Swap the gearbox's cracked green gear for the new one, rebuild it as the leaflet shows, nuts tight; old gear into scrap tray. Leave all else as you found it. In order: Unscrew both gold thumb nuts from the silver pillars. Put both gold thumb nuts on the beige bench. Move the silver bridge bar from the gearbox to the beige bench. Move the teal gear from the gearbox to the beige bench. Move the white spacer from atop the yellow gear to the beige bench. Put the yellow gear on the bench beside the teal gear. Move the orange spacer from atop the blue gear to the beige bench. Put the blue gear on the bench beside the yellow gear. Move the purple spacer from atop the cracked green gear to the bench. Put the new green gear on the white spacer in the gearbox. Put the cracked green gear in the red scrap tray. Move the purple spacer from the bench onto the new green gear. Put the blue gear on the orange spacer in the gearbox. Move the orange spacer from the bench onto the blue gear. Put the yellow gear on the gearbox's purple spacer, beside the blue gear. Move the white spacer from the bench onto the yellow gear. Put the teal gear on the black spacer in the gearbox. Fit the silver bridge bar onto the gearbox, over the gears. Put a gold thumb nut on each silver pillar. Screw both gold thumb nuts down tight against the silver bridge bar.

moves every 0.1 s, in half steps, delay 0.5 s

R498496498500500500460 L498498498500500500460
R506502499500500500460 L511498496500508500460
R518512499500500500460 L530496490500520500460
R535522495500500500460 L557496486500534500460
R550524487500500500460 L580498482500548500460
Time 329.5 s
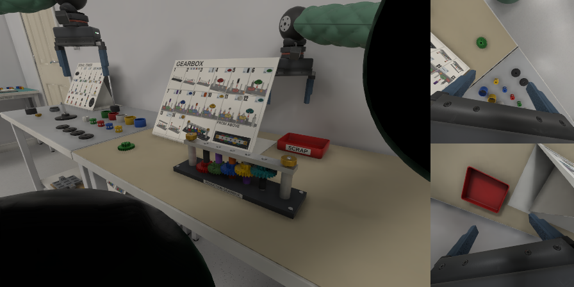C520 R559528423500600500400500501110e613490309 L403505425500600500400500501110e293466365

R557518472500496500474 L596498478500560500476e578506546
R553508455502492500500 L600498479500564500500e584502545
R535496441502484498500 L601496477500564498500e586504543
R517488430500476498500 L601496477500564498500e591508542
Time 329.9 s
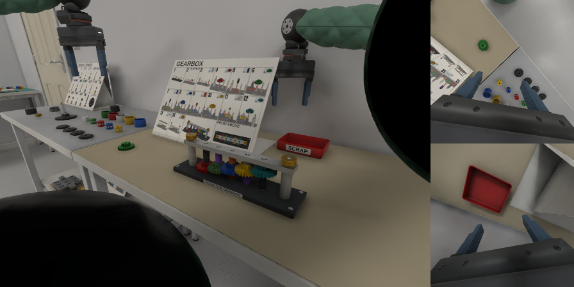C520 R563530423500600500400500501066e614491308 L409505424500600500401500514063e297466368

R493482428500470500500 L599496476502564498500e593512540
R479482428500466500500 L600498479500564500500e596510537
R470482433500462500500 L602498479500562500500e600512535
R463482434498458500500 L605498477500564498500e602512532
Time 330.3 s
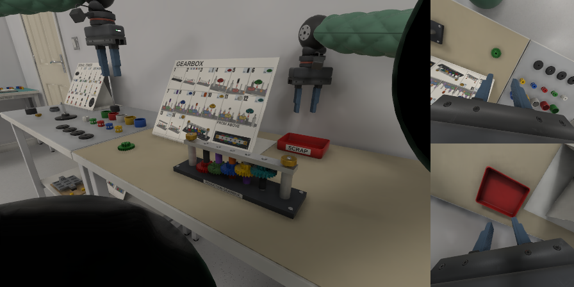C520 R574533415500600500400500495040e618492297 L430505420499600499416500555040e313465376

R459480437498456500500 L601498477500564498500e599514527
R453480438498454500500 L599498476500562500500e604514524
R448480440500454500500 L603502477500564500500e608514520
R448482444500456500500 L601508477502564498500e605516516
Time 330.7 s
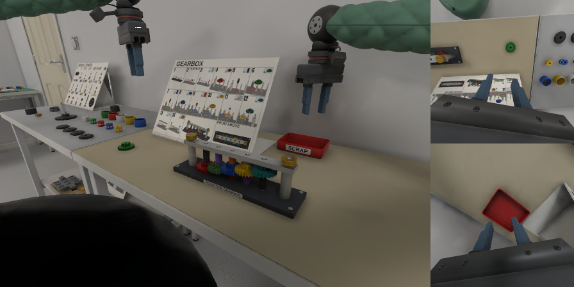C520 R571531401500600501404500471040e621492285 L452505416499600500450500586040e331466383

R446482445500460500500 L598522478502564498500e601524513
R444482445498464502500 L592534480500564498500e597530511
R445486447498472502500 L576552481500562500500
R449488452500480500500 L557564486500558500500
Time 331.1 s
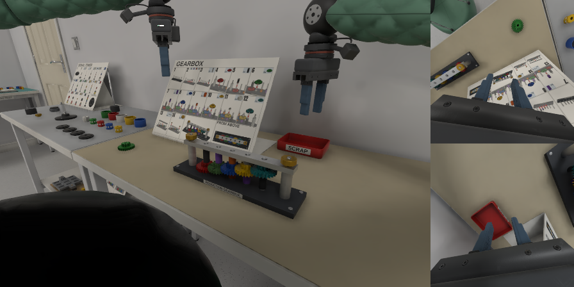C520 R562527388501600500418501442040e622492279 L473505411499600499493500600040e350467387

R457488461500490500500 L531558493500544498500
R468490471500496500500 L513546496500530498500
R481492481 L501526496502518498500
R489494490 L498512498502510500500
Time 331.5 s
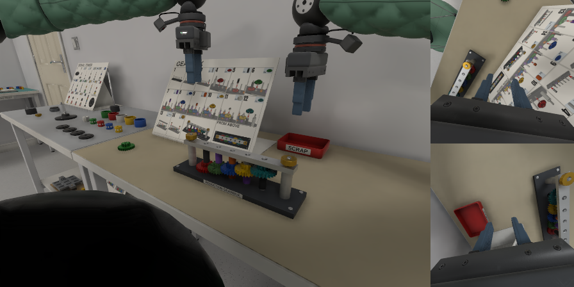C520 R551525377500600500436500423040e623492276 L492513407500600500538500593040e368472389

hold
hold
hold
L498496498
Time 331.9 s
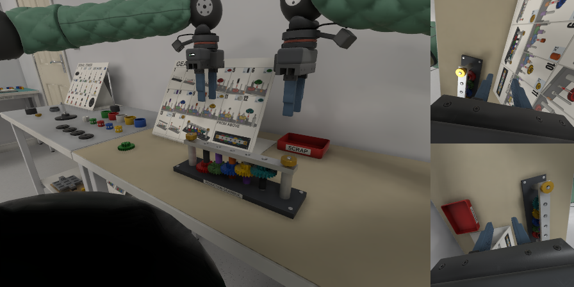C520 R545523371501600501440501420040e623492276 L497523406500600500559500581039e372479390

hold
R498496498500498500500
hold
R498496498500500500500 L497494495
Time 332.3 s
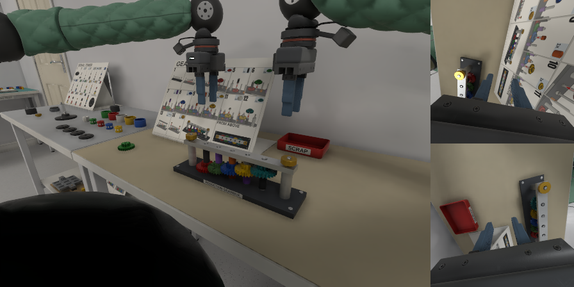C520 R544523371500600500439500420040e623492276 L497523407500600500560500580039e372479390

hold
hold
hold
B497501500
B486504500
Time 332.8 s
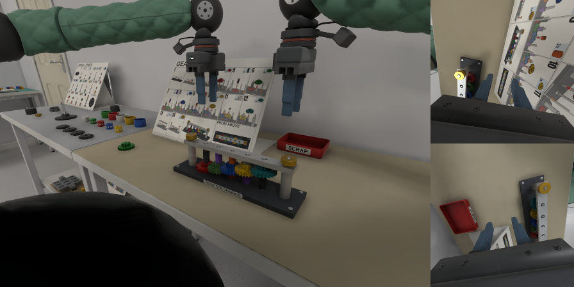C520 R544523371500600500440500420040e623492276 L497523406500600500560500580039e372479390

B471508500
B458512500
B450514501
B448514502
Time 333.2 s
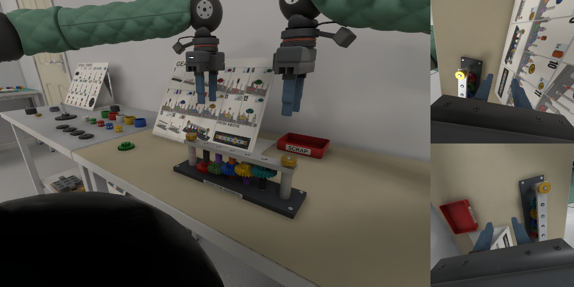C520 R544524371500600500440500420040e623492275 L497523406500600500560500580039e371479390

B454512501
L505508509498500500500 B466510499
B483506499
hold
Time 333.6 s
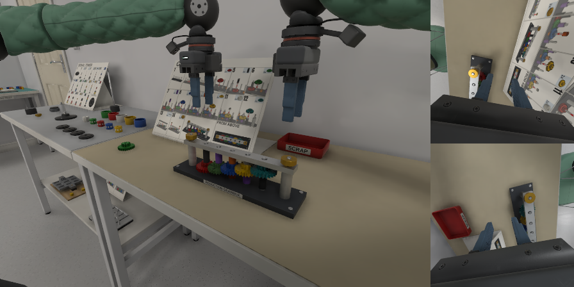C520 R540523355500600500440500420040e618492259 L492522390500600501561500580039e366478375

hold
hold
hold
hold
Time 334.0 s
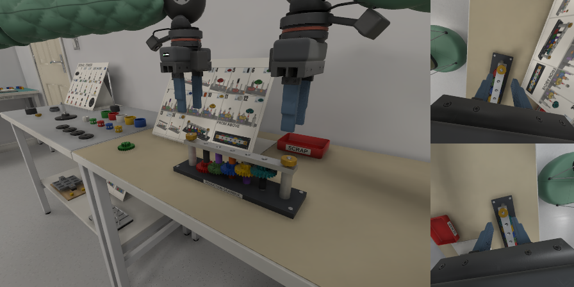C520 R535523341500600501440500420040e614492247 L488523376500600500560500580039e363480361

hold
hold
R498502500500522500500 L498498500
R498504498500548500500
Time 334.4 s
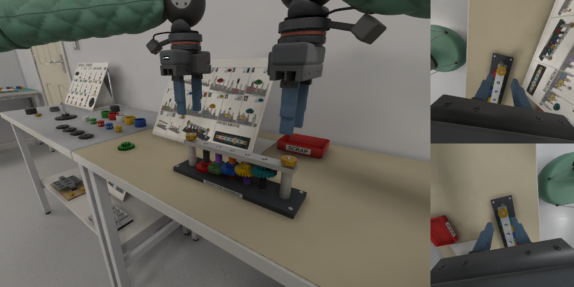C520 R535523341500600500440500420040e614492246 L487523377500600500560500580039e362479361

R499508496500574500500
R499512496500592500500 L499496496500502500500
R499516496500606500500 L498500498500518500500
R498516498500608500500 L498506498500536500500
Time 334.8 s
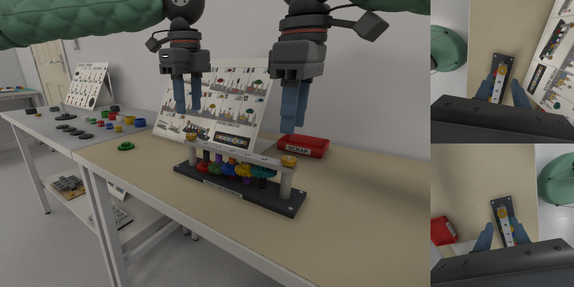C520 R535524341500600500436500423040e614492246 L487523377500600500560500580039e362479361

R498516498500608500500 L498514498500558500500
R498516500500608500500 L499518496500576500500e512520502
R498518498500612500500 L499520496500588500500
R498518498500612500500e498500500 L500520498500592500500
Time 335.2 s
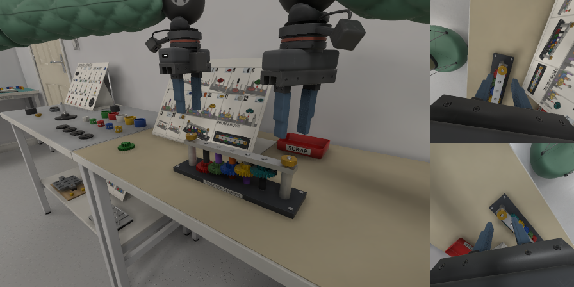C520 R535527341500600500403500475040e614493245 L487523377500600500564500577039e362480361

R498516498502610500500e498498500 L498522498500594500500
R498514498502610500500e498500500 L498520498500596498500
R498516498500610500500e500504502 L498522498500594498500
R498516498500608500500 L498522498500594500500
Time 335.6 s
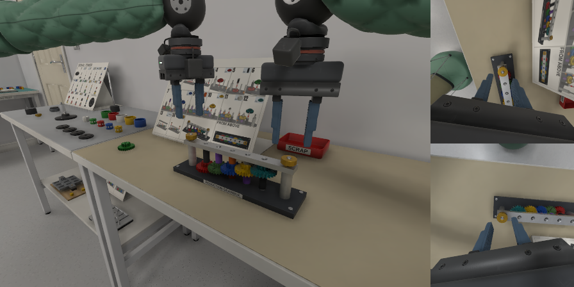C520 R535531341500600500414500551040e614494245 L487527376500600500593500536040e362483361

R498516498500604500500 L498522498502596500500
R498514498500592500500 L498520498500594500500e508520499
R498508500500572500500e499502506 L498518498500586500500e508516499
R498504500500552500500 L498516498500574500500e506520501
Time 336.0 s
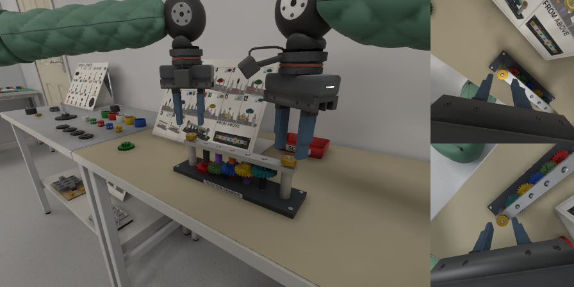C520 R535535341500600500475500597040e614494244 L488532376500600500595500470040e362487362

R498496500502528498500e499488504 L498506498500556498500e508512501
R497502495 L496510497500540500500
R499500496500500500500 L498506500500522500500
hold
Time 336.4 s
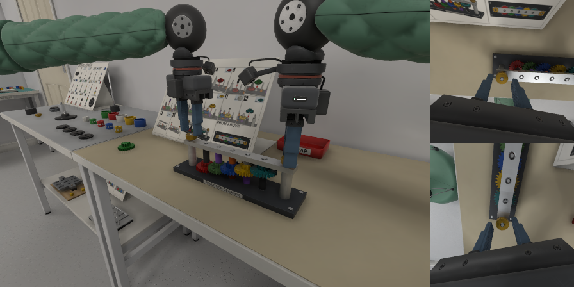C520 R535539341500600500539501592040e614496244 L488537376500600500557500418040e362491362

hold
hold
hold
L498496498
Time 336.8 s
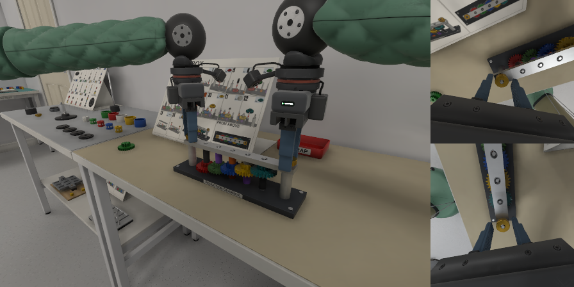C520 R535539341500600500550500586040e614494243 L488539376500600500530500404039e362492362

hold
hold
R497494495 L499496496
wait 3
R498496500500498500477 L498496500500498500477
R498496500500494500500 L498496500500494500500
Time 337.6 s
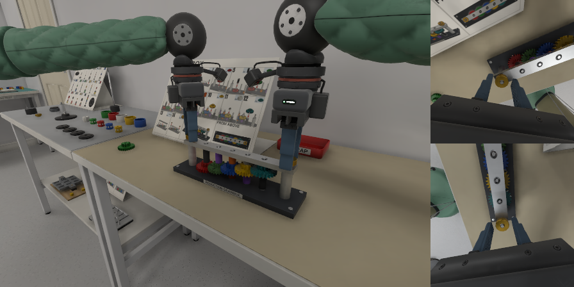C520 R535539341500600500550500587040e614494243 L488539376500600500529500404039e362492362

R498496498500484500500 L498496498500484500500
R497496495500468500500 L499498496500468500500
R497496495500436500500 L499498496500434500500
R497496495500406500500 L499498496500406500500e510502500
R497498495500388500500 L499498496500388500500
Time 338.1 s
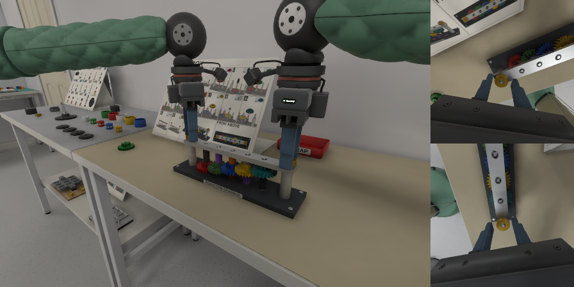C520 R535539341500600500548500588028e614494243 L488539377500600500531500405026e362492362

R497498495500382500500 L498498498500384500500
R497498495500386500500 L498498498500386500500e510502500
R497498495500384500500e497498508 L498498498500384500500
R497498495500384500500 L498498498500384500500
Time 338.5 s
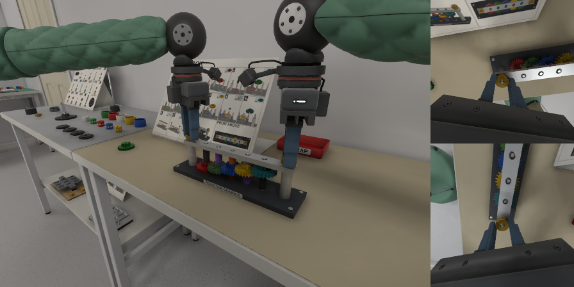C520 R535539341500600500510500600026e614494243 L488539377500600500567500426026e362492362

R497498495498382500500 L498498498500384500500
R497498495498382500500 L498498498500384500500
R497498495500382500500 L498498498500384500500e510504500
R497498495500384500500e497500506 L498498498500384500500
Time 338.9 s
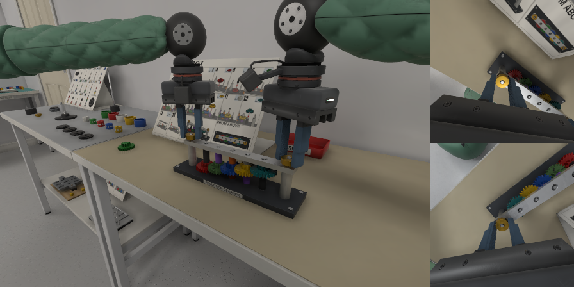C520 R535539341500600500434500575026e614495243 L488539376500600500600500498026e362491362

R497498495500386500500 L498500498500388500500
R497498495498384500500 L498500498500386500500
R497498495498386500500 L498500498500388500500
R497498495498386500500 L498500498500386500500e510504500
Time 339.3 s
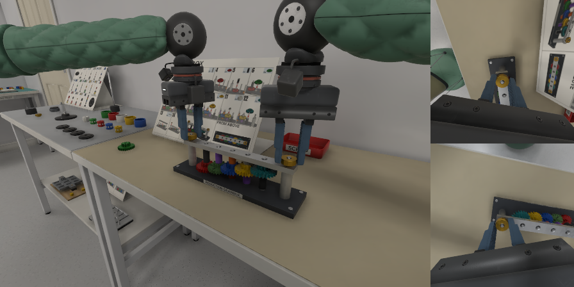C520 R535539341500600500400500502026e614495243 L488539377500600500569500572026e362490362

R496500497500386500500 L499500496500386500500
R496500497500382500500e499498506 L499500496500384500500e510506498
R497500495500386500500 L499500496500388500500e510502500
R497500495500386500500 L499500496500386500500
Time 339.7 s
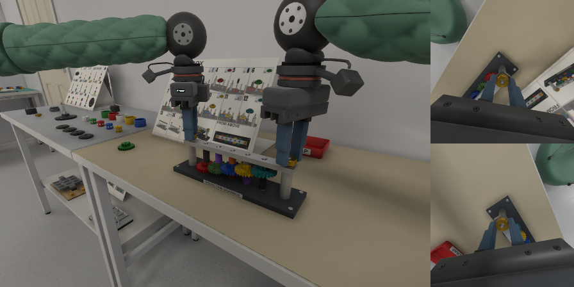C520 R535539341500600500429500429026e614495244 L488539377500600500495500600026e362490362

R497500495500384500500 L499500496500386500500
R497500495500382500500 L499500496500386500500e510500500
R497500495500382500500e497498506 L499500496500384500500
R497500495498384500500 L499500496500386500500
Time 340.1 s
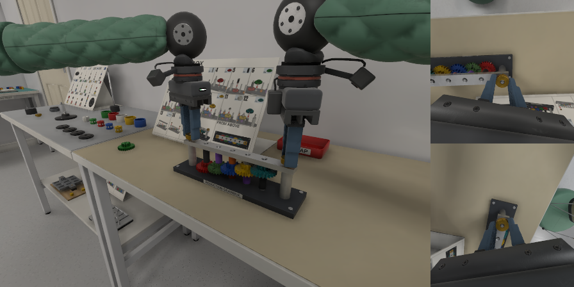C520 R535538341500600500502500400026e614494244 L488539377500600500424500565026e362489362

R497500495498384500500 L499502496500384500500
R497500495498384500500 L499502496500386500500
R497500495498386502500 L499502496500386500500e512502500
R497500495500414502500 L499502496500414500500
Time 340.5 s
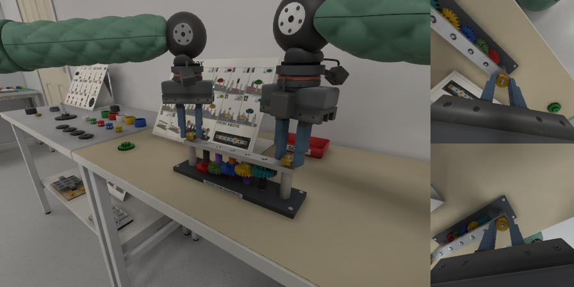C520 R535538341500600500574500433026e614495244 L488539377500600500400500490026e362487362

R496500497500456502500 L501502496500458500500
hold
hold
R498498498500500500500 L498498498500500500500
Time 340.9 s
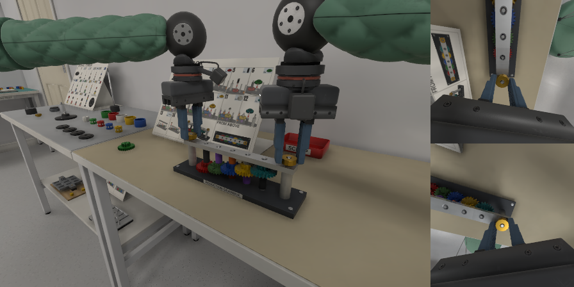C520 R535538341501600500600499508026e614495244 L488539377500600500439500421026e362486362

hold
hold
hold
hold
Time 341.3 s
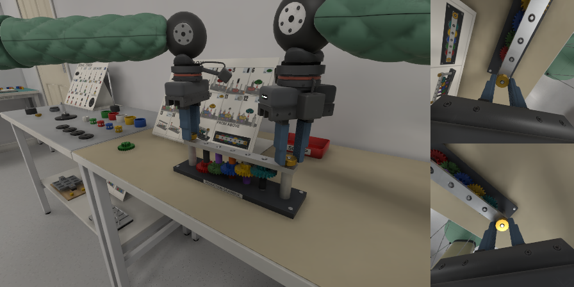C520 R535538341500600500596500527026e614495244 L488539377500600500456500410026e362486362

R498496498 L498496498500500500500
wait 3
R498498498500502500510 L499500496500502500510
R497500495500506500500 L499502496500508498500
R497500495500516500500 L499502496500518498500
R498498498500532500500 L498498498500532500500
R498498500500564500500 L498496498500564500500
R498498498500594500500 L498498498500596500500e514508500
R498496498500610500500 L498498500500610500500
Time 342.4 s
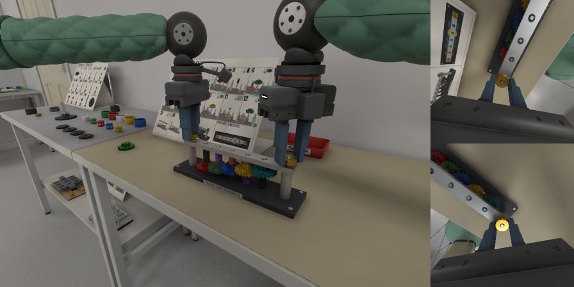C520 R535539341500600500597500525036e614495243 L488539376500600500454500411036e362486362

R498494498500614500500e499500506 L500496500502612500500
R498496500500614500500 L498496498500614500500
R498498498500616500500 L498496498500616500500
R498498498500614500500 L498498498500616500500e510510500
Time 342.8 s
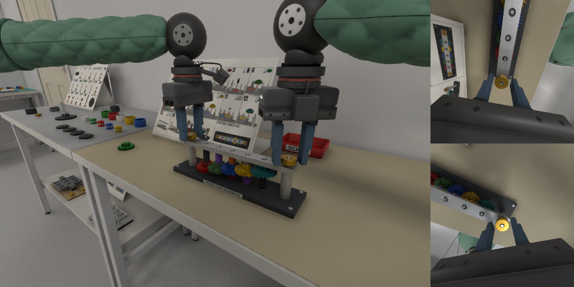C520 R535539341500600500599500483036e614496243 L488539376500600500421500439036e362488362

R498496498500614500500e499502508 L498496498500614500500
R498496500500616500500 L498496498500616500500
R498494500500614498500 L498494500500614500500
R496498497500616500500 L498500498500616500500
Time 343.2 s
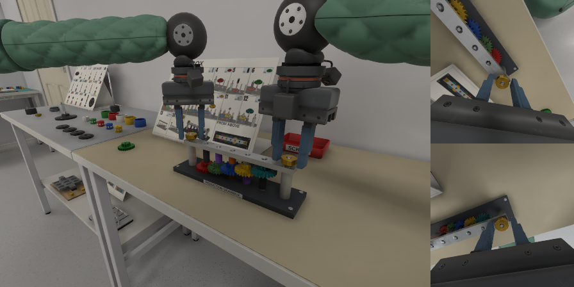C520 R535539341500600500556500417036e614496243 L488539376500600500401500515036e362489362

R498496498500614500500 L498498498500614500500e512510500
R498498498500614500500e499500506 L498498498500614500500
R498498498500614500500 L498496498502614500500
R498494498500612500500 L498494498502612500500
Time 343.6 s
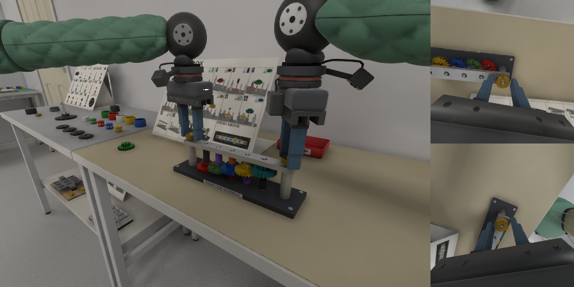C520 R535539341500600500477500403036e614496243 L488539376500600500444500583036e362489362

R498498498500612500500 L496500497500612500500
R498496500500614500500 L498498500500614500500
R498496500500614500500 L498498500500614500500e512504500
R498496498500616500500e499496506 L498496498500616500500e510498498
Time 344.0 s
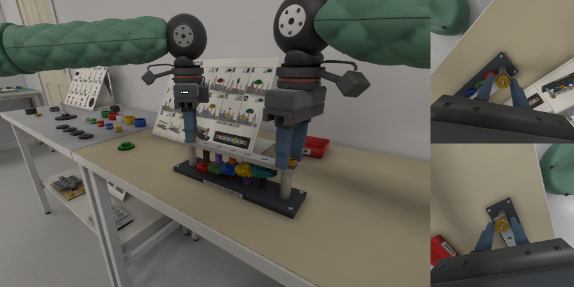C520 R535539341500600500413500450036e614495243 L488539376500600500522500598036e362489362

R498496498500616500500 L498494498500616500500
R498494498500614500500 L498496498500614500500
R496500497500614500500 L498500498500614500500
R498498500500614500500 L498496498500614500500e510506500
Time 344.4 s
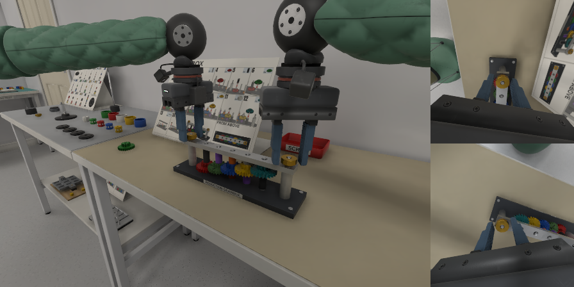C520 R535539341500600500404500528036e614496244 L488540376500600500585500552036e362491362

R498496498500614500500 L498496498500614500500
R498496498500614500500 L498496498500614498500
R498496498500614498500e501502506 L498496498500614498500e508508499
R498496500500584498500 L498496500500586500500
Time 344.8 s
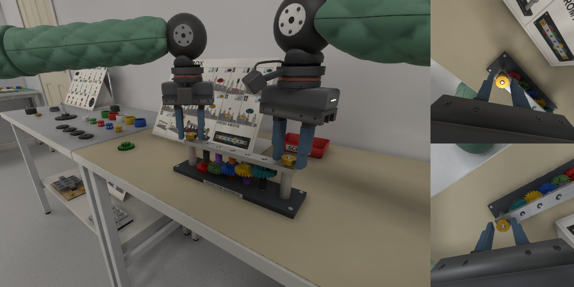C520 R535539341500600500455500589036e614495244 L488539376500600500596500473036e362492362

R498496498500542500500 L498496500500542500500
R498498498500512500500
hold
L498496498502500500500
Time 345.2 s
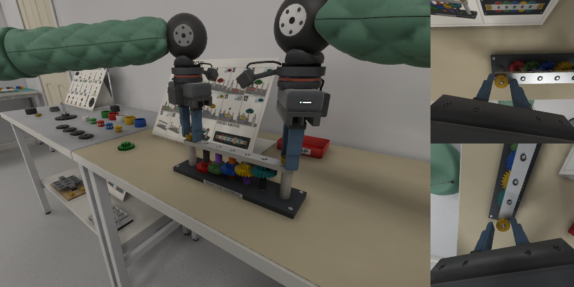C520 R535539341500600499534501594036e614496244 L488539376500600500547500411036e362492362

hold
R498496498500500500484 L498496498500500500484
R498496498500498500500
R498496498500496500500 L498498498500496500500
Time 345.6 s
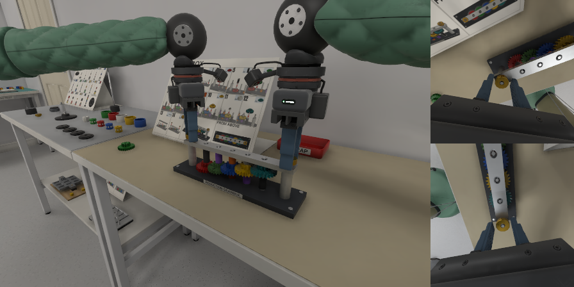C520 R535539341500600500551500586036e614496244 L488539376500600500529500404036e362492362

R498496498502488500500 L499498496500488500500
R497496495500476500500 L499498496500476500500
R497496495500448500500 L499498496500450500493
R497496495500416500493e499502506 L499498496500416498500e508504499
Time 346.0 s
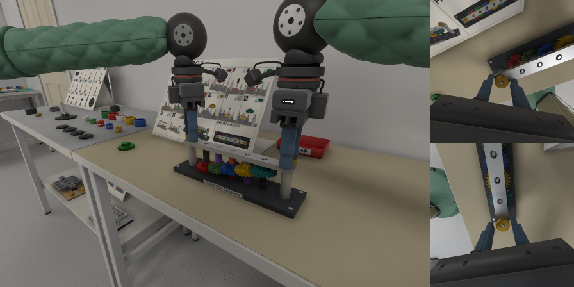C520 R535539341500600499550500586030e614496244 L488539377500600500529500404027e362492362

R497496495500392500500 L499498496500392498500
R497496495500386500500e499496506 L499498496500386500500
R497496495500382500500 L499498496500384500500
R497496495500382500500 L499498496500382500500
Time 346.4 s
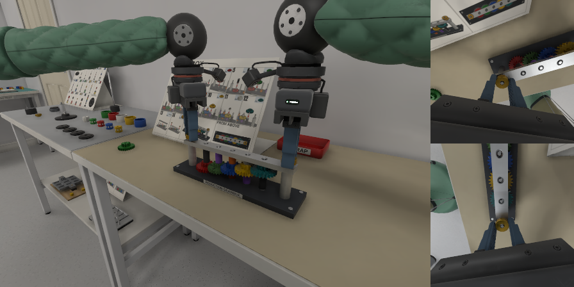C520 R536539341500600500534500594027e614496244 L488539377500600500546500411026e362492362

R497496495500382500500 L499496496500382500500e508506499
R497496495498386500500e499502508 L499496496498386500500e510502498
R497496495498384500500 L499496496500384500500
R497496495498386500500 L499496496500386500500e510502500
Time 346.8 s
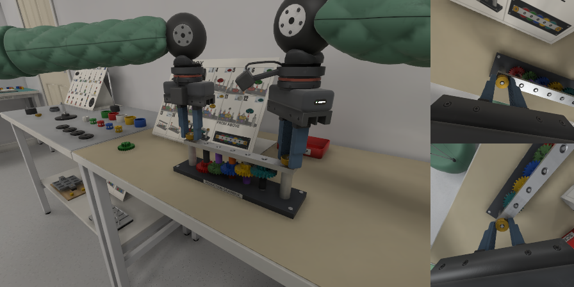C520 R536539341500600500458500591027e614495243 L488539377500600500595500469026e362491362

R497496493500384500500e499504506 L499496496500384498500
R497496493500384500500 L499496496500384498500
R497496493498382500500 L499496496500384500500
R497496493498386498500 L499496496500386500500e508504499
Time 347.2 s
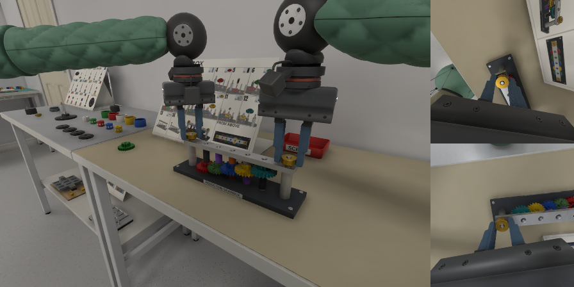C520 R535539341500600500405500532027e614495243 L488539377500600500587500548026e362491362

R497496493498384498500e499500508 L497496495500384500500e510502498
R497496495500386500500 L497496495500386498500
R499496496500386500500 L497496495500386498500e510502500
R499496496498384500500e499504506 L497496495498386500500
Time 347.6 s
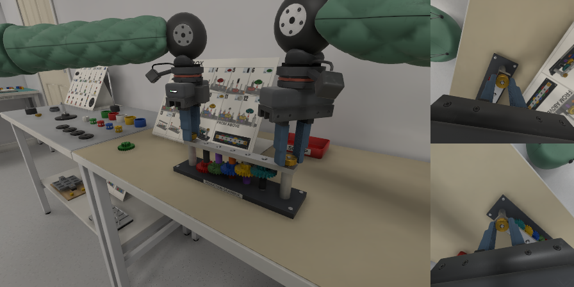C520 R535539341500600501412500453027e614496243 L488539377500600501525500597026e362490362

R499496496498384500500 L497496495498386500500
R499496496500386500500 L499496496500386500500
R499496496500384500500 L499496496500384500500
R499496496500384500500 L499496494498386500500
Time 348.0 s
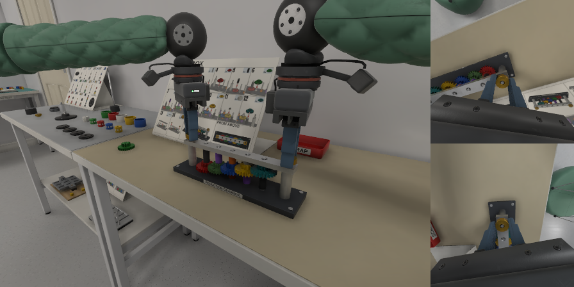C520 R535539341500600500474500403027e614496243 L488539377500600501446499584026e362489362

R499496496500382500500 L499496494498384500500e510502500
R497496495500386500500e501500506 L499496496500386500500
R497496495500386500500 L499496496500386500500
R497496495500382500500 L499496496500384498500
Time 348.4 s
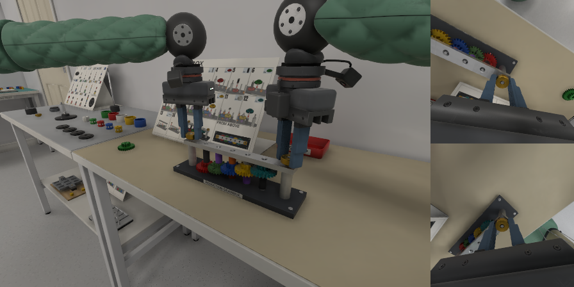C520 R535539341500600500552500414027e614496243 L488539377500600501402500519026e362488362

R497496495500396500500 L499496496500396498500
R497496495500438500500 L499496496500438498500
R497496495500476500500 L499496496500478500500
hold
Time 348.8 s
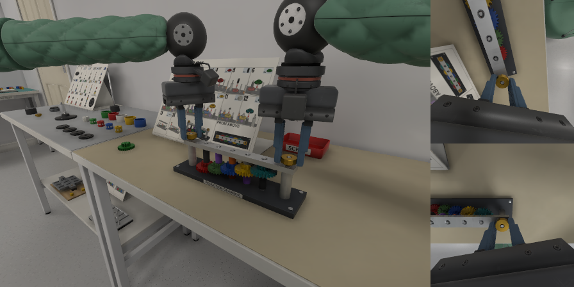C520 R535539341500600500598500479027e614495243 L488539377499600500419500442026e362486362

hold
R498496498
hold
hold
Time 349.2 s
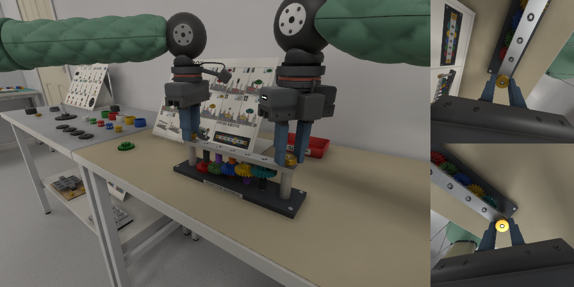C520 R535539341500600500596500527027e614496243 L488539377500600500455500411026e362487362

hold
R498496498500502500510 L499496496500502498510
R497496495500506500500 L499496496500506498500
R497496495500516500500 L499496496500516500500
R498496498500532500500 L499496496500532500500
R498496500500566500500 L500498498500566500500
R498498500500596500500 L498498500500596500500e512510500
R498496498500612500500e499502508 L498498498500612500500
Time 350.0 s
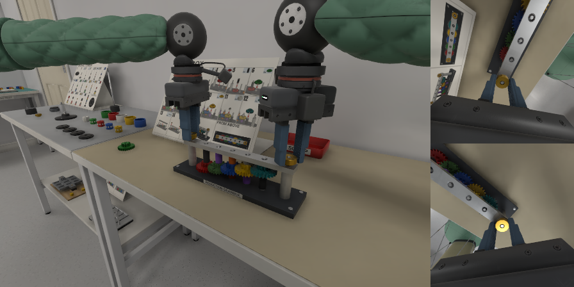C520 R535539341500600500596500526027e614496243 L488539377500600500454500411026e362487362

R498496498500614500500 L498496498500614500500
R498494498500614500500 L498494498500614500500
R498500498500614500500 L498500498500616500500
R498496500500614500500 L498498500500614500500e512508500
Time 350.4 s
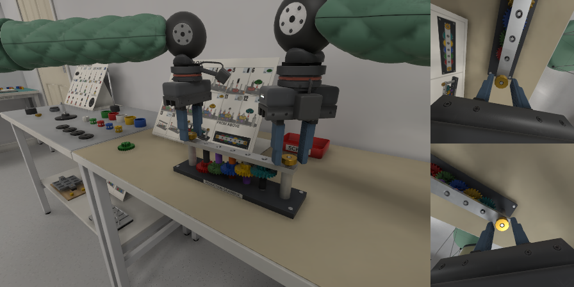C520 R535539341500600500600500493037e614496244 L488539376500600500427500431036e362488362

R498496500500616500500e499502510 L498498498500614500500
R498496498500614500500 L498496498500614500500
R498494498500612500500 L498494498500614500500
R496498497498612500500 L496498497500614500500
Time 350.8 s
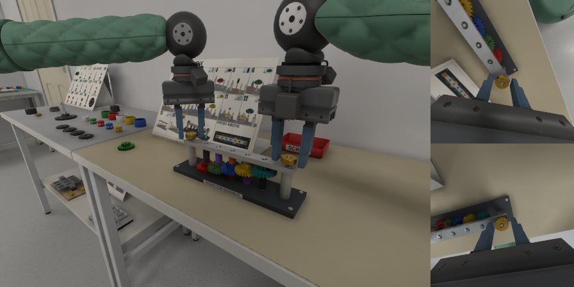C520 R535539340500600500564500423037e614496243 L488539376500600500400500505036e362489362

R498498500498616500500 L498498498502616500500e512508500
R498496498500616500500e501500506 L498498500502616500500
R498496498500614498500 L498496498500612500500
R498494498500614498500 L498494498500612500500
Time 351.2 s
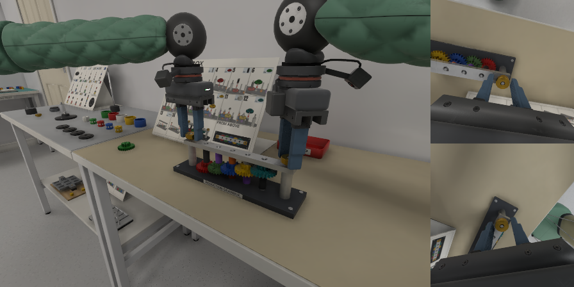C520 R535539341500600500488500401037e614496243 L488539376500600500435500576036e362490362

R498500498500614500500 L498500498500616500500
R498496498500612500500 L498498500502614500500e514506500
R498496498500616500500e501500504 L498496498502616500500
R498496498500614500500 L498494498500612500500
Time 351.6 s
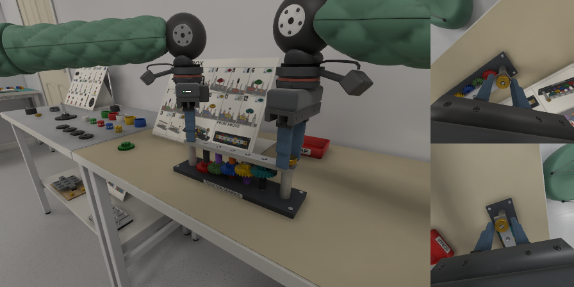C520 R535539341500600500419500441037e614496244 L488539376500600500511500599036e362490362

R498494498502614500500 L498496498500614500500
R498498498500614500500 L498498498500616500500
R498496500500614500500 L498496498500616500500e510506500
R498496500500616500500e501502508 L498496498500616500500
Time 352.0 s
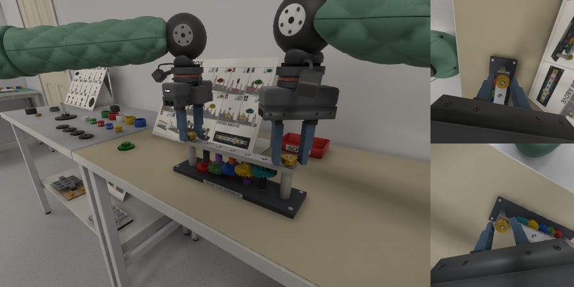C520 R535539341500600499402500519037e614496244 L488539376500600500580500560036e362491362

R498496498500614498500 L498496500500614500500
R498496498500614498500 L498496500500614500500
R496498497500614500500 L498498498500614500500e510508500
R498496500502586500500e501500504 L498496498500586500500
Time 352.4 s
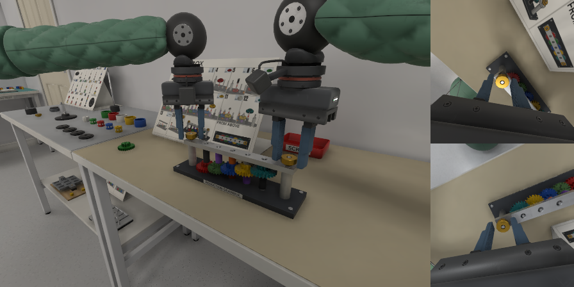C520 R535539341500600500446500584037e614496244 L488539376500600500598500483036e362492362

R498496498500542500500 L498496498500540500500
R498494498 L498494498500512498500
hold
R498496500500498500483 L498496500500500500484
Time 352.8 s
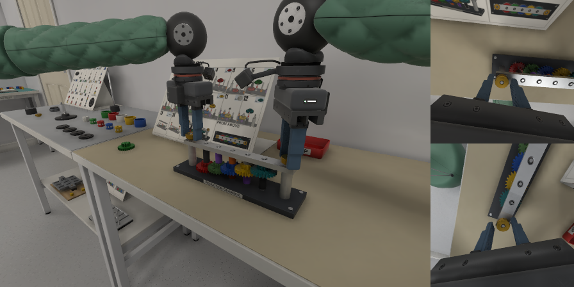C520 R535539341500600500524500597037e614497244 L488539376500600500555500416036e362492362

L498496500500498500500
R498496498500496500500 L498498498500496500500
R497496495502488500500 L499498496500488500500
R497496495500476500500 L499498496500476500500
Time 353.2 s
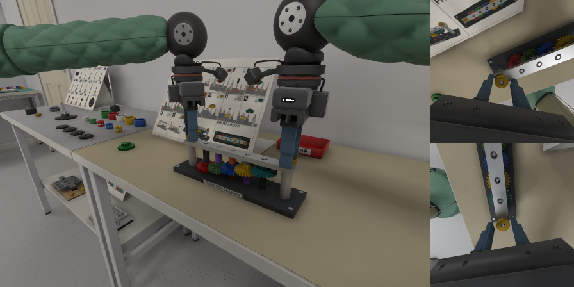C520 R535539341500600500551501586037e614496244 L488539376500600500529500404036e362491362

R497496495500448500500 L499496496500448500493
R497496495500414500500 L499496496500414500500
R497496495500392500500 L499496496500392500500
R497496495500386500500 L499496496500386500500e512504500
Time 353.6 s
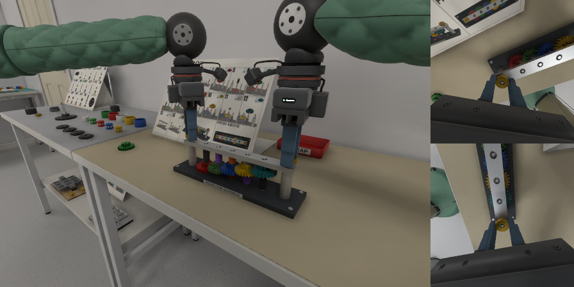C520 R535539341500600500549501587026e614496244 L488539377500600500530500405026e362491362

R497496495500384500500 L499496496500384500500
R497496495500384500500 L499496496500384500500
R497496495500384500500e501498506 L499496496500386500500e508502499
R497496495500382500500 L499496496500384500500
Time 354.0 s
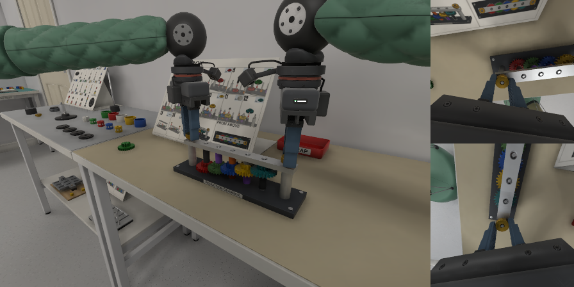C520 R535539341500600500507500600026e614496244 L488539377500600500568500427026e362492362

R497496495500384500500 L499496496500386500500
R497496495498386500500 L499496496500386500500e512506500
R497496495498384500500 L499496496500384500500
R497496495500382500500e501500506 L499496496500382500500e510500498
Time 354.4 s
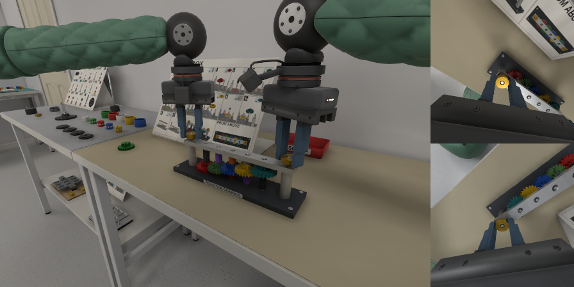C520 R535539341500600500433500574026e614496244 L488539377500600500600500500026e362491362

R497496495500386500500 L499496496500386500500
R497496493498382500500 L499496496500384500500
R497496493498384500500 L499496496500386500500e512502500
R497496495500384500500 L499496496500384500500
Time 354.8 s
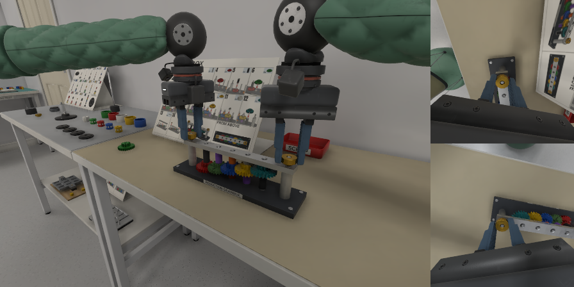C520 R535539341500600500400500501026e614496244 L488539377500600500569500573026e362491362

R497496495500386500500 L499496496500384500500
R497496495498384500500 L499496496500384500500e512500500
R497496495500386500500 L499496496500386500500
R497496495500382500500 L499496496500384500500
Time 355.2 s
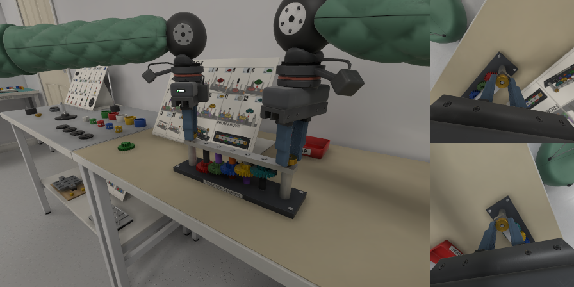C520 R535538341500600500431500428026e614496244 L488539377500600500494500600026e362490362

R497496495500382500500 L499496496500384500500e512502500
R497496495500384500500 L499496496500386500500
R497496495500384500500e501498506 L499496496500386500500
R497496495500382500500 L499496496500384500500
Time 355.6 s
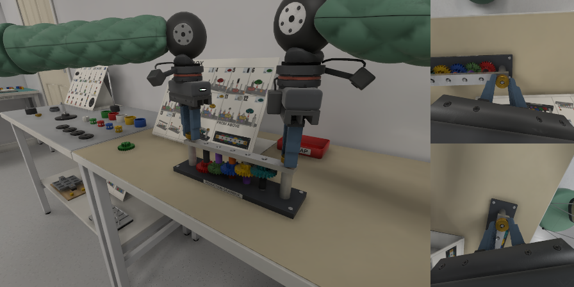C520 R535538341500600500504500400026e614496244 L488539377500600500423500564026e362489362

R497496495500384500500 L499496496500384500500
R497496495498384500500 L499496496500384500500e510502500
R497496495498398500500 L499496496500398500500
R497496495500438500500 L499496496500440500500
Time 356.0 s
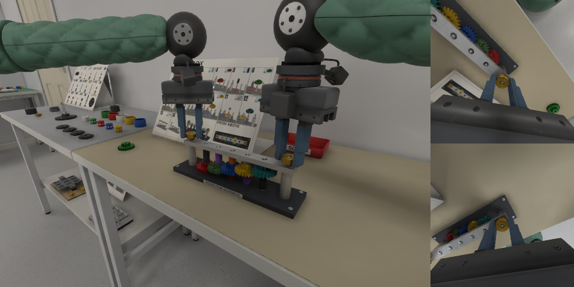C520 R535538341500600500575500434026e614496244 L488539377500600500401500488026e362488362

L499496496500478500500
R497496495500494500500
hold
hold
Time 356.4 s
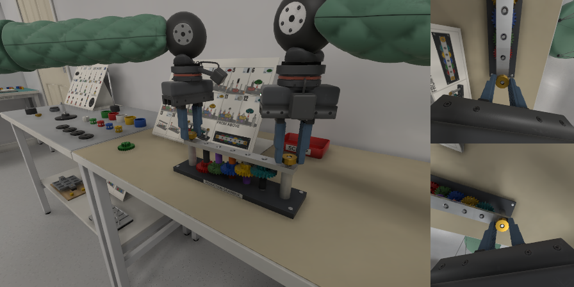C520 R535538341500600500600500510026e614496244 L488539377500600500441500420026e362487362

R498496498500500500500
hold
hold
hold
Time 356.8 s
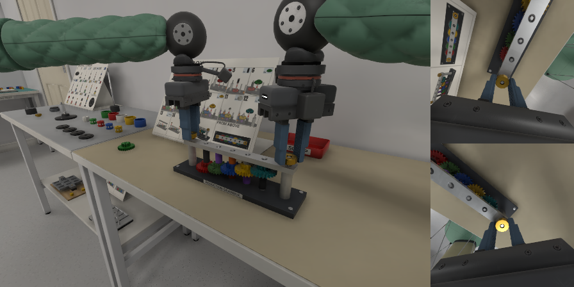C520 R535538341500600500596500527026e614496244 L488539377500600500456500410026e362487362

R498496498500502500510 L499496496500504500510
R497496495500506500500 L499496496500508500500
R497496495500516500500 L499496496500518500500
R499496496500532500500 L498498498500532500500
R498496498500564500500 L498498498500564500500
R498498500500594500500 L498498500500594500500e510508500
R498498500500610500500e499502508 L498496498500610500500
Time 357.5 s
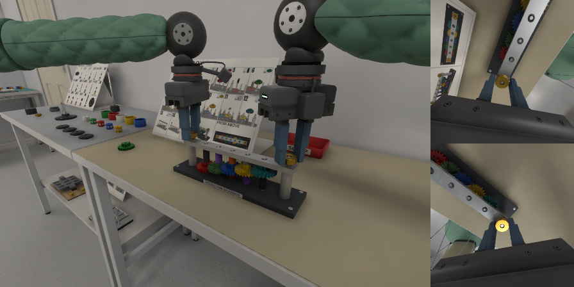C520 R535538341500600500597500525032e614496244 L488539376500600500453500412036e362487362

R498496498500614500500 L498496498500614500500
R498494498500616500500 L498494498500616500500
R498498498500614500500 L498500498500614500500
R498498500500616500500 L498498500500616500500e512510500
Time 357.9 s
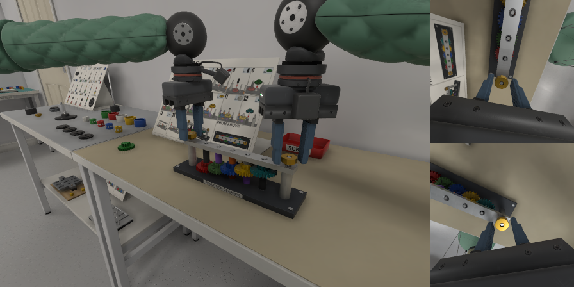C520 R535538341500600500599500483036e614497243 L488539376500600500421500439036e362488362

R498496500500614500500e501502508 L498498498500614500500
R498496498500614500500 L498496498500614500500
R498494498500612500500 L498494498500612500500
R497498495498612500500 L496500497500612500500
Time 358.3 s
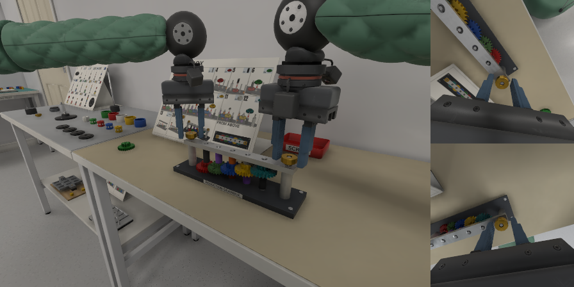C520 R535538341500600500555500417036e614496243 L488539376500600500401500516036e362489362

R498496500500614500500 L498498500500614500500e512506500
R498496500500614500500e501502506 L498496500502614500500
R498496498500612500500 L500494498502612500500
R498496498500612500500 L499496496500612500500
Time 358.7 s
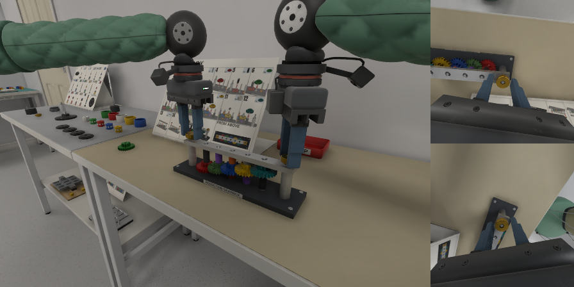C520 R535538341500600500477500403036e614496243 L488539376500600500444500583036e362490362

R498498498500614500500 L498500498500614500500
R498498500500614500500 L498498500500614500500e510508500
R498496498500614500500e499502506 L498496500500616500500
R498496498500614500500 L498494498500616500500
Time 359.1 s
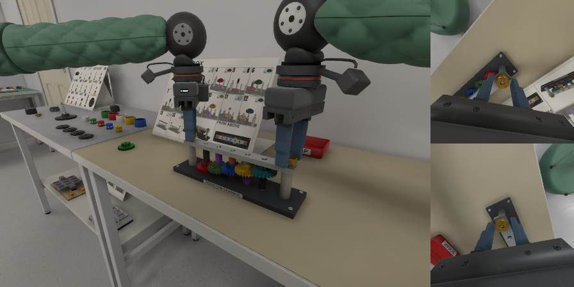C520 R535538341500600500413500450036e614496244 L488538376500600500522500598036e362490362

R498494498500616500500 L498494498500616500500
R498498498500614500500 L498498498502612500500
R498496500500616500500 L498498498502614500500e510508500
R498496498500614500500e501500506 L498498498500614500500
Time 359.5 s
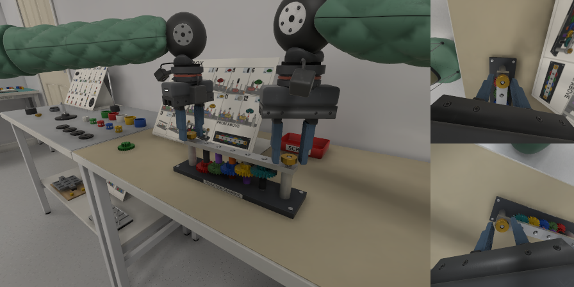C520 R535539341500600500404500528036e614497244 L488539376500600500586500552036e362491362

R498496498500614500500 L498496498500614500500
R498494498500616498500 L498494500500616500500
R496500497500612500500 L496498497500614500500e508508499
R498498500500586500500e501502506 L498496498500586500500
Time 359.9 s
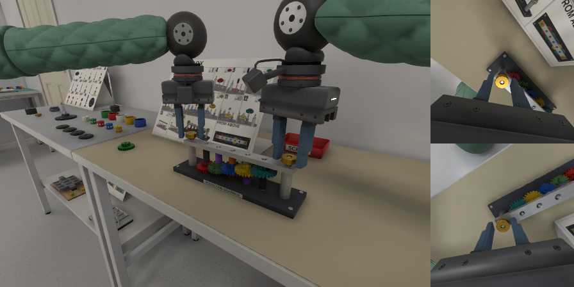C520 R535538341500600500455500589036e614497244 L488539376500600501596500473036e362492362

R498496498500544500500 L498496498500544500500e510504500
Re499488504
Le510520501
Re499492504
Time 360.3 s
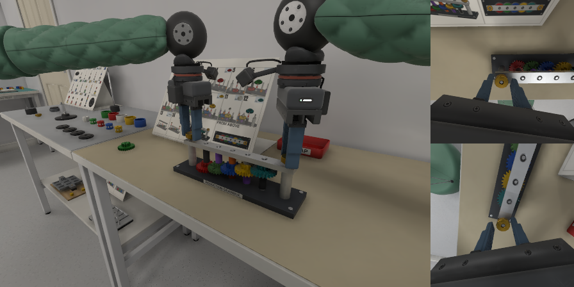C520 R535538341500600500533500594036e614497244 L488539376500600500547500412036e362492362

R498500498 Le512510500
hold
hold
R498496498500500500484 L498496498500500500483
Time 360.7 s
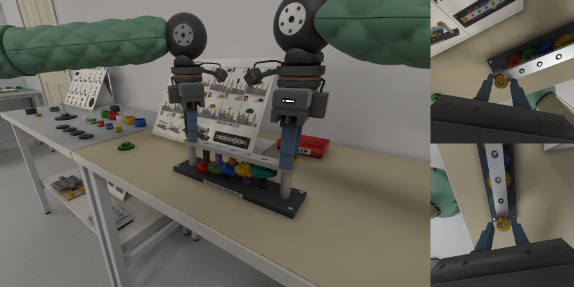C520 R535538341500600500551500586036e614495244 L488538376500600500529500404036e362491362

R498496498500498500500 L496496497500498500500
R498496500500494500500 L498498498500494500500
R498496498500484500500 L499498496500484500500
R497496495500468500500 L499498496500468498500
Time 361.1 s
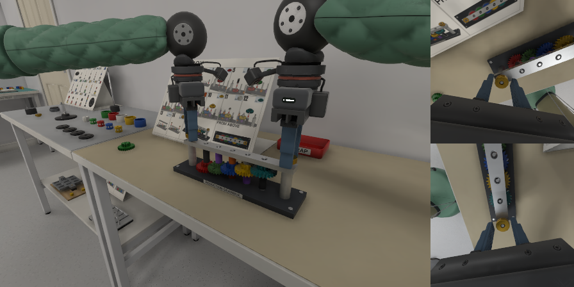C520 R535538341500600500550500586036e614497244 L488539376500600500529500404036e362491362

R497496495500436500500 L499496496500436498500
R497496495500404500493 L499496496500404500500
R497496495500386500500 L499496496500386500500e512502500
R497496495500386500500 L499496496500386500500
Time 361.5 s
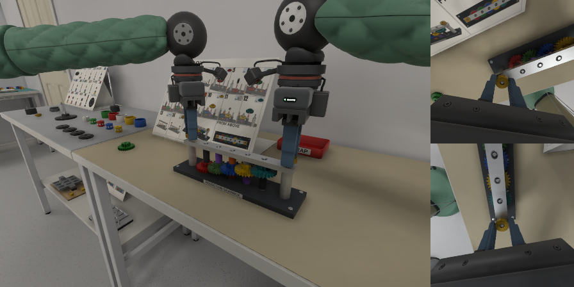C520 R536538341500600500546500589027e614497244 L488539377499600500534500406026e362491362

R497496495500382500500 L499496496500384500500
R497496495500384500500 L499496496500384500500e510502500
R497496495500382500500 L499496496500384500500
R497496493500382500500 L499496496500384500500
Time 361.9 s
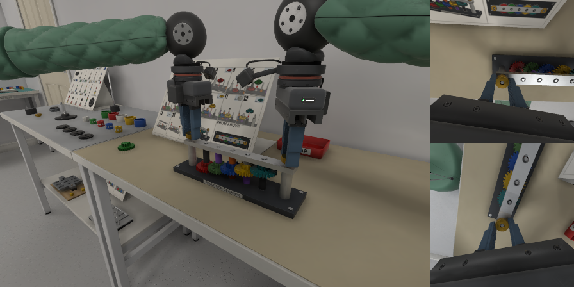C520 R536538341500600500490500599027e614497244 L488539377500600500580500440026e362492362

R497496493500382500500 L499496496500382500500e512504500
R497496493498386500500e501498506 L499496496500384498500
R497496493498384500500 L499496496500382498500
R497496493498384500500 L499496496500386500500
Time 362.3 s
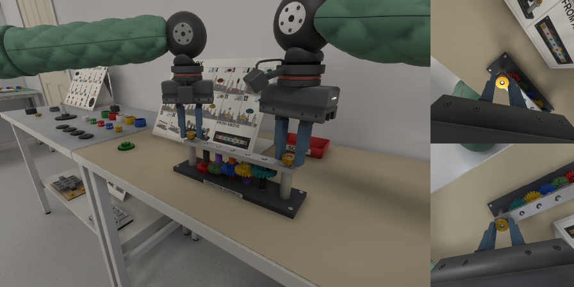C520 R536538341500600500421500561027e614497244 L488539377500600500598500517026e362491362

R497496493498384500500 L499496496500384500500e510506500
R497496493498384500500 L499496496500384498500
R499496494498386500500 L499496496500386498500e512500500
R499496494498384500500e501500508 L499496496500384500500
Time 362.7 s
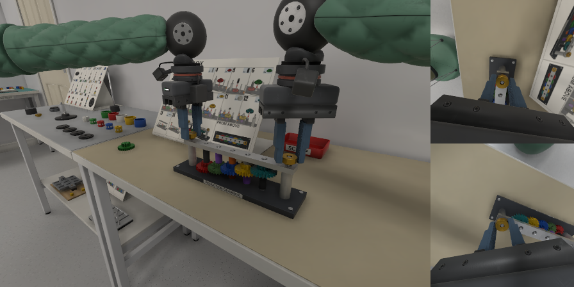C520 R535538341500600501401500484027e614496243 L488539377500600500554500584026e362490362

R499496494498384498500 L499496496500384500500
R499496494500382498500 L499496496500384500500
R499496496498384500500 L499496496500386498500
R499496496498384500500 L499496496500384498500e510504500
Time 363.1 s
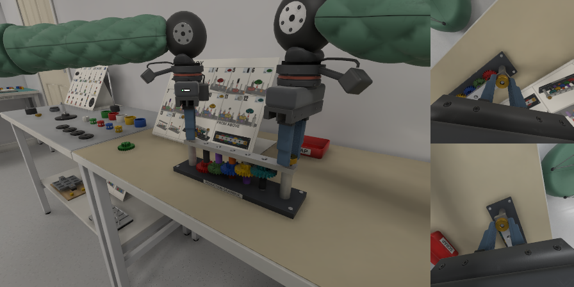C520 R535538341500600501444500417027e614497244 L488538377500600501476499597026e362490362

R499496496500386500500e501500508 L499496496500386500500
R499496496500386500500 L499496496498386500500
R499496496500384500500 L499496496500384498500
R499496496500386500500 L499496496500386498500
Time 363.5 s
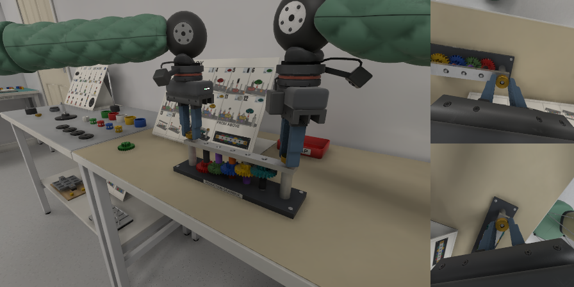C520 R535538341500600500523500403027e614497244 L488538377500600501413500549026e362489362

R499496496500386500500 L499496496500386498500
R499496496500386500500 L499496496500386498500e512500500
R497496495500414500500e501502506 L499496496500412498500
R497496495500456500500 L499496496500456500500
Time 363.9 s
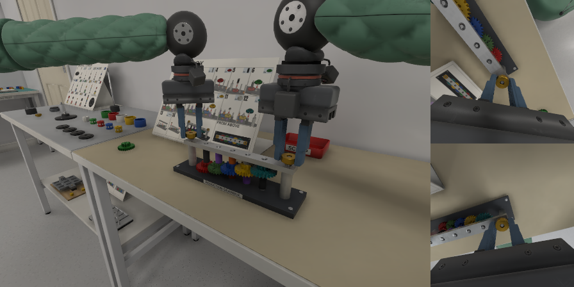C520 R535538341500600500587500450027e614496244 L488538377500600500405500470026e362488362

L499496496500490500500
hold
R498496498500500500500 L498496498
hold
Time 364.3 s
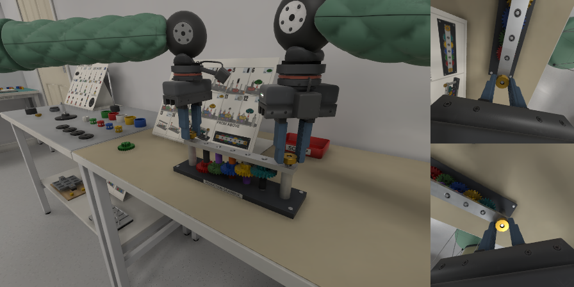C520 R535538341500600500597500522027e614497244 L488538377500600501451500413026e362487362

hold
hold
hold
hold
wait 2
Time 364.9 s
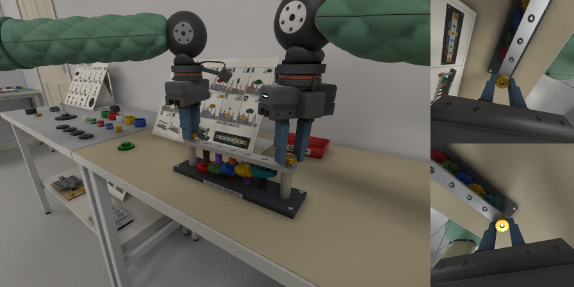C520 R535538341500600500596500527027e614497244 L488538377500600500455500411026e362487362

hold
R498496498500502500510 L498496498500502500510
R497496495500506500500 L499496496500506500500
R497496495500516500500 L499496496500516498500
R498496498500532500500 L498498498500532498500
R498496500500564500500 L498498500500564500500
R498496500500596500500 L498498498500596500500e514508500
R498498498500612500500e499502508 L498496498500610500500
R498496498500614500500 L498496498500614500500
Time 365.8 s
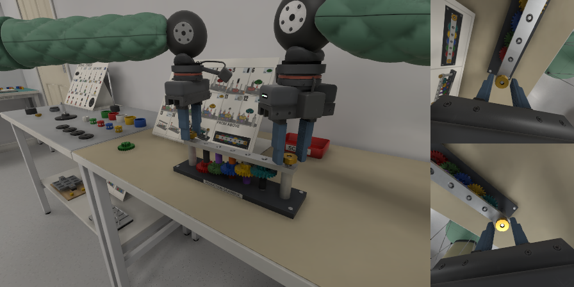C520 R535538340500600500598500522037e614497243 L488538376500600501450500413036e362487362

R498494498500612498500 L498494498500614500500
R498498498500616500500 L498498498500616500500
R498498500500616500500 L498496500500614500500e514508500
R498496498500614500500e499502508 L498498498500614502500
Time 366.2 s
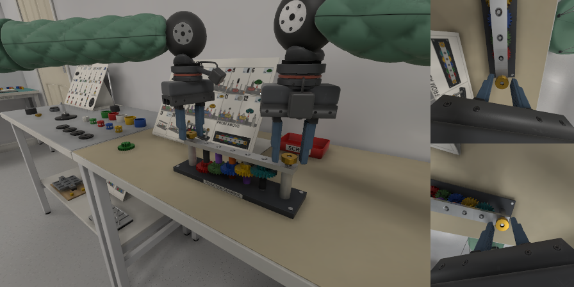C520 R535538341500600500593500463037e614497244 L488539376500600500410500456036e362488362

R498496498500614500500 L498498498500614500500
R498494498500614500500 L498496498500616500500
R496498497500612500500 L496498497502612500500
R498496500500612500500 L498498498502612500500e512504500
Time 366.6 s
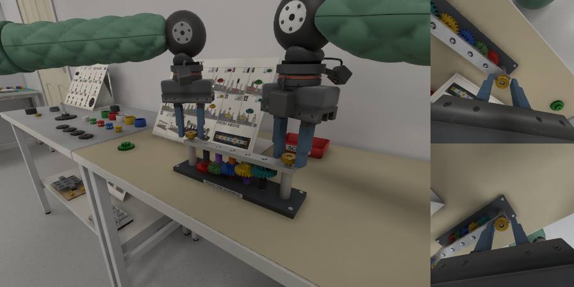C520 R535538341500600500537500407037e614497244 L488538376500600500406500535036e362489362

R498496500500614500500e499502510 L498498498500614500500
R498496498500616500500 L498496498500616500500
R498496498500616500500 L498496498500614500500
R498498498500614500500 L498498498500614500500
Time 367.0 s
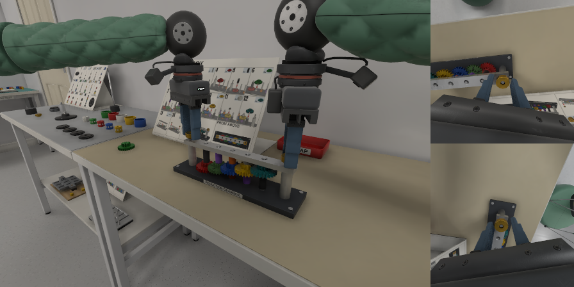C520 R535538341500600500458500409037e614497244 L488538376500600500461500592036e362490362

R498496500500614500500 L498496500500614500500e510504500
R498496498500614500500e501500506 L498496500500616500500
R498496498500614500500 L498494500502614500500
R498496498500614500500 L499496496500616500500
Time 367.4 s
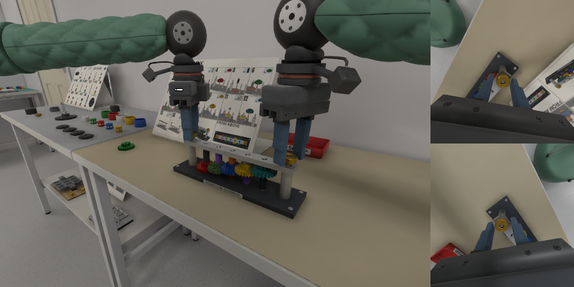C520 R535538341500600500405500468037e614497244 L488538376500600500541500591036e362491362

R498498498500614500500 L498498498500614500500
R498496500500616500500 L498498500500614500500e510510500
R498496498500616500500e501500506 L498496498500616500500
R498496498500612500500 L498496498500614500500
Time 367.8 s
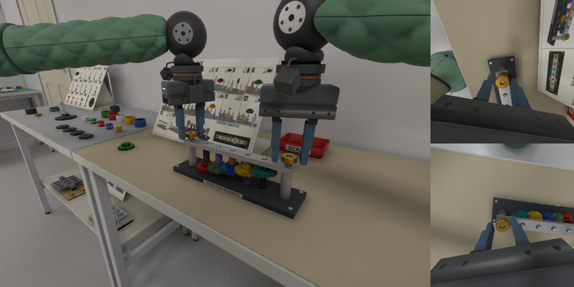C520 R535538341500600500412500547037e614497244 L488538376500600500594500533036e362490362

R498494498502612498500 L498494498500614498500
R496500497500612500500 L496500497500612500500e510508500
R498498500500588500500e501502506 L498496500500586500500
R498496500500544500500 L500496498500542500500e512504500
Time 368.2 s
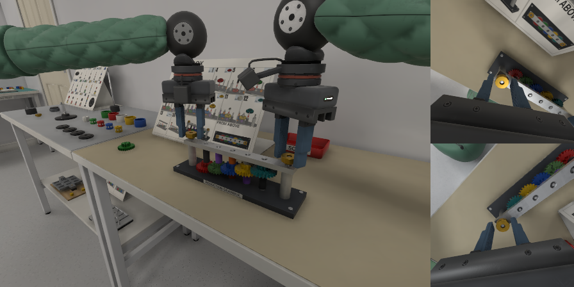C520 R535538341500600499474501597037e614497244 L488539376499600500589500454036e362491362

R498492498 L498494498
hold
hold
hold
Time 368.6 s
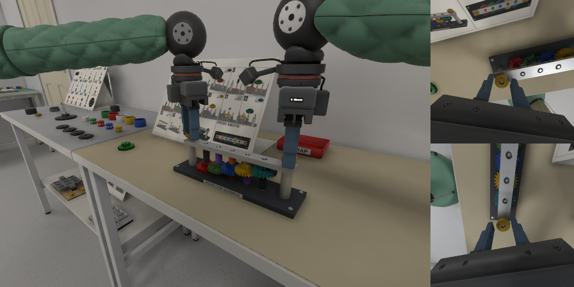C520 R535539341500600499546501589037e614498244 L488539376499600500533500406036e362491362

R498498500500498500483 L498496498500498500484
R498496500500494500500 L498496498500494500500
R498496498500482500500 L498496498500484500500
R497496495500466500500 L499496496500468498500
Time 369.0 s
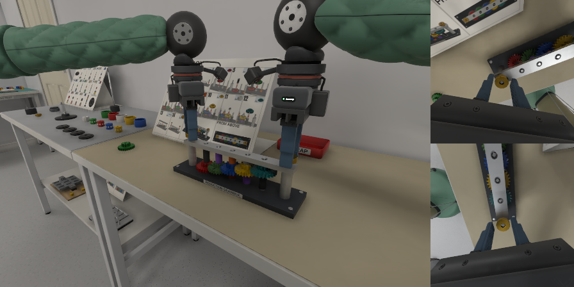C520 R535538341500600500551500586037e614497244 L488538376500600500529500404036e362491362

R497496495500436500500 L499496496500436498500
R497496495500406500500 L499496496500406500493
R497496495500388500500 L499496496500390500500e514500500
R497496495500386500500 L499496496500388500500
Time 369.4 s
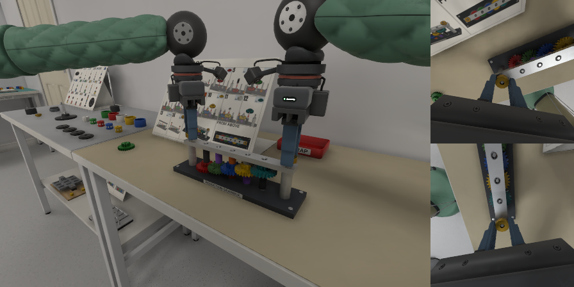C520 R535538341500600500546500589026e614497244 L488538377500600500534500406027e362491362

R497496495500384500500 L499496496500384500500
R497496495500386500500 L499496496500386500500e512504500
R497496495500386500500 L499496496500388500500
R497496495500386500500 L499496496500388500500
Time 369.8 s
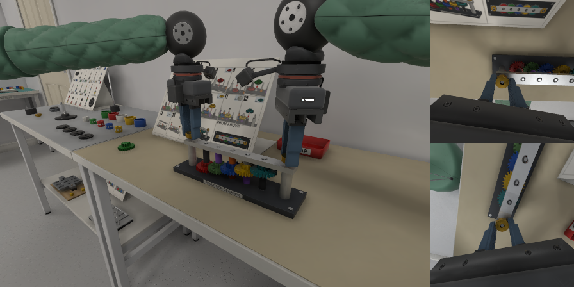C520 R536538341500600500490500599026e614497244 L488538377500600500580500440026e362492362

R497496495498384500500 L499496496500386500500e512506500
R497496495498382500500 L499496496500384500500
R497496495500382500500 L499496496500384500500e510500500
R497496495500384500500 L499496496500386498500
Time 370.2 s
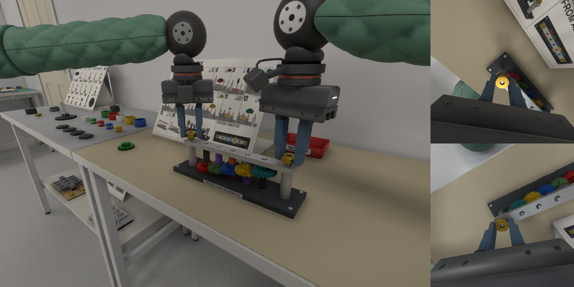C520 R535538341500600500421500561026e614497244 L488538377500600500599500516026e362491362

R497496493498388500500 L499496496500388498500e512500500
R497496493498384500500e501500506 L499496496500384500500
R497496495500386500500 L499496496500386500500
R497496495500386500500 L499496496500388498500
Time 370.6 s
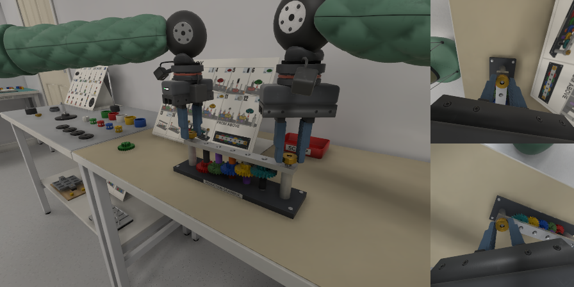C520 R535538341500600500401500483026e614497244 L488538377500600500556500583026e362491362

R497496495498382500500 L499496496500386498500
R497494495498386500500 L499496496500388500500e510504500
R499492496500386500500 L499494496500386500500
R499490496500398500500e501500504 L499492496500400500500
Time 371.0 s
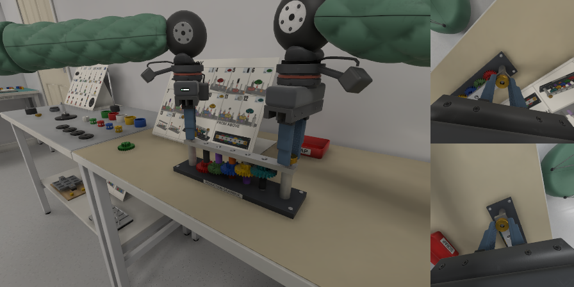C520 R535538341500600500443500418026e614497244 L488538377500600500480500598026e362489362

R499490496500438500500e501496506 L499490496498442498500
L499492496498478498500
hold
hold
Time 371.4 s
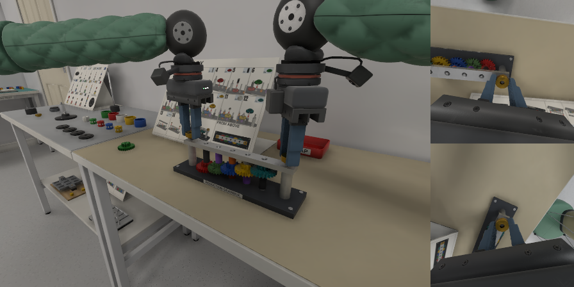C520 R535538341500600500521500402026e614497244 L488538377500600501415499553026e362489362

R496478497 L499480496
R500462498 L496462497500504500500
R512454504500510500500 L482454499500512500500
R526460514500520500500 L465460507500522500500
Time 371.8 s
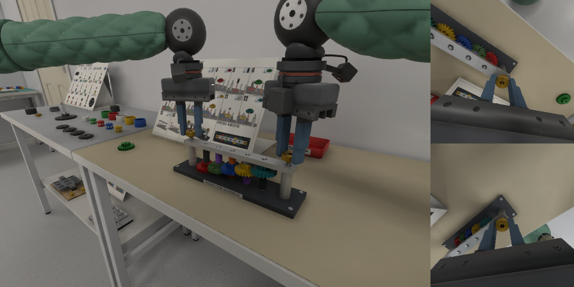C520 R535537341500600500546500411026e614497244 L488537376500600500404500528026e362489362

R544470527500530500500 L446472512500532500500e462494500
R557480535500534498500 L433482516500536500500e452494499
R565488538500538498500 L425488515500538500500
R565492538500538498500 L423492515500538502500
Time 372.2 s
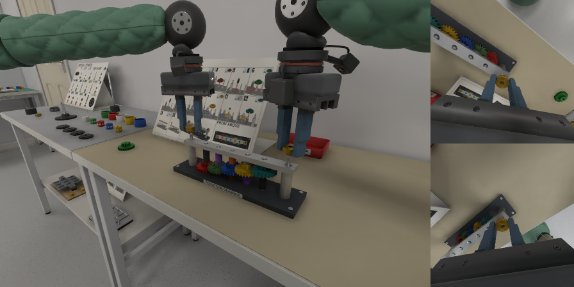C520 R536532341500600500544500410026e614496244 L487532376500600500405500531026e361486362

R567492538500538500500 L423490515500538502500
R567498536500536500500 L423494517500538500500
R565504536500536498500 L425498515500538500500
R563512538502538498500 L425502517500538500500
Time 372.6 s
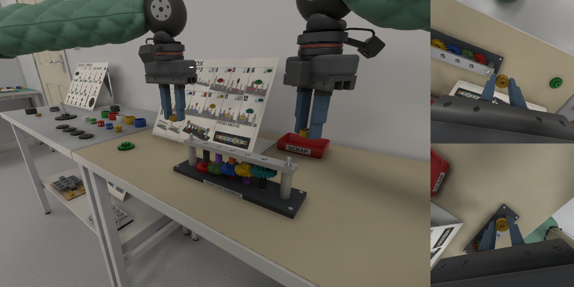C520 R547528348500600500523500403026e614496244 L474528380500600500415500553026e349484361

R557524535502536498500 L427508515500538500500e447514490
R554538530500536500500 L427516515500538500500e443512487
R545550525500536498500 L433526512500538502500e451522489
R535558520500536498500 L440536511500538502500e457532489
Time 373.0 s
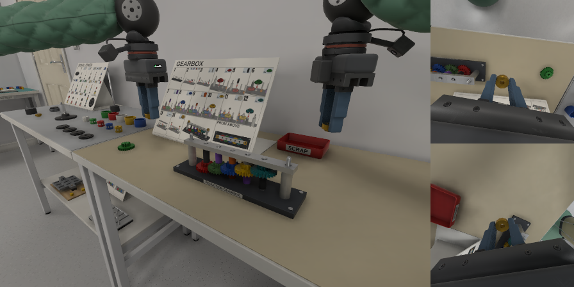C520 R561528356500600499496499400026e614496244 L459527383500600500433500574026e335486359

R526564514502536498500 L446548510500538500500e463536490
R517568509502536500500 L454556509500536500500
R510568503502534500500 L465564507500538500500
R504560501500530500500 L475568504500538500500
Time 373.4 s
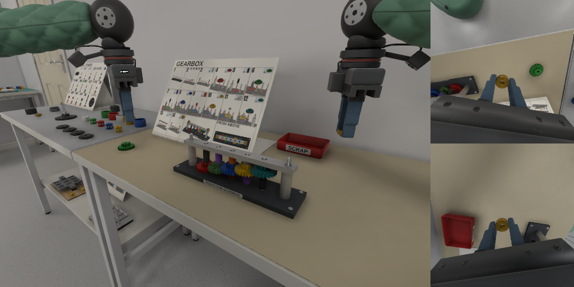C520 R573536363500600499470499405026e614497244 L444531386500600500455500589026e322489357

R500548500500518500500 L486566502500536500500
R498534500500508500500 L492560501502530500500
R498518498 L494550499502520500500e504524501
R498504498 L496536497
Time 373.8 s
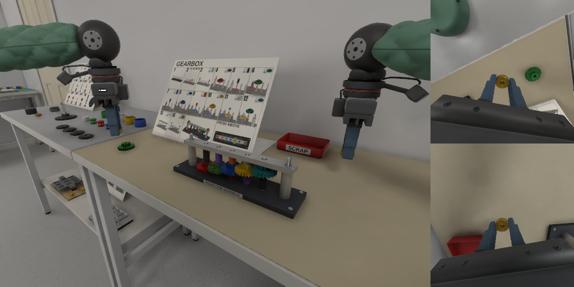C520 R577550365500600500447500415026e614498244 L435543389500600500481500598026e314496354

L498518498
hold
hold
L498498498
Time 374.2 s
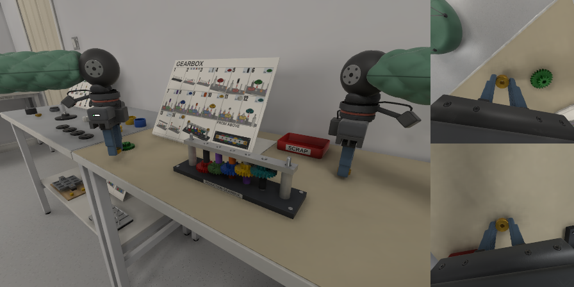C520 R577559365500600500440499420026e614499244 L433556389500600500502500600026e312502353

hold
hold
hold
hold
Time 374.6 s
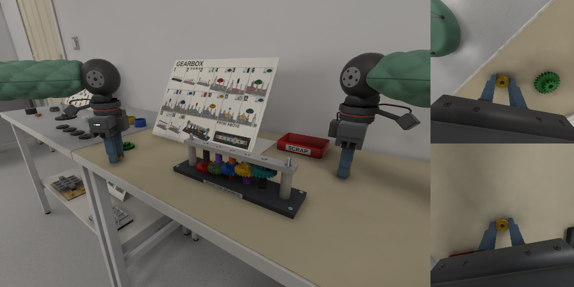C520 R577559365500600500440500420026e614500244 L433559389500600500503500600026e312503353

R498496498500500500514 L498498498500500500536
hold
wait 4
R498484498 L498486500
R498462498 L498468500
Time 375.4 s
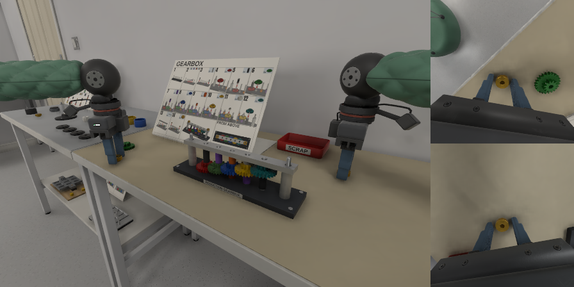C520 R577559365500600500440499420040e614500244 L433559389500600500503500600058e312503353

R496432499 L500442498500506500500
R492406499 L505420497500516500500
R480394497e498490524 L515406496500524500500
R464392495 L525400494500528500500
R440406493 L544410492500528500500
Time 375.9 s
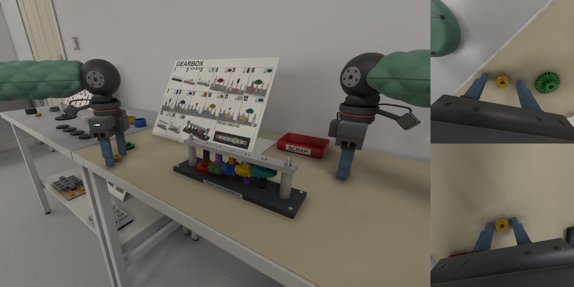C520 R577557365500600500440499420040e614500244 L433558389500600500503500600062e312502353

R415430489 L562422491500528500500e572464521
R397458488 L580444490500528500500e586472523
R389480487 L591464487500528500500e596482523
R385492487 L597482486500528500500e602494521
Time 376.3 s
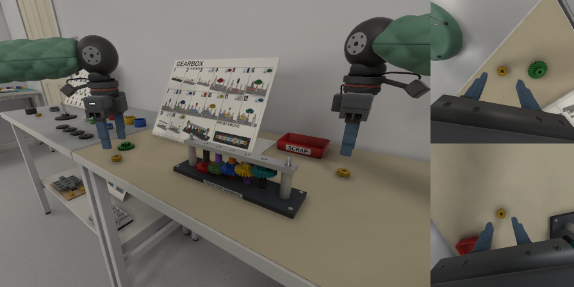C520 R575539365500600500440500420040e614497246 L435542389500600500515500599062e315494355

R383498486 L599494487500528498500e603500518
R381496486e479512570 L597500486500526498500e597502513
R381500486e479514572 L587512487500524500500
R385500487 L566514490502520500500
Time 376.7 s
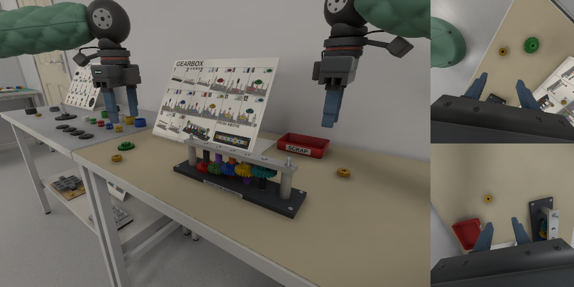C520 R557527363500600500440500420040e612497254 L449528387500600500534500594062e329487358

R389514487 L540518492502514498500
R407532488 L519516495500508498500
R438554493 L507508497500504498500
R473560494 L502500498
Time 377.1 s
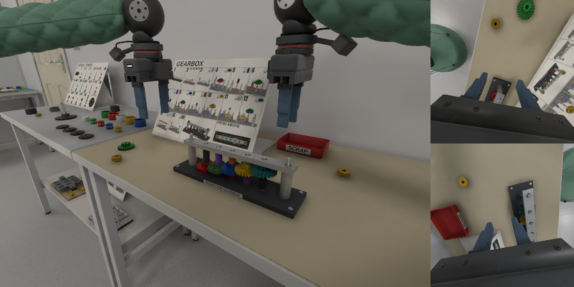C520 R534527361500600500440500420040e609499266 L469528385500600500552500585062e348486361

R489554494
R496534497
R498514500
R498500500
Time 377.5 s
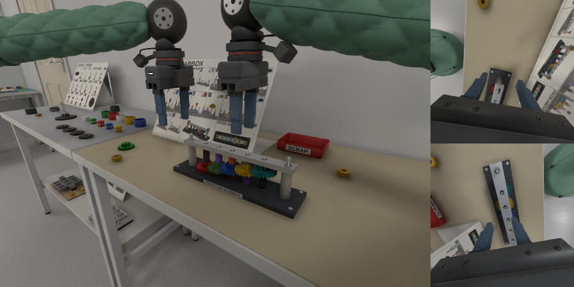C520 R514532359500600500440500420040e605503277 L477532384500600500560500580062e354488362

hold
hold
hold
R498498498500500500477
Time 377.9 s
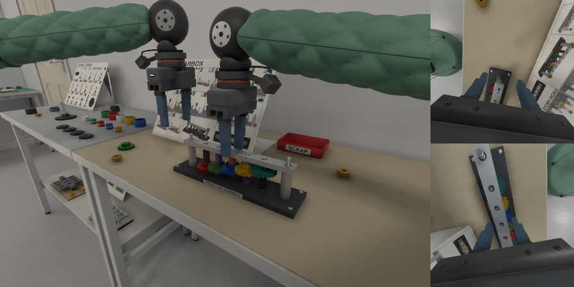C520 R511542358500600499440499420040e605505277 L478532384500600500560500580062e354488362

hold
hold
hold
hold
hold
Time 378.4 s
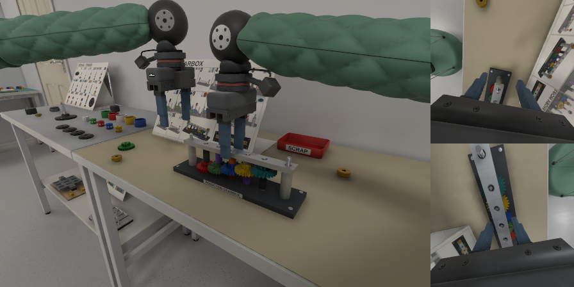C520 R511542358500600500440499420040e605505277 L478532384500600500560500580062e354488362

R498486498
R498470498
R496452497
R496440497
R496438487e499482506
R490442470
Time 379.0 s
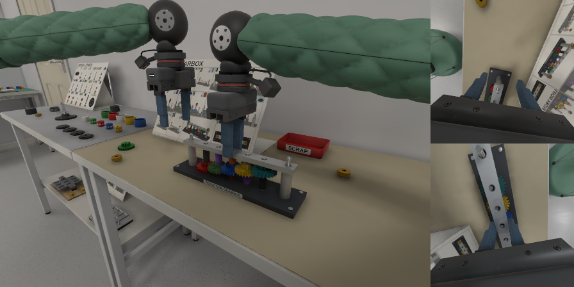C520 R511542359500600500440499420026e605505277 L478532384500600500560500580062e353488362

R484458445
R475480421
R476508416
R479544426
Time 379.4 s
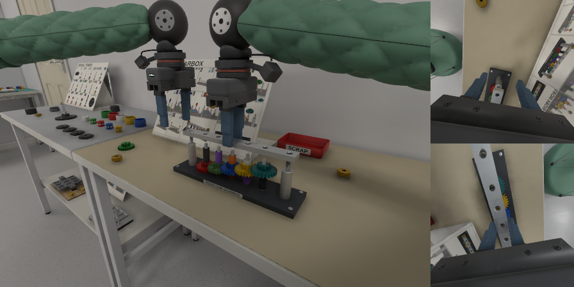C520 R511533358500600500440500420026e605502278 L478532384500600500560500580062e353488362

R484574445500498500500
R488594462
R493596477500500500500
R496594487e502522486
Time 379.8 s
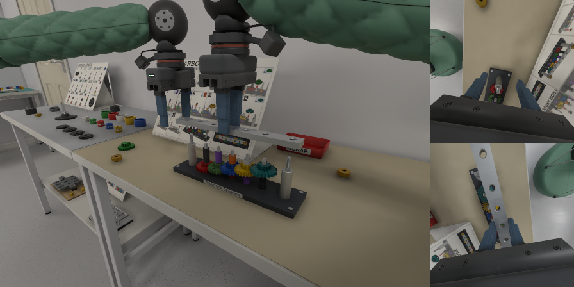C520 R508527346500600500440500420026e607500273 L478532384500600500560500580062e354488362

R497576493e499516494
R496554497
R498530498
R500510498
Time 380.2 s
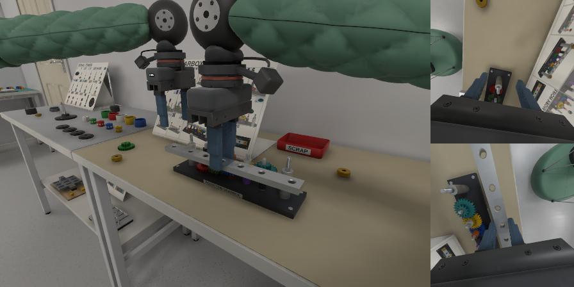C520 R505543336500600500441500420026e609504267 L478532384500600500560500580062e354488362

R498500498
hold
hold
hold
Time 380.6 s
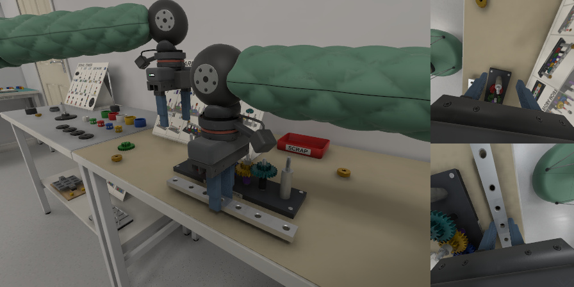C520 R505558335500600500440500420026e609507265 L478532384500600500560500580062e353488362

R498498500500500500514
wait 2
R498496498
R498484498
R498462498
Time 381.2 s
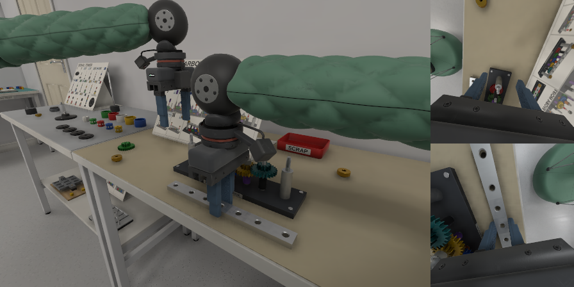C520 R505559335500600500440500420026e609507265 L478532384500600500560500580062e354488362

R502436498 L507496491
R509410495 L523496479
R521398493 L544498464
R538396490 L564498449
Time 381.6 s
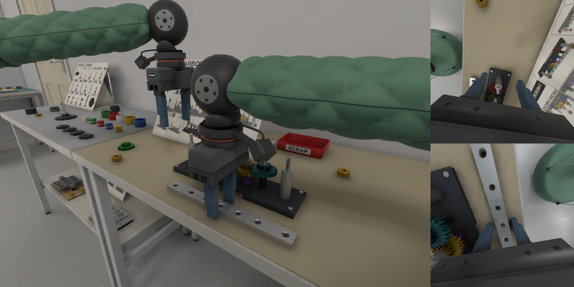C520 R505559335500600500440500420040e609507265 L478532384500600500560500580062e354488362

R561408485 L578496437
R580428482 L583496434e588500495
R594450478 L585496434e592496492
R603470477 L585498434
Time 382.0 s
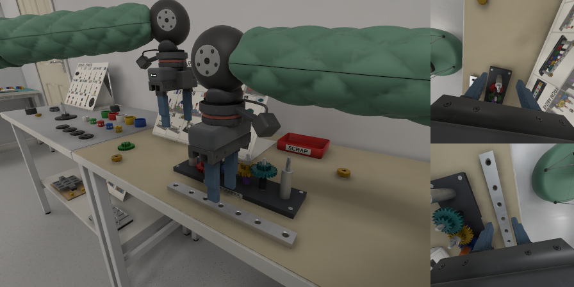C520 R506546335500600500440500420040e610503264 L481532382500600500560500580062e358488362

R607486476 L583500434
R609496476 L585504434
R603502475 L583510436500500500500
R598508478 L578520439e592510478
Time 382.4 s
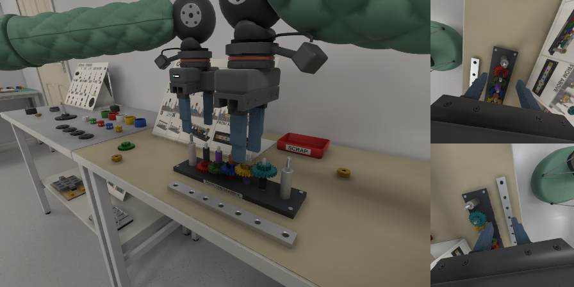C520 R520529332499600500440500420040e614496248 L497532370500600500560500580062e374487361

R578514481 L560534452
R550518487 L535550471
R523516493 L514554486
R509508497 L503548494
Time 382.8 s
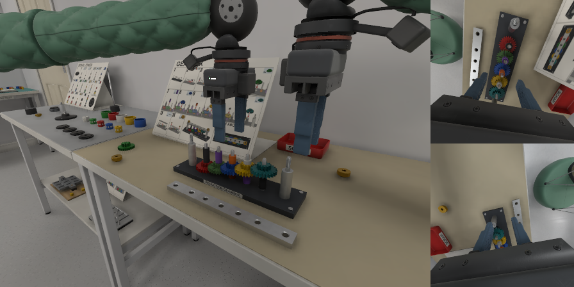C520 R542527327499600500440499420040e615491224 L515533356500600500560500580062e391488358

L498530498
L498512498
hold
hold
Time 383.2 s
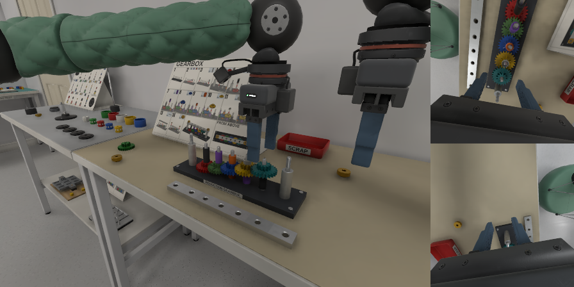C520 R557531324499600500440499420040e615488213 L526541348499600500560500580062e400492355

hold
hold
hold
R498496500
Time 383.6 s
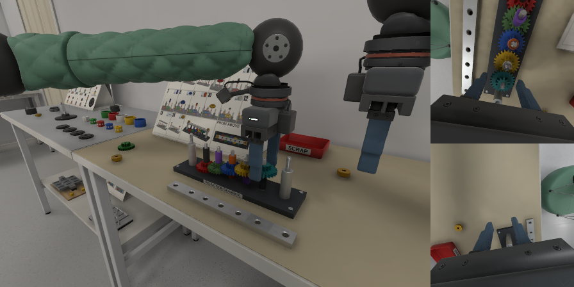C520 R558532324500600500440500420040e615488212 L526547348500600500560500580062e400495355

R496496499 L498496500
R496496499
hold
hold
L498498500500500500479
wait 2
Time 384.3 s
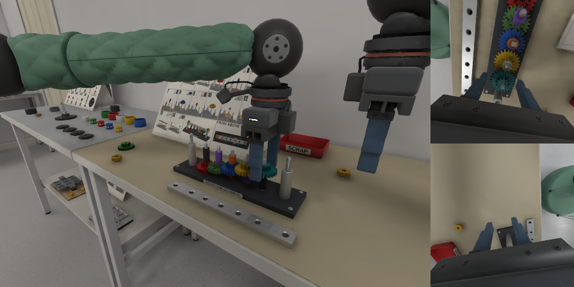C520 R557531324500600500440500420040e615488213 L526547348500600500560500580062e400495355

L498496498
L498492498
L498476498
L498456498
L498438498e511470496
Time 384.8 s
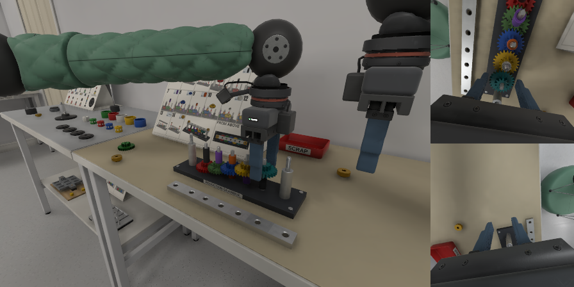C520 R557531324500600500440500420040e615488213 L526547348500600500560500580051e400495355

R498496500 L494432501
R491496505 L480438513
R480496511 L461452531
R469496520 L438468551
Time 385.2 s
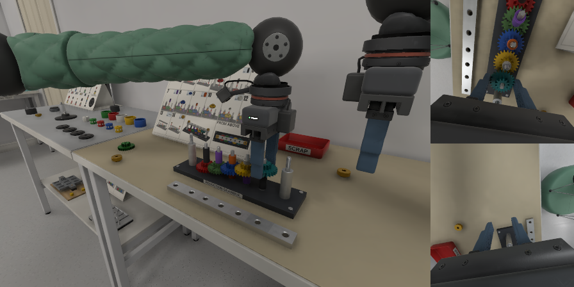C520 R557532324500600500440500420040e615488213 L526545348500600500560500580050e400493355

R462496527 L421480565
R452498533 L414488574e431500516
R448498537 L414492574e429500514
R446496536 L414494572e429506512
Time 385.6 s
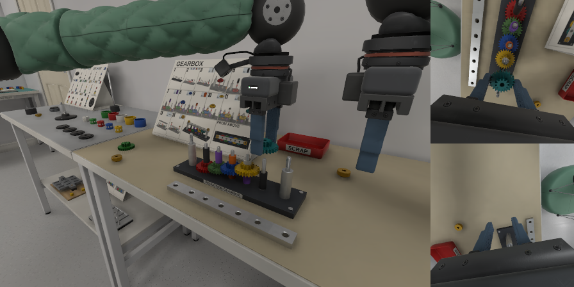C520 R556531325500600500440500420040e615489216 L524533350500600500560500580050e396487356

R444496536 L415496570e430510510
R442498538 L410496573e432508506
R443498540e487522585 L412496574e435508502
R443498540 L414498574e439512503
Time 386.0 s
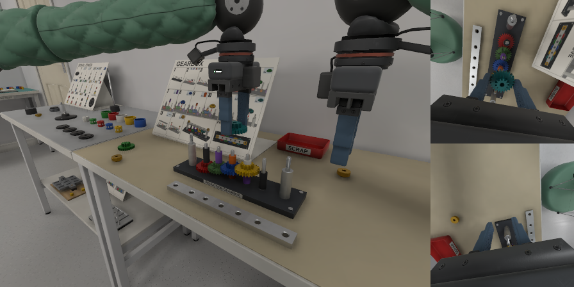C520 R548532331500600500440500420040e615493228 L508529364500600500560500580050e380486360

R446490538e484508580 L414494572e441504501
R444500536e482522582 L410502571e439508499
R446502536 L412510572
R452506533 L419522571
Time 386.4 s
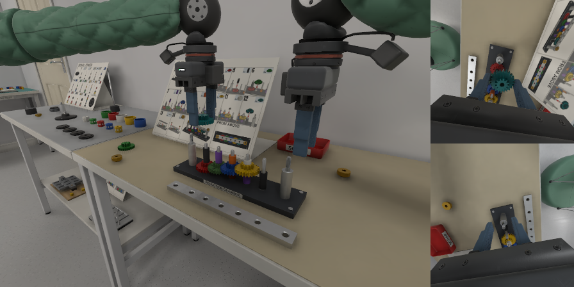C520 R537532339500600500440500420040e614497245 L490529379500600500560500580050e364487361

R460516526 L421542565
R473528516 L435564553
R485536508e493512517 L449582541e476548498
R494540501e497514506 L468592525e488550498
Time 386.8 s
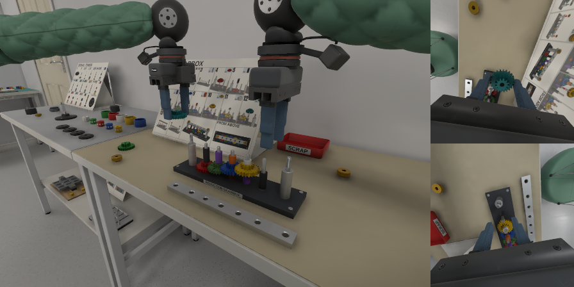C520 R526532348500600500440500420040e611499260 L473530395500600500560500580050e350487361

R498536498 L480590515e500548500
R500526498e500510502 L491570505e508542499
R498516498e500504502 L496546499
R498504500 L498520498
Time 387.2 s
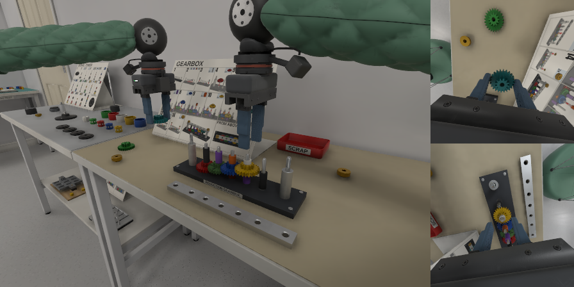C520 R519536353500600500440500420040e609502267 L458540408500600500560500580050e340495361

hold
R498498498 L500498498
hold
hold
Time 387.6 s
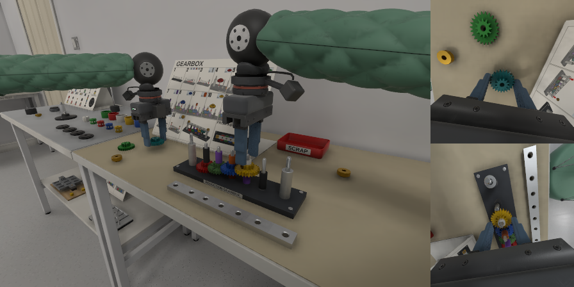C520 R519544353500600500440500420040e609503267 L455558411500600500560500580050e338502360

hold
hold
hold
hold
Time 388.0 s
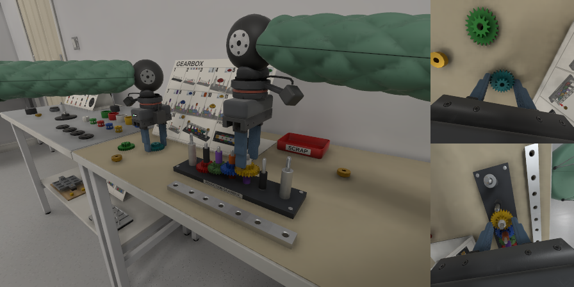C520 R519545353500600500440500420040e609503266 L455560411500600500560500580050e339503360

hold
hold
R498496498500500500470 L498496498500500500513
hold
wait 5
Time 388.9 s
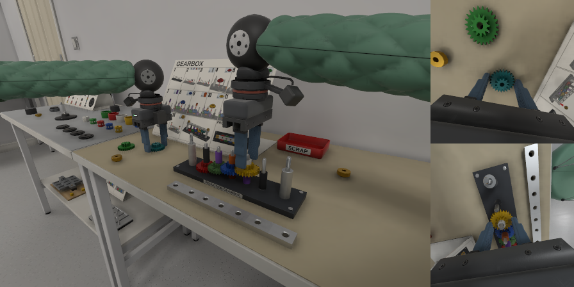C520 R519545353500600500440500420040e609503266 L455560410500600500560500580063e339503360

hold
R496490497 L498486498
R496476497 L498466498
R496460497 L503440494
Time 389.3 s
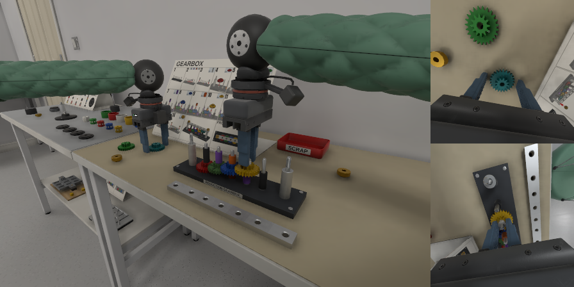C520 R519545353500600500440500420015e609503266 L455560411500600500560500580063e339503360

R496450497 L508418487
R510448498 L524408475
R533452497 L542420460e540464504
R565460496 L561436443
R592474496 L571456434
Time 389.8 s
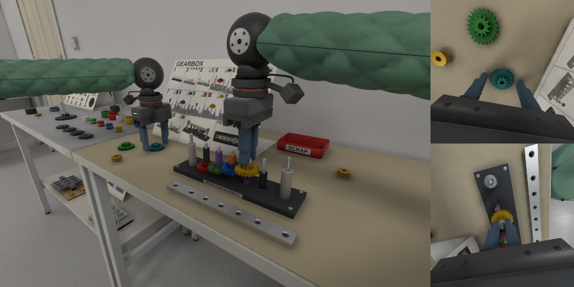C520 R519542353500600500440500420015e609502267 L455556410500600500560500580063e339500360

R608486494 L576472428
R612494495500500498500 L577484431
R610506494 L576492428e570498503
R608522496 L578496425
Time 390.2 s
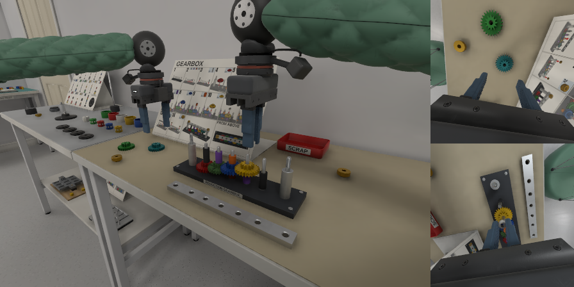C520 R523533353500600500440500420015e610500262 L462539405500600500560500580063e344492361

R598546495 L578496425
R578572496 L578500427
R555588498 L580498427
R529592498 L578498429e578502492
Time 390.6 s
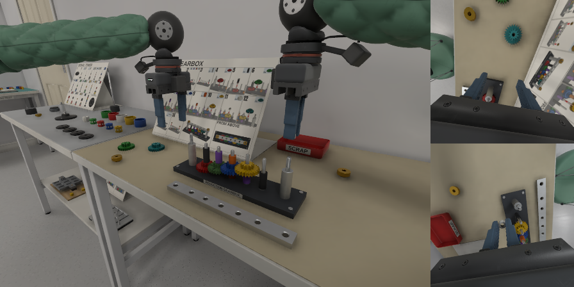C520 R545531352500600500440499420015e614497247 L477535391499600500560500580063e356490362

R510580498 L576500428e585500489
R503560496e499512506 L578502427e585504487
R500532498 L573508430e585512485
R498510498e499494508 L564512439e573512485
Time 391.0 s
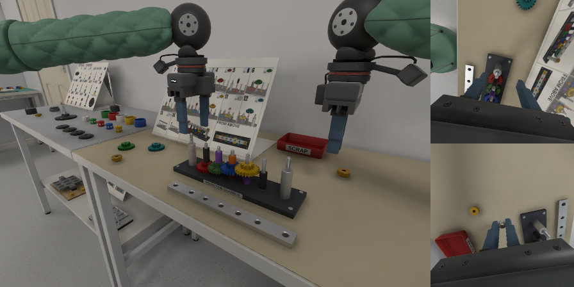C520 R564543352500600500440499420015e615495236 L494535375499600500560500580063e371490361

L545534454
R496496499 L524546477
L505558491
L500548498
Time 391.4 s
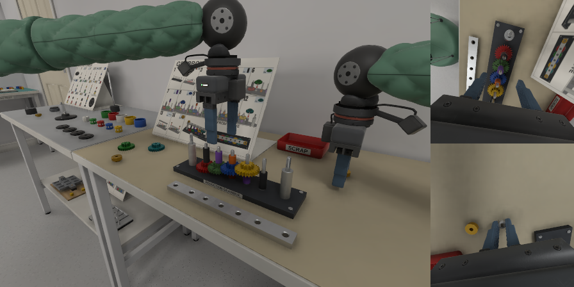C520 R567558352500600500440500420015e615497235 L511535361499600500560500580063e386489359

L498528498
L498512498
hold
hold
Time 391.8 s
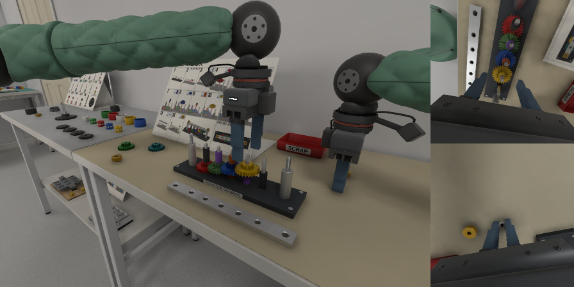C520 R567559351500600500440500420015e615496235 L519544353499600500560500580063e393495358

R498496500500500500525 L498498498500500500479
hold
hold
R498496498
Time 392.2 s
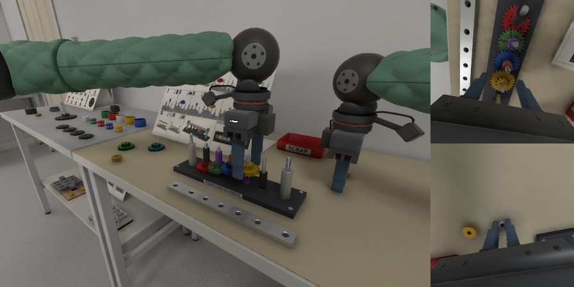C520 R567559351500600500440500420015e615496235 L519550353500600500560500580063e393497358

hold
hold
R498494498 L498492498
R498480498 L498474498
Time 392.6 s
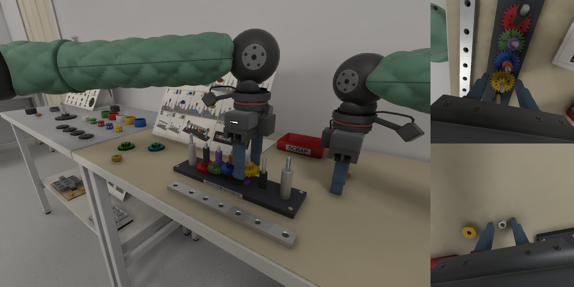C520 R567559352500600500440500420040e615496235 L519550353499600500560500580050e393497358

R498462498 L498452498
R496440499e499500508 L498432498e510466498
R492422499 L496422499
R486412500 L483424506
R478412501 L465436517
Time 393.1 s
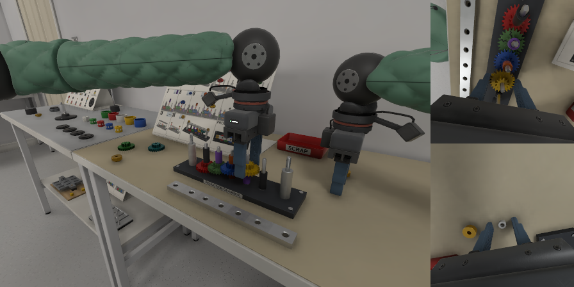C520 R567558352500600500440500420040e615496235 L519548353499600500560500580050e393497358

R463412505 L438452533
R450420507 L419470542e433492512
R438432507e494504554 L403484550e421498512
R428444507 L401492550500500500500e417508512
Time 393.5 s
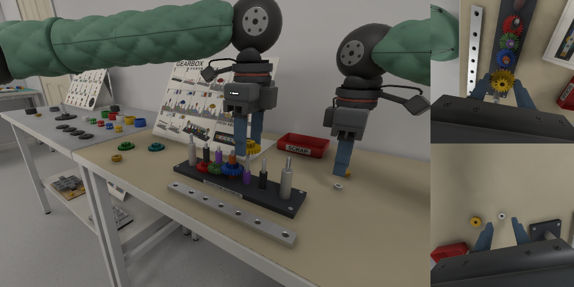C520 R566544352500600500440500420040e615495236 L518534354500600500560500580050e392489358

R418456508 L401494552e414510509
R410476509 L401498552e418512506
R407488510 L401498552e421508502
R405496510 L401498552
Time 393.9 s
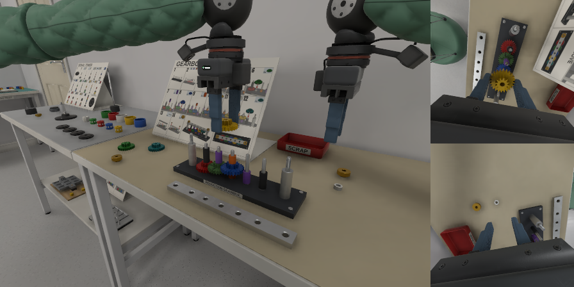C520 R557529353500600500440500420040e614497244 L503528362500600500560500580050e377486360

R408504508 L401498552
R410510509 L403504550
R412522509 L410528547
R418536510e476516565 L423554541e438534495
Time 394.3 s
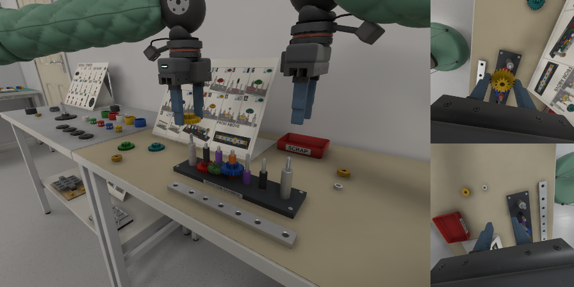C520 R539523355500600500440500420040e612497257 L483527373500600500560500580050e358487362

R436554507 L443582528
R459566502 L463592517
R482570499 L481598507
R494564499 L489588504
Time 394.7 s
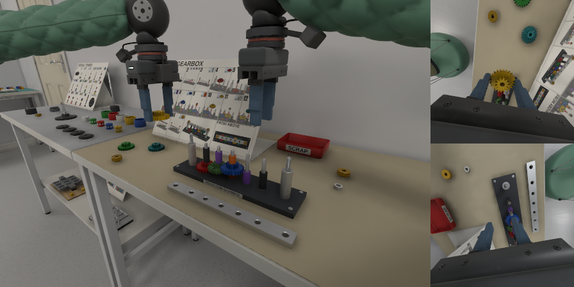C520 R521526357500600500440500420040e607500272 L464530384500600500560500580050e340490360

R498546498 L496566501e502540498
R496532497 L496544499e502528498
R498514498 L498522498e508514501
Le510508501
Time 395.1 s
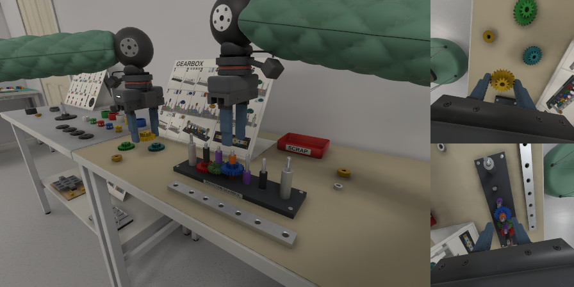C520 R512539359500600500440500420040e605504277 L455549388500600500560500580050e333499359

hold
hold
hold
hold
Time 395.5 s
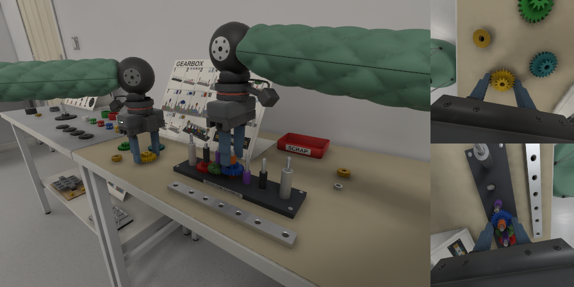C520 R511547359500600500440500420040e605507276 L454560389500600500560500580050e332505359

R496496497500500500470 L498496498500500498513
hold
hold
hold
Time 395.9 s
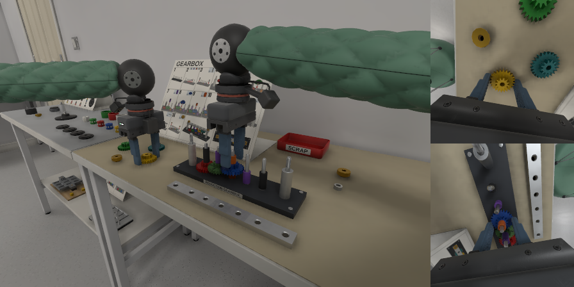C520 R512547359500600500440500420040e605506276 L455560389500600500560500580050e332505359

hold
R498498498
R498494498500500500495 L498494500
R498476498500500500504 L498476500
R498456498 L500450498
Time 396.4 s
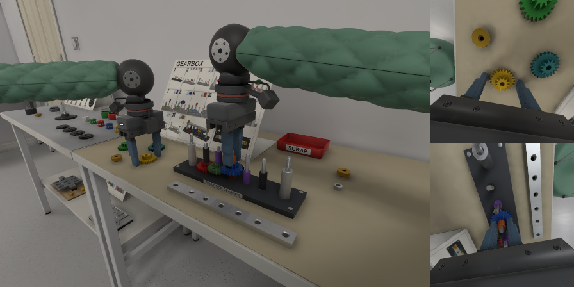C520 R511547359500600500440500420015e605506276 L455560389500600500560500580063e331505359

R496438497 L507420493
R501430496 L516404486
R516438490 L538406477e547454511
R537452483 L560416467
R565468471 L580436455
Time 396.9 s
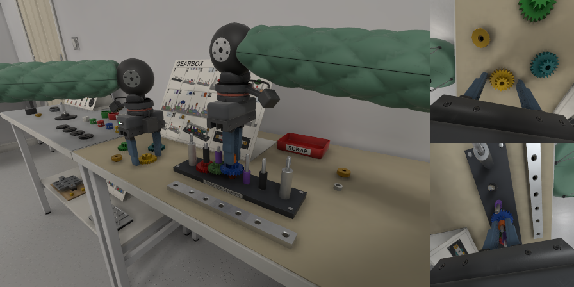C520 R511544359500600500440500420015e605506277 L455557389500600500560500580063e331503359

R582480464 L588458451
R591488459 L595476448
R593494457 L597486446e603490503
R593502459e523482400 L595496446
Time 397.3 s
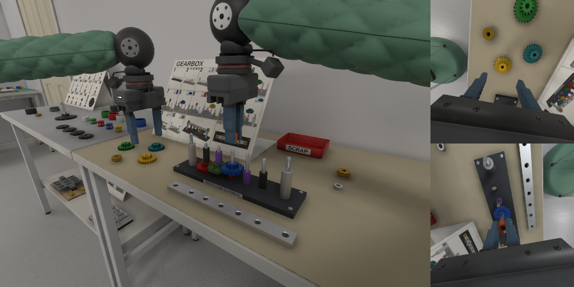C520 R514532358500600500440500420015e606502274 L460539386501600500560500580063e339493360

R591512461 L595498446
R584528464 L595502448
R574554465 L595516446500500500500
R558572474 L586528454
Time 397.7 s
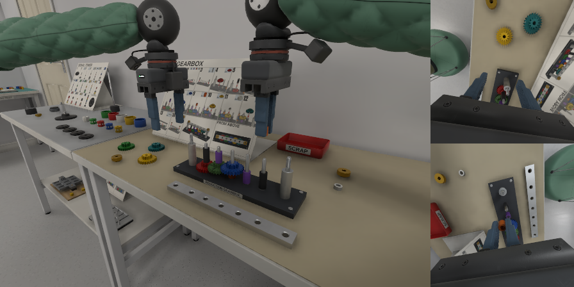C520 R531529350500600500440500420015e612499254 L479532376500600500560500580063e357489362

R541584482 L566542461
R524586489 L536562479
R509576493 L511570492
R503558496 L500564498
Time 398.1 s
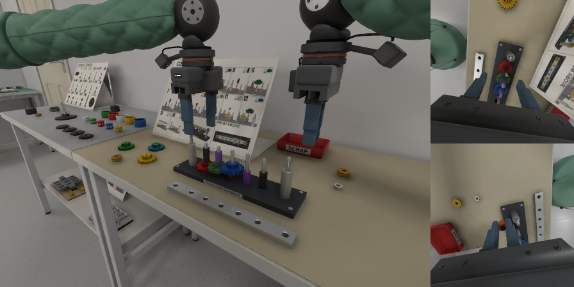C520 R550534343500600500440500420015e615494234 L499532365500600500560500580063e376489361

R498540498 L498544498
R500518498 L499522496
R498506498 L498508498
hold
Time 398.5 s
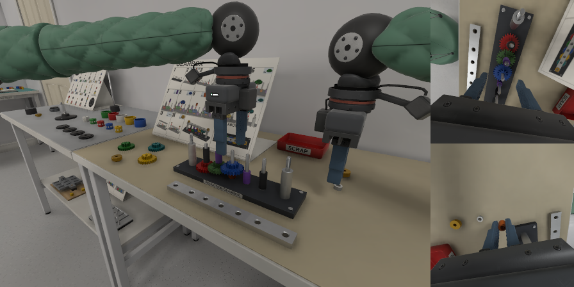C520 R558552340500600500440500420015e615493228 L511543359499600500560500580063e385496359

hold
hold
hold
R498496500500500500525 L498496498500500500479
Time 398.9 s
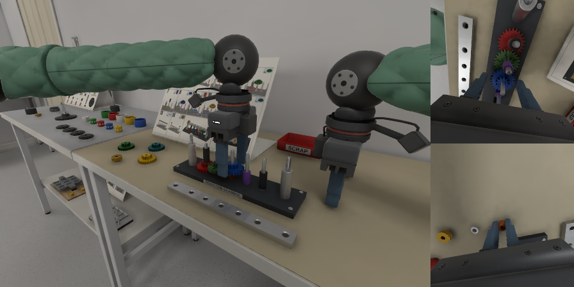C520 R558559339500600500440500420015e615493228 L512552358500600500560500580063e385500359

hold
hold
R498496498
hold
hold
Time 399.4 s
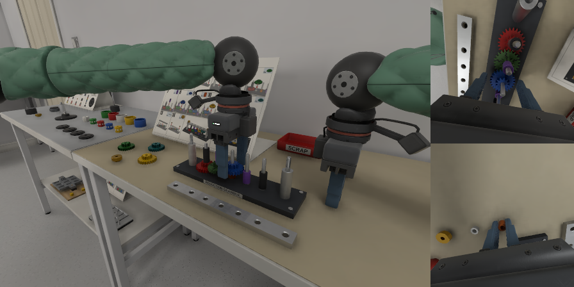C520 R558559339500600500440500420023e615493228 L512552359500600500560500580063e385500359

R498494498 L498494498
R498476498 L498480498
R498454498e499502506 L498460498e510480500
R496426499e501502506 L498438498
R494406501e500504512 L496424497
R485394506 L498424498
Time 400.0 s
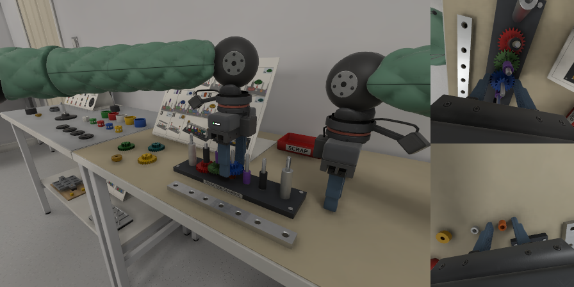C520 R558559340500600500440500420040e615493228 L512552359500600500560500580050e385500359

R474396508 L496432499
R457418518 L480446511
R439442527 L462456525
R420470536e492518596 L439468543
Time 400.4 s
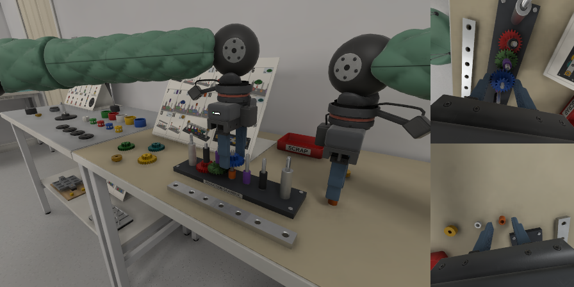C520 R558549339500600500440500420040e615493228 L512543359500600500560500580050e385493359

R407488541e486518603 L425480553
R399496541e479516612 L416488560
R401498542e473524611 L416498558
R401496542e469524613 L416506560
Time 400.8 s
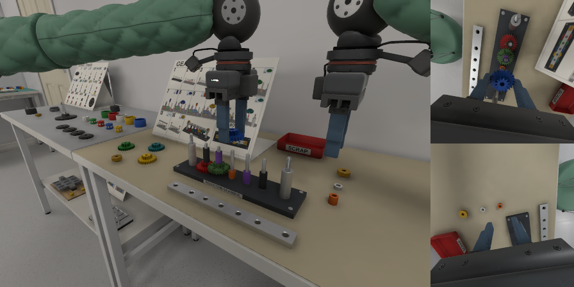C520 R552531342500600500440500420040e615495238 L509531360500600500560500580050e382488360

R401498542e463524612 L421518555
R403502542e462522605 L428540550
R409506539 L437556543
R427528529 L451578533e464544501
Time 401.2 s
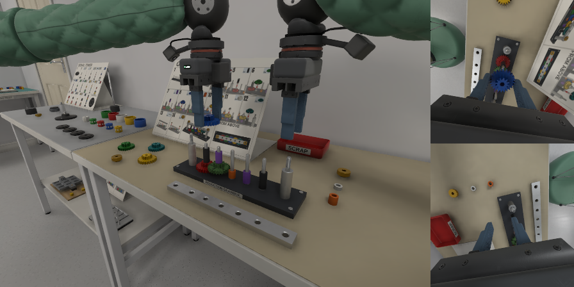C520 R533529351500600500440500420040e611498260 L494528371500600500560500580050e367487361

R446552520 L466586523
R474572508 L482588511
R491574503 L491578505
R500562498 L494560499
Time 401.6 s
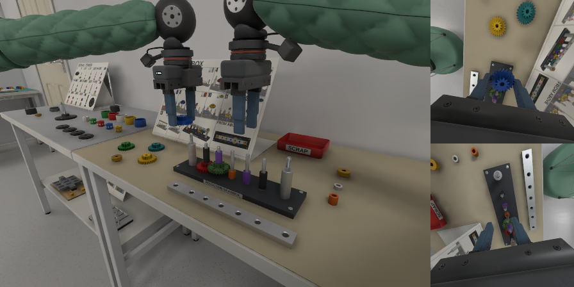C520 R513529360500600500440500420040e603502281 L479534383500600500560500580050e354492362

R498542498 L496538499
R496520497 L498518500
hold
hold
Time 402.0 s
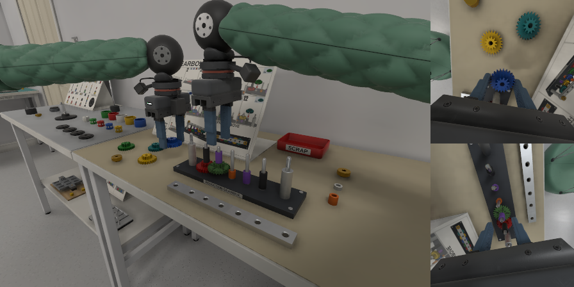C520 R504541364500600499440500420040e600508286 L473552388500600500560500580050e349502361

L498496498
hold
hold
hold
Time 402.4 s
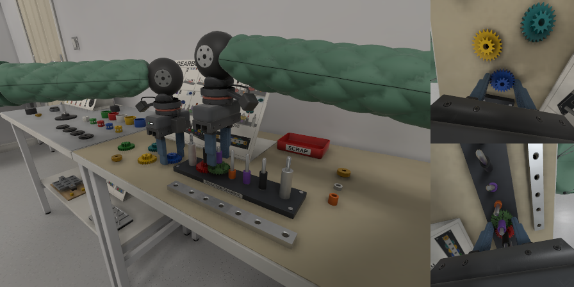C520 R504549364500600500440500420040e600510286 L472560388500600500560500580050e349505361

hold
hold
R500496498
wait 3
R498498498500500500470 L498496498500500500513
hold
hold
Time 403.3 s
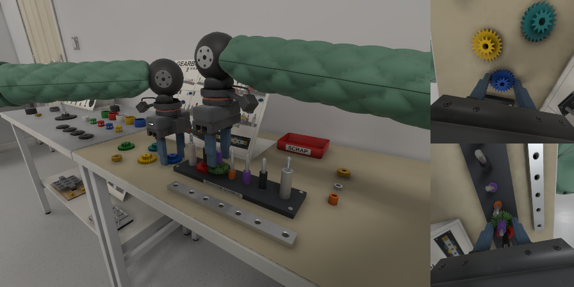C520 R504549364500600500440500420040e601510285 L472560388500600500560500580050e349505361

hold
hold
hold
R496484497500500500495 L498486498
R496462497500500500504e499488506 L498466498
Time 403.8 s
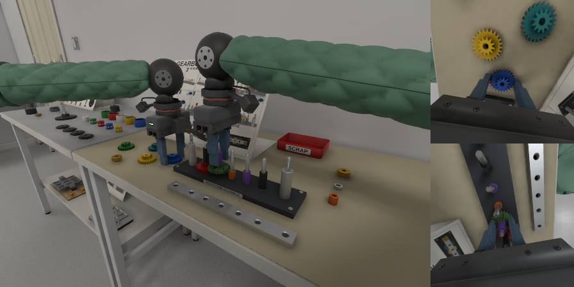C520 R504549364500600500440500420015e601510285 L472560388500600500560500580061e349505361

R496440497 L490448502
R496426497 L474438512
R503426492 L449450527e468480497
R514428486500500500500 L427462542e450484496
R537442471 L412480549e439494491
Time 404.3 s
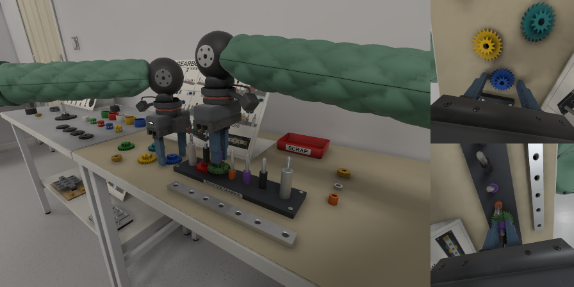C520 R504547364500600500440500420015e601509285 L473557388500600500560500580063e349504361

R560464452 L407494553e437506490
R578472441 L407492553e441500489
R583492434 L405500550
R585492436 L409498553
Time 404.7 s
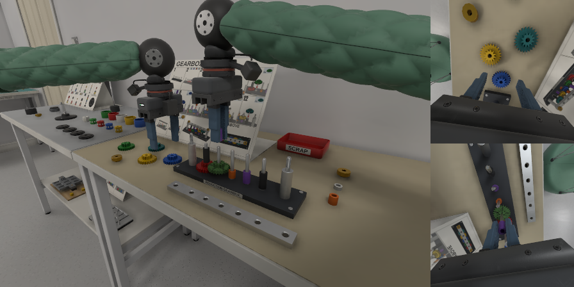C520 R506532363500600500440500420015e601503286 L463547393500600500560500580063e341497361

R583498436 L416510548
R583496436 L434518537
R583496436 L458522522
R585500436 L478518511
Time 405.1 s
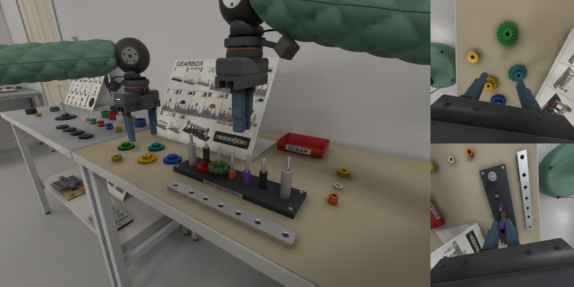C520 R520527352500600500440500420015e609500267 L445546404500600500560500580063e327497358

R582506438 L491508503502500500500
R574522440
R567548447
R548570461
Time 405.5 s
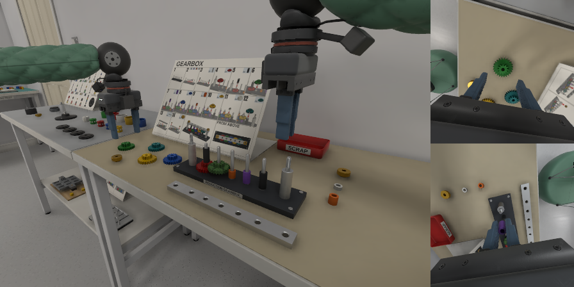C520 R538527339500600500440500420015e614495242 L431550412500600499560500580063e318500356

R534590473e496490459
R519592485e498498484
R507588493e502504498
R501572494
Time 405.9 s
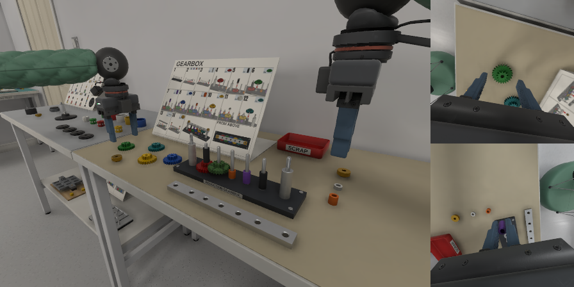C520 R553532327500600500440500420015e615490218 L430551413500600500560500580063e317501355

R498550498
R498528498
R498510498
R498500498
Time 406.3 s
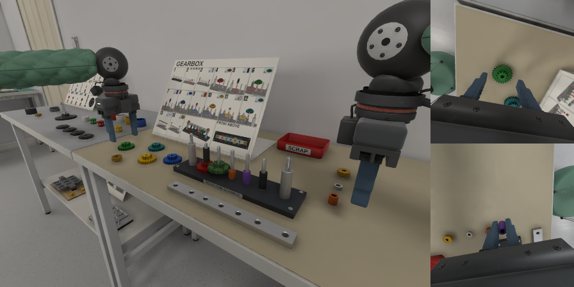C520 R559552324500600499440499420015e614488211 L430552413500600500560500580063e317501355

hold
hold
R498496500500500500540
R498496500500500500540
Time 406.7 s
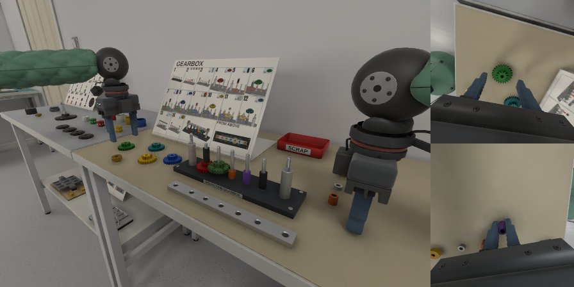C520 R559559323500600500440500420015e615488211 L430552413500600500560500580063e317501355

R498496498500500500540
R498496498500500498527
hold
hold
R500486498 L498498500500498500500
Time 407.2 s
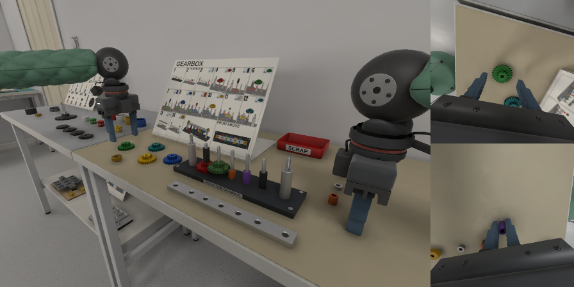C520 R559560323500600500440500420036e615488211 L430551413500600500560500580063e317500355

R498466498 L498502500500492500500
R496442499 L496506497500484500500
R489418504 L496510497500478498500
R475412516 L496514499500476498500
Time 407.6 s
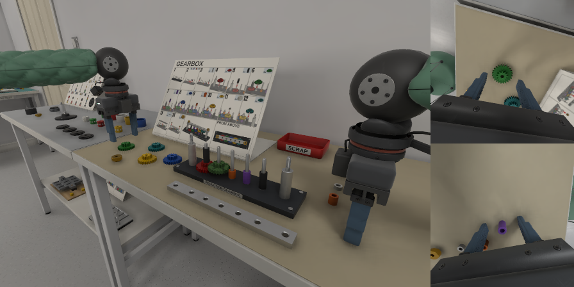C520 R559559323501600500440500420063e615488212 L430551413500600500560500580063e317500355

R455418532 L498520500500478500500e512508504
R436438547 L500522500500486500500e514510504
R423456555 L500522498500494500500e508514501
R416472560 L498518498
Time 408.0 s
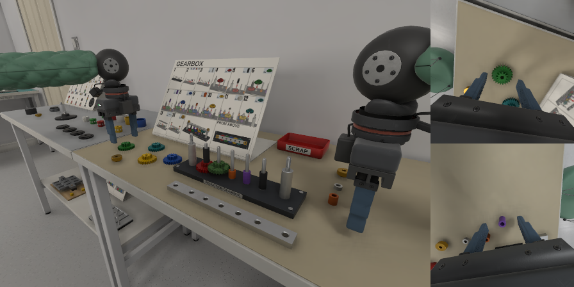C520 R558549324501600500440500420063e615488211 L430553413500600500551500586063e317502355

R412486562 L496510497
R410490563
R414496560
R412498562e473526625
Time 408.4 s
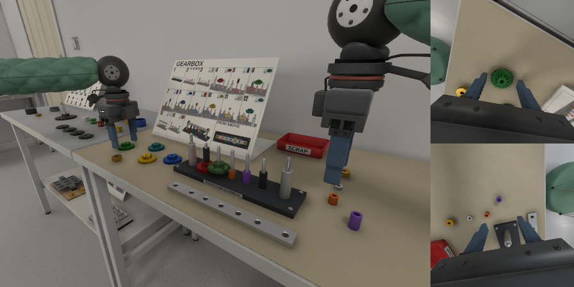C520 R547536333501600500440500420063e615492228 L430558413500600500542500591063e317503355

R412500562
R414502560502500500500
R414508560
R430518550
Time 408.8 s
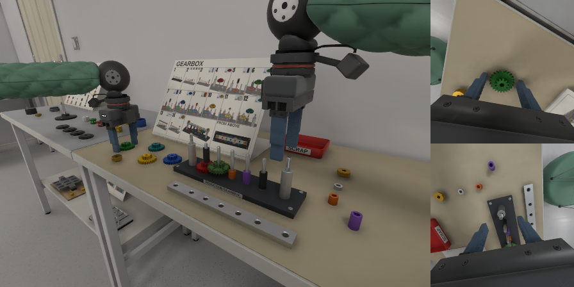C520 R529534346501600499440500420063e612499254 L430560413500600500542500591063e317504355

R446532536
R469550520
R487566506
R498566500
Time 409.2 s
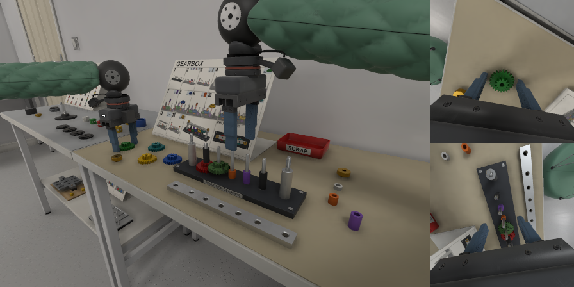C520 R512536359501600500440500420063e605503277 L430560413500600500542500591063e317504355

R500550498
R498530498
hold
R498500498
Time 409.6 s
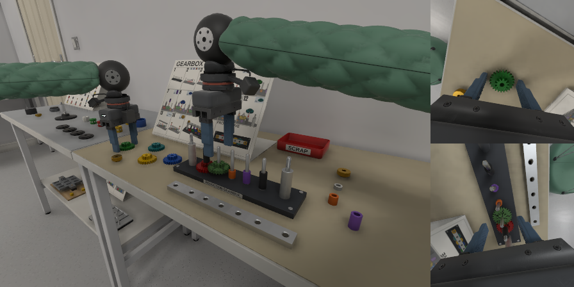C520 R504546364501600500440500420063e601508285 L430560413500600500542500591063e317504355

hold
hold
R498496500500500500479 L500498498500500500479
hold
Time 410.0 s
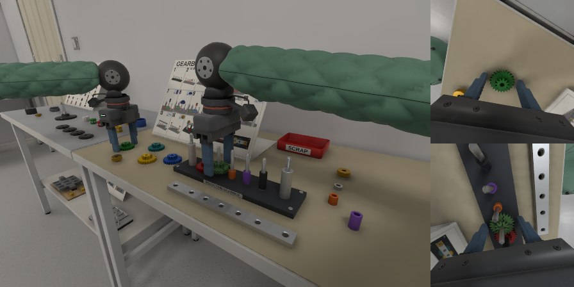C520 R504554364500600500440500420063e601511284 L429560413500600500542500591063e317504355

L498496498
hold
hold
hold
R498488498 L498486498500500500490
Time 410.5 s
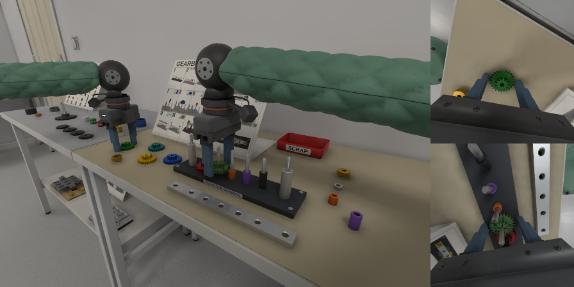C520 R504554364500600500440500420055e601511284 L430560413500600500542500591050e317504355

R498470498e499490506 L498468498
R498448498 L501444496500502500500
R498428498 L505422493500504500500
R496424497 L516412486500504500500
R498422498 L529404480500506500500e531458511
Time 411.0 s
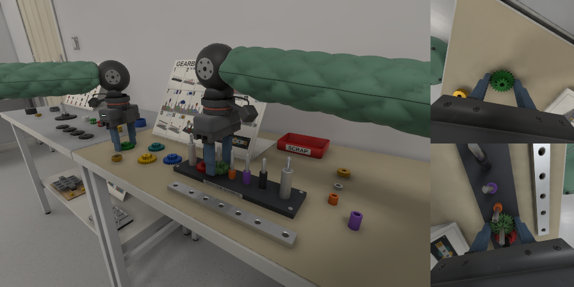C520 R504553364500600500440500420050e601511284 L430559413500600500542500591050e317504355

R508434499500506500500e494490511 L545420468500506500500e541464512
R527440508500514500500e502484498 L561440457500506500500e551474512
R556454517500524500500 L575464447500506500500e560490515
R585466527500532500500 L583482444500506500500e568496516
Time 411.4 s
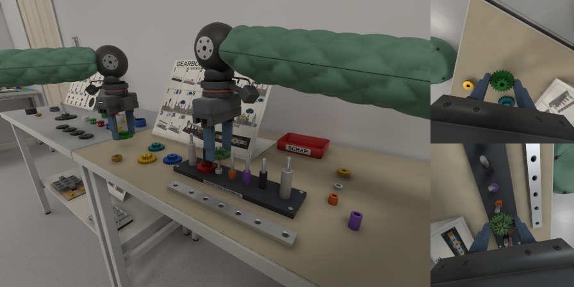C520 R504541364500600500440500420050e601507286 L431545412500600500544500590050e318497356

R600482531500536500500 L581492444500506500500
R608490535500538500500 L584498442500506498500
R607496538500538498500 L584498442500506498500
R603496544500536498500 L581496444500506500500
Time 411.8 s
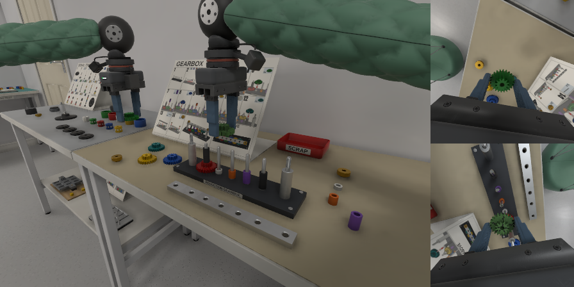C520 R510529366500600500433500426050e602502284 L443533404500600500548500588050e326490358

R599496553500536498500 L581496444500506500500e576498507
R592496560502536498500e494506515 L581496444
R585496569502536498500e490500525 L581496444500504498500
R579492579502538498500 L584494442500506498500
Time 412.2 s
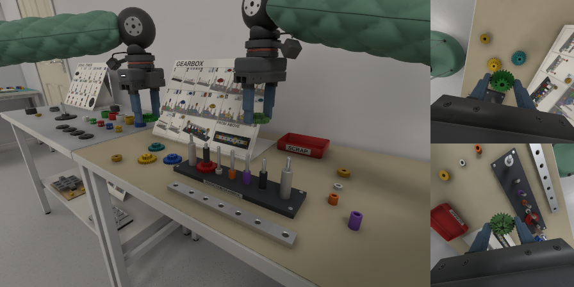C520 R532528373500600500416499446050e606500275 L461532393500600500551500586050e339490360

R573510582500538498500 L584500440500508500500
R567530581500536498500 L584498442500506500500
R552554569502536498500 L579502443500506498500
R536572546502534498500 L570510450500504498500
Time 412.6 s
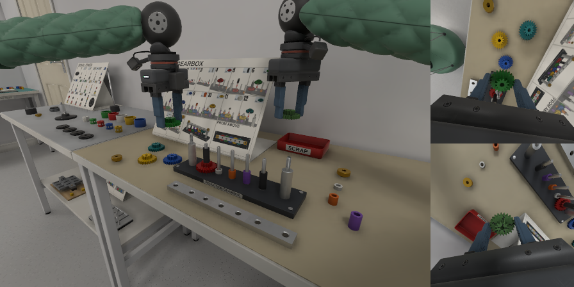C520 R552527386500600500405500469050e606500275 L478532382500600500554500584050e354488362

R518572525502528498500 L555514460500504500500
R506556511502520498500 L532518475500504500500
R497534504502512500500 L514514488
R494514501500506500500 L503508494
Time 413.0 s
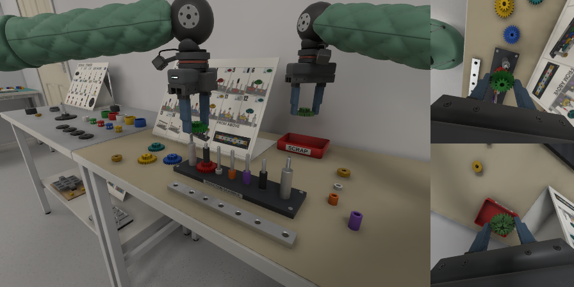C520 R566534402500600499400500495050e602503283 L495533370500600500558500582050e370489361

hold
R498496498
hold
hold
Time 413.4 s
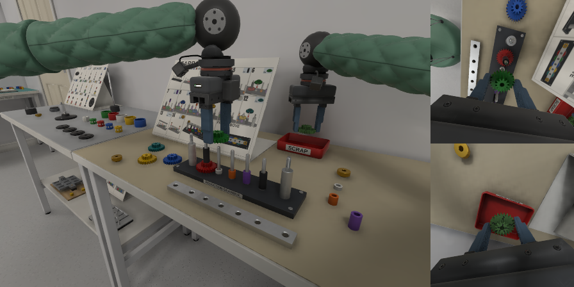C520 R569546405500600500401500511050e601507284 L504537364500600500560500580050e378491360

hold
R498502498e494500511 L498502500
R498510498 L498506500
R498518498 L498512498
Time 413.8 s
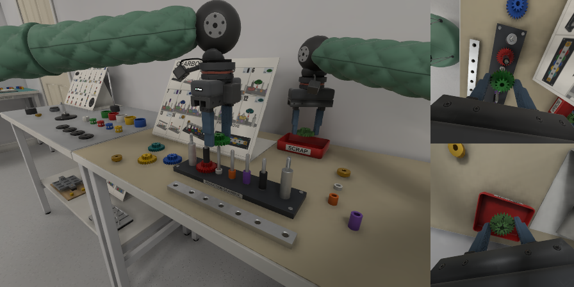C520 R569547405500600500401500512050e601507284 L504537364500600500560500580050e378491361

R498524498 L498520498
R498524500 L498532498
R498524500 L498542498
R498524498 L498550498
R498520498502500500500 L498548498e508530499
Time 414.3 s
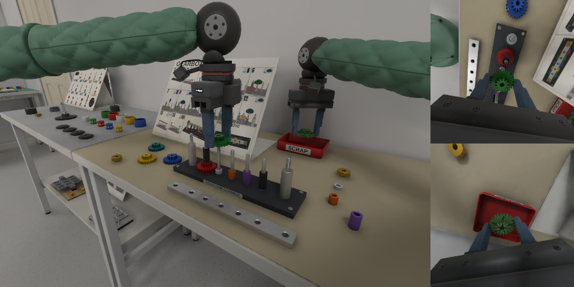C520 R569549405500600500401500512050e602507284 L504538364500600500560500580050e378492361

R498512498e497508506 L498536498
R498506498 L498522498
R498496498 L498506498
hold
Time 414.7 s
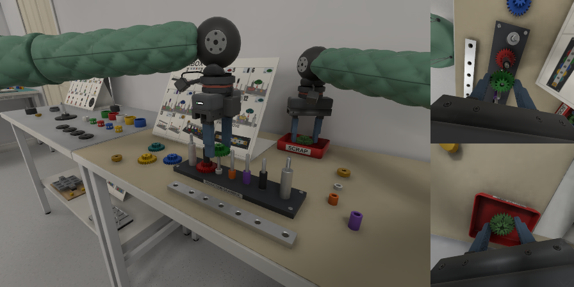C520 R569555406500600499401500512050e601509283 L504546364500600500560500580050e378497361

hold
hold
hold
R498496500500500500513 L498498498500500500513
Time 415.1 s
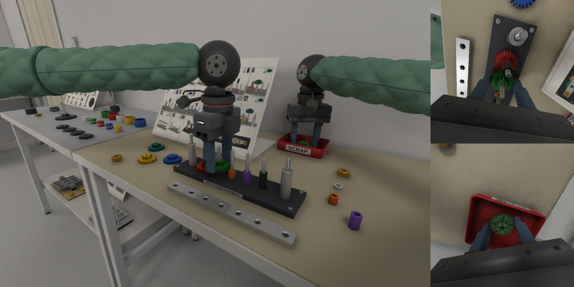C520 R569558406500600500401500512050e602509283 L504553364500600500560500580050e377499361

hold
hold
L498496498
hold
hold
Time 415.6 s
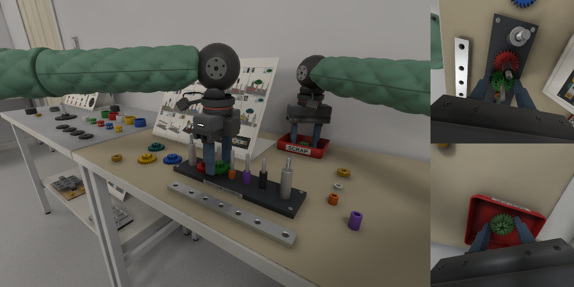C520 R569559405500600500401500512050e602509283 L504554364500600500560500580050e377499361

hold
hold
R498492498 L498494498
R498472498 L498484498
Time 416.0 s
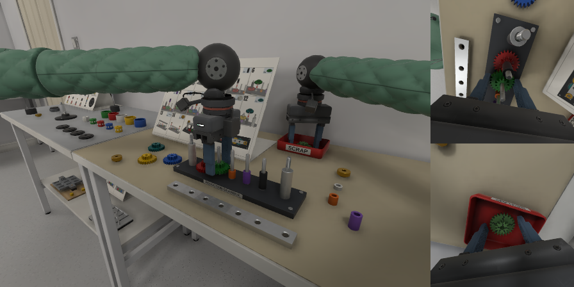C520 R569559406500600500401500512063e602509283 L504554364500600500560500580050e378499361

R499450496 L498470498
R497432491500496498500 L498452498
R495430479500490498500 L498440498
R492444448500480500500 L498438498
R488464417500470500500 L496444499
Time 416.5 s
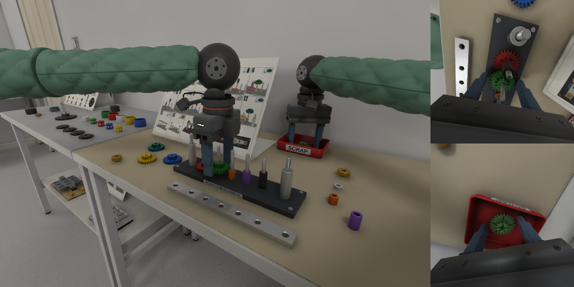C520 R569558405500600500401500512063e602509283 L504553364500600500560500580063e378499361

R486480395500464500500 L482452509
R484488388498462500500e531486416 L464456525
R483492384498460502500e530478411 L439468543
R481496384498460502500 L423480555
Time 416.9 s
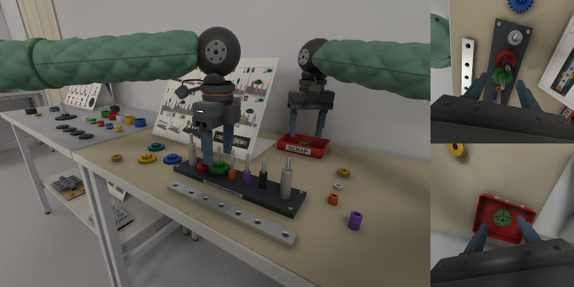C520 R568546403500600500400500507063e604505280 L504544364500600500560500580063e378494361

R481498382498460500500 L416494560
R483498382498460500500 L416502560e437506503
R485498383500460502500 L421522557
R485500383500460502500 L427540552
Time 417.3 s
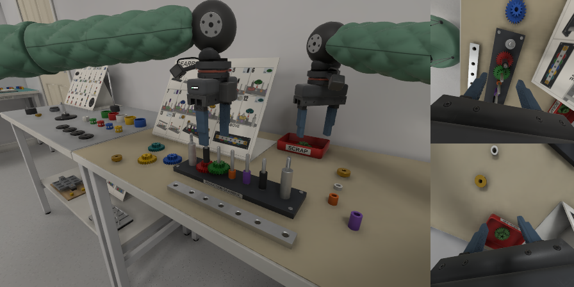C520 R566542382501600501402501481063e610501261 L499535368500600500560500580063e371490361

R483504382498460500500 L446562538
R483510388498462500500 L464566525
R486522393498462502500 L482560511
R487528409500466502500 L493538503
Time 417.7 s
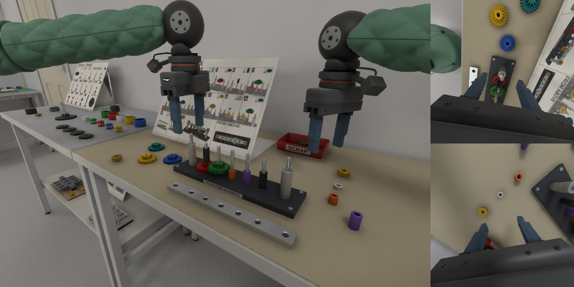C520 R563542358501600500411501455063e615496240 L483534380500600500560500580063e356491362

R491534436500474502500 L498520498e506514499
R494532463498482500500e499494482 L498508500e508502501
R496520485498490500500 Le510498501
Re501514508
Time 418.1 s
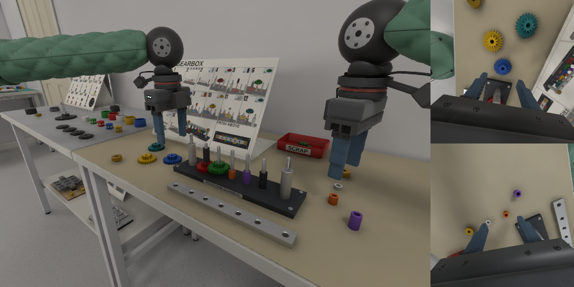C520 R560544335501600501427501432063e615490219 L473547388500600500560500580063e349499362

hold
hold
hold
hold
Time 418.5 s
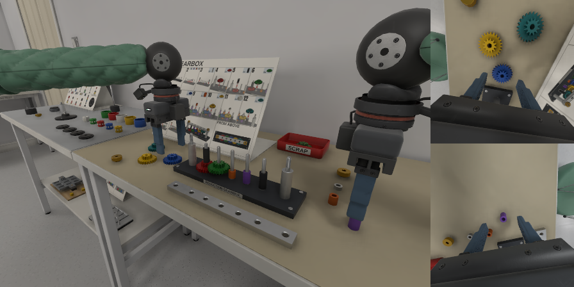C520 R558551324500600500440500420063e614488211 L472552388500600500560500580063e349500361

R498516500500500500477 L498514498
R498532498 L498530498
R498538498 L498538498
R498528498 L498530500
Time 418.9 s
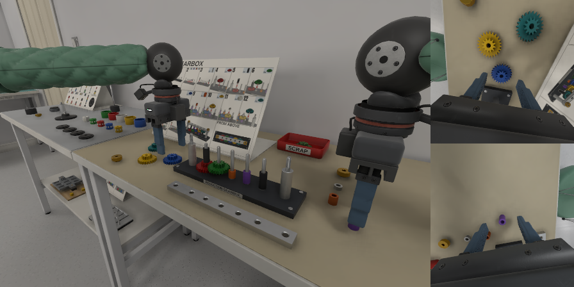C520 R558551323500600500440500420063e614488211 L472552388500600500560500580063e349499361

R498516498 L498518498
R498504498 L498504498
hold
hold
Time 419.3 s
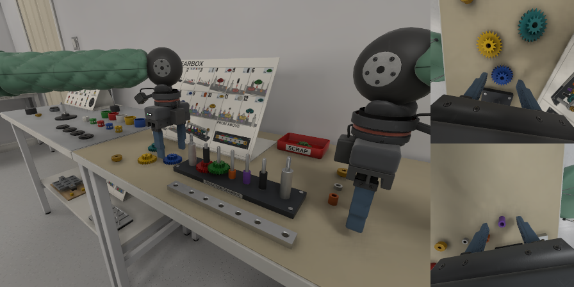C520 R558556323500600500440500420041e615488211 L472556388500600500560500580063e349502361

hold
R498498500500500500470
hold
hold
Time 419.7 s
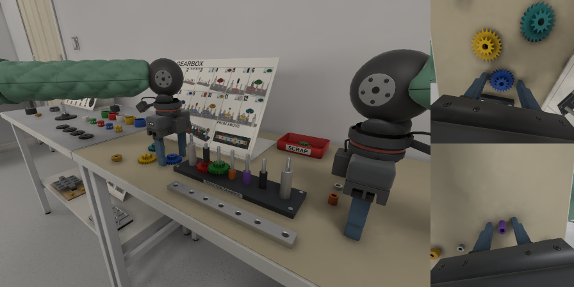C520 R558560323500600500440500420040e615488212 L472559388500600500560500580063e349503361

hold
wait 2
R498484498502500500495
R498462498502500500504
R494434501
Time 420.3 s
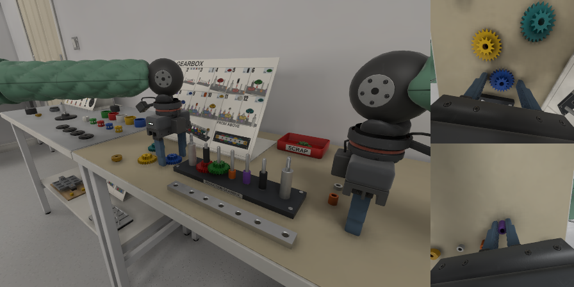C520 R558560324500600500440500420015e615488212 L472559388500600500560500580063e349503361

R489412506
R475402516
R459402528
R439424543
R421450557
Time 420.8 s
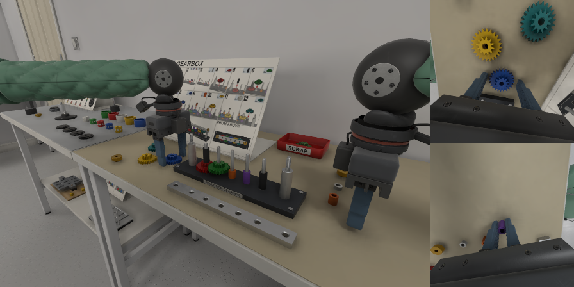C520 R558553324500600501440500420015e614487211 L472559388500600500560500580063e349503361

R412478564
R409490565
R407496565500500500500e481534641
R405496565e471528641
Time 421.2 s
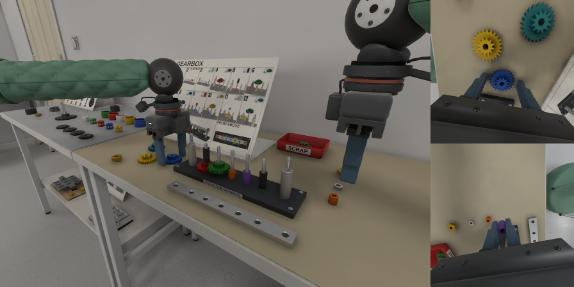C520 R550535329500600501440501420015e615490222 L472559388500600500560500580063e349503361

R405496567e465524636
R407498565
R410502561 L498498498
R419508556
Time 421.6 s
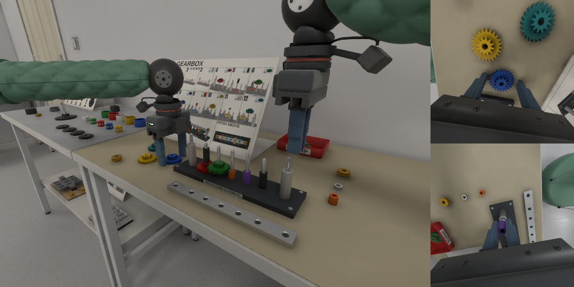C520 R533532343500600500440500420015e613498249 L473560388500600500560500580063e349503361

R432514546
R457520530
R478518513
R490510502
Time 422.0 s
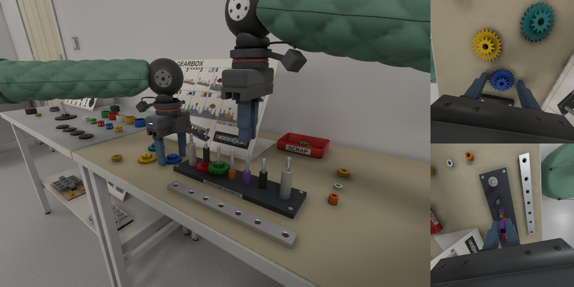C520 R514533357500600500440500420015e606502275 L472560388500600500560500580063e349503361

R496500499
hold
hold
hold
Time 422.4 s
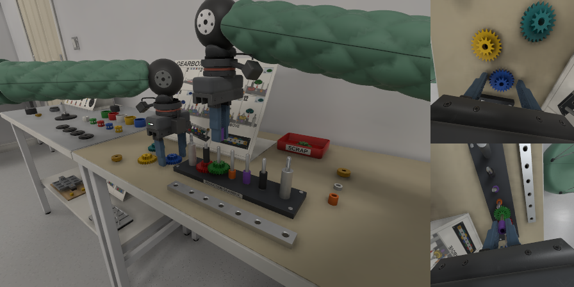C520 R504537364500600500440500420015e600506287 L472560388500600500560500580063e349503361

hold
R500502498
R500506498
R500512498
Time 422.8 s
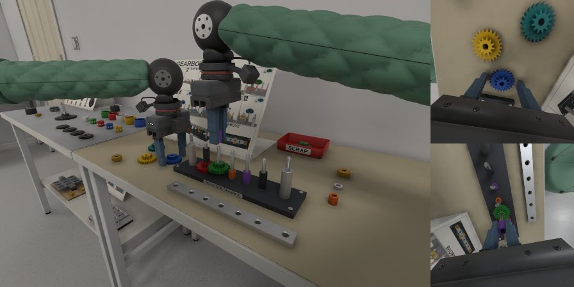C520 R504537364500600500440500420015e600506287 L472560388500600500560500580063e349503361

R498520498
R498536498
R498548498
R499544496
R499524496
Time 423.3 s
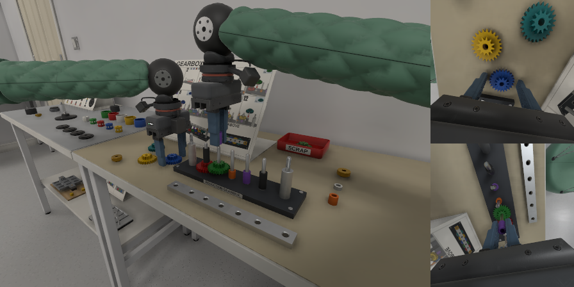C520 R504539364500600500440500420015e600507287 L472560388500600500560500580063e349503361

R499510496
hold
hold
hold
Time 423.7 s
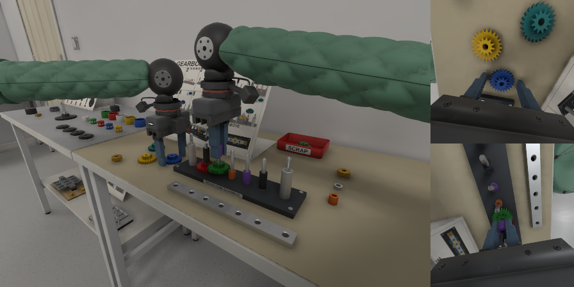C520 R504548364500600500440500420015e600510285 L472560388500600500560500580063e349503361

R498496498
hold
hold
hold
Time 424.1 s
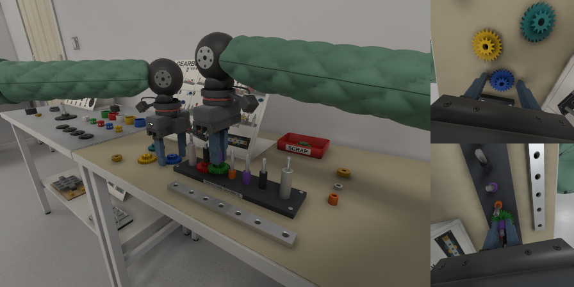C520 R504549364500600500440500420015e601510285 L472560388500600500560500580063e349503361

hold
hold
hold
hold
R498496498500500500525 L498496498500500500479
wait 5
R498492500 L498494498
R498474498 L498480498
R499452496 L498462498
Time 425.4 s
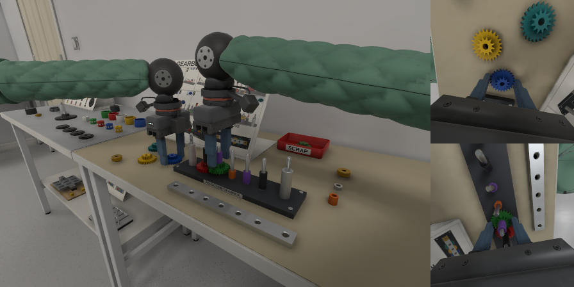C520 R504549364500600500440500420040e601510285 L472559388500600500560500580050e349503361

R499432496 L501442496
R503426496 L503428494
R520436489 L509416491
R542456478 L516416486
R568472466 L528418476e534460501
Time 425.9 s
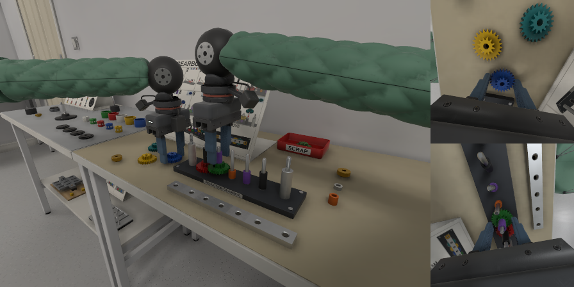C520 R504545364500600500440500420040e600509285 L472556388500600500560500580050e349501361

R583482460 L537426469e544458501
R589488457 L549446459
R590492455 L558464452
R594496455 L567482447
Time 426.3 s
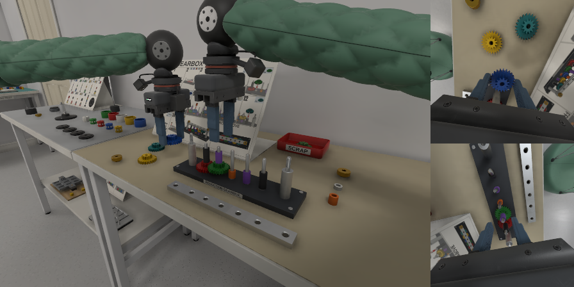C520 R509533362500600500440500420040e602505282 L475541386500600500560500580050e351494362

R593500457 L569490448
R589510457 L567496445
R585522458 L567498445
R581538460 L567504445e576502491
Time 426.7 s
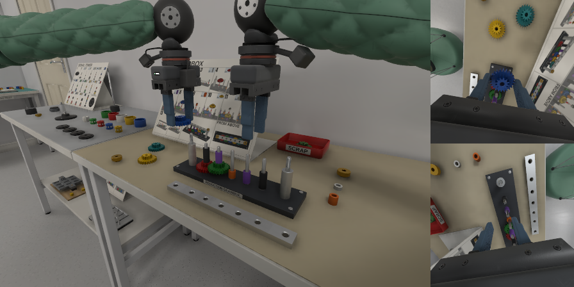C520 R527531354499600500440500420040e610501263 L484530379500600500560500580050e360487362

R570552466 L564512451
R550562475 L551522459500500498500
R529564484 L537528469
R513554492 L521528481
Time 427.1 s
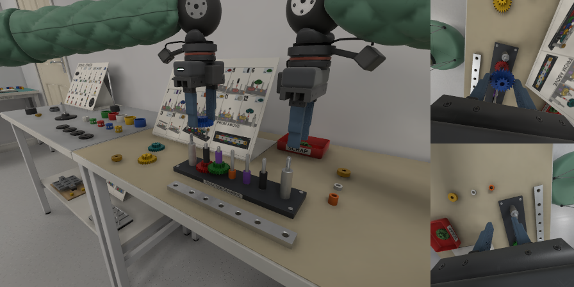C520 R546533345499600500440500420040e615496241 L499529368500600500560500580050e373487361

R505536497 L507522491
R500516498 L501512496
L498504498
R498496498 L498498498
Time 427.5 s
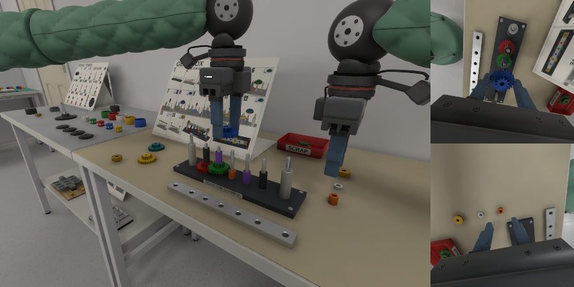C520 R557546340500600500440500420040e615493228 L510533360500600500560500580050e384488359

hold
hold
hold
hold
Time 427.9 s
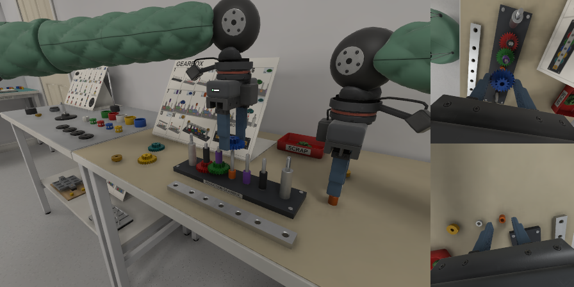C520 R558552339500600500440500420040e615493227 L512537359500600500560500580050e385490359

R498500498 L498500498
R498506498 L498506498
R498512498 L500512498
R498516500 L500518498
R498518500 L498528498
R498518498 L498536498
R498516498e499502506 L499540496e510524498
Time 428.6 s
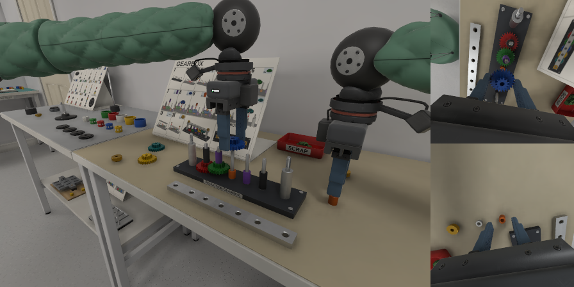C520 R558552339500600500440500420040e615493227 L512538359500600500560500580050e385491359

R498512498 L499536496
R498508498 L499528496
R498506498 L499522496
L499510496
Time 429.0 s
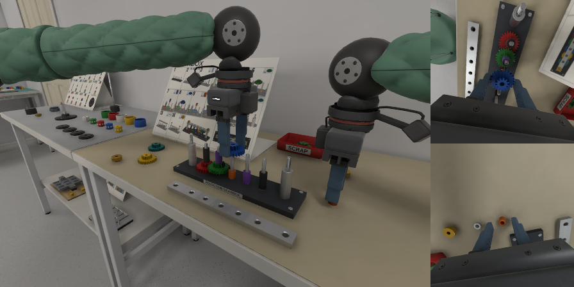C520 R558556340500600500440500420040e615493227 L512543359500600500560500580050e385495359

L499502496
hold
hold
L498496498
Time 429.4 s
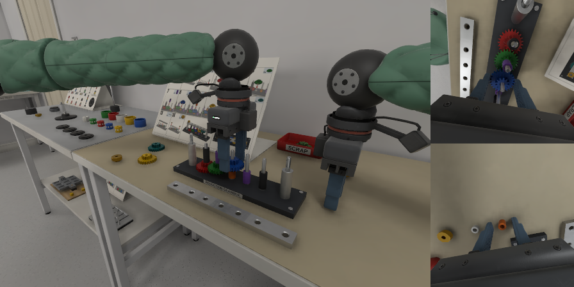C520 R558559339500600500440500420040e615493227 L512550359500600500560500580050e385497359

R498498498
hold
hold
hold
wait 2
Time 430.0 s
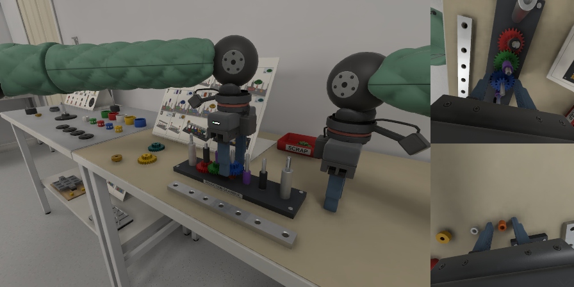C520 R558560339500600500440500420040e615493227 L512551359500600500560500580050e385498359

hold
R498496500500500500470 L498496498500500500513
hold
hold
R498496498
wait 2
R498494498500500498495 L498492498
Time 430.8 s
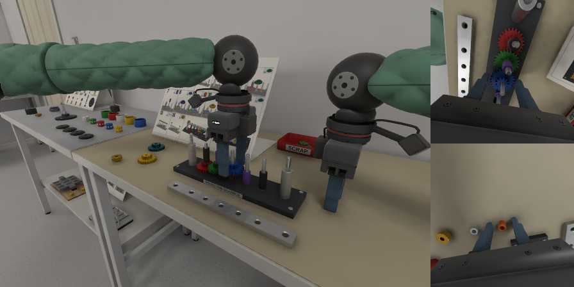C520 R558560339500600500440500420030e615493228 L512551359500600500560500580063e385498359

R498482498500500498504 L498472498
R496466499 L498450498
R494446499 L499428496
R490434502 L494422499
R481424505 L476434511
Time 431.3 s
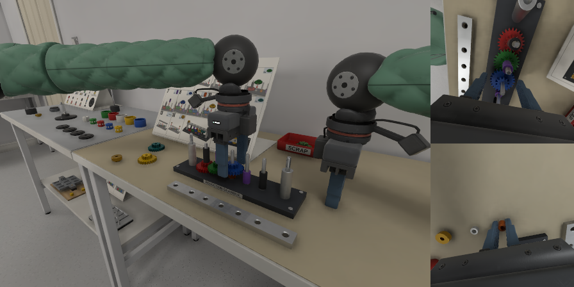C520 R558560339500600500440500420015e615493228 L512551359500600500560500580063e385498359

R470424510 L452454523e469482505
R457432516 L428474538e440490509
R444440522e496522564 L412482545e428496509
R434454524 L404490548e418506508
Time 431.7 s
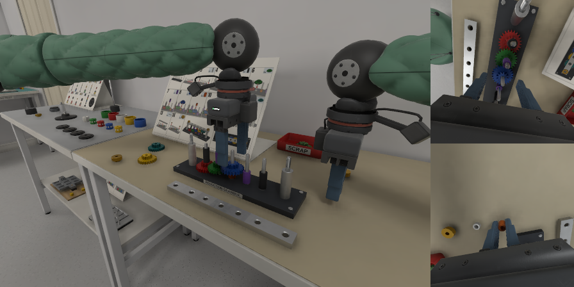C520 R557552339500600500440500420015e615492228 L512541358500600500560500580063e385492359

R427468527 L402494548e419508504
R427478527e487526585 L404494548
R423490529e483520588 L402498548
R421490530e478516590 L402500548
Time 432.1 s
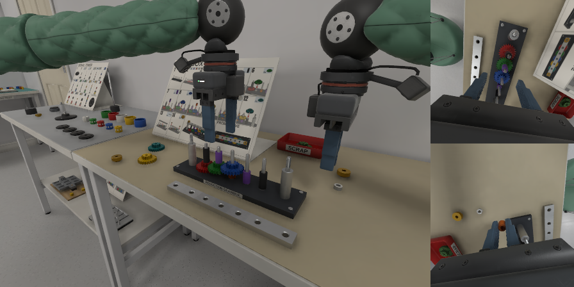C520 R551538342500600500440500420015e615494237 L501533364500600500560500580063e372488361

R421502529 L404518546
R425504529 L410532547
R429506528 L419546540
R436510523 L437560529
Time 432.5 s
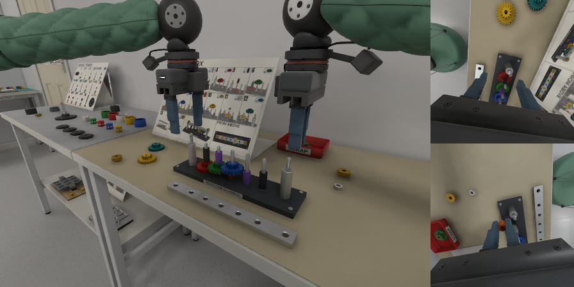C520 R537532348501600500440500420015e612500253 L481532375500600500560500580063e353488362

R449512517 L459564518
R466514509 L478558509
R483512506 L491538503
R492508501 L496520497
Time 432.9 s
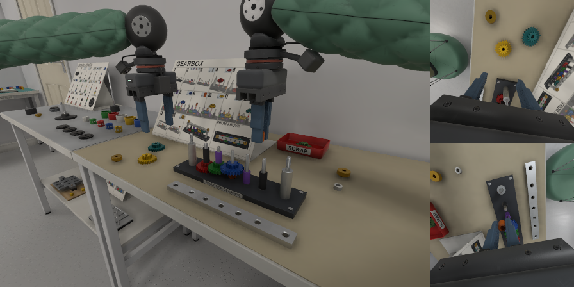C520 R521533355501600500440500420015e607505271 L462537385501600500560500580063e336493360

L498504498
hold
hold
R500500498 L498504500
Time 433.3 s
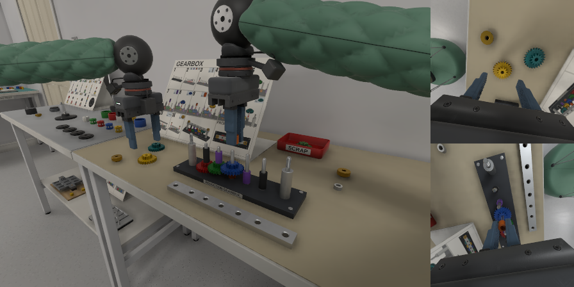C520 R512536358501600500440500420015e604508278 L455550389500600500560500580063e332500359

R502506498 L498510500
R500514498 L498518498
R498520498 L500522498
R498528498 L498524498
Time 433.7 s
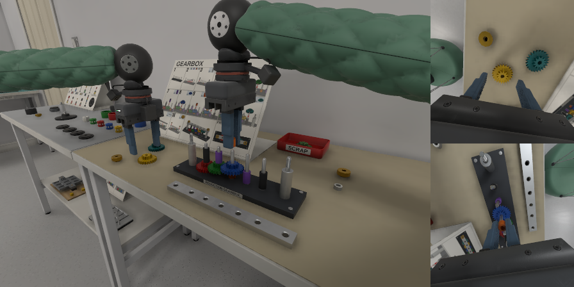C520 R511537358500600500440500420015e604509278 L454551389500600500560500580063e331500359

R498532498 L498520498
R499532496 L498514498
R499520496 L498508498
R499510496
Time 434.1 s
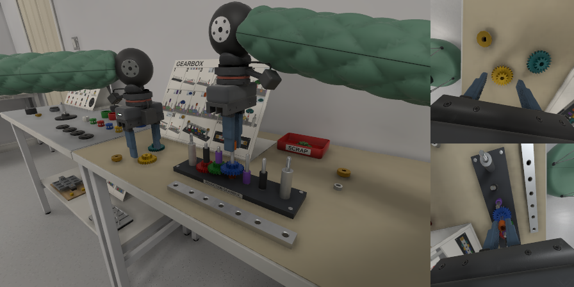C520 R511540359500600500440500420015e604510278 L454555389500600500560500580063e332502359

L498500498
hold
hold
hold
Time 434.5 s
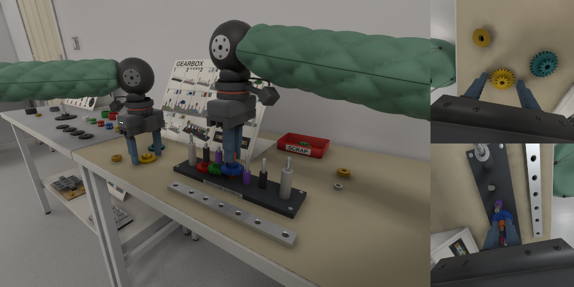C520 R512546359500600500440500420015e604511276 L455559389500600500560500580063e332504359

R498496498
hold
hold
hold
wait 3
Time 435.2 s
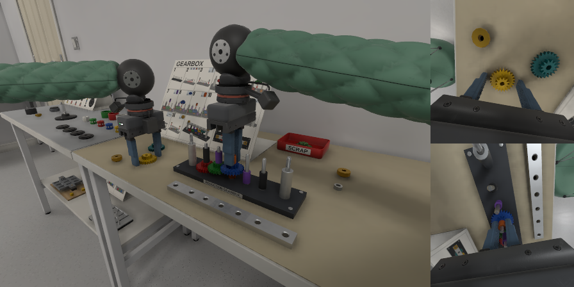C520 R512547359500600500440500420015e604512276 L455560389500600500560500580063e332505359

hold
R498496498500500500525 L498496500500500500479
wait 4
L498498498
R498494500 L498492498
R498480498 L498476498
R499464496 L500452498
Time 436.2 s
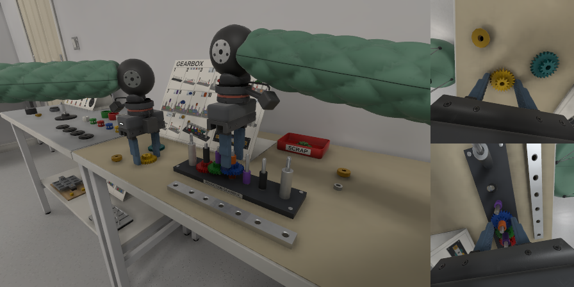C520 R512547359500600500440500420040e604512276 L455559389500600500560500580050e332505359

R499448496 L507428493
R503444496 L518410487
R525448496 L536410477e541456510
R552458492 L553420470
R583470488 L571438458
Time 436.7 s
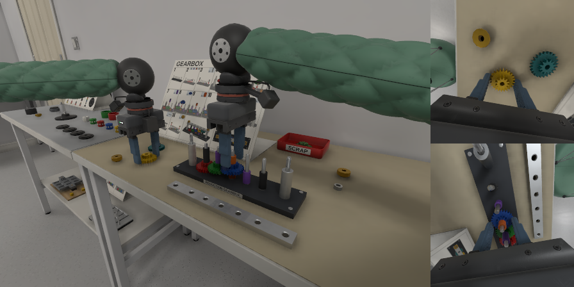C520 R512545359500600500440500420040e604511277 L454557389500600500560500580050e332503359

R601480485 L580454451
R608490484 L584474450
R608496484 L587484448e590494506
R610502484e521470416 L591492447e593496502
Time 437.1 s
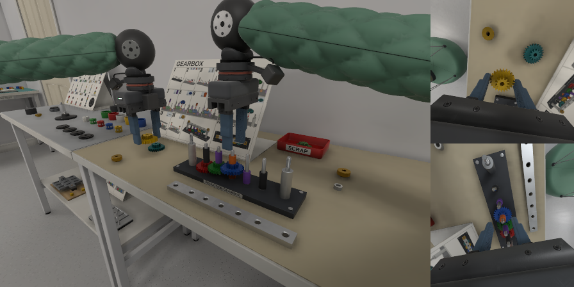C520 R515535358500600500440500420040e606508274 L460540386500600500560500580050e338494360

R606508484 L589494449e595496498
R603530485e512492431 L591502447
R593540488 L591496447
R570558490 L589498447
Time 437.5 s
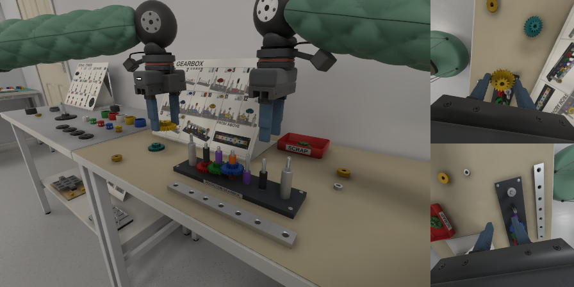C520 R536532355500600500440500420040e612501256 L477532376500600500560500580050e354490362

R546572491 L587506446
R523558495 L580506453
R509538497 L569512460
R500518498 L547516471
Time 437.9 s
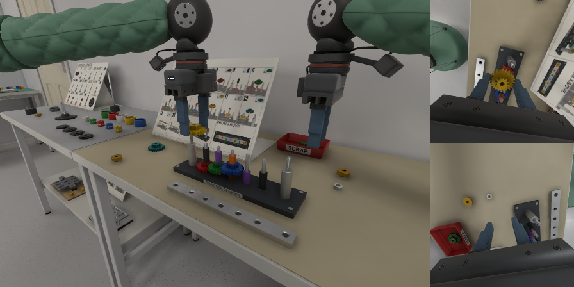C520 R558536353500600500440500420040e615496240 L496532366500600500560501580050e372488361

L527516484
L509510493
L501502496
hold
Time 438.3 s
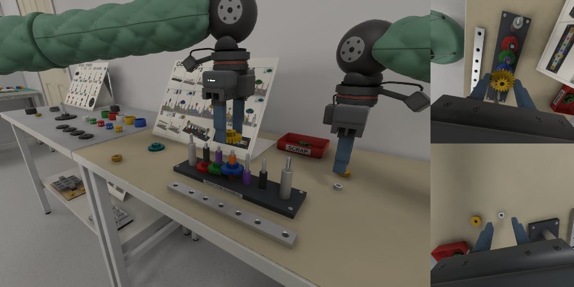C520 R567550351500600500440500420040e615496235 L514534356500600500560500580050e389489358

hold
R498498500 L498498498
R498504500 L498502498
R498510498 L498506498
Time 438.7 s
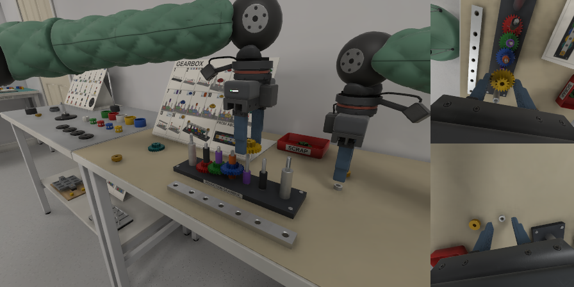C520 R567551351500600500440500420040e615496235 L519537353500600500560500580050e393491357

R498516498 L498512498
R498520498 L498520498
R498522500 L498534498
R498520498 L500548498
R498514498 L501544496
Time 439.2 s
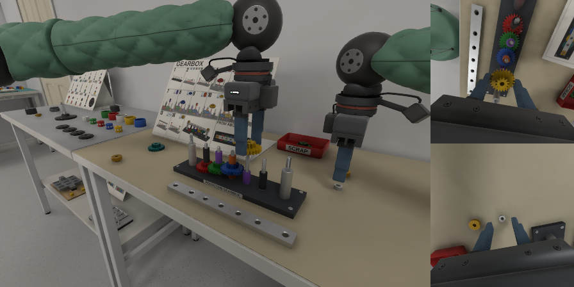C520 R567553351500600500440500420040e615496235 L519538353500600500560500580050e393492357

R498508498 L499526496e509518497
L499510496e510506498
R498500498
hold
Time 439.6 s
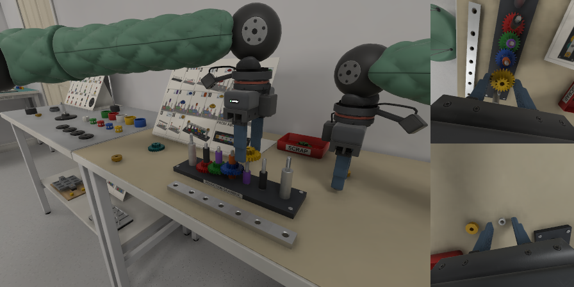C520 R567557352500600500440500420040e615496235 L519544353500600500560500580050e393496358

hold
hold
R498496500500500500470 L501498496500500500513
hold
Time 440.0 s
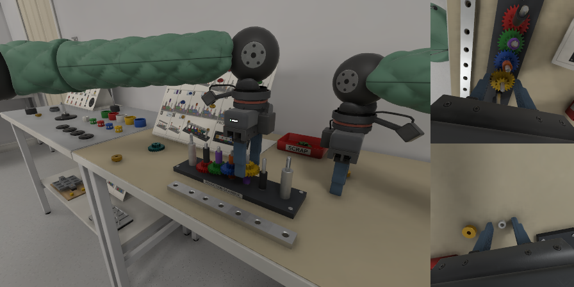C520 R567560351500600500440500420040e615497235 L519549353500600500560500580050e393497358

hold
hold
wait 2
R498490498 L498486500
R498480498 L498468498
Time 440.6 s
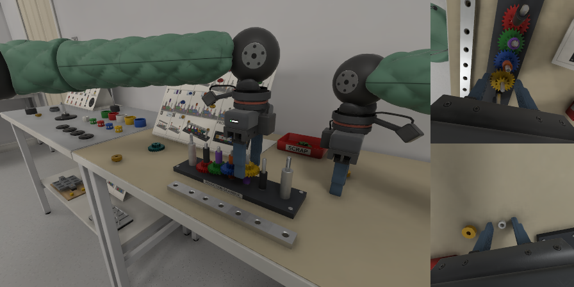C520 R567560352500600500440500420025e615497235 L519549353500600500560500580063e393497357

R498468498 L498448498
R496456497 L496434497
R492446499 L489436506
R486438498 L475446520
R480436499 L454462540
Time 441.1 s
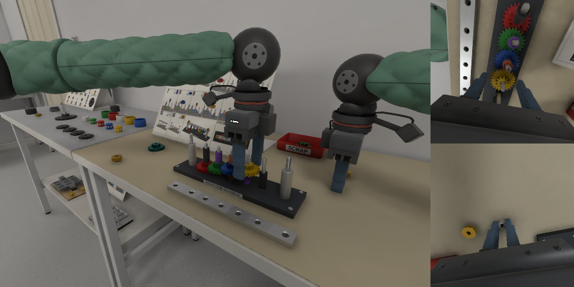C520 R567559352500600500440500420015e615497235 L519548353500600500560500580063e393496358

R472436500 L433474557e444494512
R462442500 L421484565e433498512
R451448501 L417490570e434500510
R445460500e496516540 L419496571e438506507
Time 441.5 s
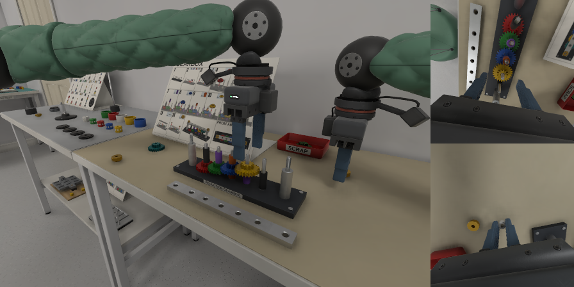C520 R566550351500600500440500420015e615496235 L518536354500600500560500580063e391491358

R441466501e493510545 L421494571e436506507
R437474501 L419494569e441504505
R431488500 L415500570
R433490500 L419498569
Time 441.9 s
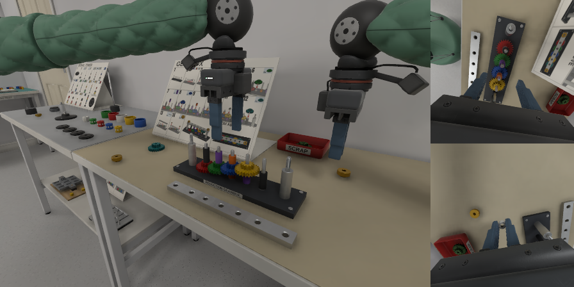C520 R560538352500600500440500420015e615497240 L504532366500600500560500580063e377489361

R431494500 L419498571
R429498499 L419502571
R429500501 L419508571e448510496
R433502500e486518552 L421520567e456514497
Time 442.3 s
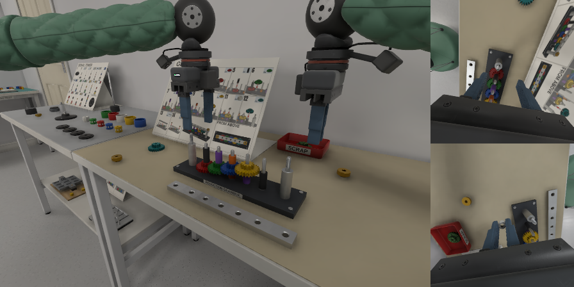C520 R548533352500600500440500420015e613499248 L488532381500600500560500580063e362489362

R439506501 L426534562e460526498
R445506500 L435550553e466534497
R456514497 L452568537e478542497
R470514499 L472566522e496540499
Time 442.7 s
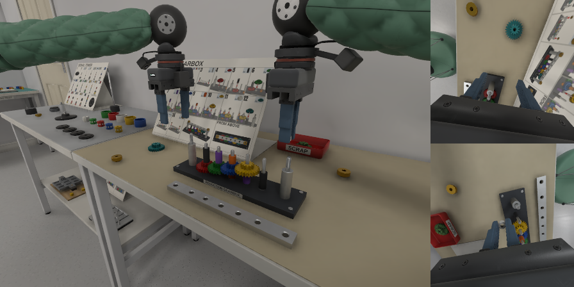C520 R534532353500600500440500420015e611503259 L471533396500600500560500580063e348490361

R482510499 L488548510
R490508499 L496528499
R494502497 L498512498
hold
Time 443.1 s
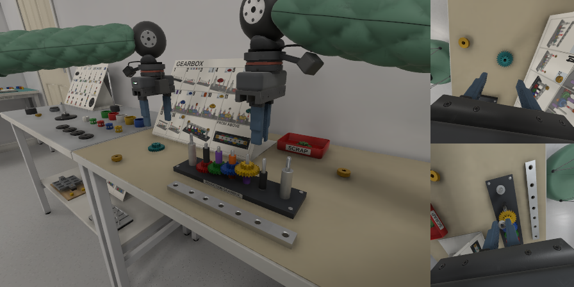C520 R522535353500600500440500420015e609505267 L457542408500600500560500580063e340496361

hold
hold
R500502500 L498504498
R500506498 L498510498
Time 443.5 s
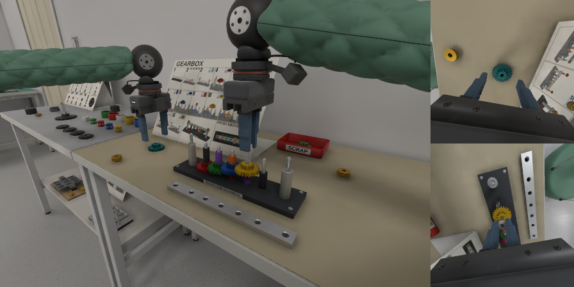C520 R519537353500600500440500420015e608506268 L455551410500600500560500580063e339500360

R498512498 L498518498
R498516498 L498522498
R498518500 L498522498
R498518498 L498520500
R498518498 L498514500
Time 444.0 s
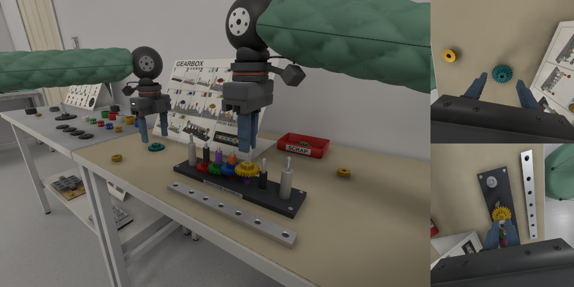C520 R519538353500600500440500420015e608507268 L455552410500600500560500580063e339500360

R498516498 L498510498
R498508498 L498502498
R498502498
hold
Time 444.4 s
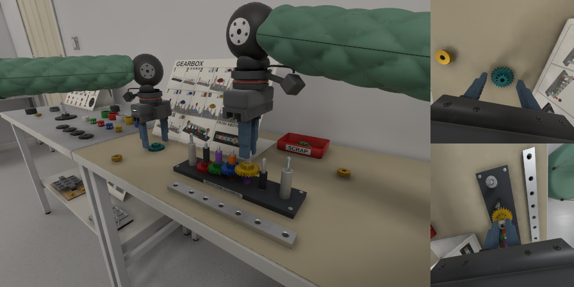C520 R519542353500600500440500420015e608508267 L455557410500600500560500580063e339503360

L498498498
hold
hold
R496496497500500500525 L498496498500500498479
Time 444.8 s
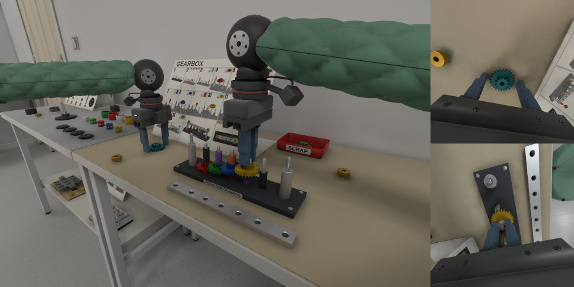C520 R519545353500600500440500420015e608508267 L455559410500600500560500580063e339504360

hold
hold
hold
hold
hold
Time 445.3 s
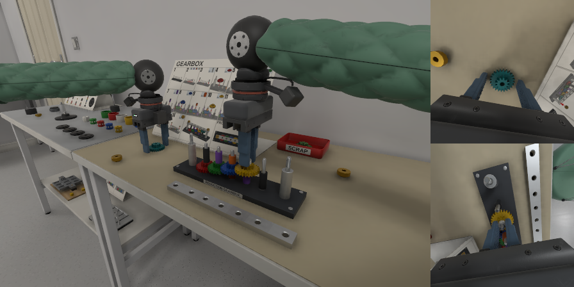C520 R519545353500600500440500420015e608508267 L455560410500600500560500580063e338504360

R500494498 L498492500
R498478498 L498474498
R498458498 L501450496e516476504
R498440498 L510422487
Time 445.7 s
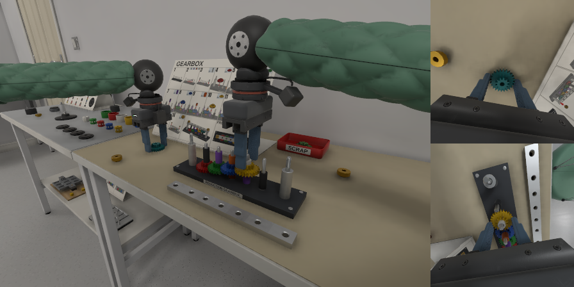C520 R519545353500600500440500420040e608508267 L455560410501600500560500580050e338505360

R501434496 L522406477
R514440486 L538408463
R530450474 L554418450
R555466458 L568440435500500502500e562470505
R571476444e527466403 L578458429e568478502
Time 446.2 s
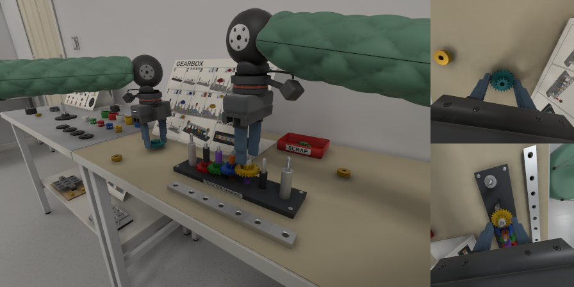C520 R519540353500600500440500420040e608507268 L455553410500600500560500580050e339499360

R583486434 L582478423e574492505
R583488434e520456380 L584486424e576502503
R583496436 L582496423e581504500
R578504437e507474386 L582500425e579508498
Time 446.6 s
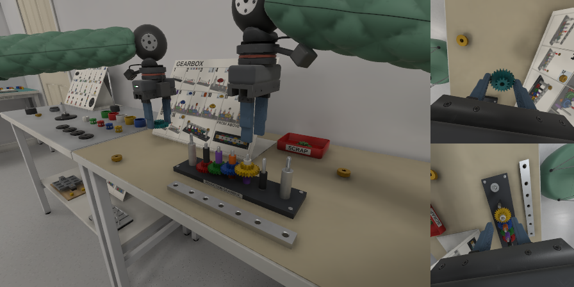C520 R523529350500600500440500420040e610503261 L464536402500600500560500580050e346491361

R575504443 L584494426e581504496
R567510447 L585494422e588502493
R546520460e496478435 L583502421e588508491
R528518478 L584498424e593504488
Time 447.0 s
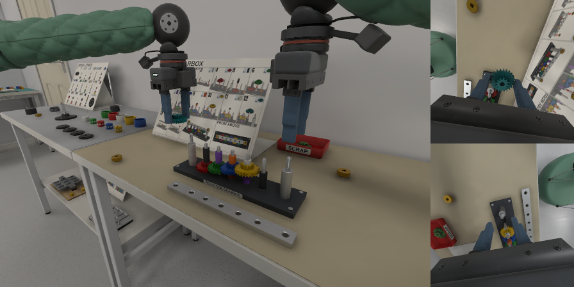C520 R540527337500600500440500420040e615494236 L482532387500600500560500580050e360489362

R509508493 L582494427
R501508496 L582506423
L580506427500500498500
L568510435
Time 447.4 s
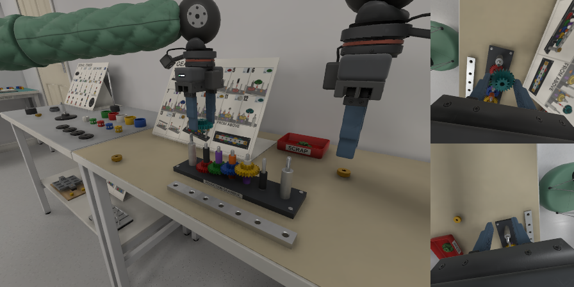C520 R555530326500600500440500420040e615488215 L499532371500600500560500580050e376489361

L550516453
L529518470
L512512486
hold
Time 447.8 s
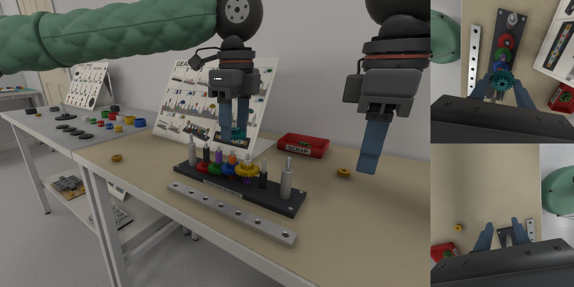C520 R558532324500600500440500420040e614486212 L517533356499600500560500580050e393489357

R498496498 L498498498
Le509500497
Re502500502
hold
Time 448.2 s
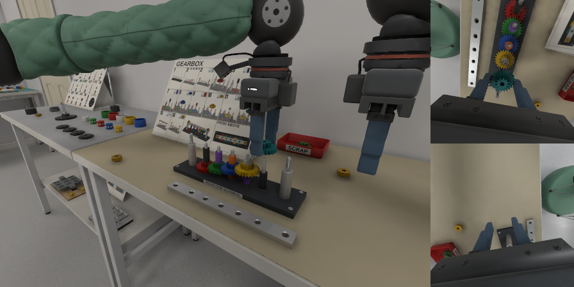C520 R558532324500600500440500420040e615486213 L526537348500600500560500580050e400491355

hold
L498498500
L496506499
L496514499
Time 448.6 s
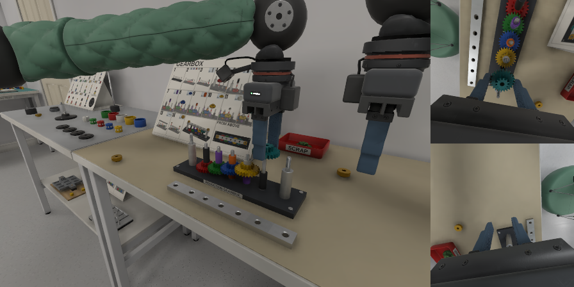C520 R558532324500600500440500420040e615485212 L527537348500600500560500580050e400491355

L498518500
L498526498
L498532498e510518498
L498528498
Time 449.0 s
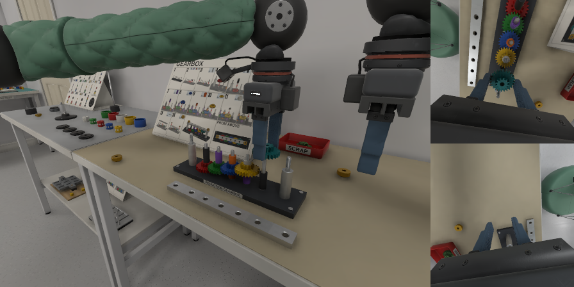C520 R558532324500600500440500420040e615486212 L527538348500600500560500580050e400492355

L498520498
L498508498
L498502498
hold
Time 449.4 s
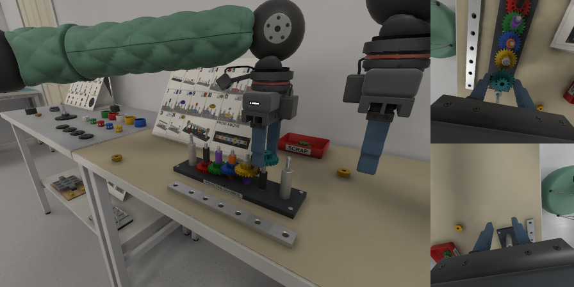C520 R558532324500600500440500420040e615486212 L526543348500600500560500580050e400494355

hold
hold
L498496498500500500513
hold
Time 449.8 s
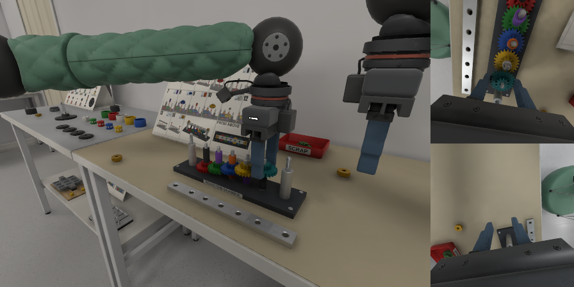C520 R558532324500600500440500420040e615486212 L526547348500600500560500580050e400496355

hold
hold
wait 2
L498490500
L498474498
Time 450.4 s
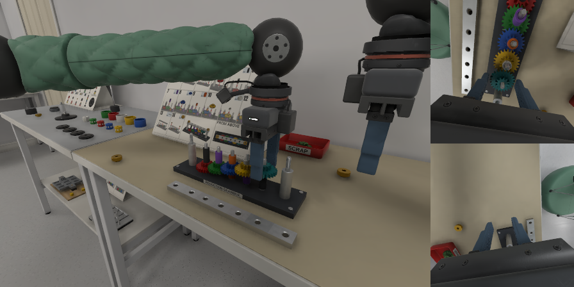C520 R558532324500600500440500420040e615486212 L526547348500600500560500580063e400496355

L498456498
L498446498
R492496499 L485446504500496500500
R482496501 L464452513500488500500
R467496505 L435464527500480500500e447484514
R456496508 L414476536500476500500
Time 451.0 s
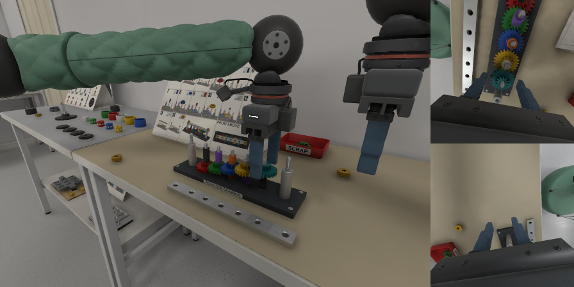C520 R558532324500600500440500420040e615486212 L526544348500600500560500580063e400494355

R444496510 L398484543500472500500
R435496512 L394492543500472500500
R431496512 L396496543500472500500
R431498512 L398496543500472500500e414502509
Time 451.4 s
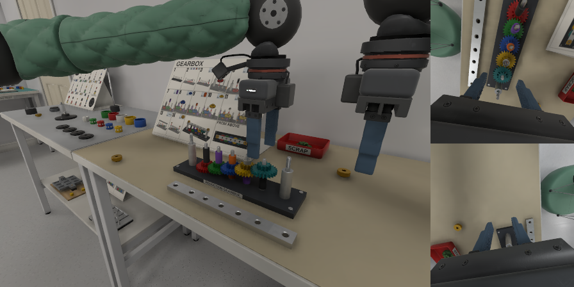C520 R555532325500600500440500420040e615487215 L522534350500600500555500583063e394489357

R429498512 L396496545500470500500
R427496513 L396496543498472500500
R428498511 L396498543498472502500
R429502512 L396498543500472502500
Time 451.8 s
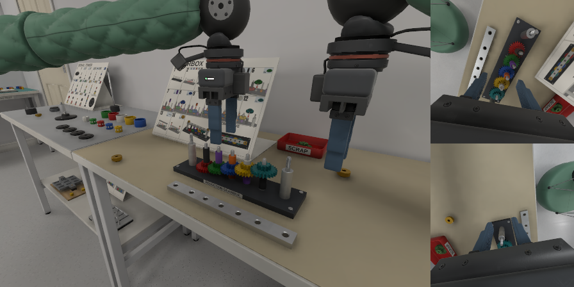C520 R544532327500600500440500420040e615491226 L502532359501600501539499592063e373490361

R431508512 L394496543500470500500e408504492
R433514512 L397496541500472500500e413500489
R435522512 L396500543500472500500
R440532511 L398508543500472502500
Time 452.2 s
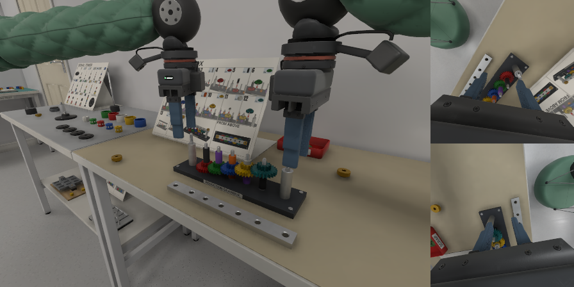C520 R530532330500600500440500420040e614496241 L481532368501600500519500598063e353490362

R448540508 L400518544500472502500
R461548506 L405534538500472500500
R473550502 L418552532500472500500e436530482
R482544501 L438568525500474500500
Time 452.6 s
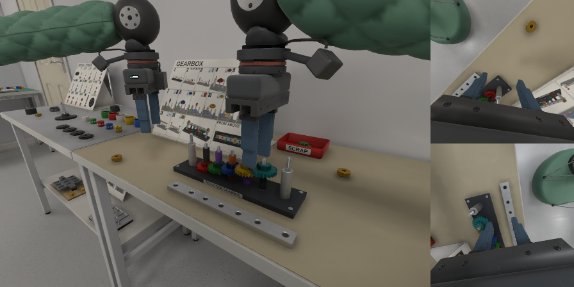C520 R516535333500600500440500420040e611502257 L460532377501600500498500600063e333490359

R492532501 L463564515500480500500
R498524500 L481554507500484500500
R498514498 L492532501502490500500
L496514497
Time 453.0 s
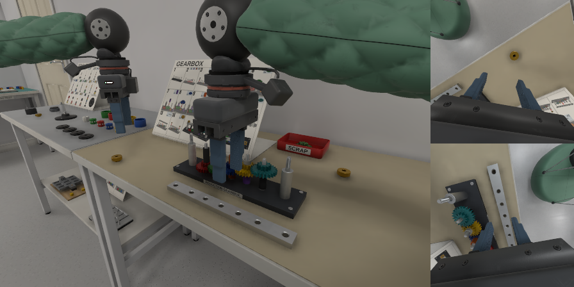C520 R507544335500600500440500420040e609508265 L440538386500600500478500598063e316495355

R498498498
L498498500
hold
hold
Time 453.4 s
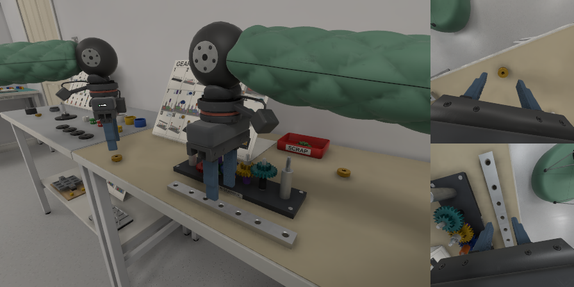C520 R505551335500600500440500420040e608510266 L433550389500600500465500594063e312501353

hold
R498514498e500504500 L498514498500500500477
R498532498e500506498 L498532498
R498538500 L498538498
R498530500 L500530498
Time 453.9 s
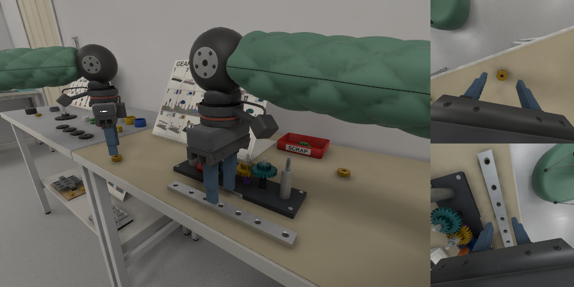C520 R505551335500600500440500420040e608510266 L433551389500600500464500593063e312501353

R498516500 L500516498
R498504498 L498506498
R498498498
hold
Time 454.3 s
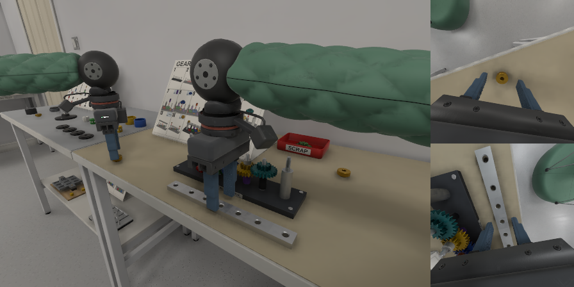C520 R505557335500600500440500420040e609511265 L433557389500600500464500593042e312504353

hold
R498496500502500500477
hold
hold
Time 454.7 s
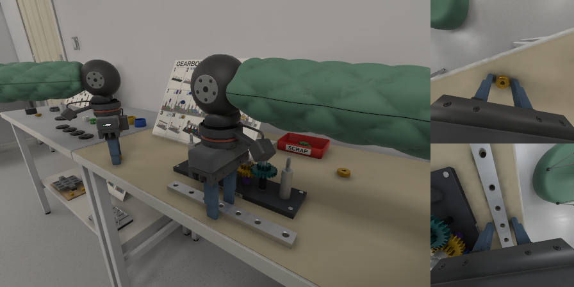C520 R505560335500600500440500420040e609512265 L433560389500600500464500593040e312505353

hold
R498494498
R498476498
R500452500
R500422502
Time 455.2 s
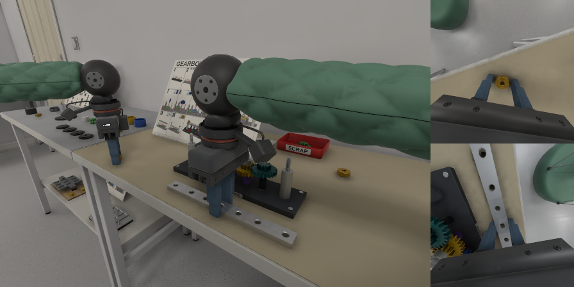C520 R505560335500600500440500420026e609512264 L433560389500600500464500593040e312505353

R499404506
R502392516
R507396531
R513420550e483490546
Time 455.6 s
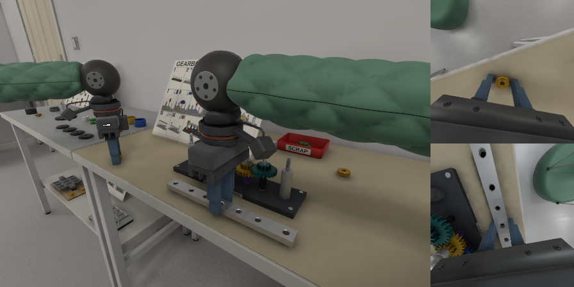C520 R505555335500600501440500420026e609510265 L433560389500600500464500593040e312505353

R516446567e480496550
R520476580e481506546
R518500580e482516542
R514518557e486514528
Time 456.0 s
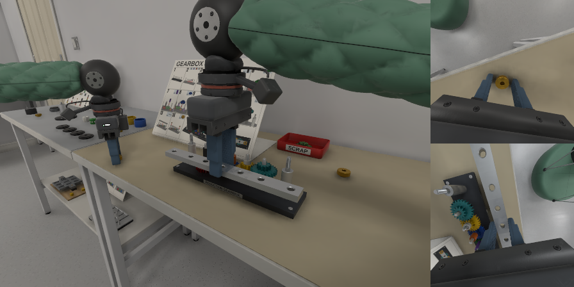C520 R506536339500600501440500420026e607507269 L433560389500600500464500593040e312505353

R507524531
R502514510
hold
R498498498
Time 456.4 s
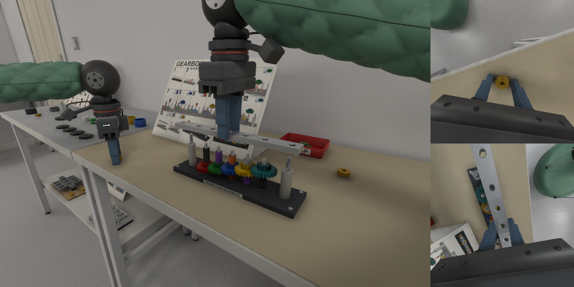C520 R510530354499600500440500420026e604507278 L433560389500600500464500593040e312505353

R498498498
hold
hold
R498500498
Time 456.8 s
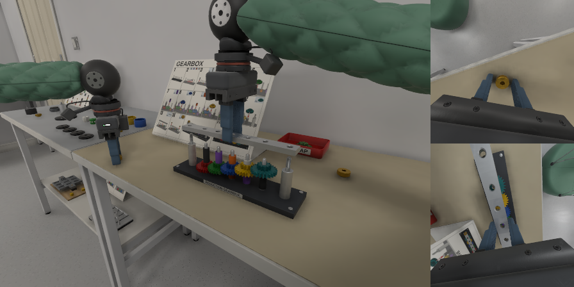C520 R511533359500600501440500420026e604508279 L433560389500600500464500593040e312505353

R498504498
R498512498
R498516500
R498520500
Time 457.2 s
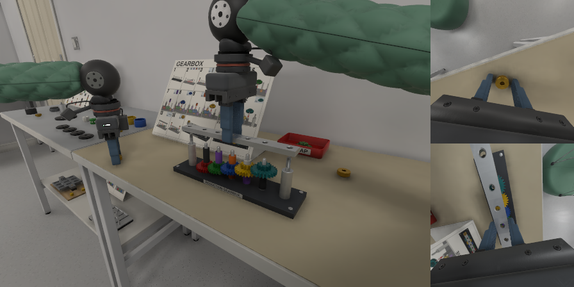C520 R511534359500600501440500420026e604508279 L433560389500600500464500593040e312505353

R498524498
R498522498
R498516498
R498508498
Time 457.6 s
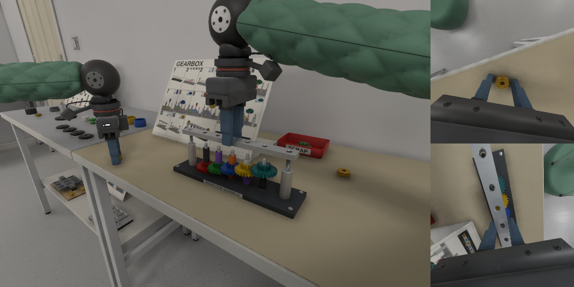C520 R511537359500600501440501420026e604509278 L433560389500600500464500593040e312505353

hold
hold
hold
R496498499500500500514
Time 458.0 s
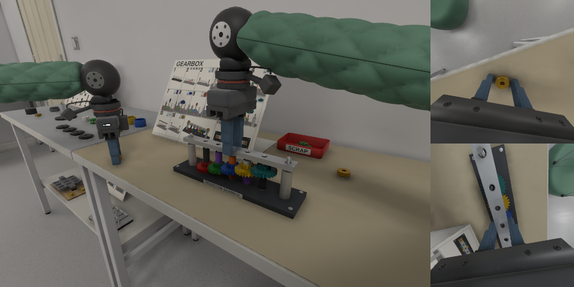C520 R511542359500600501440500420026e604510277 L433560389500600500464500593040e312505353

hold
hold
hold
R500490498
R500478498
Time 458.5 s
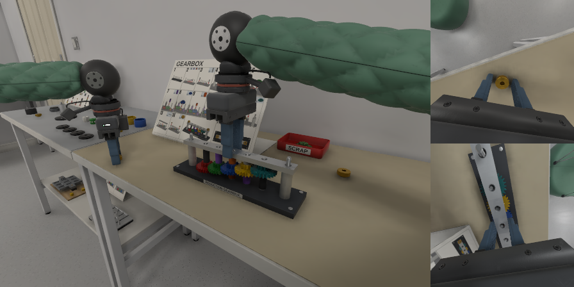C520 R511542359500600500440500420026e604511277 L433560389500600500464500593040e312505353

R498466498
R496458497
R510454500500496500500
R532456501500492500500
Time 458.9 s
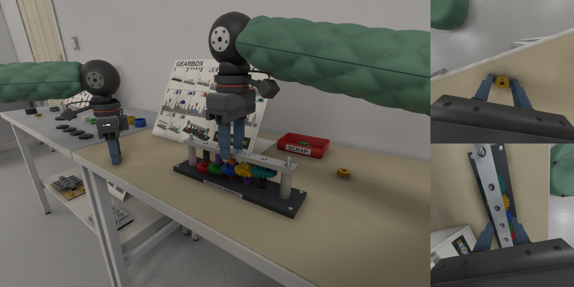C520 R511542359500600500440500420040e604511277 L433560389500600500464500593040e312505353

R564462504500486500500
R590472508500480500500
R606482510500478500500
R610490510500478498500e521480440
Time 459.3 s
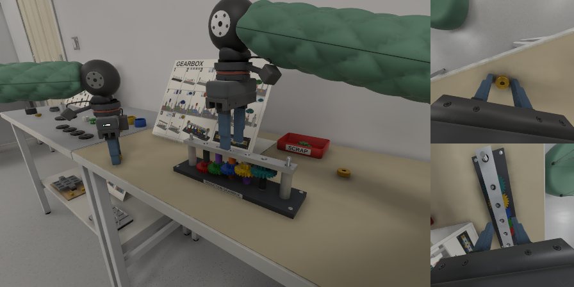C520 R512535359500600500441500419040e604509278 L433560389500600500464500593040e312505353

R612494509500478498500
R612496509500478498500
R612504509500476500500
R608510510500476500500
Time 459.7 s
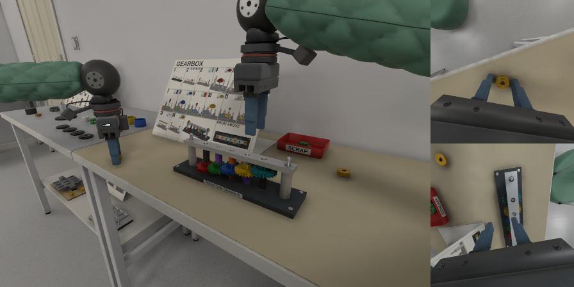C520 R529529360499600500451500413040e608505267 L433560389500600500464500593040e312505353

R606524510500478498500
R600542509502478498500
R578558506502478498500
R556572504500480498500
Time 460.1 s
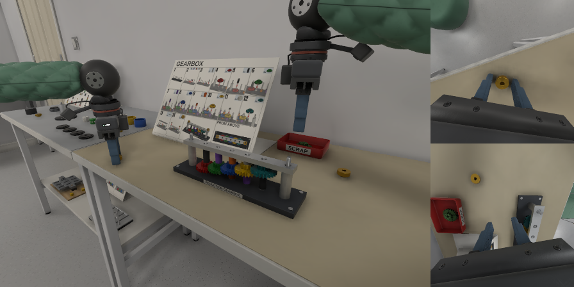C520 R552530363500600500466500406040e612501255 L433560389500600500464500593040e312505353

R532572503500484498500
R514560500500488500500
R502532498502492500500
R500512498
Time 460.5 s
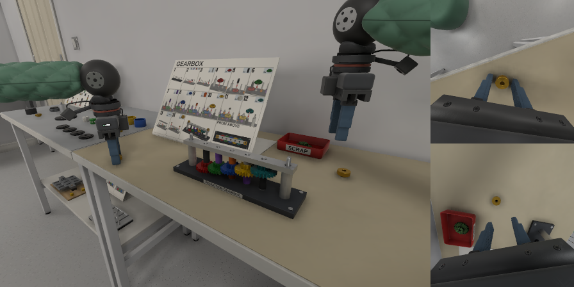C520 R573538365500600500482500402040e614499246 L433560389500600500464500593040e311505353

R498500498
hold
hold
hold
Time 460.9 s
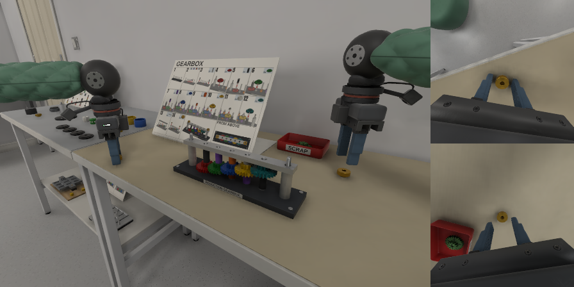C520 R577551365500600500491500400040e614500244 L433560389500600500464500593040e311505353

R498514498
R498530498
R498538498
R500530500
R498516500
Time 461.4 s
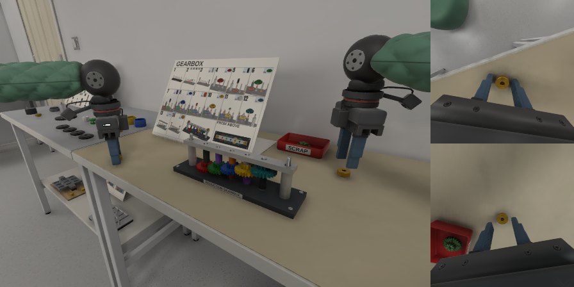C520 R577551365500600500492500400040e614500244 L433560389500600500464500593040e312505353

R498504498
hold
hold
hold
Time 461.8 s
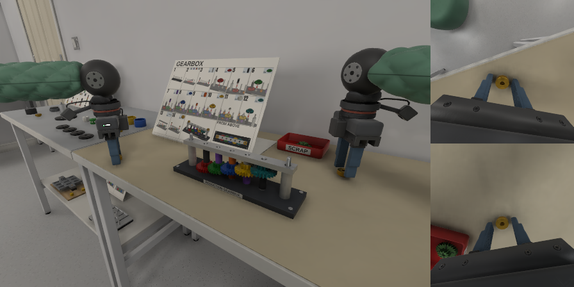C520 R577559365500600500492500400040e614501244 L433560389500600500464500593040e312505353

R498496500500500500480 L498496498500500500480
hold
hold
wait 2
L498498500500500500492
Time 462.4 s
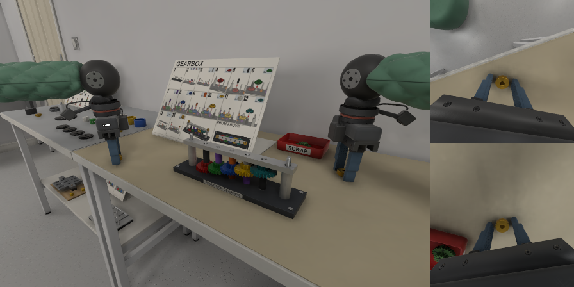C520 R577560365500600500492500400040e614501244 L433560389500600500464500593040e311505353

R498484498500498498500 L500486498500498500500
R498466498500496498500 L500464498500492500500
R495440495500492500500 L505434497500484500500
R489418492500486500500 L513410496500474500500
R480404487500482500500e498504514 L528400490500468500500e536454514
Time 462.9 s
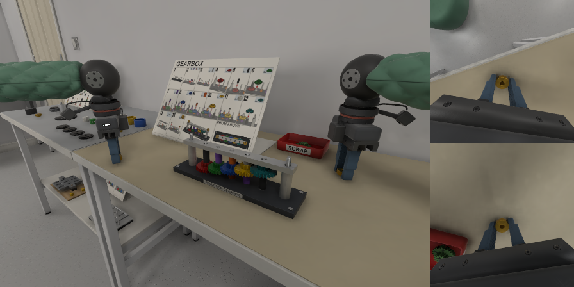C520 R577560366500600500492500400026e614501244 L433559389500600500464500593026e312505353

R466402481500480500500e500494516 L546402487500466500500e554452520
R452414470498480500500e500496514 L567414482500466500500e571458523
R435426462498480500500e500490510 L586434479500464500500e591468524
R420450452498480500500e499496506 L599458474500464500500e598480523
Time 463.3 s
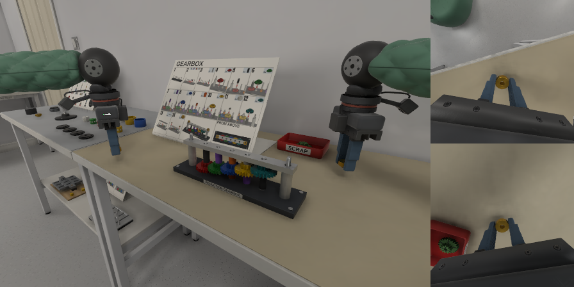C520 R576549365500600500497501400026e614500244 L434548389500600500454500589026e313500354

R413468448500480500500e499498506 L605476475500466498500e606490522
R407488446500480500500 L609490474500466498500e608496518
R407498446500482502500e501506508 L607498474500464498500e609500514
R409504446500482502500 L605504473502466500500e612500509
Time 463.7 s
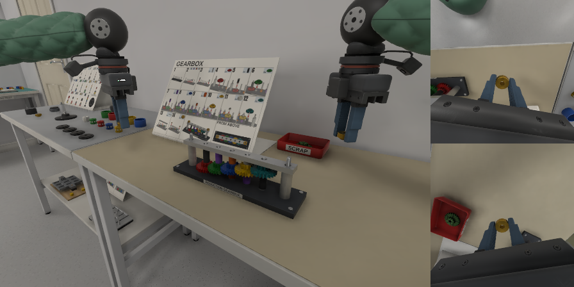C520 R567532360501600500512500401026e614498244 L447532386500600500434500575026e325490358

R418512451500482502500e498516516 L597510474502468500500e602510505
R435514462500486502500 L580510480500474498500e587510503
R455516475498490502500 L551516485500480498500
R474518484498494500500 L524520491500488498500
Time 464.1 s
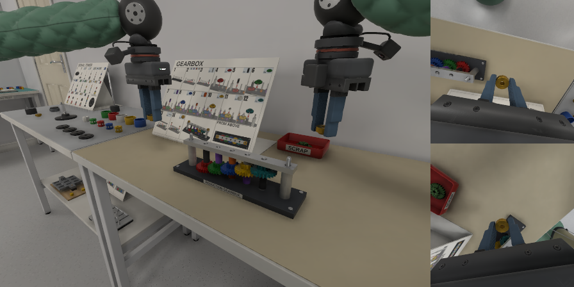C520 R549529349501600501525500403026e614496243 L470529381500600499417500556026e346487361

R487506494500496500500
R496500497 L502500498
hold
hold
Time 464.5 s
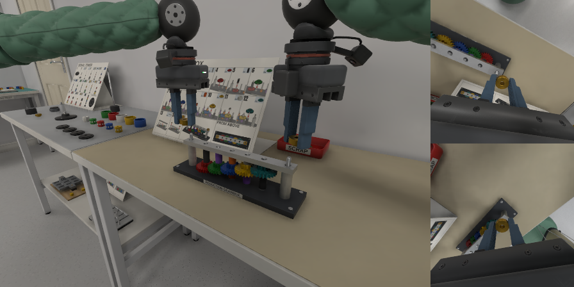C520 R537532341500600500535500406026e614497245 L486532377500600500408500539026e361488362

hold
hold
hold
R498500498 L496500497
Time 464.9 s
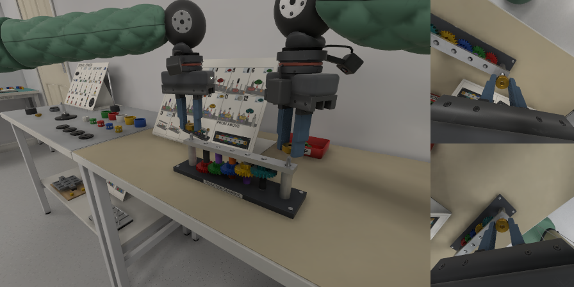C520 R535534341500600500537500407026e614498245 L488534377500600500407500537026e363489362

R498506498 L497506495
R498512500 L496514497
R498516500 L498518498
R498516498 L498516500
R498512498 L498510498
R498506498 L498504498
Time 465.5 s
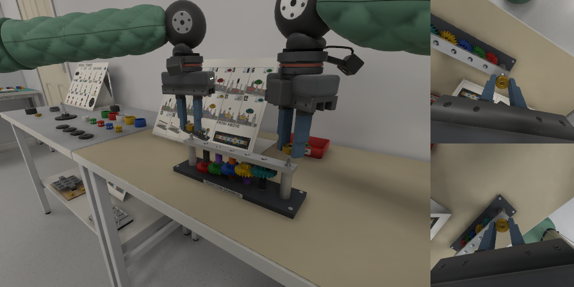C520 R535535341500600500536500407026e614498244 L488534376500600500407500537026e362489362

L498500498
hold
hold
R498498498500546500500 L498500498500544500500
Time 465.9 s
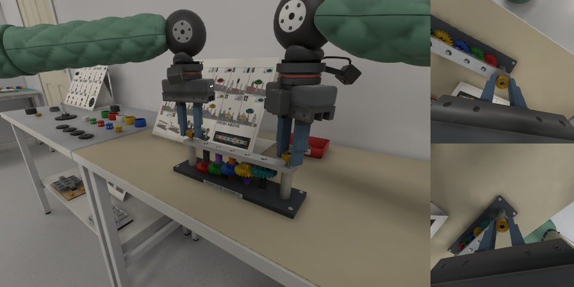C520 R535538341500600500537500407026e614498244 L488538376500600500407500537026e362492362

R498498498500590500500 L498500498500590500500e510506500
R499498496500612500500 L498500498500612500500
R499498496500612500500e499500504 L498500498500614500500e508506499
R499498496500614500500 L498500498500614500500
R499498496500616500500 L498500498500618500500
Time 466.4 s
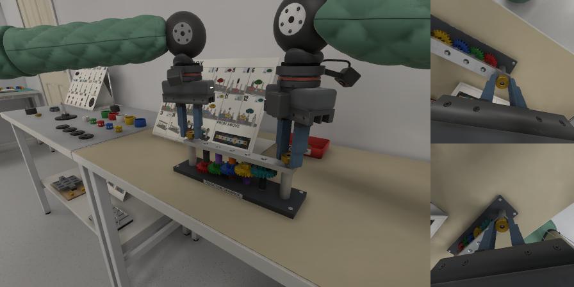C520 R535539341500600500534500406026e614498244 L488538376500600500408500539026e362492362

R499498496500614500500 L498500498500614500500e510508500
R499498496500614500500e499504504 L498500498500614498500
R497498495500616500500 L498500498500616498500
R497498495500614500500 L498500498500616500500
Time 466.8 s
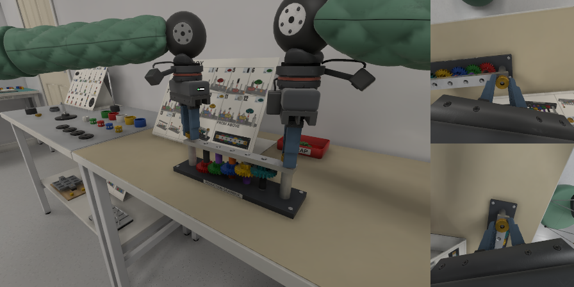C520 R535539341500600500458500409026e614498244 L487539377500600500463500593026e362492362

R497498493498614500500 L498500498500614500500
R497498493498614500500 L500500498500614500500e508506499
R497498495500614500500 L498500498500616500500
R497498495500612500500 L498500498500612500500
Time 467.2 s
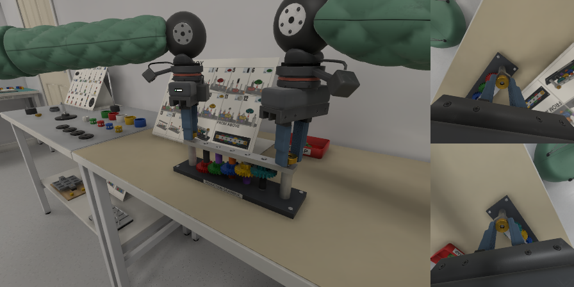C520 R535539341500600501405500469026e614498244 L488539377500600500541500591026e362492362

R495498495500614502500 L499500496500612500500e510508500
R495498495500616502500 L499500496500616498500
R495498495500614502500 L499500496500614500500
R495498495500616502500e499500504 L499500496500616500500e510506498
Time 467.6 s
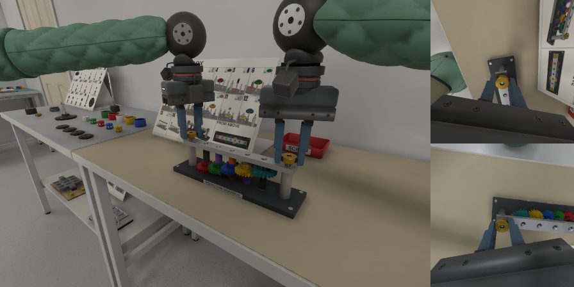C520 R535539341501600500412500548026e614498244 L488539377500600500595500532026e362492362

R495498495500614500500 L499500496500614500500
R494498497500608500500 L498500498500610500500
R494498497500568500500 L498500498500570500500
L498500498500530500500
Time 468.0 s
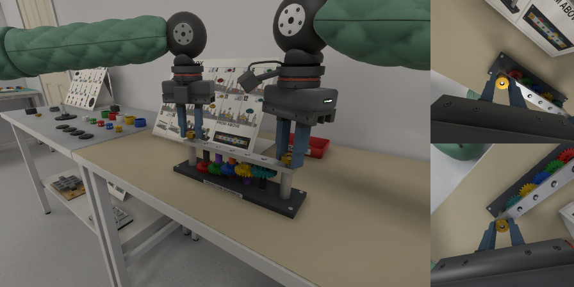C520 R536539341501600500474500597026e614499244 L488539377500600500589500454026e362493362

R496498497500504502500
hold
hold
R498496498500500500500
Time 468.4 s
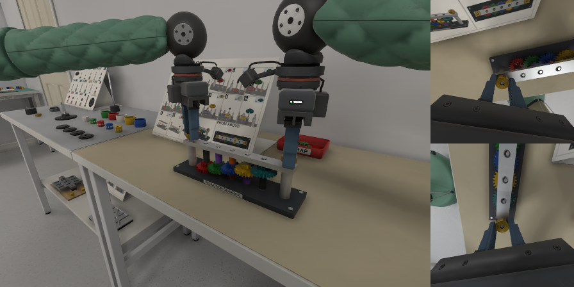C520 R536539341501600500548500587026e614499244 L488539377500600500532500405026e362493362

hold
hold
hold
R496498497500498500510 L498500498500496500510
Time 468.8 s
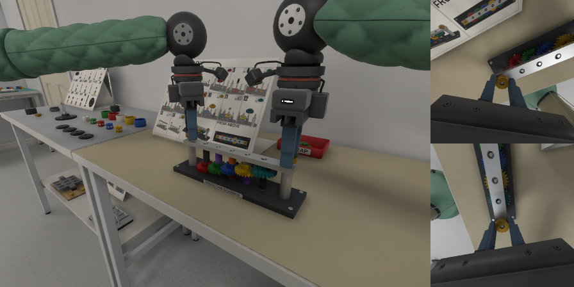C520 R536539341500600500553500585026e614499244 L488539377500600500526500404026e362493362

R496498497500492500500 L496500497500494500500
R494498497500482500500 L496500497500482500500
R494498497500466500500 L498498498500466500500
R498498498500436500500 L498496498500436500500
R500498498500406500500 L498496498500406500500e508508501
R498496498500390500500 L498498498500390498500
R498496498500384500500 L498496498500384498500e508504501
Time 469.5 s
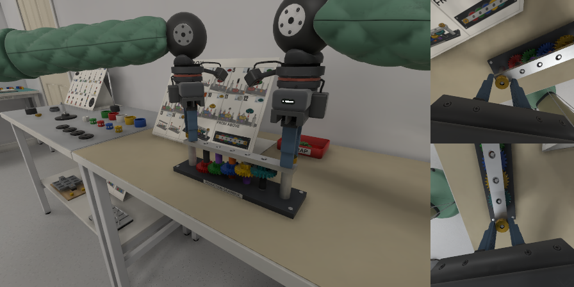C520 R535539341500600500548500588036e614499244 L488539377500600500532500405036e362493362

R498498498500384500500 L498498498500384500500
R498496500500388500500 L498496500500388500500e510500500
R498496500500388500500 L498498498500388500500
R498496500500388500500 L498496500500386500500
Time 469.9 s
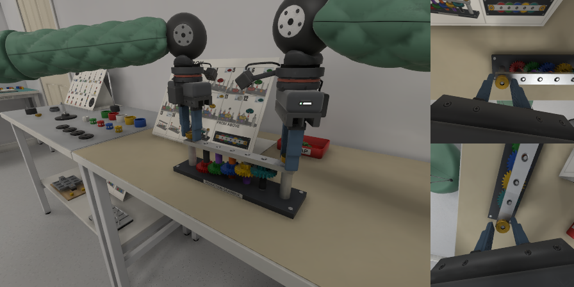C520 R535539341500600500492500600036e614498244 L488539377500600500579500438036e362494362

R498496498500384500500 L498496498500384500500e510506500
R498496498500386500500 L498496498500386500500
R498496498500388498500 L498496498500388500500e510504501
R498496498500386498500 L498498498500386500500
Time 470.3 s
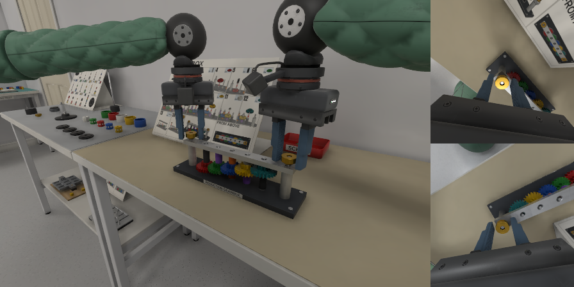C520 R535539341500600500422500562036e614499244 L488539377500600500599500515036e362494362

R498498498500386500500 L498498500500388500500e510504500
R498498498500386500500 L498498498500386500500
R498496500500388500500 L498496498500386500500
R498496500500384500500e501498506 L498496498500384500500e508504501
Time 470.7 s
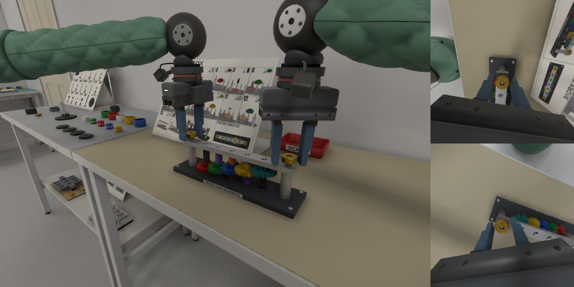C520 R535539341500600500401500485036e614499244 L488539377500600500556500583036e362494362

R498498498500386500500 L498496498500388498500
R498496498500388498500 L498496498500388498500
R498496498500388498500 L498498498500386500500e510506500
R498496500500386500500 L498496500500384500500
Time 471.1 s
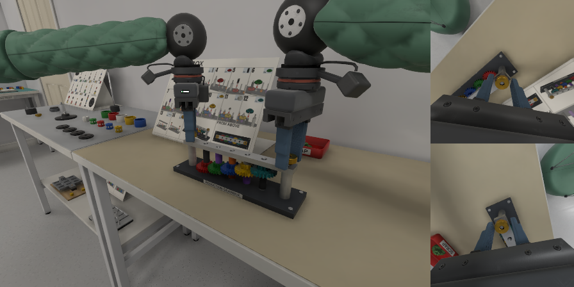C520 R535539341500600500443500418036e614500244 L488539377500600500478500598036e363494362

R498496498500384500500 L498496498500384500500
R498498498500388500500 L496498497500388500500e508508501
R498496498500386500500 L498496498500386500500
R498496498500386500500 L498496500500386498500e508504501
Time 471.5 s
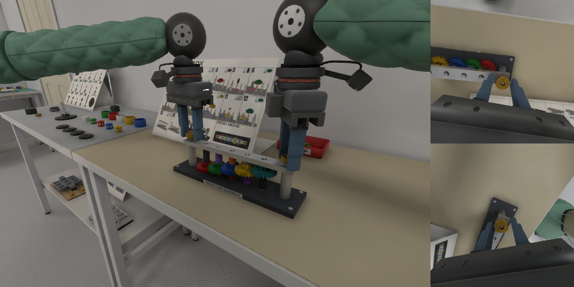C520 R535539341500600500519500402036e614499244 L488539377500600500415500552036e362494362

R498496498500386500500 L498498498500386498500
R498496500500388500500 L498496500500388500500e510502500
R498496500500412500500 L498496498500412500500
R498498498500458500500 L498496498500458500500
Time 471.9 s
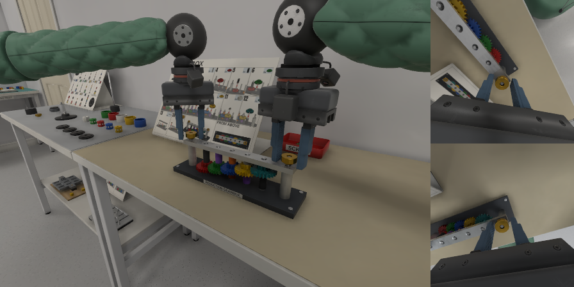C520 R535539341500600500585500447036e614499244 L488539377500600500404500473036e363494362

hold
hold
R498496498500500500484 L498498498500500500483
R498496498500502500500 L498498498500502500500
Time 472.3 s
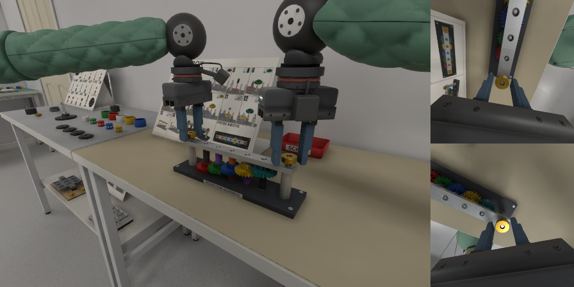C520 R535539341500600500598500519036e614499244 L488539377500600500447500415036e362494362

R498496500502506500500 L498496498500506500500
R496496497502516500500 L498496498500518500500
R496496497500532500500 L498496498500532498500
R496496497500564500492 L498496498500564498500
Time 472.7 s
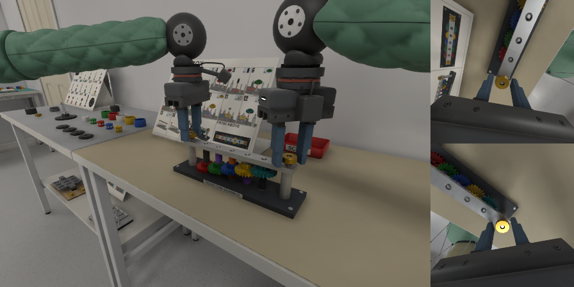C520 R535539341500600500597500523028e614499244 L488539377500600500452500413036e362494362

R496496499500594500500 L498496498500594500500e510504501
R496496497500612500500 L498496498502610500500
R498496498500616500500 L498496498500614500500e510502501
R498496498500616500500 L498496498500614500500
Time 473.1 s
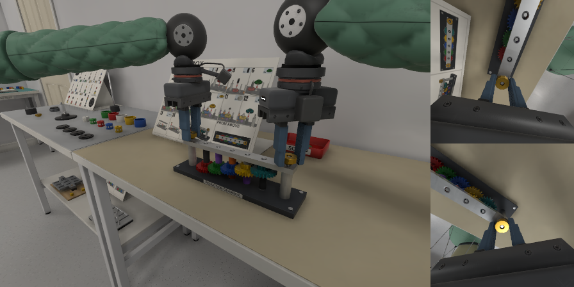C520 R535539341500600500599500512027e614499244 L488539377500600500441500419026e362495362

R498496498500614500500 L498496498500614500500e510504501
R498496498500616500500 L498496498500616500500
R498496498500612500500 L498496498500612500500e508504501
R498496498500612500500 L498496498500614500500
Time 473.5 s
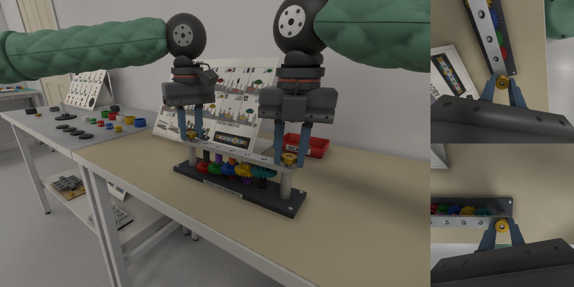C520 R535539341500600500582500443027e614499244 L488539377500600500402500479026e362494362

R498496498500614500500 L498496498500614500500e508504501
R499496496500614500500 L498496498500614500500
R499496496500614500500 L498496498500614500500e510504501
R499496496500616500500 L498496498500616500500
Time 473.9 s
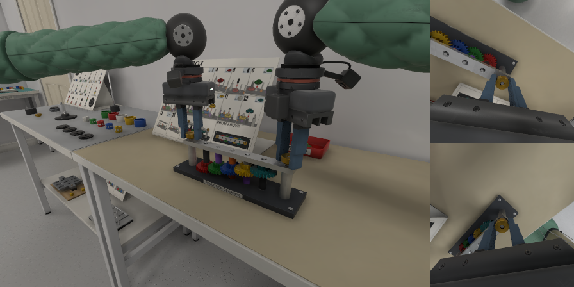C520 R535539341500600500515500401027e614499244 L488539377500600500417500556026e362494362

R499496496500616500500 L498496498500614500500e510504501
R499496496500614500500 L498496498500612500500
R497496495500614500500 L498496498500614500500e510504501
R497496495500614500500 L498496498500616500500
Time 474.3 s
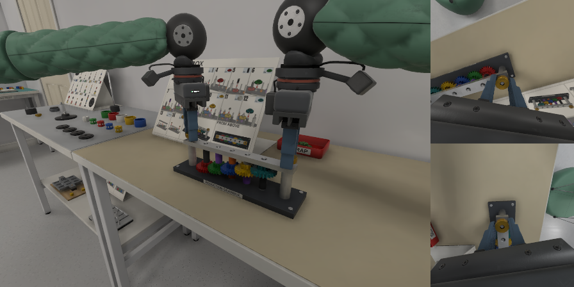C520 R535539341500600500439500421027e614499244 L488539377500600500484500599026e362494362

R497496495500614500500 L498496498500614500500
R497496495500614500500e501500506 L498496498500614500500e510504501
R497496495500614500500 L498496498500614500500
R497496495500614500500 L498496498500616500500
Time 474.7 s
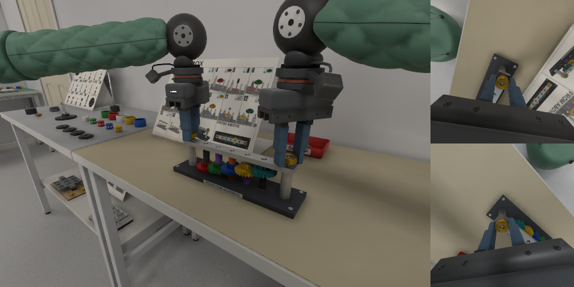C520 R535539341500600500400500491027e614499244 L488539377500600500560500580026e362494362

R495496495500614502500 L498496498500616500500e510506501
R495496495500614502500 L498496498500614500500
R495496495500614500500 L498496498500614500500e510502501
R495496495500612500500 L498496498500612500500
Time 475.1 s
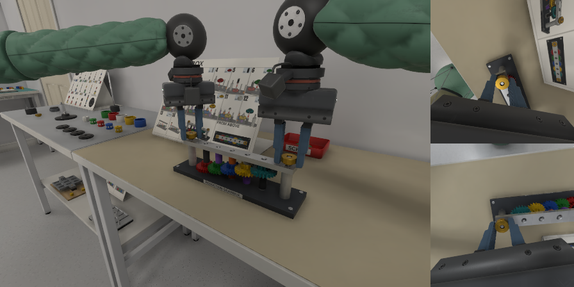C520 R536539341500600501425500566027e614499244 L488539377500600500599500511026e362494362

R494496497500614502500 L498496498500614500500
R494496497500586502500 L498496498500586500500
R494496497500542500500 L498496498500542500500
hold
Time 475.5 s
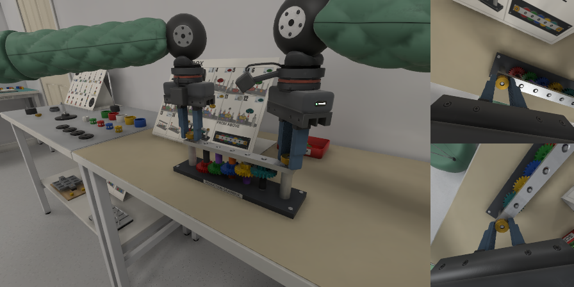C520 R536540341501600500496500600027e614499244 L488539377500600500576500435026e362494362

hold
R498496498500500500500
hold
hold
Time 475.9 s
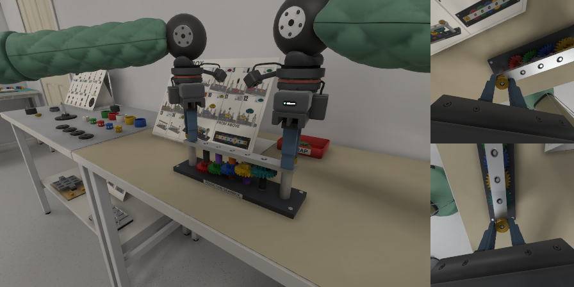C520 R536540341501600500553500585027e614499244 L488540377500600500527500404026e362495362

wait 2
R496496497500496500510 L498496498500498500510
R494496497500492500509 L498496498500494500500
R494496497500482500500 L498496498500484500500
R496496497500468500500 L498496498500468500500
R498496500500436500500 L498496498500436500500
R498496500500406500500 L498498498500406500500e510506500
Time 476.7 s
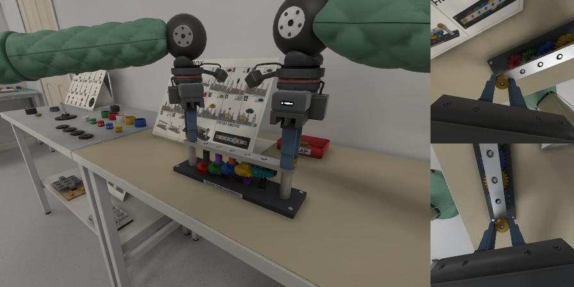C520 R536540341501600500552500585027e614499244 L488540377500600500527500404026e362495362

R498496498500388500500 L498498498500388500500
R498496498500388500500 L498496500500388500500
R498496498500386500500 L498496498500386500500e510506500
R498498498500388500500 L498496498500388500500
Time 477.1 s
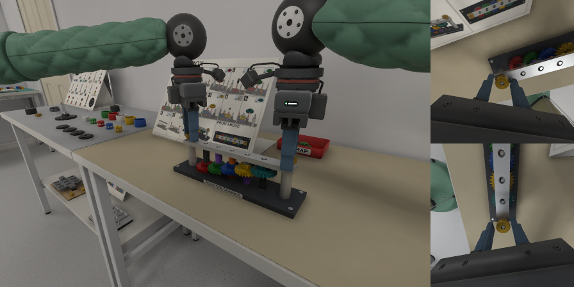C520 R535539341501600500530500595036e614499244 L488539377500600500550500413036e363495362

R498496498500386500500 L498496498500386500500
R498496498500384500500 L498496498500384500500e510510500
R498496500498386500500 L498496498500386500500
R498496500498386500500 L498496498500386500500
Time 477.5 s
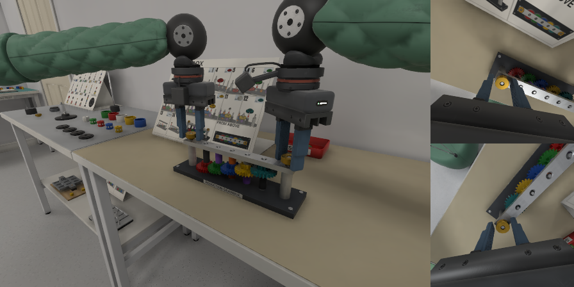C520 R535539341500600500452500588036e614499244 L488539377500600500597500476036e363495362

R498496500500384500500 L498498500500386500500e510508500
R498496498500386500500 L496498497500386500500
R498496498500388500500 L496496497500386500500e510504500
R498496498500384500500 L498496498500384500500
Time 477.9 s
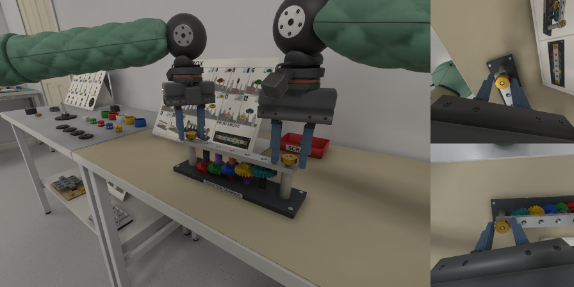C520 R535539341500600500403500526036e614499244 L488539377500600500585500553036e363496362

R498496498500384500500 L498496500500384500500e514504500
R498500498500386500500 L498500498500386500500
R498496500500388500500 L498496500500388500500
R498494498502388500500 L498494498500388500500e508508499
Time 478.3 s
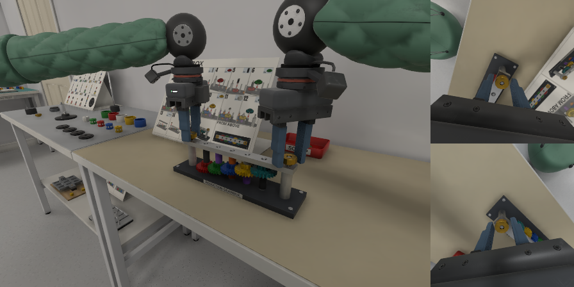C520 R535539341500600500414500448036e614499244 L488539376500600500520500598036e362497362

R498496498502386500500 L498496498500386500500
R498496498500384498500e499498506 L498496498500384500500e510508501
R498496500500384498500 L498498498500384500500
R498496500500388500500 L498496498500386500500e510506500
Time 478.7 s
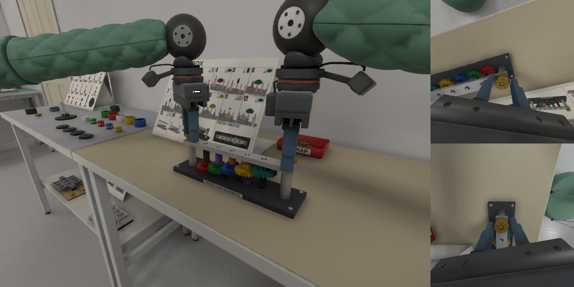C520 R535539341500600500480499402036e614500244 L488539377500600500442500581036e363498362

R498496498500388500500 L498496498500388500500
R498496498500386500500 L498496498500388500500
R498496498500386500500 L498498498500386498500e510512500
R498496498500386500500 L498496498500384498500
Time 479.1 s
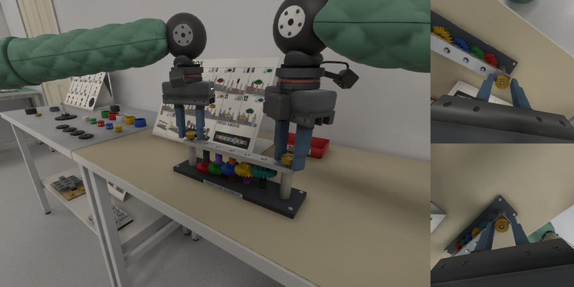C520 R535539341500600500558500418036e614499244 L488539377500600500401500513036e363498362

R498496498500416500500 L498496498500416500500
R498498498500456500500 L498498498500458500500
hold
hold
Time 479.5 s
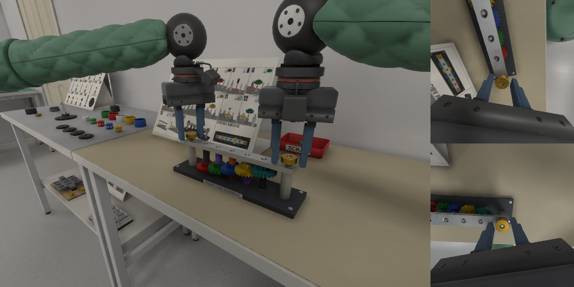C520 R535539341500600500599500485036e614499244 L488539377500600500422500437036e363499362

R498496498500502500484 L498496498500500500484
L498496498500502500500
R498496500500506500500 L498496498500506500500
R496496499500516500500 L498496498500516500500
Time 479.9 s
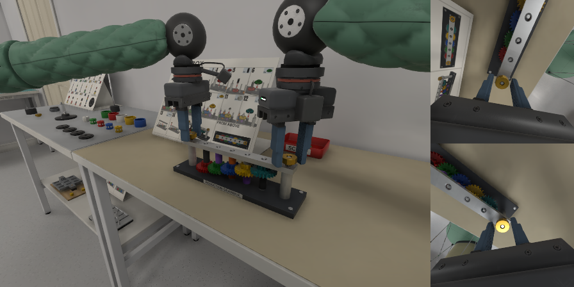C520 R535539341500600500597500524036e614499244 L488539377500600500451500413036e363500362

R496496499502534500500 L498496498500532500500
R496496497502566500493 L498496498500564500493e510496500
R496496497500594500504 L498496498500594500500
R496496497500610500500 L498496498500610500500
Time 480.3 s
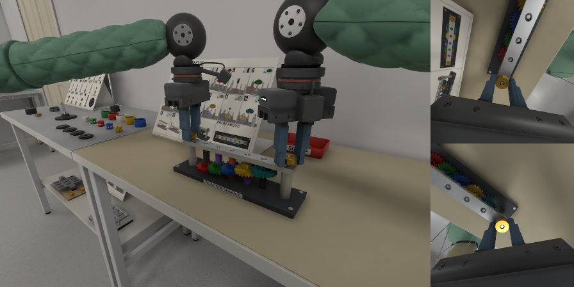C520 R535539341500600500598500522026e614499244 L488539377500600500450500413027e363500362

R496496497500614500500 L498496498500614500500e508498501
R498496498500616500500e499512508 L498496498500614500500
R498496498500614500500 L498496498502612500500
R498496498500614500500 L498496498502614498500
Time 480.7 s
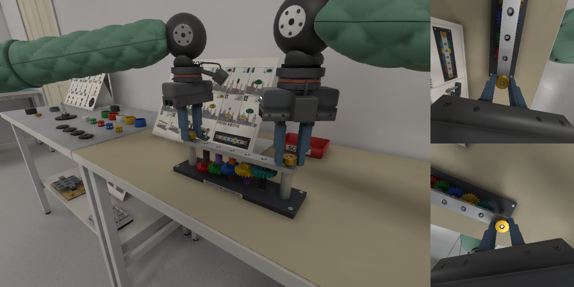C520 R535539341500600500598500480026e614498244 L488539377500600500419500442026e363499362

R498496498500614500500 L498496498500614500500
R498496498500614500500 L498496498500614500500e512502500
R498496498500616500500 L498496498500616500500
R499496496500614500500 L498498498500614500500
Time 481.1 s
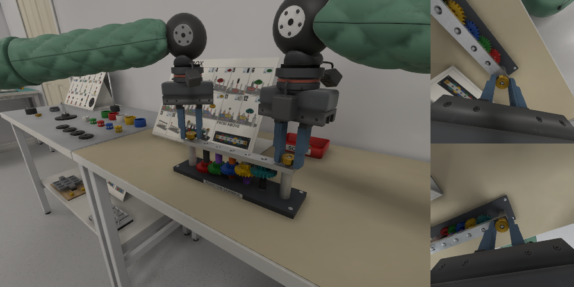C520 R535539341500600500553500415026e614499244 L488539377500600500402500519026e363497362

R499496496500616500500 L498498498500616500500e512502500
R499496496500614500500 L498498498500614500500
R499496496500614500500 L498496498500614500500
R499496496500612500500e499506508 L498496498500612500500e508500499
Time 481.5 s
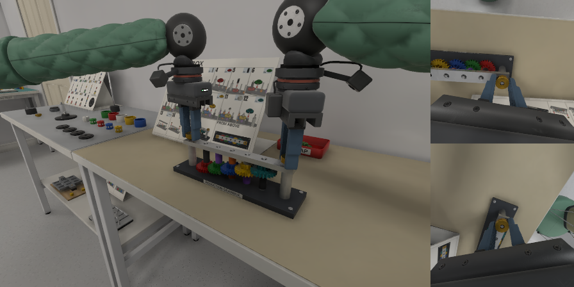C520 R535539341500600500475500403026e614499244 L488539377500600500446500584026e363497362

R497496495500616500500 L498496498500616500500
R497496493500614500500 L498498498500614498500
R497496493500614500500 L498496498500616498500e508500501
R497496493500614500500e499502506 L498496498500614500500
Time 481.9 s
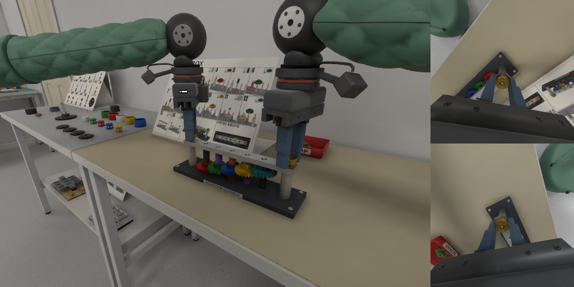C520 R535539341500600500413500451026e614499244 L488539377500600500523500597026e363497362

R497496493500614500500 L498498498502612500500
R497496495500614502500 L498498498502612498500
R495496495500614502500 L498498498500614498500
R495496495500614502500 L498498498500614500500
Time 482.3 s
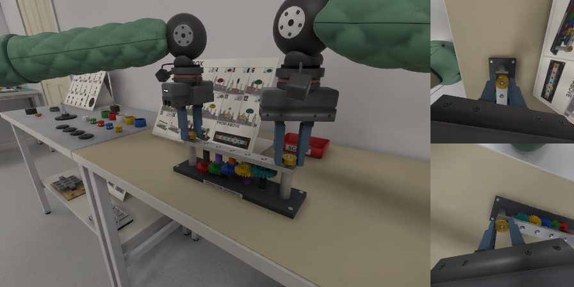C520 R536540341500600501405500531026e614500244 L488539377500600499587500549026e362496362

R495496495500612502500 L498498498500612500500e512506500
R495496495500614502500 L498498498500616500500
R495496495500614500500 L498498498500614500500e512504500
R494496497500586500500 L498498498500588500500
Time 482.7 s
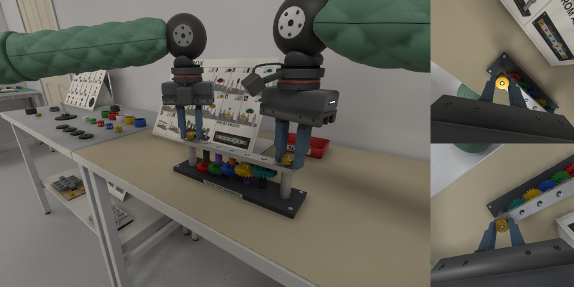C520 R536540341501600500458500591026e614499244 L488539377500600500595500470026e362495362

R494496497500542500500 L498496498500542500500
hold
hold
R498496498500500500500
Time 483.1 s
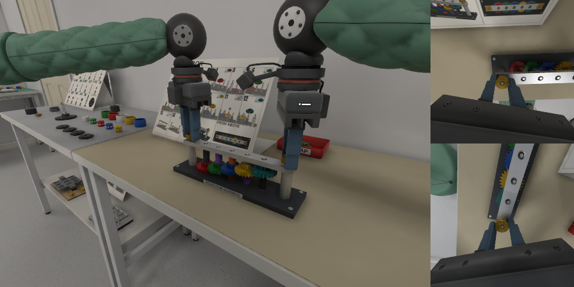C520 R536540341501600500536500593026e614499244 L488539377500600500544500410026e362495362

hold
hold
hold
hold
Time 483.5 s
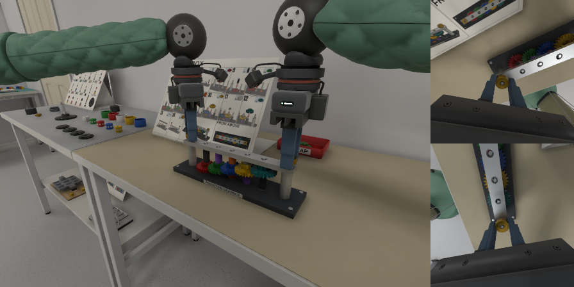C520 R536540341501600500553500585026e614499244 L488539377500600500527500404026e362495362

R496496497500496500510 L498496498500498500510
R494496497500492500500 L498496498500494500500
R494496497500482502500 L498496498500484500500
R496496497500468500500 L498498498500468500500
R500496500500436500500 L498498498500436500500
R498496500500406500500 L498498498500406500500e510508500
R498496498500388500500 L498496500500388500500
R498496498500386500500 L498496500500386500500
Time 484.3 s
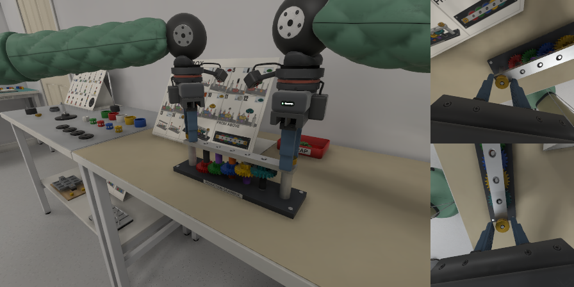C520 R535540341500600500548500588036e614499244 L488539377500600500532500405036e363495362

R498496498500388500500 L498496498500388500500e510506500
R498496500500384500500 L498498498500384500500
R498496498500384500500 L496496497500384500500
R498496498500386500500 L496498497500386500500e508510499
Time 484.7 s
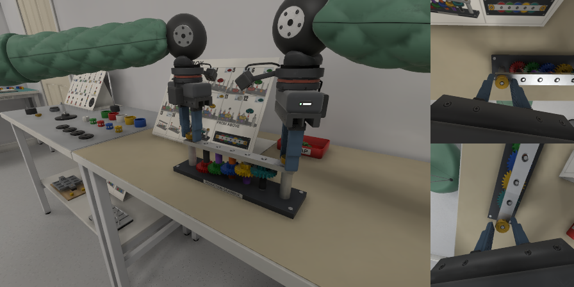C520 R535540341500600500490500600036e614499244 L488539377500600500580500440036e363496362

R498496498500386500500 L498496498500386500500
R498496498500388500500 L498496498500388500500
R498498498500384500500 L498498498500384500500e512508500
R498496500500386500500 L498496500500386500500
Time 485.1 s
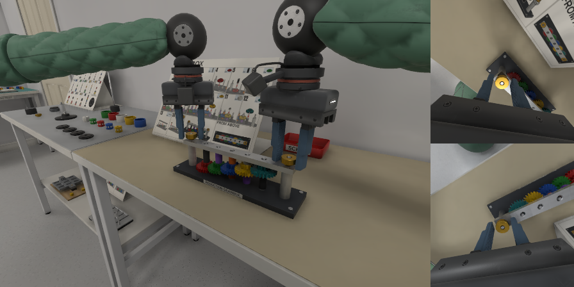C520 R535539341500600500421500562036e614499244 L488539377500600500599500516036e363497362

R498496500500384498500 L498496500500384500500
R498496500500386498500 L498496498500386500500e510508500
R498496498500388500500 L498496498500388500500
R498496498500386500500 L498494498500386500500
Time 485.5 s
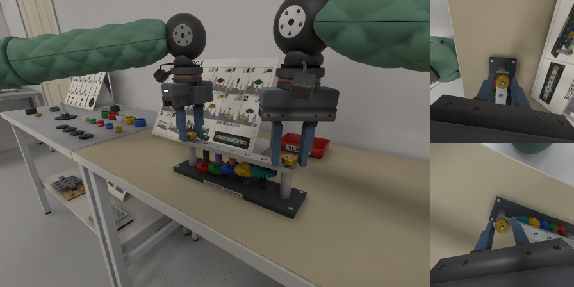C520 R535540341500600500401500486036e614499244 L488539376500600500557500582036e363498362

R498496498500384500500e500500502 L498496498500384500500e510508501
R496496497500384500500 L498496498500384500500
R498496498500388500500 L498496498500386500500
R498498498500388500500 L498498498500388500500
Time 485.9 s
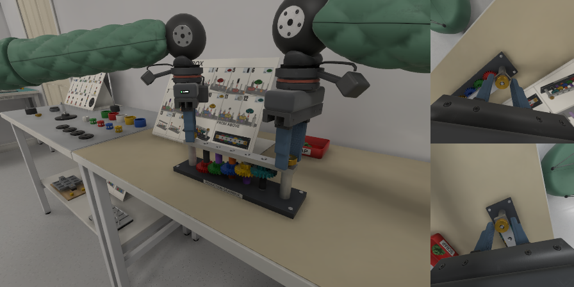C520 R535539341500600500442500419036e614500244 L488539377500600500480500598036e363498362

R498496500500386500500 L498498498500386500500e510508500
R498496500500386500500 L498498498500386500500
R498496498502384498500 L498496498500386500500
R498496498502386500500 L498496498500386500500
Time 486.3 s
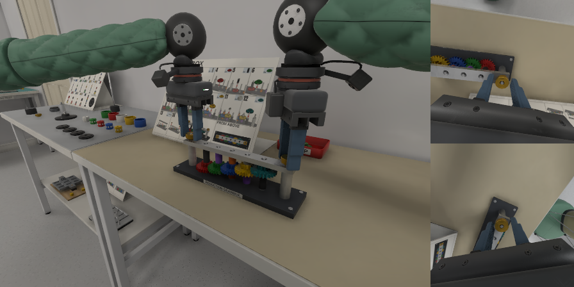C520 R535539341500600500520500402036e614499244 L488539377500600500415500552036e363499362

R498496498500386500500 L498496498500386500500e508510499
R498496500500386500500e499500508 L498496498500386498500
R498496498500416500500 L498496500500416498500
R498494498500456500500 L498496498500456500500
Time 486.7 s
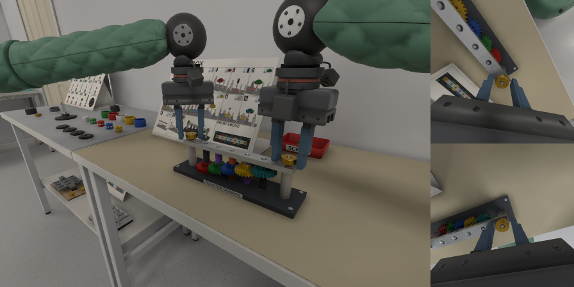C520 R535539341500600500585500447036e614500244 L488539377500600500404500474036e363501362

hold
hold
R498496500500502500484 L498496500500500500484
L498496498500502500500
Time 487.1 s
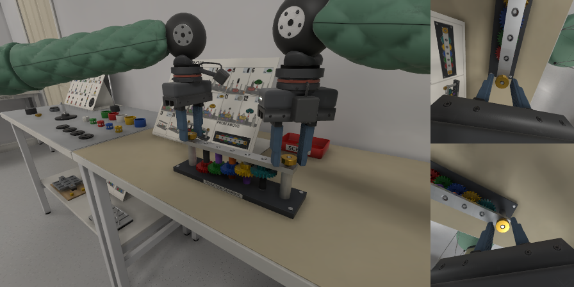C520 R535539341500600500598500519036e614499244 L488539377500600500447500415036e363502362

R498496498502506500500 L498496498500506500500
R496496497502518500500 L498498498502518498500
R496496497500534500500 L498498498500534498500
R496496497500564500492 L498498498500564500493
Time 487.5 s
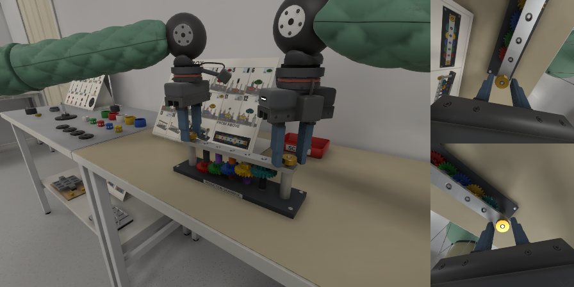C520 R535539341500600500597500524036e614499244 L488539377500600500452500413036e363502362

R496496497500594500500 L498498498500594500500
R496496497500612500500 L498498498500612500500
R496496497500616500500 L498498498500616500500e510496500
R496496497500616500500 L498498498500614500500
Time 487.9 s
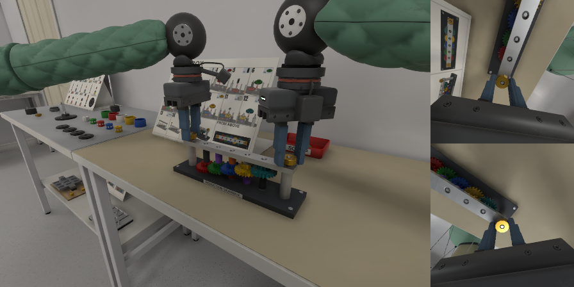C520 R535539341500600500599500511027e614499244 L488539377500600500441500419026e363502362

R496496497500616500500 L498498498500614500500
R496496497500614500500 L498498498500612500500e508496501
R496496497500614500500e501506506 L498498498500612500500
R496496497500616500500 L498498498500616500500
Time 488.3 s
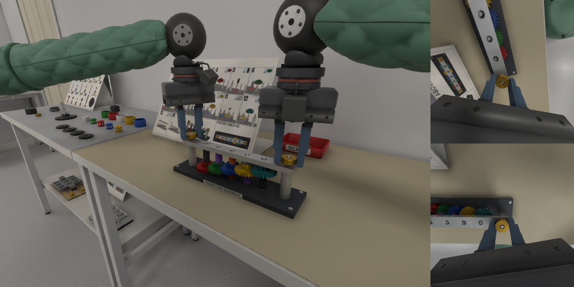C520 R535539341500600500582500443027e614499244 L488539377500600500402500479026e363501362

R496496497500614500500 L498498498500614500500
R497496495500616500500 L498498498500616500500
R497496495500614500500 L498498498500612500500
R497496495500616500500 L496498497500614498500e506498499
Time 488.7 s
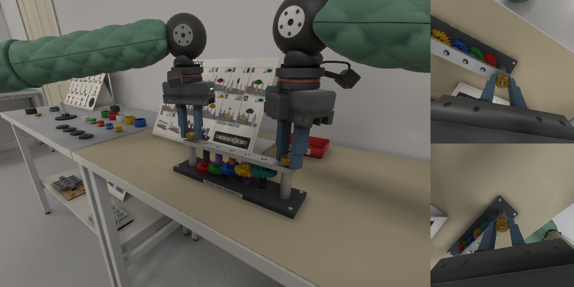C520 R535539341500600500515500401027e614500244 L488539377500600500418500557026e363499362

R497496495500616500500e499504504 L496498497500616498500
R497496495502616500500 L496498497500616500500
R497496495500614500500 L498498498502612500500e512502500
R497496495500616500500 L498498498502614500500
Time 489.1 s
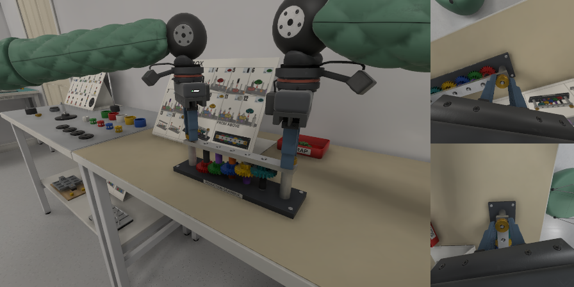C520 R535539341500600500439500421027e614499244 L488539377500600500484500599026e363498362

R497496495500616500500 L498498498500614500500
R497496495500614500500 L498498500500614500500
R497496495500616502500 L498498500500616500500e508498501
R497496495500612502500e499512506 L498498500500612500500
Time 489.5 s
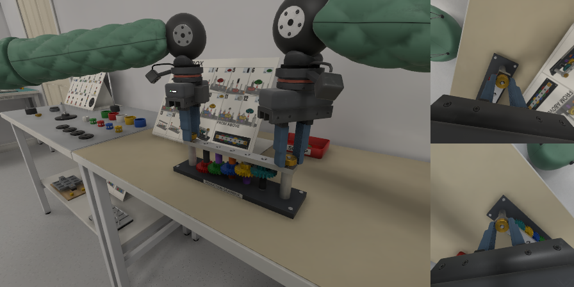C520 R535539341500600500400500490027e614499244 L488539377500600500561500580026e363498362

R497496495500616500500 L498498500502614500500
R496496497500616500500 L498498500502616498500
R496496497500616500500 L498498500500616498500
R496496497500612500500 L498498498500612500500e510504500
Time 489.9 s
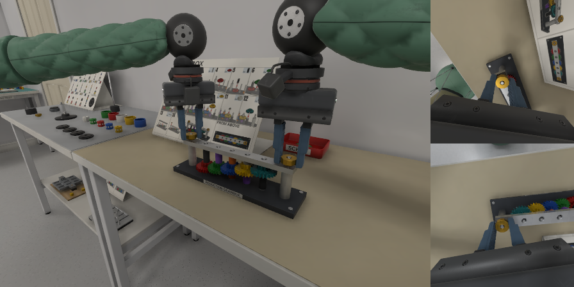C520 R535539341501600500424500565027e614499244 L488539377500600500599500511026e363496362

R497496495502614500500 L498498498500614500500
R497496495502586500500 L498498498500584500500
R497496495500542500500 L498498498500542500500
hold
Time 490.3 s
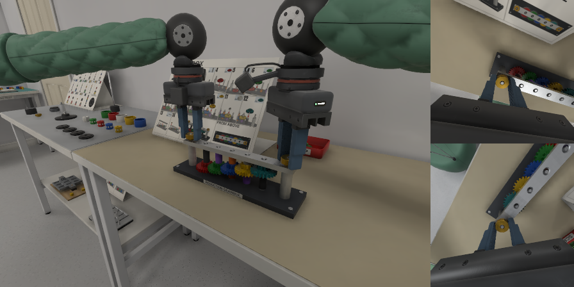C520 R535540341501600500496500600027e614499244 L488539377500600500576500435026e363496362

hold
R498496498500500500500
hold
hold
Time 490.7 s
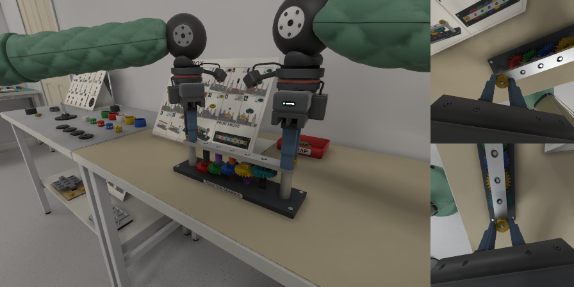C520 R535540341501600500552500585027e614498244 L488539377500600500527500404026e362496362

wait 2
R496496497500498500510 L498498498500496500510
R497496495500494500509 L498496498500492500500
R497496495500484500500 L498496498500482500500
R498496498500468500500 L498496498500468498500
R498496500500436500500 L498496498500436498500
R498496500500404500500 L498496498500404500500e508508499
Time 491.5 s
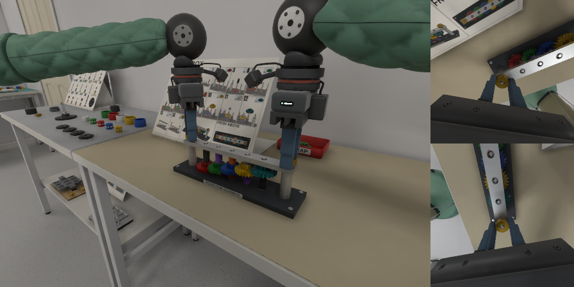C520 R535540341501600500552500585027e614498244 L488539377500600500527500404026e363496362

R498496498500388500500 L498496500500388500500
R498496498500384500500 L498496500500384500500
R498496498500388500500 L498498498500388500500e510508500
R498496500500386500500 L498496498500386500500
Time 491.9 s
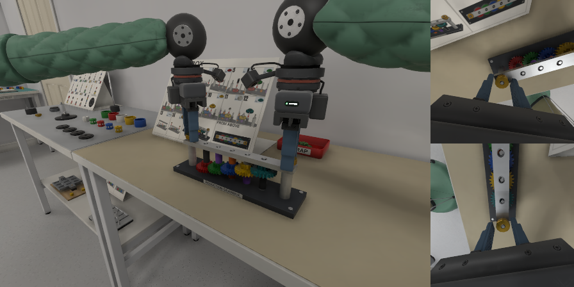C520 R535539341500600500530500595036e614498244 L488539376500600500550500413036e362497362

R498496498500388500500 L498496498500388500500
R498496498500384500500 L498496498500384500500e508508499
R498496498500386498500 L498498498500386500500
R498498498500386498500 L498496498500386500500
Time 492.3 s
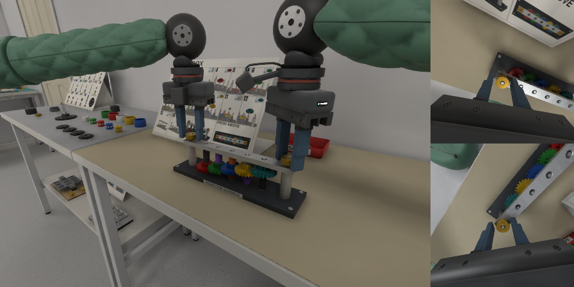C520 R535539341500600500452500588036e614499244 L488539377500600500597500476036e363497362

R498498498500386500500 L498496498500386500500
R498496500500388500500 L498496498500386500500e510508500
R498496500500384500500e499500508 L498498498500384500500
R498496498500384498500 L498496498500386500500
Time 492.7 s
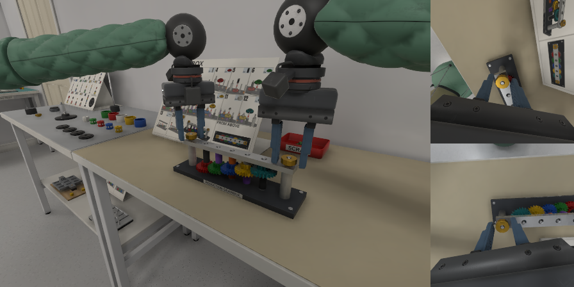C520 R535539341500600500403500526036e614499244 L488539377500600500585500553036e363498362

R498494498500388498500 L498494498500388500500
R496498497500386500500 L498498498500384500500
R498496500500384500500 L498498500500384500500
R498496498500386500500 L498498500500386498500e508512499
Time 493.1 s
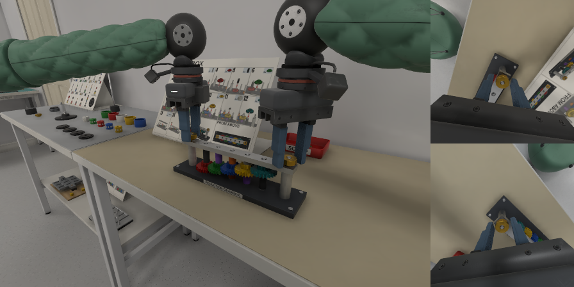C520 R535540341500600500415500447036e614499244 L488540376500600500519500598036e363499362

R498496498500386498500 L498496498500386498500
R498496498500388500500 L498494498500388500500
R498496498500386500500 L498496498500386500500
R498496498500386500500 L498498498500386500500e514516498
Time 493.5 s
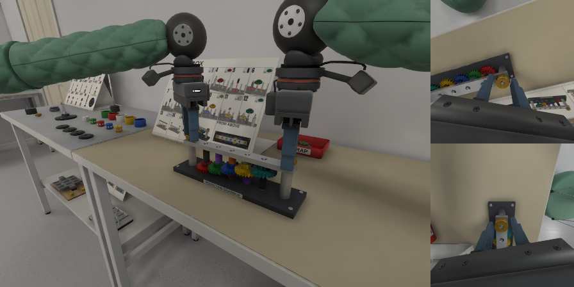C520 R535539341500600500480500402036e614499244 L488539377500600500442500581036e363502362

R498496500500388500500 L498498498500388500500
R498496500500386500500 L498496498500386500500e512514498
R498498498500384500500 L498498498500384500500
R498496498500384500500 L498496498500386498500e510512500
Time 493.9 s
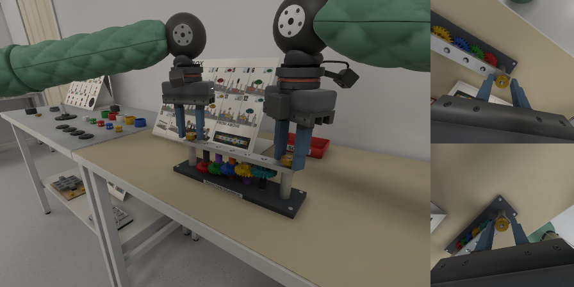C520 R535539341500600500557500418036e614499244 L488539377500600500401500513036e364504361

R498496498502416500500e499502504 L498496498500416498500
R498496500502460500500 L498496498500458500500
R498494498
hold
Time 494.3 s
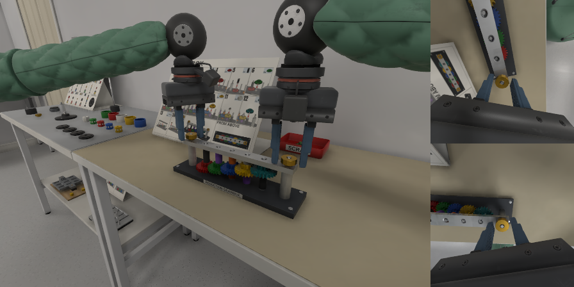C520 R535539341500600500599500485036e614499244 L488539377500600500422500437036e364506361

R498498498500500500481 L498498500500502500480
hold
R498496500500504500500 L498496498500504500500
R496496497500512500500 L498496498502512500500
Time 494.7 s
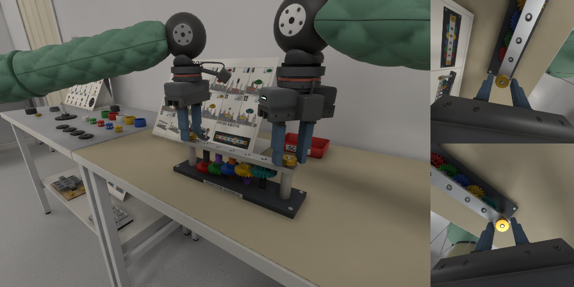C520 R535539341500600500597500523036e614498244 L488539376500600500452500412036e364506361

R496496497500524500500 L498496498500524500500
R496496497500552500500 L498496498500552498500e504470503
R496496497500588500500 L498496498500586498500e497454504
R496496497500610500500 L498496498500610500500
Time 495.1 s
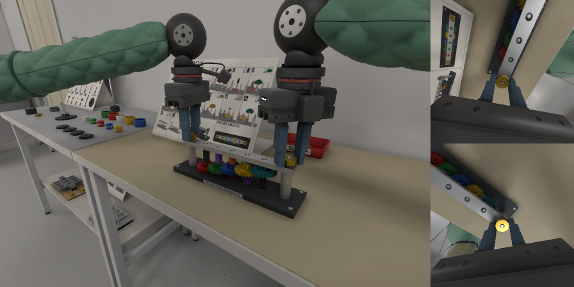C520 R535539341500600500597500523026e614498244 L488539377500600500451500413026e364507361

R496496497500616500500 L498496498502616500500
R498496498500620500500 L498496498502618500500e510498500
R498496498500616500500 L498496498500616500500
R498496498500616500500 L498496498500618500500e510496500
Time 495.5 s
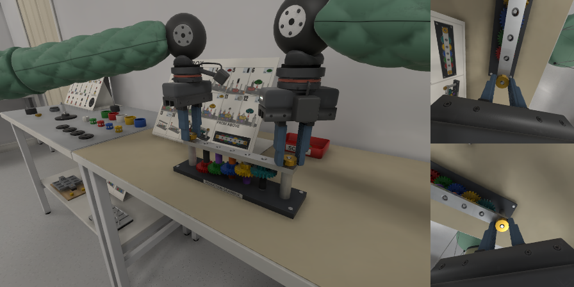C520 R535539341500600500599500487026e614498244 L488539377500600500423500436026e363501362

R498496498500616500500 L498496498500616500500
R498496498500616500500 L498496498500616500500
R499496496500616500500 L498496498500616500500e508496501
R499496496500618500500e502508502 L498496498500618500500
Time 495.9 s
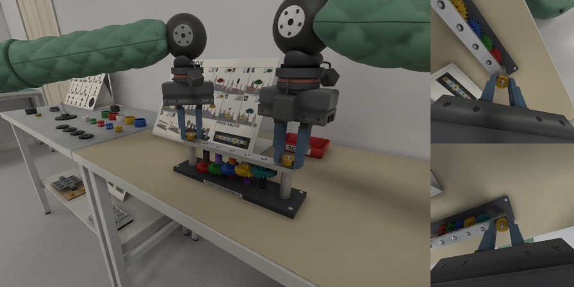C520 R535539341500600500556500417026e614498244 L488539377500600500401500514026e363499362

R499496496500618500500 L498496498500616500500
R499496496500618500500 L498496498500616500500
R499496496500618500500 L498496498500618500500
R499496496500616500500 L498496498500616500500
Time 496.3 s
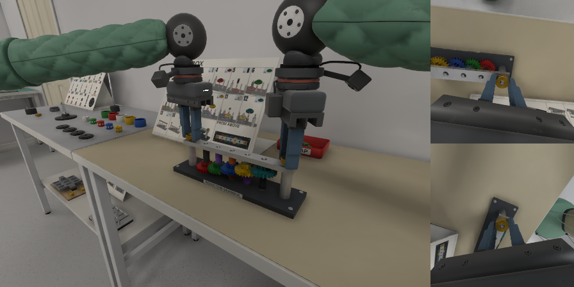C520 R535539341500600500477500403026e614499244 L488539377500600500444500583026e363497362

R499496494500618500500 L498496498500618500500e510502500
R497496493500616500500 L498496498500618500500
R497496493500616500500 L498496498500616500500e510500500
R497496493500618500500 L498496498500618500500
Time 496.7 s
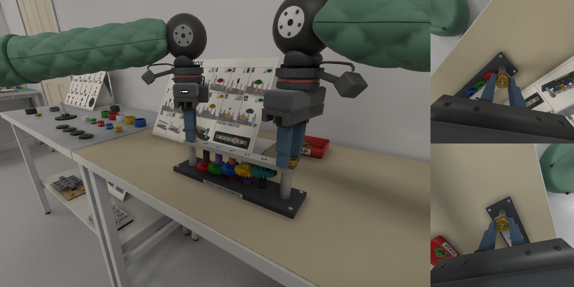C520 R535539341500600500413500451026e614499244 L488539377500600500523500597026e363496362

R497496493500616500500 L498496498500616500500e508498501
R497496493500616502500e497514508 L498496498500616500500
R495496495500616502500 L498496498500616500500
R495496495500606502500 L498496498500606500500
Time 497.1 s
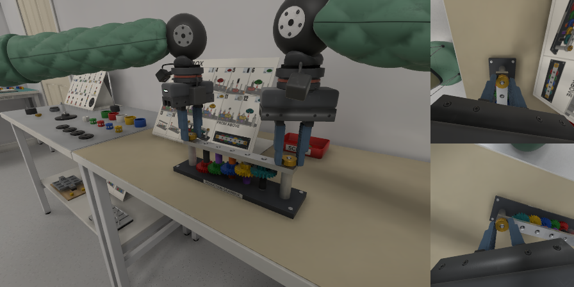C520 R536539341500600501405500533026e614498244 L488539377500600500588500547026e363496362

R495496495500586502500 L498496498500586500500
R495496495500568500500 L498496498500568500500
R495496495500550500500 L498496498500550498500
R497496495500534500500 L498496498500532498500
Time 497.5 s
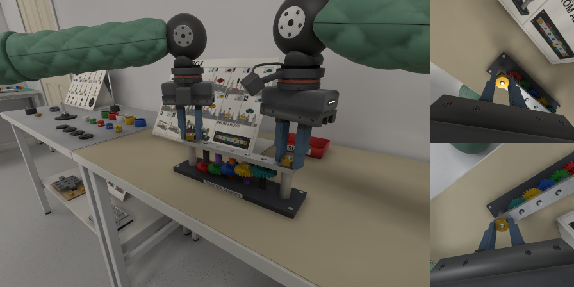C520 R536540341501600500461500592026e614499244 L488539377500600500594500466026e362494362

L498496498500516500500
hold
hold
L498496498500524500500
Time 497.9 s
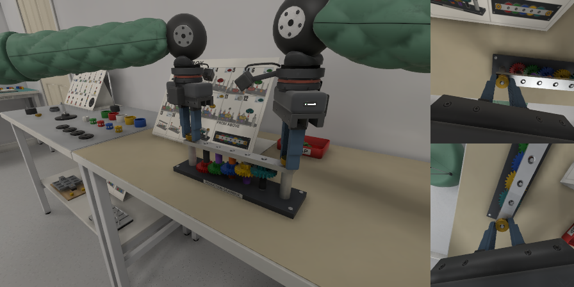C520 R535540341501600500509500600026e614499244 L488539377500600500567500425026e362495362

L498496498500542500500e512502500
L498496498500534500500
hold
hold
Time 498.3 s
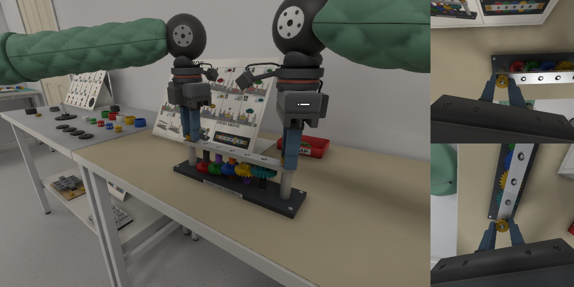C520 R535540341501600500516499599026e614499244 L488539377500600500562500421026e362495362

R497496495500522502500
R497496495500540502500
R499496496498534500500
hold
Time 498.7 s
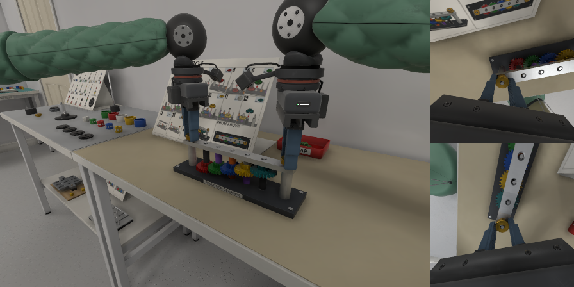C520 R535540341501600500516499599026e614499244 L488539377500600500546500411026e362495362

hold
hold
R498496498500500500500
hold
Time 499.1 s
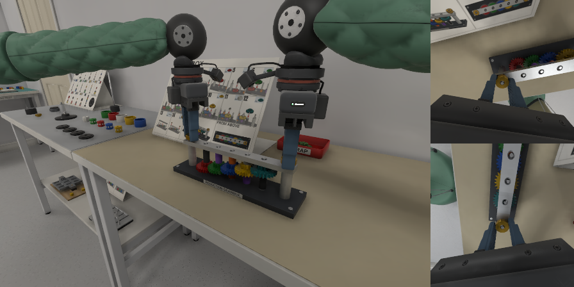C520 R535540341500600500534500594027e614499244 L488539377500600500546500411026e362495362

hold
hold
R498496498500500500534 L498496498500502498534
hold
L498496498500502500500
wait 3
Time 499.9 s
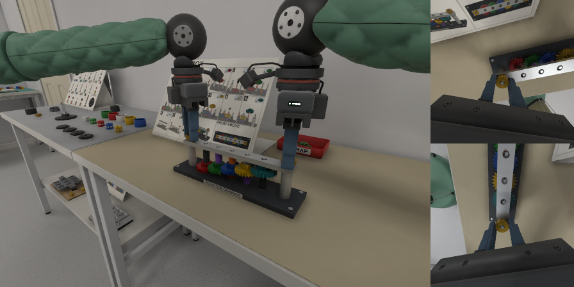C520 R535540341500600500535500594026e614499244 L488539377500600500546500411026e362495362

R498490498 L498490498
R499470496 L498472498
R499450496 L498450498
R499436496 L496434499
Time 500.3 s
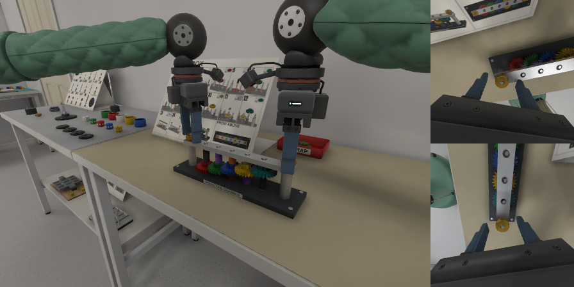C520 R535540341500600500535500594060e614499244 L488539377500600500545500411060e363495362

R503424494 L494424501
R509412491 L489414506e507456497
R519412485e500488502 L478412513
R530428472 L464428523
R544450464 L453450531
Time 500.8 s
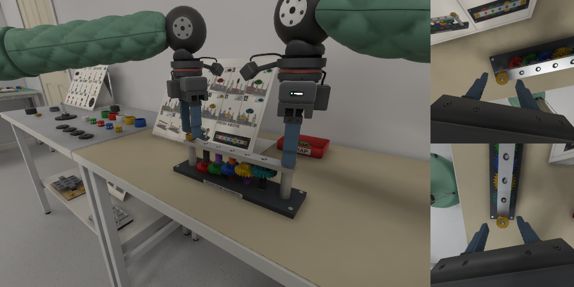C520 R535533341500600500535500594060e614499245 L488533377500600500545500411060e363491362

R549488457 L444488536
R548508461 L448508537
R532520475 L466522523
R516520486 L482522511
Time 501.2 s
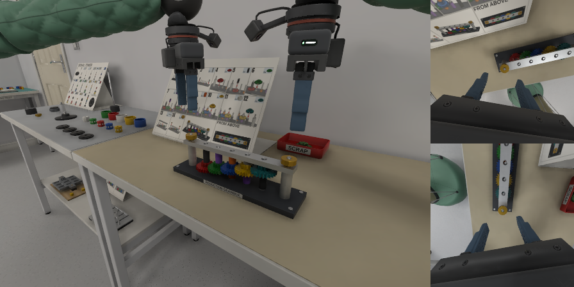C520 R538516339500600500535500594060e614495243 L485516379500600500545500411060e360480361

R505512495 L493514503
hold
hold
hold
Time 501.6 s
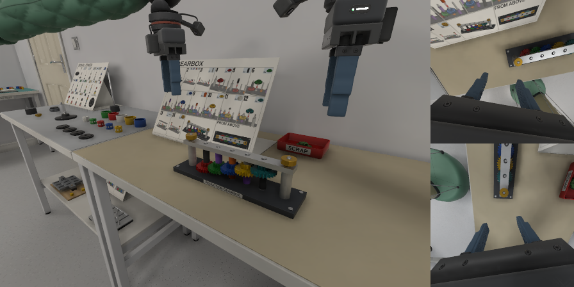C520 R548515331500600500535500594060e615488228 L475514386500600500545500411060e352482361

hold
hold
hold
hold
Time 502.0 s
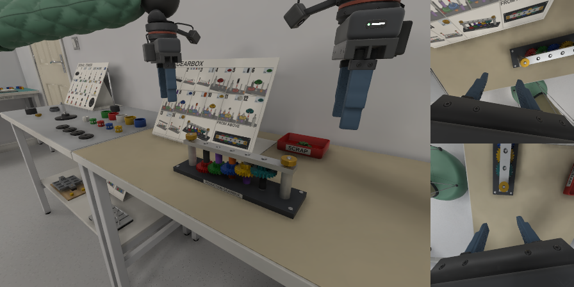C520 R550517330500600500535500594060e615487226 L474517387500600500545500411060e351483361

hold
hold
hold
hold
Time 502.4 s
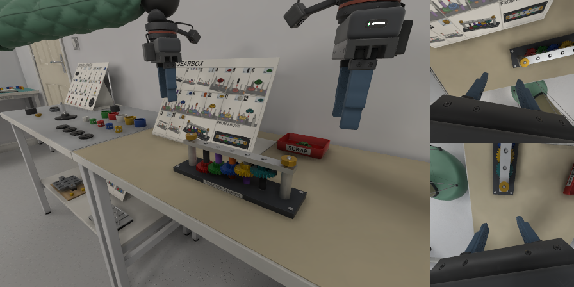C520 R550517330500600500535500594060e615487226 L474517387500600500545500411060e351483361

hold
hold
hold
hold
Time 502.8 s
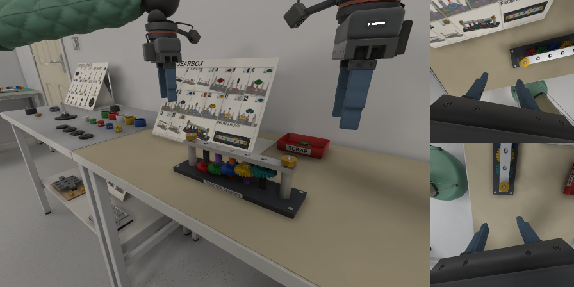C520 R550517330500600500535500594060e615487226 L474517387500600500545500411060e351483361

done
